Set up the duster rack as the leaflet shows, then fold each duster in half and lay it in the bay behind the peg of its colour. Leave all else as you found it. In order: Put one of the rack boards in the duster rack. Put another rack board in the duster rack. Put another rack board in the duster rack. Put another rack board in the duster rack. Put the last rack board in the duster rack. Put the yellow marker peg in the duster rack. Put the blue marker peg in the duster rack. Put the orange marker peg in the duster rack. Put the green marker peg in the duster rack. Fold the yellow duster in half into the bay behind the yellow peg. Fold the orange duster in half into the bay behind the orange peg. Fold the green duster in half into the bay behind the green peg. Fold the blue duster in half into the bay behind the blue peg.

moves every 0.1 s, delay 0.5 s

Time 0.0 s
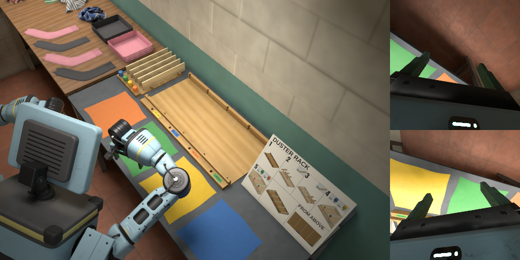C550 R429802454501600499409501540110e485759403 L357800483500600500408500539110e282758475

hold
B502501498
B508504494
B516508489
B524513484
B532516478
B538519473
B544522469
B549525465
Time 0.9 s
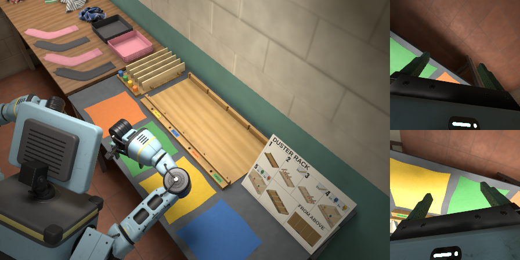C550 R432802457501600500410501543110e486759405 L360800488500600500409500542110e284758480

B554526462
B558528460
B560529458
B561530457
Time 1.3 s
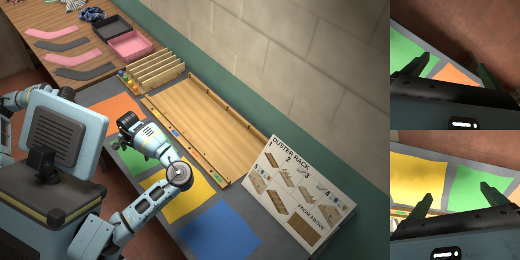C550 R438802469501600500413501549110e489759413 L369800504500600500412500548110e293758504

B561530457
B561529458
B559528459
B556527461
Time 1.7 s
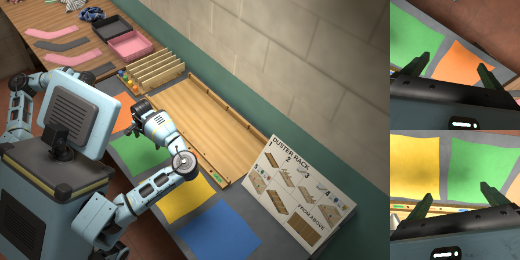C550 R453802489501600499421501561110e495759424 L389800534500600500420500560110e312758539

B552525463
B547523466
B541521471
B535518475
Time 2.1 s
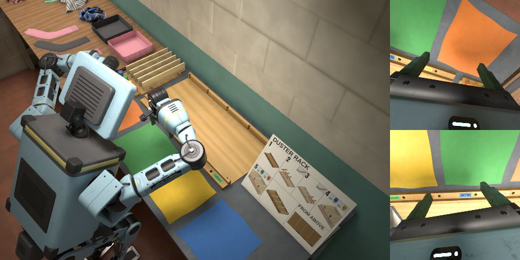C550 R469803505501600499429501570110e502759436 L412801558500600500428500570110e336758573

B527514480
B520510485
B513507491
hold
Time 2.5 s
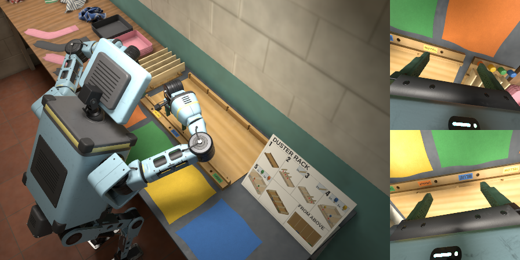C550 R482803515500600499436501577110e509759445 L429801573500600500435500576110e358758598

hold
hold
hold
hold
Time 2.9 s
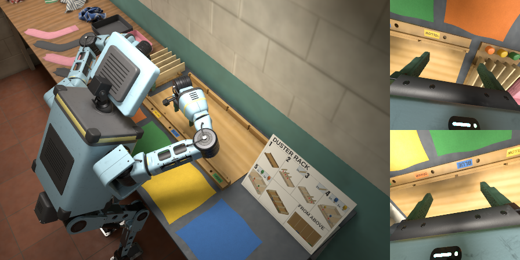C550 R489803520500600499439501580110e513759448 L439801580500600500439500579110e369758609

hold
hold
hold
L503504510500500500494
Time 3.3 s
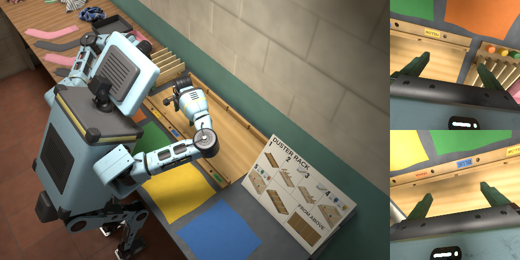C550 R488802520500600499439501580110e513759448 L439800580500600500439500579110e369758609

L506508521500500500482
L509512531
L511514538500500500488
L511516540
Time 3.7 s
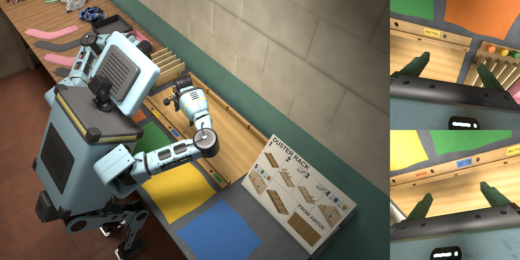C550 R488802520500600499439501580110e513759448 L439800580500600500439500579110e369758609

L512516541500500499489
L512516541e505504500
L512515541501501500488e509503499
L512515541
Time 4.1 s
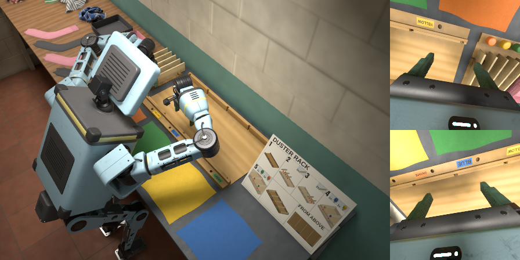C550 R488802520501600499439501580110e513759448 L442805593499600499439500579080e369762610

L512516541501500499489
L513515541
L512515540501500500495
L510512531
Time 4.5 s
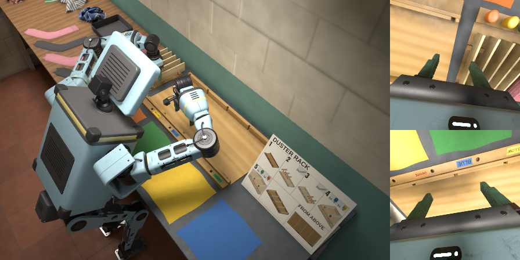C550 R488802520501600499439501580110e513759448 L447812611500600499439500579057e371765610

L507509521
L504504511
hold
hold
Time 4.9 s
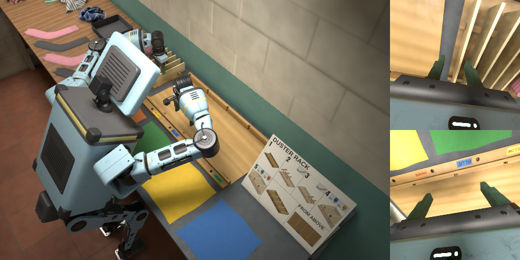C550 R488802520501600499439501580110e513759448 L452819629500600500439500579041e378769609

hold
L501517499500500499493
L502533499499500499492e500512501
L501535499
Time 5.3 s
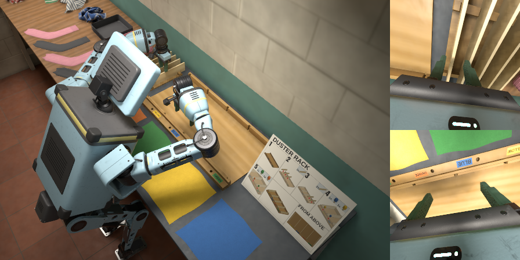C550 R488802520501600499439501580110e513759448 L454822635500600500439500579041e382770608

L501526499
L500515499
hold
L500500500
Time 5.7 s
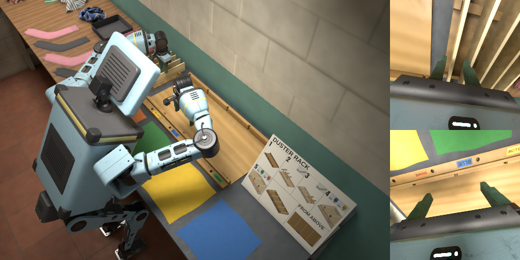C550 R488802520500600499439501580110e513759448 L454829634500600500439500579033e382773608

L500500500500500500468
hold
hold
hold
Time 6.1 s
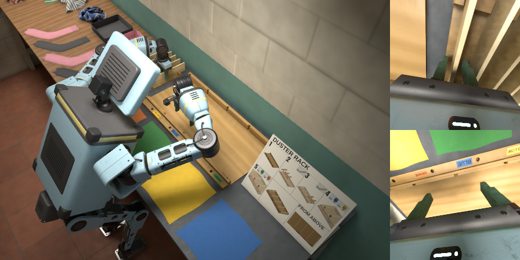C550 R488803520500600499439501580110e513759448 L454836634500600500439501579033e382776608

hold
hold
L500493501
L500486501
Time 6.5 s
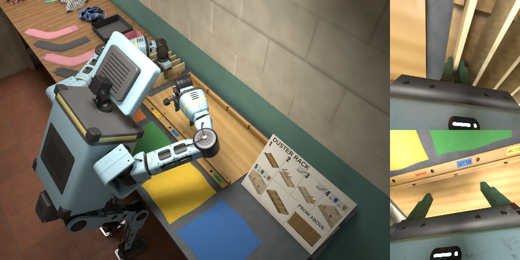C550 R488802520500600499439501580110e513759448 L454836634500600500439501579008e382776608

L499478501
L499473499
L503474493501500500500
L507480486
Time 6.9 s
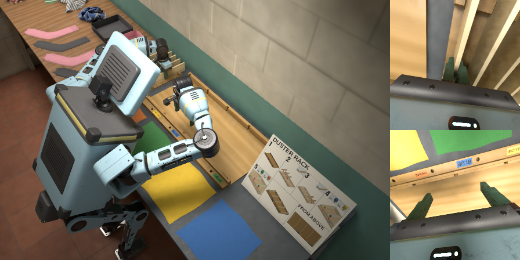C550 R489802520500600499439501580110e513759448 L454835634500600499439501579008e382776608

L510487479e507491498
L511495475e508493498
L512499474
L512500474
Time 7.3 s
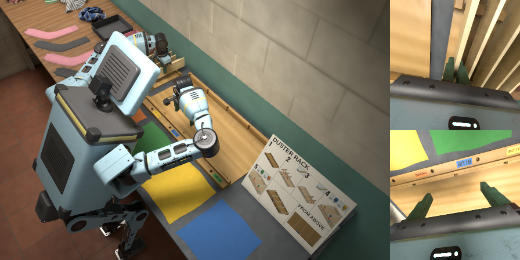C550 R488802520501600499439501580110e513759448 L455824632501600501439500579008e382772608

L512500474
L511501475
L507504484
L503507494
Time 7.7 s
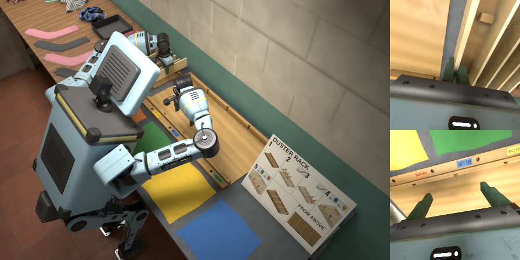C550 R488802520500600499439501580110e513759448 L460822622500600501439500579008e384769607

hold
hold
hold
L500500500
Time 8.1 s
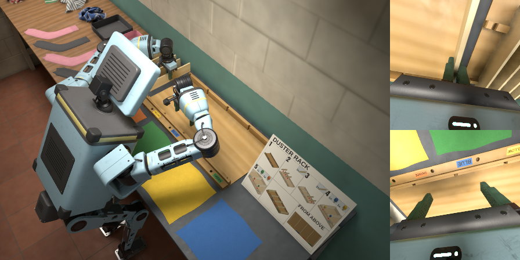C550 R489802520500600499439501580110e513759448 L464822613500600501439500579008e387770606

L500502500
L500504500501500499500
L499505500
L499505500501500498500
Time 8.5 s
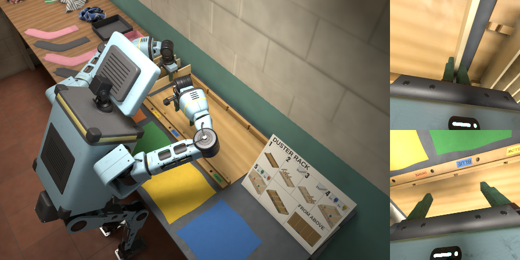C550 R488802520500600499439501580110e513759448 L464824613501600500439500579008e387770606

L500505500
L499503500
L499502499500500501500
L499502500
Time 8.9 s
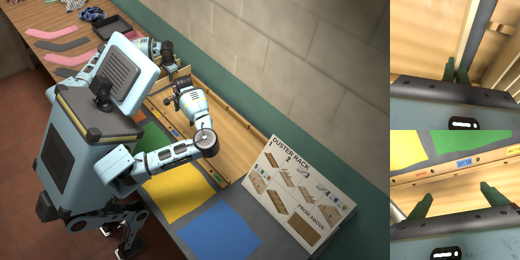C550 R488802520500600499439501580110e513759448 L464825613501600501439500579008e387771607

L500503500499500501500
L499503500499500501500
L500502500499501501500
hold
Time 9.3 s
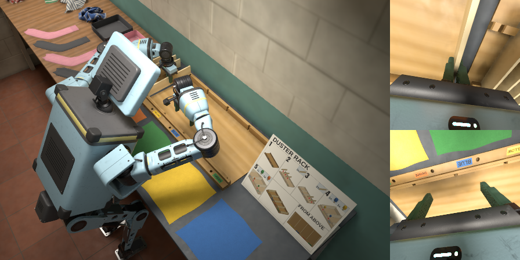C550 R488802520500600499439501580110e513759448 L464827613502600502439500579008e386772607

L500502500500500501500
L500503500
L500504500
L500504500
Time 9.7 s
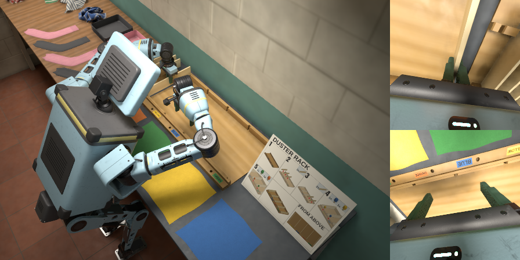C550 R489802520500600499439501580110e513759448 L464828613501600500439500579008e387772607

L500505500e500500500
L500505500e500499500
L500505500
L500505500
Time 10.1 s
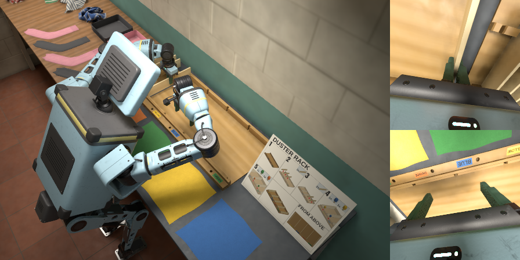C550 R488802520500600499439501580110e513759448 L464829613500600500439500579008e388773606

L500505500
L500505500
L500504500
L500503500
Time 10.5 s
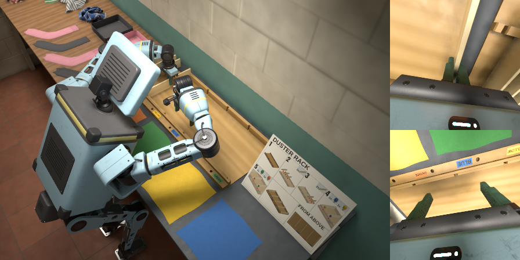C550 R488803520500600499439501580110e513759448 L464832613500600500439500579008e388773606

hold
hold
L500500500
hold
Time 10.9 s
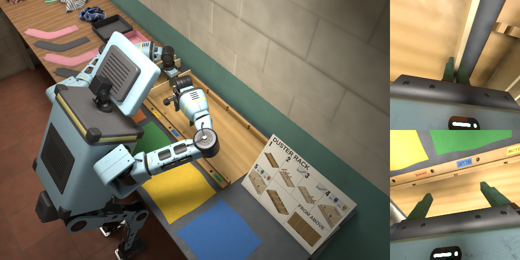C550 R488802520500600499439501580110e513759448 L464834613500600500439500579008e388774606

hold
hold
L500500500
L500501500
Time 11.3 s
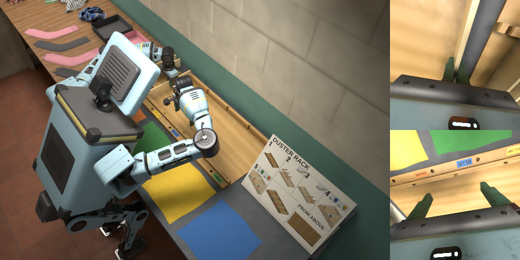C550 R488802520500600499439501580110e513759448 L464834613500600500439500579008e388775606

L500502500
hold
L500501500
L500501500
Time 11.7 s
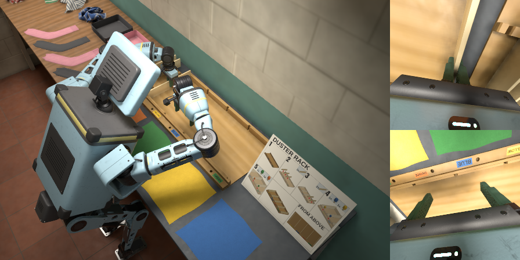C550 R488802520500600499439501580110e513759448 L464834613500600500439500579008e388775606

L500502500
hold
L500501500
L500501500
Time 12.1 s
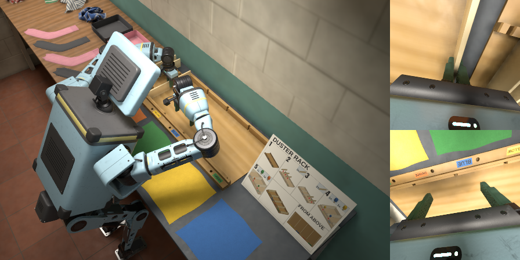C550 R488802520500600499439501580110e513759448 L464835613500600500439500579008e388775606

L500502500
hold
L500502500
L500503500
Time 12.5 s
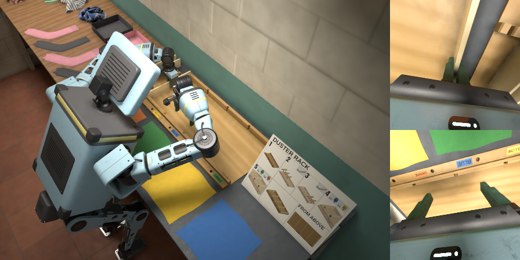C550 R488802520500600499439501580110e513759448 L464836613500600500439500579008e388776606

hold
L500504500
L500505500
hold
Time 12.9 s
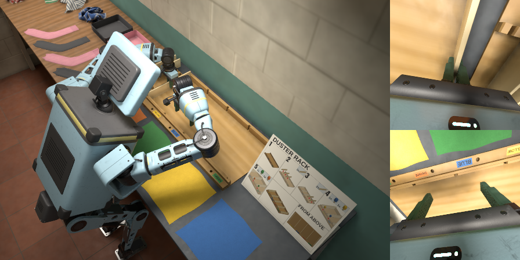C550 R488802520501600499439501580110e513759448 L464836613500600500439500579008e388776606

hold
hold
L500506500
L500507500
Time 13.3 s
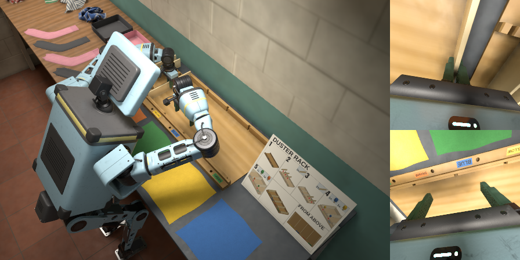C550 R488802520501600499439501580110e513759448 L464836613500600500439500579008e388776606

L500508500
hold
L500509500
L500510500
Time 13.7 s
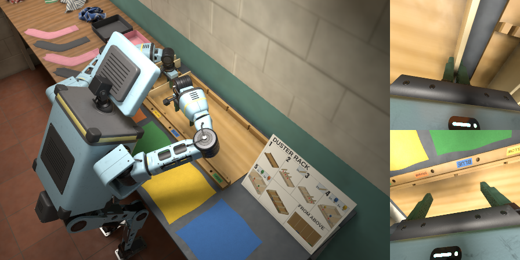C550 R488802520501600499439501580110e513759448 L464836613500600500439500579008e388776606

L500511500
hold
hold
L500509500
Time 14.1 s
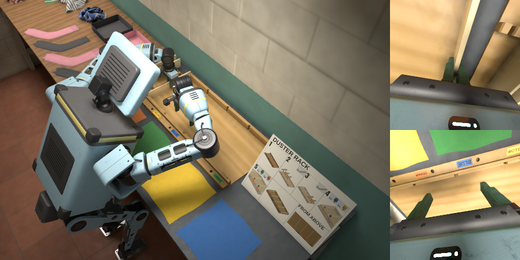C550 R488802520501600499439501580110e513759448 L464836613500600500439500579008e388776606

L500506500
L499504500
L499502500
L500499500
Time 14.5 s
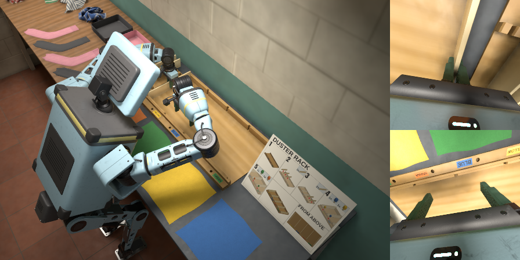C550 R488802520501600499439501580110e513759448 L464836613500600500439500579008e388776606

L500497500
hold
L500498500
hold
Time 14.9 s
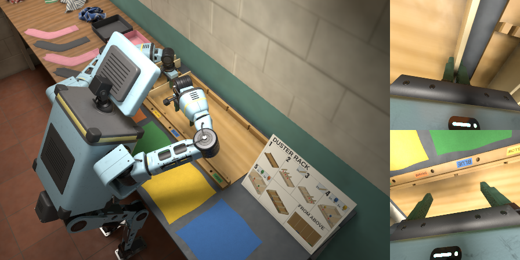C550 R489802520500600499439501580110e513759448 L464836613500600500439500579008e388776606

hold
hold
L500501500
hold
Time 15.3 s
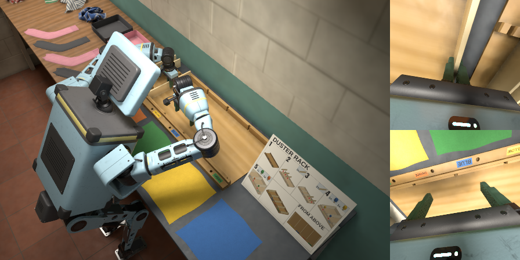C550 R488802520500600499439501580110e513759448 L464835613500600500439500579008e388776606

L500502500
L500502500
L500503500
hold
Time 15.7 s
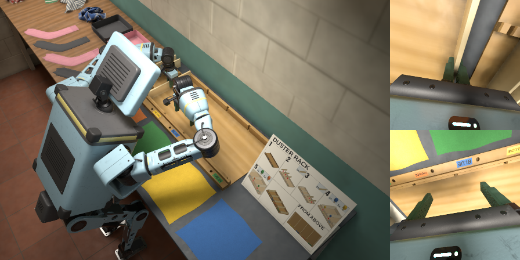C550 R488802520501600499439501580110e513759448 L464835613500600500439500579008e388776606

L499503500
L499504500
L499505500
L500506500
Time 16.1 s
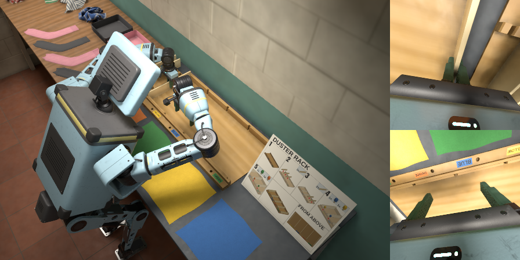C550 R488802520500600499439501580110e513759448 L464836613500600500439500579008e388776606

L500507500
L499508500
L499509500
L499510500
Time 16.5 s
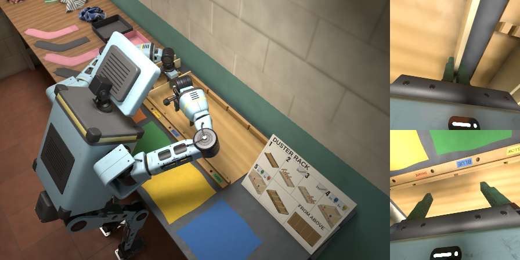C550 R488802520501600499439501580110e513759448 L464836613500600500439500579008e388776606

L499511500
L500512500
L500513500
L499514500
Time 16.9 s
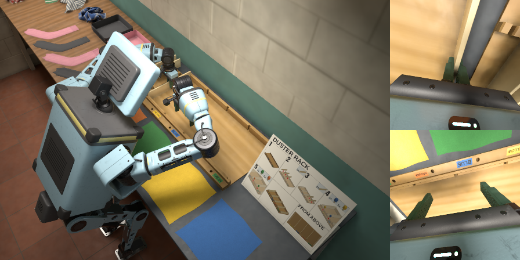C550 R488802520501600499439501580110e513759448 L464836613500600500439500579008e388776606

L499515500
hold
L499517500
Le500504500
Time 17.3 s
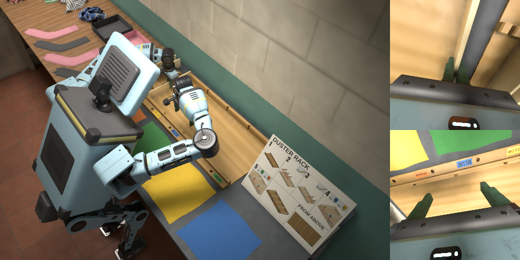C550 R488802520501600499439501580110e513759448 L464836613500600500439500579008e388776606

L499518500499501501500
L499519500
L499520500
L499521499
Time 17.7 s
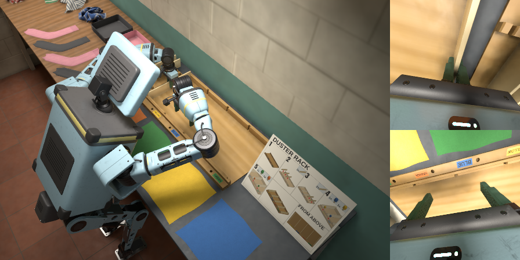C550 R488802519501600499439501580110e513759448 L464836613500600501439500579008e388777606

L499521499
L499520499
hold
L499519499
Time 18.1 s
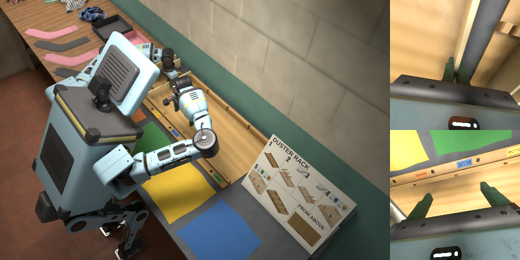C550 R488802519501600499439501580110e513759448 L464837613501600501439500579008e388776606

hold
hold
L499515499
L499511499
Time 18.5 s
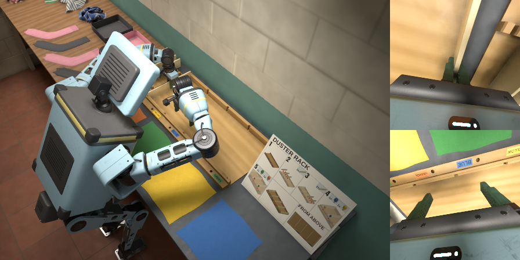C550 R488802519501600499439501580110e513759448 L464837613501600501439500579008e388776606

L499508499
L499504499
L499500499
L499497499
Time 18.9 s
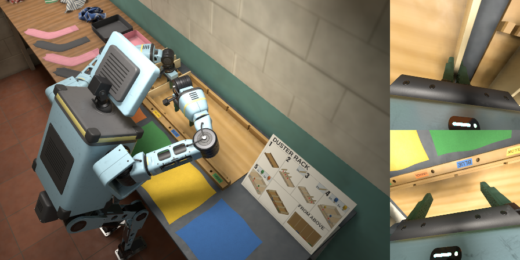C550 R488802519501600499439501580110e513759448 L464837613501600501439500579008e388776606

hold
hold
hold
L499501500
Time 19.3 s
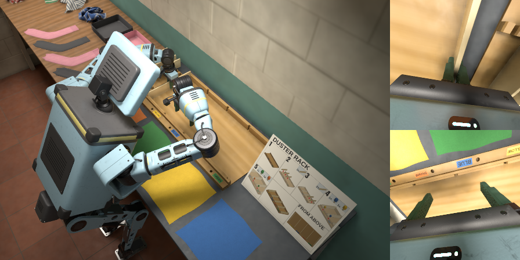C550 R488802520500600499439501580110e513759448 L464837613501600501439500579008e388776606

L499502500
L500504500
L500505500500500500525
hold
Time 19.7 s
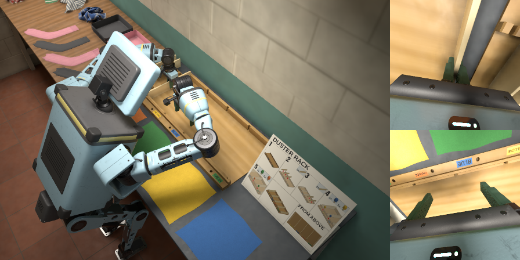C550 R489802520501600499439501580110e513759448 L464837613500600500439500579008e388776606

hold
hold
hold
hold
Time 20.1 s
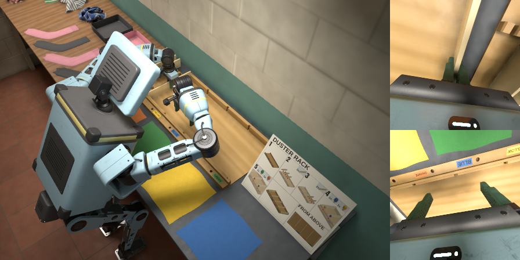C550 R488802520501600499439501580110e513759448 L464837613501600501439500579009e388777606

R504500495 L500491500
R508500490 L500482500
R511500485 L500473499e498486500
R513501483 L499469501e499482499
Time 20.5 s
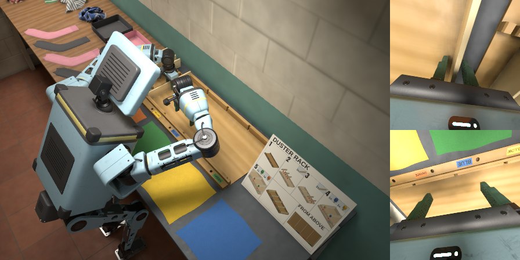C550 R488802520500600499439501580110e513759448 L464838613500600500439500579033e388777606

R514500481 L495468508
R515500481 L491471516
R515502480 L485484527
R516500480 L481493536
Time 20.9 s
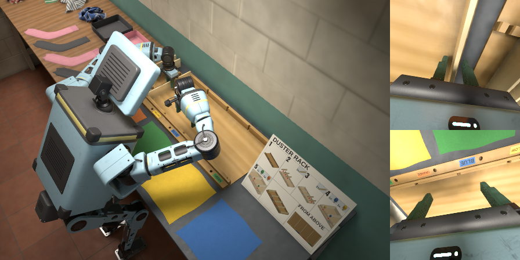C550 R492803515500600499439501580110e514760444 L464829613500600500439500579033e388774606

R516500480 L479499539
R515500480 L478501539
R515500480 L479505537
R516500480 L482511534e492504502
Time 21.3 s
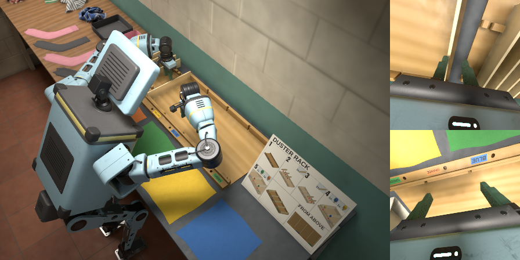C550 R498803507500600499439501580110e515760434 L460819620500600500439500579033e385768607

R516500480e498502479 L489519523e496505501
R515499480 L494524511
R514499481 L499525503
R513501483 L500525501
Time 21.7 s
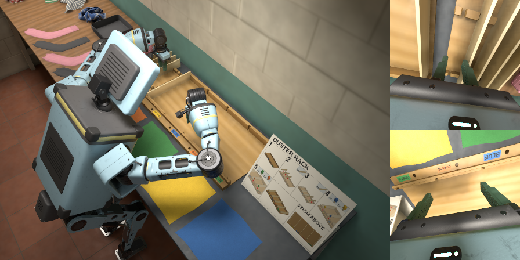C550 R505803499500600499439501580110e516762424 L451820637500600500439500579033e379770609

R511500487 L500520500
R507500491 L500514500
R503500495 L500507500
hold
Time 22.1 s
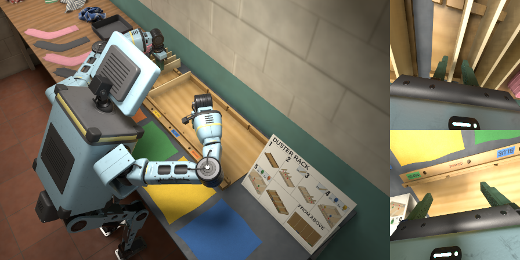C550 R512802489500600499439501580110e515764415 L447831643500600500439500579033e378773609

hold
L500500500500500500468
hold
hold
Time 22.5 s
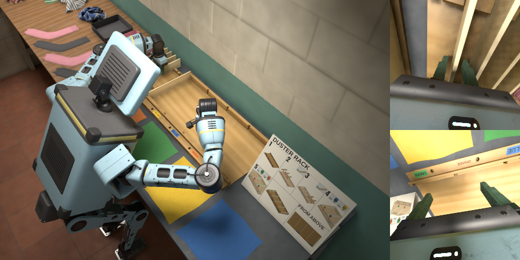C550 R515802485500600499439501580110e514765411 L447836643500600500439500579033e379777609

hold
hold
hold
hold
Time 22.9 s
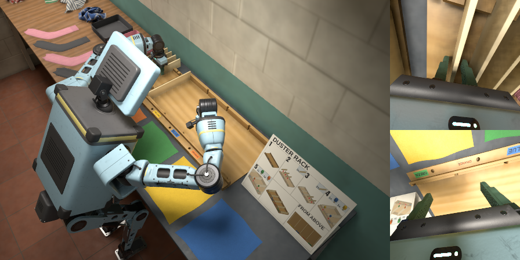C550 R515802486500600499439501580110e514765411 L447836643500600500439500579014e379777609

hold
L500491500
L500481500
L500471500
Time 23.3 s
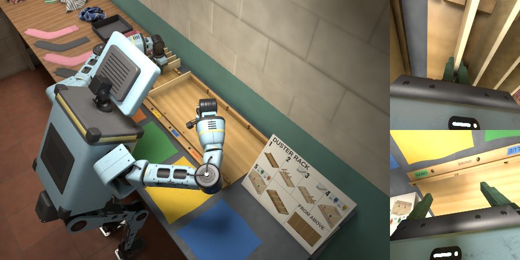C550 R515802486500600499439501580110e514765411 L447836643500600500439500579008e379777609

L500467499
L502464496e501482498
L505465492e503481497
L513473480e506487497
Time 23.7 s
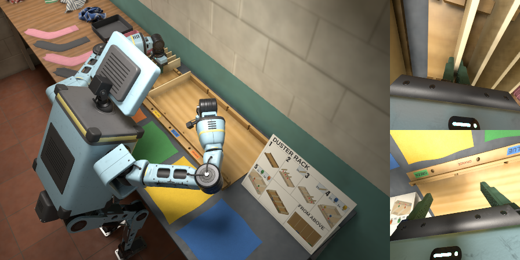C550 R515802486500600499439501580110e514765411 L447832643500600500439500579008e378775609

R501500500 L521484469e510492495
L525494463e514496495
L525498461e515496494
L526500461
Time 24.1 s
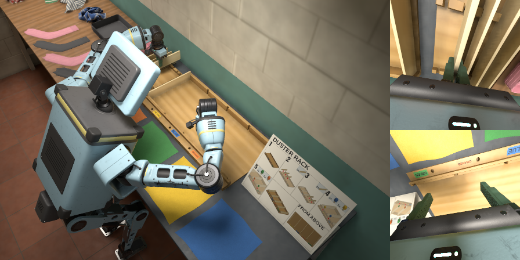C550 R515802486500600499439501580110e514765411 L448817642500600500439500579008e379768609

L526500461
L525500461
L525500461
L526499461
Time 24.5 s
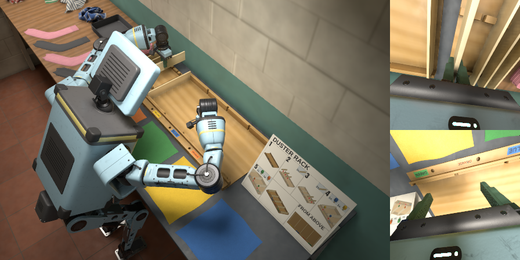C550 R515802486500600499439501580110e514764411 L459813626500600500439500579008e385765607

Re500500501 L526500461e524496486
L526500462e525496484
L526499461e526498482
L526500460e525500481
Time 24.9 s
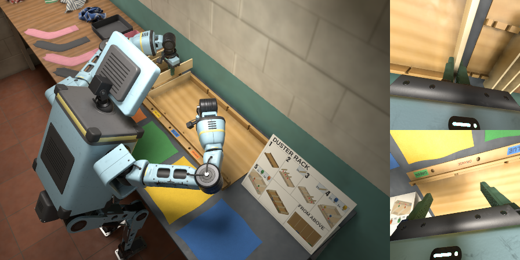C550 R515802486500600499439501580110e514764411 L472813607500600500439500579008e394765603

L524502463e523499480
L518509472
L512516483
L506518492
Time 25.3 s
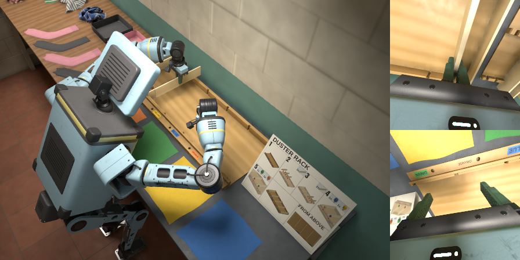C550 R515803486500600499439501580110e514765411 L483813590500600500439500579008e406764595

L502518497
L500514500
L499511501
hold
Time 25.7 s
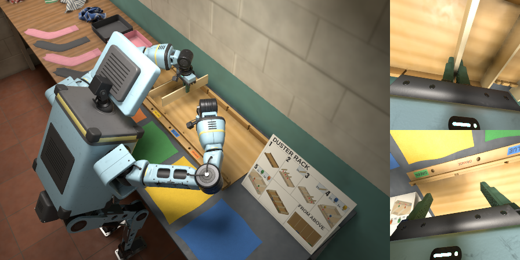C550 R515802485500600499439501580110e514765411 L490817580500600500439500579008e414766589

L500501500
hold
hold
L500501500
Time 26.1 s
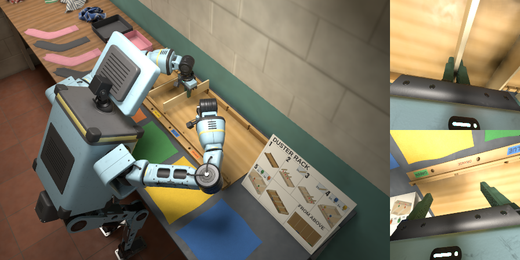C550 R515802486500600499439501580110e514765411 L491823579500600500439500579008e414769589

L500503500501500499500
L500505499501500498500
L500505499501500498500
L500505500501500498500
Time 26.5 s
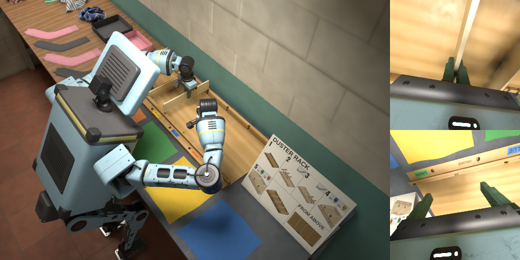C550 R515802486500600499439501580110e514765411 L491824579500600500439500579008e414769589

L499504500501500499500
L499504500
L499504500501500500500
L500504500500500500500
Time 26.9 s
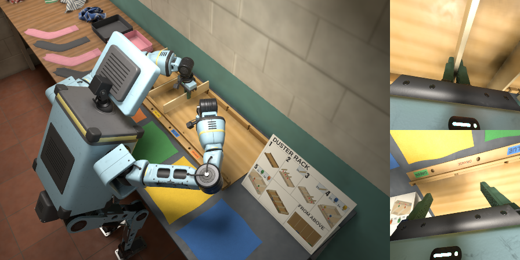C550 R515802486500600499439501580110e514765411 L491825579502600501439500579008e414770590

L501504500500500500500
L501503500
L501504500500501500500
R500500500 L501504500
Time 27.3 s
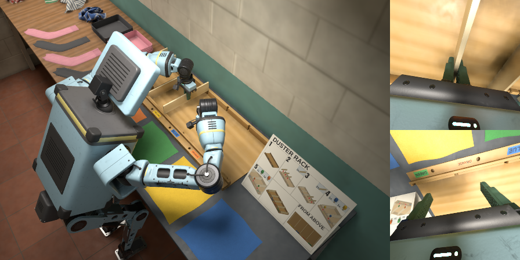C550 R515802486500600499439501580110e514765411 L490827578501600501439500579008e414771590

L501504500500500500500
L501505500
L501506500
L501506500
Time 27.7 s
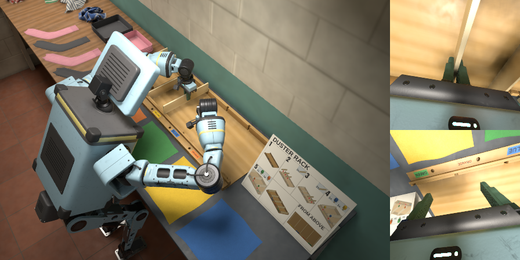C550 R515802486500600499439501580110e514765411 L490828579500600500439500579008e414772589

L501506500
L501507499
L500508499
L500507500
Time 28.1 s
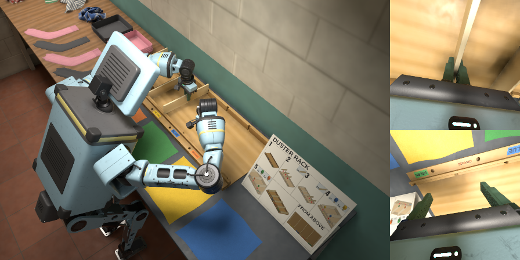C550 R515802486500600499439501580110e514765411 L490829579499600499438500579008e415772589

L501507500
L501509500
L500500500500500500500
hold
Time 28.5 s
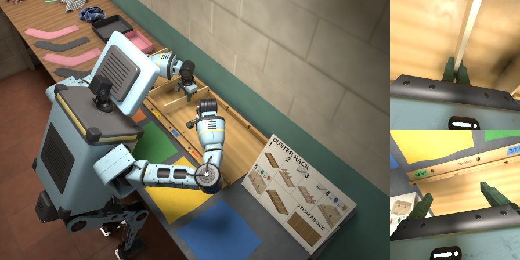C550 R515802486500600499439501580110e514765411 L490831579499600499438500579008e415774589

hold
L500500500500501500500
hold
hold
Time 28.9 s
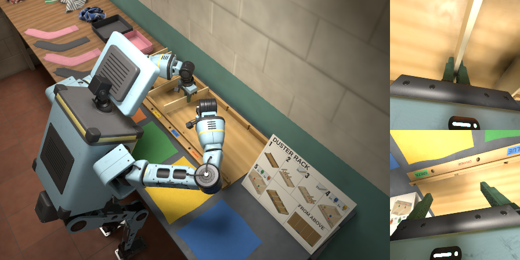C550 R515802486500600499439501580110e514765411 L490831579499600500438500579008e415774589

L500500499500500499500
L500499499501501498500
L501497500
L501496500502500498500
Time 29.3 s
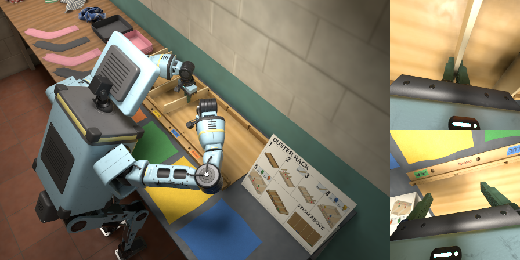C550 R515802486500600499439501580110e514765411 L490831579499600500438500579008e415774589

L501495500502500497500
L500495500501501497500
L500495500501501498500
L501495500502501498500
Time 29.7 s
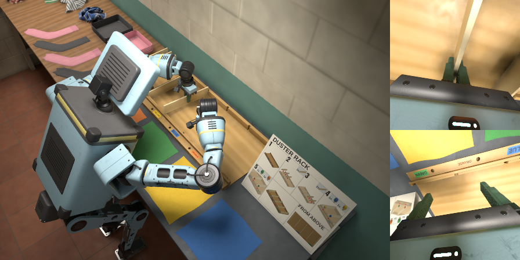C550 R515802486500600499439501580110e514765411 L490831579500600501439500579008e414774589

L501495500502501497500
L501496500
hold
L501499500500500499500
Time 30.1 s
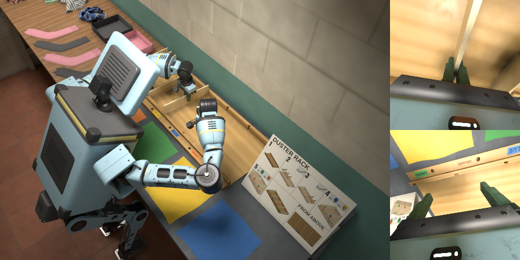C550 R515802486500600499439501580110e514765411 L490829579504600503438500579008e413773591

L502499500
hold
hold
L501500500
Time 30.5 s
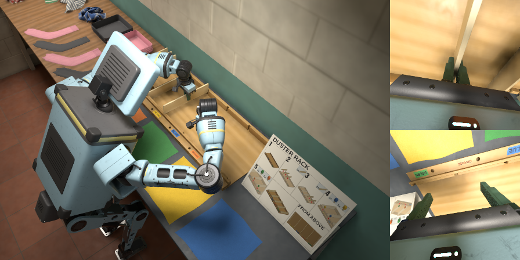C550 R515802486500600499439501580110e514765411 L491828579506600505439500579008e412772591

L501500501
hold
hold
L501500500
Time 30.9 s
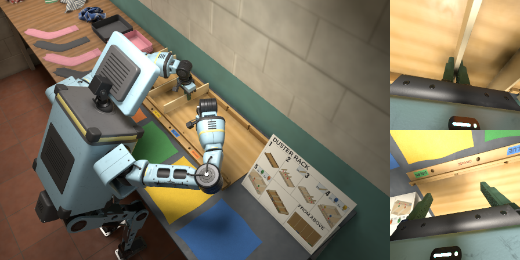C550 R515802486500600499439501580110e514765411 L491827579507600505438500579008e412772591

L501500500500501500500
hold
L501499500
hold
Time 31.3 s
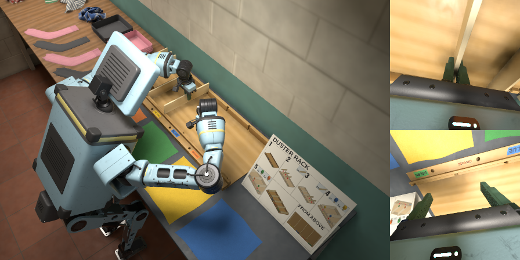C550 R515802486500600499439501580110e514765411 L491828579507600505438500579008e412772591

hold
L501500500
hold
L501500500
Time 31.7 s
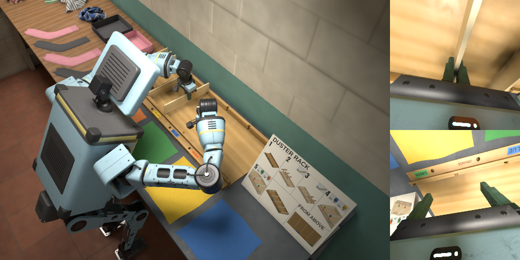C550 R515802486500600499439501580110e514765411 L492827580506600505438500579008e413772591

hold
hold
hold
hold
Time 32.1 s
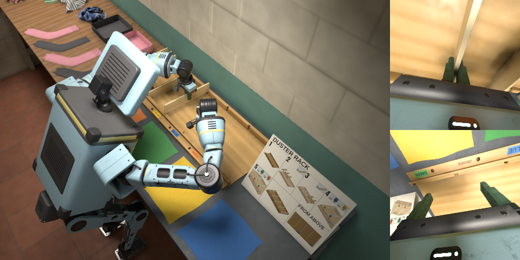C550 R515802486500600499439501580110e514765411 L492828580506600505438500579008e413772591

L500501500500501499500
L500501500501501499500
L500501500501501499500
L500501499
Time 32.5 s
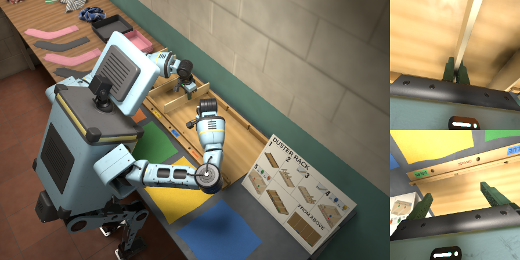C550 R515802486500600499439501580110e514765411 L492828580506600505438500579008e413772591

L500502499500500499500
L500503499501500499500
L500499500500500500500
L500498500499500500500
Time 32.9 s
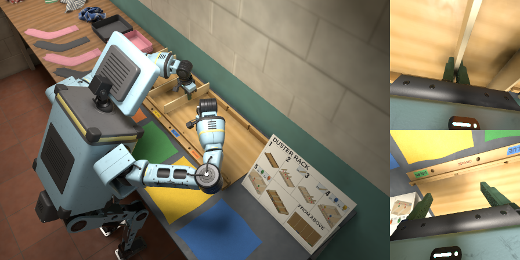C550 R515802486500600499439501580110e514765411 L492828580507600506439500579008e412772591

hold
hold
hold
hold
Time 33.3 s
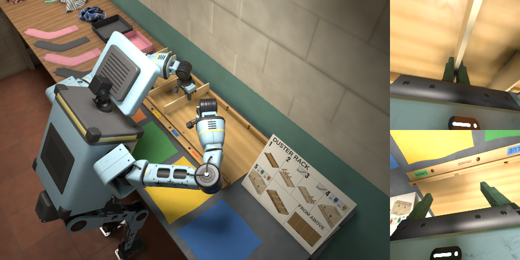C550 R515802486500600499439501580110e514765411 L492828580508599507439500579008e412772591

L501500500500501499500
L501500500501501499500
hold
L500500500501500499500
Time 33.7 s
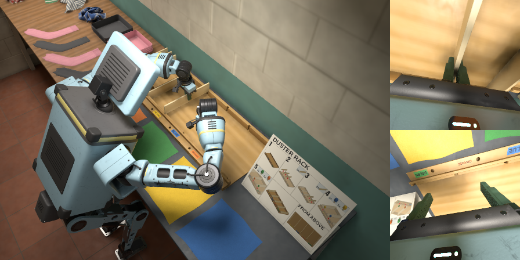C550 R515802486500600499439501580110e514765411 L492828580508599507439500579008e412772592

L500501500
L500502500500501498500
L500503500
L500505500
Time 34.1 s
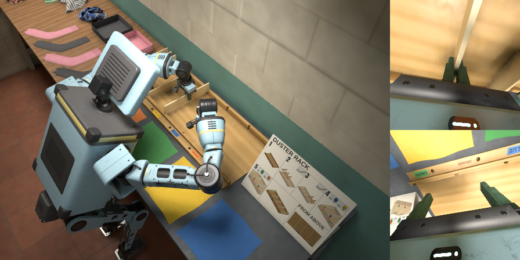C550 R515802486500600499439501580110e514765411 L492828580509599507439499579008e412772592

L500506500
L501506500
L501505500
L500505500
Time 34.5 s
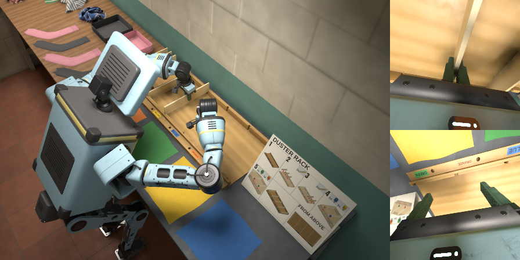C550 R515802486500600499439501580110e514765411 L492829580511599508439500579008e411773593

L500504500500500500500
hold
hold
hold
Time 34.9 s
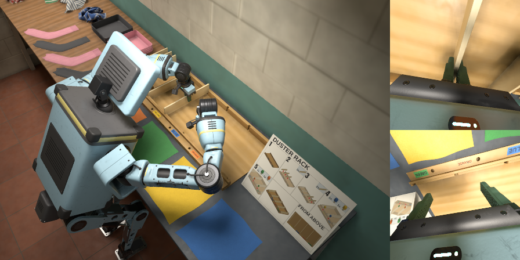C550 R515802486500600499439501580110e514765411 L492832580511599508439500579008e411774592

L501501500
L501502500
L500504500
L500504501
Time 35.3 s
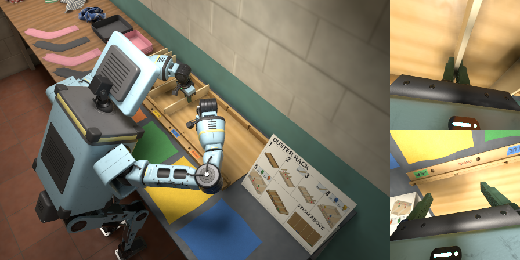C550 R515802486500600499439501580110e514765411 L492833580511599508439500579008e411774593

L500504500
L501503500
L501504500
L500503500
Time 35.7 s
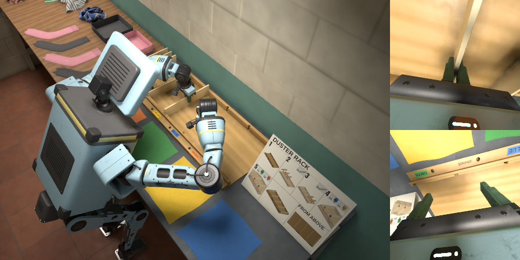C550 R515802486500600499439501580110e514765411 L492833580511599508439500579008e411775592

L500504501
L501504501
L501503500
L501503500
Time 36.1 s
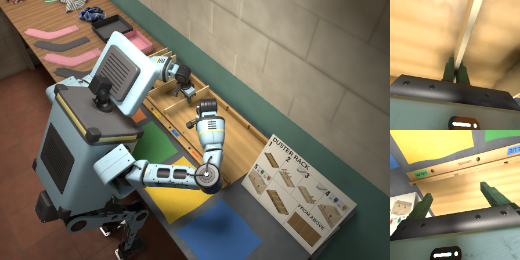C550 R515802486500600499439501580110e514765411 L492835580511599508439500579008e411776592

L500504500
L500506500
hold
L500500500500500500500
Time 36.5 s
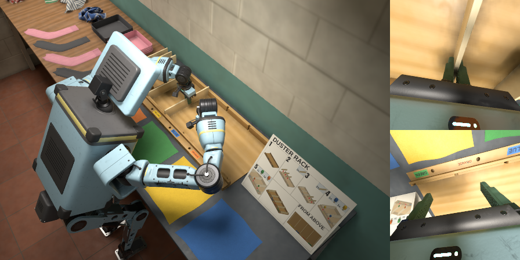C550 R515802486500600499439501580110e514765411 L492836580510599507439500579008e411776592

hold
hold
hold
hold
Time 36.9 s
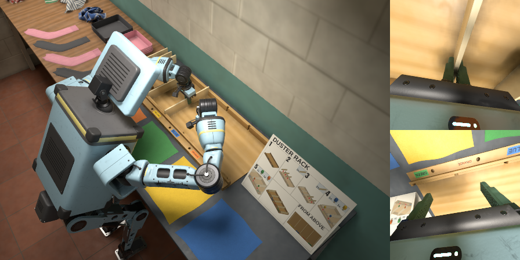C550 R515802485500600499439501580110e514765411 L492836580510599507439500579008e411777592

hold
L500500500501500500525
L500500500501500499500
hold
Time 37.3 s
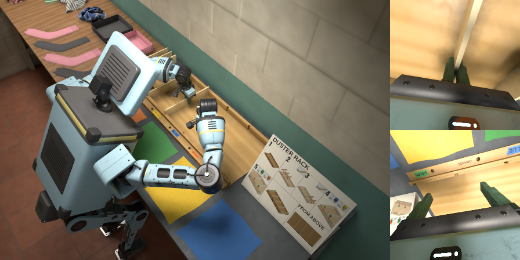C550 R515802486500600499439501580110e514765411 L492836580510599507439500579008e411777592

hold
hold
L500493500499500501500
L499484499
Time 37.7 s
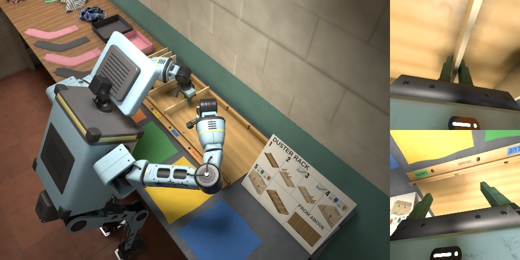C550 R515802486500600499439501580110e514765411 L492836580510599508439500579030e411776592

L498474499499501502500
L496469499498501503500
L492469507
L485475518499500502500
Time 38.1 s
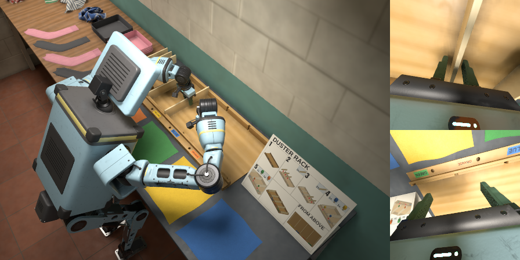C550 R515802486500600499439501580110e514765411 L492835580510599508439500579033e411776592

L480484529499500502500e482490513
L476494535499500502500e477495516
L474499538499500501500e473500518
L474501538499500501500e475503516
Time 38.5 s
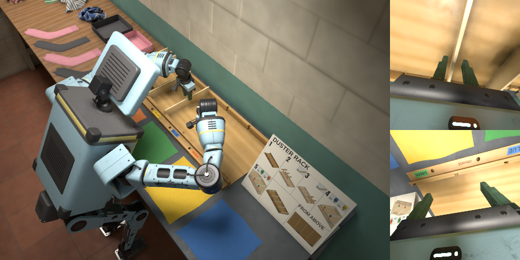C550 R515802485500600499439501580110e514765411 L490823581508600506439500579033e410771593

L474500538e475501514
L475499539499500501500e475501512
L475501538e479501510
L475500538500500501500
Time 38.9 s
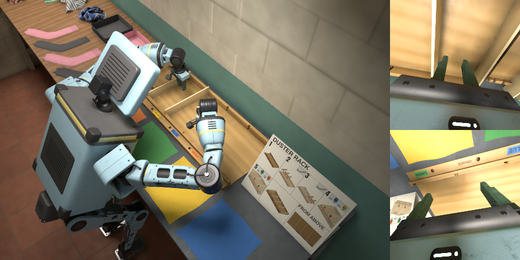C550 R515803486500600499439501580110e514765411 L478819597505600504439500579033e400768600

L475500538500500501500
L473502538
L474499539
L474500539500500501500
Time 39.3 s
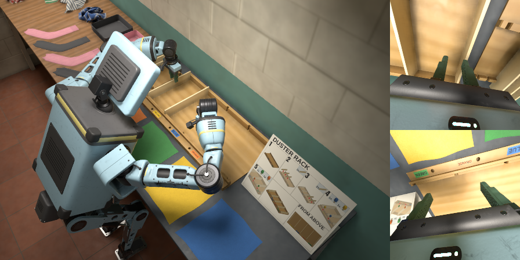C550 R515802486500600499439501580110e514764411 L468818612504600503439500580033e389769605

L475500538499500501500
L475500538499500501500e492498503
L476504537e492499502
L477509534500499501500e496503502
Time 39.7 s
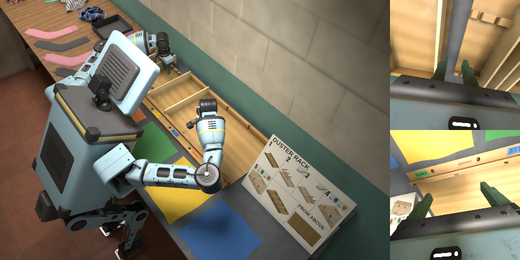C550 R515802486500600499439501580110e514764411 L456818629503600502439500580033e381770608

L484517524
L493526512
L499527504
L500525501
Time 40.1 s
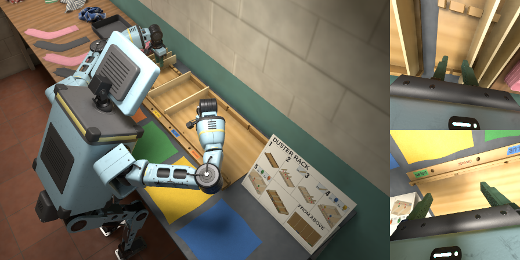C550 R515803486500600499439501580110e514765411 L445819645501600501440500580033e376770610

L500521500
L500517500
L501509500
hold
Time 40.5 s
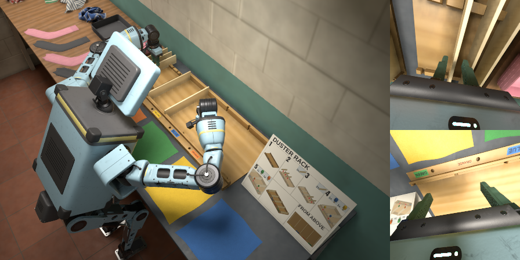C550 R515802486500600499439501580110e514765411 L441830652501600501439500579033e376775610

L500500499
L499501500500500500468
hold
L500500500
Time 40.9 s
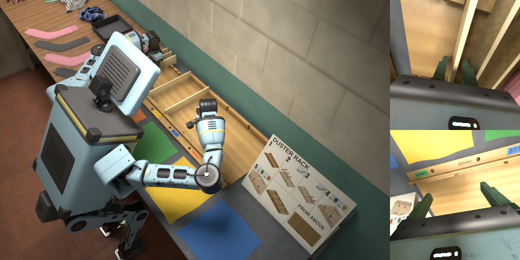C550 R515802486500600499439501580110e514765411 L441836652501600501439500579033e376778610

hold
hold
hold
hold
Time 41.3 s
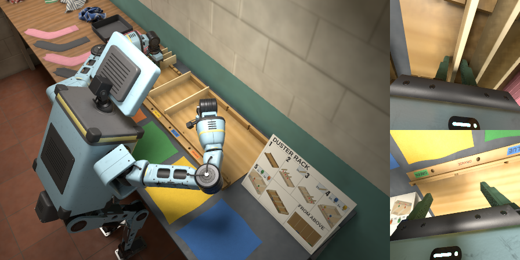C550 R515802486500600499439501580110e514765411 L441836652501600501439500579008e376778610

hold
L500491500
L500481500
L500473500
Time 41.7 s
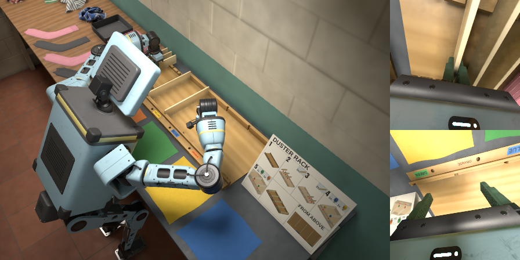C550 R515802486500600499439501580110e514765411 L441836652501600501439500579008e376778610

L500469499e501482499
L501466498e501481498
L504466495
L510473485
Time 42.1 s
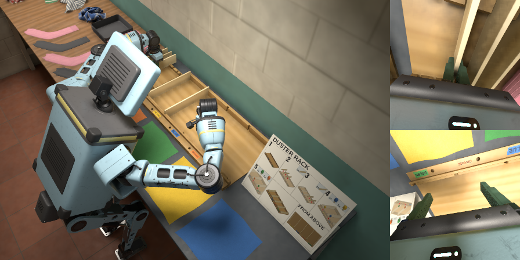C550 R515802486500600499439501580110e514765411 L441832652501600501439500579008e376777610

L517480475
L522490467
L524497464
L524500464e511497497
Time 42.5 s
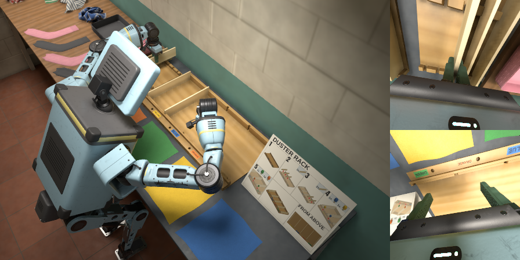C550 R515802486500600499439501580110e514764411 L442817651501600501439500579008e376770610

L524500464
L524499464
L524500464
L525500464
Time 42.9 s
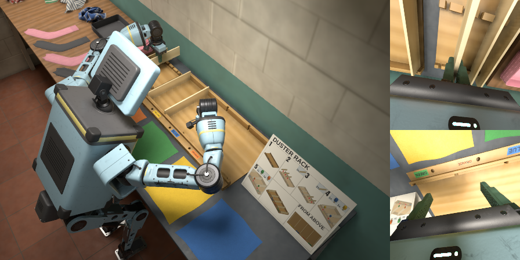C550 R515802486500600499439501580110e514764411 L450813638501600501439500579008e379768609

L525500464e521496492
L524500464
L524499464
L524499464
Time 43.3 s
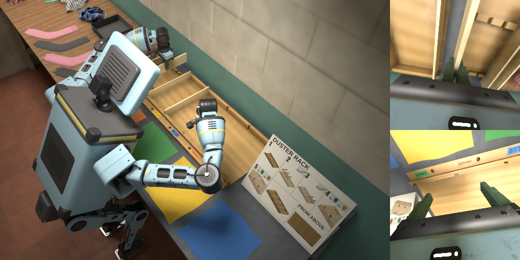C550 R515802486500600499439501580110e514765411 L463813620501600501439500579008e386767606

L525500464
L525500464e525498484
L524500464500501500500e526495482
L522500467
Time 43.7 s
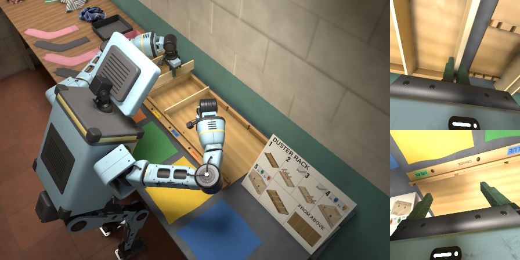C550 R515802486500600499439501580110e514765411 L472813607501600501439500579008e395766602

L519501471
L515500477
L512499483
L507499491
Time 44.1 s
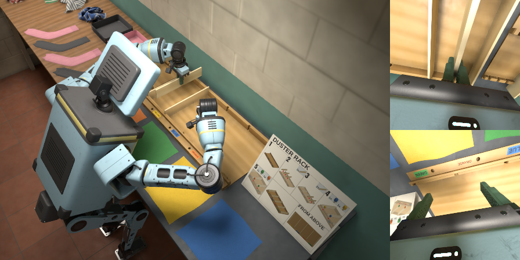C550 R515802486500600499439501580110e514764411 L485813589501600501439500580008e407765595

L502500497
hold
hold
hold
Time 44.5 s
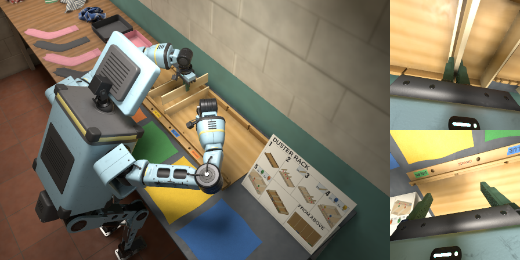C550 R515802486500600499439501580110e514764411 L490813580501600501439500580008e414766589

B500497500
B500491500
B500485500
B500480500
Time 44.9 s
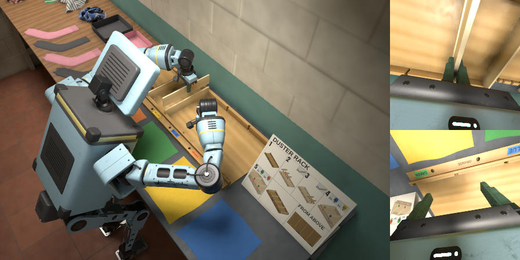C550 R515802486500600499439501580110e514764411 L491813579501600501439500580008e415766588

B500475500
B500471500
B500468500
B500466500
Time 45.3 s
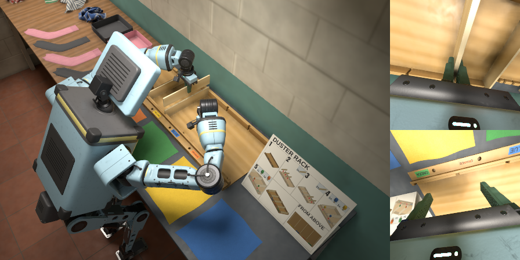C550 R518802482500600499439501580110e516764408 L494813576501600501439500580008e417766586

B500466499
B500466499
B500467500
B500469500
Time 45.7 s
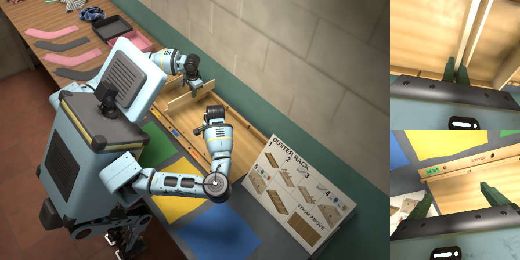C550 R524802473500600499439501580110e524764398 L501813567501600501439500580008e424766576

B500472500
B500476500
B500481500
B500486500
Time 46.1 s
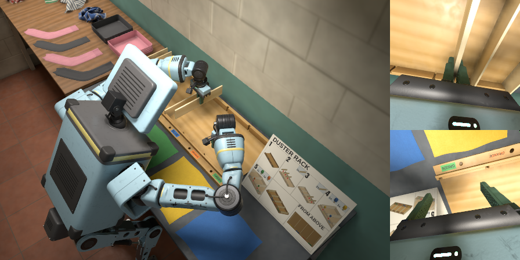C550 R534802461500600499440501580110e533764386 L510813555501600501440500580008e433766564

B500492500
hold
hold
hold
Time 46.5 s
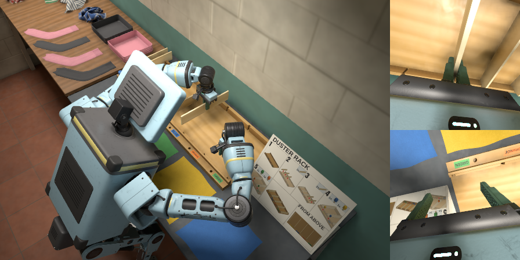C550 R541802451500600499440501580110e540764377 L517813545501600501440500580008e440766555

L500502500
L500504500
L499505501500500501500
L499505501
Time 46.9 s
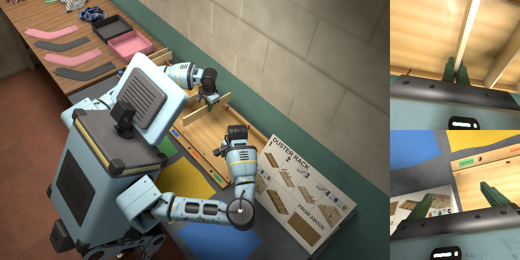C550 R542802450500600499440501580110e541764376 L518813544501600501440500580008e441766553

L499505500
L499505500499500500500
L499505501499499501500
L500505501
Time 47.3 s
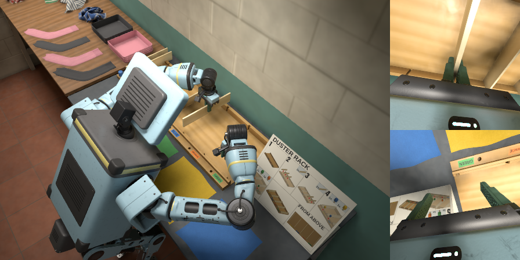C550 R542802450500600499440501580110e541764376 L518814545500600501440500580008e441767554

L500506500
L499506500
L499505501
L499505501499500501500
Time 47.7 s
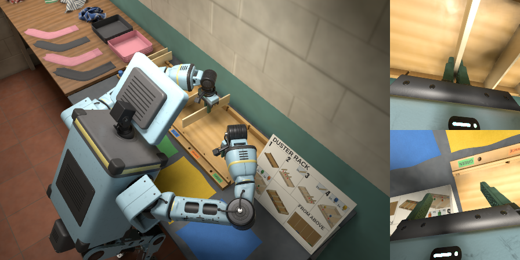C550 R542802450500600499440501580110e541764376 L517817545499600500439500579008e441768554

L499505500
L500505500
L500505501
L499505501
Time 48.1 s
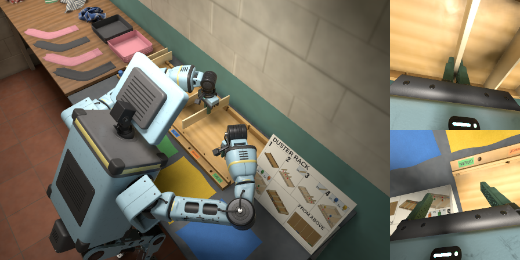C550 R542802450500600499440501580110e541764376 L517819545499600500439499579008e441769554

L499505500
L500506500499499501500
L500506500
L500505500
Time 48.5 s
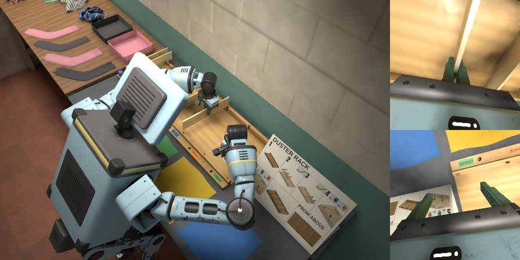C550 R542802450500600499440501580110e541764376 L517822545498600499439500579008e441771554

L500505500
L500505500
L500505500
L500504501
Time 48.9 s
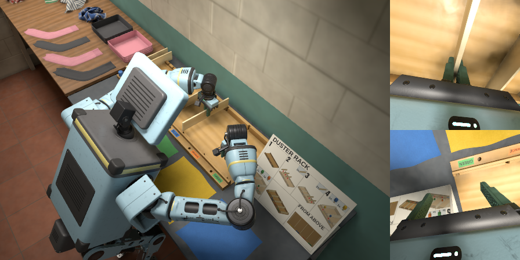C550 R542802450500600499440501580110e541764376 L517825546497600498438500579008e441772554

L501502501
hold
L501500501
hold
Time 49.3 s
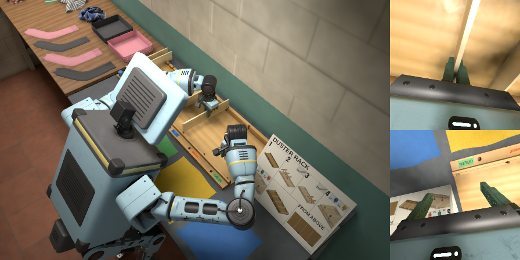C550 R542802450500600499440501580110e541764376 L517827545498600498439500579008e441774554

L501500501
hold
L500500501
L500500501
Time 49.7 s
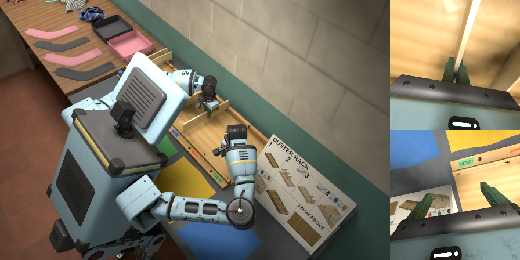C550 R542802450500600499440501580110e541764376 L517827546498600498439500579008e442774554

hold
hold
hold
hold
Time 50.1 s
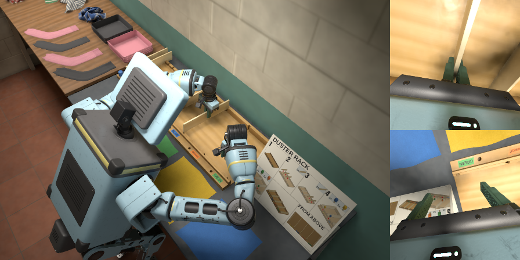C550 R542802450500600499440501580110e541764376 L517827546498600498439500579008e442774554

L500501500
L500502500501500499500
L500502500
L500502500501500499500
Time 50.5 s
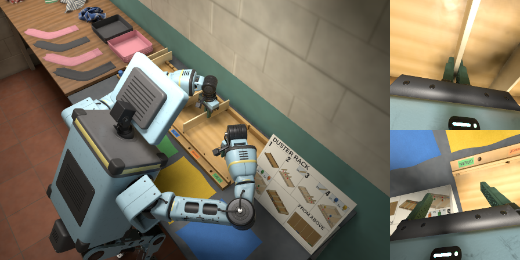C550 R542802450500600499440501580110e541764376 L517827546498600498439500579008e442774554

L500503500501499499500
L499504500501500499500
L499504500501500499500
L499504500501500499500
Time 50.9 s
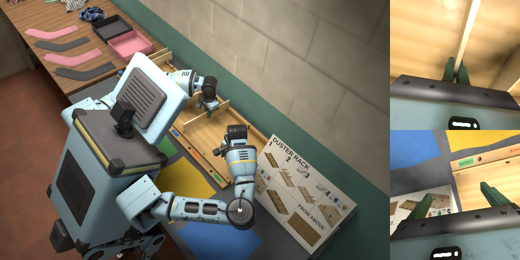C550 R542802450500600499440501580110e541764376 L517828546498600499439500579008e442774554

L500504501
L500504501
L500503501
L499504500
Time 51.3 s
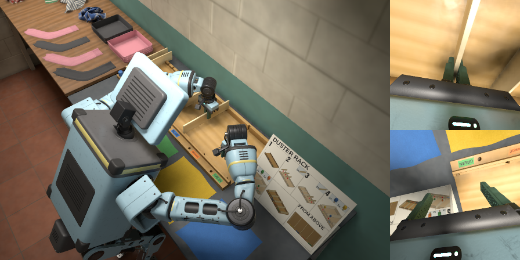C550 R542802450500600499440501580110e541764376 L517830546501600500438500579008e441775555

L499505500
L499505500e501499500
L500505501
L500505501
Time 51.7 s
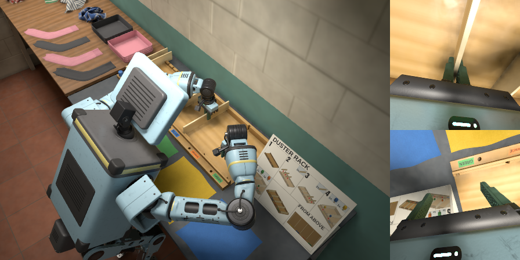C550 R542802450500600499440501580110e541764376 L518831546501600501438500579008e441776555

L500505501
L499505501
L499504500
L499503501
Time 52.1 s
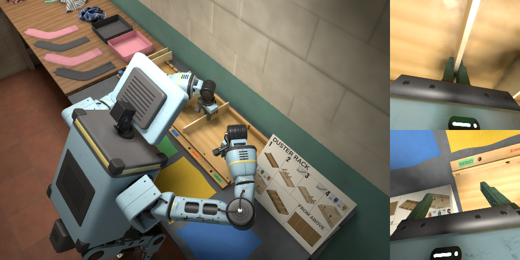C550 R542802450500600499440501580110e541765376 L517834546501600501438500579008e441776555

L500503501
L500504501
hold
L499504500
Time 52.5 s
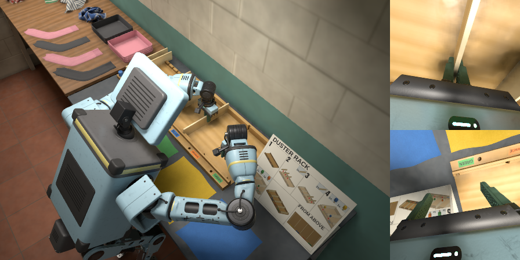C550 R542802450500600499440501580110e541764376 L517836546501600501438500579008e441777555

L499505500
hold
hold
L500500500
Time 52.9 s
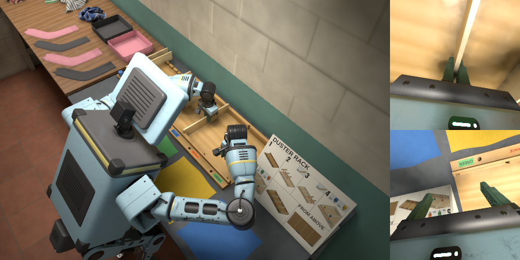C550 R541802450500600499440501580110e541764376 L517836546501600501438500579008e441778555

hold
hold
hold
L500500500500500500525
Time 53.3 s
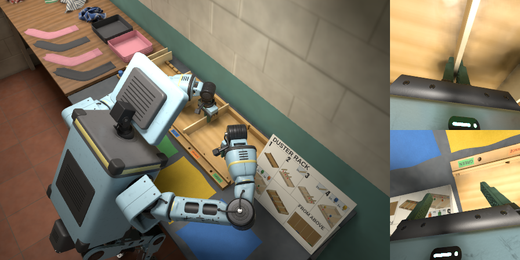C550 R541802450500600499440501580110e541764376 L517836546501600501438500579008e441778555

hold
hold
L500500500
hold
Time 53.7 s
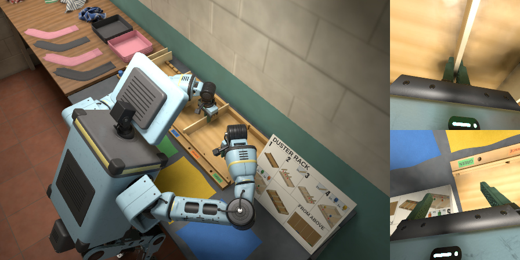C550 R542802450500600499440501580110e541764376 L518836546501600501438500579008e441778555

L500495500
L499488499
L499478499
L499471501500501500500
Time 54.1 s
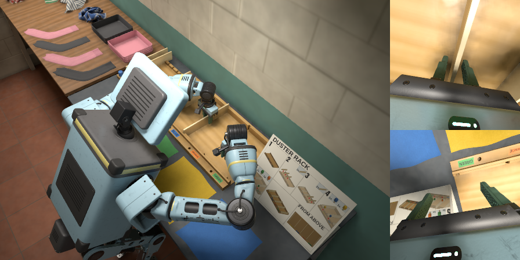C550 R542802450500600499440501580110e541764376 L517836546501600501438500579033e441778555

L496468506
L491471512
L485480522e484488512
L479491531e480492516
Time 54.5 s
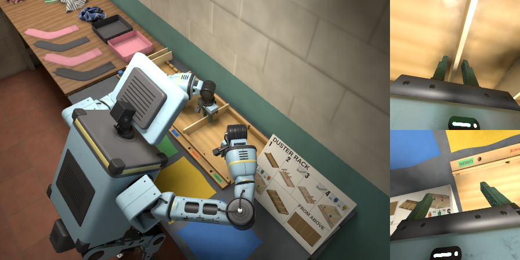C550 R542802450500600499440501580110e541764376 L517829546501600501439500579033e440775555

L476498536
L475501536
L475501536
L475499536
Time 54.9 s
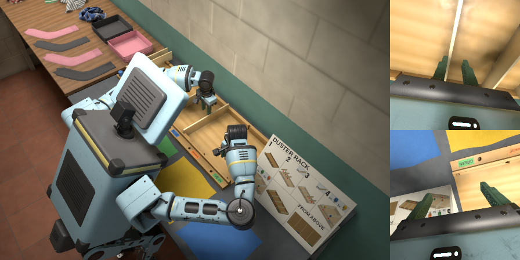C550 R542802450500600499440501580110e541764376 L513819551501600501439500579033e436770558

L475499535
L475500535500500501500e480497510
L476500536
L476500536
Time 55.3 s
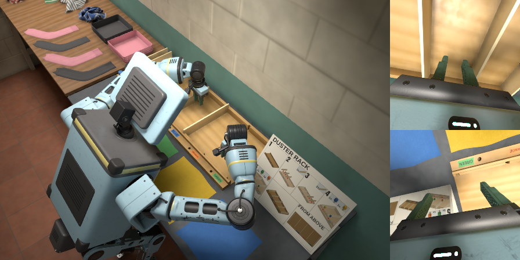C550 R542802450500600499440501580110e541764376 L502819567501600501439500579033e425770566

L475501536
L475500536
L475499535
L476500535
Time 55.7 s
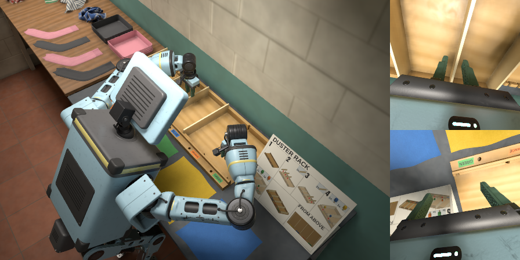C550 R542802450500600499440501580110e541764376 L491818583500600501439500579033e415769571

L476500536
L476500535500501500500e491498503
L477500533e493495502
L479499530e495498501
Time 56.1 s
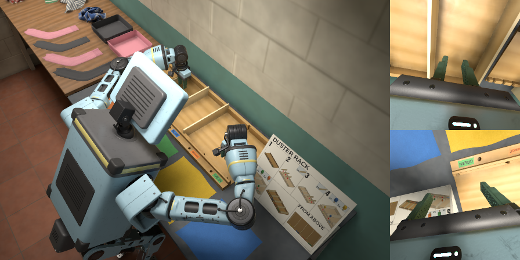C550 R542802450500600499440501580110e541764376 L480818598500600500439500579033e407771574

L484499524
L488501518
L494500510
hold
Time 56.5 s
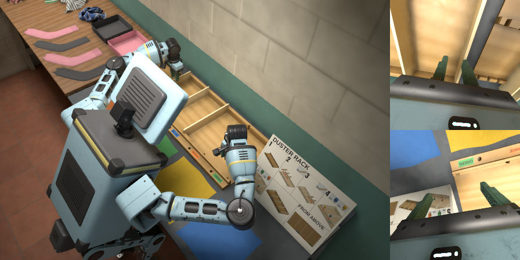C550 R542802450500600499440501580110e541765376 L468818615500600500440500580033e403770575

hold
L500500500
B500502500
B500507500
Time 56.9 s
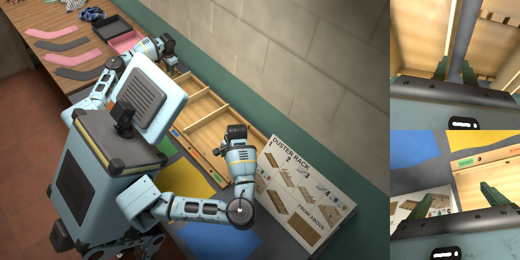C550 R542802450500600499440501580110e541764376 L464818622500600500440500580033e403770575

B500513500
B500519500
B500523500
B500527500
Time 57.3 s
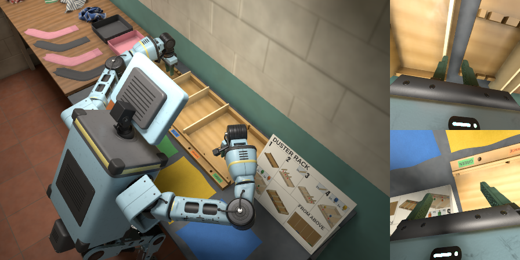C550 R541802451500600499440501580110e541764376 L463818622500600500440500580033e403770575

B500530500
B501533500
B501534500
B500535500
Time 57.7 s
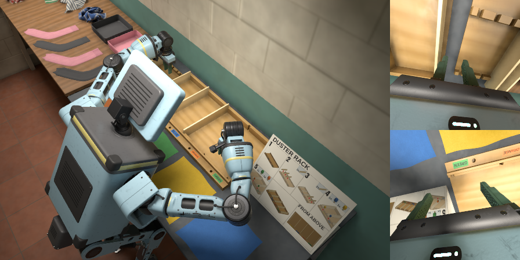C550 R537802457500600499440501580110e536764382 L459818628500600500440500580033e398770581

B500536500
B500535500
B500533500
B500530500
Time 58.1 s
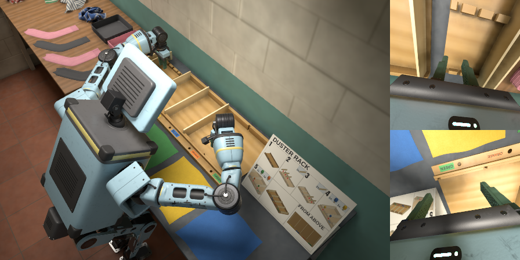C550 R528802468500600499440501580110e528764393 L450818639500600500440500580033e390770592

B500527500
B500523500
B500519500
B500514500
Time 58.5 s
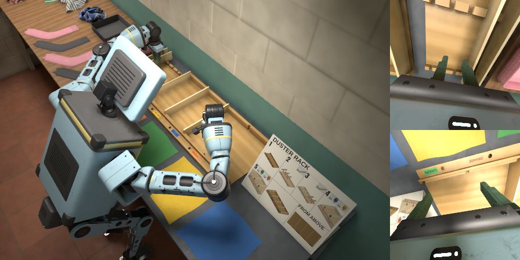C550 R518802482500600499440501580110e518764406 L440818653500600500440500580033e380770605

B500509500
hold
hold
hold
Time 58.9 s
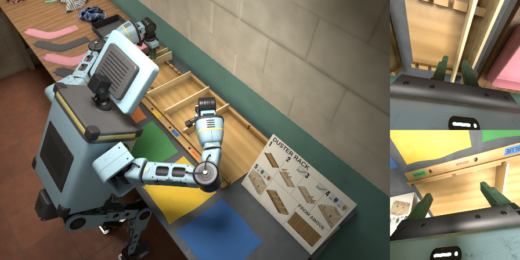C550 R512802489500600499440501580110e512764414 L435818660500600500440500580033e374770613

L500512498500499500500
L500524498
L499528499500499500500
L501526499
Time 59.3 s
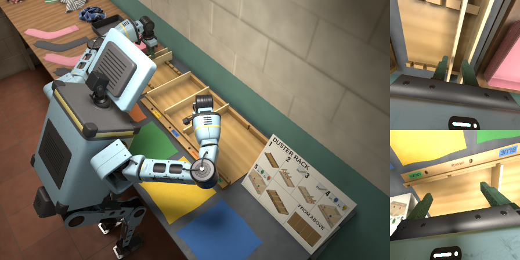C550 R511802491500600499440501580110e511764416 L433818662500600500440500580033e372770615

L501526500
L500524500
L500514500
L500504500
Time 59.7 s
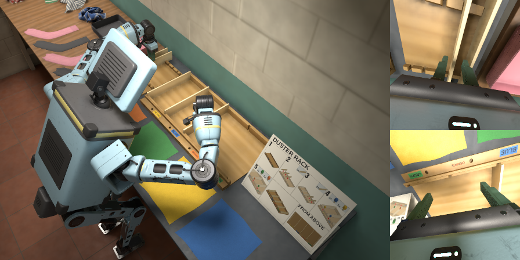C550 R511802491500600499440501580110e511764416 L433826661500600501439500579033e371774615

L500500500
L500500500500500500468
hold
hold
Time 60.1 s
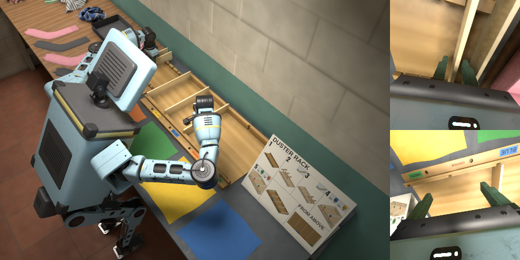C550 R511802491500600499440501580110e511764416 L433836661500600500439500579033e371779616

hold
hold
hold
L500491500
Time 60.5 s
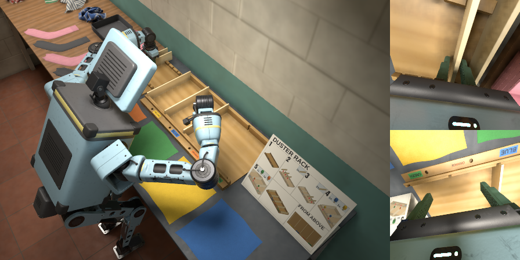C550 R511802491500600499440501580110e511764416 L433836661500600501439500579008e371779616

L500481500
L500472500
L500467499e500483499
L501465497e502481499
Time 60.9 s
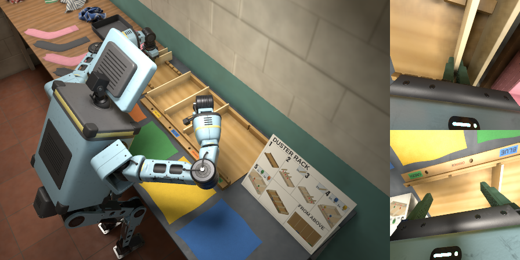C550 R511802491500600499440501580110e511764416 L433836661500600501439500579008e371779616

L504465493
L512473483
L520483472
L524492465
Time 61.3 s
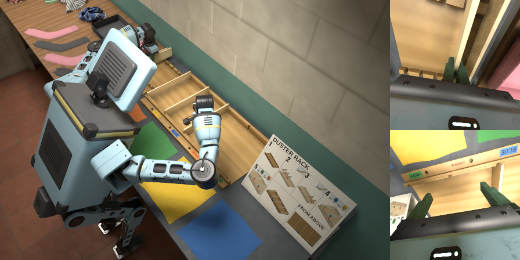C550 R511802491500600499440501580110e511764416 L433825661500600501439500579008e371774615

L525498463
L525501463e510496497
L526500462
L526499462
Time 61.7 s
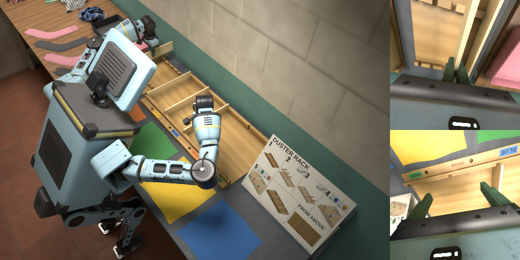C550 R511802491500600499440501580110e511764416 L439813654500600501439500579008e373769615

L526500462
L525500463
L525500463
L526500463e524497490
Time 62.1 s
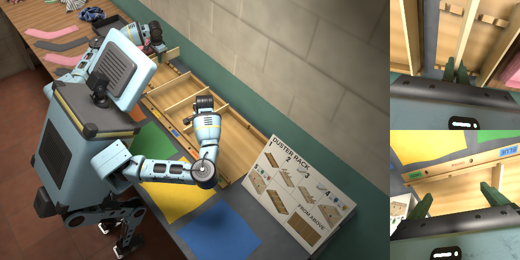C550 R511802491500600499440501580110e511764416 L452813635500600501439500579008e377768613

L526500463e523496489
L525499463e524498487
L525499463e524499486
L526499462e526497484
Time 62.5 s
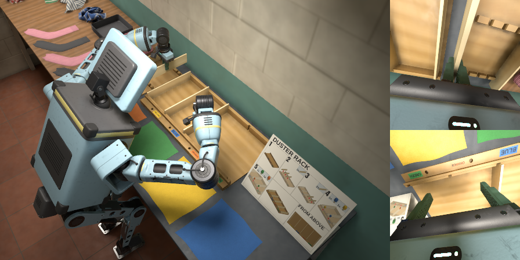C550 R511802491500600499440501580110e511764416 L463813619500600501438500579008e386768610

L525503463e528502482
L524498467e524498482
L521499470e523498482
L516501475e518499485
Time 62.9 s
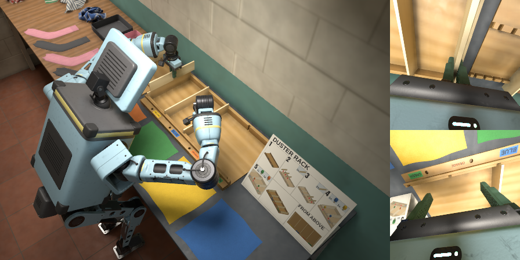C550 R511802491500600499440501580110e511764416 L473812605501600501439500579008e397766605

L512500482
L506499491
L502500497
hold
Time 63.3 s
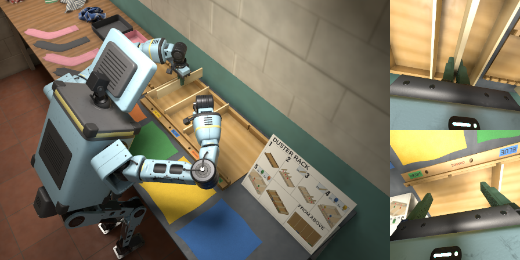C550 R511802491500600499440501580110e511764416 L484813590500600501439500579008e408766597

hold
hold
hold
L500500501
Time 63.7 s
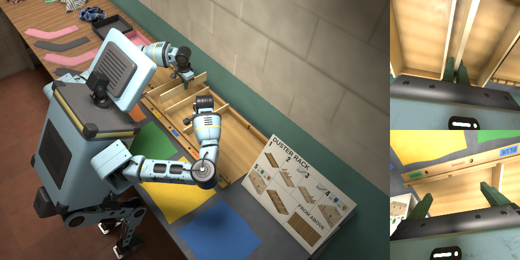C550 R511802491500600499440501580110e511764416 L487813585501600501439500579008e411766594

hold
L499500501
hold
hold
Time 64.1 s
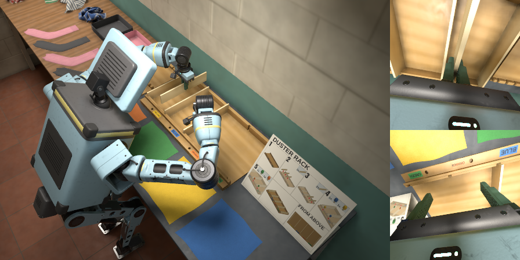C550 R511802491500600499440501580110e511764416 L487813584501600501439500579008e411766594

hold
hold
B500497500
B500494500
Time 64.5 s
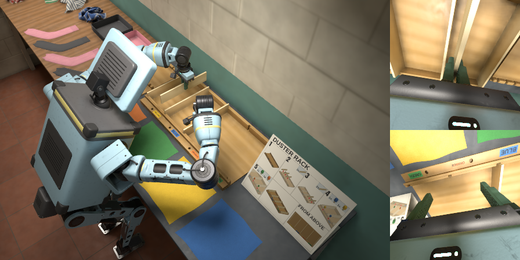C550 R511802491500600499440501580110e511764416 L487813585501600501439500579008e411766594

L501499499 B500490500
B500486500
B500483500
B500480500
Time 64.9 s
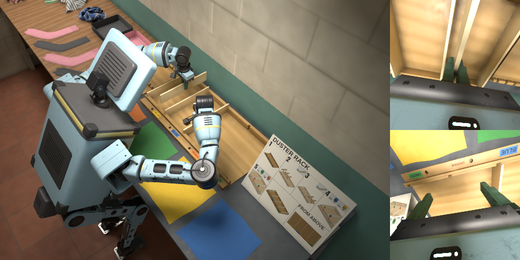C550 R511802490500600499440501580110e511764415 L487813585501600501439500579008e411766594

B500477500
B500475500
B500472500
B499470500
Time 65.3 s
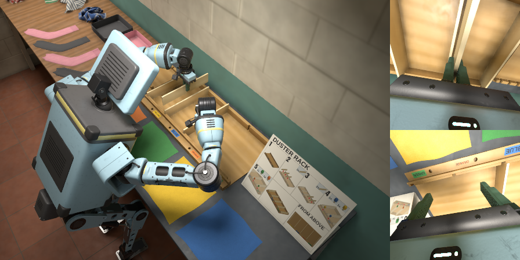C550 R516802485500600499440501580110e514764411 L491813579501600501439500579008e415766589

B499468500
B500466500
B500464500
B500463500
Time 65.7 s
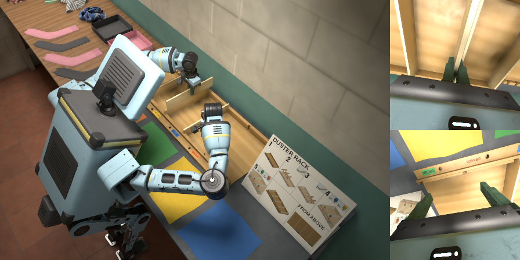C550 R523802476500600499440501580110e521764402 L498813570501600501439500579008e421766580

B500463500
B500462500
B500462500
B500462500
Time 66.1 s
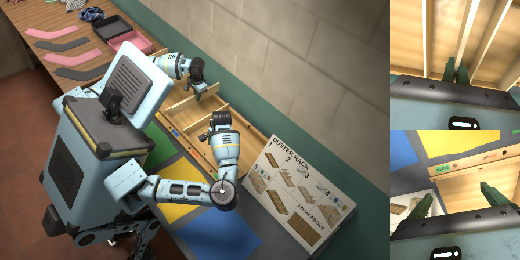C550 R532802463500600499440501580110e530764390 L508813558501600501439500579008e430766568

B499462500
B499463500
B500464500
B500465499
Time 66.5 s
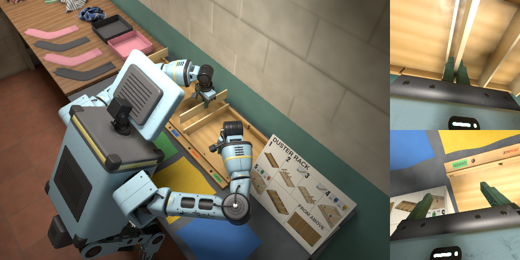C550 R542802450500600499440501580110e540764377 L518813544501600501439500579008e440766555

B500467500
B500469500
B500471500
B500473500
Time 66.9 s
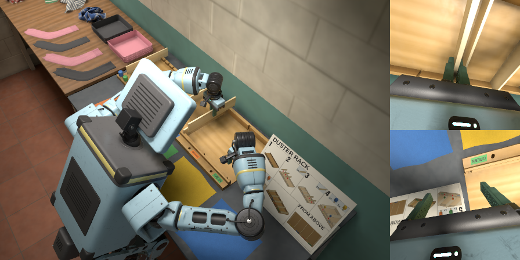C550 R552802437500600499440501580110e550764363 L528813531501600501439500579008e450766541

B500475500
B500478500
B500482500
B500485500
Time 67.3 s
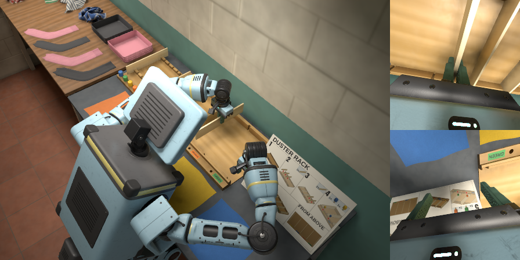C550 R560802426500600499440501580110e558764352 L536813520501600501439500579008e459766530

B500488500
B500492500
B500495500
hold
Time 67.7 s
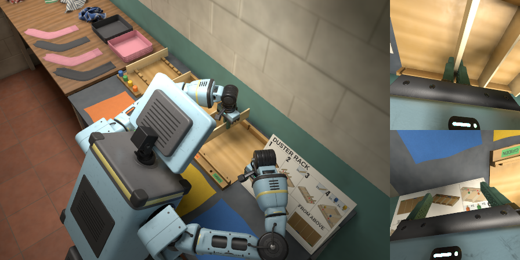C550 R565802419500600499440501580110e564764344 L541813513501600501439500579008e465766522

hold
hold
L500501500
L500503500
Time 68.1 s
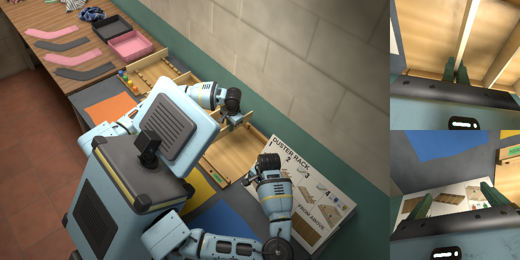C550 R567802416500600499440501580110e567764341 L543813510501600501439500579008e467766519

L500505500
L499506501499500501500
L499506501
L500505500
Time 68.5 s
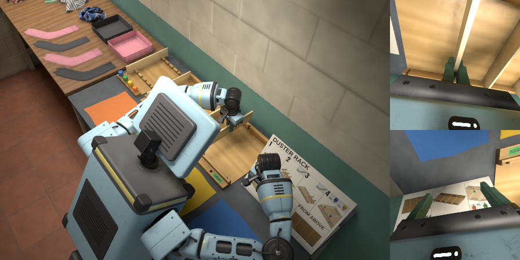C550 R567802416500600499440501580110e567764341 L543813510501600501439500579008e467766519

L500505500
L500505500500500501500
L499505500
L499505500
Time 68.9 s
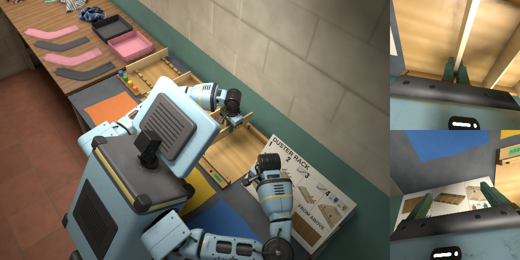C550 R567802416500600499440501580110e567764341 L543815511500600500439500579008e467768519

L500505501499500500500
L500505501
L500506500
L500505500500500501500
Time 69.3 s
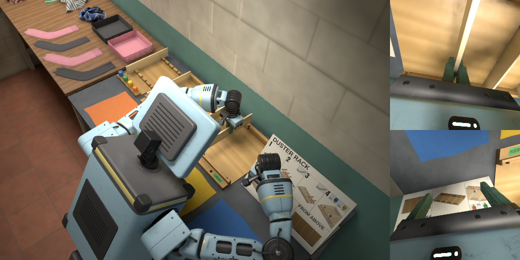C550 R567802416500600499440501580110e567764341 L543818511499600500439499579008e467769519

L499505500
L499505500
L500506501
L500505500
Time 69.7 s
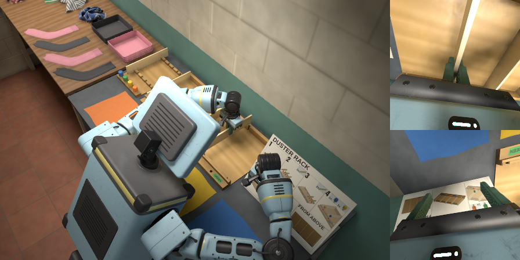C550 R567802416500600499440501580110e567764341 L543820511499600499439500579008e467771520

L500505500
L500505500499500500500
L500505500
L500505500
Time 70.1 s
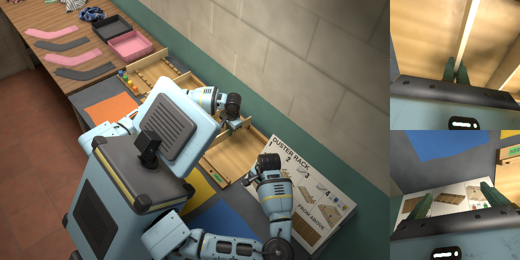C550 R567802416500600499440501580110e567764341 L543823511498600499439500579008e467772520

L501505500
L501504501500500501500
hold
hold
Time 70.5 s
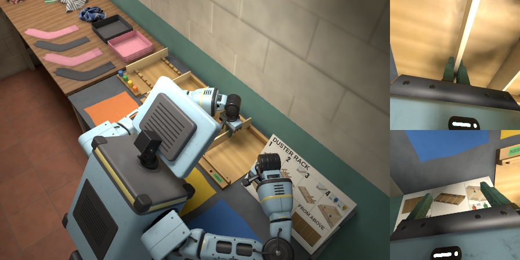C550 R567802416500600499440501580110e567764341 L543825511498600498439500579008e467773520

L501500501
hold
L501500501
hold
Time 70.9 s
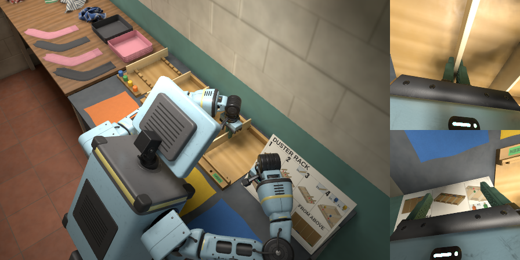C550 R567802416500600499440501580110e567764341 L543827511497600498439500579008e468774519

L501499500
hold
hold
L500500500
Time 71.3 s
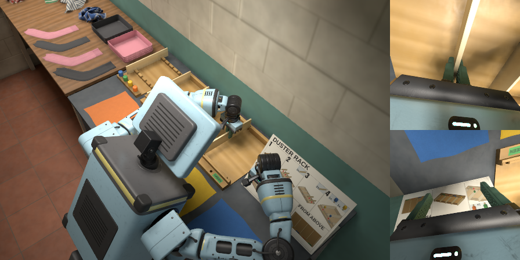C550 R567802416500600499440501580110e567764341 L543827512497600498439500579008e468774519

hold
hold
L500500499
hold
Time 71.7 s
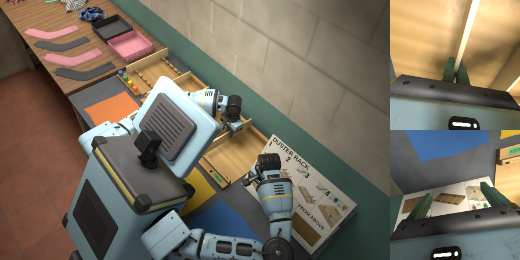C550 R567802416500600499440501580110e567764341 L544827512497600498439500579008e469774519

hold
hold
L500500500
L500501500501500499500
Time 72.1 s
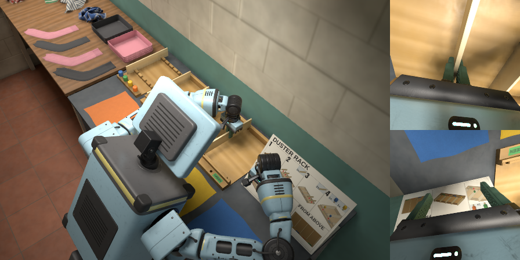C550 R567802416500600499440501580110e567764341 L544827512497600498439500579008e469774519

L500502500
L500502500501500499500
L500502500
L499503500501500498500
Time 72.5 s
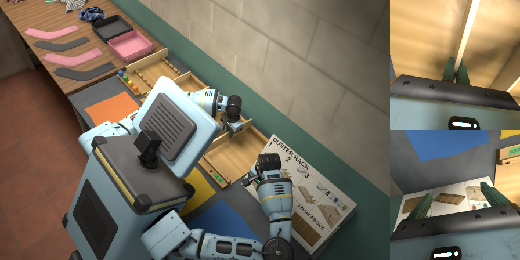C550 R567802416500600499440501580110e567764341 L544827511497600498439500579008e469774519

L499503500
L500503500
L500503499
L500503499
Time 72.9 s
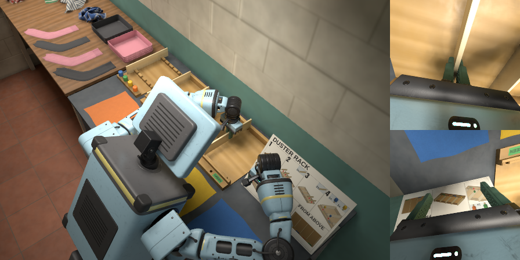C550 R567802416500600499440501580110e567764341 L544828511498600499439499579008e468775519

L500504500
L500504500
L500504500
L500505500e500499500
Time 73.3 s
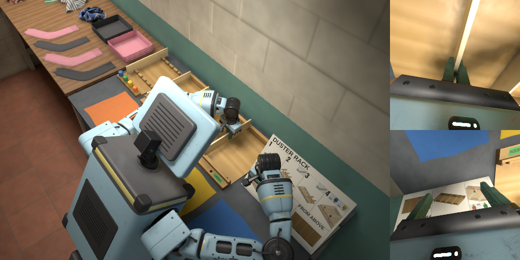C550 R567802416500600499440501580110e567764341 L543830511500600500439500579008e467776520

L500505500
L500504500
L500505500
L500505500
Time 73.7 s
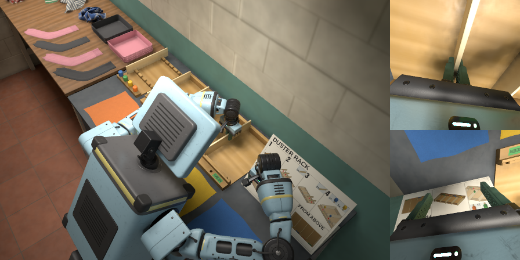C550 R567802416500600499440501580110e567764341 L543831511500600500439500579008e467777520

L500505500
L500504500
L500503500
L500503500
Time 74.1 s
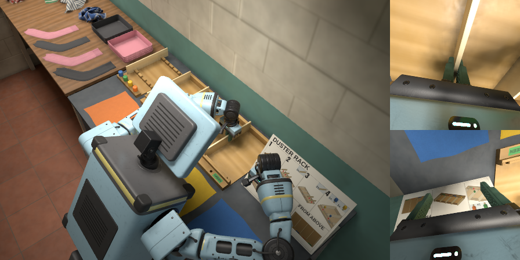C550 R567802416500600499440501580110e567764341 L543834511500600500439500579008e467777520

L500503500500500500500
L499504500
hold
L500505500
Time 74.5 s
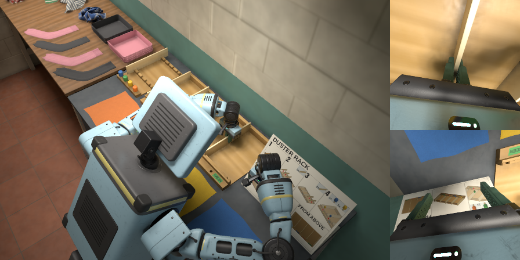C550 R567802416500600499440501580110e567764341 L543836511500600501438500579008e467778520

hold
hold
L501500500
hold
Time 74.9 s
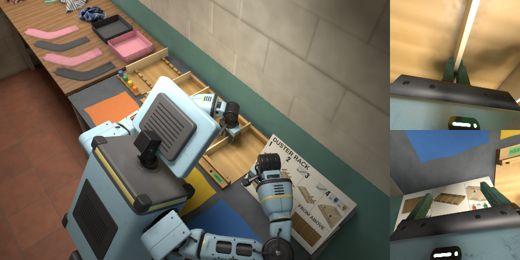C550 R567802416500600499440501580110e567764341 L543836511501600501438500579008e467778520

hold
hold
hold
L500501500500500500525
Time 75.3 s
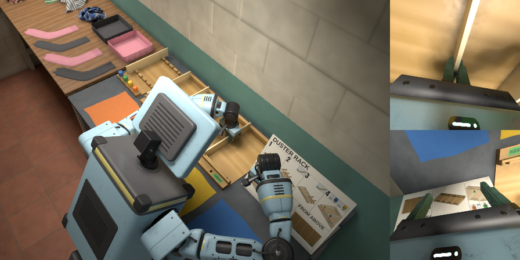C550 R567802416500600499440501580110e567764341 L544836511500600501438500579008e467778520

hold
hold
hold
hold
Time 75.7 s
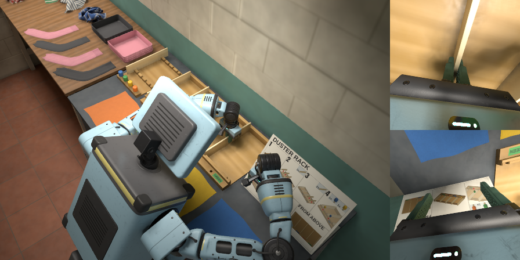C550 R567802416500600499440501580110e567764341 L544836511501600501438500579008e467778520

hold
L500497500
L499491500500500499500
L499483500501500499500
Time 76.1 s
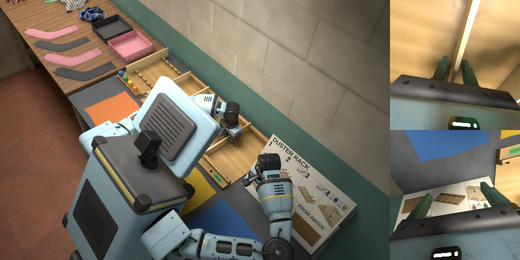C550 R567802416500600499440501580110e567764341 L544836511501600501438500579033e467778520

L500474500502501498500
L498469502502501498500
L493468508502500497500
L486474516502500497500e482485514
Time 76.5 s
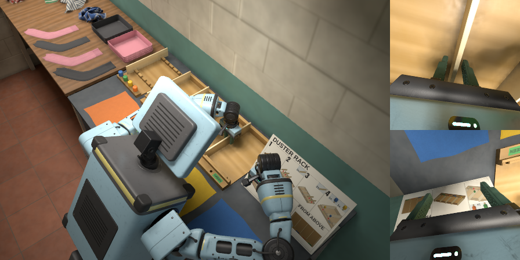C550 R567802416500600499440501580110e567764341 L544834511501600501438500579033e467778521

L478486525503500497500e473491520
L473495530503500496500e465498524
L471499532503500496500e463500523
L471499533503500497500e462501520
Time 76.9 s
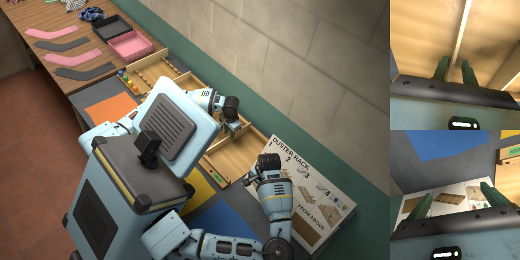C550 R567802416500600499440501580110e567764341 L542822513505600504439500579033e464772523

L471500533502500497500e464501517
L471501532502500497500e462502516
L471500532503500496500e463501513
L470501532503500497500
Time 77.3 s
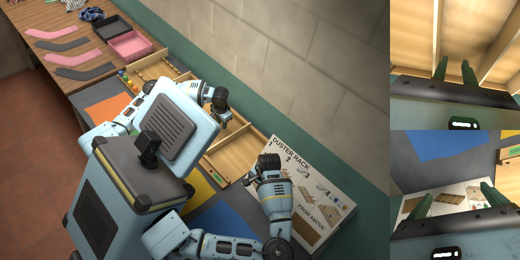C550 R567802416500600499440501580110e567764341 L531818525511599509439500579033e450769532

L472497533503500496500
L470503532503500497500
L471499532503500496500
L471499532503500496500
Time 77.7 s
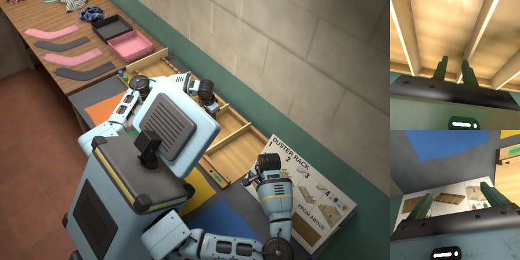C550 R567803416500600499440501580110e567765341 L518818539515598512439500579033e433770539

L471499533503500496500
L471500533502500496500
L471500532503500497500e470500499
L471499532503499497500e469498497
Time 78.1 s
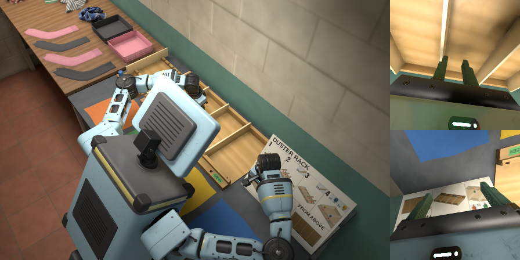C550 R567803416500600499440501580110e567764341 L505818554522596517439500579033e417772542

L471498532503500496500
L472498532503500496500
L474501529502500497500
L478500524502500497500
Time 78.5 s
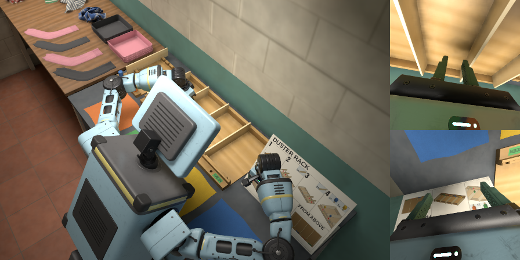C550 R567802416500600499440501580110e567764341 L492818568527594521439500579033e402773542

L483500519502500498500
L489500513
L495500506501499499500
hold
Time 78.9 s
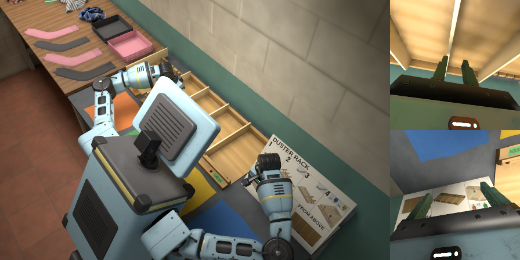C550 R567802416500600499440501580110e567764341 L479817581532592524439500579033e391774541

L500500499500500500500
hold
hold
B500503500
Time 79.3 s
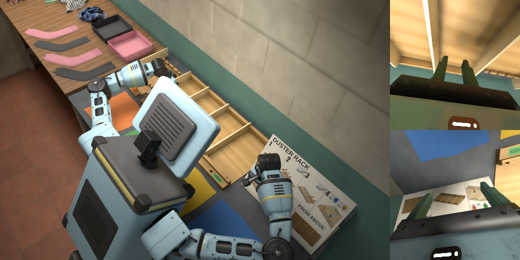C550 R567802416500600499440501580110e567764341 L474817587534590526439500579033e387775540

B500506500
B500510500
B500513500
L500500501 B500517500
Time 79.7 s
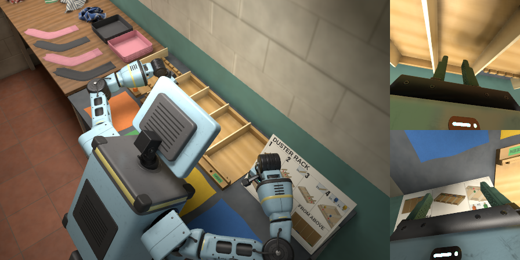C550 R567802416500600499440501580110e567764341 L474817587534590526439500579033e386775540

B500520500
B500522500
B500525500
B500527499
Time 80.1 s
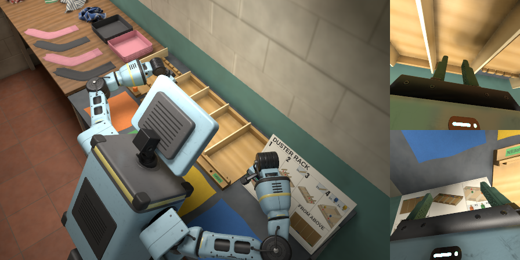C550 R565802419500600499440501580110e564764344 L472817590534590526439500579033e384775543

B500530499
B500532500
B500533500
B501535500
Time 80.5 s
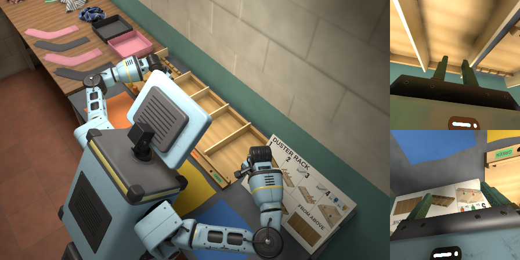C550 R559802427500600499440501580110e558764352 L466817598534590526439500579033e378775551

B501537500
B500537500
B500538499
B500538499
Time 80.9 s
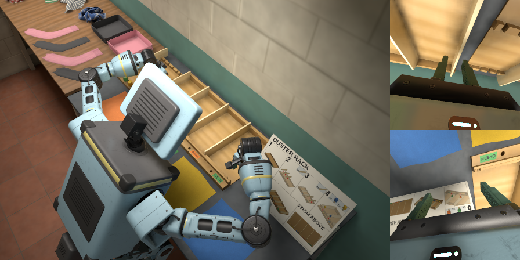C550 R551802438500600499440501580110e550764363 L458817609534590526439500579033e370775562

B500538500
B500538500
B500537500
B500537500
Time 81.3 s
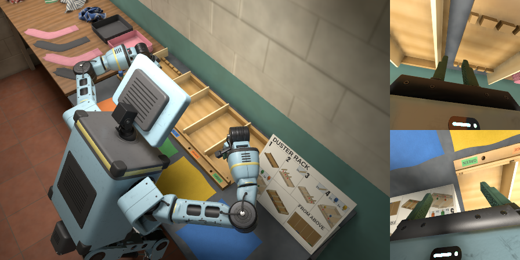C550 R541802451500600499440501580110e540764376 L448817622534590526439500579033e360775575

B500535500
B500534499
B500532499
B500530500
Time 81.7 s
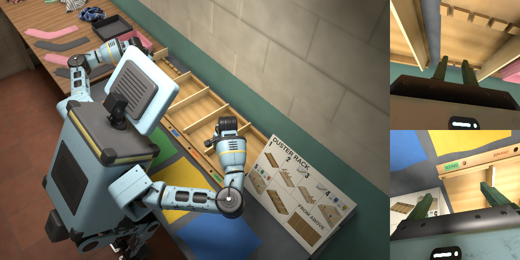C550 R531802464500600499440501580110e530764390 L438817636534590526439500579033e350775588

B500527500
B500525500
B501523500
B501520500
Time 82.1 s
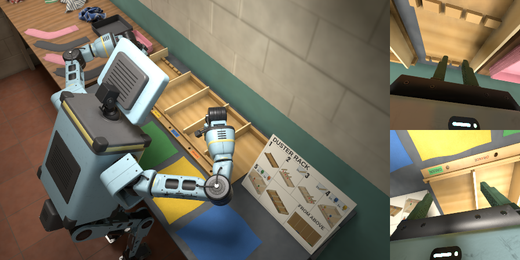C550 R521802478500600499440501580110e521764402 L428817649534590526439500579033e341775601

B500516500
B500513500
B500510500
B500507500
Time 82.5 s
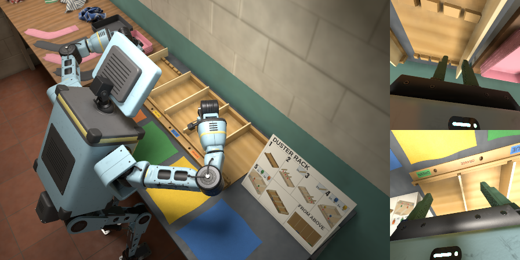C550 R515802485500600499440501580110e514764411 L422817657534590526439500579033e335775610

hold
hold
hold
hold
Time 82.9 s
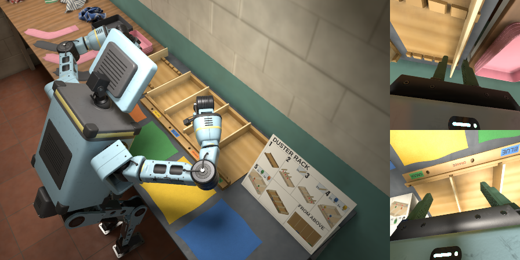C550 R511802490500600499440501580110e510764416 L419817662534590526439500579033e331775615

hold
L496512501
L494524500500499500500
L494529500
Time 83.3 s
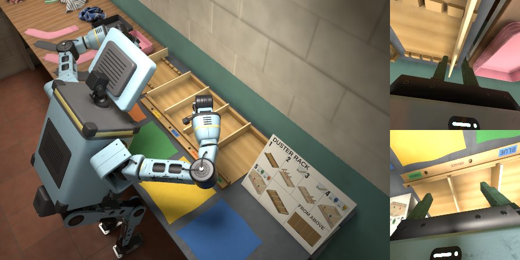C550 R511802491500600499440501580110e510764416 L418817662534590526439500579033e331775615

L497528501
L499527501
L500525500
L500516500
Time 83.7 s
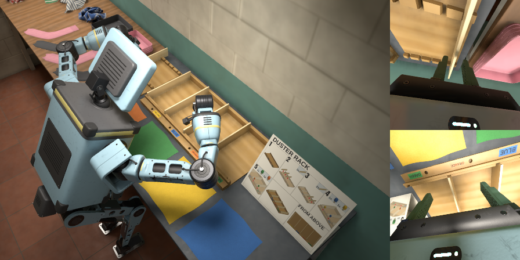C550 R511802491500600499440501580110e510764416 L417822663534590526439500579033e329777615

hold
hold
L500500499500500500468
hold
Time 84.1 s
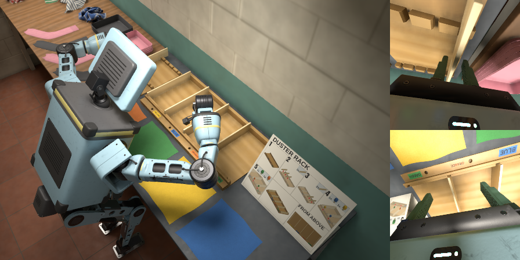C550 R511802491500600499440501580110e510764416 L416834663534590527439500579033e329779615

L500500500
hold
hold
hold
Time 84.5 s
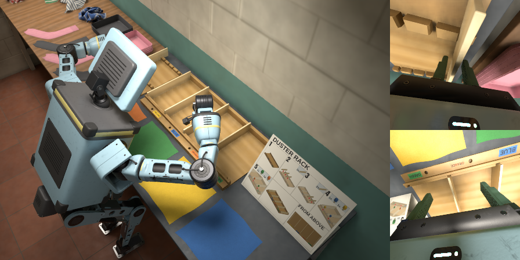C550 R511802491500600499440501580110e510764416 L416835663534590527439500579032e329780615

hold
hold
L499491501
L499481501
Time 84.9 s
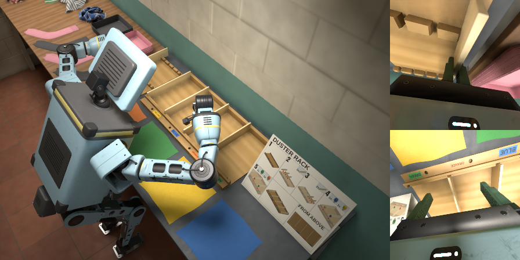C550 R511802491500600499440501580110e510764416 L416836663534590526439500579008e329780615

L499472501
L499468500
L501465498
L503464496e502489501
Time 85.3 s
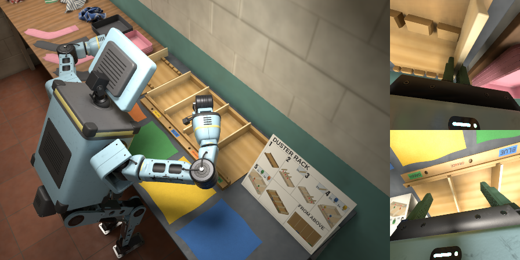C550 R511802491500600499440501580110e510764416 L416834663534590526439500579008e329780615

L509470487
L516478476
L522488469
L525496466
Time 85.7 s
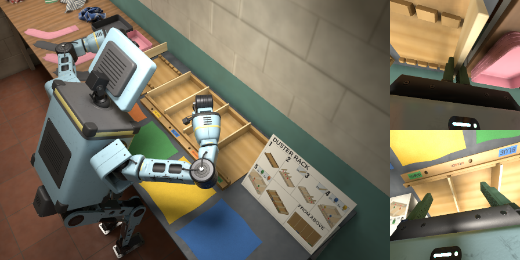C550 R511802491500600499440501580110e510764416 L416821663534590527438500579008e328777615

L526500464
L526500463
L525500463e520495504
L525500464
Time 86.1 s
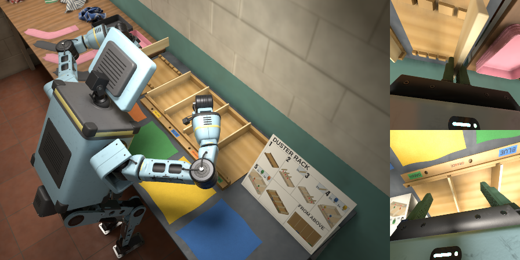C550 R511802491500600499440501580110e510764416 L422811654534590527438500579008e332774616

L525499465
L526500464
L526500464
L525500464e530495500
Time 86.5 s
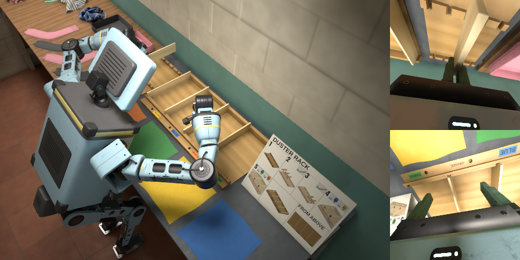C550 R511802491500600499440501580110e510765416 L434811638534590527438500579008e340773617

L525500464e530495499
L525500464e534496497
L526500464e534496496
L526500464e535497494
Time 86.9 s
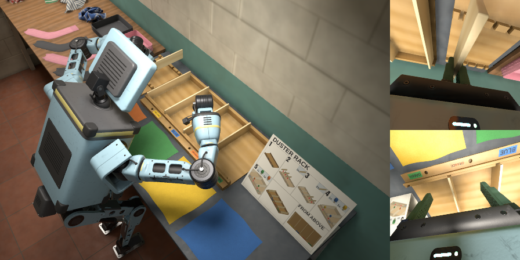C550 R511802491500600499440501580110e510765416 L446811622534590527438500579008e352772618

L525500464e538496491
L525499464e538497489
L525500464e538498487
L525499464e535496486
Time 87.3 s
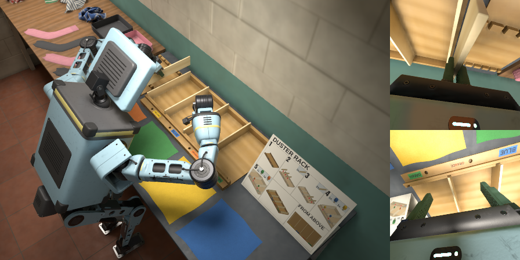C550 R511802491500600499440501580110e510765416 L457811606534590527438500579008e367770617

L523500467e533497485
L521499471e529497485
L517500477e523499487
L512500483e516497490
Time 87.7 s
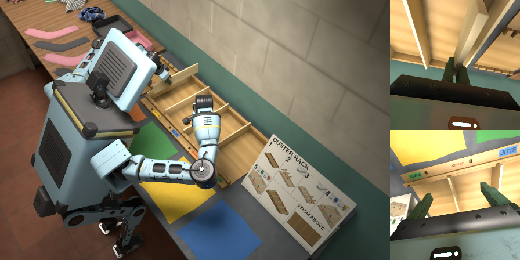C550 R511802491500600499440501580110e510765416 L468811590534590527438500579008e383769613

L506500490e508499495
L502499497
hold
hold
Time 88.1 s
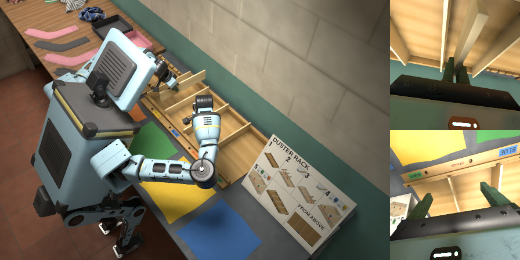C550 R511802491500600499440501580110e510764416 L478811576534590527438500579008e396767606

hold
B500498500
B500496500
B500493500
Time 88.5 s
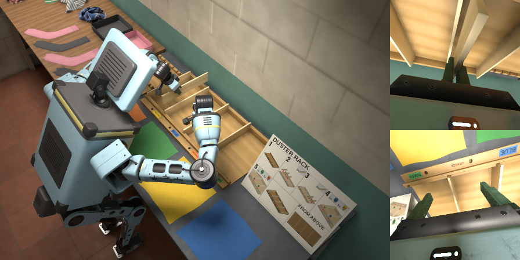C550 R511802491500600499440501580110e510765416 L479811575534590527438500579008e398767605

B500491500
B500488500
B500485500
B500483500
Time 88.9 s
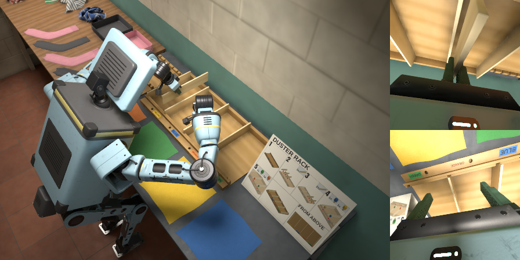C550 R511802490500600499440501580110e510765416 L480811574534590527438500579008e399767604

B500481501
B500478501
B500476500
B500474500
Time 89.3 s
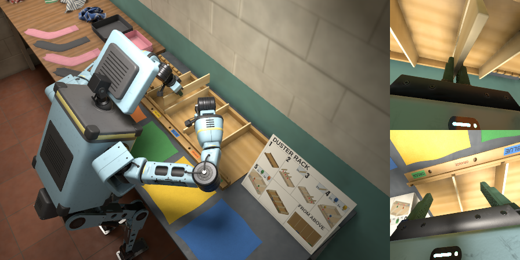C550 R514802486500600499440501580110e513765412 L483811570534590527439500579008e402767600

B500472500
B499470501
B499468501
B500466500
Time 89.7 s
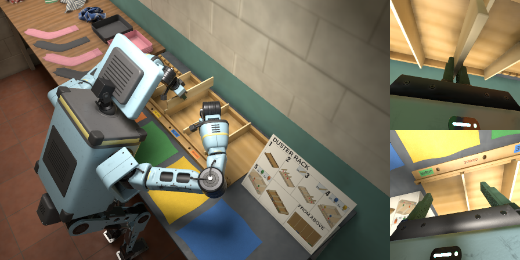C550 R520802479500600499440501580110e519765404 L488811563534590527438500579008e407767593

B500465500
B500464501
B500464501
B500463500
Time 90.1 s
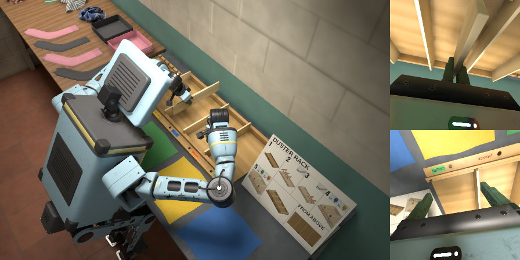C550 R529802467500600499440501580110e527765394 L497811551534590527438500579008e415767582

B500462500
B500461501
B500461501
B500461500
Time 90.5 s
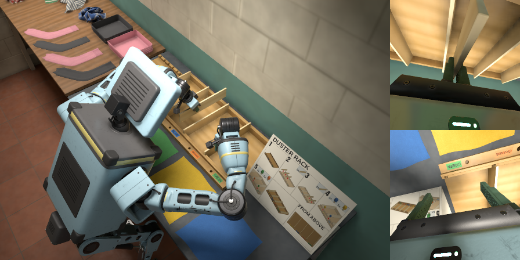C550 R537802456500600499440501580110e537765381 L505811540534590527438500579008e424767570

B499461500
B499461501
B500461501
B500462501
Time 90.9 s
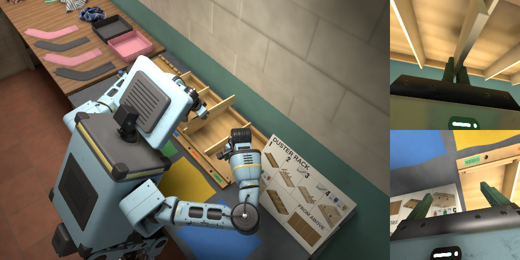C550 R548802443500600499439501580110e547765368 L516811526534590527438500578008e434767556

B500463500
B500465500
B500466500
B500466501
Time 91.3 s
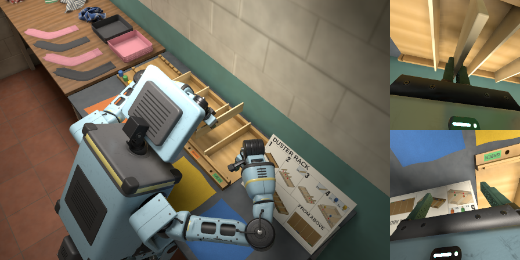C550 R559802427500600499439501580110e558765354 L527811511534590527438500578008e445767542

B500468501
B500470501
B500471500
B500473500
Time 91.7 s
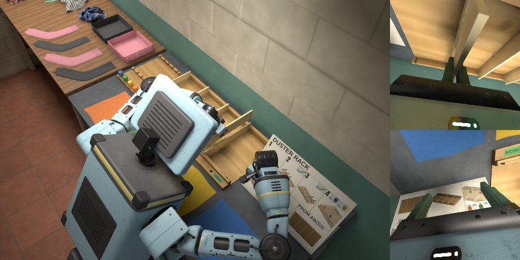C550 R568802416500600499439501579110e567765342 L535811500534590527438500578008e454767529

B499476500
B499478500
B500480500
B500483501
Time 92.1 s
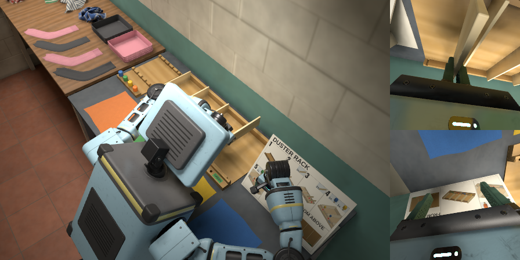C550 R577802405500600499439501579110e576765331 L544811488534590527438500578008e462767519

B500485501
B500488500
B500490500
B500493500
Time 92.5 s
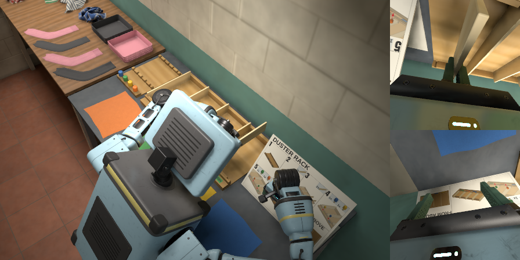C550 R582802398500600499439501579110e582765323 L549811481534590527438500578008e468767511

B500496500
hold
hold
hold
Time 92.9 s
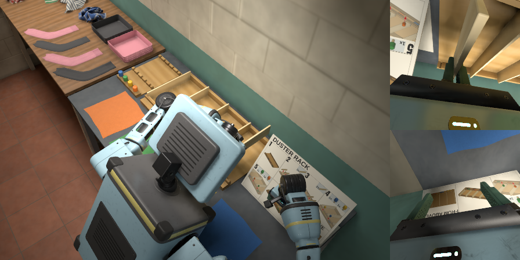C550 R585802393500600499439501579110e585765319 L553811477534590527438500578008e471767506

hold
hold
L501500499
L501502497
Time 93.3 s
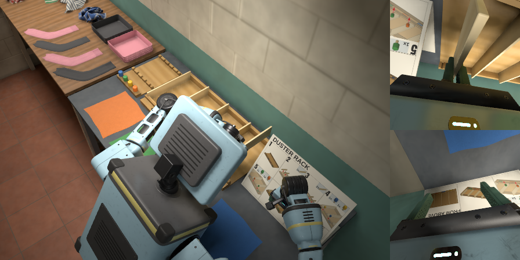C550 R586802393500600499439501579110e586765318 L553811476534590527438500578008e472767505

L502503496
L503503496
L503502496
L502502496
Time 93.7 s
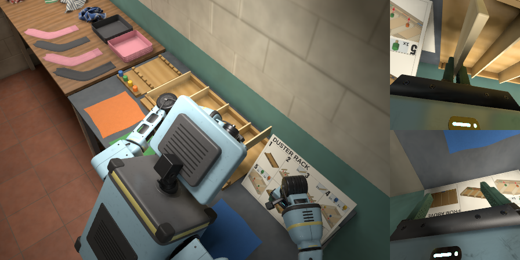C550 R586802393500600499439501579110e586765318 L553811476534590527438500578008e472767505

L502503496
L503503496500501501500
L503503496
L503502496499500500500
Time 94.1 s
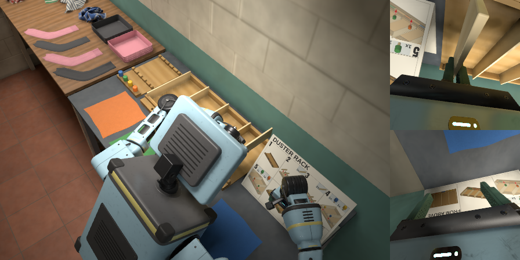C550 R586802393500600499439501579110e586765318 L555813474534590527437500578008e474768504

L503502496
L502503496
L502503496
L503503496
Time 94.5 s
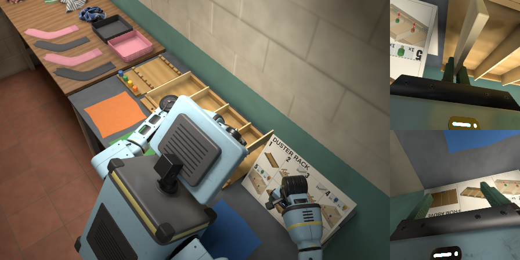C550 R586802393500600499439501579110e586765318 L556814472533591527438499579008e476769503

L503503496
L502504497500500501500
L502504497
L502504497
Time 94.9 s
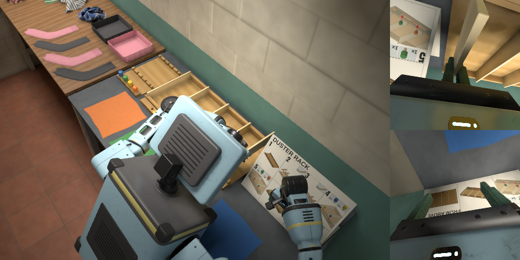C550 R586802393500600499439501579110e586765318 L557815471533591526438500578008e477770502

L502504497
L502504497
L502504498499500500500
L501505499
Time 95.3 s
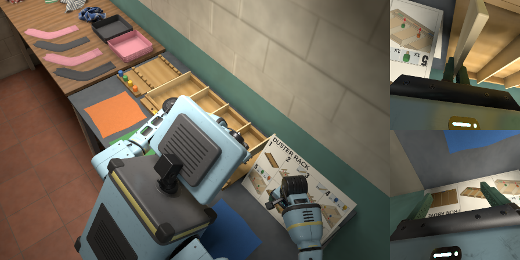C550 R586802393500600499439501579110e586765318 L558817469532591526438500578008e479770501

L500505499
L500505500500500501500
L500505500
L500506500
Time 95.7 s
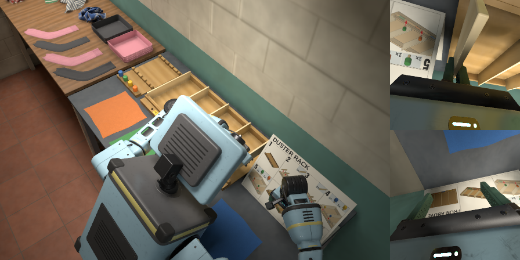C550 R586802393500600499439501579110e586765318 L559819468532591525438500578008e480772500

L500505500
L500505500
L500505500500500500500
L500505500
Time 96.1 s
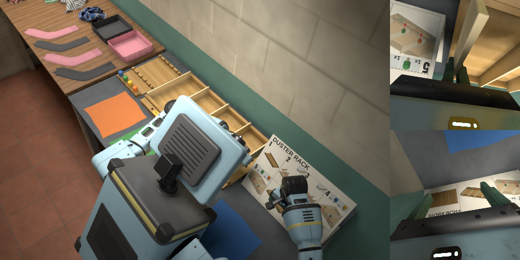C550 R586802393500600499439501579110e586765318 L559821468531592525438500578008e480773500

L501505501
L501504501e500499500
L501503501
hold
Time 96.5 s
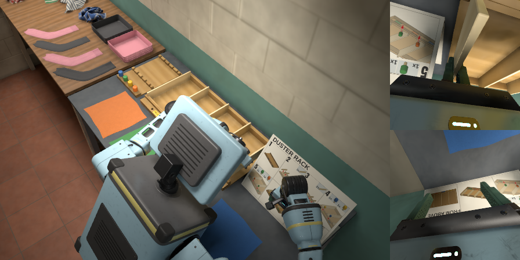C550 R586802393500600499439501579110e586765318 L559824468531592525438500578008e480774500

L500500500
L500500500
hold
hold
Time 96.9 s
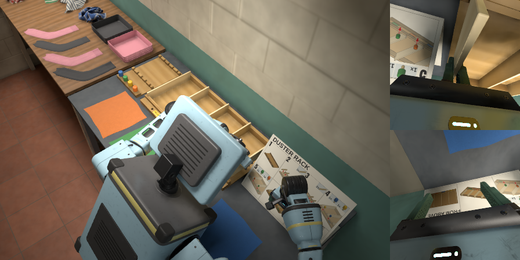C550 R586802393500600499439501579110e586765318 L559826468531592525438500578008e480774500

hold
hold
hold
L500499501
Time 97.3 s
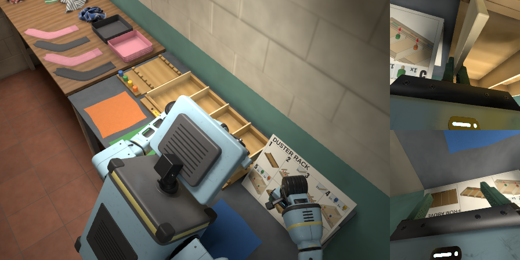C550 R586802393500600499439501579110e586765318 L559826468531592525438500579008e480775500

L500498501
L501497502
L502497502501499499500
L502499502
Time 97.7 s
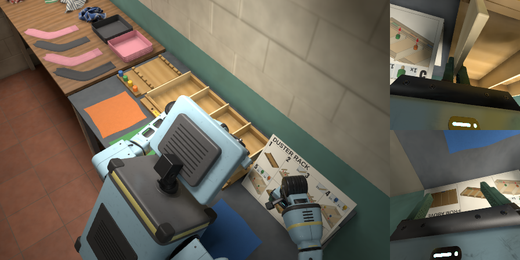C550 R586802393500600499439501579110e586765318 L559826468531592525438500579008e480775500

L503501503
L500500500500500500500
hold
hold
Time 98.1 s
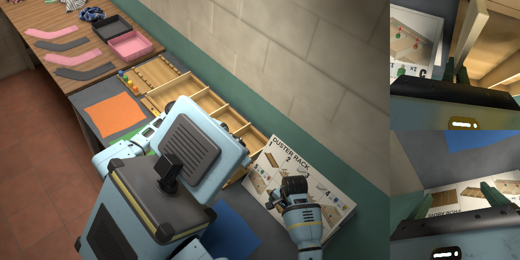C550 R586802393500600499439501579110e586765318 L559825468530592524438500579008e480774500

hold
hold
hold
L500497500
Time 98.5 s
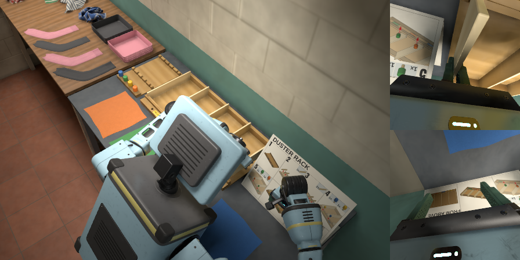C550 R586802393500600499439501579110e586765318 L559825468530592524438500578008e480774500

L500494500501499499500
L500492500
L500493500
L500495501
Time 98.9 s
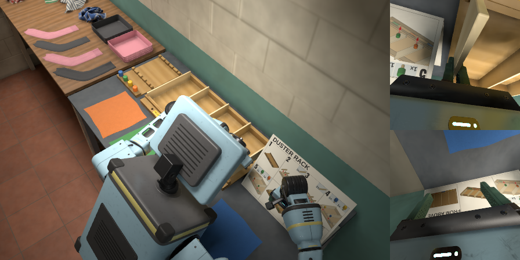C550 R586802393500600499439501579110e586765318 L559825468530592524438500578008e480774500

L501497501
L502499501
L502500501
hold
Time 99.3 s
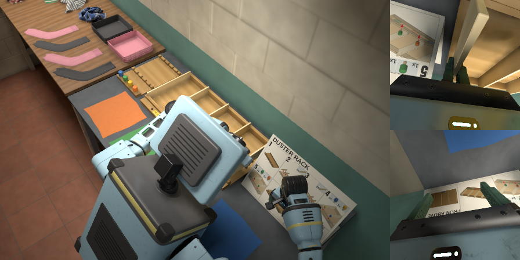C550 R586802393500600499439501579110e586765318 L559822468530592525437500578008e480773500

hold
hold
L500501500
L500503500
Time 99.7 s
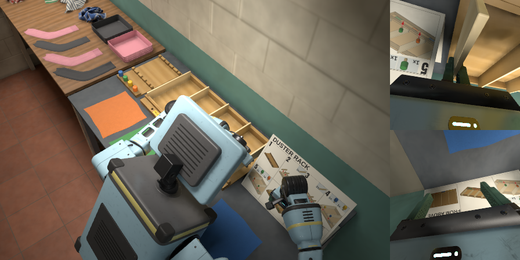C550 R586802393500600499439501579110e586765318 L560822469530592525437499578008e481773500

L500505500
L500505500
L500505500
L500504500
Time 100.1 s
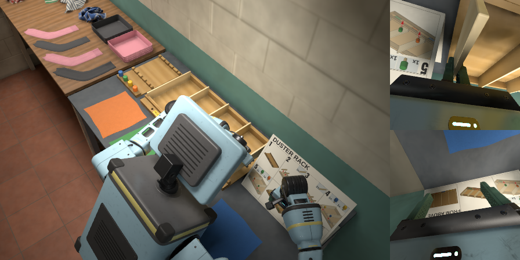C550 R586802393500600499439501579110e586765318 L560822469530592525437500578008e481773500

L500503500
L500502500
L500502500
hold
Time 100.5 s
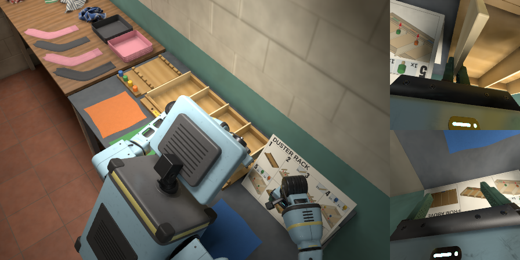C550 R586802393500600499439501579110e586765318 L560824469530592525437499578008e481774500

L501500501
hold
hold
L501500501
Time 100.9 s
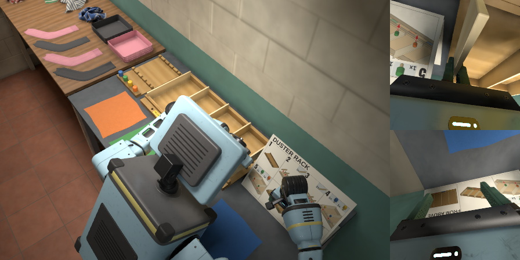C550 R586802393500600499439501579110e586765318 L560825469531592525437500578008e481775500

hold
hold
hold
L501499501
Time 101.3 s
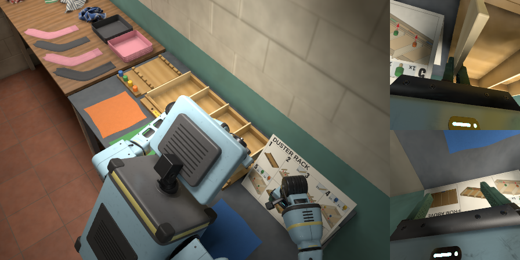C550 R586802393500600499439501579110e586765318 L560826469531592525437500578008e481775500

hold
hold
L500500500
hold
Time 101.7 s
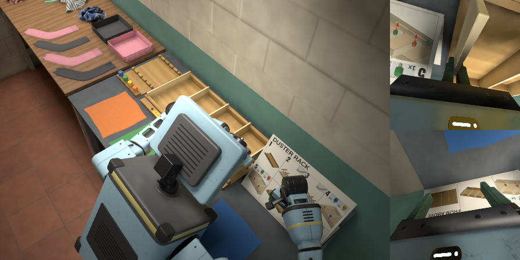C550 R586802393500600499439501579110e586765318 L560826469531592525437500578008e481775500

L500501500
hold
L500502500
L500502500500500499500
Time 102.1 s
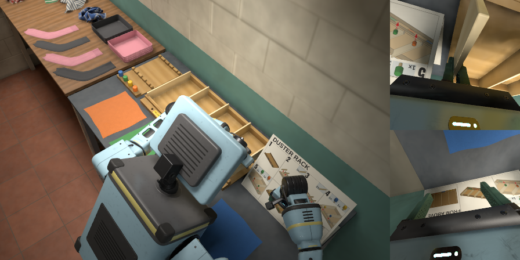C550 R586802393500600499439501579110e586765318 L561825469530592525437500578008e481775500

L500502500
L500501500501500499500
L500502500
L500502500
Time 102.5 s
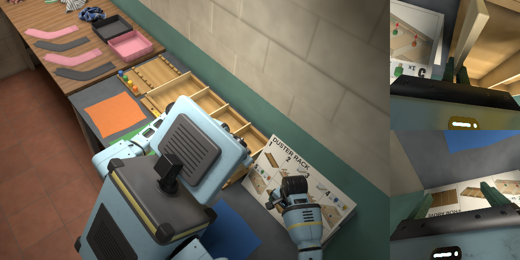C550 R586802393500600499439501579110e586765318 L560826469531592525437500578008e481775500

L500502500501500499500
L500502500
L500502500
L500503500
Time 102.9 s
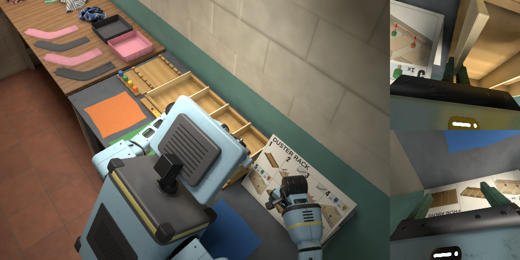C550 R586802393500600499439501579110e586765318 L560827469532591526438500578008e481776500

L500503499501499498500
L501502499
L501501499
L501502499
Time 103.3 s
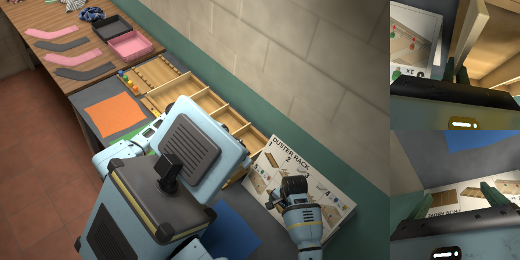C550 R586802393500600499439501579110e586765318 L560828470532591526438499578008e480776500

L500504499
L500504499
L501504499e500499500
L501504500
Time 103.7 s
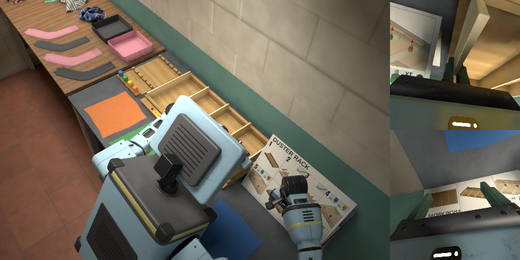C550 R586802393500600499439501579110e586765318 L560829469533590527438499578008e480777500

L501505499
L500505499
L500505499
L501505500500499499500
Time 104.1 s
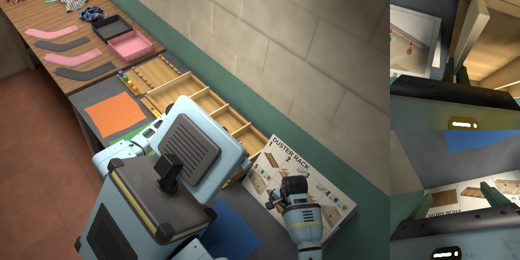C550 R586802393500600499439501579110e586765318 L560831469533590527438499578008e480777500

L501505500
L501505500
L501504499
L501503499
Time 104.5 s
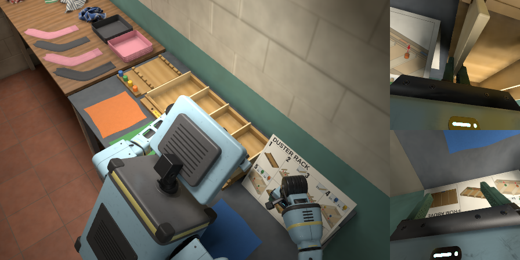C550 R586802393500600499439501579110e586765318 L560833469533590527438499578008e480778500

L501503499
L500504499
L500504499
L500505499
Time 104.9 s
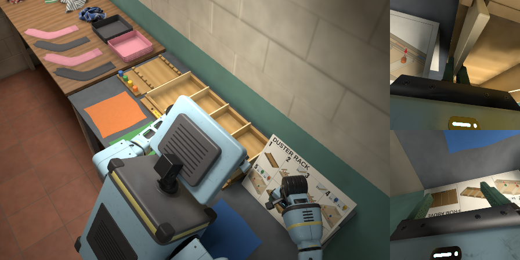C550 R586802393500600499439501579110e586765318 L560835469533590527438499578008e480780500

hold
L500506499
hold
L500500500500500500500
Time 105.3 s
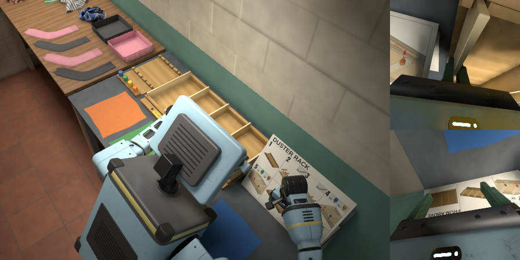C550 R586802393500600499439501579110e586765318 L560835469534590528438500578008e480780500

hold
hold
hold
hold
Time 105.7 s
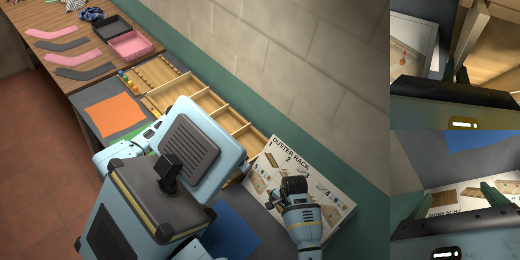C550 R586802393500600499439501579110e586765318 L560835469534590527438500578008e480780500

hold
L500500499499499500515
hold
hold
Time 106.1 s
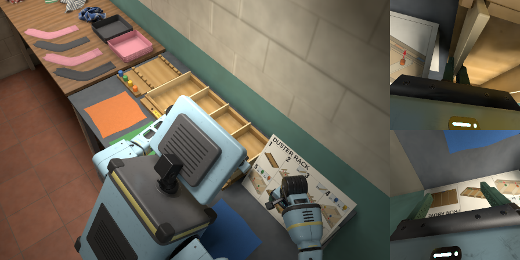C550 R586802393500600499439501579110e586765318 L560835469534590527438500578008e480780500

hold
L500498500500500501500
L498492498
L495484496
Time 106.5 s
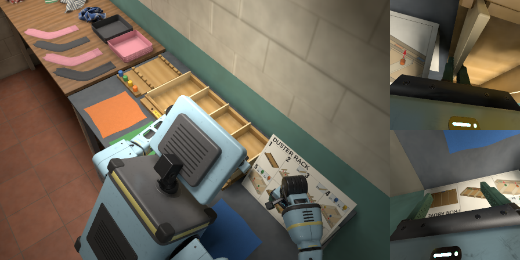C550 R586802393500600499439501579110e586765318 L560835469534590527438500578023e480780500

L492477495499500501500
L491473494
L489472494499500501500
L485474497499500502500e492483505
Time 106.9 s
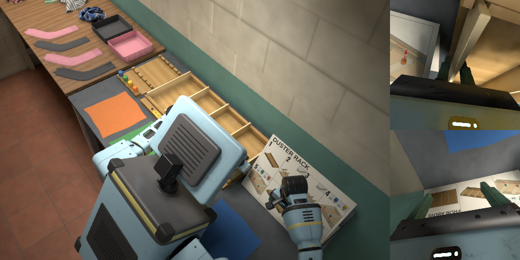C550 R586802393500600499439501579110e586765318 L560834469533590527438500578023e480780500

L476479504498500503500
L467485513497500505504
L461493519496500505500
L459498521496500505500
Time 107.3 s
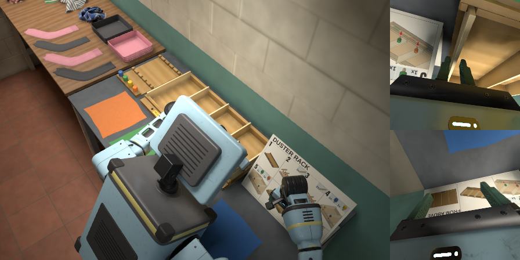C550 R586802393500600499439501579110e586765318 L555821466532591525438500578023e479774501

L458500522496500506500
L458500522496500506505e459501517
L459500522496500505500e458498514
L459500522496500506500
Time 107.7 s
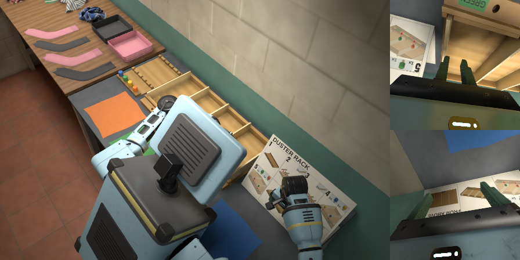C550 R586802393500600499439501579110e586764318 L542816471527594522438500578027e468771508

L459499522496500506500
L459500522496500505504
L460500524496500505500
L462500527497500505500
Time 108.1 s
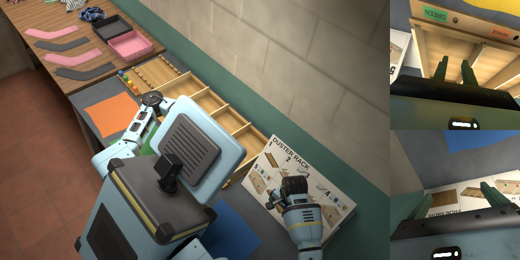C550 R586803393500600499439501579110e586765318 L524816480520597516438500578032e450771515

L466501531498500504500
L470502534498500503500e460501497
L471502536498500502500e462500495
L472501536499500502503e465501494
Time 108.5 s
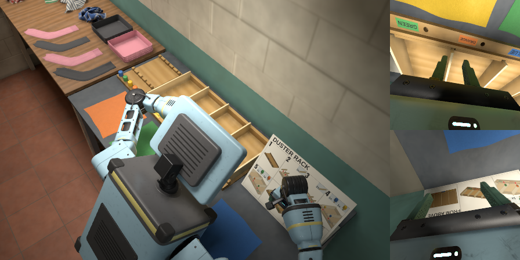C550 R586802393500600499439501579110e586765318 L504815492512599509438500578036e431773518

L472501536499500502500
L472501536499500502500
L471502536499500502500
L471502536499500503500
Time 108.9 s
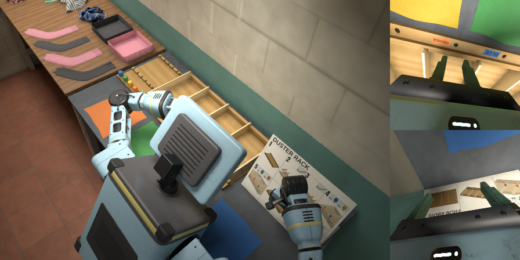C550 R586803393500600499439501579110e586765318 L491816505508599506438501578036e412774517

L472502536499500503500
L472501536499500502503
L472501537499500502500
L472502536499500502500
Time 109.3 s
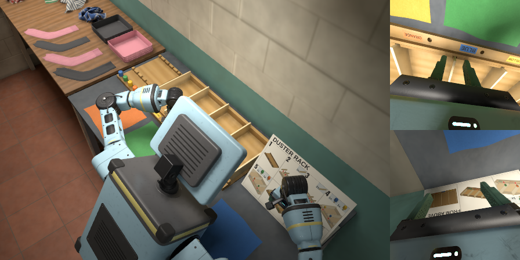C550 R586802393500600499439501579110e586765318 L477817523505600504438500579039e400775514

L475502532499500502500
L478501528
L483501522500500501500e497498498
L487500516e499497500
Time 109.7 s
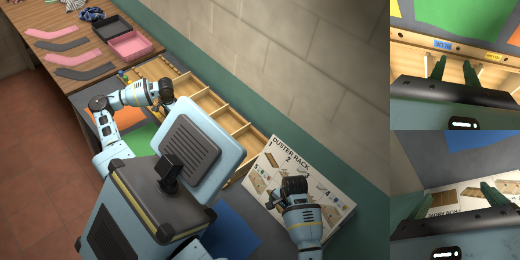C550 R586802393500600499439501579110e586765318 L466817537502600501438500579042e393776511

L494500508500499501500e500498500
hold
L500500500
hold
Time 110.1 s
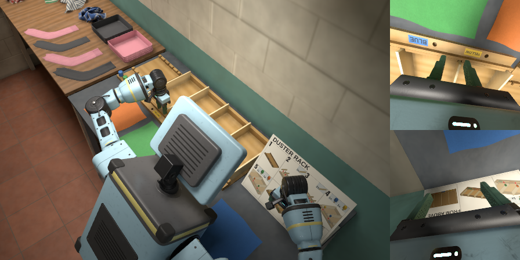C550 R586802393500600499439501579110e586765318 L455818550500600500439500579042e391776510

L500500500
B500503500
B500506500
B500510500
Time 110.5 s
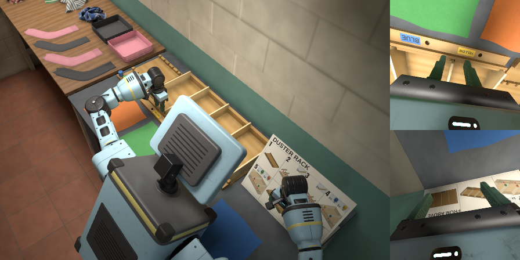C550 R586802393500600499439501579110e586764318 L454818551499600500438500578042e391776510

B500514500
B500518500
B500522499
B500525499
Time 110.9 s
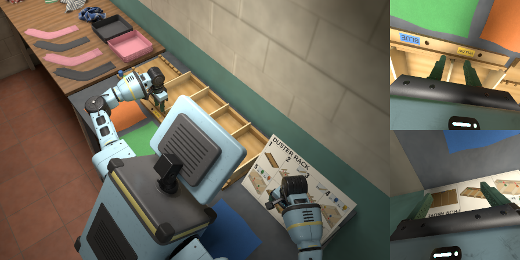C550 R585802394500600499439501579110e585765319 L453818552499600500438500578042e390776511

B500527500
B500529500
B500532499
B500534499
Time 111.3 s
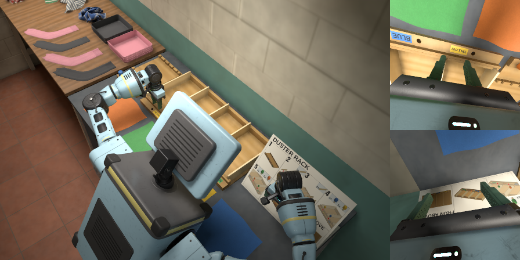C550 R581802399500600499439501579110e580765325 L449818558499600500438500578042e386776517

B500535500
B500537500
B500537499
B500538499
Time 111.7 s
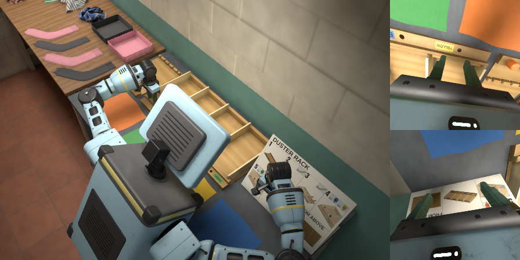C550 R573802409500600499439501579110e572764335 L441818568499600500438500579042e378776527

B500538499
B500537499
B500536500
B501535500
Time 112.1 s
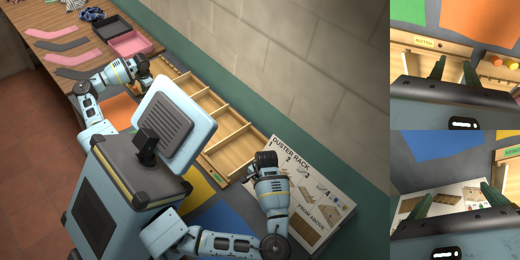C550 R562802424500600499439501580110e562764348 L430818583499600500438500579042e368776540

B501533499
B500531499
B500529500
B500526500
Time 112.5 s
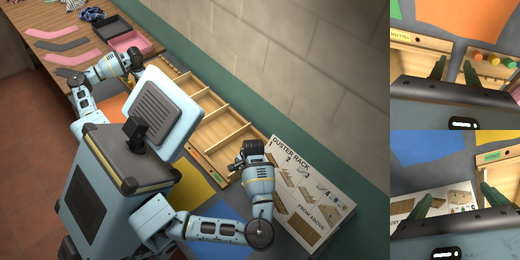C550 R553802435500600499440501580110e552764360 L422818594499600500438500579042e358776553

B500523499
B500520499
B500517500
B500513500
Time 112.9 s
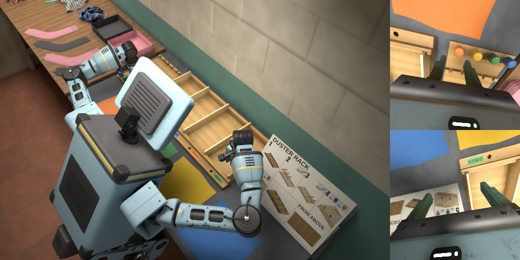C550 R544802446500600499440501580110e544764371 L414818605500600500438500579042e350776565

B500509500
B500505500
hold
hold
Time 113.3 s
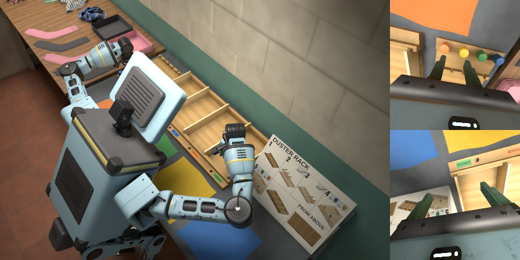C550 R538802454500600499440501580110e538764379 L408818613500600500439500579042e345776572

L498512501
L495525503
L495530503500500499500
L498528502
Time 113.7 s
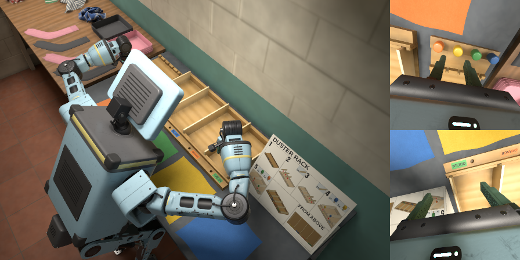C550 R537802455500600499440501580110e537764381 L407818615500600500439500579042e344776574

L500525500
L500523500
L500514500
hold
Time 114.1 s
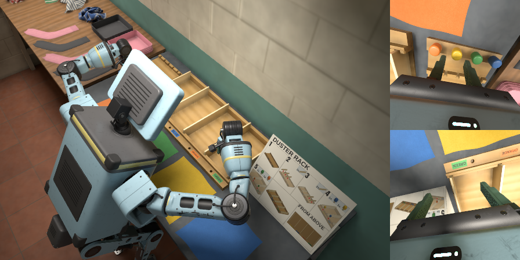C550 R537802455500600499440501580110e537764381 L406827615500600500439500579042e342777573

L500500500
L500500500500500500460
hold
hold
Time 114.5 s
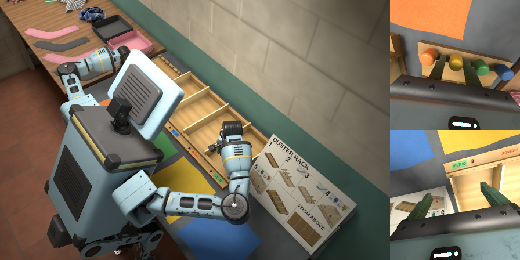C550 R537802455500600499440501580110e537764381 L405836616500600500439500579042e342778573

hold
hold
hold
L500494500
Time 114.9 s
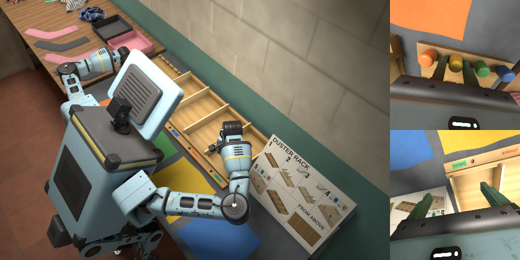C550 R537802455500600499440501580110e537764381 L405836616500600500439500579027e342778573

L500487500
L500481500
L500477500
L500475500
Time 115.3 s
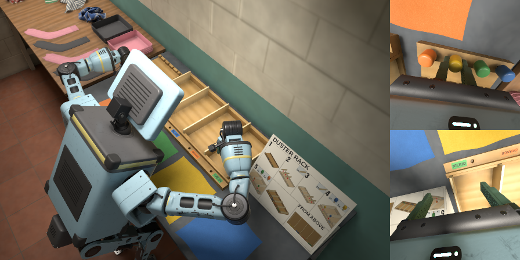C550 R537802455500600499440501580110e537764381 L405836616500600500439500579027e342778573

L501475498
L506478491
L513483482
L520491473
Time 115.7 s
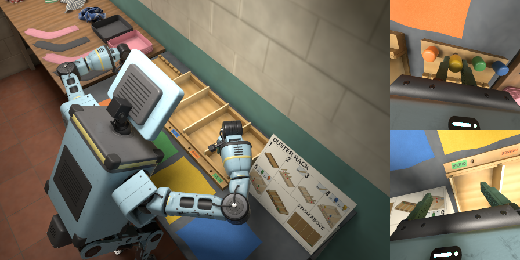C550 R537802455500600499440501580110e537764381 L406828616500600500439500579027e342777573

L525497467
L527500465
L526500465e512498506
L526500464e514495507
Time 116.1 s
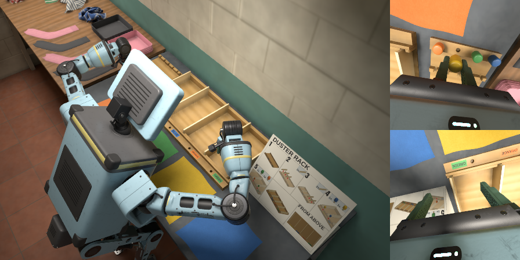C550 R537802455500600499440501580110e537764381 L408819612500600500439500579027e343776574

L527500464500500500500e519497507
L527500465
L527501464
L526500464
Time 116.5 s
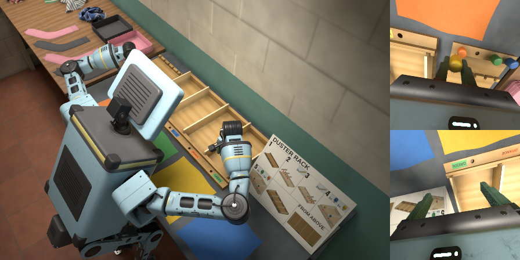C550 R538802455500600499440501580110e537764381 L420818597500600500439500579027e347776576

L525500466
L521504473
L515509481
L507510490
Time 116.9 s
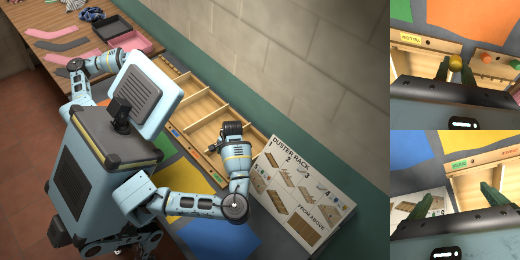C550 R537802455500600499440501580110e537765381 L432818581500600500439500579027e356776579

L502509497
L500505500
hold
hold
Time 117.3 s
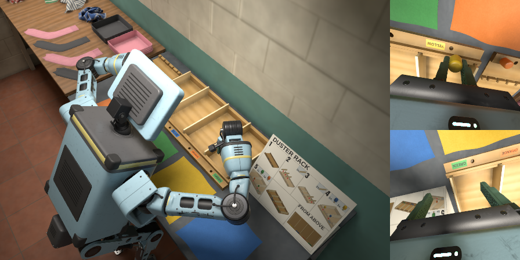C550 R538802455500600499440501580110e537765381 L441820569500600500439500579027e366776581

hold
hold
L500500501
hold
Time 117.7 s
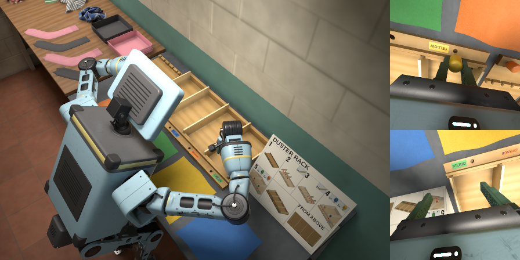C550 R537802455500600499440501580110e537765381 L442822568500600500439500579027e367777581

L500500501
hold
hold
hold
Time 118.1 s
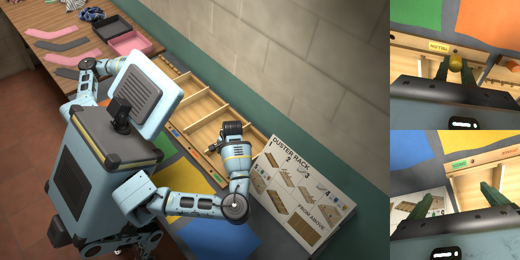C550 R537802455500600499440501580110e537765381 L442822568500600500439500579027e367777581

L500501500
L500503499
L499505499
L499505499
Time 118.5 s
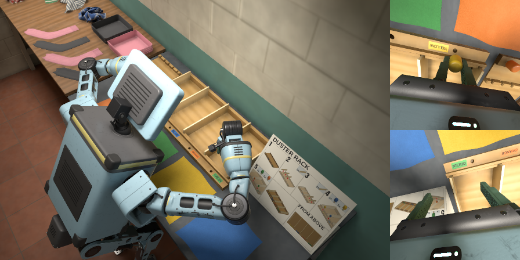C550 R537802455500600499440501580110e537765381 L442822569500600500439500579027e367777581

L500505499
L500506499
L500506500
L500505500
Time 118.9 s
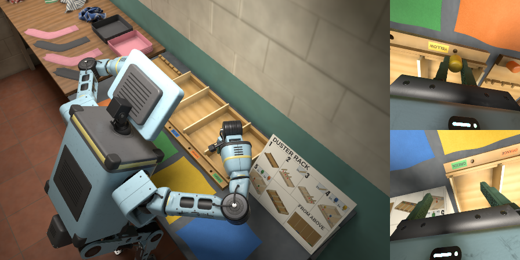C550 R537802455500600499440501580110e537765381 L441824568500600500439500579027e366778581

L500505500
L500506500
L500506500
L500505500
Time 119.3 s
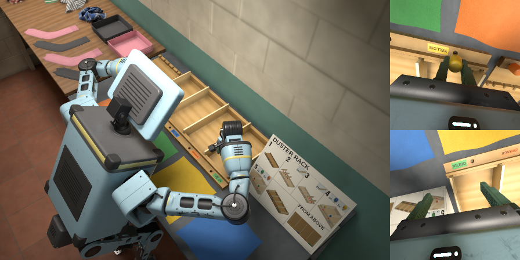C550 R537802455500600499440501580110e537765381 L442826568500600500439500579027e366778581

L500505500
L500505500
L500504500
L500503500e499497500
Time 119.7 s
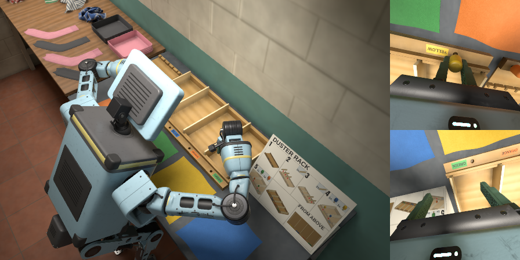C550 R537802455500600499440501580110e537765381 L442829568500600500439500579027e366779581

L500503500
L500503500
L500503500
L500504500
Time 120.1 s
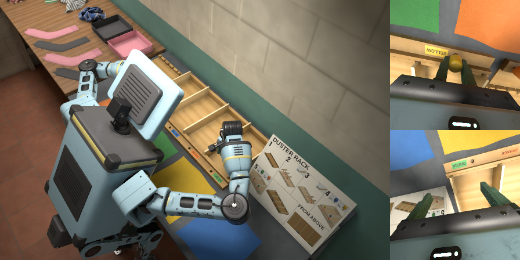C550 R537802455500600499440501580110e537765381 L442830568500600500439500579027e366780581

L500504500
L500504500
L500505500
L500505500
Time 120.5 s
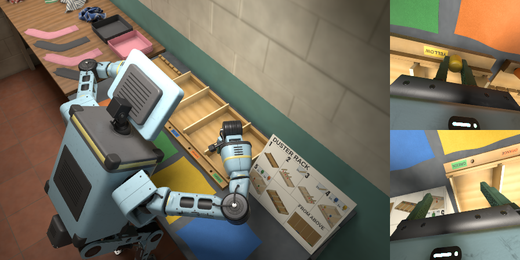C550 R537802455500600499440501580110e537764381 L442832568500600500439500579027e366779581

L500504500
L500504500
L500504500
L500503500
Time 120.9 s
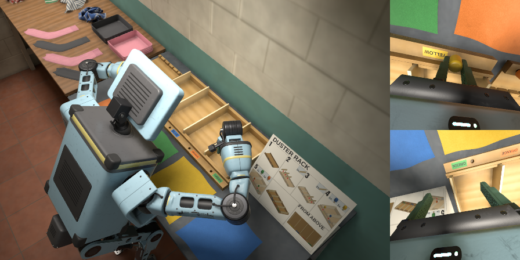C550 R537802455500600499440501580110e537764381 L442834568500600500439500579027e366780581

L500502500
L500502500
L500503500
hold
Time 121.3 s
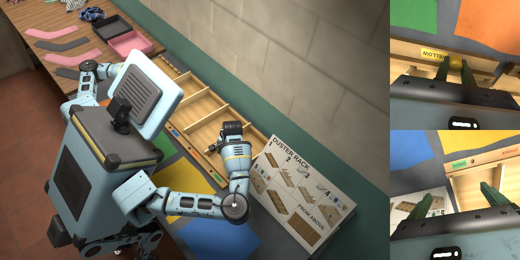C550 R537802455500600499440501580110e537764381 L442836568500600500439500579027e366781581

hold
L500504500
L500506500
L500507500
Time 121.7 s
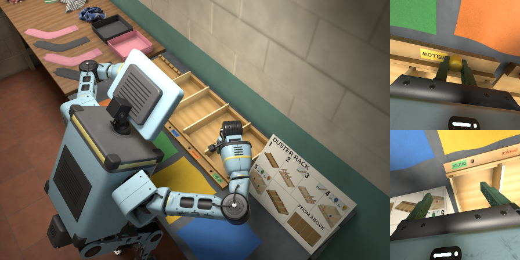C550 R537802455500600499440501580110e537764381 L442836568500600500439500579027e366781581

L500509500
L500510500
hold
L500511500
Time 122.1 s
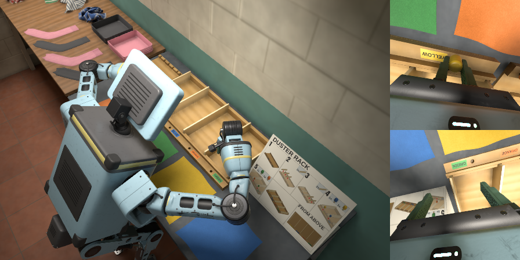C550 R537802455500600499440501580110e537764381 L442836568500600501439500579027e366781581

hold
hold
L500507500
L500503500
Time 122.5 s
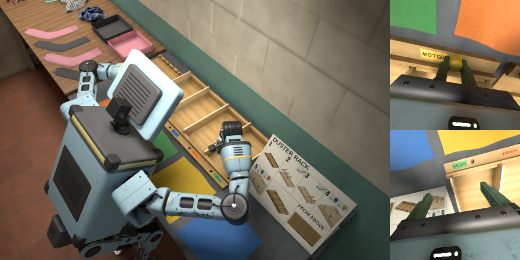C550 R537802455500600499440501580110e537764381 L442836568500600501439500579027e366781581

L500501500
L500499500
L500497500
L500497500
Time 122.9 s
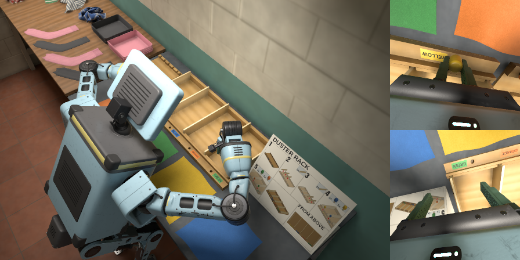C550 R537802455500600499440501580110e537765381 L442836568500600501439499579027e366781581

L500498500
hold
hold
hold
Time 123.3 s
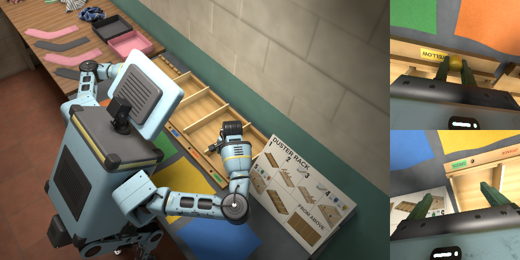C550 R537802455500600499440501580110e537764381 L442835568500600500439500579027e366781581

L500502500
L500504500
L500504500
L500503500
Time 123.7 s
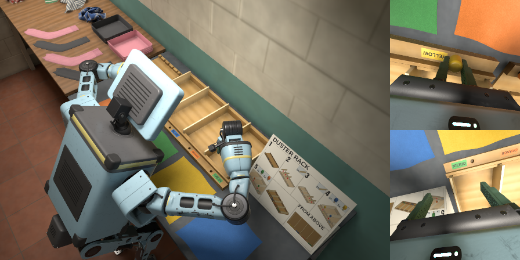C550 R537802455500600499440501580110e537764381 L442835568500600500439500579027e366781581

hold
hold
L500500500
hold
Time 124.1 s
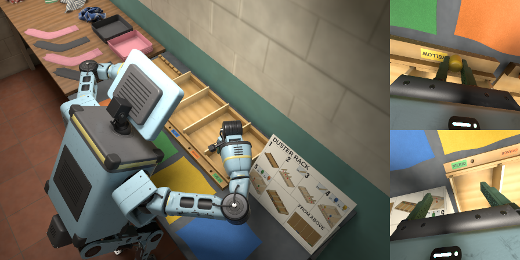C550 R537802455500600499440501580110e537764381 L442836568500600500439500579027e366781581

hold
hold
L500500500500500500516
hold
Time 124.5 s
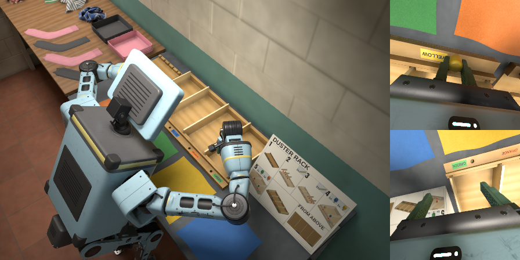C550 R537802455500600499440501580110e537764381 L442836568500600500439500579027e366781581

hold
hold
L500498500
L500492500
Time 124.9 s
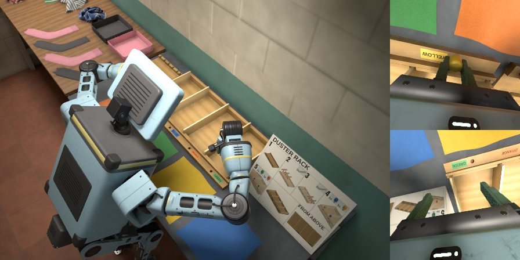C550 R537802455500600499440501580110e537764381 L442836568500600500439500579039e366781581

L500484500
L499477500
L497474503
L491476512
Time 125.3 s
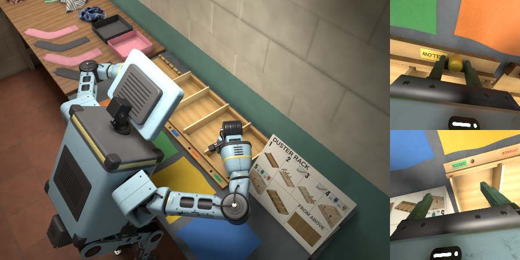C550 R537802455500600499440501580110e537764381 L442836568500600500439500579043e366781581

L484481522
L478491530
L474498535
L473500537
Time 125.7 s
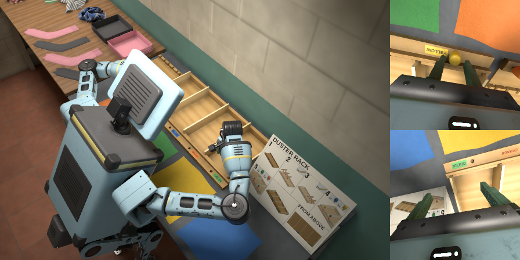C550 R538802455500600499440501580110e537764381 L441826569500600500439500579043e366779581

L473500536
L473500536
L473500537
L473500537
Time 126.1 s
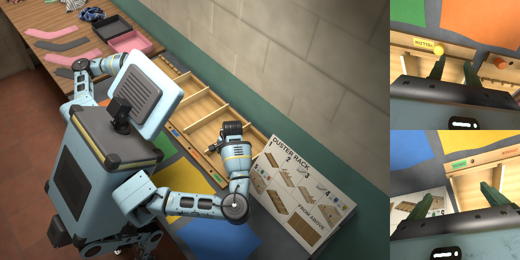C550 R537802455500600499440501580110e537764381 L432821581500600500439500579043e356777579

L473501537
L473500536
L473500536
L473500537
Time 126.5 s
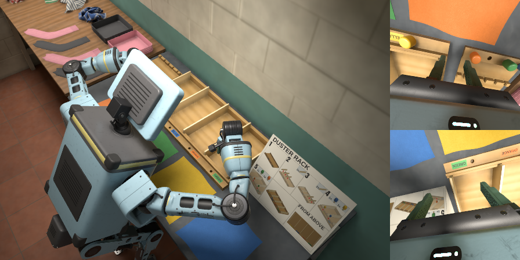C550 R537802455500600499440501580110e537764381 L420821597500600500439500579043e347777576

L473500537
L473500536
L474501536
L474502537e506498504
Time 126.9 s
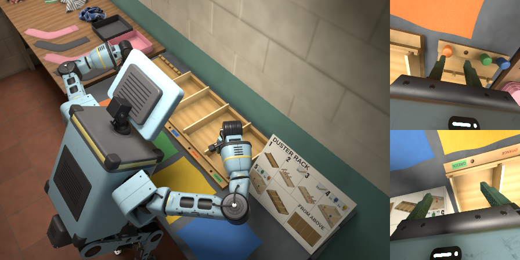C550 R537802455500600499440501580110e537764381 L407821613500600500439500579043e342777574

L478507531e507498504
L486516519e503500502
L495523509
L499524503
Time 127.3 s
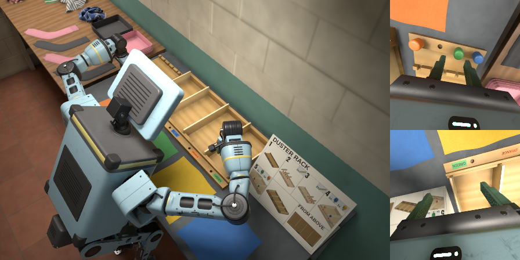C550 R537802455500600499440501580110e537764381 L395822629500600499439500579043e343777574

L500521500
L500517500
L500511500
L501505500
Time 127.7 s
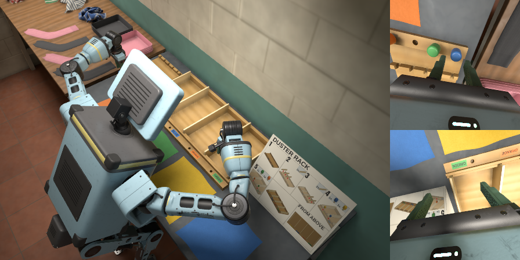C550 R537802455500600499440501580110e537764381 L388828638500600500439500579043e345777575

hold
L500500500
L500500500500500500460
L500500500500500500460
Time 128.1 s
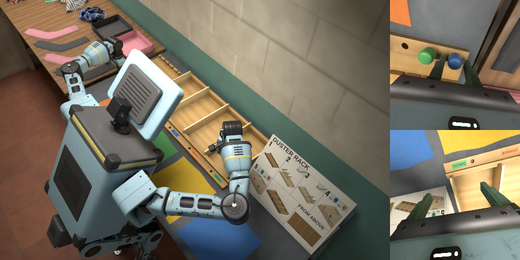C550 R537802455500600499440501580110e537764381 L388835639500600500439500579043e345779575

L500500500500500500462
hold
hold
hold
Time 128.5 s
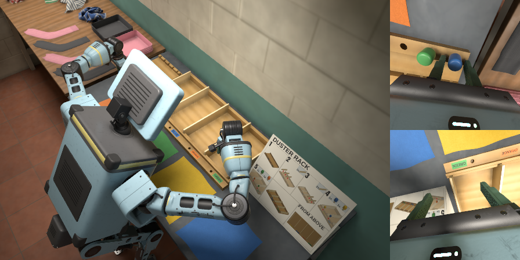C550 R537802455500600499440501580110e537764381 L388836638500600500439500579031e345779575

hold
hold
L500493500
L500486500
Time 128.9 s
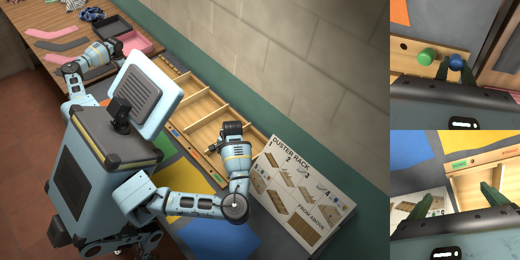C550 R537802455500600499440501580110e537764381 L388836638500600500439500579027e345779575

L499480500
L499477500
L500474500
L502473499
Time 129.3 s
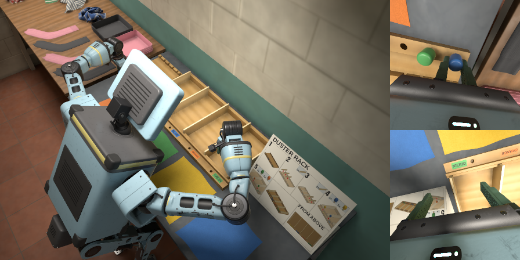C550 R537802455500600499440501580110e537764381 L388834638500600500439500579027e345779575

L507476492
L513481483
L519489473
L525496465
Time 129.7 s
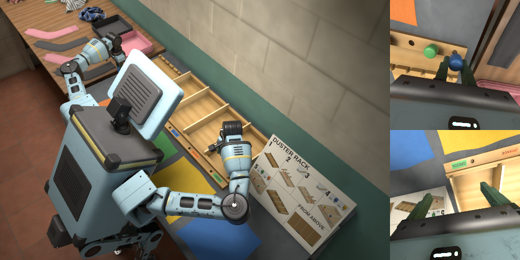C550 R537802455500600499440501580110e537764381 L388825638500600500439500579027e345777575

L528500463
L528501463
L528501462
L528500462
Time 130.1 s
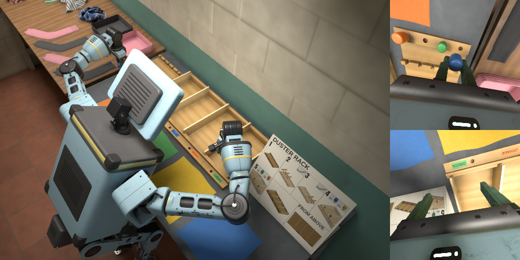C550 R537802455500600499440501580110e537764381 L394816631500600500439499579027e344776574

L528500463
Re499500500 L528501463e509497504
L528501463
L528499463
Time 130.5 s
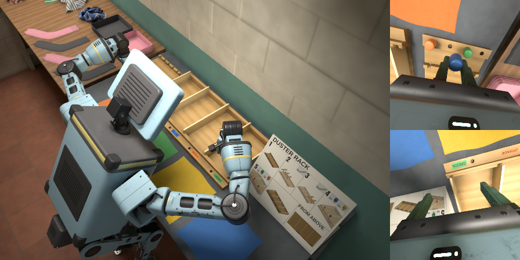C550 R537802455500600499440501580110e537764381 L408816613500600501439499579027e343776574

L527500463
L528500463
L528500462
L528500463e526498508
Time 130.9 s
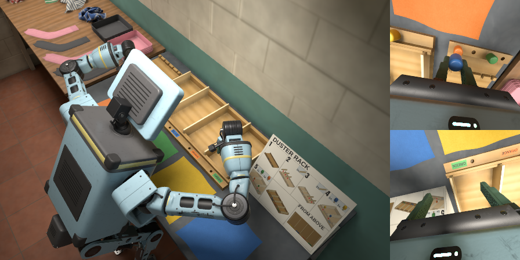C550 R537802455500600499440501580110e537764381 L419816599500600501439499579027e347776576

L528500463e529495507
L528500463
L528500463
L527501463
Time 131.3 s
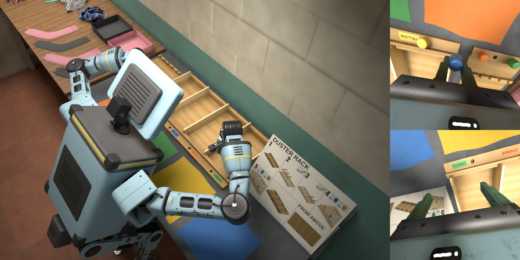C550 R537802455500600499440501580110e537764381 L432816580500600500439500579027e356776579

L527500463
L527500463
L528500463e542497498
L528500463e541494496
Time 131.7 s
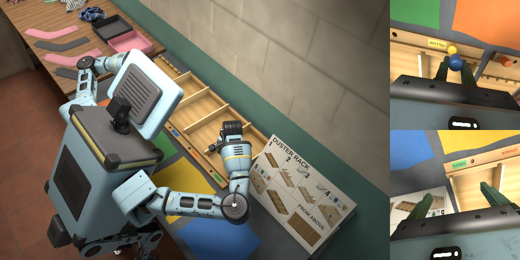C550 R537802455500600499440501580110e537764381 L444816566500600500439500579027e370775582

L528500463
L526501465
L519507475
L511511486
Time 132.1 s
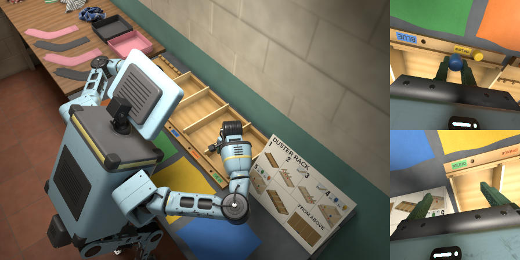C550 R537803455500600499440501580110e537765381 L457817548500600500439500579027e388775582

L505512494
L501510498
L500506500
hold
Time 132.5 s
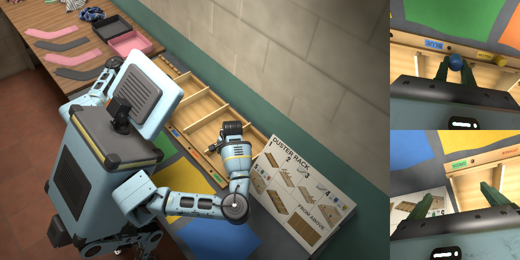C550 R538802455500600499440501580110e537764381 L467818535500600501439499579027e405774579

hold
hold
L500501500
L501503501
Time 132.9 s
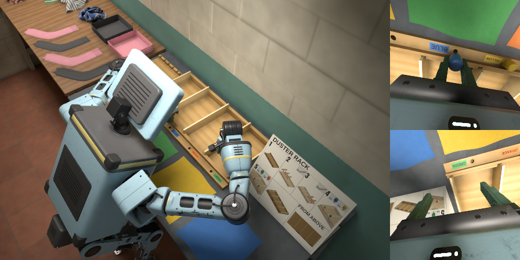C550 R537802455500600499440501580110e537764381 L468822534500600500439500579027e406777578

L501505501
L501506502
L501506501
L501505501
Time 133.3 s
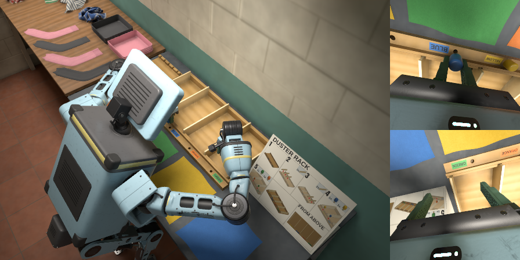C550 R537802455500600499440501580110e537764381 L468822534500600500439500579027e406777578

L500505500
L500506500
L500506500
L500505500
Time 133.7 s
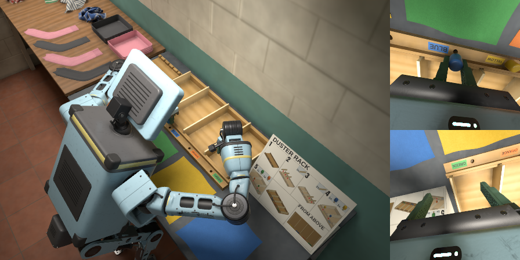C550 R537802455500600499440501580110e537764381 L469825534500600500439500579027e406778578

L500505500
L500505500
L500505500
L500505500
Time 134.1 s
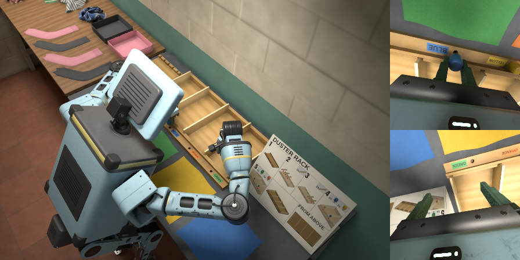C550 R537802455500600499440501580110e537764381 L469827535500600500439500579027e406779578

L500504500
L500503500
L500503500
L500503500
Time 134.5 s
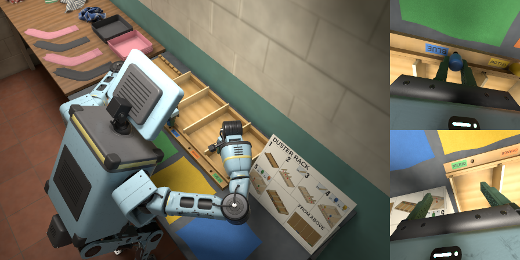C550 R537802455500600499440501580110e537764381 L469830535500600500439500579027e406780578

L500503500
L500504500
L500504500
L500504500
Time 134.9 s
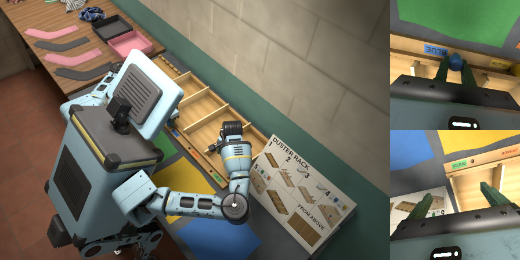C550 R537802455500600499440501580110e537764381 L469831535500600500439500579027e406781578

L500505500
L500505500
L500504500
L500504500
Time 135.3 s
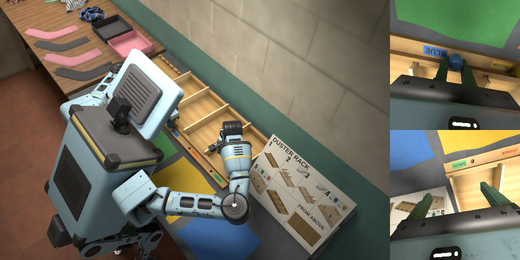C550 R537802455500600499440501580110e537764381 L469833535500600500439500579027e406782578

L500504500
L500503500
L500503500
hold
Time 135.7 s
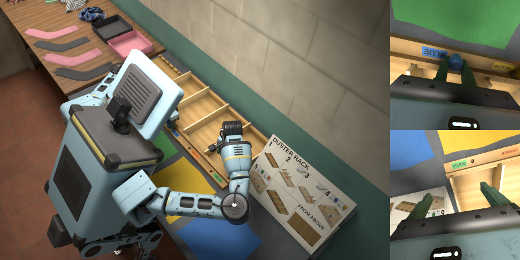C550 R537802455500600499440501580110e537764381 L469835535500600500439500579027e406783578

L500503500
L500504500e499498501
hold
L500500500
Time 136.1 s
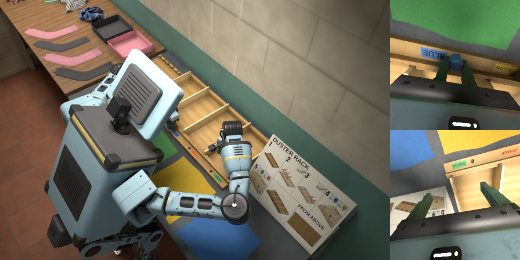C550 R537802455500600499440501580110e537764381 L469836535500600500439500579027e405784578

hold
hold
hold
hold
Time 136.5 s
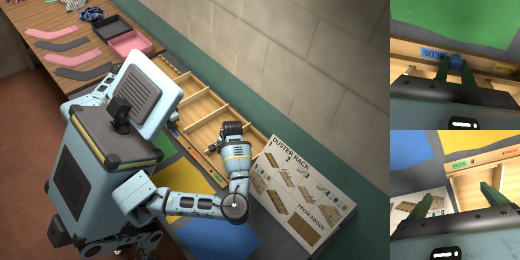C550 R537802455500600499440501580110e537765381 L469836535500600500439500579027e405783578

hold
L500500500500500500516
hold
hold
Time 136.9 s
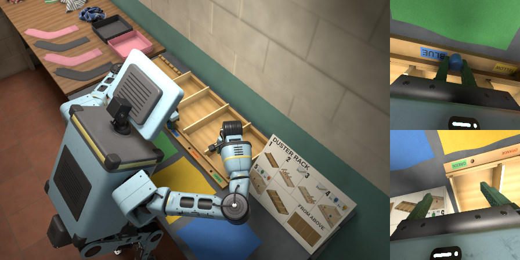C550 R537802455500600499440501580110e537765381 L469836535500600500439500579027e406783578

hold
hold
hold
hold
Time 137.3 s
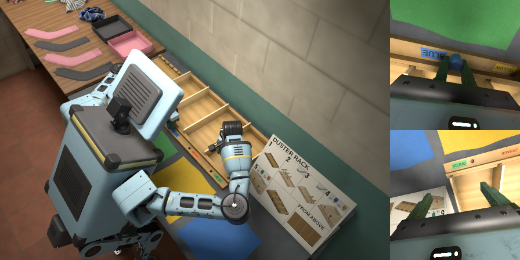C550 R537802455500600499440501580110e537765381 L469836535500600500439500579027e406783578

hold
hold
L500495500
L500487500
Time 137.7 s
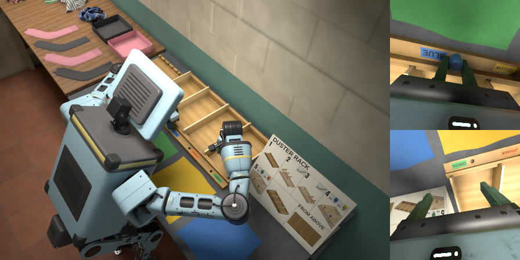C550 R537802455500600499440501580110e537765381 L469836535500600500439500579043e406783578

L500479500
L500474501
L494475508
L486480518
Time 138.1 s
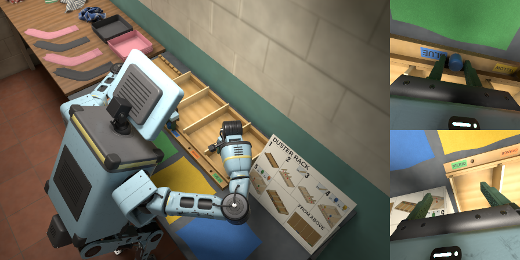C550 R537802455500600499440501580110e537765381 L469834535500600500439500579043e406783578

L479488527
L474496533
L473500536
L473500536
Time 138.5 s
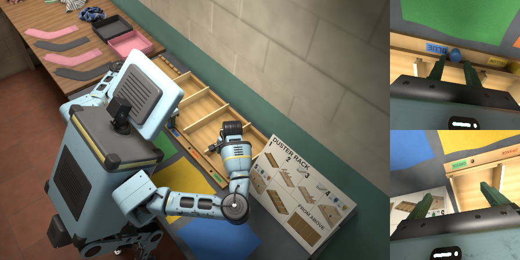C550 R538802455500600499440501580110e537765381 L468825536500600500439500579043e404778579

L472500536e460498501
L472500536e461496499
L473500536
L473501536
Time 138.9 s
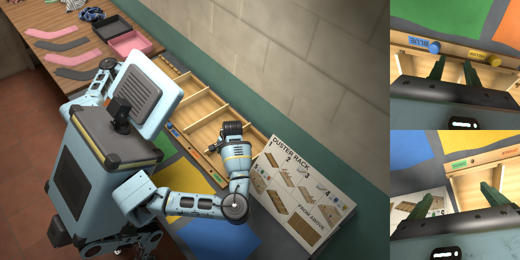C550 R537802455500600499440501580110e537765381 L457822550500600500439500579043e388778582

L472500536
L472500536
L473500536
L473500536
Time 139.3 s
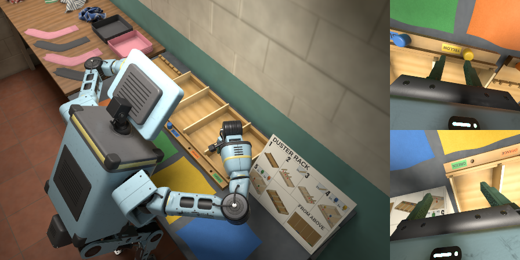C550 R537802455500600499440501580110e537765381 L445822565500600500439500579043e370777582

L473500536
L472500536
L473501536
L474504535
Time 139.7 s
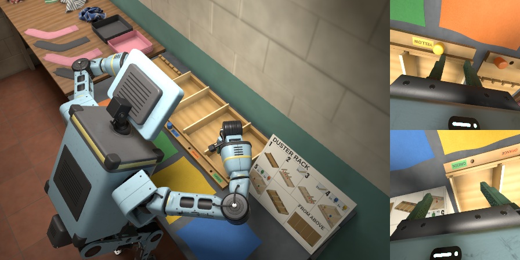C550 R537802455500600499440501580110e537765381 L431822583500600500439500579043e356777579

L480511526
L489520514
L497524505
L500523501500500500500
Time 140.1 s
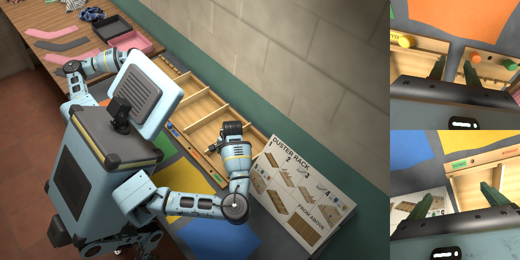C550 R537802455500600499440501580110e537765381 L418822599500600500439500579043e347777576

L500519500
L500514500
L500508500
hold
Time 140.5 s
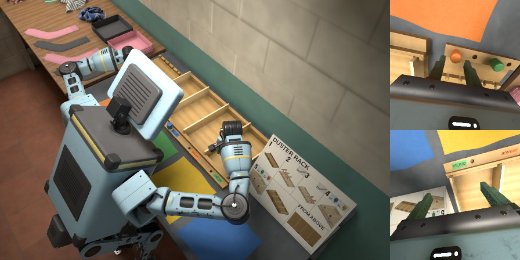C550 R537802455500600499440501580110e537765381 L414831605500600500439500579043e344778574

hold
L500500500500500500460
L500500500500500500460
L500500500500500500462
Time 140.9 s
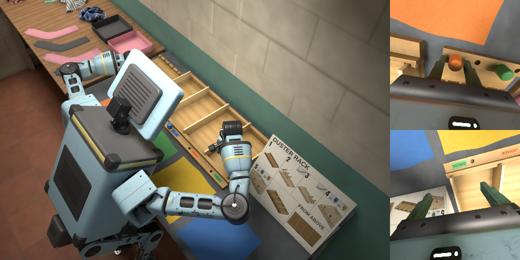C550 R537802455500600499440501580110e537765381 L414836605500600500439500579043e344779574

hold
hold
hold
L500494500
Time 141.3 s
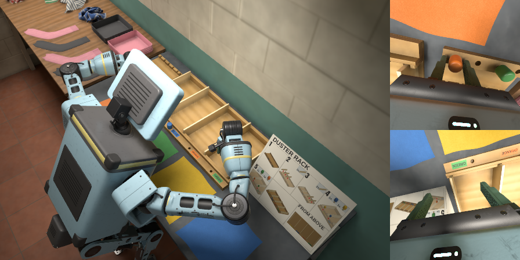C550 R537802455500600499440501580110e537764381 L414836605500600500439500579028e344779574

L500486500
L500480500
L500477500
L500474500
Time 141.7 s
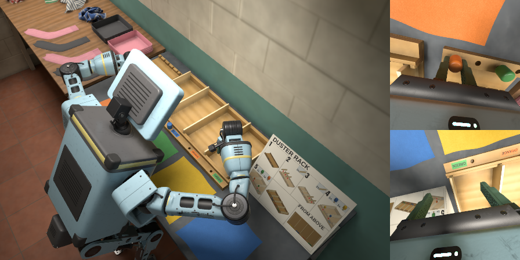C550 R537802455500600499440501580110e537765381 L414836605500600500439500579027e344779574

L501474498
L507476491e505494503
L513481483e508494505
L520489473e512495506
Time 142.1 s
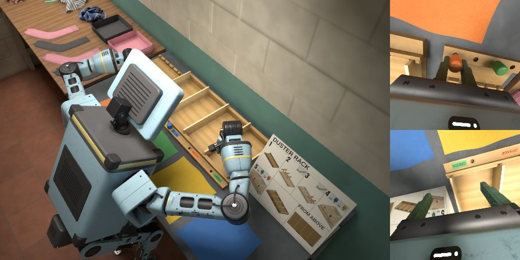C550 R537802455500600499440501580110e537764381 L414828605500600500439500579027e344778574

L525496466e515499506
L528499463
L528501462
L528500463
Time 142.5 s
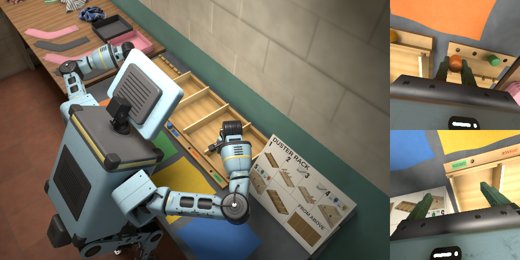C550 R537803455500600499440501580110e537764381 L418817599500600500439500579027e346776575

L528500463
L528500463
L528500463
L528500463e534496505
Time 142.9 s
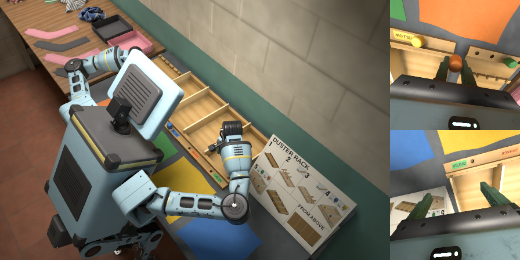C550 R537802455500600499440501580110e537765381 L429817585500600500439500579027e354776578

L527500463
L527500463
L528500463
L528500463
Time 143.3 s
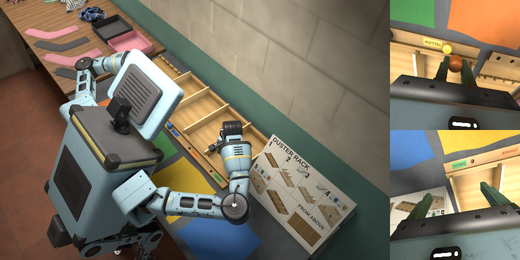C550 R537802455500600499440501580110e537765381 L443817567500600500439500579027e367776581

L528500463
L528500463e543496492
L528500463e543494489
L528500463
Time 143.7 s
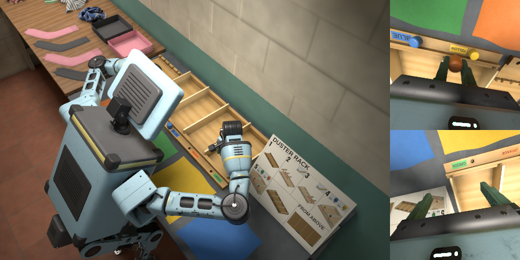C550 R537802455500600499440501580110e537765381 L456817550500600500439500579027e385775582

L528500463
L527500463
L528500463
L528499463
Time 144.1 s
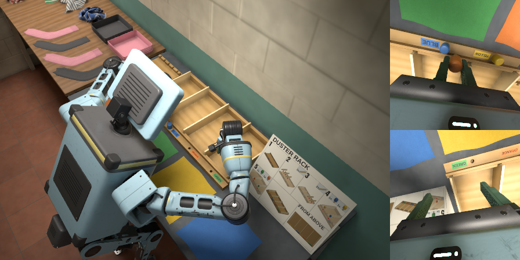C550 R537802455500600499440501580110e537764381 L468817534500600500439500579027e404774579

L528499463e537495474
L528500463e535494472
L526501465
L519506474
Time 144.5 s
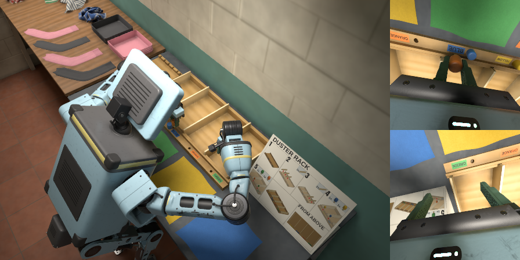C550 R537802455500600499440501580110e537764381 L479817520500600500439500579027e423774571

L511512485
L505513494499500500500
L501510499
L500506500
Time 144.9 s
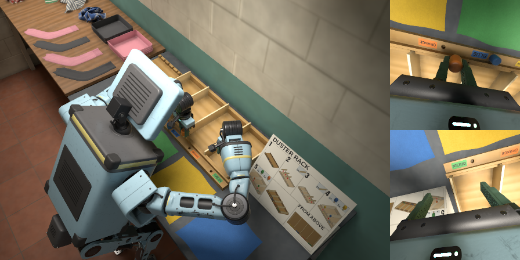C550 R538802455500600499440501580110e537764381 L491817504500600500439500579027e438772558

hold
hold
hold
L500501501
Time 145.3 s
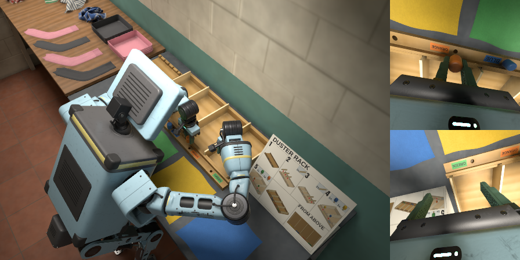C550 R537802455500600499440501580110e537764381 L494822500500600500439500579027e442775555

L500503502
L500505502
L501505501
L501505501
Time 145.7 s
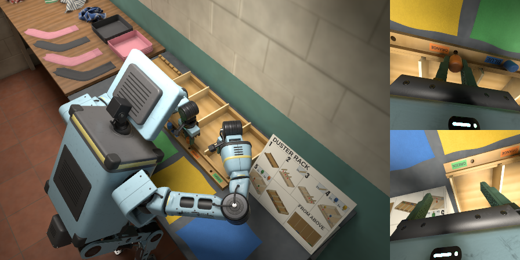C550 R537802455500600499440501580110e537764381 L494822500500600500439500579027e442775555

L500506500
L500506500
L500506500
L500506500
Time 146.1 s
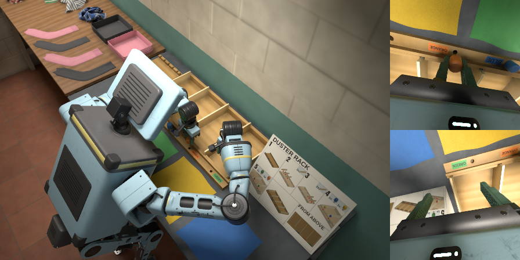C550 R537802455500600499440501580110e537764381 L495824500500600499439500579027e441776555

L500505500
L500505500
L500505500
L500505500
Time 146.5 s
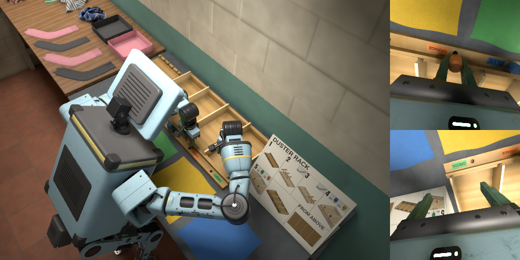C550 R537802455500600499440501580110e537764381 L495827500500600500439500579027e441778556

L500504500
L500504500
L500503500
L500503500
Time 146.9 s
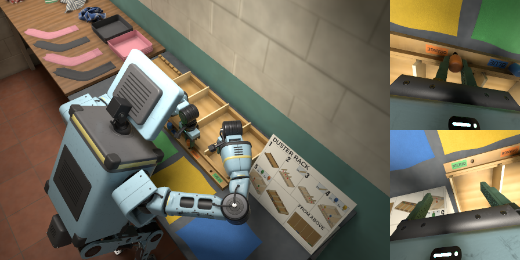C550 R537802455500600499440501580110e537764381 L495829500500600500439500579027e441779556

L500503500
L500503500
L500504500
L500505500
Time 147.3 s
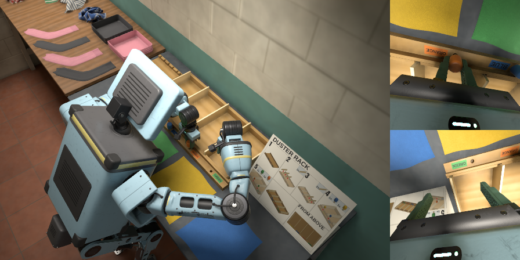C550 R537802455500600499440501580110e537764381 L495831500500600500439500579027e441780556

L500505500
L500504500
L500504500
L500505500
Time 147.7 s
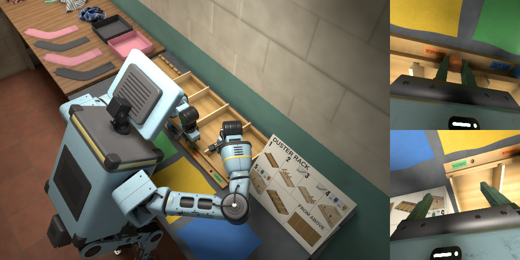C550 R537802455500600499440501580110e537764381 L495832500500600500439500579027e441781556

L500504500
L500503500
L500503500
L500503500
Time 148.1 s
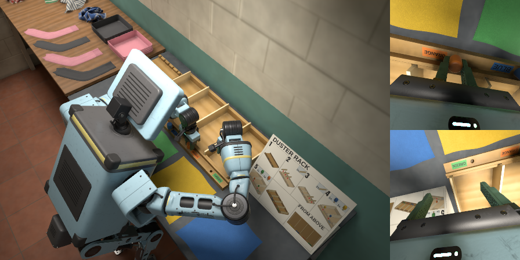C550 R537802455500600499440501580110e537764381 L495834500500600500439500579027e441782556

L500502500e500498500
L500503500e500498500
hold
hold
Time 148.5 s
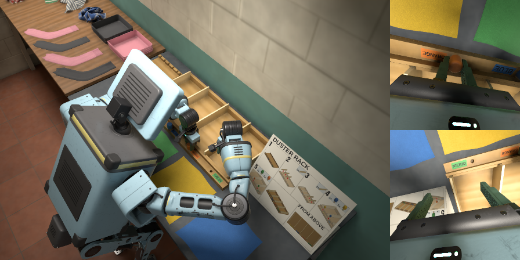C550 R537802455500600499440501580110e537764381 L495836500500600500439500579027e441783556

L500500500
hold
hold
hold
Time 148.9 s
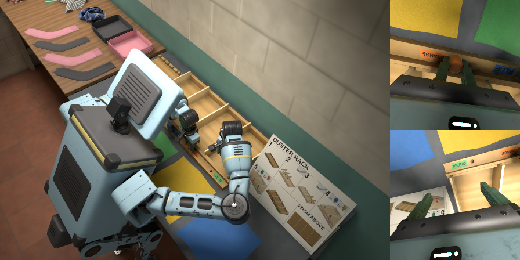C550 R537802455500600499440501580110e537764381 L495836500500600500439500579027e441782556

L500500500500500500516
hold
hold
hold
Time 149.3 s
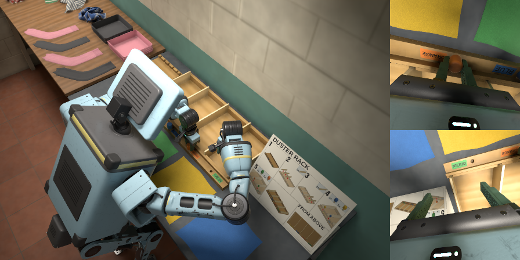C550 R537802455500600499440501580110e537764381 L495836500500600500439500579027e441782556

L500499500
L500493500
L500486500
L500479500
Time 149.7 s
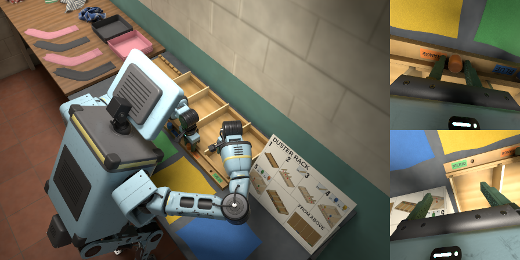C550 R537802455500600499440501580110e537764381 L495836500500600500439500579043e441782556

L499474502
L492474510
L485479519
L479489528
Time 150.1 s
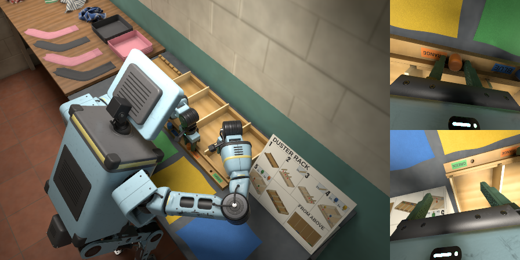C550 R537802455500600499440501580110e537764381 L495833500500600500439500579043e441781556

L475497534e468497527
L472500537
L472500537
L472501537
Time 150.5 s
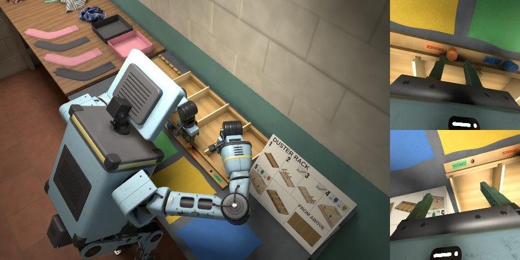C550 R537802455500600499440501580110e537764381 L490822506500600500439501579043e438776559

L472501536
L472500536
L473500537e458499515
L473500537e458498512
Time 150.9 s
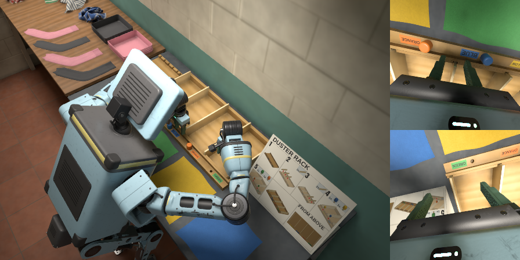C550 R537802455500600499440501580110e537764380 L478822522500600499439501579043e422776571

L472500536e456499510
L472500536e457500507
L473500537e459499504
L473500536
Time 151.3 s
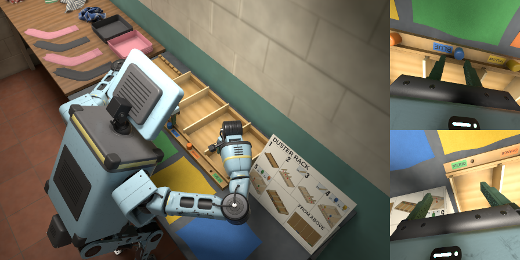C550 R537802455500600499440501580110e537764381 L465822538500600499439501579043e403777579

L472500536
L472500537501500500500
L473500537
L473500536
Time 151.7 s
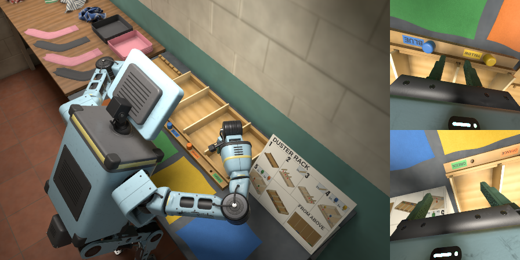C550 R537802455500600499440501580110e537764380 L454822552500600499439501579043e384776582

L473500536
L472500537
L472500537
L473500537
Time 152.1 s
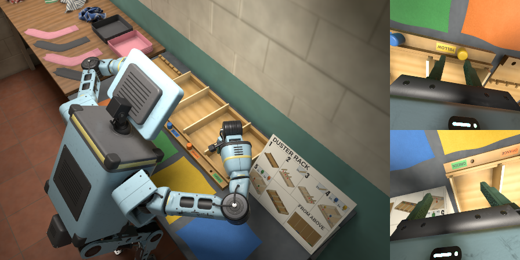C550 R537802455500600499440501580110e537764380 L442822569500600500439500579043e367777581

L473500536
L473500536
L473500536
L472500537
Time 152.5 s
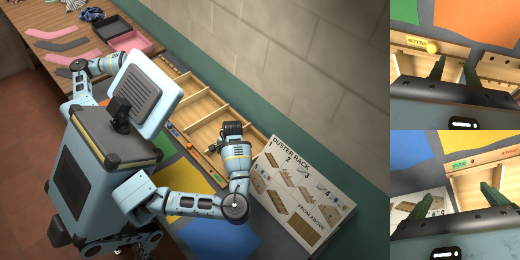C550 R537802455500600499440501580110e537764380 L428822587500600499439501579043e353777578

L472500537
L473501537
L473501537
L473502536
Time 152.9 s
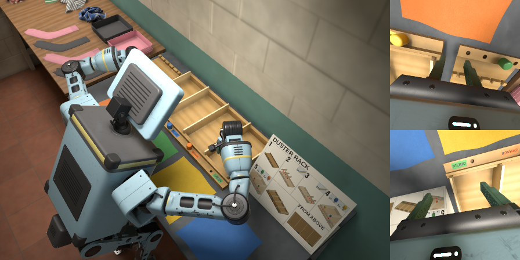C550 R537802455500600499440501580110e537764380 L417822601500600499439500579043e346777575

L475505533
L484514522
L493522510
L498524503
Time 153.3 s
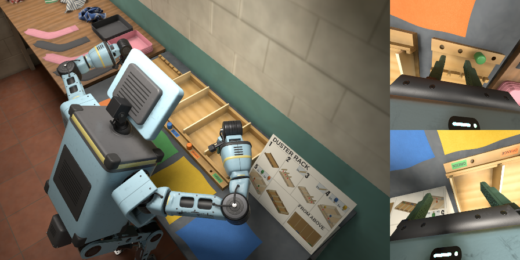C550 R537802455500600499440501580110e537764380 L403822619500600499439501579043e342777574

L499522500
L500518499
L501513500
L501507500
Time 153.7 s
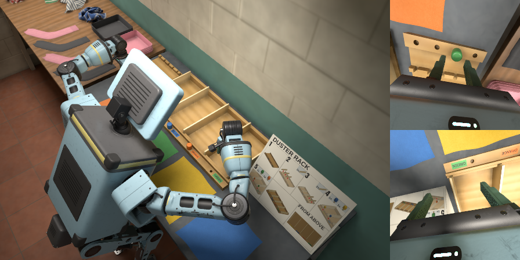C550 R537802455500600499440501580110e537764380 L397829627500600499439500579043e342778573

hold
hold
L500499500500500500460
L500499500500500500460
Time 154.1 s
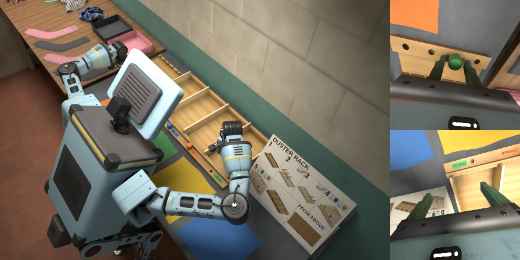C550 R537802455500600499440501580110e537764380 L397836627500600500439500579043e342779573

L500500500500500500460
hold
hold
hold
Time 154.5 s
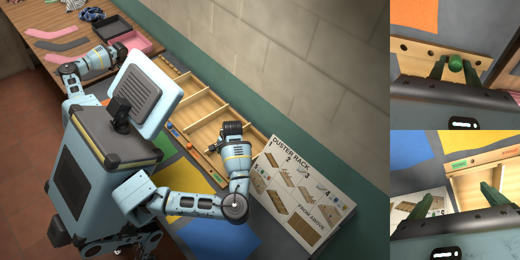C550 R537802455500600499440501580110e537764380 L397836627500600500439500579033e342779573

L500494500
L500486500
L500480500
L500477500
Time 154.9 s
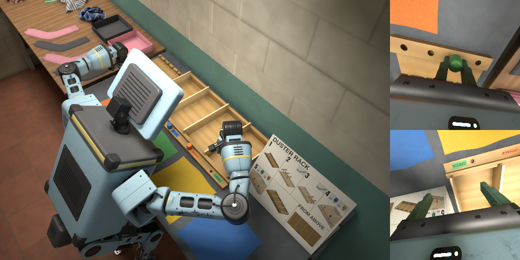C550 R537802455500600499440501580110e537764380 L397836627500600500439500579027e342779573

L500475500
L501473499
L506476492
L512480484
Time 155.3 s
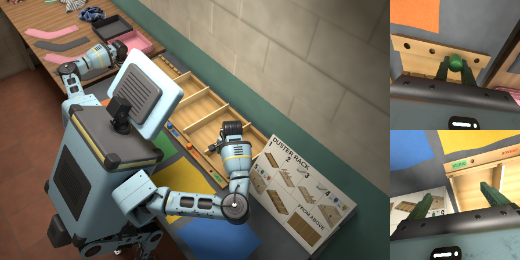C550 R537802455500600499440501580110e537764381 L397831627500600500439500579027e342778573

L519489475
L525496467
L527500464
L527500464
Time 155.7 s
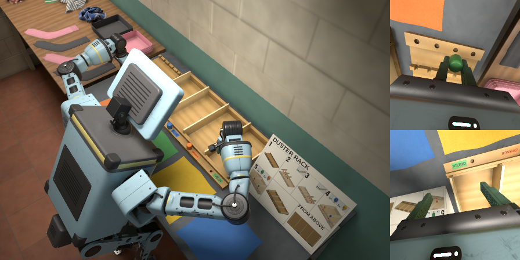C550 R537802455500600499440501580110e537764381 L398820626500600500439500579027e343777574

L527500463
L528501463
L528501463e513500506
L528500463e517498507
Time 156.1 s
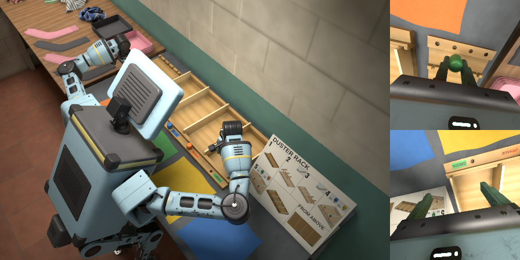C550 R537802455500600499440501580110e537764381 L408817612500600500439499579027e344777574

L528499464
L527500464
L527500464
L528500463
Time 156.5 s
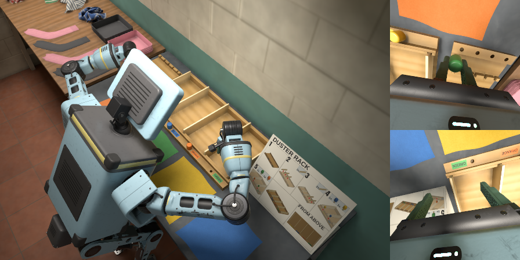C550 R537802455500600499440501580110e537764381 L421817596500600500439500579027e348777576

L528500464
L527500464
L527500464
L528500463e537500503
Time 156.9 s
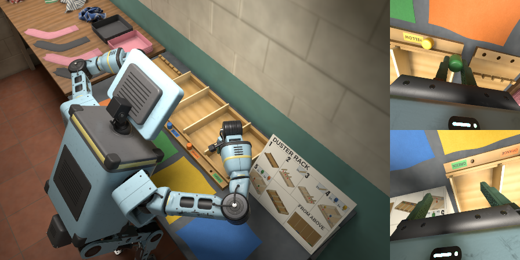C550 R537802455500600499440501580110e537764381 L433817580500600500439500579027e358778579

L528500464e538497501
L527500464e539500499
L527500464
L528500463
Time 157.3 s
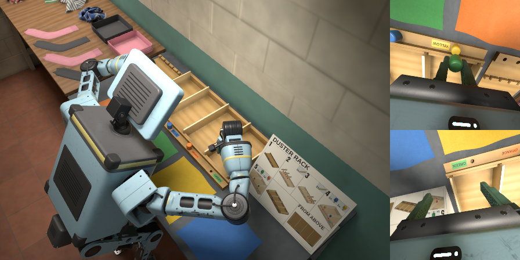C550 R537802455500600499440501580110e537764381 L445817564500600500439500579027e373780582

L528500463e543493491
L528500464e541486489
L528499464e540490487
L527500464e540496484
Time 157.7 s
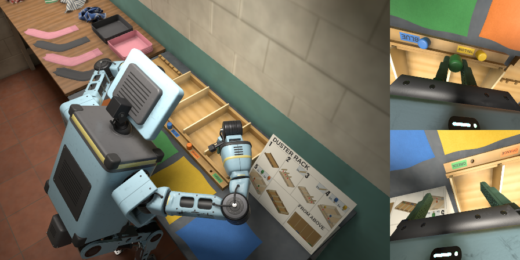C550 R537802455500600499440501580110e537764381 L458817548500600500439500579027e391780582

L527500464e540498481
L528500464e539498479
L528500464e537497477
L527500464
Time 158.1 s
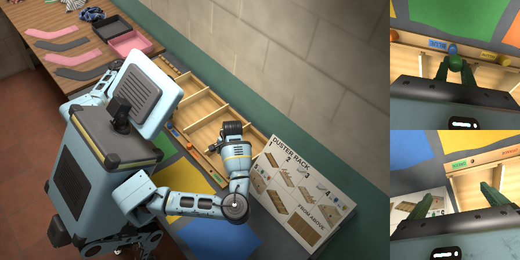C550 R537802455500600499440501580110e537764381 L470817532500600500439500579027e410776577

L525500466
L522500470
L518499476
L513500483
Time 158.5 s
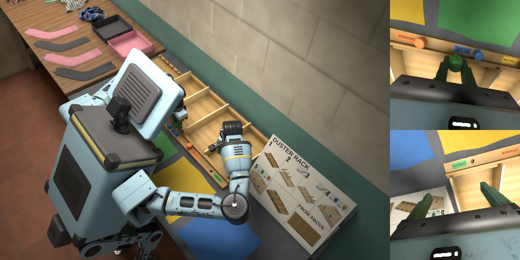C550 R537802455500600499440501580110e537764381 L483817516500600500439500579027e427775567

L507500491
L502500497
hold
hold
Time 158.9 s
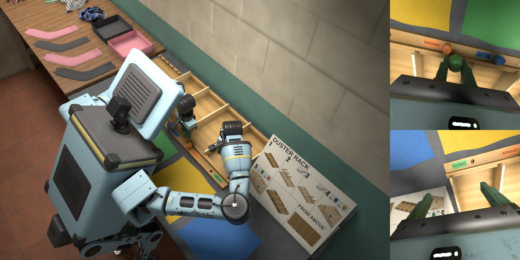C550 R538802455500600499440501580110e537764380 L493817503500600500439500579027e440774557

B500499500
B500495500
B500488500
B500482500
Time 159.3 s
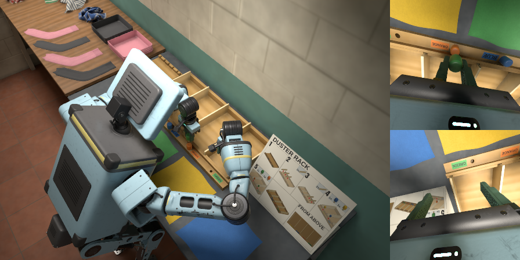C550 R537802455500600499440501580110e537764380 L494817500500600500439500579027e442774555

B500477501
B500473501
B500470500
B500467500
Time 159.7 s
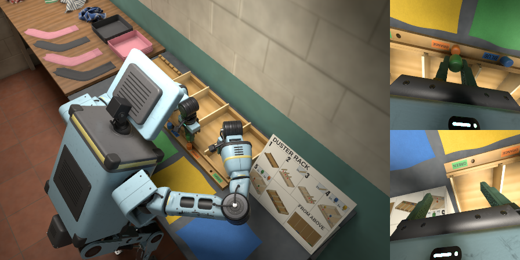C550 R539802454500600499440501580110e538764379 L496817499500600500439500579027e443774553

B500465501
B500465501
B500466500
B500469500
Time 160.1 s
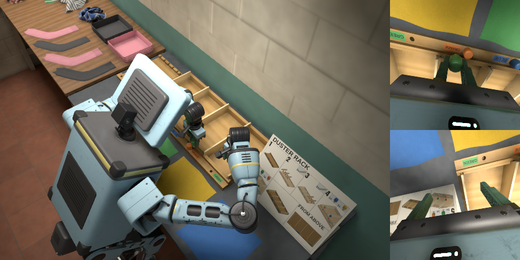C550 R546802445500600499440501580110e545764370 L503817490500600500439500579027e450774544

B500471501
B500474501
B500479500
B500485500
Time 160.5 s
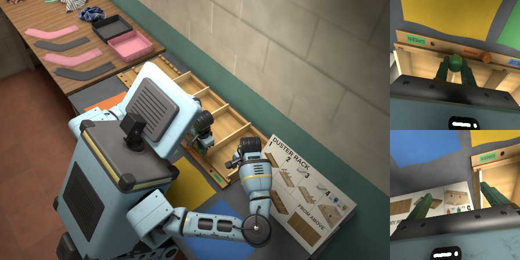C550 R555802432500600499440501580110e555764357 L512817477500600500439500579027e459774532

B500490500
hold
hold
hold
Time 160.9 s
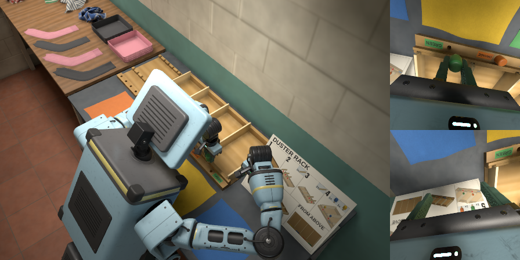C550 R563803422500600499439501580110e562764349 L520817467500600500438500579027e466774523

hold
hold
hold
L500502500
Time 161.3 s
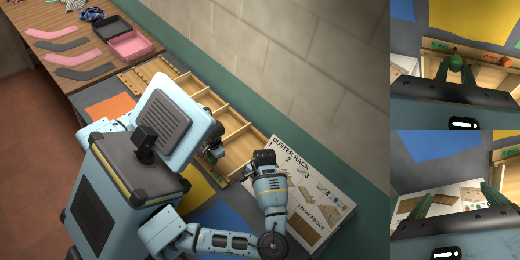C550 R564802421500600499439501580110e563764346 L521817466500600500438500579027e468774521

L501504500
L502506499
L502506499
L501505499
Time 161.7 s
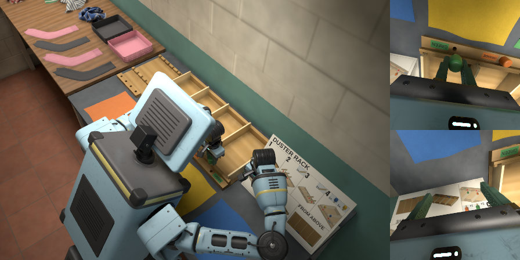C550 R564802421500600499439501580110e563764347 L520817466500600500438500579027e467774521

L501505500
L501506500
L500506500
L500505500
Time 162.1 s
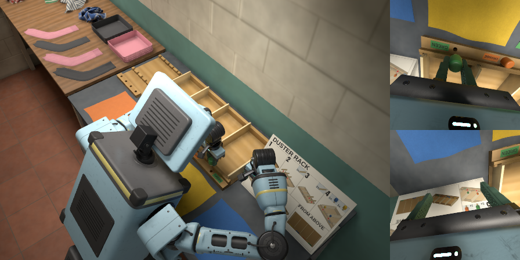C550 R564802421500600499439501580110e563764347 L521819466500600500438500579027e468775520

L500505500
L500506500
L500506500
L500505500
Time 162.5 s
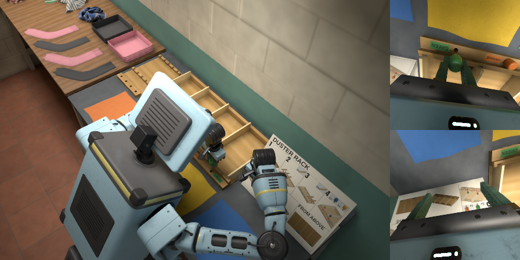C550 R564802421500600499439501580110e563764347 L521821466500600500438500579027e468777520

L500505500
L500505500
L500506500
L500506500
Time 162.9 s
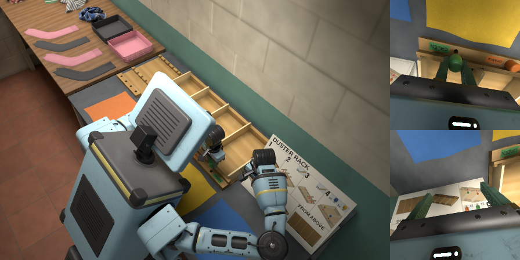C550 R564802421500600499439501580110e563764347 L521824466500600500438500579027e468778520

L500506500
L500505500
L500505500
L500505500
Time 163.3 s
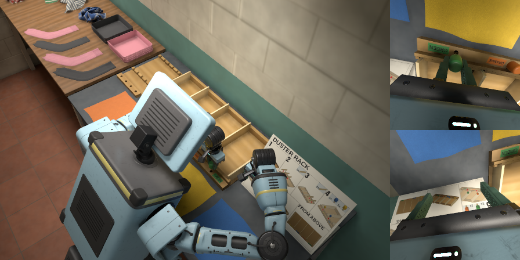C550 R564802421500600499439501580110e563764347 L521826466500600500438500579027e468780520

L500505500
L500504500
L500503500
L500503500
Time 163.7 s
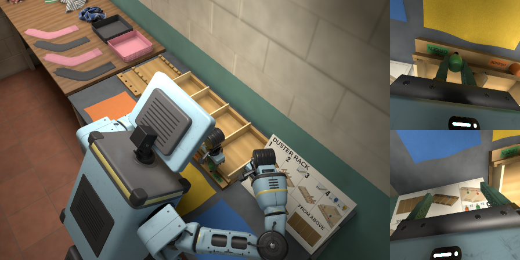C550 R564802421500600499439501580110e563764347 L521829466500600500438500579027e468781520

L500503500
L500503500
L500504500
L500505500
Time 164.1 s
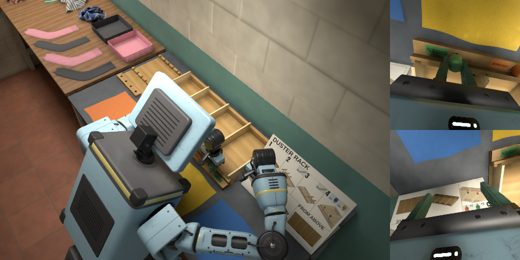C550 R564802421500600499439501580110e563764347 L521831466500600500438500579027e467782520

L500506500
L501506499
L501505499
L500504499
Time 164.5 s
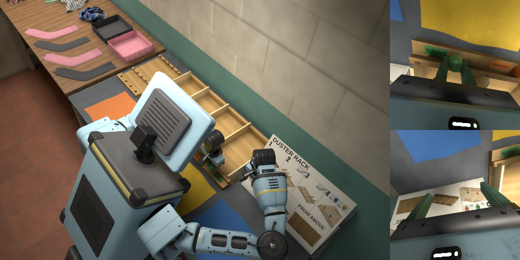C550 R564802421500600499439501580110e563764347 L521832466500600500438500579027e467783520

L500505499
L501505499
L501504499
L501503499
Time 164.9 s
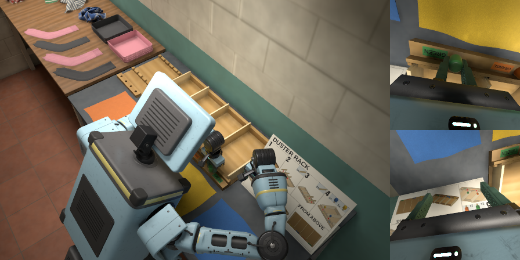C550 R564802421500600499439501580110e563764347 L521834466500600500438500579027e467784520

L501503499
L501503499
L501504499
hold
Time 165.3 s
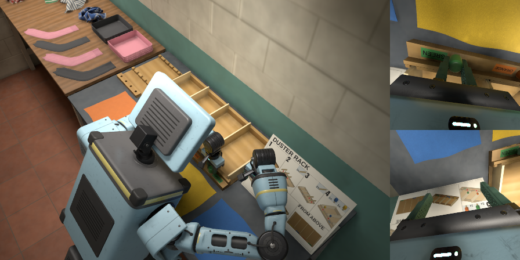C550 R564802421500600499439501580110e563764347 L521836466500600500438500579027e467785520

L500500500
hold
hold
hold
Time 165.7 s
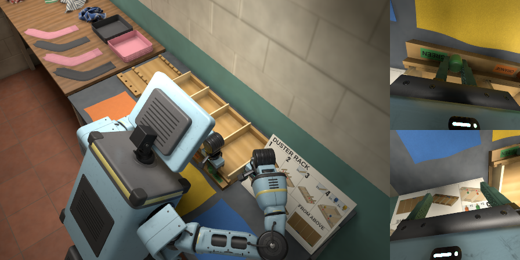C550 R564802421500600499439501580110e563764347 L521836466500600501438500579027e467785520

hold
hold
L501500499500500500519
hold
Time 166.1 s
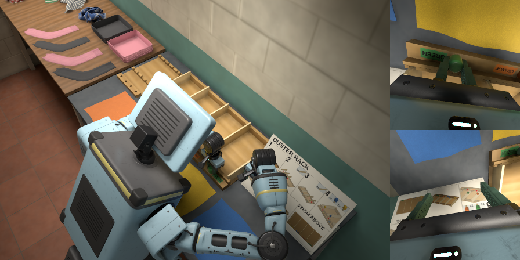C550 R564802421500600499439501580110e563764347 L521836466500600500438500579027e467785520

L500500500
hold
R498500500500500500495 L500499501
R490502500 L500492500
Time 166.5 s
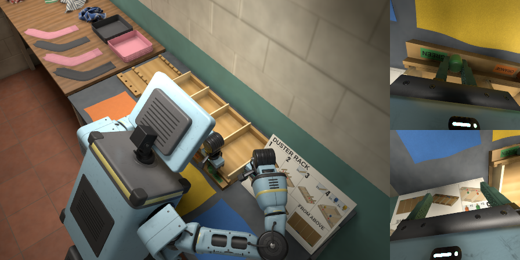C550 R564802421500600499439501580110e563764347 L521836466500600500438500579036e467785520

R482504500500500500490 L500484500
R474505500 L499478500
R468506501500500500492 L500474501
R465507501 L503472505
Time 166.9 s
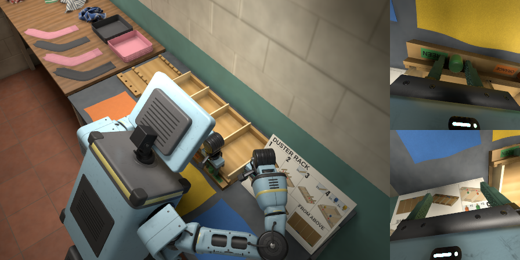C550 R563802421500600499439501580105e563764347 L521836466500600500438500579046e467785520

R463508500500500501492 L507474511
R463508500501500501500e501498505 L512481520
R463508501501500501491e501497510 L516487527500500500503
R464507503e502497515 L517492530
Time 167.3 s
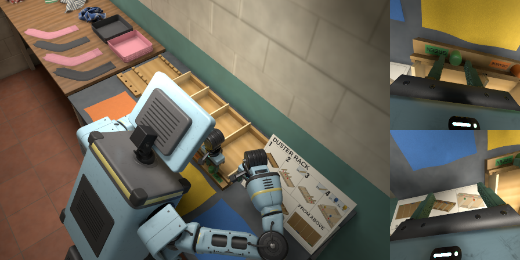C550 R551805422501600499439501579090e563764347 L521825467500600500438500579046e467781520

R465507506500499500495e502497523 L518494531
R466507512e502496531 L519495531
R468506518500500501497e501495536 L517496529
R472504524 L510497519
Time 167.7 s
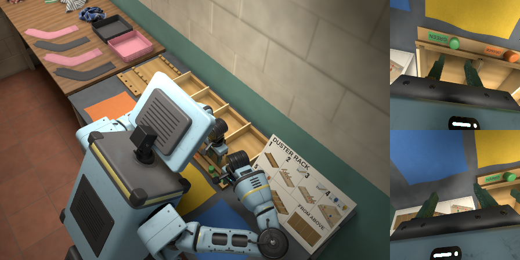C550 R534808422500600500439500580073e564764351 L527818476500600500438500579049e467776521

R476504527500500500496 L503499509
R477504529500500500500 L500499504
R477504530500500501497 L499500502
R477504530e490497540 L499500502
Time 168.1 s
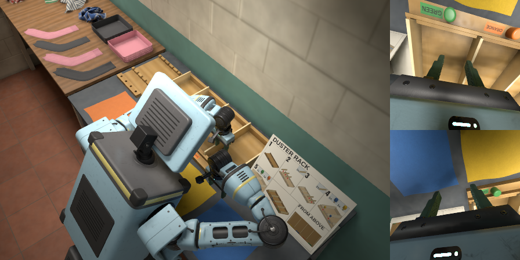C550 R520811428500600500439500579065e565762363 L534816489500600500438500579049e466774522

R478504529500500500497e488495538
R477503530 L499500501
R477503529501500500497 L498501501
R480503526 L498501502
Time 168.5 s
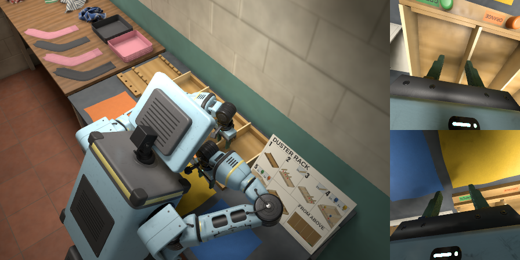C550 R511813439500600500439500579058e563761383 L534815491500600500438500579049e466774522

R482503523
R486503519
R490502514 L500500500
R495501507
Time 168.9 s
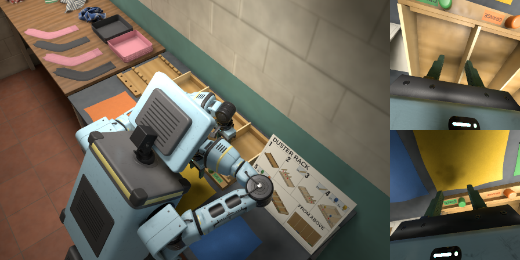C550 R501814452500600500439500579052e556760399 L534815491500600500438500579049e465774523

R498500502
L500500500
hold
B499500500
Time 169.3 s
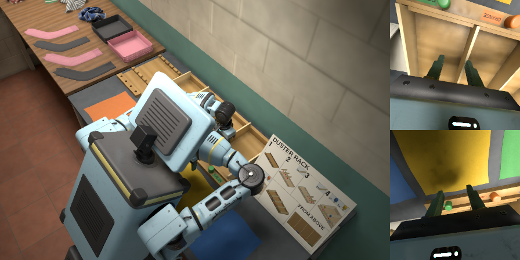C550 R494815461500600500439500579052e551761409 L534815492500600500438500579049e465774523

B491499500
B477498500
B462497500
B451497500
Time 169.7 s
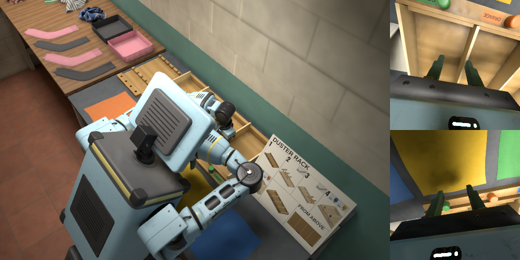C550 R494815461500600500439500579052e551761410 L534815492500600500438500579049e465774523

B444496500
B443496500
L500500500 B447496500
B455496500
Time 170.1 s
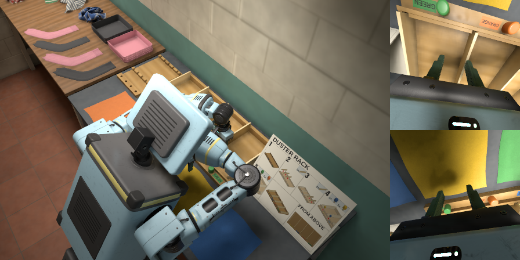C550 R488816456500600500439500579052e544761403 L527816486500600500438500579049e458774517

B466497500
B480499500
hold
hold
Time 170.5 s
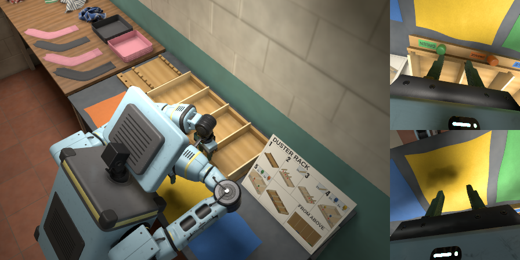C550 R468815439500600500439500579052e526761387 L508815469500600500438500579049e440774501

hold
hold
hold
hold
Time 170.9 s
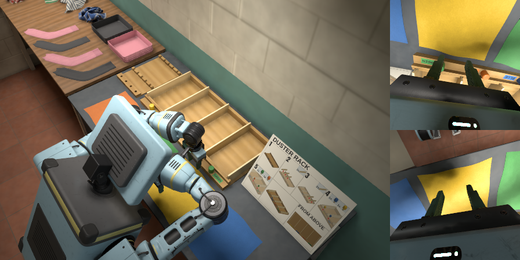C550 R461815432500600500439500579052e518761380 L500815462500600500438500579049e432774494

hold
R501507500 L501507500
R501515499 L501515500
R501523499 L501523500
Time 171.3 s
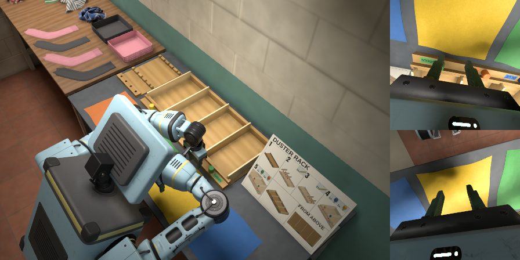C550 R461815433500600500439500579052e518761381 L501815463500600500438500579049e432774495

R502527499 L501527501
R501528499 L502528501
R501527499 L501527500
R501524499 L501525499
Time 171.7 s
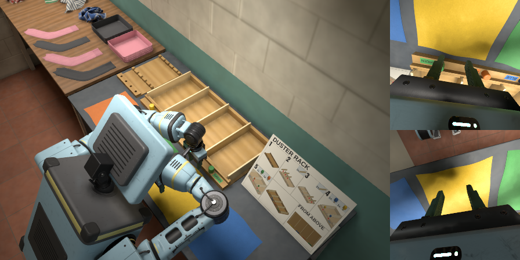C550 R462820432500600500439500579052e519763381 L501820463500600500438500579049e432776494

R500521500 L501521500
R500520500 L500519500
R500519500 L500519500e499506500
R500515500 L500515500
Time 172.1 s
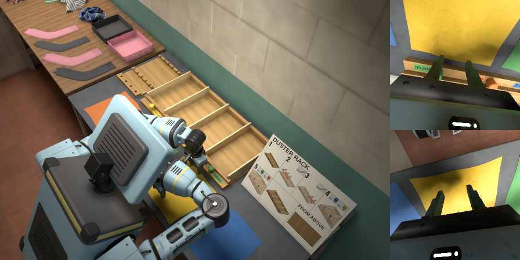C550 R462831432500600500439500579052e520770381 L502831463500600500438500579049e432783494

R500510500 L500509500
R500505500 L500505500
hold
R500500500
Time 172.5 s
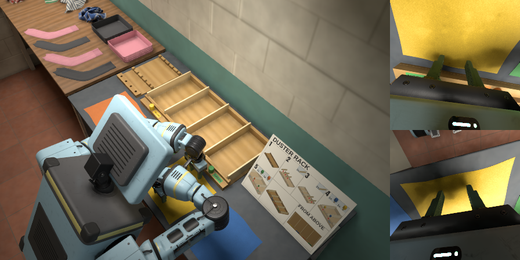C550 R462840432500600500439500579052e520775381 L502840463500600500438500579049e432787494

hold
hold
R500501500 L500502500
R500502500 L500503500
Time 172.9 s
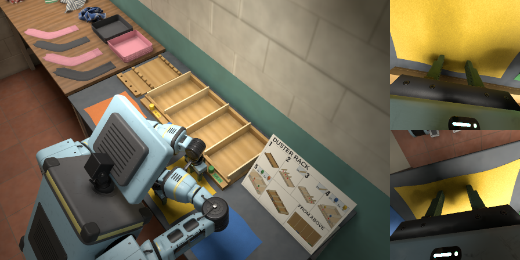C550 R462843432500600500439500579052e520777381 L502842463500600500438500579049e432788494

R500503500 L500503500
R500503500500500500497 L500503500
L500504500
hold
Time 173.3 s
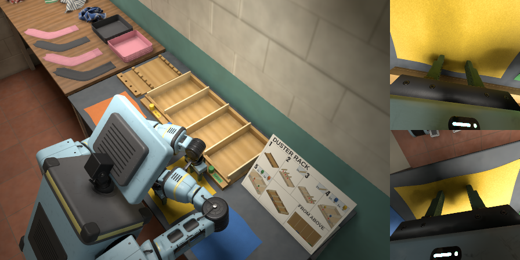C550 R462843432500600500439500579052e520777381 L502843463500600500438500579049e432788494

hold
hold
hold
hold
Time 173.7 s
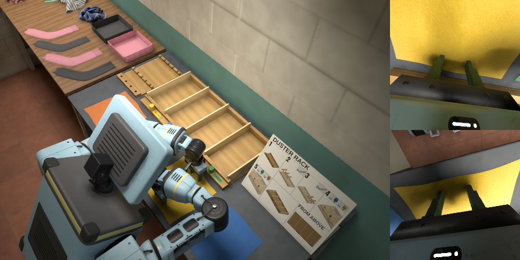C550 R462843432501600500439500579049e519777382 L502843463500600501438500579049e432788494

hold
R500502501500500500495 L500504500499500500495
hold
R500502500500500500493 L500503500500500500492
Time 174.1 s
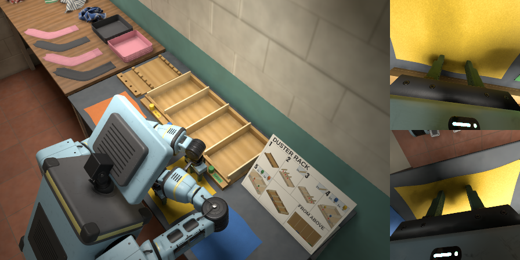C550 R462843432501600500439500579049e519777382 L502843463500600501438500579049e432788494

hold
hold
R500503500
R500503500500500500493 L500504500499500500494
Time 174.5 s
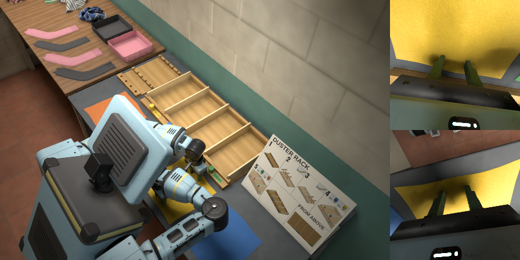C550 R462843432501600500439501579044e519777382 L502843463500600500438500579044e432789494

hold
hold
L500503500
R500502500500500500494 L500503500500500500493
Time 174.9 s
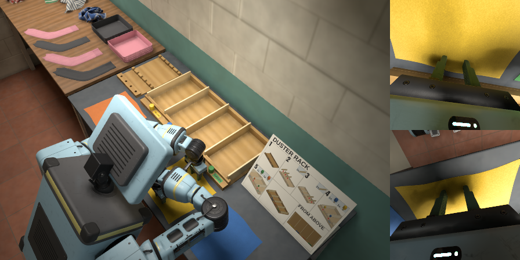C550 R462843432501600500439501579032e519777382 L502843463500600501438500579032e432788494

hold
hold
R500503500 L500504500
R500503500500500500493 L500504500499500500493
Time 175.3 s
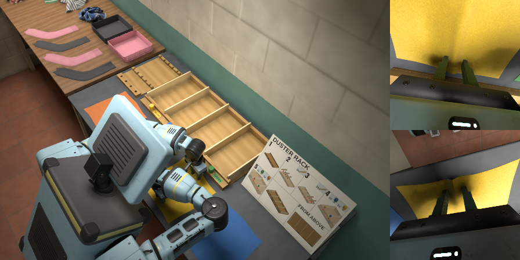C550 R462843432501600500439501579026e519777382 L502843463500600501438500579026e431789494

hold
hold
hold
R501502500500500500493 L501503499500500500494
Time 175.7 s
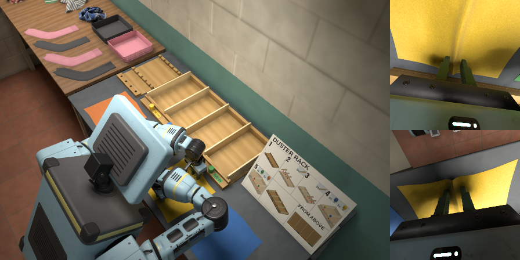C550 R462843432501600500439501579020e519777382 L502843463500600501438500579020e431789494

hold
R500503499
L500504500
R501503500500500500496 L500504500499500500495
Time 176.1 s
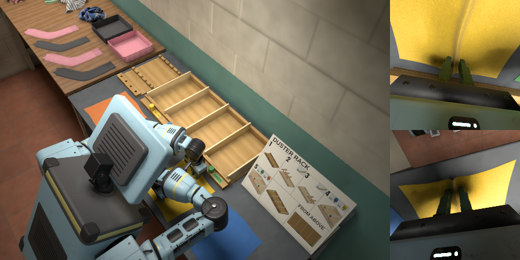C550 R462843432501600500439501579013e519777382 L502843463500600500438500579014e431789494

hold
R500503500500500500497
L501503499
L501503499500500500495
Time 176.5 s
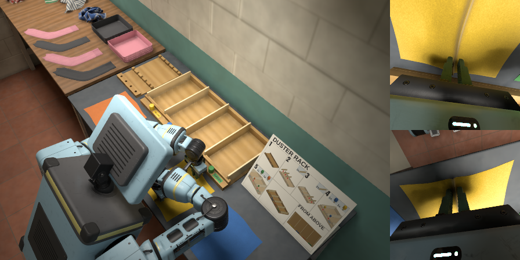C550 R462843432501600500439501579008e519777382 L502843463501600501438500579008e431789494

hold
L500504500
hold
hold
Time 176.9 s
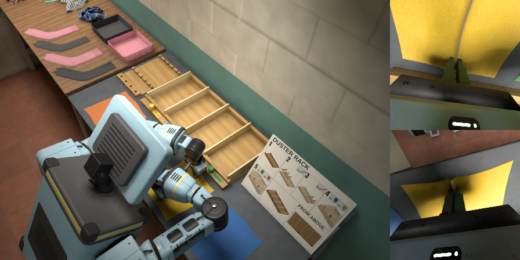C550 R462843432501600500439500579003e519777382 L502843463500600500438500579007e431789494

hold
L500503500
hold
hold
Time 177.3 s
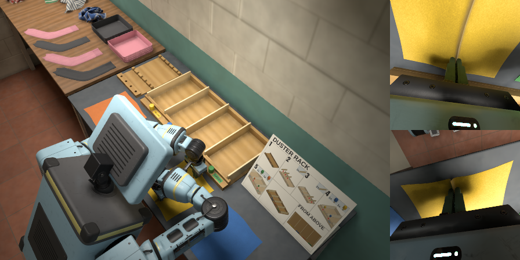C550 R462843432501600500439500579003e519777382 L502843463501600500438500579002e431789494

L500504500
R501502499
hold
R500503500
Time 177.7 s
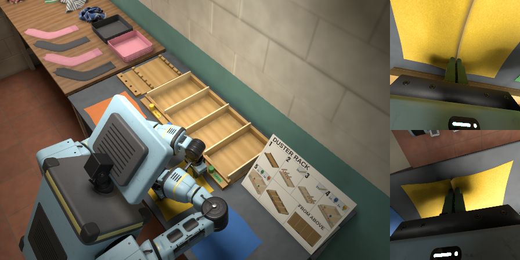C550 R462843432501600500439500579003e519777382 L502843463501600500438500579002e431789494

hold
L500503500
hold
L500504500
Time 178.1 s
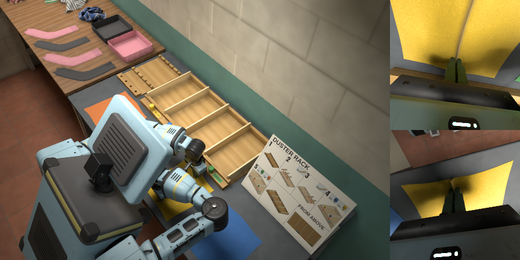C550 R462843432501600500439500579003e519777382 L502843463501600500438500579002e431789494

hold
hold
hold
L500503500
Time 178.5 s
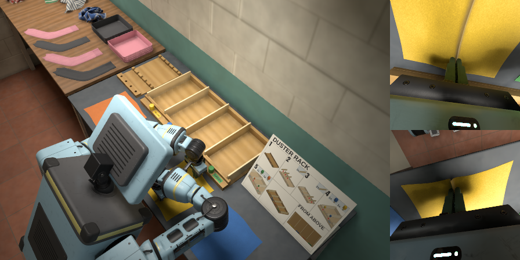C550 R462843432501600500439500579003e519777382 L502843463501600500438500579002e431789494

hold
hold
L500504500
hold
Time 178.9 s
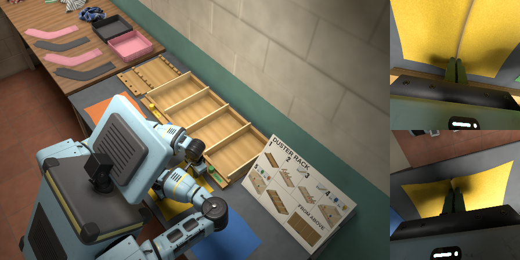C550 R462843432501600500439500579003e519777382 L502843463501600500438500579002e431789494

hold
hold
hold
L500503500
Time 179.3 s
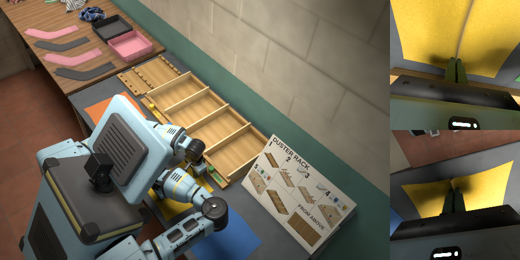C550 R462843432501600500439500579003e519777382 L502843463501600500438500579002e431789494

hold
hold
L500504500
hold
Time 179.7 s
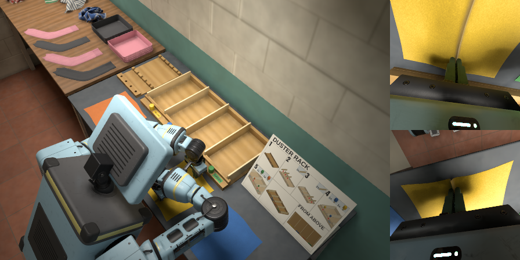C550 R462843432501600500439500579003e519777382 L502843463501600500438500579002e431789494

hold
hold
hold
L500503500
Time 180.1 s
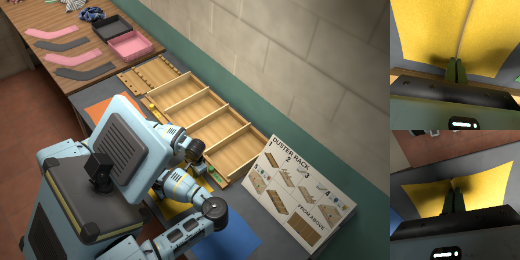C550 R462843432501600500439500579003e519777382 L502843463501600500438500579002e431789494

hold
hold
L500504500
hold
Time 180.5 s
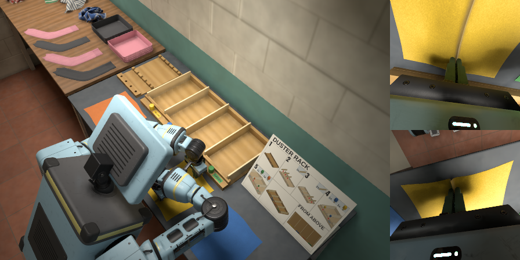C550 R462843432501600500439500579003e519777382 L502843463501600500438500579002e431789494

hold
hold
hold
L500503500
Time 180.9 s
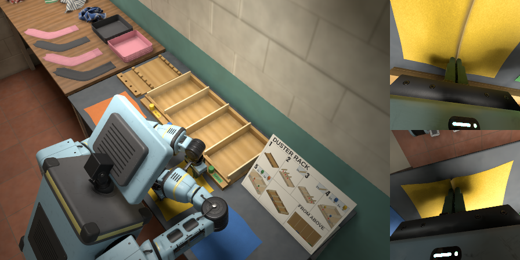C550 R462843432501600500439500579003e519777382 L502843463501600500438500579002e431789494

hold
hold
L500504500
hold
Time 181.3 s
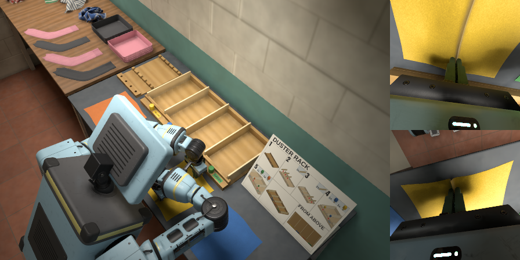C550 R462843432501600500439500579003e519777382 L502843463501600500438500579002e431789494

hold
hold
hold
R500499500 L500501500
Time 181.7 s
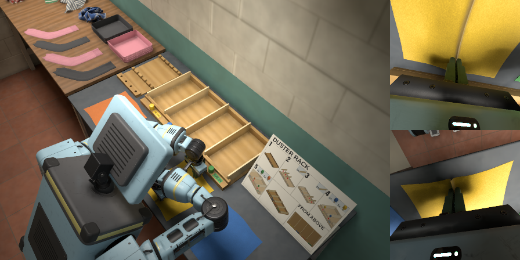C550 R462843432501600500439500579003e519777382 L502843463501600500438500579002e431789494

R500496500 L500497500
R500492500 L500493500
R500489499 L500489501
R501488499 L500488500
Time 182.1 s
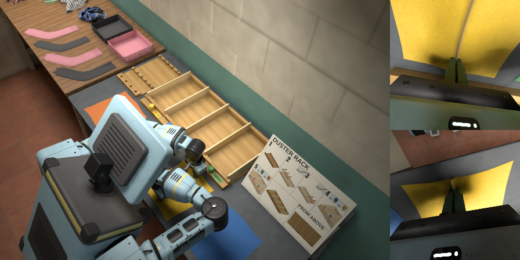C550 R462843432501600500439500579003e519777382 L502843463501600500438500579002e431789494

R500488500 L500488500
R500488500 L500488500
R500488500 L500487500
R500485500 L500485500
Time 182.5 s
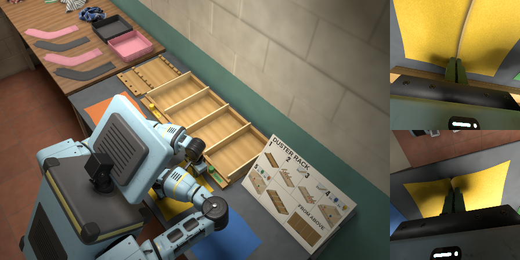C550 R462840432501600500439501579003e519775382 L502841463500600500438500579002e431788494

R500481500 L500482500
R500478500 L500478500
R500476500 L500475500
R500475500 L500474500e502484499
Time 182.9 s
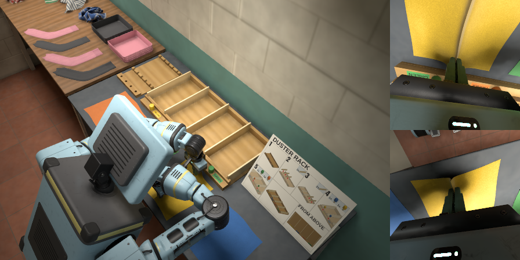C550 R462834432501600500439501579003e520772381 L502835463501600500438500579002e432785494

R500474500 L500474500e502482499
R500474500 L500475500
R500474500 L500475500
R500474500e498485498 L500474500
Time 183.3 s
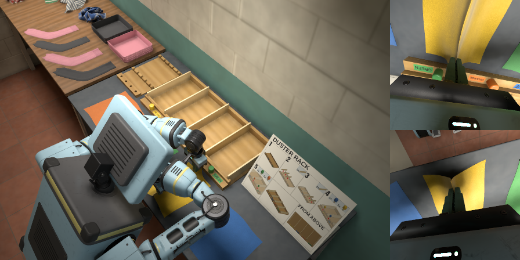C550 R462825432501600500439500579003e519767381 L502826463501600500438500579002e432781494

R500475500e497484498 L500474500e501479497
R500475500e497485498 L500474500e499474497
R500475500e497486498 L500475500
R500477500e498489498 L500477501
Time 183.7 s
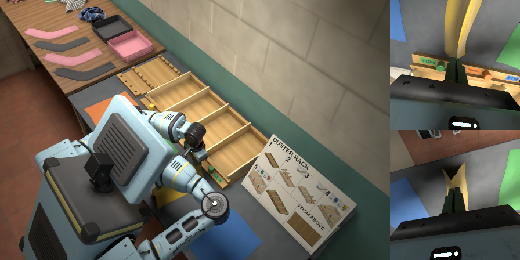C550 R462813432501600500439500579003e519761380 L502814463501600500438500579002e433774494

R500479501e497489499 L500479500e501483495
R500483500 L501483500e500484496
R500487500 L500488500e500487497
R500494500 L500494500e500491498
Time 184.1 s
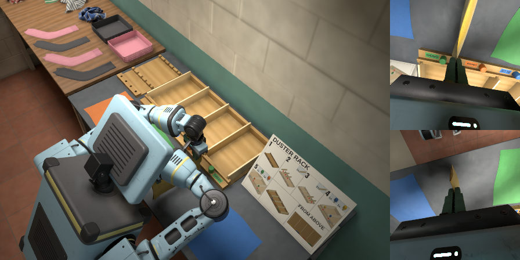C550 R462802432501600500439500579003e518754379 L502803463501600500438500579002e433765493

Le499497500
R500500500 L500500500500500500500
hold
R500500500 L500500500
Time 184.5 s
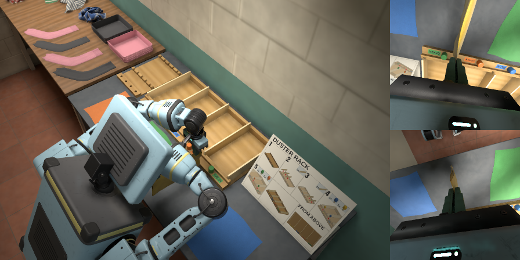C550 R462794432501600500439500579003e516750379 L502795463501600500438500579002e433758491

hold
hold
R501500501
hold
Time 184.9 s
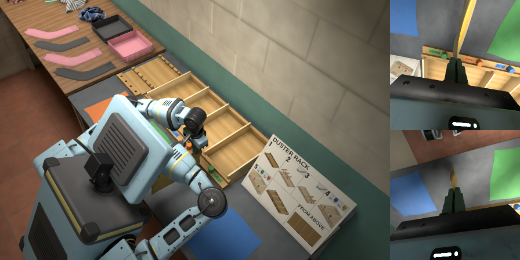C550 R462794432501600500439501579003e516750379 L502795463500600500438500579002e432757491

hold
hold
hold
hold
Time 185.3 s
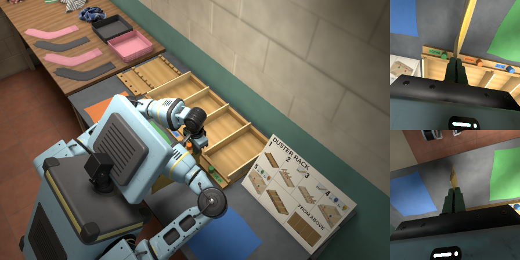C550 R462794432501600500439501579003e516750379 L502794463500600500438500579002e433757491

hold
hold
hold
hold
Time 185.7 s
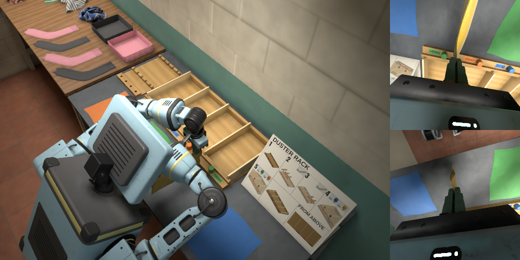C550 R463794432501600500439501579003e516750379 L502794463500600500438500579002e433757491

hold
hold
R502499506 L502500506
R504499513 L505499512501500499500
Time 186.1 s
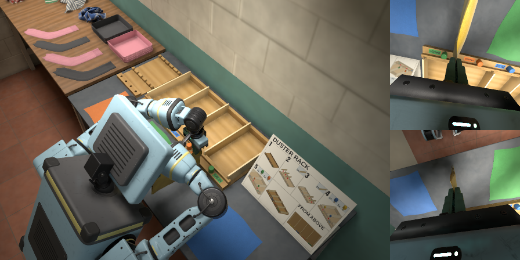C550 R463794432501600500439501579003e516750379 L502794463500600500438500579002e433757491

R507499519 L507499519502500498500
R509499523 L509498524502500497500
R509498525 L509498526502500497500
R508498525 L509498526502500497500
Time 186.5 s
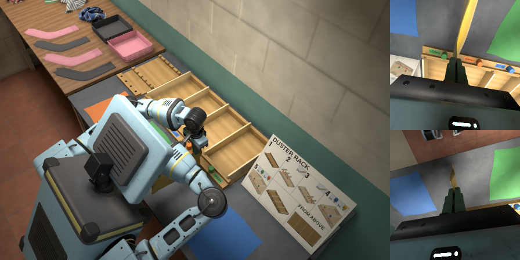C550 R463793434501600500439500579003e516750379 L503794465501600500438500579002e433757491

R508498525 L509498525503500497500
R509498526 L510498525503500497500
R509498526 L510498525502500497500
R509499525 L509498526502500497500
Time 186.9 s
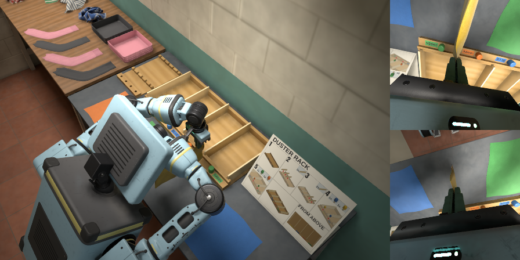C550 R467793444501600500439501579003e513751383 L506794475504600503438500579002e432757492

R509499525 L509498526502500497500
R508498524 L509498524502500497500
R507498519 L508498519502500497500
R505499513 L505499513502500498500
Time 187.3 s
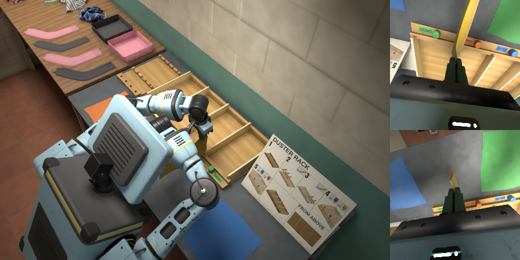C550 R470792454501600499439501579003e509751389 L510793485508599506438500579002e432757492

R502500506 L503499506
R500500502
L500500500
hold
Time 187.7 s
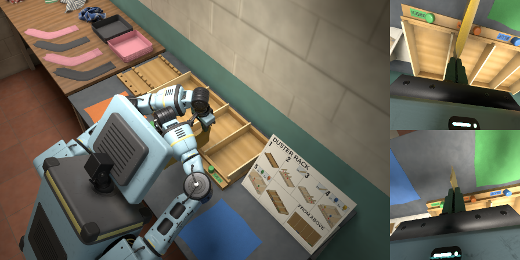C550 R474791464501600499439501579003e503752395 L513792495512599509438501579002e433757491

hold
hold
B501501500
B502503500
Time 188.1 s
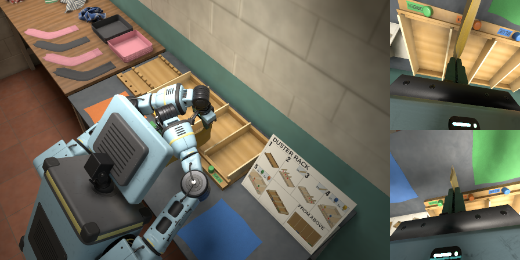C550 R474791466501600500439501579003e502752396 L514792497512599510438500579002e433757491

B503506500
B504510500
B506512500
B507515500
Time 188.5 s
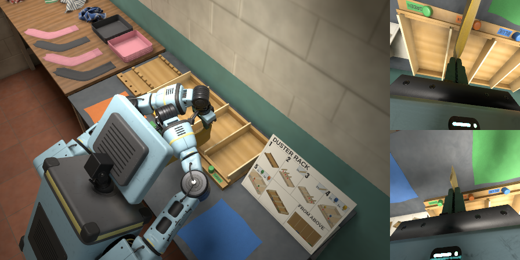C550 R474791466501600500439501579003e502752396 L514792497512599510438500579002e433757491

B508517500
B509520500
B510522500
B512524500
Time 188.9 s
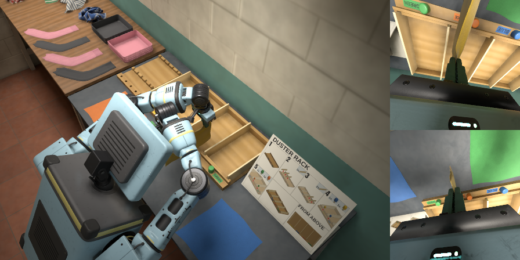C550 R473791470501600500439501579003e501752400 L513792501512599510438500579002e432757495

B513527500
B514529500
B514531500
B515532501
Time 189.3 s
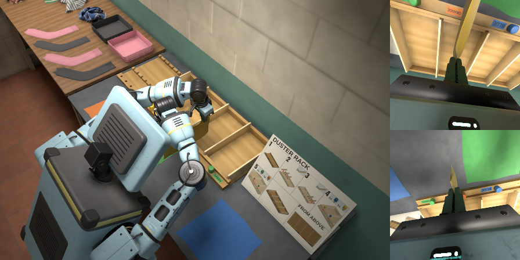C550 R471791481501600500439501579003e499752409 L511792512512599510438500579002e430757504

B516533501
B516535500
B517537500
B517537500
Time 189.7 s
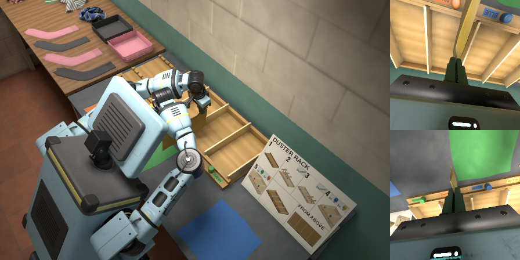C550 R468791495501600500439501579003e496752423 L508792526512599510438500579002e427757518

B518538500
B518538500
B518539500
B518539500
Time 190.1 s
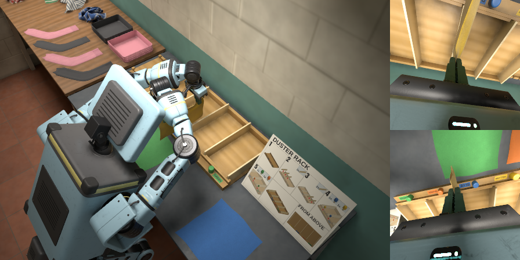C550 R465791510501600500439501579003e493752440 L504792541512599510438500579002e423757535

B518539500
B518539501
B518538500
B518537500
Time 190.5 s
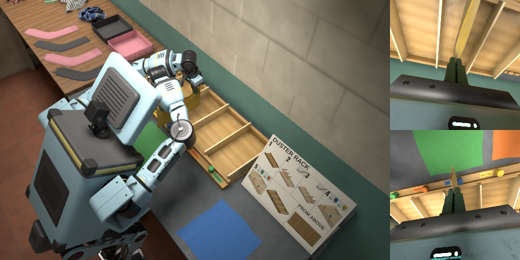C550 R460791530501600500439501579003e488752458 L500792562512599510438500579002e419757553

B518537500
B517536500
B516535500
B515533501
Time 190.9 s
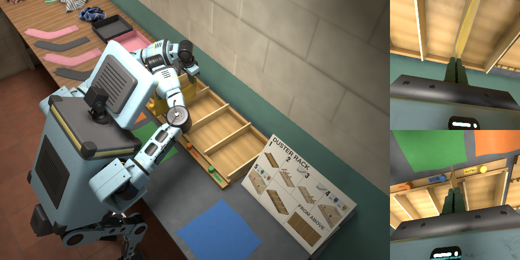C550 R456791547501600500439501579003e484752477 L496792578512599510438500579002e415757572

B515531501
B514530500
B513528500
B512526500
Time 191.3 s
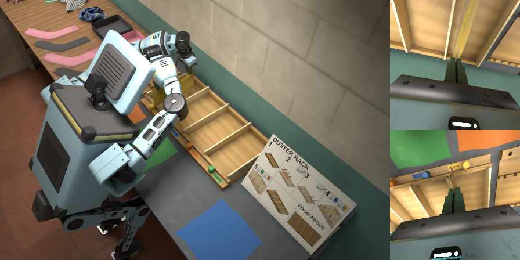C550 R452791566501600500439501579003e481752494 L492792597512599510438500579002e411757589

B511523500
B510521500
B509518500
B507516500
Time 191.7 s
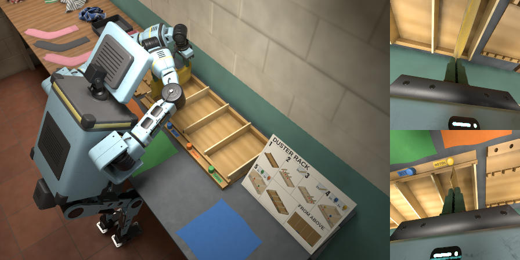C550 R449791579501600500439501579003e477752509 L489792610512599510438500578002e408757603

B506514500
B505511500
B504508500
B502505500
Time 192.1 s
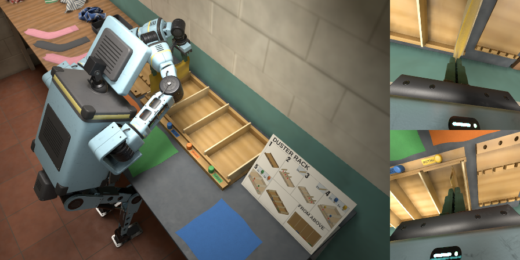C550 R447791590501600500439501579003e475752519 L487792621512599510438500578002e406757614

hold
hold
hold
hold
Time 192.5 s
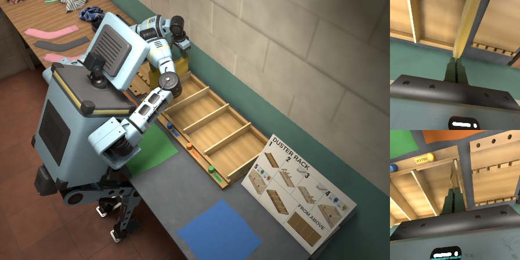C550 R446791594501600500439501579003e474752524 L485792626512599510438500578002e404757619

hold
hold
hold
hold
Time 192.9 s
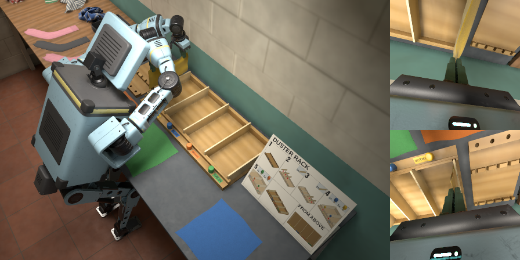C550 R446791594501600500439501579003e474752525 L485792626512599510438500578002e404757619

hold
hold
hold
hold
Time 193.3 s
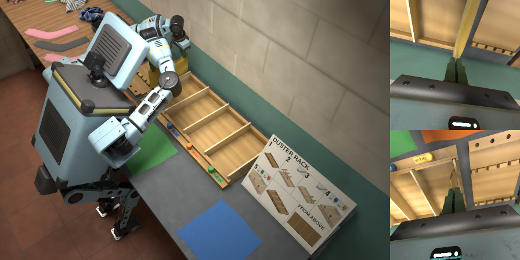C550 R446791594501600500439501579003e474752525 L485792626512599510438500578002e404757619

hold
hold
hold
hold
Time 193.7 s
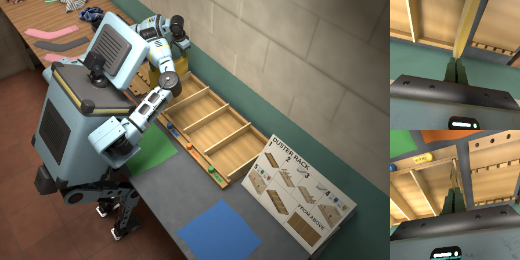C550 R446791595501600500439501579003e474752525 L485792626512599510438500578002e404757619

hold
hold
hold
R501504499 L501504499
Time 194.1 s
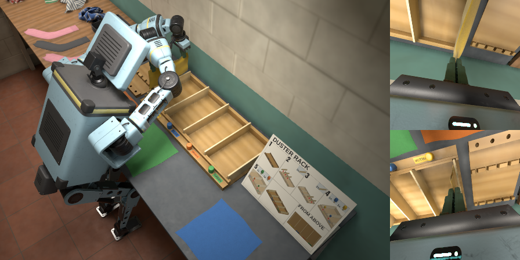C550 R446791595501600500439501579003e474752525 L485792626512599510438500578002e404757619

R503509498 L502509499
R505513497 L504514499
R505515497 L504516498
R504517497 L504517498
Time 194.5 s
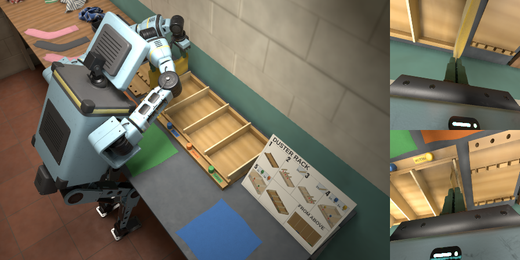C550 R446791594501600500439501579003e474752525 L485792626512599510438500578002e404757619

R504518496 L503518499
R503518498 L502518499
R500519500 L500519500
R500519500 L500519500
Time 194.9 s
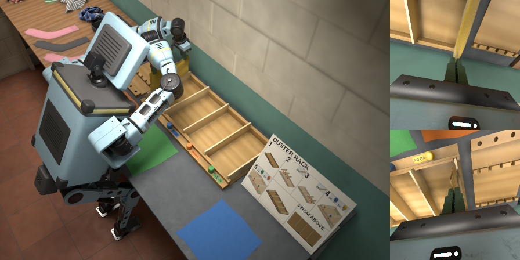C550 R447796593501600500439501579003e476755523 L487797625512599510438500579002e405760620

R500519499 L501519500
R502517497 L502516497
R503514496 L503513495
R504511494 L505511493
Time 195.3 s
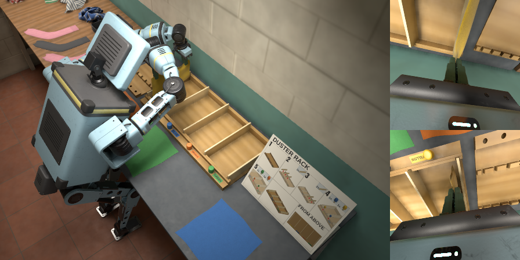C550 R448805593501600500439501579003e479759523 L487805625512599510438500578002e405765621

R505509493 L506509493
R506509492 L506509493
R506509492 L506509492e506501494
R506510492 L506510492e506501494
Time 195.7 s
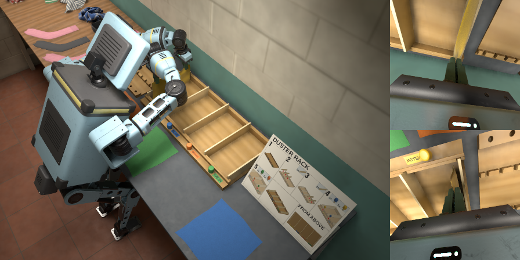C550 R449812592501600500439501579003e481763522 L488813624512599510438500578002e405769621

R507510492 L506510492
R507511491 L506511492
R507510491 L507510491
R506510492 L506510491
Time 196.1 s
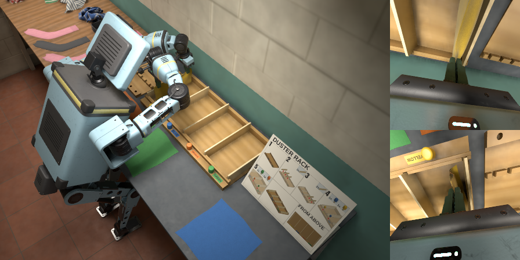C550 R452817588501600500439501579003e484765519 L491817620512599510438500579002e407770619

R506510492 L506511492
R506511492 L506511492
R507511492 L506510492
R506510491 L506510492
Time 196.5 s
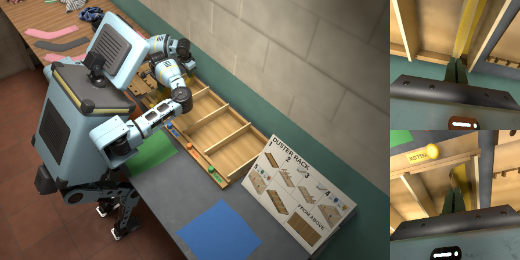C550 R455821584501600500439501579003e487768515 L493821617512599510438500579002e410772616

R506510491 L507511491
R506511492 L507511492
R507511492 L506510491
R506510492 L506510492
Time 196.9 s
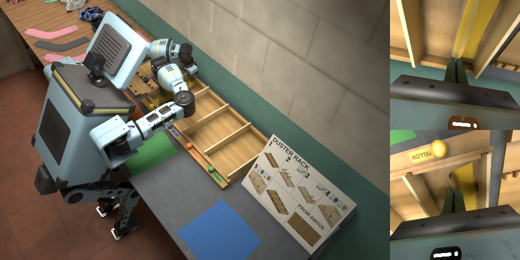C550 R457826581501600500439501579003e490770511 L496826613512599510438500578002e413775612

R506510491 L506510491
R507510491 L506511492
R506510492 L507510492
R506509493 L506509493
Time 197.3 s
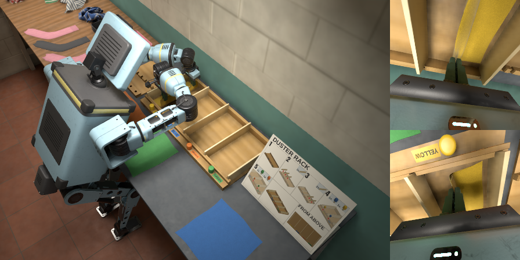C550 R460830577501600500439501579003e493773508 L499831609512599510438500578002e415777608

R505508493 L505508492
R505507494 L504507494
R504506495 L504506495
R503505496 L504505496
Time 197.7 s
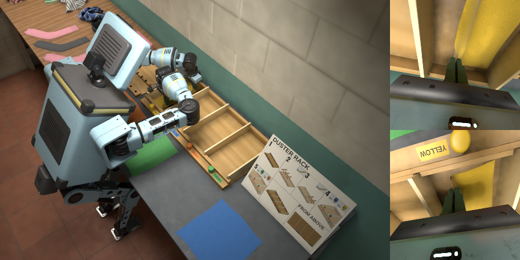C550 R463835573501600500439501579003e495775504 L502835606512599510438500579002e418780604

R502504497 L503503497
R501502498 L501502498
L500501500
hold
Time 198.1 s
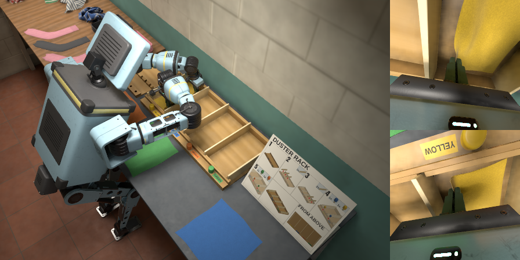C550 R465838571501600500439501579003e497777501 L504839603512599510438500579002e420781600

hold
hold
hold
hold
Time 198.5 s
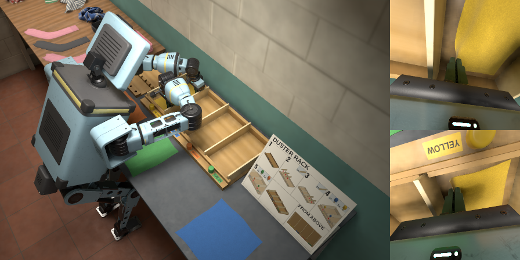C550 R466839570501600500439501579003e497778500 L504840602512599510438500579002e421782598

R500500499
hold
R500500500
hold
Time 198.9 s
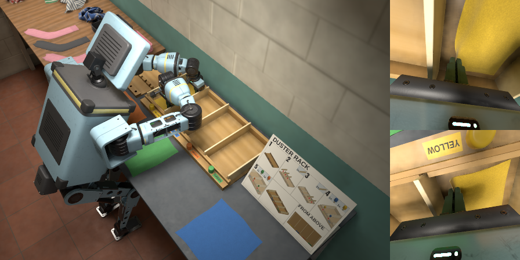C550 R466839570501600500439501579003e497778500 L504840602512599510438500579002e421782598

hold
R500500500500500500518 L500500500500500500518
hold
hold
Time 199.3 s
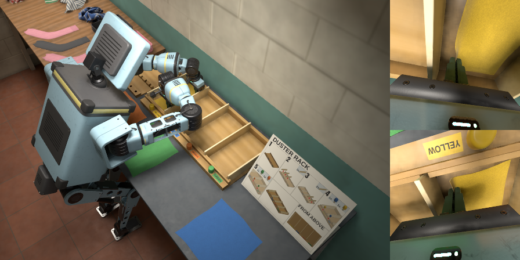C550 R466839570501600500439501579003e497778500 L504839602512599510438500579002e421782598

hold
R500499499 L501499499
R501496498 L501496498
R502492498 L502492497
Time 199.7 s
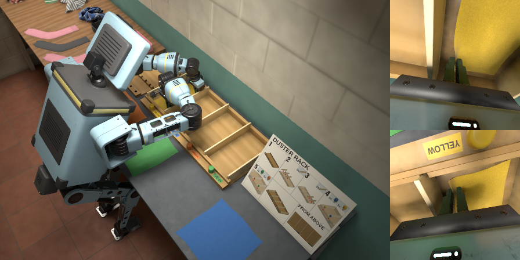C550 R466839570501600500439501579021e497778500 L504839602512599510438500579020e421782598

R502489498e501490498 L502488498
R501484498 L501484498
R500479499 L500480499
R500474500500500500510 L500474500500500500510
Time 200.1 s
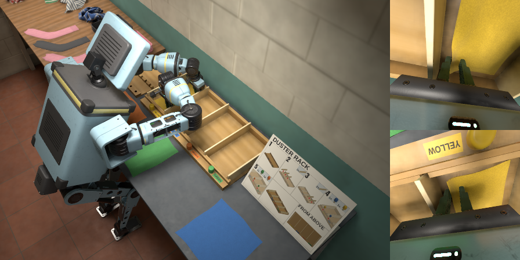C550 R466838569501600500439501579021e497777499 L505838602512599510438500579020e421781598

R500470500 L500469500
R500467500500500500523 L500466500500500500526e501478497
R500467500 L500466500
R500475500 L499473500
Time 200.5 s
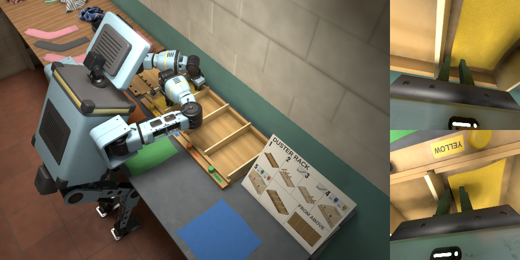C550 R466830569501600500439501579021e498773498 L505830601513599510438500579020e421778597

R500488500 L499487500
L500498501
hold
hold
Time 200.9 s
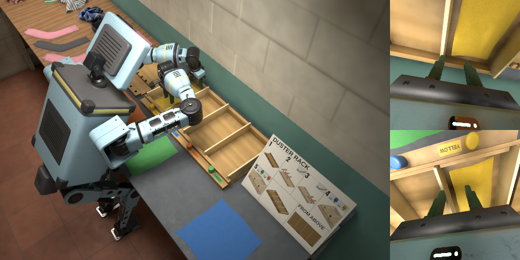C550 R466816569501600500439500579050e497766498 L505816601513599510438500578051e422770596

hold
R493500499 L493501498499500501500
R484501497500501500500 L485501496498501502500
R476501496 L478501494498501502500
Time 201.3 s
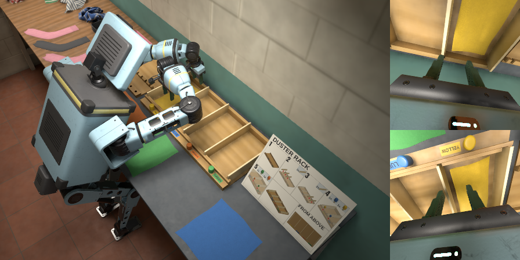C550 R466814569501600500439500579050e497764498 L505814601513599510438500578051e422768596

R471501494500501500500 L473501492498501503500
R469501493500502500500e496496509 L471501491497502504500
R469501493e494494510 L471501490497502504500
R469501494499502501500 L471501491497502504500
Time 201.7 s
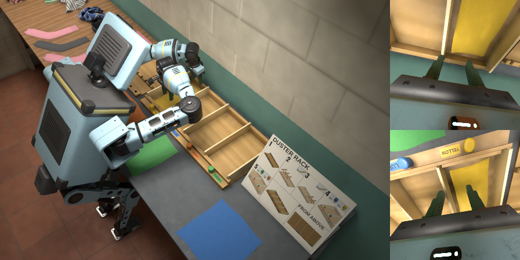C550 R463814568501600500439500579050e497764499 L502814600511599509439500579051e419768600

R469501493 L471501491497502504500
R469501493500501501500 L471502491497501504500
R470501494500501500500 L472501491497501503500
R476501495500501500500 L477501493498501503500
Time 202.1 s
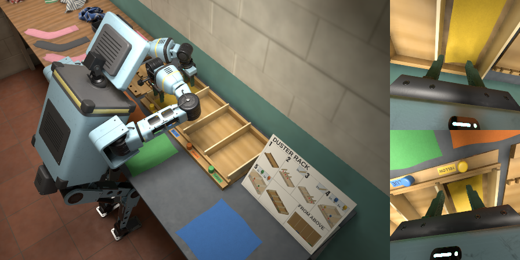C550 R450815565501600500441500581050e495763503 L490815596507600505440500580051e412769612

R484500497 L485500496499501502500
R492500498 L493500498499501502500
hold
hold
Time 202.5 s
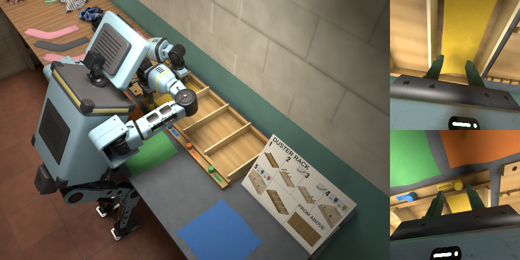C550 R436815562501600500443501582050e491762508 L477815592502600501442501582051e406771621

hold
hold
R501500500500501500500 L500500499
L501500499
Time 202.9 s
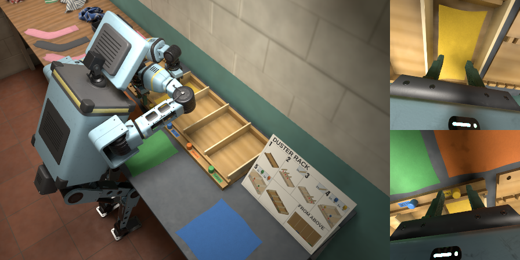C550 R432815561501600500443500582050e490762511 L473815591500600500443500582051e404772622

hold
hold
hold
B497501500
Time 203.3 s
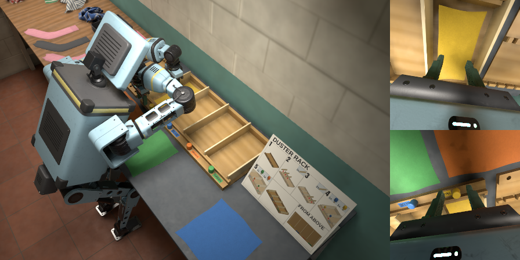C550 R432815561500600500444500583050e490762510 L473815591500600500443500582051e404772622

B490506500
B479513500
B468519500
R496499500 B459524500
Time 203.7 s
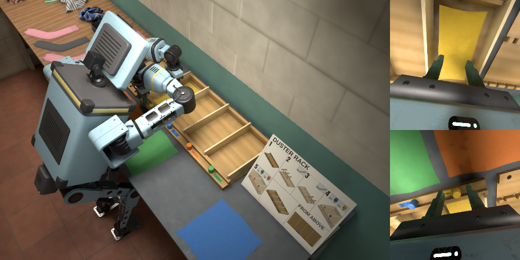C550 R432815561500600500444500583050e490762510 L473815591500600500443500582051e404772622

L498499499 B453528500
B448530500
B447531500
B447532500
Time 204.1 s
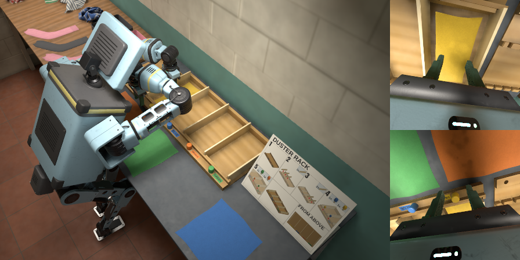C550 R423815560500600500444500583050e480762509 L464816590499600500443500582051e395772621

B451529500
B456526500
B464521500
B473516500
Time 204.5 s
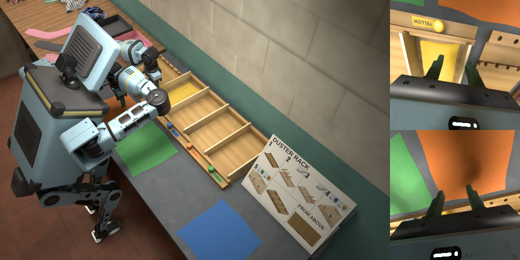C550 R397815557500600500444500583050e454762506 L438816586500600500443500582051e369772618

R502501500 B483510500
hold
hold
R503502500 L503502500 B500500500
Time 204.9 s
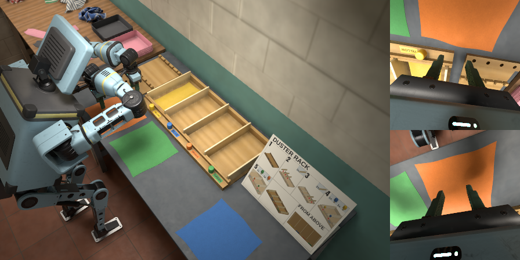C550 R372815554501600500444500583050e431762503 L413815583500600500443500582051e346772615

R501507499 L501507499
R500513498 L500514497
R503521497 L502522496
R506528496 L505528496
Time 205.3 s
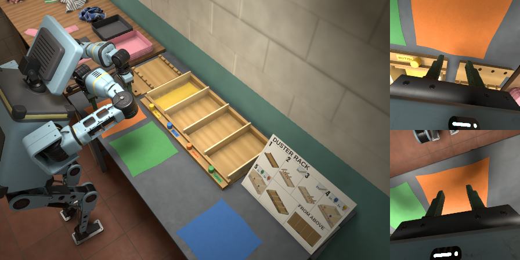C550 R369815553501600500444500583050e426762503 L410815583500600500443500582051e341772614

R504529496 L504529496
R503526497 L502528497
R502523499 L501524498
R501522499 L501522499
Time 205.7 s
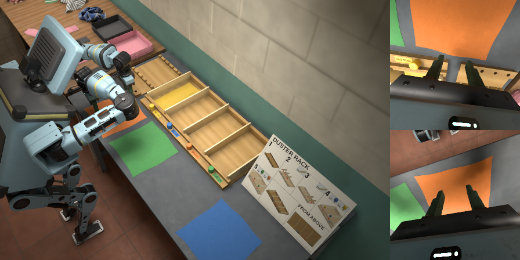C550 R369821553501600500444500583050e427765502 L411821582500600500443500582051e341775614

R500521500 L501521500e500508499
R499519500 L500519500e499506500
R500515500 L500515500
R500510500 L500511500
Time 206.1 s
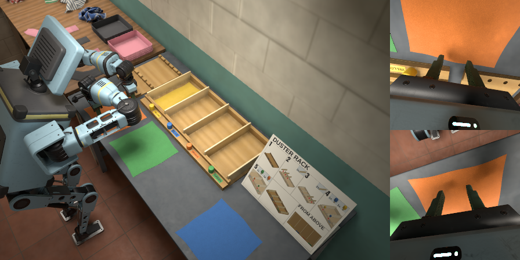C550 R371834551500600500444500583050e429772501 L412834580500600500443500582051e342782612

R500505500 L500505500
hold
hold
hold
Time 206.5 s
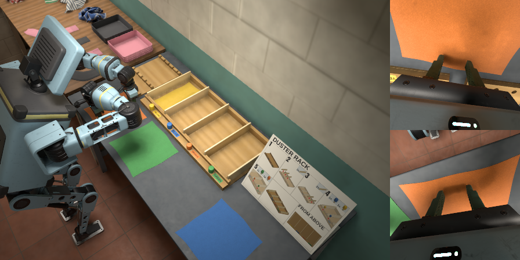C550 R371841551500600500444500583050e428777501 L412842580500600500443500582051e342785612

L500501500
R500501500 L500502500
R500502500 L500503500
R500503500 L500504500
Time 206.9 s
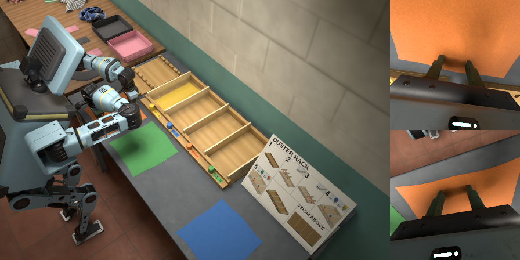C550 R371843551500600500444500583050e428778501 L412843580500600500443500582051e342786612

R500503500
hold
R500503500500500500490 L500503500499500500490
hold
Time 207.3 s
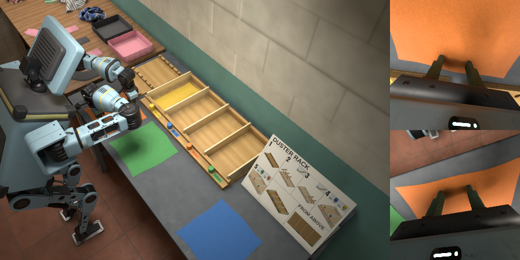C550 R371843551501600500444500583050e428778501 L412843580500600500443500582051e342786612

L500504500
hold
R500502501500500500492 L500503499500500500492
hold
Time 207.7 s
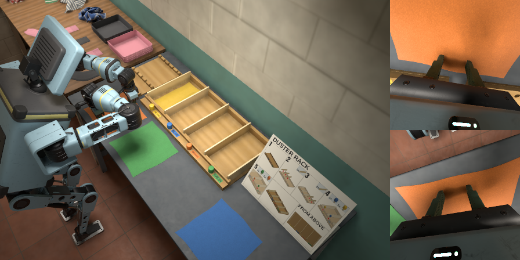C550 R371843551501600500444501583041e428778501 L412843581500600500443500582043e342786612

R500503500
hold
R501502500500500500491 L501504499499500500492
hold
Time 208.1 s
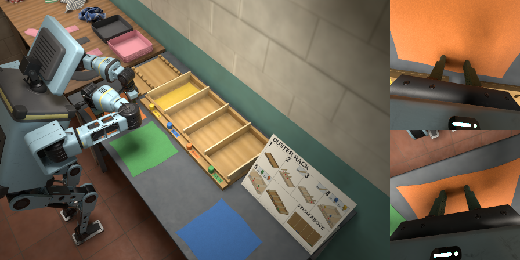C550 R371843551501600500444501583033e428778501 L412843581500600500443500582033e342786612

R500503500
L500503499
R500503500500500501492 L500503499499500500490
hold
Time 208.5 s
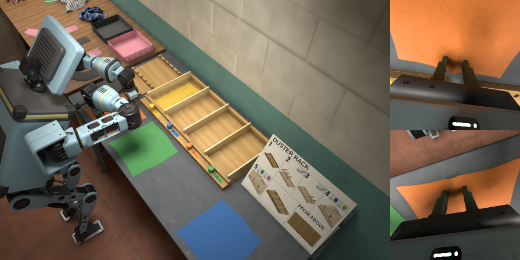C550 R371843551501600500444501583025e428778501 L412843581500600500443500582026e342786612

hold
L501504500
R501502500500500500491 L501504500500500500493
hold
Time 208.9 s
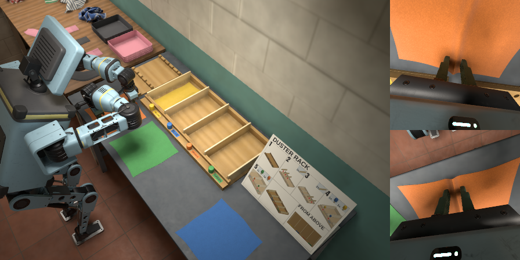C550 R371843551501600500444501583017e428778501 L412843581500600500443500582016e342786612

R500503500500500500503
L500503499
R501503500500500500495 L500503499499501500495
hold
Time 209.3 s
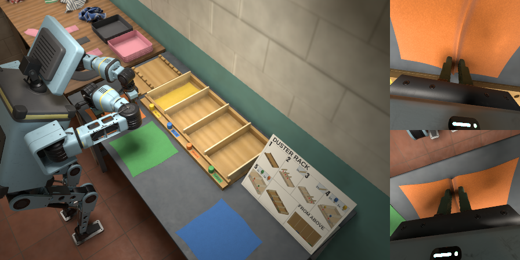C550 R371843551500600500444501583006e428778501 L412843581500600500443500582009e342786612

hold
L501504500
hold
hold
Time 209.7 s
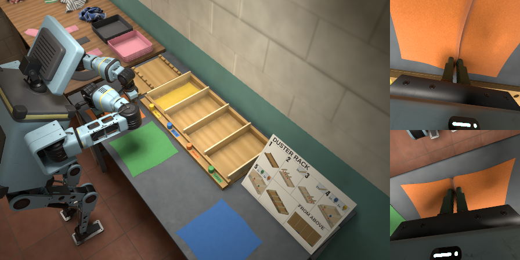C550 R371843551500600500444500583003e428778501 L412843581500600500443500582003e342786612

hold
L500504499500500500500
hold
hold
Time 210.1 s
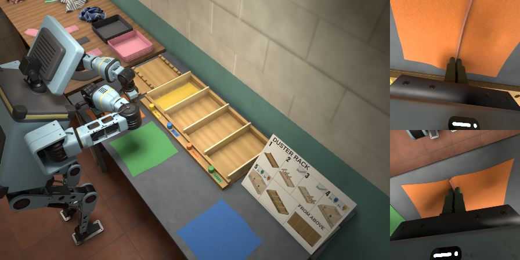C550 R371843551500600500444500583002e428778501 L412843581500600500443500582003e342786612

hold
hold
L500503500
hold
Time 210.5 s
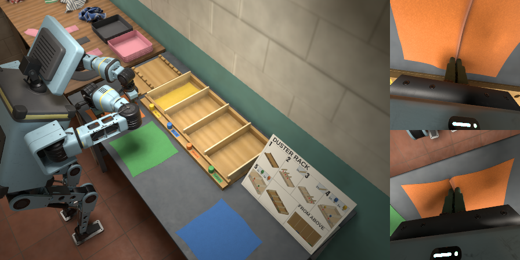C550 R371843551500600500444500583002e428778501 L412843581500600500443500582003e342786612

hold
L501504499
hold
hold
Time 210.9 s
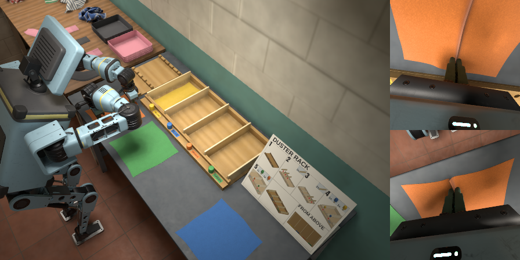C550 R371843551500600500444500583002e428778501 L412843581500600500443500582003e342786612

hold
hold
hold
L500503500
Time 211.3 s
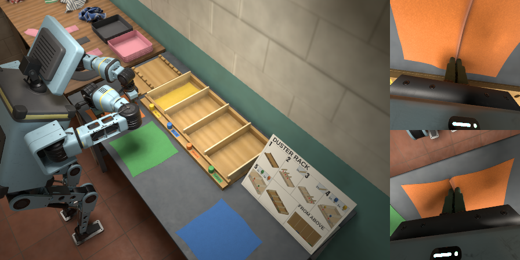C550 R371843551500600500444500583002e428778501 L412843581500600500443500582003e342786612

hold
hold
L501504499
hold
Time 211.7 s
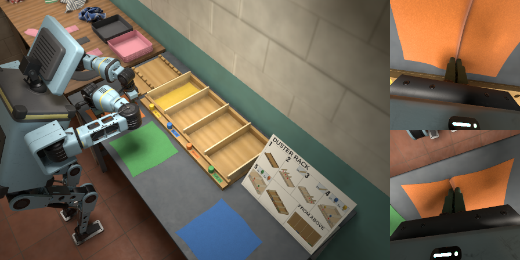C550 R371843551500600500444500583002e428778501 L412843581500600500443500582003e342786612

hold
hold
hold
hold
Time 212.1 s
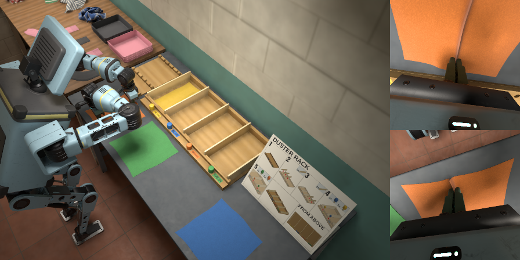C550 R371843551500600500444500583002e428778501 L412843581500600500443500582003e342786612

hold
L500503500
hold
hold
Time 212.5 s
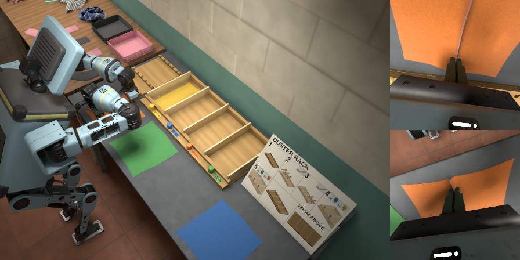C550 R371843551500600500444500583002e428778501 L412843581500600500443500582003e342786612

L501504499
hold
hold
hold
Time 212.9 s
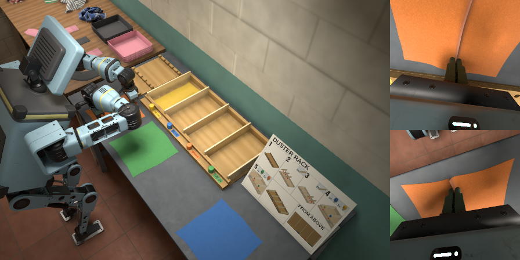C550 R371843551500600500444500583002e428778501 L412843581500600500443500582003e342786612

hold
hold
hold
L500503500
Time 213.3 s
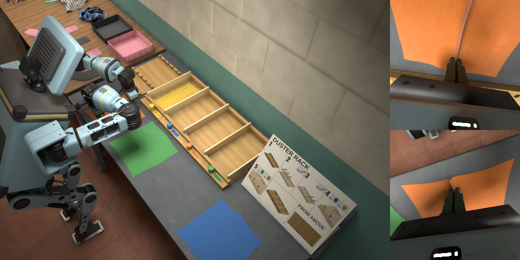C550 R371843551500600500444500583002e428778501 L412843581500600500443500582003e342786612

hold
hold
L501504499
hold
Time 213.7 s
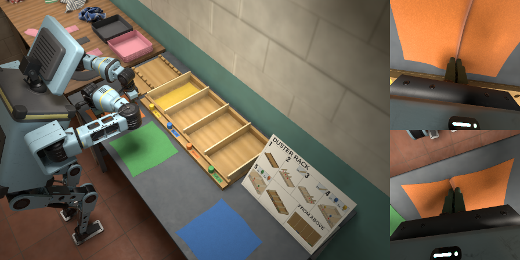C550 R371843551500600500444500583002e428778501 L412843581500600500443500582003e342786612

hold
hold
hold
hold
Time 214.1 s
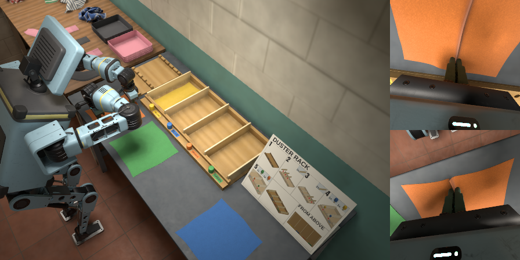C550 R371843551500600500444500583002e428778501 L412843581500600500443500582003e342787612

hold
hold
R500498500 L500499500
R500494500 L500495500
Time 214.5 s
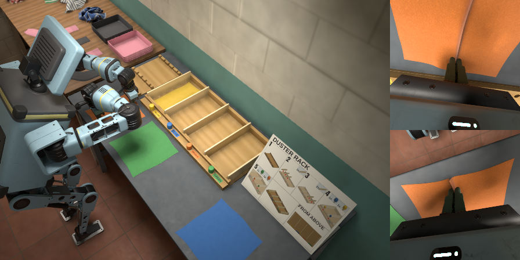C550 R371843551500600500444500583002e428778501 L412843581500600500443500582003e342787612

R500489500 L500489500
R500485500 L500485500
R500483500 L500484500
R500483500 L500483500
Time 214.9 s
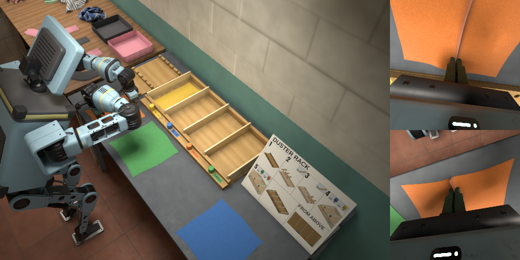C550 R371842551500600500444500583002e428778501 L412843580500600500443500582003e342786612

R500481500 L500480500
R500478500 L500477500
R500473499 L500473500
R500469499 L500470500e502481499
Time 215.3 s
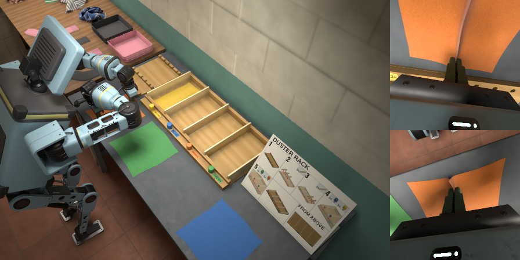C550 R371836551500600500444500583002e429775501 L412836581500600499443500582003e342784613

R499468500 L500469500
R499468500 L500468500
R500468500 L500468500
R500468500 L500468501
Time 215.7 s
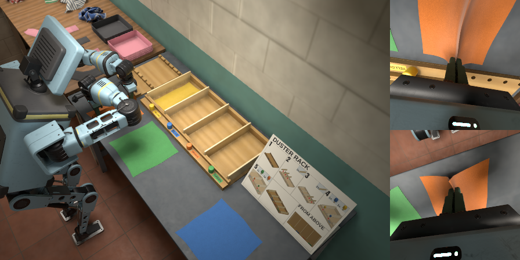C550 R371826551500600500444500583002e429769500 L412827581500600499443501582003e342779613

R500468501e495480500 L500468501
R501469503e495479499 L501469503
R503471509e498489499 L503471509501500500500e499474496
R506475515e493489505 L506475516502499499500e497473497
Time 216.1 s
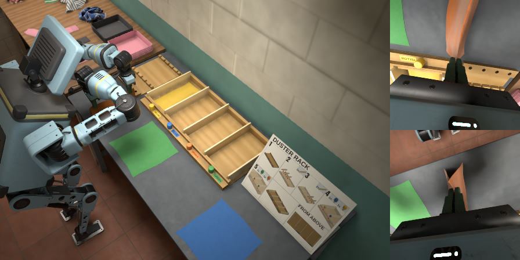C550 R371810551500600500444500583002e428762500 L412811581500600499443501582003e343771612

R508482521500499500500 L508481523502499498500e496483499
R509488525 L509488527502499497500
R511494527500499500500 L510495529502499497500
R512497528500498499500 L511497530502499497500
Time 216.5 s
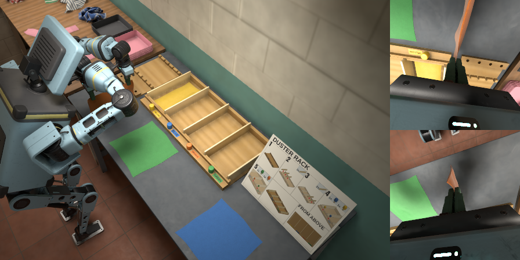C550 R371798553500600500444500583002e426754500 L412799582500600500443500582003e343762610

R511499528 L511499530502499497500
R511499529501499500500 L511499530502499496500
R511500528501499500500 L511499530503498496500
R511500527500499500500 L511499529503498497500
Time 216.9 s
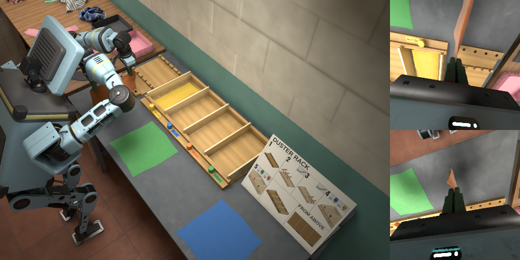C550 R376792565500600499442501582002e422752504 L417793595504600503442500581003e342757610

R510499526500499500500 L510498527503499497500
R509499523 L508498525502499497500
R507500518501499499500 L507499520502499497500
R505500514 L506500514
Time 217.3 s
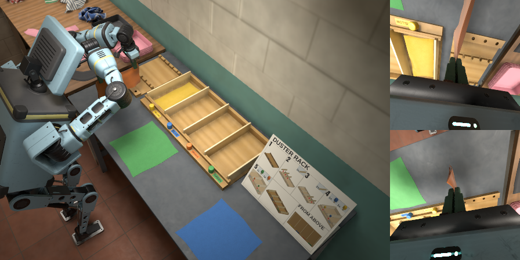C550 R381792576500600500441500581002e417752510 L421793607508599506440500580003e342757610

L503500507
R500500502500499500500 L501500502
hold
hold
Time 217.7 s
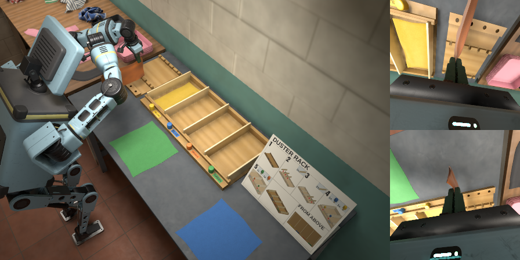C550 R385791586501600500440501580002e412753516 L424792618512599509439500579003e343757608

hold
hold
B500499500
B501497500
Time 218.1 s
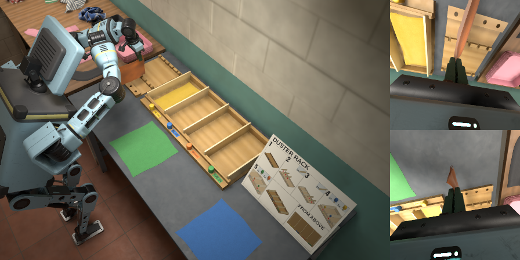C550 R385791588501600500439501579002e410753517 L425792620512599509439500579003e344757608

B503494500
B505491500
B506488500
B506485500
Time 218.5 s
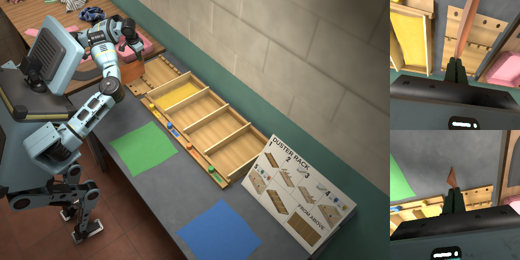C550 R385791588501600500439501579002e410753517 L425792620512599509439500579003e344757608

B507482500
R500500499 B509480500
B510478500
B511476500
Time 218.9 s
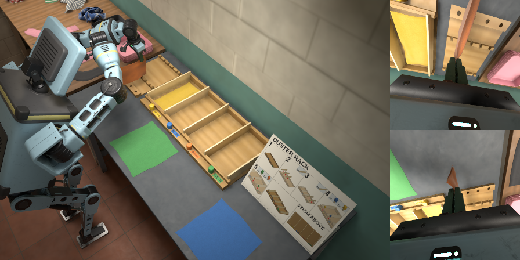C550 R389791586501600500439501579002e414753515 L429792618512599509439500579003e348757606

B512474500
B512471500
B513469499
B514468499
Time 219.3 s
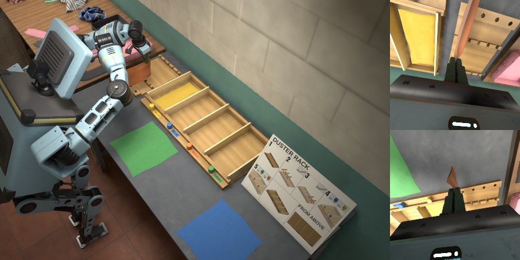C550 R397791581501600500439501579002e423753510 L437792613512599509439500579003e356757601

B515466500
B516465500
B516464500
B516463500
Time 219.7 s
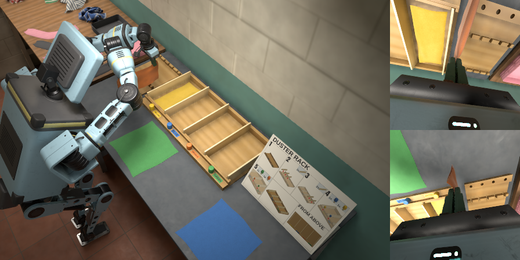C550 R409791575501600500439501579002e434753504 L449792606512599509439500579003e368757595

B517462500
B517462500
B517461500
B517461500
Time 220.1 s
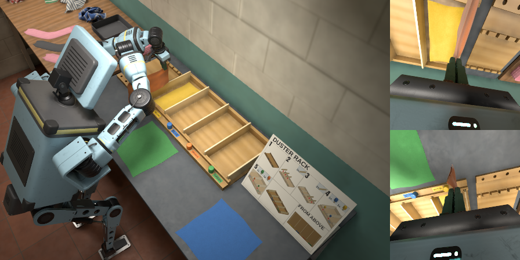C550 R424791567501600500439501579002e449753496 L464792598512599509439500579003e383757587

B517461499
B518461499
B517462500
B517462500
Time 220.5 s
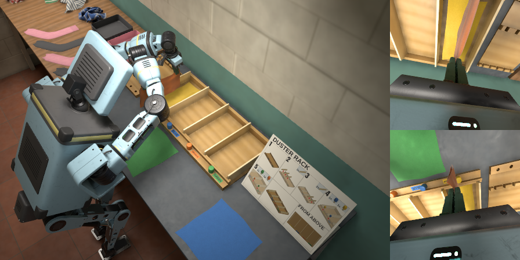C550 R443791556501600500439501579002e466753487 L482792588512599509439500579003e399757578

B516463500
B516464500
B515465500
B515467500
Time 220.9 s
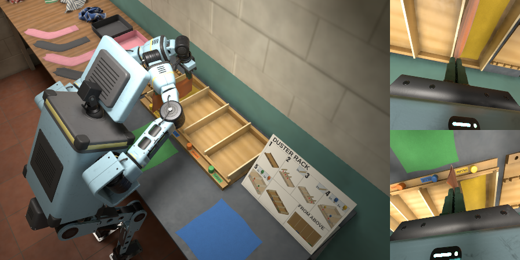C550 R458791548501600500439501580002e482753478 L497792580512599509439500579003e416757569

B514469500
B513470500
B512472500
B512474499
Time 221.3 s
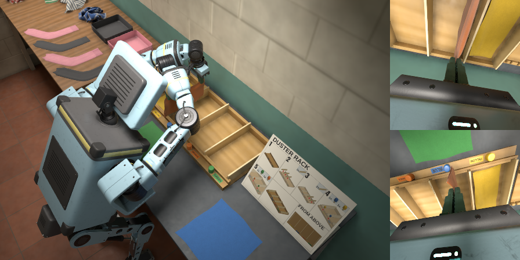C550 R473791540501600500439501580002e498753469 L513792572512599509439500579003e431757560

B511476499
B509479500
B508482500
B507484500
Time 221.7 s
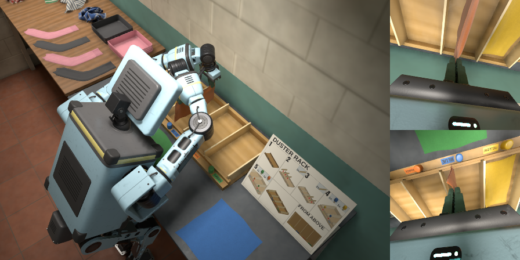C550 R486791533501600500439501580002e510753462 L525792565512599509439500579003e444757553

B506486500
B505489500
B504492500
B502495500
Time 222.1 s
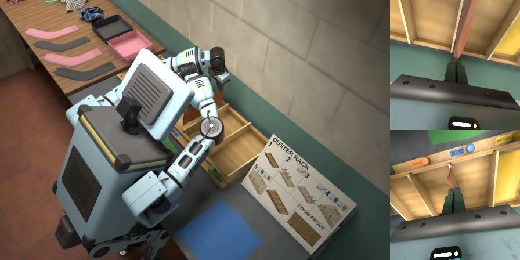C550 R495791528501600500440501580002e520753457 L535792559512599509439500579003e454757548

hold
hold
hold
hold
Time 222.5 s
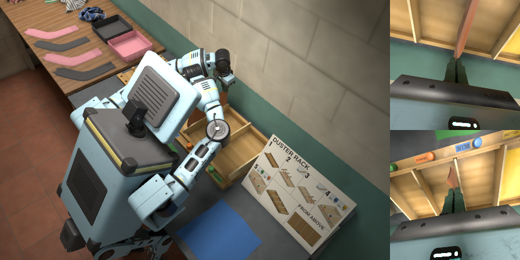C550 R500791525501600500440501580002e525753454 L540792557512599509439500579003e459757545

hold
hold
hold
R500500500 L500500500
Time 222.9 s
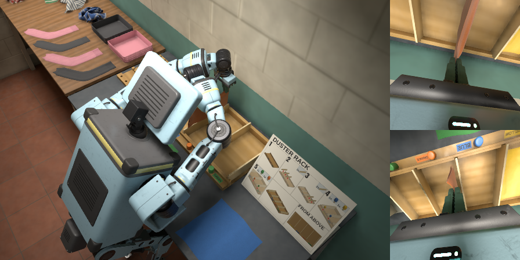C550 R500791525501600500440501580002e525753454 L540792557512599509439500579003e459757545

hold
hold
hold
hold
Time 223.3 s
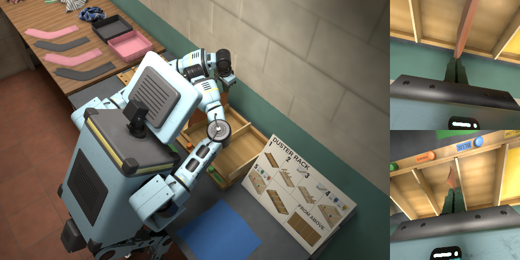C550 R500791525501600500440501580002e525753454 L540792557512599509439500579003e459757545

hold
hold
hold
hold
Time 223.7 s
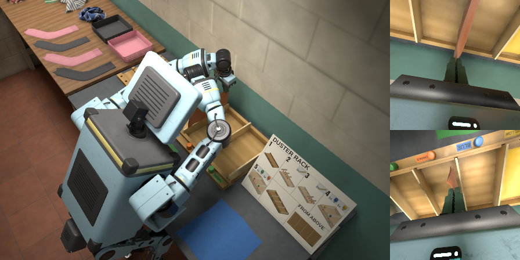C550 R500791525501600500440501580002e525753454 L540792557512599509439500579003e459757545

hold
R500505500 L500505500
R500510499 L499510500
R501514499 L499514500
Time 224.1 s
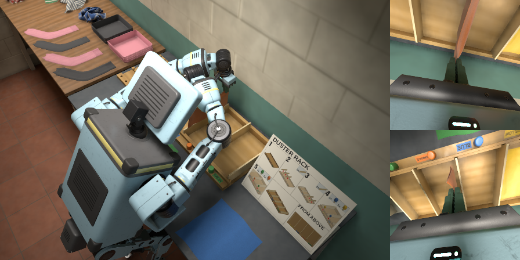C550 R500791525501600500440501580002e525753454 L540792557512599509439500579003e459757545

R502517499 L499517500
R501519499 L499519500
R501520499 L500520500
R501520499 L500520500
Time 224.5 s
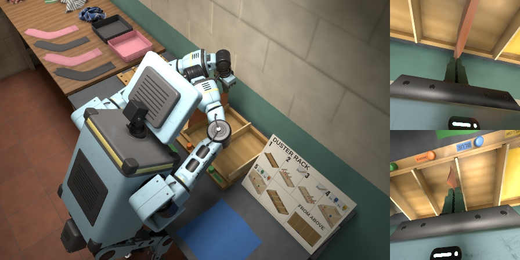C550 R500794525501600500439501580002e526754454 L540795556512599510439500579003e458758546

R501520500 L500520500
R500520499 L500520500
R501519498 L501519499
R503515497 L503515496
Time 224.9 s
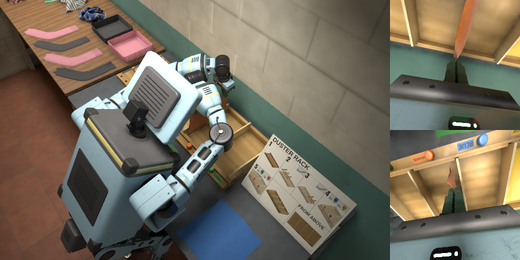C550 R501801524501600500439501580002e528758453 L539802556512599510439500579003e457763549

R504512494 L505511493
R505510492 L506510492
R506509492 L506509493
R507510493 L506510492
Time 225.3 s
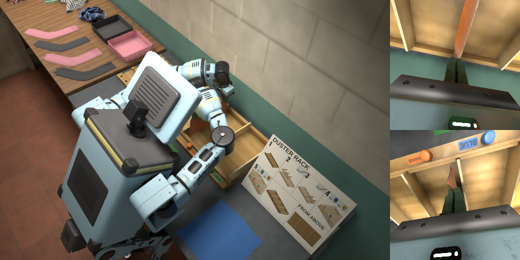C550 R501810524501600500439501580002e530763453 L539811556512599510439500579003e457768550

R507511492 L506511491e506501494
R507511491 L507511491
R507511491 L507510491
R507511491 L507511491
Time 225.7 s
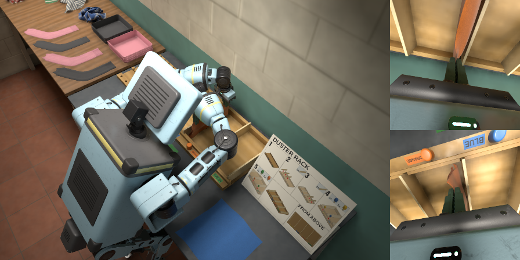C550 R504816521501600500439501580002e533766450 L542816553512599510439500579003e459770548

R507511491 L507511492
R506511491 L507511491
R507511491 L506511491
R507511491 L506511491
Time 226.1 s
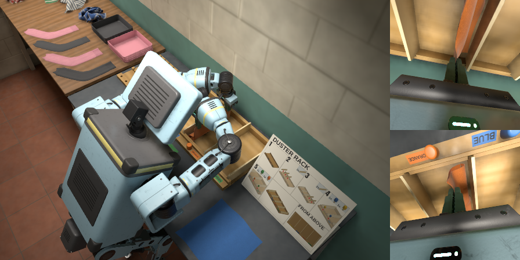C550 R507821517501600500439501580002e536768447 L545821549512599510439500579003e461772545

R507510492 L507511491
R506511492 L507511491
R507511491 L507511491
R507511491 L507511492
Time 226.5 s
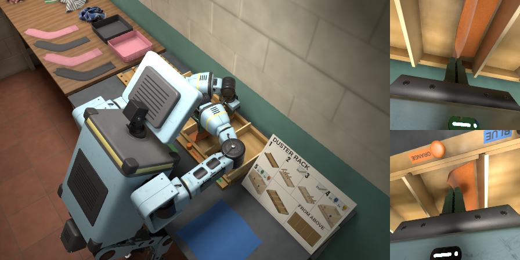C550 R509825513501600500439501580002e540771443 L548825545512599510439500579003e464774542

R507511491 L507511491
R507511491 L506511491
R506511492 L506510491
R506510492 L506510492
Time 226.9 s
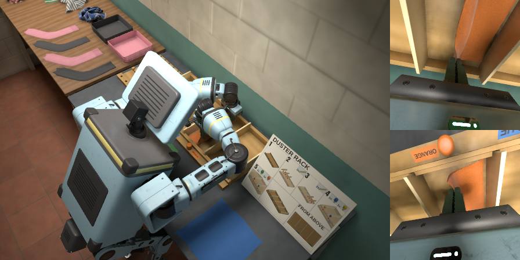C550 R513830509501600500439501580002e543774439 L551831541512599510439500579003e467777537

R506509492 L506509493
R506507493 L505508494
R504506495 L504506495
R503505496 L504504495
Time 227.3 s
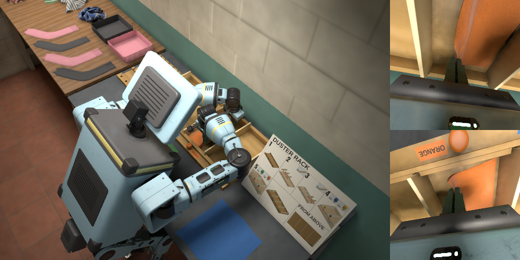C550 R516835505501600500439501580002e545776435 L554835537512599510439500580003e470779532

R502504497 L503503497
R501502498 L502502498
hold
hold
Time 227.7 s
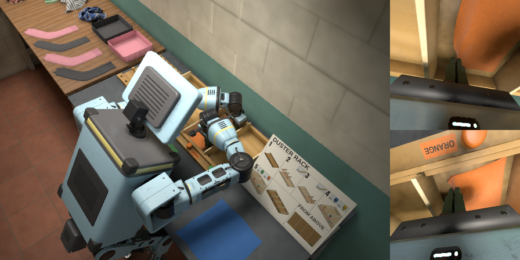C550 R518838502501600500439501579002e547778432 L556839535512599510439500579003e472781527

R500500500500500500518 L500500500499500500518
hold
L500501500500500500500
hold
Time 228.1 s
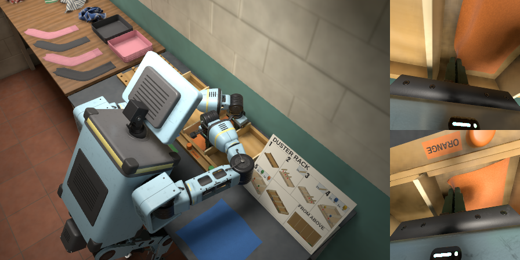C550 R518839502501600500439500580002e547779431 L557839534512599510439500579003e473781525

L500499500
R501497499 L501497499
R502494498 L501494498
R502490498 L501490497
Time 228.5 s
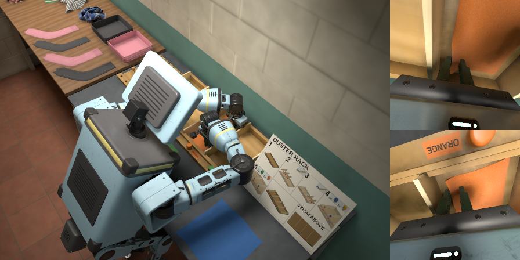C550 R518839502501600500439500580020e547779431 L557839534512599509439500580021e473781525

R501487498 L501486498
R501482499 L501481499
R501476499500500500510e500485500 L501477500500500500510
R500471500e499481501 L500472500
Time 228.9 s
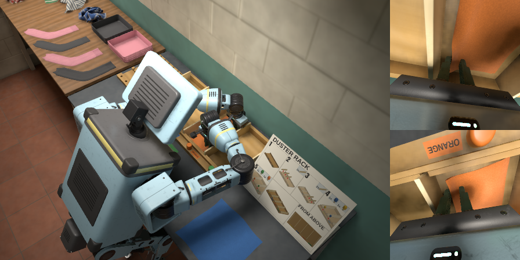C550 R519838501501600500439501580020e547778430 L557838533512599509439500579021e473781525

R499468500500500500526 L499468500500500500521
R499466500 L500465500
R500468500 L500468500
R500481500 L500481499
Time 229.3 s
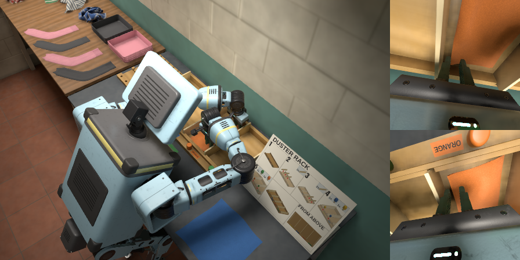C550 R519830501501600500439500580024e548773429 L558830533513599509439500579029e474777524

R500494500 L500494500
hold
L500500500
hold
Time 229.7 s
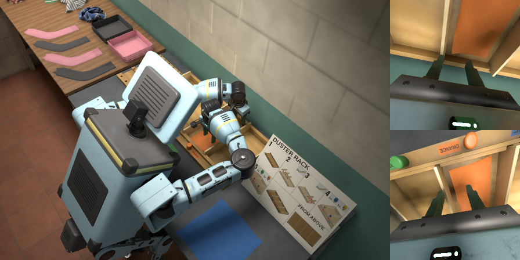C550 R519815501501600500439500580050e547766429 L558816533513599509439500579050e474769522

hold
R493501498 L493501498500500501500
R484501495 L485501495499500502500e489499528
R475501494500501500500 L477501493498501503500
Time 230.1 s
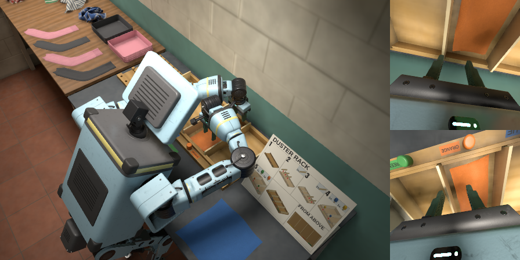C550 R519814501501600500439500580050e547765429 L557814533513599509439500579050e474768522

R470501492 L471500491497501503500
R468501491 L468500490497501503500
R467501490500501500500 L468501489497501504500
R467501490e495495508 L469502489497500504500
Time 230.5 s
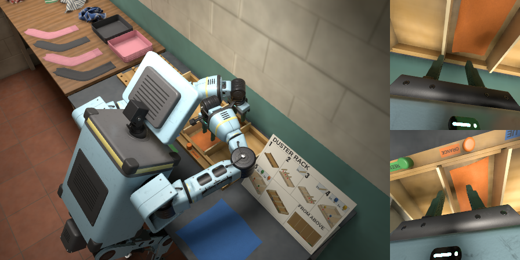C550 R516814500500600500439500580050e547765430 L555814532511599509439500579050e472768528

R468501491e493494511 L469502489497500504500
R468502491500501501500 L469501489497501504500
R469502491 L470502490497501504500
R476500493 L477500492
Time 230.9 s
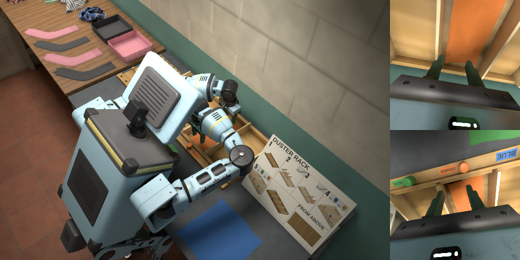C550 R500815495501600500441500581050e545765432 L540815527506600505441500580050e464770542

R483501495 L484501494499500502500
R491501497 L492500497
L498500499
hold
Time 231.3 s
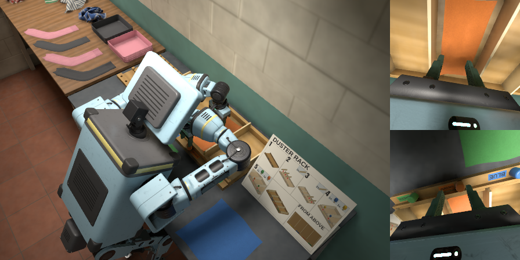C550 R488815492500600501442500581050e542763437 L528815522502600501441500581050e457772551

hold
hold
B496503500
B490509500
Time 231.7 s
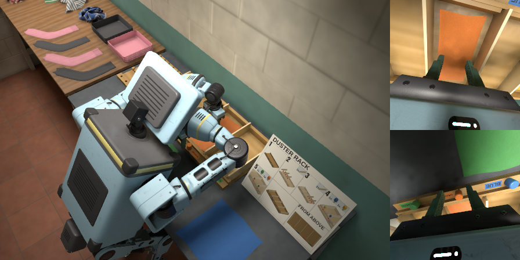C550 R483815490500600500442500581050e541763439 L524815521500600500441500581050e455772553

B482515500
R497499501 B475520501
B469525501
B465529500
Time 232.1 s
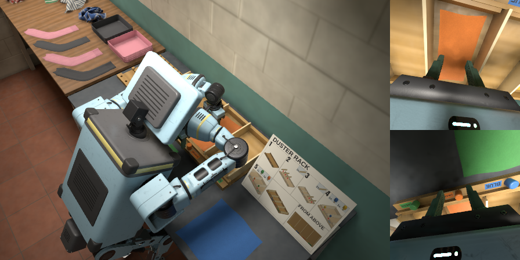C550 R483815490500600500442500581050e540763439 L523816521500600500441500581050e454772553

B462532500
B459534501
B458535501
B458534501
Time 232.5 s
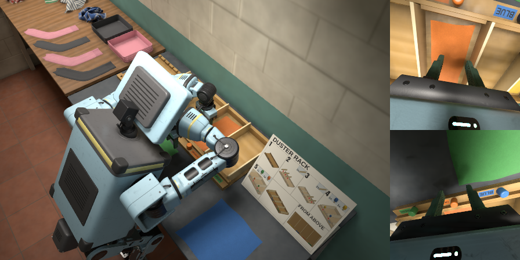C550 R469815491500600500441500581050e527763440 L510815521500600500441500581050e441772553

B460532500
B463530500
B467527501
R501500500 B473523501
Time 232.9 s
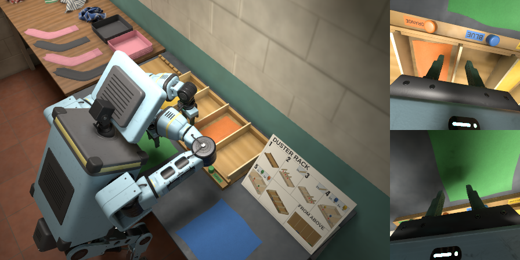C550 R446815492500600500441500581050e504763441 L486815523500600500441500581050e417772554

B479518500
B486512500
B493506500
hold
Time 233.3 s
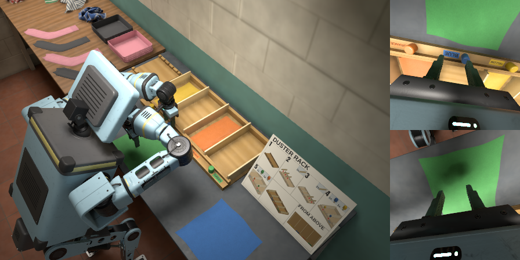C550 R422815493500600500441500581050e482763442 L462815523500600500441500580050e396772555

hold
hold
hold
R499501500 L499501500
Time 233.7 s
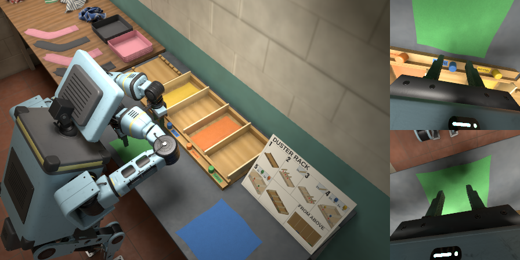C550 R415815493500600500441500581050e473763442 L455815524501600500441500581050e387773555

R500507499 L500507499
R501514498 L501515498
R501522498 L501522497
R500528497 L501527496
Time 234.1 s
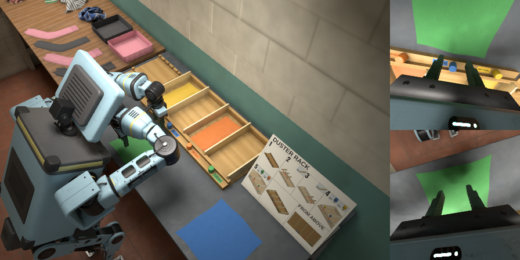C550 R416815493500600500441500581050e474763442 L456815524500600500441500581050e387772555

R500528497 L501528497
R500527498 L501527497
R501524499 L500524498
R500521499 L500522500
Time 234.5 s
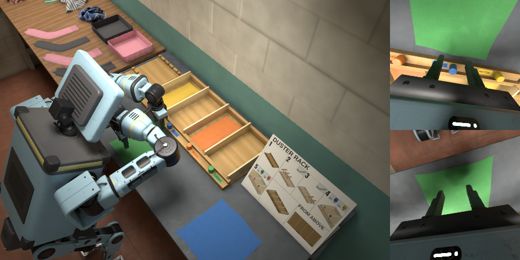C550 R416821493500600500441500581050e474766442 L456821523500600500441500581050e387776555

R500520500 L500520501e499508500
R500519500 L500519500e499506500
R500515500 L500515500
R500510500 L500511500
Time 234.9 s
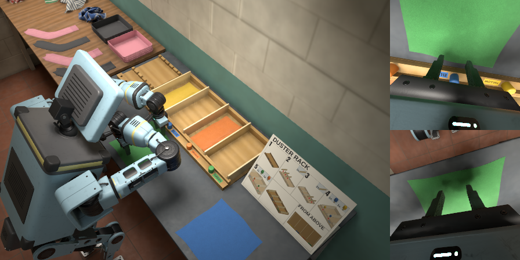C550 R416833492500600500441500581050e475773442 L456833522500600501441500581050e387782555

R500505500
hold
hold
L500500500
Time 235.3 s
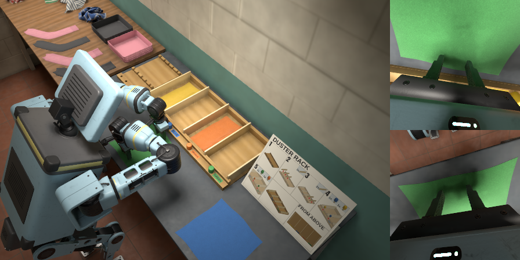C550 R416841492500600500441500581050e475778442 L456841522500600500441500581050e387786554

hold
R500501500 L500502500
R500502500 L500503500
R500502500 L500504500
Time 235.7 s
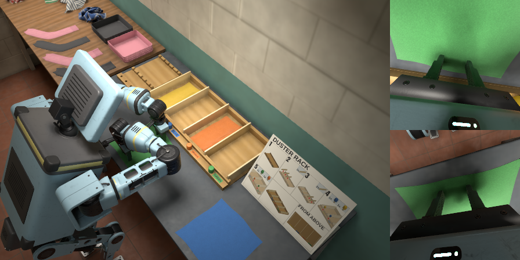C550 R416842492500600500441500581050e475779442 L456843522500600501441500581050e387787554

R500502500 L500504500
R500503500
R500503500500500500490 L500504500500500500492
hold
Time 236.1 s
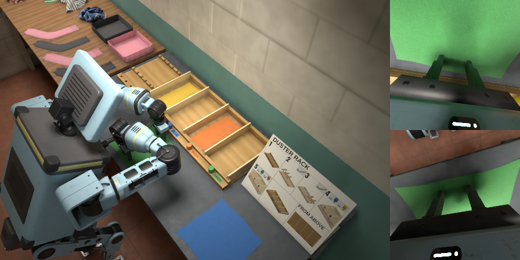C550 R416843492500600500441500581050e475779442 L456843522500600501441500581050e387787554

hold
hold
R500502501500500501492 L500504500499500500490
hold
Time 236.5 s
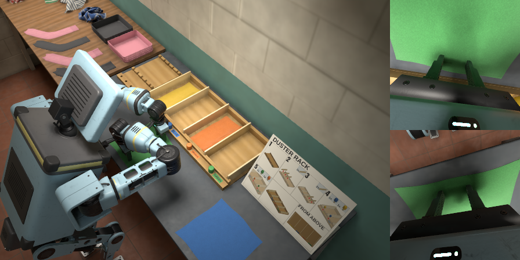C550 R416843491501600500441500581041e475779442 L456843522501600501441499581043e387787554

hold
R500502501501500500500
R500500500500500500500 L500500500500500500500
hold
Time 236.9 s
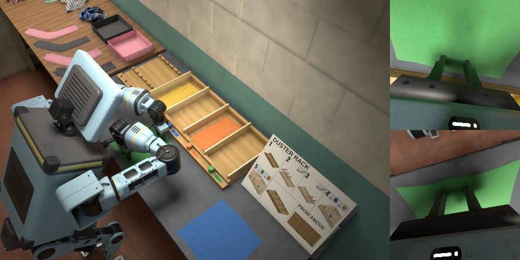C550 R416843491500600500441500581033e475779442 L456843522501600501441500581033e386787554

hold
hold
hold
L500501500
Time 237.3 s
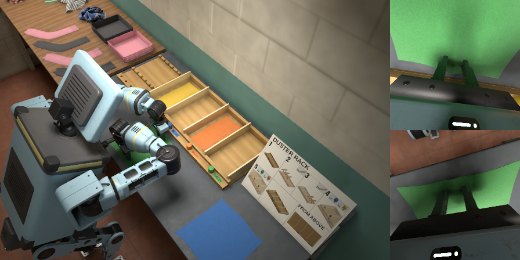C550 R416843491500600499441501581033e475779442 L456843522501600501441500581033e386787554

R500502501 L500502500
L500503500
L500504500
hold
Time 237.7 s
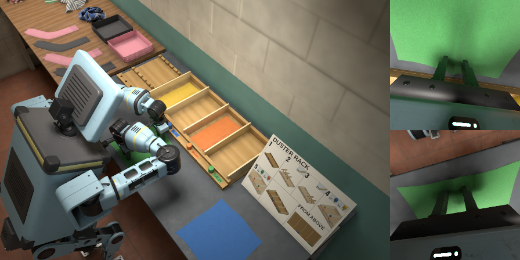C550 R416843491500600500441500581033e475779442 L456843522501600501441500581033e386787555

R500503500
hold
hold
R500502501500500500493 L500503500500500500494
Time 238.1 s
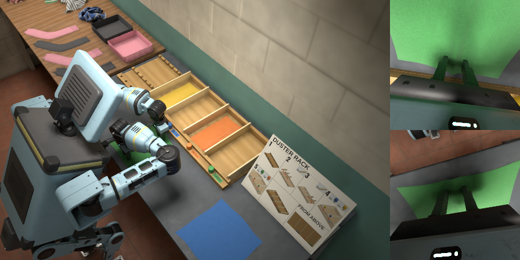C550 R416843491500600499441501581033e475779442 L456843522501600501441500581033e386787554

hold
R501503500
L501504500
R500502500500500500493 L501504500499500500493
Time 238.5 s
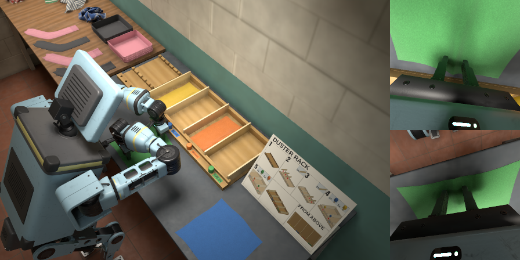C550 R416843491500600500441501581031e475779442 L456843522501600501441500581033e386787554

hold
R500503501 L500503500
hold
R501503500500500500493 L500504500500500500493
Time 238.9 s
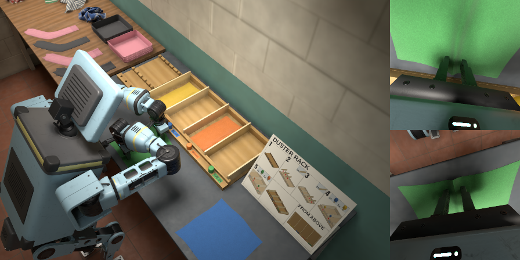C550 R416843491500600500441501581026e475779442 L456843522501600501441500581027e387787554

hold
R500502500
hold
R501503500500500500495 L500503500500500500494
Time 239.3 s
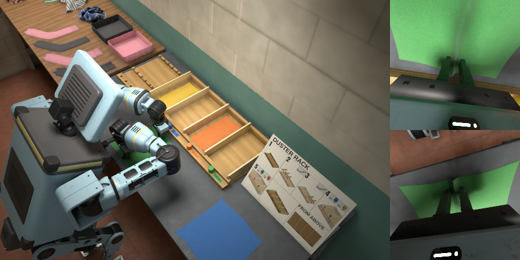C550 R416843491500600499441501581020e475779443 L456843522501600501441500581021e386787555

hold
hold
L500504500
R500503500500500500495 L500504500499500500495
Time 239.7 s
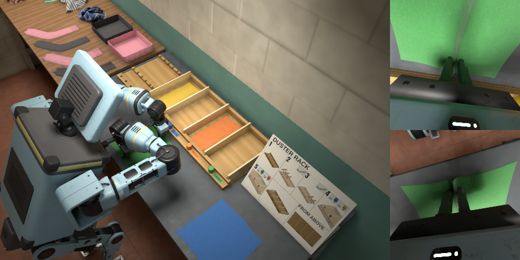C550 R416843491500600500441501581008e475779443 L456843522501600501441500580008e386787555

hold
L500504501500500501500
hold
hold
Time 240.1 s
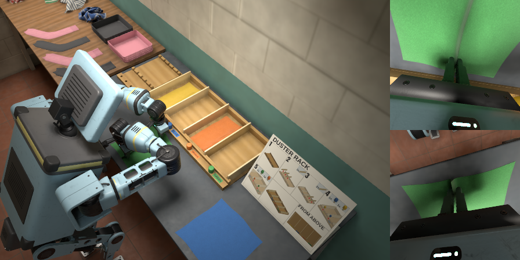C550 R416843491500600500441500581007e475779442 L456843522501600501441500580007e386787555

hold
R501498500 L500499500
R501494500 L500495500
R500489500 L500489500
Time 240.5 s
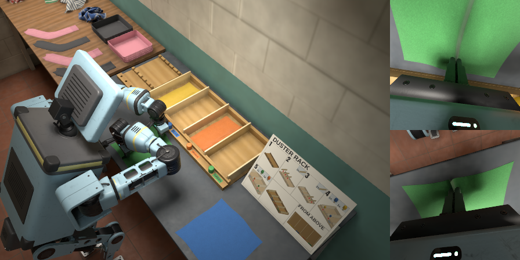C550 R416843491500600500441500581002e475779442 L456843522501600501441500580002e387787554

R499485500 L500485500
R500483500 L500483500
R500483500 L500483500
R500481499 L500481500
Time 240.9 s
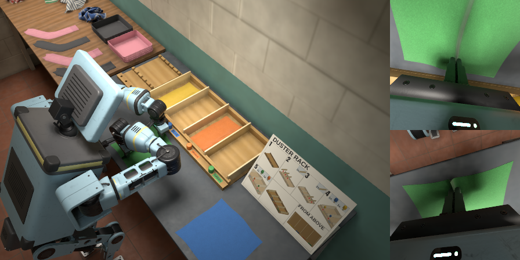C550 R416842492500600500441500581002e475779442 L456842522500600500441500581002e387787554

R500477500 L500477500
R500473500 L500472500
R500470500 L499470500e501482500
R500468500 L500468500e500480500
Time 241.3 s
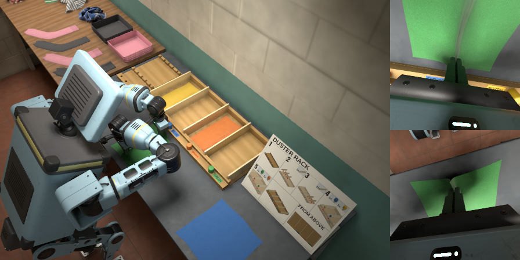C550 R416835492500600500441500581002e475775442 L456835522500600501441500581002e387784555

R500468500 L500468500
R500468500 L500468500
R500468500 L500468500
R500468501e496480499 L500468501e500478497
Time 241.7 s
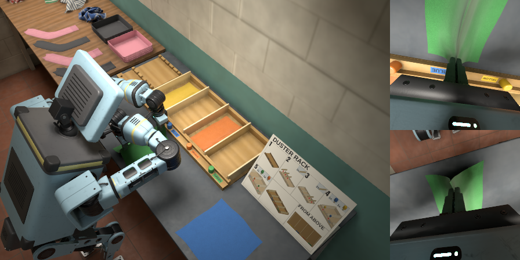C550 R416823492500600500441500581002e475768442 L456823522501600501441500581002e387777555

R501469504e496481499 L501469504e499472498
R504471509e494483501 L504471509501500499500e499475498
R506474515 L506475515501500498500e500483497
R509482521 L509482521502500498500e499490498
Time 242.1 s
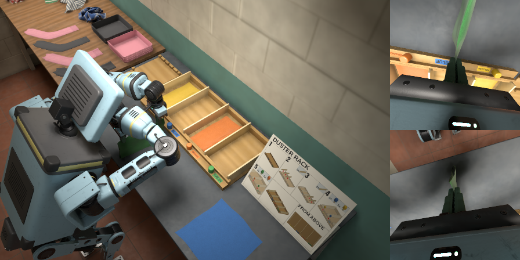C550 R416808491500600500441500581002e474761441 L456809522501600500441500580002e388770554

R511489525500499500500 L511489525502499497500e499492499
R512494527 L512494527502499497500
R512497527 L512496529502500497500
R512499528 L512498529502500497500
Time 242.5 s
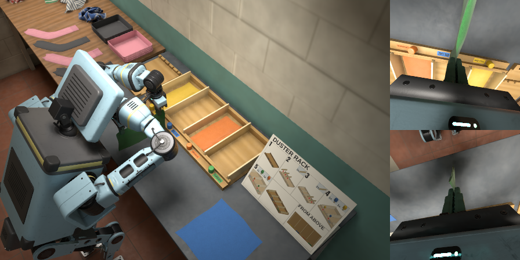C550 R418795495500600500441501581002e471753442 L458796526502600501441500580002e387760552

R513499528501499500500 L512499529503499497500
R512499527 L512499528503499497500
R512500527 L512498528502499497500
R511500525 L511498526502499497500
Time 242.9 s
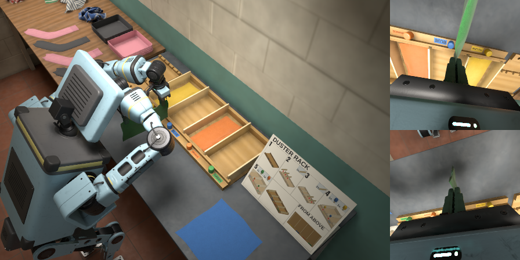C550 R423792508500600499440501580002e468753447 L463793539506600504440500580002e387758552

R510499523 L509499523502500497500
R508499518 L508499518502500497500
R506499513500499500500 L506499514
R503500507 L503500507
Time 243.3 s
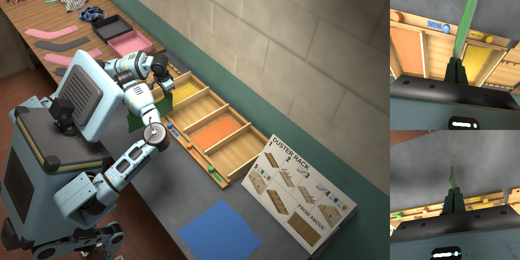C550 R428792519500600499439500579002e463753452 L468792550509599507439500579002e388757551

L501500502
R500500500
L500500500
hold
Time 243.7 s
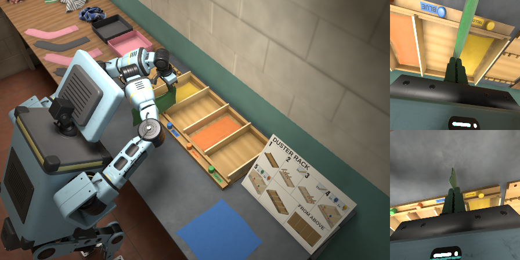C550 R432791527500600499439501579002e458753457 L471792559513599510439500579002e390757549

hold
B501499500
B502496500
B504492500
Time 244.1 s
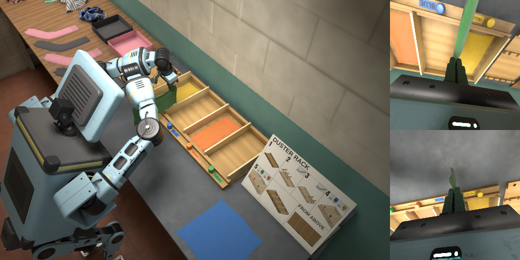C550 R432791528500600499439501579002e457753457 L471792559513599510439500579002e390757549

B507489500
B509485500
B511482500
B513479500
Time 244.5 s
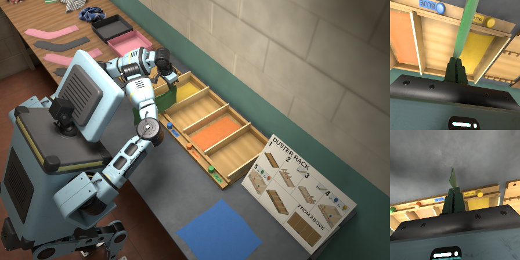C550 R433791527500600499439501579002e458753457 L472792559513599510439500579002e391757548

B514476500
B516473500
B517471500
B519469501
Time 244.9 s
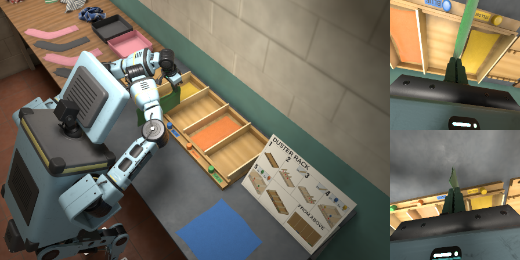C550 R441791524500600499439501579002e465753454 L480792556513599510439500579002e398757546

B520466501
B521464500
B521464500
B522463500
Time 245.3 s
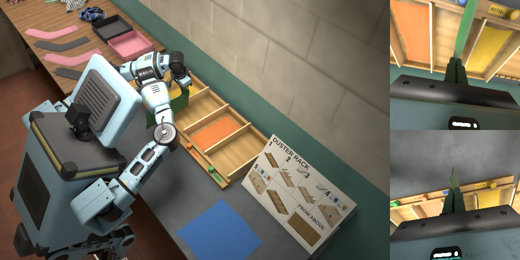C550 R452791520500600499439501579002e478753449 L491792551513599510439500579002e410757541

B522463500
B523462500
B523462500
B523462501
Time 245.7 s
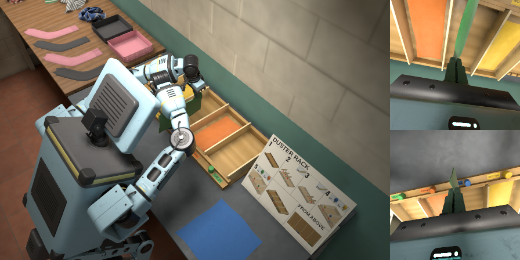C550 R471791512500600499439500579002e494753443 L510792544513599510439500579002e427757534

B522463501
B521464500
B520466500
B519468500
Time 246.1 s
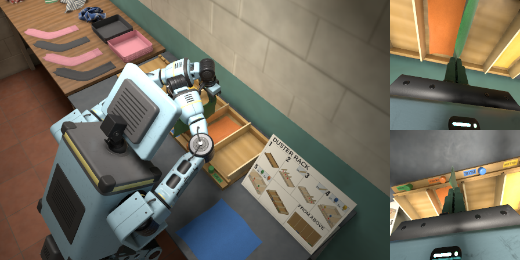C550 R487791506500600499439501579002e513753436 L526792538513599510439500579002e445757527

B518469500
B517471500
B516474500
B514477500
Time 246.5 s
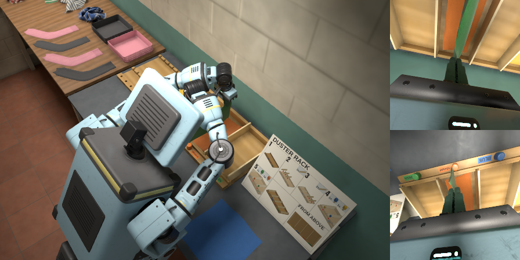C550 R504791499500600499439500579002e530753429 L543792531513599510438500579002e462757520

B512480500
B510483500
B508487500
B505490500
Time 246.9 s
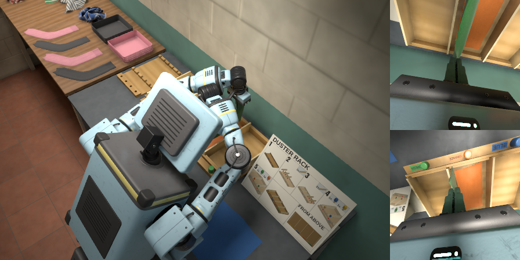C550 R518791494500600499439500579002e544753424 L557792526513599510438500579002e476757515

B503494500
hold
hold
hold
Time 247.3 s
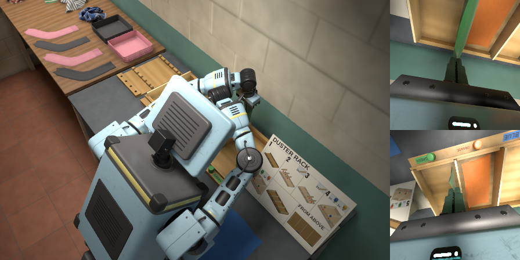C550 R527791491500600499439500579002e552753420 L566792522513599510438500579002e485757512

hold
hold
hold
hold
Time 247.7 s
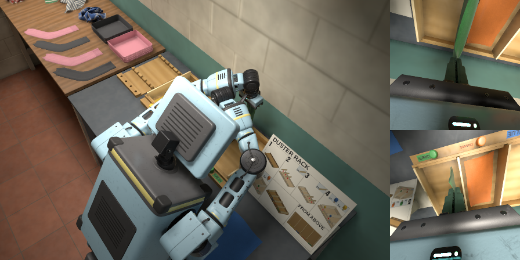C550 R528791490500600499439500579002e554753420 L567792522513599510438500579002e486757511

hold
hold
hold
hold
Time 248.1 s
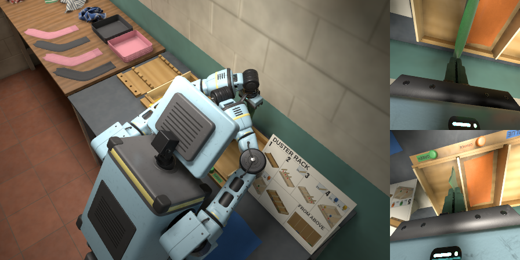C550 R528791490500600499438500579002e554753420 L567792522513599510438500579002e486757511

hold
hold
hold
hold
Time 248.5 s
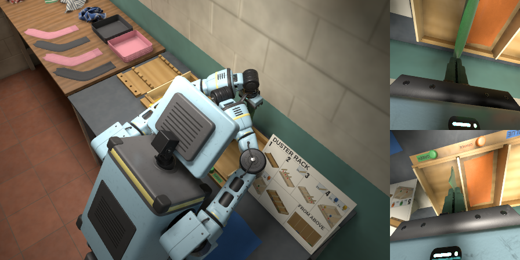C550 R528791490500600499438500579002e554753420 L567792522513599510438500579002e486757511

hold
hold
hold
R499505500 L499505500
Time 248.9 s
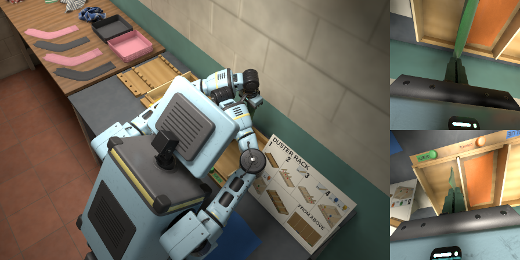C550 R528791490500600499439500579002e554753420 L567792522513599510438500579002e486757511

R499510500 L498510501
R499514500 L498514502
R498517500 L498517501
R498519500 L498519501
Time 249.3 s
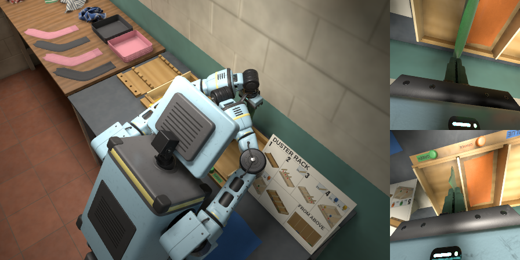C550 R528792490500600499439500579002e554753420 L567792522513599510438500579002e486757511

R499520500 L498519501
R499520500 L499520500
R500520500 L500520500
R500520499 L500520500
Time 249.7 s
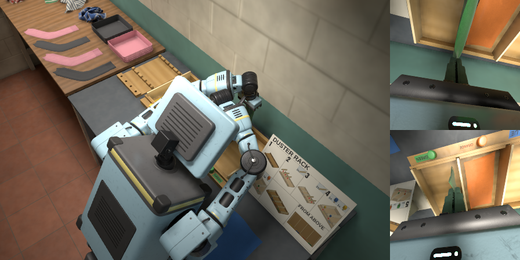C550 R527797490500600499438501579002e555757420 L566798522513599510438500579002e484761514

R501519498 L501519499
R503515496 L503516496
R504511494 L504512494
R505510493 L505510492
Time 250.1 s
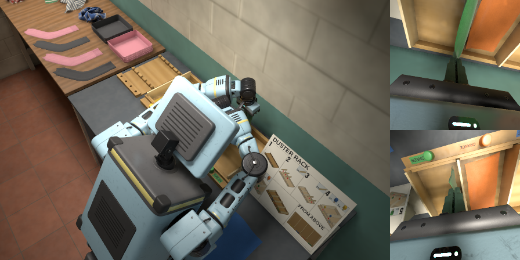C550 R527806490500600499438501579002e556761420 L566806522513599510439500579002e483766516

R506510492 L506510492
R507510492 L507510492e506501494
R507510491 L507510491
R507511491 L507510491
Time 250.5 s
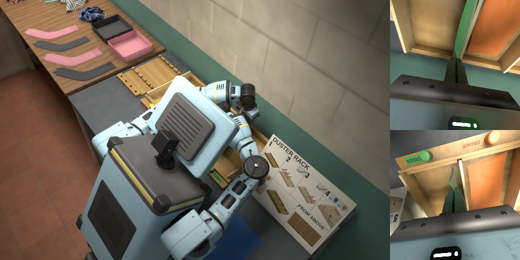C550 R528813488500600499438500579002e559765418 L567814520513599510438500579002e484770516

R506511491 L506511491
R506511491 L506511491
R506511491 L507512492
R507511491 L507512491
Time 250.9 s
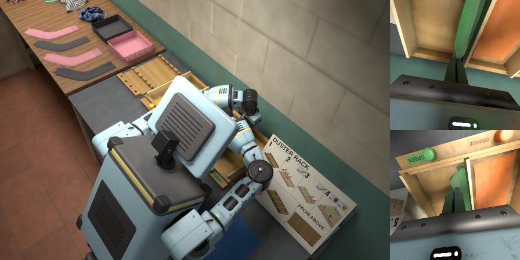C550 R531817485500600499438500579002e563768415 L570818517513599510439500579002e486771514

R507511491 L507511491
R507511491 L507510491
R507511491 L507511491
R506511491 L506511491
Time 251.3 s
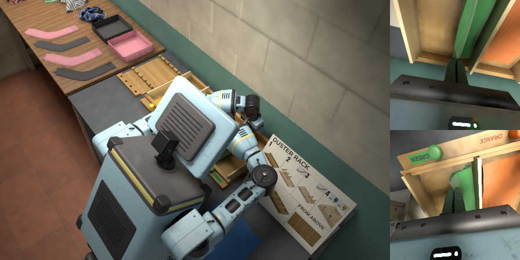C550 R534822481500600499438500579002e566770411 L572823513513599510438500579002e489774511

R506511491 L506511491
R507511491 L507511491
R507511491 L507511491
R507511491 L507511491
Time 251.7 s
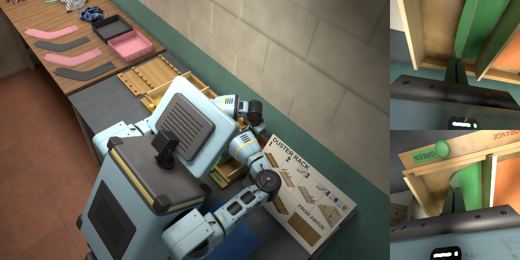C550 R537828476500600499438500579002e569773407 L576828509512599510439500579002e492776507

R506510492 L507511491
R505509492 L506510492
R506509492 L505509493
R505508493 L505508494
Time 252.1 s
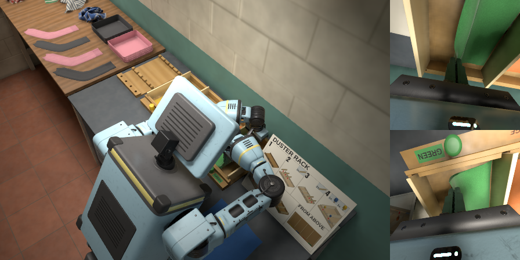C550 R540832473500600499438500579002e572776403 L578833505512599510439500579002e495779503

R504506494 L505506494
R503505496 L503504496
R503504497 L502504497
hold
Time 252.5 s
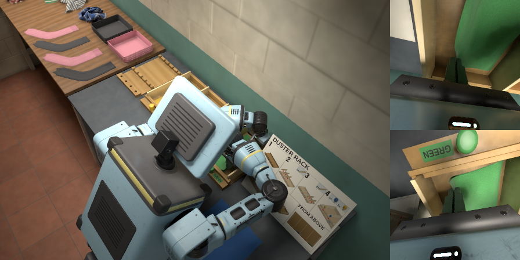C550 R543837469500600499438500579002e574778399 L581838502512599510439500579002e497781498

L501501499
hold
hold
R500500500500500500518 L500500500500500500518
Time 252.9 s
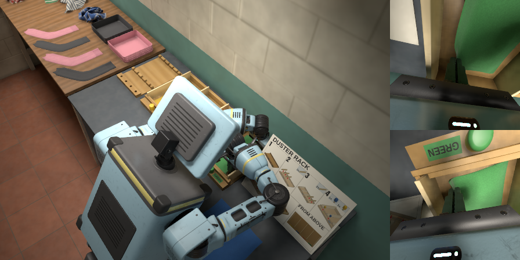C550 R544839467500600499438500579002e575779397 L583839500513599510439500579002e499782495

hold
hold
hold
hold
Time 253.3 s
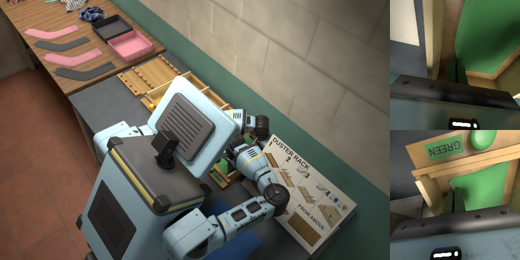C550 R544839467500600499438500579002e576779397 L583839500513599510439500579004e499782495

R501497499 L501497499
R502494498 L502494498
R502490497 L502490497
R501487498 L501487498
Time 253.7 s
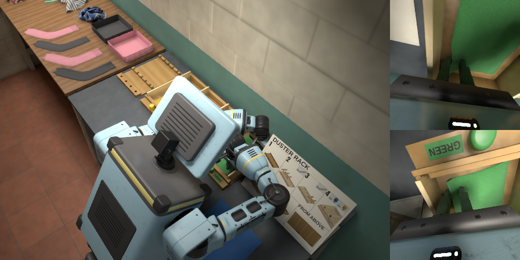C550 R544839467500600499438500579020e576779397 L583839500513599510439500579020e499782495

R500482499 L501481499
R500477500500500500510e500485500 L500476500500500500510
R500471500e499481500 L500471500e500482500
R500468500500500500526 L500467500500500500524e500479498
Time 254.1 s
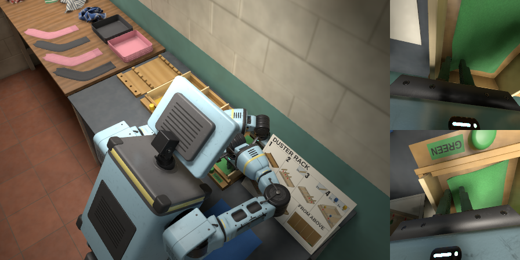C550 R545836466500600499438500579020e576778396 L583837499513599510439500579020e499781494

R500467500 L500465500
R499469500 L500468500
R499481500 L499481500
R500494500
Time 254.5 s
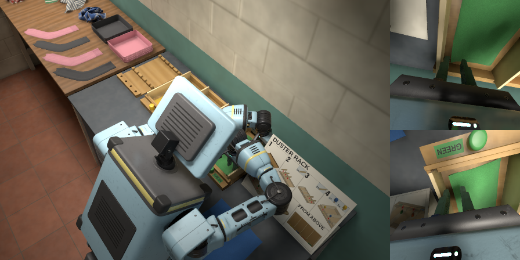C550 R545826466499600499438500579030e576772396 L584827499513599510439500579030e500775494

hold
hold
hold
hold
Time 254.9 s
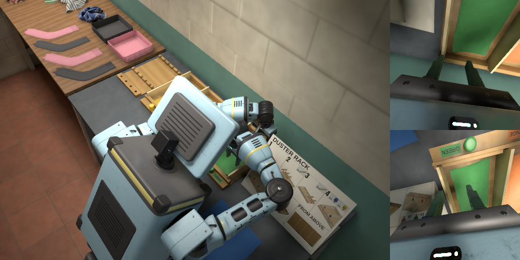C550 R544814466500600500438500579050e576766396 L583814499513599510439500579050e500768492

hold
hold
hold
R493500497 L493500498499500501500
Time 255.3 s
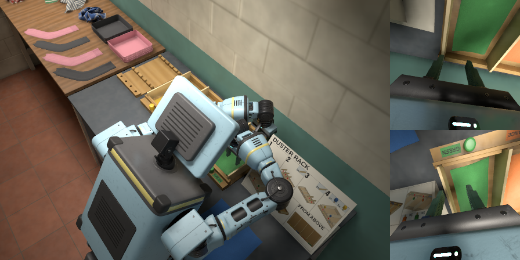C550 R545814466499600499438500579050e576765396 L583814499513599510439500579050e500768493

R486501494 L486500495498500502500
R478501492 L479501491498500502500
R473501490 L474502488498500503500
R471501489500501500500 L471501488497500504500e484500525
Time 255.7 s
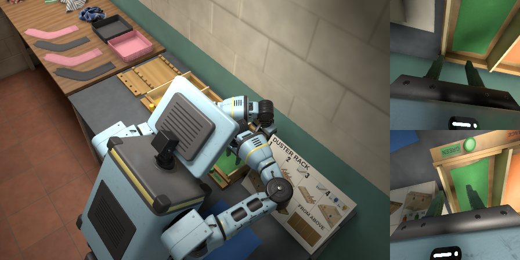C550 R545814466500600499438500579050e576765396 L583814499513599510439500579050e500768493

R472501489 L472501488497500504500
R472501489 L472501488497500504500
R471501489 L472501488497501504500
R471501489500500500500 L472501488497501504500
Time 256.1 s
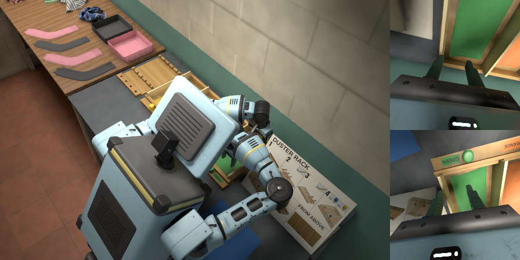C550 R536815462500600500438500579050e575765397 L575815495510599508438500579050e494770503

R473501489e494493509 L473501489497500504500
R478501491e494496508 L479501491
R485501494e496499506 L485501494498500502500
R493500497 L493500496
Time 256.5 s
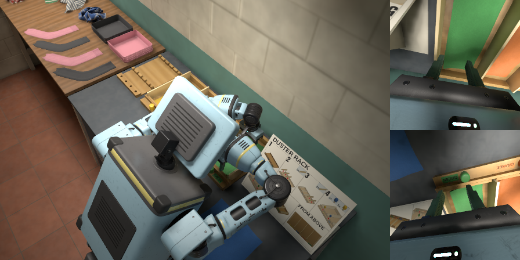C550 R522815457500600500439500579050e573765399 L561815489504600503439500579050e488771512

R498501499 L498501499
hold
L500500500
hold
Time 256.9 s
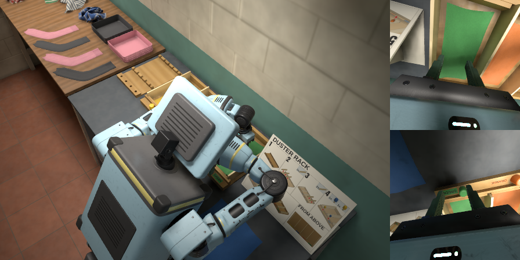C550 R513815454500600500439500580050e571764403 L553815486501600500439501579050e483772516

B498498500
B494494500
B489488500
B485483500
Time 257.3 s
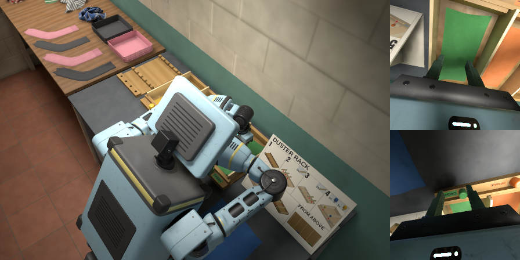C550 R513816454500600500439500579050e571764403 L553815485500600500439501579050e483772517

B482479500
B479475499
B476472499
B473470500
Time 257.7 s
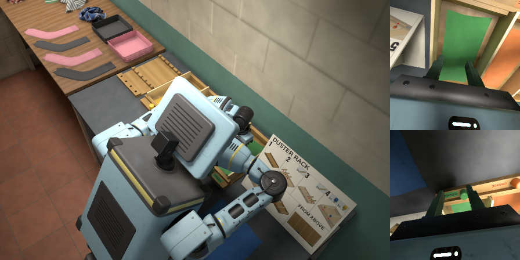C550 R513816451500600500439500579050e571764399 L552816482500600499439501579050e483772513

B471467500
B469465499
B468464499
B468464500
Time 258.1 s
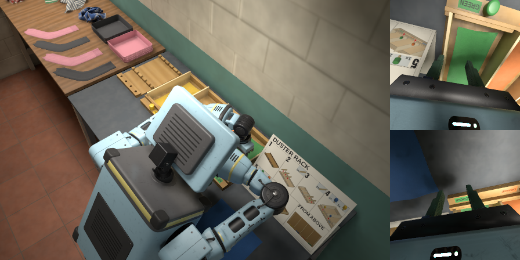C550 R512816436500600500439500580050e570764385 L552815468500600499439501579050e482772499

B468463500
B468464499
B470466499
B472468500
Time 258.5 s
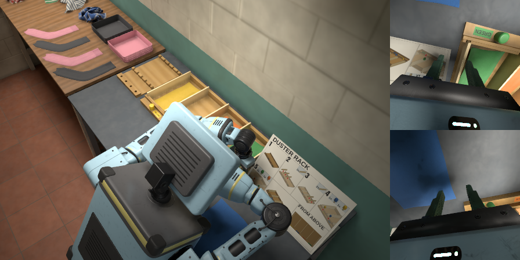C550 R511816415500600500440500580050e569764365 L551815447500600500439501579050e481772479

R500500501 B474470500
B476473500
B480477499
B483481499
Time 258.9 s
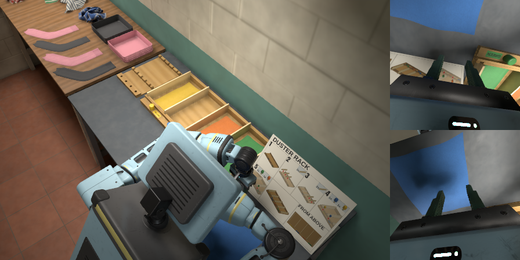C550 R510815394500600500440500580050e567764343 L549815426500600500439500580050e480772458

B487486500
B491490500
B496495500
hold
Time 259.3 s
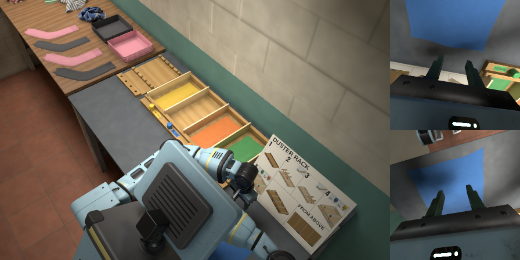C550 R508815376500600500440500580050e566764327 L548815408500600500440500580050e479772441

hold
hold
hold
hold
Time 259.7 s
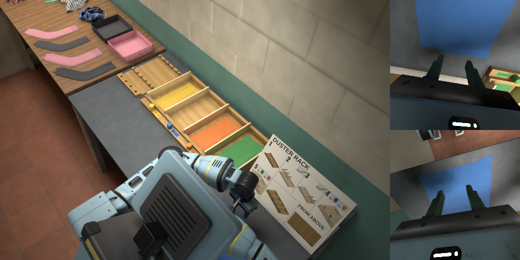C550 R508815372500600500440500580050e566764321 L548815403500600500439500580050e479772435

hold
hold
R500507500 L500507500
R500515500 L500515500
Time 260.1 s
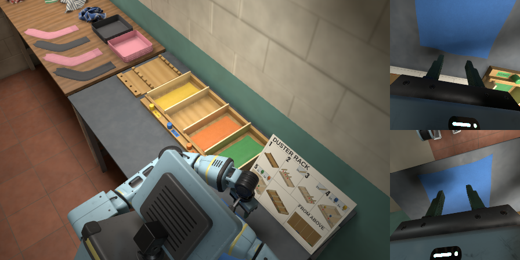C550 R508815372500600500440500580050e566764321 L548815404500600500439501580050e479772435

R500523500 L499523501
R501527500 L499528501
R501528500 L499529500
R500527500 L499527500
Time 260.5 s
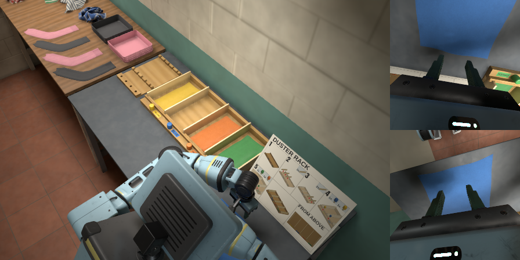C550 R508817372500600500440500580050e566764321 L548816403500600500439501580050e479773435

R500524500 L500524500
R500521500 L500521500
R500520500 L500520500e499507500
R500519500 L500519500
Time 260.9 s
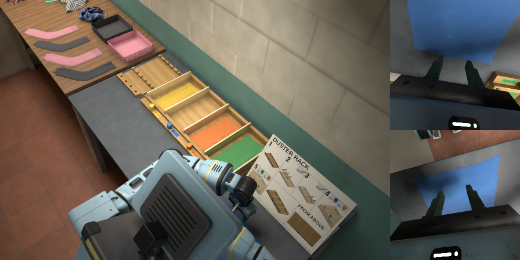C550 R508828372500600500440500580050e567771321 L548828404500600500439500580050e478779436

R500515500 L501515500
R500510500 L500511500
R500505500
L500501500
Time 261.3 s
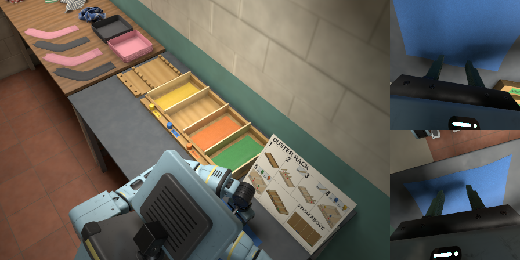C550 R508838372500600500440500580050e567777322 L547838404500600500440500580050e478784436

R500500500
hold
hold
R500501500 L500501500
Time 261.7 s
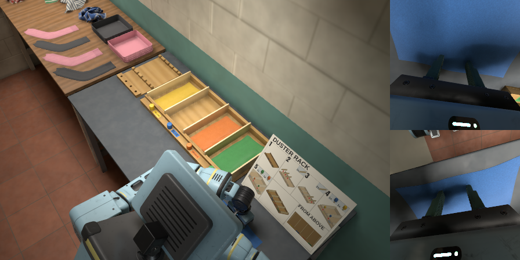C550 R508843372500600500440500580050e566780322 L547843404500600500440500580050e477786436

L500503500
R500502500 L500504500
L500504500
R500502500
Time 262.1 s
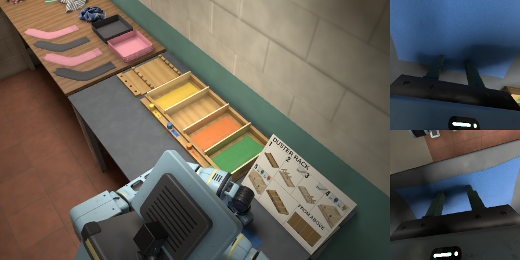C550 R508843372500600500440500580050e566780322 L548843404500600500440500580050e477786436

R500503500500500500490 L500504500499500500492
hold
hold
R500502500
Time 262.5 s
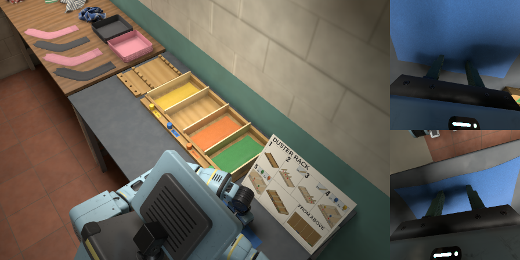C550 R508843372500600500440500580050e566780322 L548843404500600500440500580050e478787436

R500502500500500501492 L501504499500500500490
hold
L500503499
R500503501 L500503499
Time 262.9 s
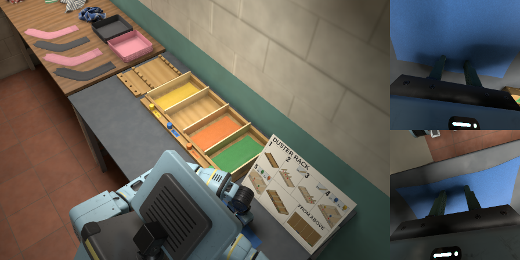C550 R508843372501600500440501580041e566780322 L547843404500600500439500580042e477787436

R500503501501500500491 L500503499499500500492
R500502501
L500504499
hold
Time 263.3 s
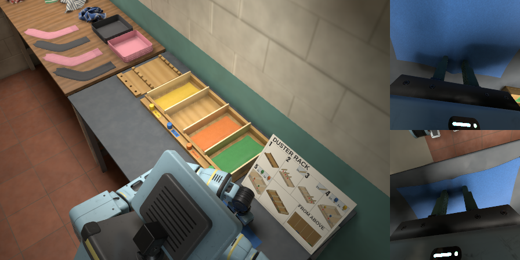C550 R508843372500600499440500580033e566780322 L547843404500600501439500580033e478787436

R500503500500500500492 L500504499499500500491
hold
R500502501
L500503499
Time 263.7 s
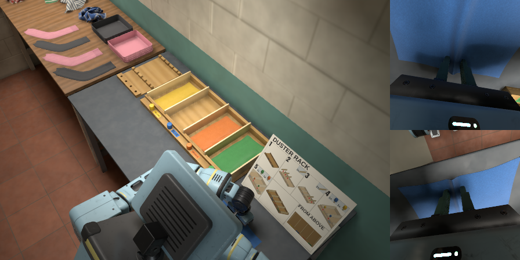C550 R508843372500600500440500580025e566780322 L547843404500600500439500579025e478787436

R500502501500500501491 L500503499499500500493
R500503500 L500504499
R500503500501500500503 L500504499500500500497
hold
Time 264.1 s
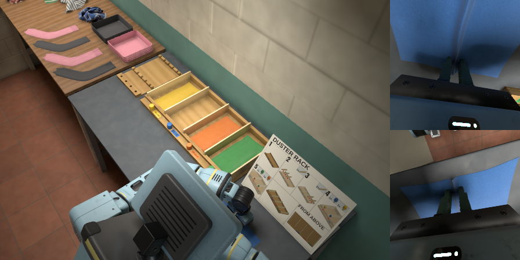C550 R508843372500600500440501580017e566780322 L547843404500600500439500579017e477787436

L500504499499500500505
R500502500499500500497
L500504500
hold
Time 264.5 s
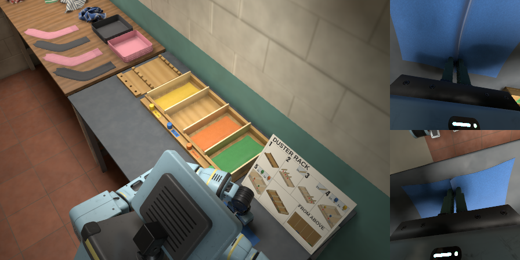C550 R508843372500600500439500580009e566780322 L547843404501600500439500579004e477787436

R501503499500500500506
hold
hold
hold
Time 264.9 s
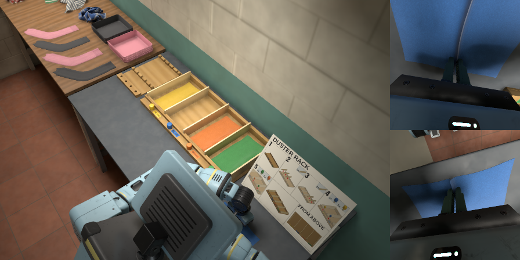C550 R508843372500600500440500580003e566780322 L548843404501600499439501579008e477787436

R501502500500500500495 L500504501500500501495
hold
R500503500 L500504500
hold
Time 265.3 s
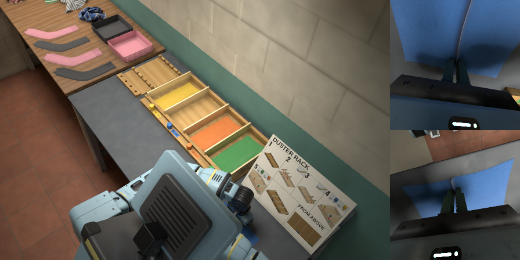C550 R508843372500600500439500580007e566780322 L548843404501600499439501579008e477787436

hold
hold
R500499500 L500499500
R500494500 L500495500
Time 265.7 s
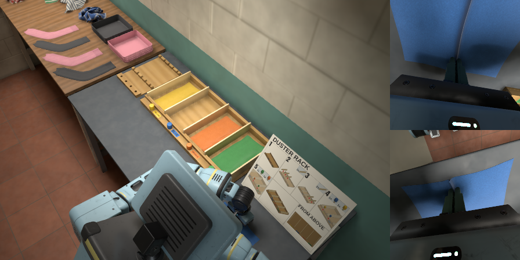C550 R508843372500600500439500580002e566780322 L548843404500600500439501579003e477787436

R500488500 L500489500
R500485499 L499485500
R500484499 L499483500
R500483500 L500483500
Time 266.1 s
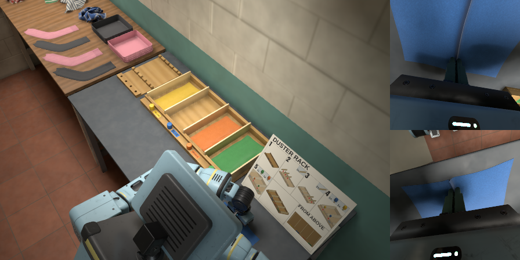C550 R508843372500600500439500580002e566780322 L548843404500600499439500579003e477787436

R500480500 L500481500
R500477500 L500477500
R500473500 L500472500
R500470500 L500470500
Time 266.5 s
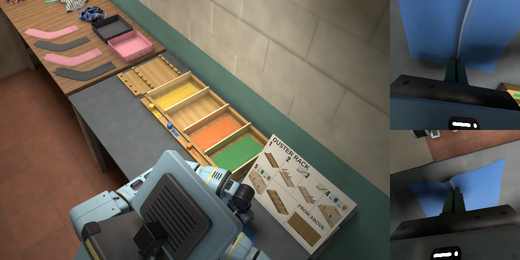C550 R508837372500600500440500580002e567777322 L547837404500600499439501579003e477784436

R500468500 L500468500e500480500
R500468500 L500468500
R500467500 L500468500
R500467501e497478498 L500468500
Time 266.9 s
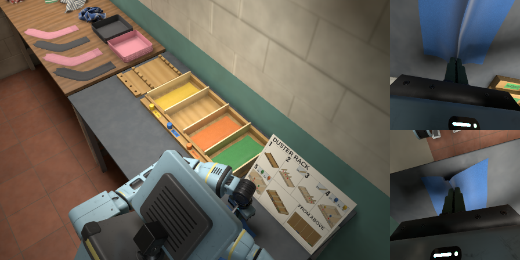C550 R508826372500600500440500580002e567771321 L547827404500600499439501579003e478779436

R501468502 L500467501501501500500
R501469504 L501468503e500475496
R504471509e497489501 L504471509501500499500e497472497
R506475515e493489505 L507476516501499498500e498478498
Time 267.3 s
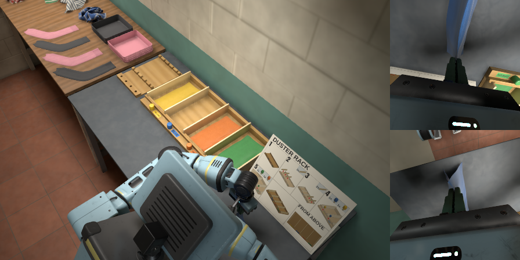C550 R508812372500600500440500580002e566763321 L547813404500600499439501579003e479771436

R509483521 L509483522501500498500
R511489526 L511488526502500497500
R512495528 L512495528502500497500
R512498528 L512498528502500497500
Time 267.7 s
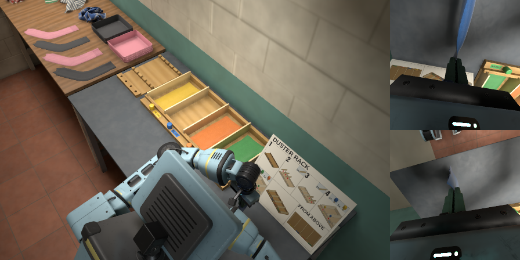C550 R510797375500600500440500580002e564755321 L549797407501600501439500580003e479761434

R512499528 L512499528503500497500
R511499528 L512499528503500497500
R511499528 L512498528502500497500
R512499528 L512498528502500497500
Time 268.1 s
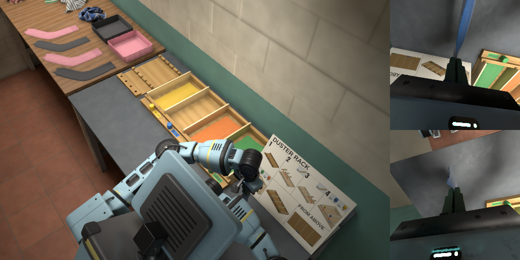C550 R514792385500600499440500580002e560753325 L553793417504600502439501580003e478758433

R511499526 L512499526502500497500
R509499523 L510499523502499497500
R507499518 L508499518502499498500
R506499513 L506499513502500498500
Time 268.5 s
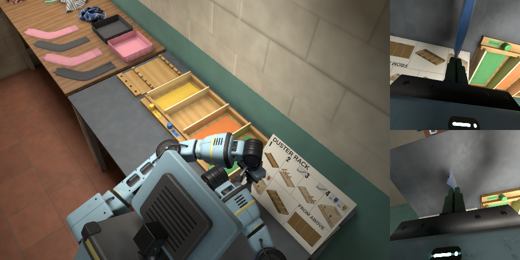C550 R519792397500600499440500580002e555754332 L558792429508599506439501580003e479758432

R504500507 L503499507
hold
L500500500
hold
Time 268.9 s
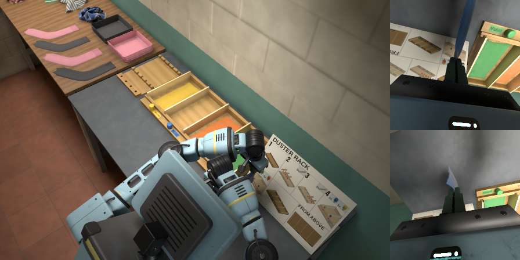C550 R523791407500600499440500580002e550754337 L562792439512599508439501579003e481757430

hold
hold
hold
L501500500
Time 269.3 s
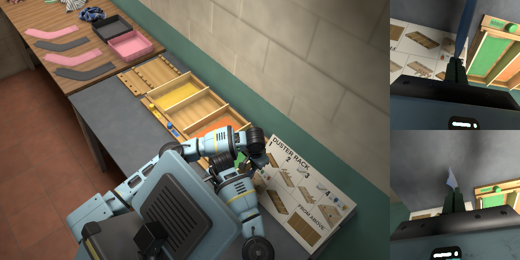C550 R524791409500600500440500580002e548754338 L563792441513599509439501579003e482757429

hold
hold
hold
hold
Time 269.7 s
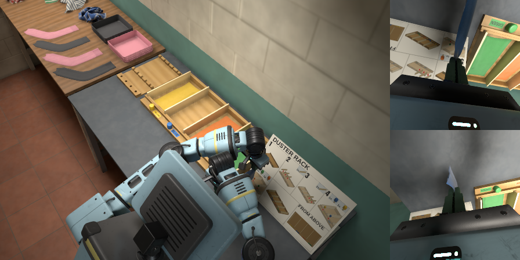C550 R524791409500600500440500580002e549754338 L563792441513599509439501579003e482757429

B500501500
B501505500
B501511500
B502518500
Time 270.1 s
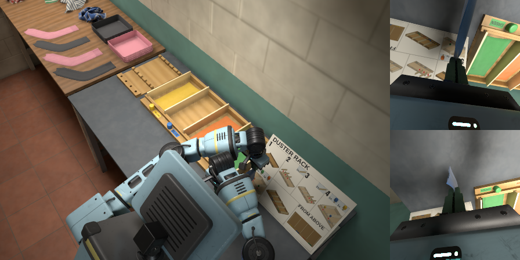C550 R524791409500600500440500580002e549754338 L563792441513599509439501579003e482757429

B502524500
B503529500
B503532500
B503532500
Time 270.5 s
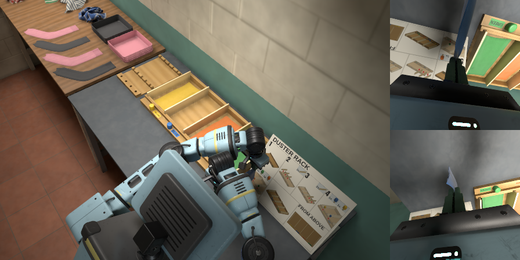C550 R523791410500600500440500580002e547754340 L562792443513599509439500579003e481757431

B503531500
B503528500
B503524500
B502518500
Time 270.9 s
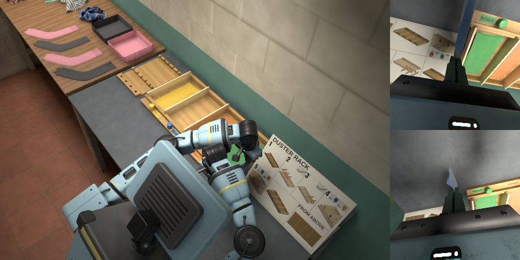C550 R515791423500600500440500580002e541754350 L554792455513599509439501579003e474757441

B501512500
hold
B501502500
B502503500
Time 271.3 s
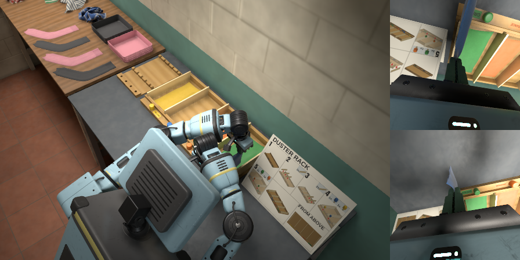C550 R509791433500600500440500580002e534754361 L548792465513599509439501579003e468757452

B503506500
B504510500
B505513500
B506516500
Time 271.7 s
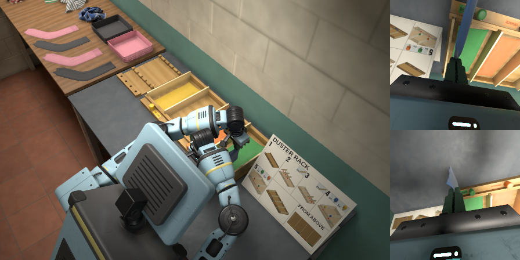C550 R508791435500600500440500580002e533754364 L547792467513599509439501579003e466757455

B508518500
B509520500
B510522500
B510525500
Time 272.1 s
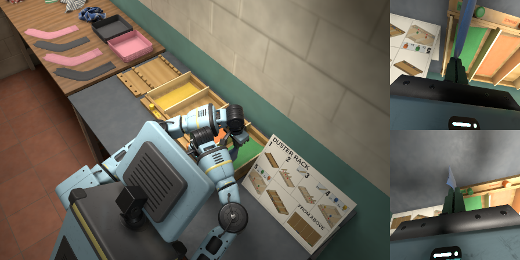C550 R507791439500600500440500580002e532754368 L546792471513599509439501579003e465757459

L500500500 B511527500
B512529501
B513531501
B514532500
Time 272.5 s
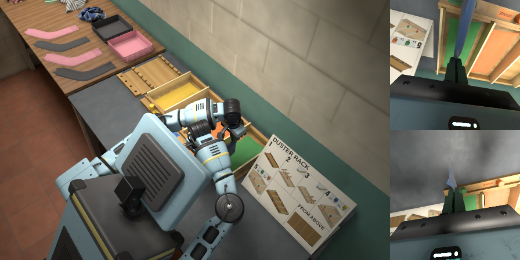C550 R505791448500600500440500580002e529754377 L544792480513599509439501579003e463757468

B515534500
B515535500
B515536500
B516537500
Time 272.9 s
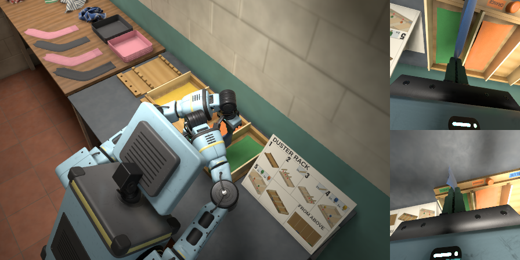C550 R501791462500600500439500580002e526754391 L540792494513599509439501579003e459757482

B517538500
B517539500
B516539500
B516538500
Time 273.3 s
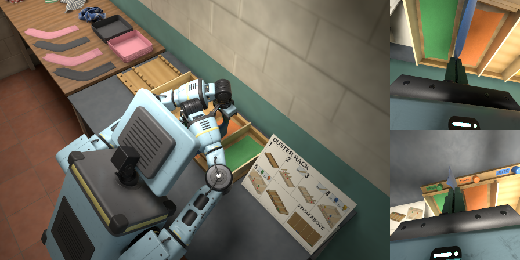C550 R497791478500600500439500580002e521754407 L536792510513599509439501579003e455757498

B517539500
B517539501
B516538501
R499500500 B516537500
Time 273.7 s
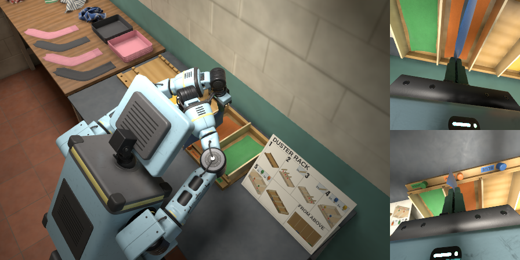C550 R492791496500600500439500580002e517754425 L531792529513599509439501579003e450757516

B516537500
B515536500
B514535500
B514533500
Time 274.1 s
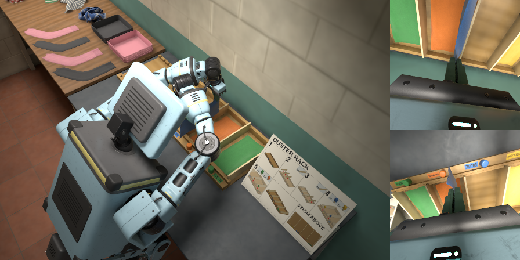C550 R487791515500600500439500579002e512754444 L526792547513599509439501579003e445757534

B514531500
B513529500
B512528500
B511526500
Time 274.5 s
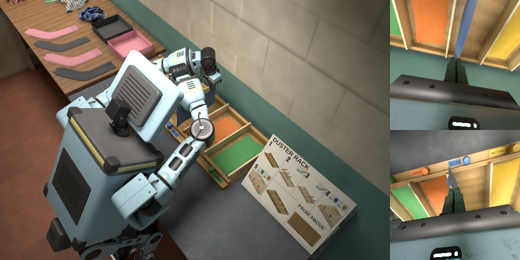C550 R482791533500600500439500580002e508754460 L521792565513599509439501579003e441757551

B510523500
B509521500
B508519500
B507516500
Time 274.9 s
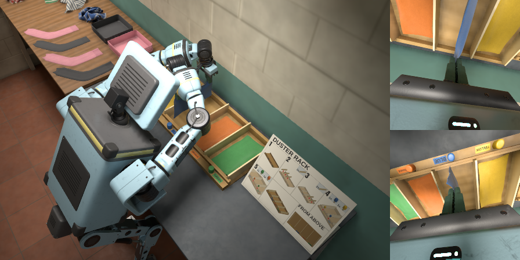C550 R479791545500600500439500580002e504754474 L518792577513599509439501579003e437757565

B505513501
B504510501
B503508500
B502505500
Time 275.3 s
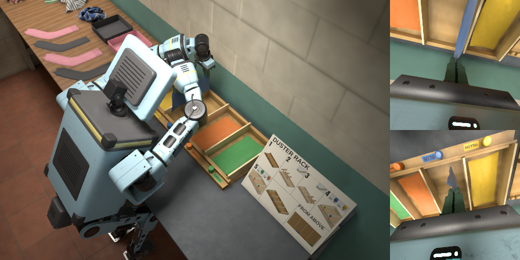C550 R476791556500600500439500580002e502754484 L516792588513599509439501579003e435757575

hold
hold
hold
hold
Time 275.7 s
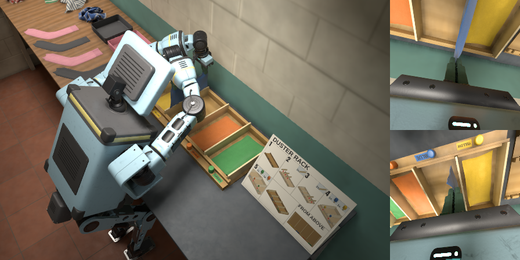C550 R475791560500600500439500579002e500754489 L514792592513599509439501579003e433757580

hold
hold
hold
hold
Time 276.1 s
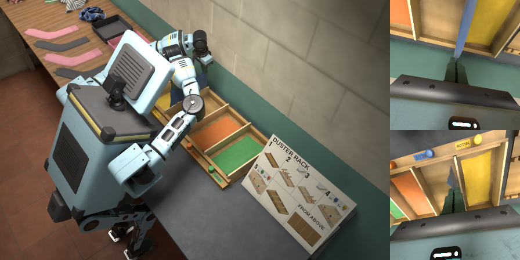C550 R475791560500600500439500579002e500754490 L514792593513599509439501579003e433757581

hold
hold
hold
hold
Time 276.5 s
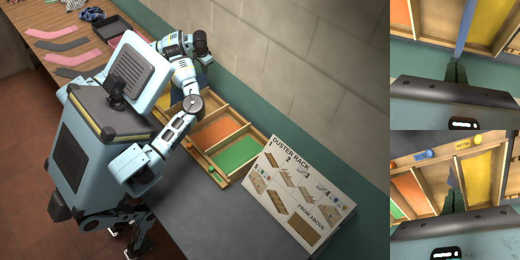C550 R475791561500600500439500579002e500754490 L514792593513599509439501579003e433757581

hold
hold
hold
hold
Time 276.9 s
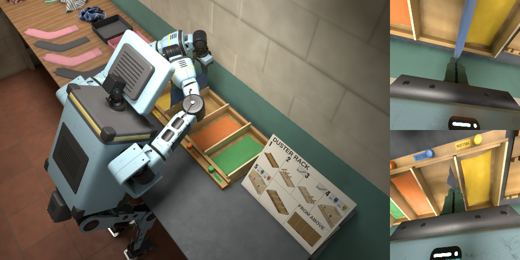C550 R475791561500600500439500579002e500754490 L514792593513599509439501579003e433757581

hold
hold
hold
R500505499 L500505499
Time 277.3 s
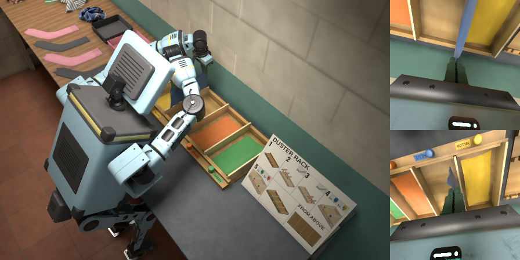C550 R475791561500600500439500579002e500754490 L514792593513599509439501579003e433757581

R499510498 L499510498
R499514497 L499514497
R499516497 L499517497
R499519497 L499519497
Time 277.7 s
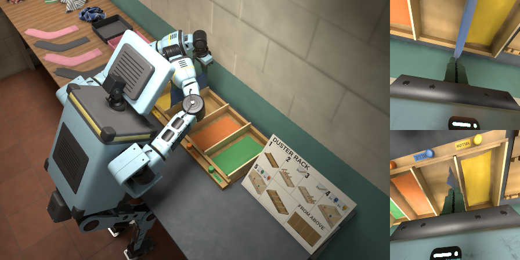C550 R475792561500600500439500579002e500754490 L514792593513599509439501579003e433757581

R500520497 L499520498
R500520499 L499520499
R500520500 L500520500
R500520500 L501520500
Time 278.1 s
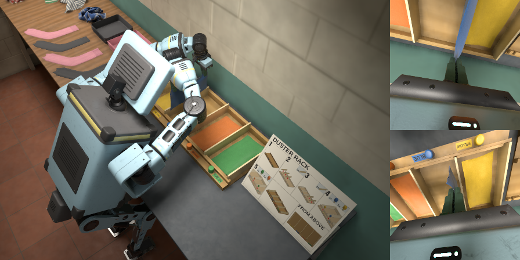C550 R475798559500600500439500579002e502757489 L514799592513599509439501579003e432761583

R501519498 L501519498
R503516496 L503515496
R505512494 L505511494
R505510492 L506510492
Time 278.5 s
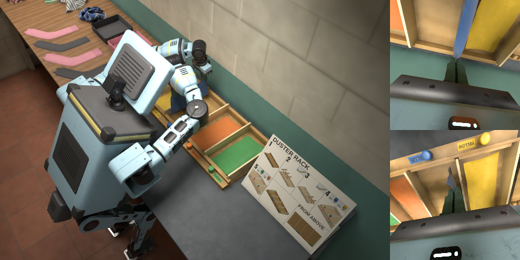C550 R475807559500600500439500579002e504762489 L513807591513599509439501579003e431766585

R506509492 L506510492
R506509492 L506510492
R506510492 L506510492e506501494
R507511492 L507511491
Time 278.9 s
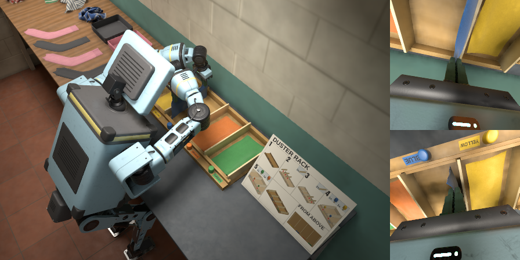C550 R476813557500600500439500579002e507765487 L515813590513599509439501579003e431770585

R508511491 L507511491
R507512491 L506512491
R506511491 L507510492
R506511491 L507511492
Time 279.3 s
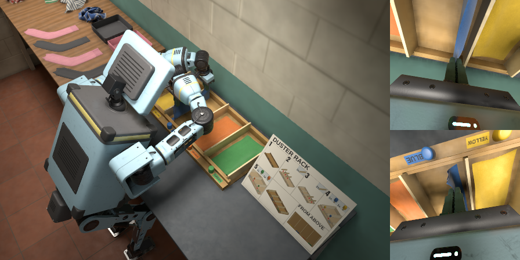C550 R478817554500600500439500579002e510768484 L517818586513599509439500579003e434771583

R507511491 L507511491
R507511491 L507511491
R507511491 L507511491
R507511491 L507511491
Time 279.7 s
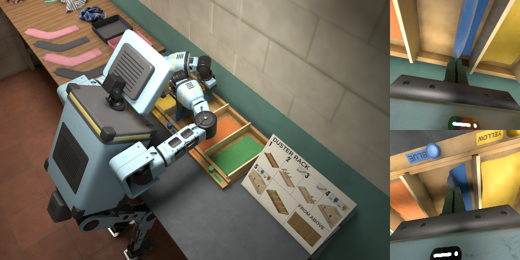C550 R481823550500600500439500579002e514771480 L520823582513599509439501579003e436773579

R507511491 L506511491
R507511492 L506511491
R507511491 L507511491
R506511491 L507511491
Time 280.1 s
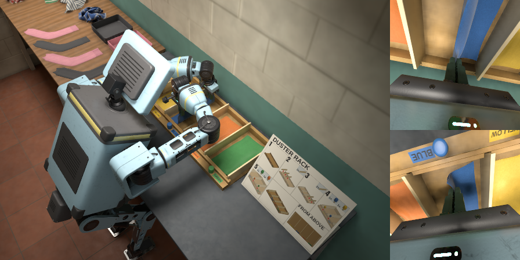C550 R485828545500600500439500579002e517773476 L524828578513599509439500579003e439776575

R506511491 L507511491
R506510492 L506510492
R506509493 L506509492
R505507494 L505507494
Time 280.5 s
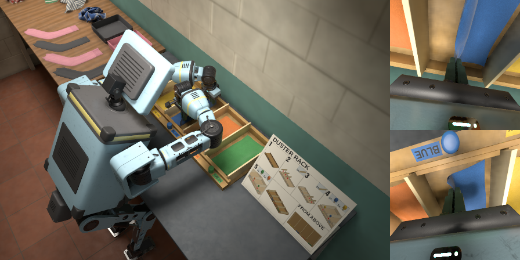C550 R487832542500600500439500579002e519776472 L526833574513599509439500579003e442779571

R504506494 L504506494
R504505495 L503505496
R503504497 L503504496
hold
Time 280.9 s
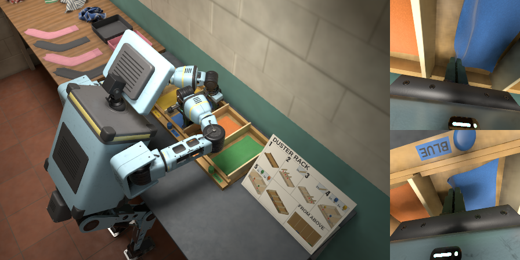C550 R490837538500600500439500579002e521778468 L529837570513599509439500579003e445781566

hold
hold
R500500500500500500518 L500501500499500500518
hold
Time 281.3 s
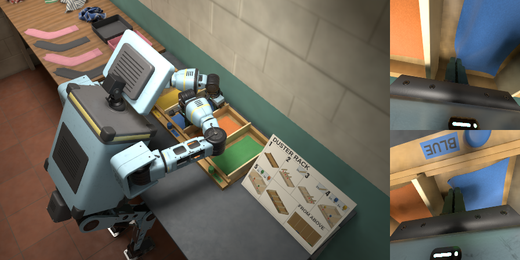C550 R492839536500600500439500579002e522779466 L531839568513599509439500579003e447782562

L500500500500500500500
hold
R500499499 L501498500
R501496498 L501496499
R502492498 L502492497
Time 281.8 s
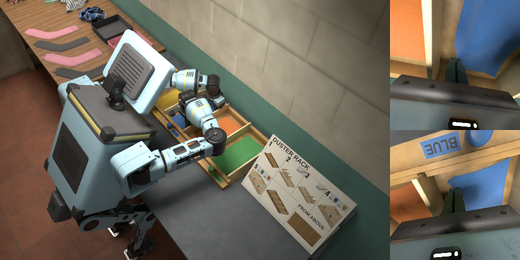C550 R492839536500600500439500579016e523780466 L531840568513599509439501579013e447782562

R502488498 L501489497
R501484498 L501484498
R501479499 L500479500
R500474500500500500510 L500474500500500500510
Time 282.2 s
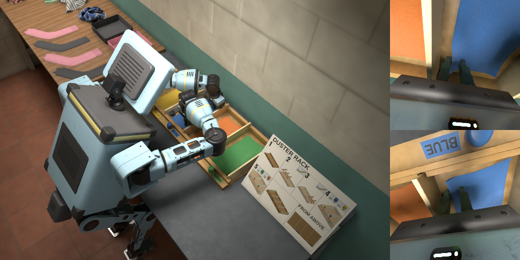C550 R492838536500600500439500579020e523779465 L531839568513599509439501579021e447781562

R500470500 L500470500
R500467500500500500526 L500467499500500500523
R500466500e498478501 L500466500
R500474500 L500474501
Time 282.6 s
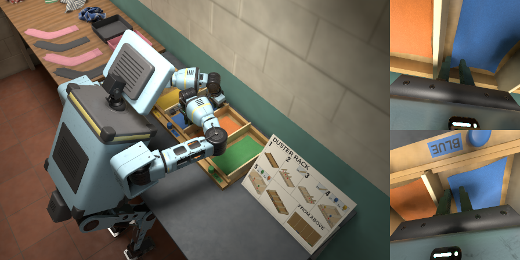C550 R493831535500600500439500579020e523776464 L531832567513599509439501579021e447778561

R500488500 L499488500
L500498500
hold
hold
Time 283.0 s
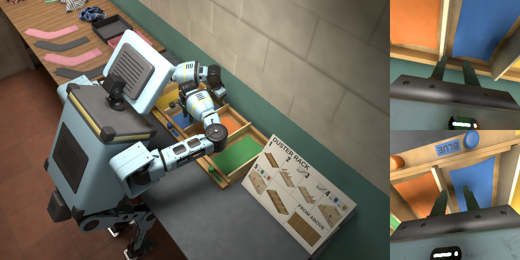C550 R493819535500600500439500579050e523768464 L531819567513599509439501579050e448771560

R501498495500500500504 L492498500500500501504e493496514
R503495491500500500510 L483495502499500501510
R505492487 L474493504499500501500
R507491485500500500507 L469491503499500502507
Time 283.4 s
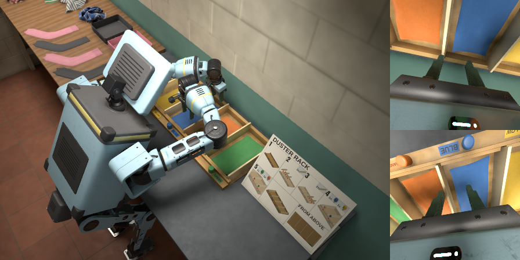C550 R493814535500600500439500579050e523766465 L531814568513599509439501579051e448769560

R508492483 L466491503499500502500
R508491482500500500507 L465491503498500502507
R507490482 L464491504498500503500
R507490482499500500507 L464491504498500503507
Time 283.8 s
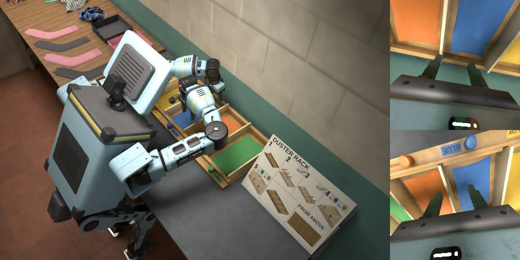C550 R494813533500600500439500579060e524765461 L527813568512599508439501579061e442768571

R508491481 L465491504e474496524
R508491481500500500506 L464491504498500503506
R507490482 L464490503
R507490482500500500507 L465491503498501503507
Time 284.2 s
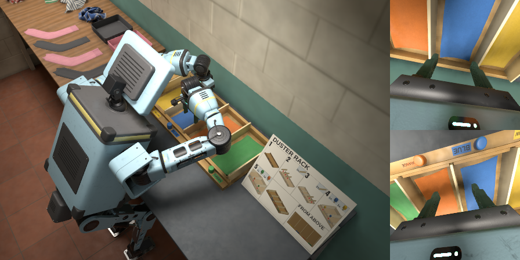C550 R497809525500600501439500579074e527764453 L512809569510599507439501579075e431768585

R507490482 L464490504
R508491482499500500507 L464490504499500503507e473491516
R508491481e501494481 L464490504498500503500e472486515
R508490482500500500506 L466491503498500503506e471485512
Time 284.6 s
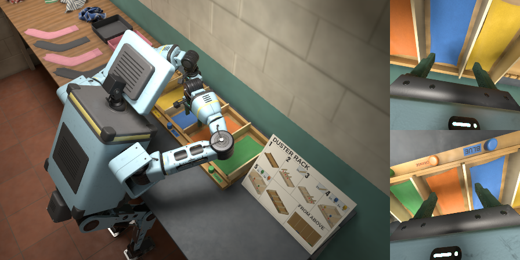C550 R500804517500600500439500579087e529762445 L496805571507600505439501579088e420766595

R506491483 L468492503e474489510
R506492485500500500503 L471492503499500502503e478494508
R505493488 L477493503499500502500e482496506
R504496491 L483496502499500502500
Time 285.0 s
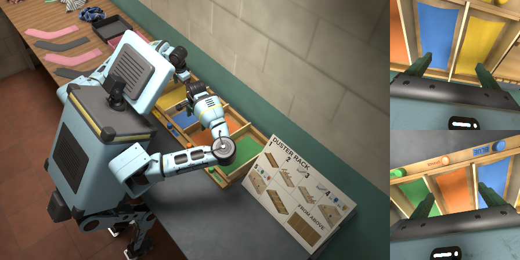C550 R504800508500600500439500579101e530761437 L478800572503600502439500579101e408763601

L491498501
R501499499 L497499500
hold
hold
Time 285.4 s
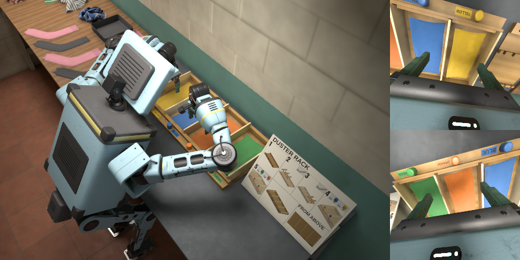C550 R506796502500600501439500579110e530760430 L467797573501600501439500579110e398760605

B499500500
B493500500
B482500500
B469500500
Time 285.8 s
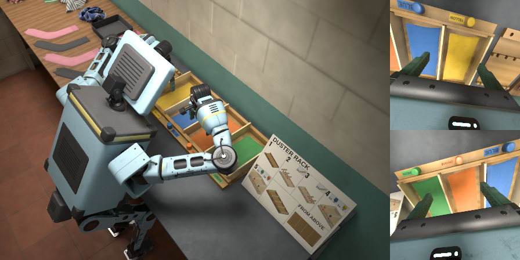C550 R507795500500600500439500579110e530760429 L463796574500600500439500579110e396760606

B457500500
B448500500
B442500501
B439500501
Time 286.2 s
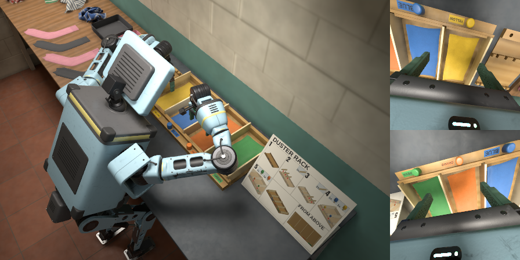C550 R505796498500600500439500579110e527760427 L461796572500600500439500579110e394760604

B437500500
B440500500
B446500500
B454500500
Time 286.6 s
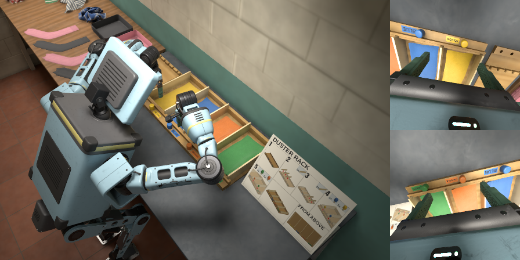C550 R485795483500600500439500579110e510760413 L441796556500600500439500579110e376760590

B463500500
B474500501
B487500500
hold
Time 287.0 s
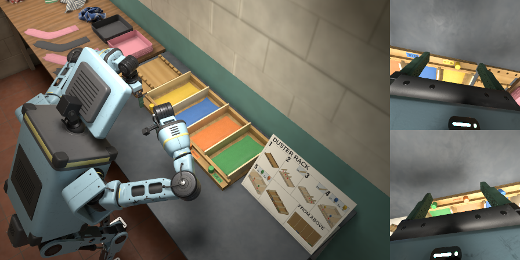C550 R466795468500600500439500579110e489760397 L422796542500600500439500579110e355760574

hold
hold
hold
hold
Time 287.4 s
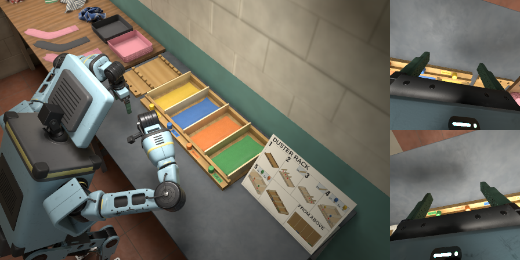C550 R456795460500600501439500579110e480760390 L412795534500600500439500579110e345760567

hold
hold
hold
hold
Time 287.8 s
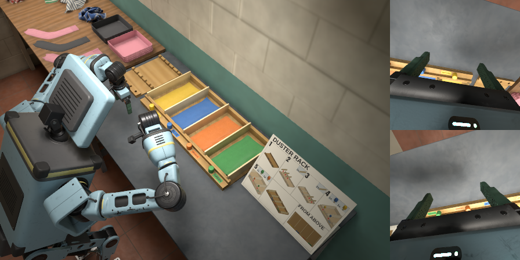C550 R457795461500600500439500579110e480760390 L413796535500600500439500579110e346760567

hold
hold
hold
hold
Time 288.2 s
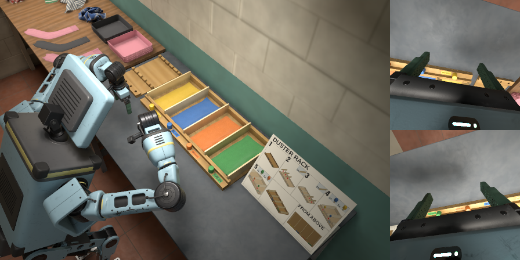C550 R457795461500600500439500579110e480760390 L413796535500600500439500579110e346760567

hold
hold
hold
hold
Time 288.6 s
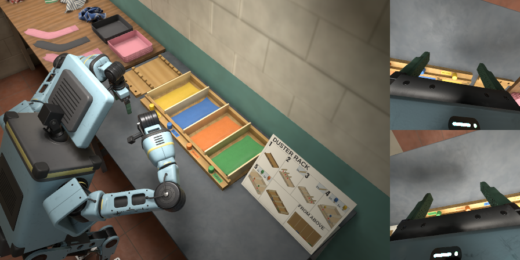C550 R457795461500600500439500579110e480760390 L413796535500600500439500579110e346760567

hold
hold
hold
hold
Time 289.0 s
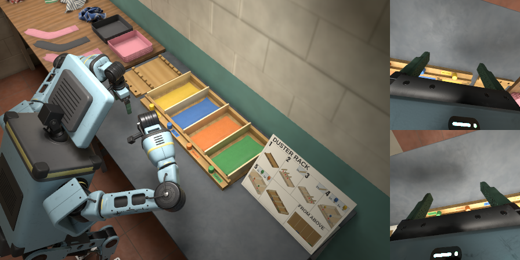C550 R457795461500600500439500579110e480760390 L413796535500600500439500579110e346760567

done
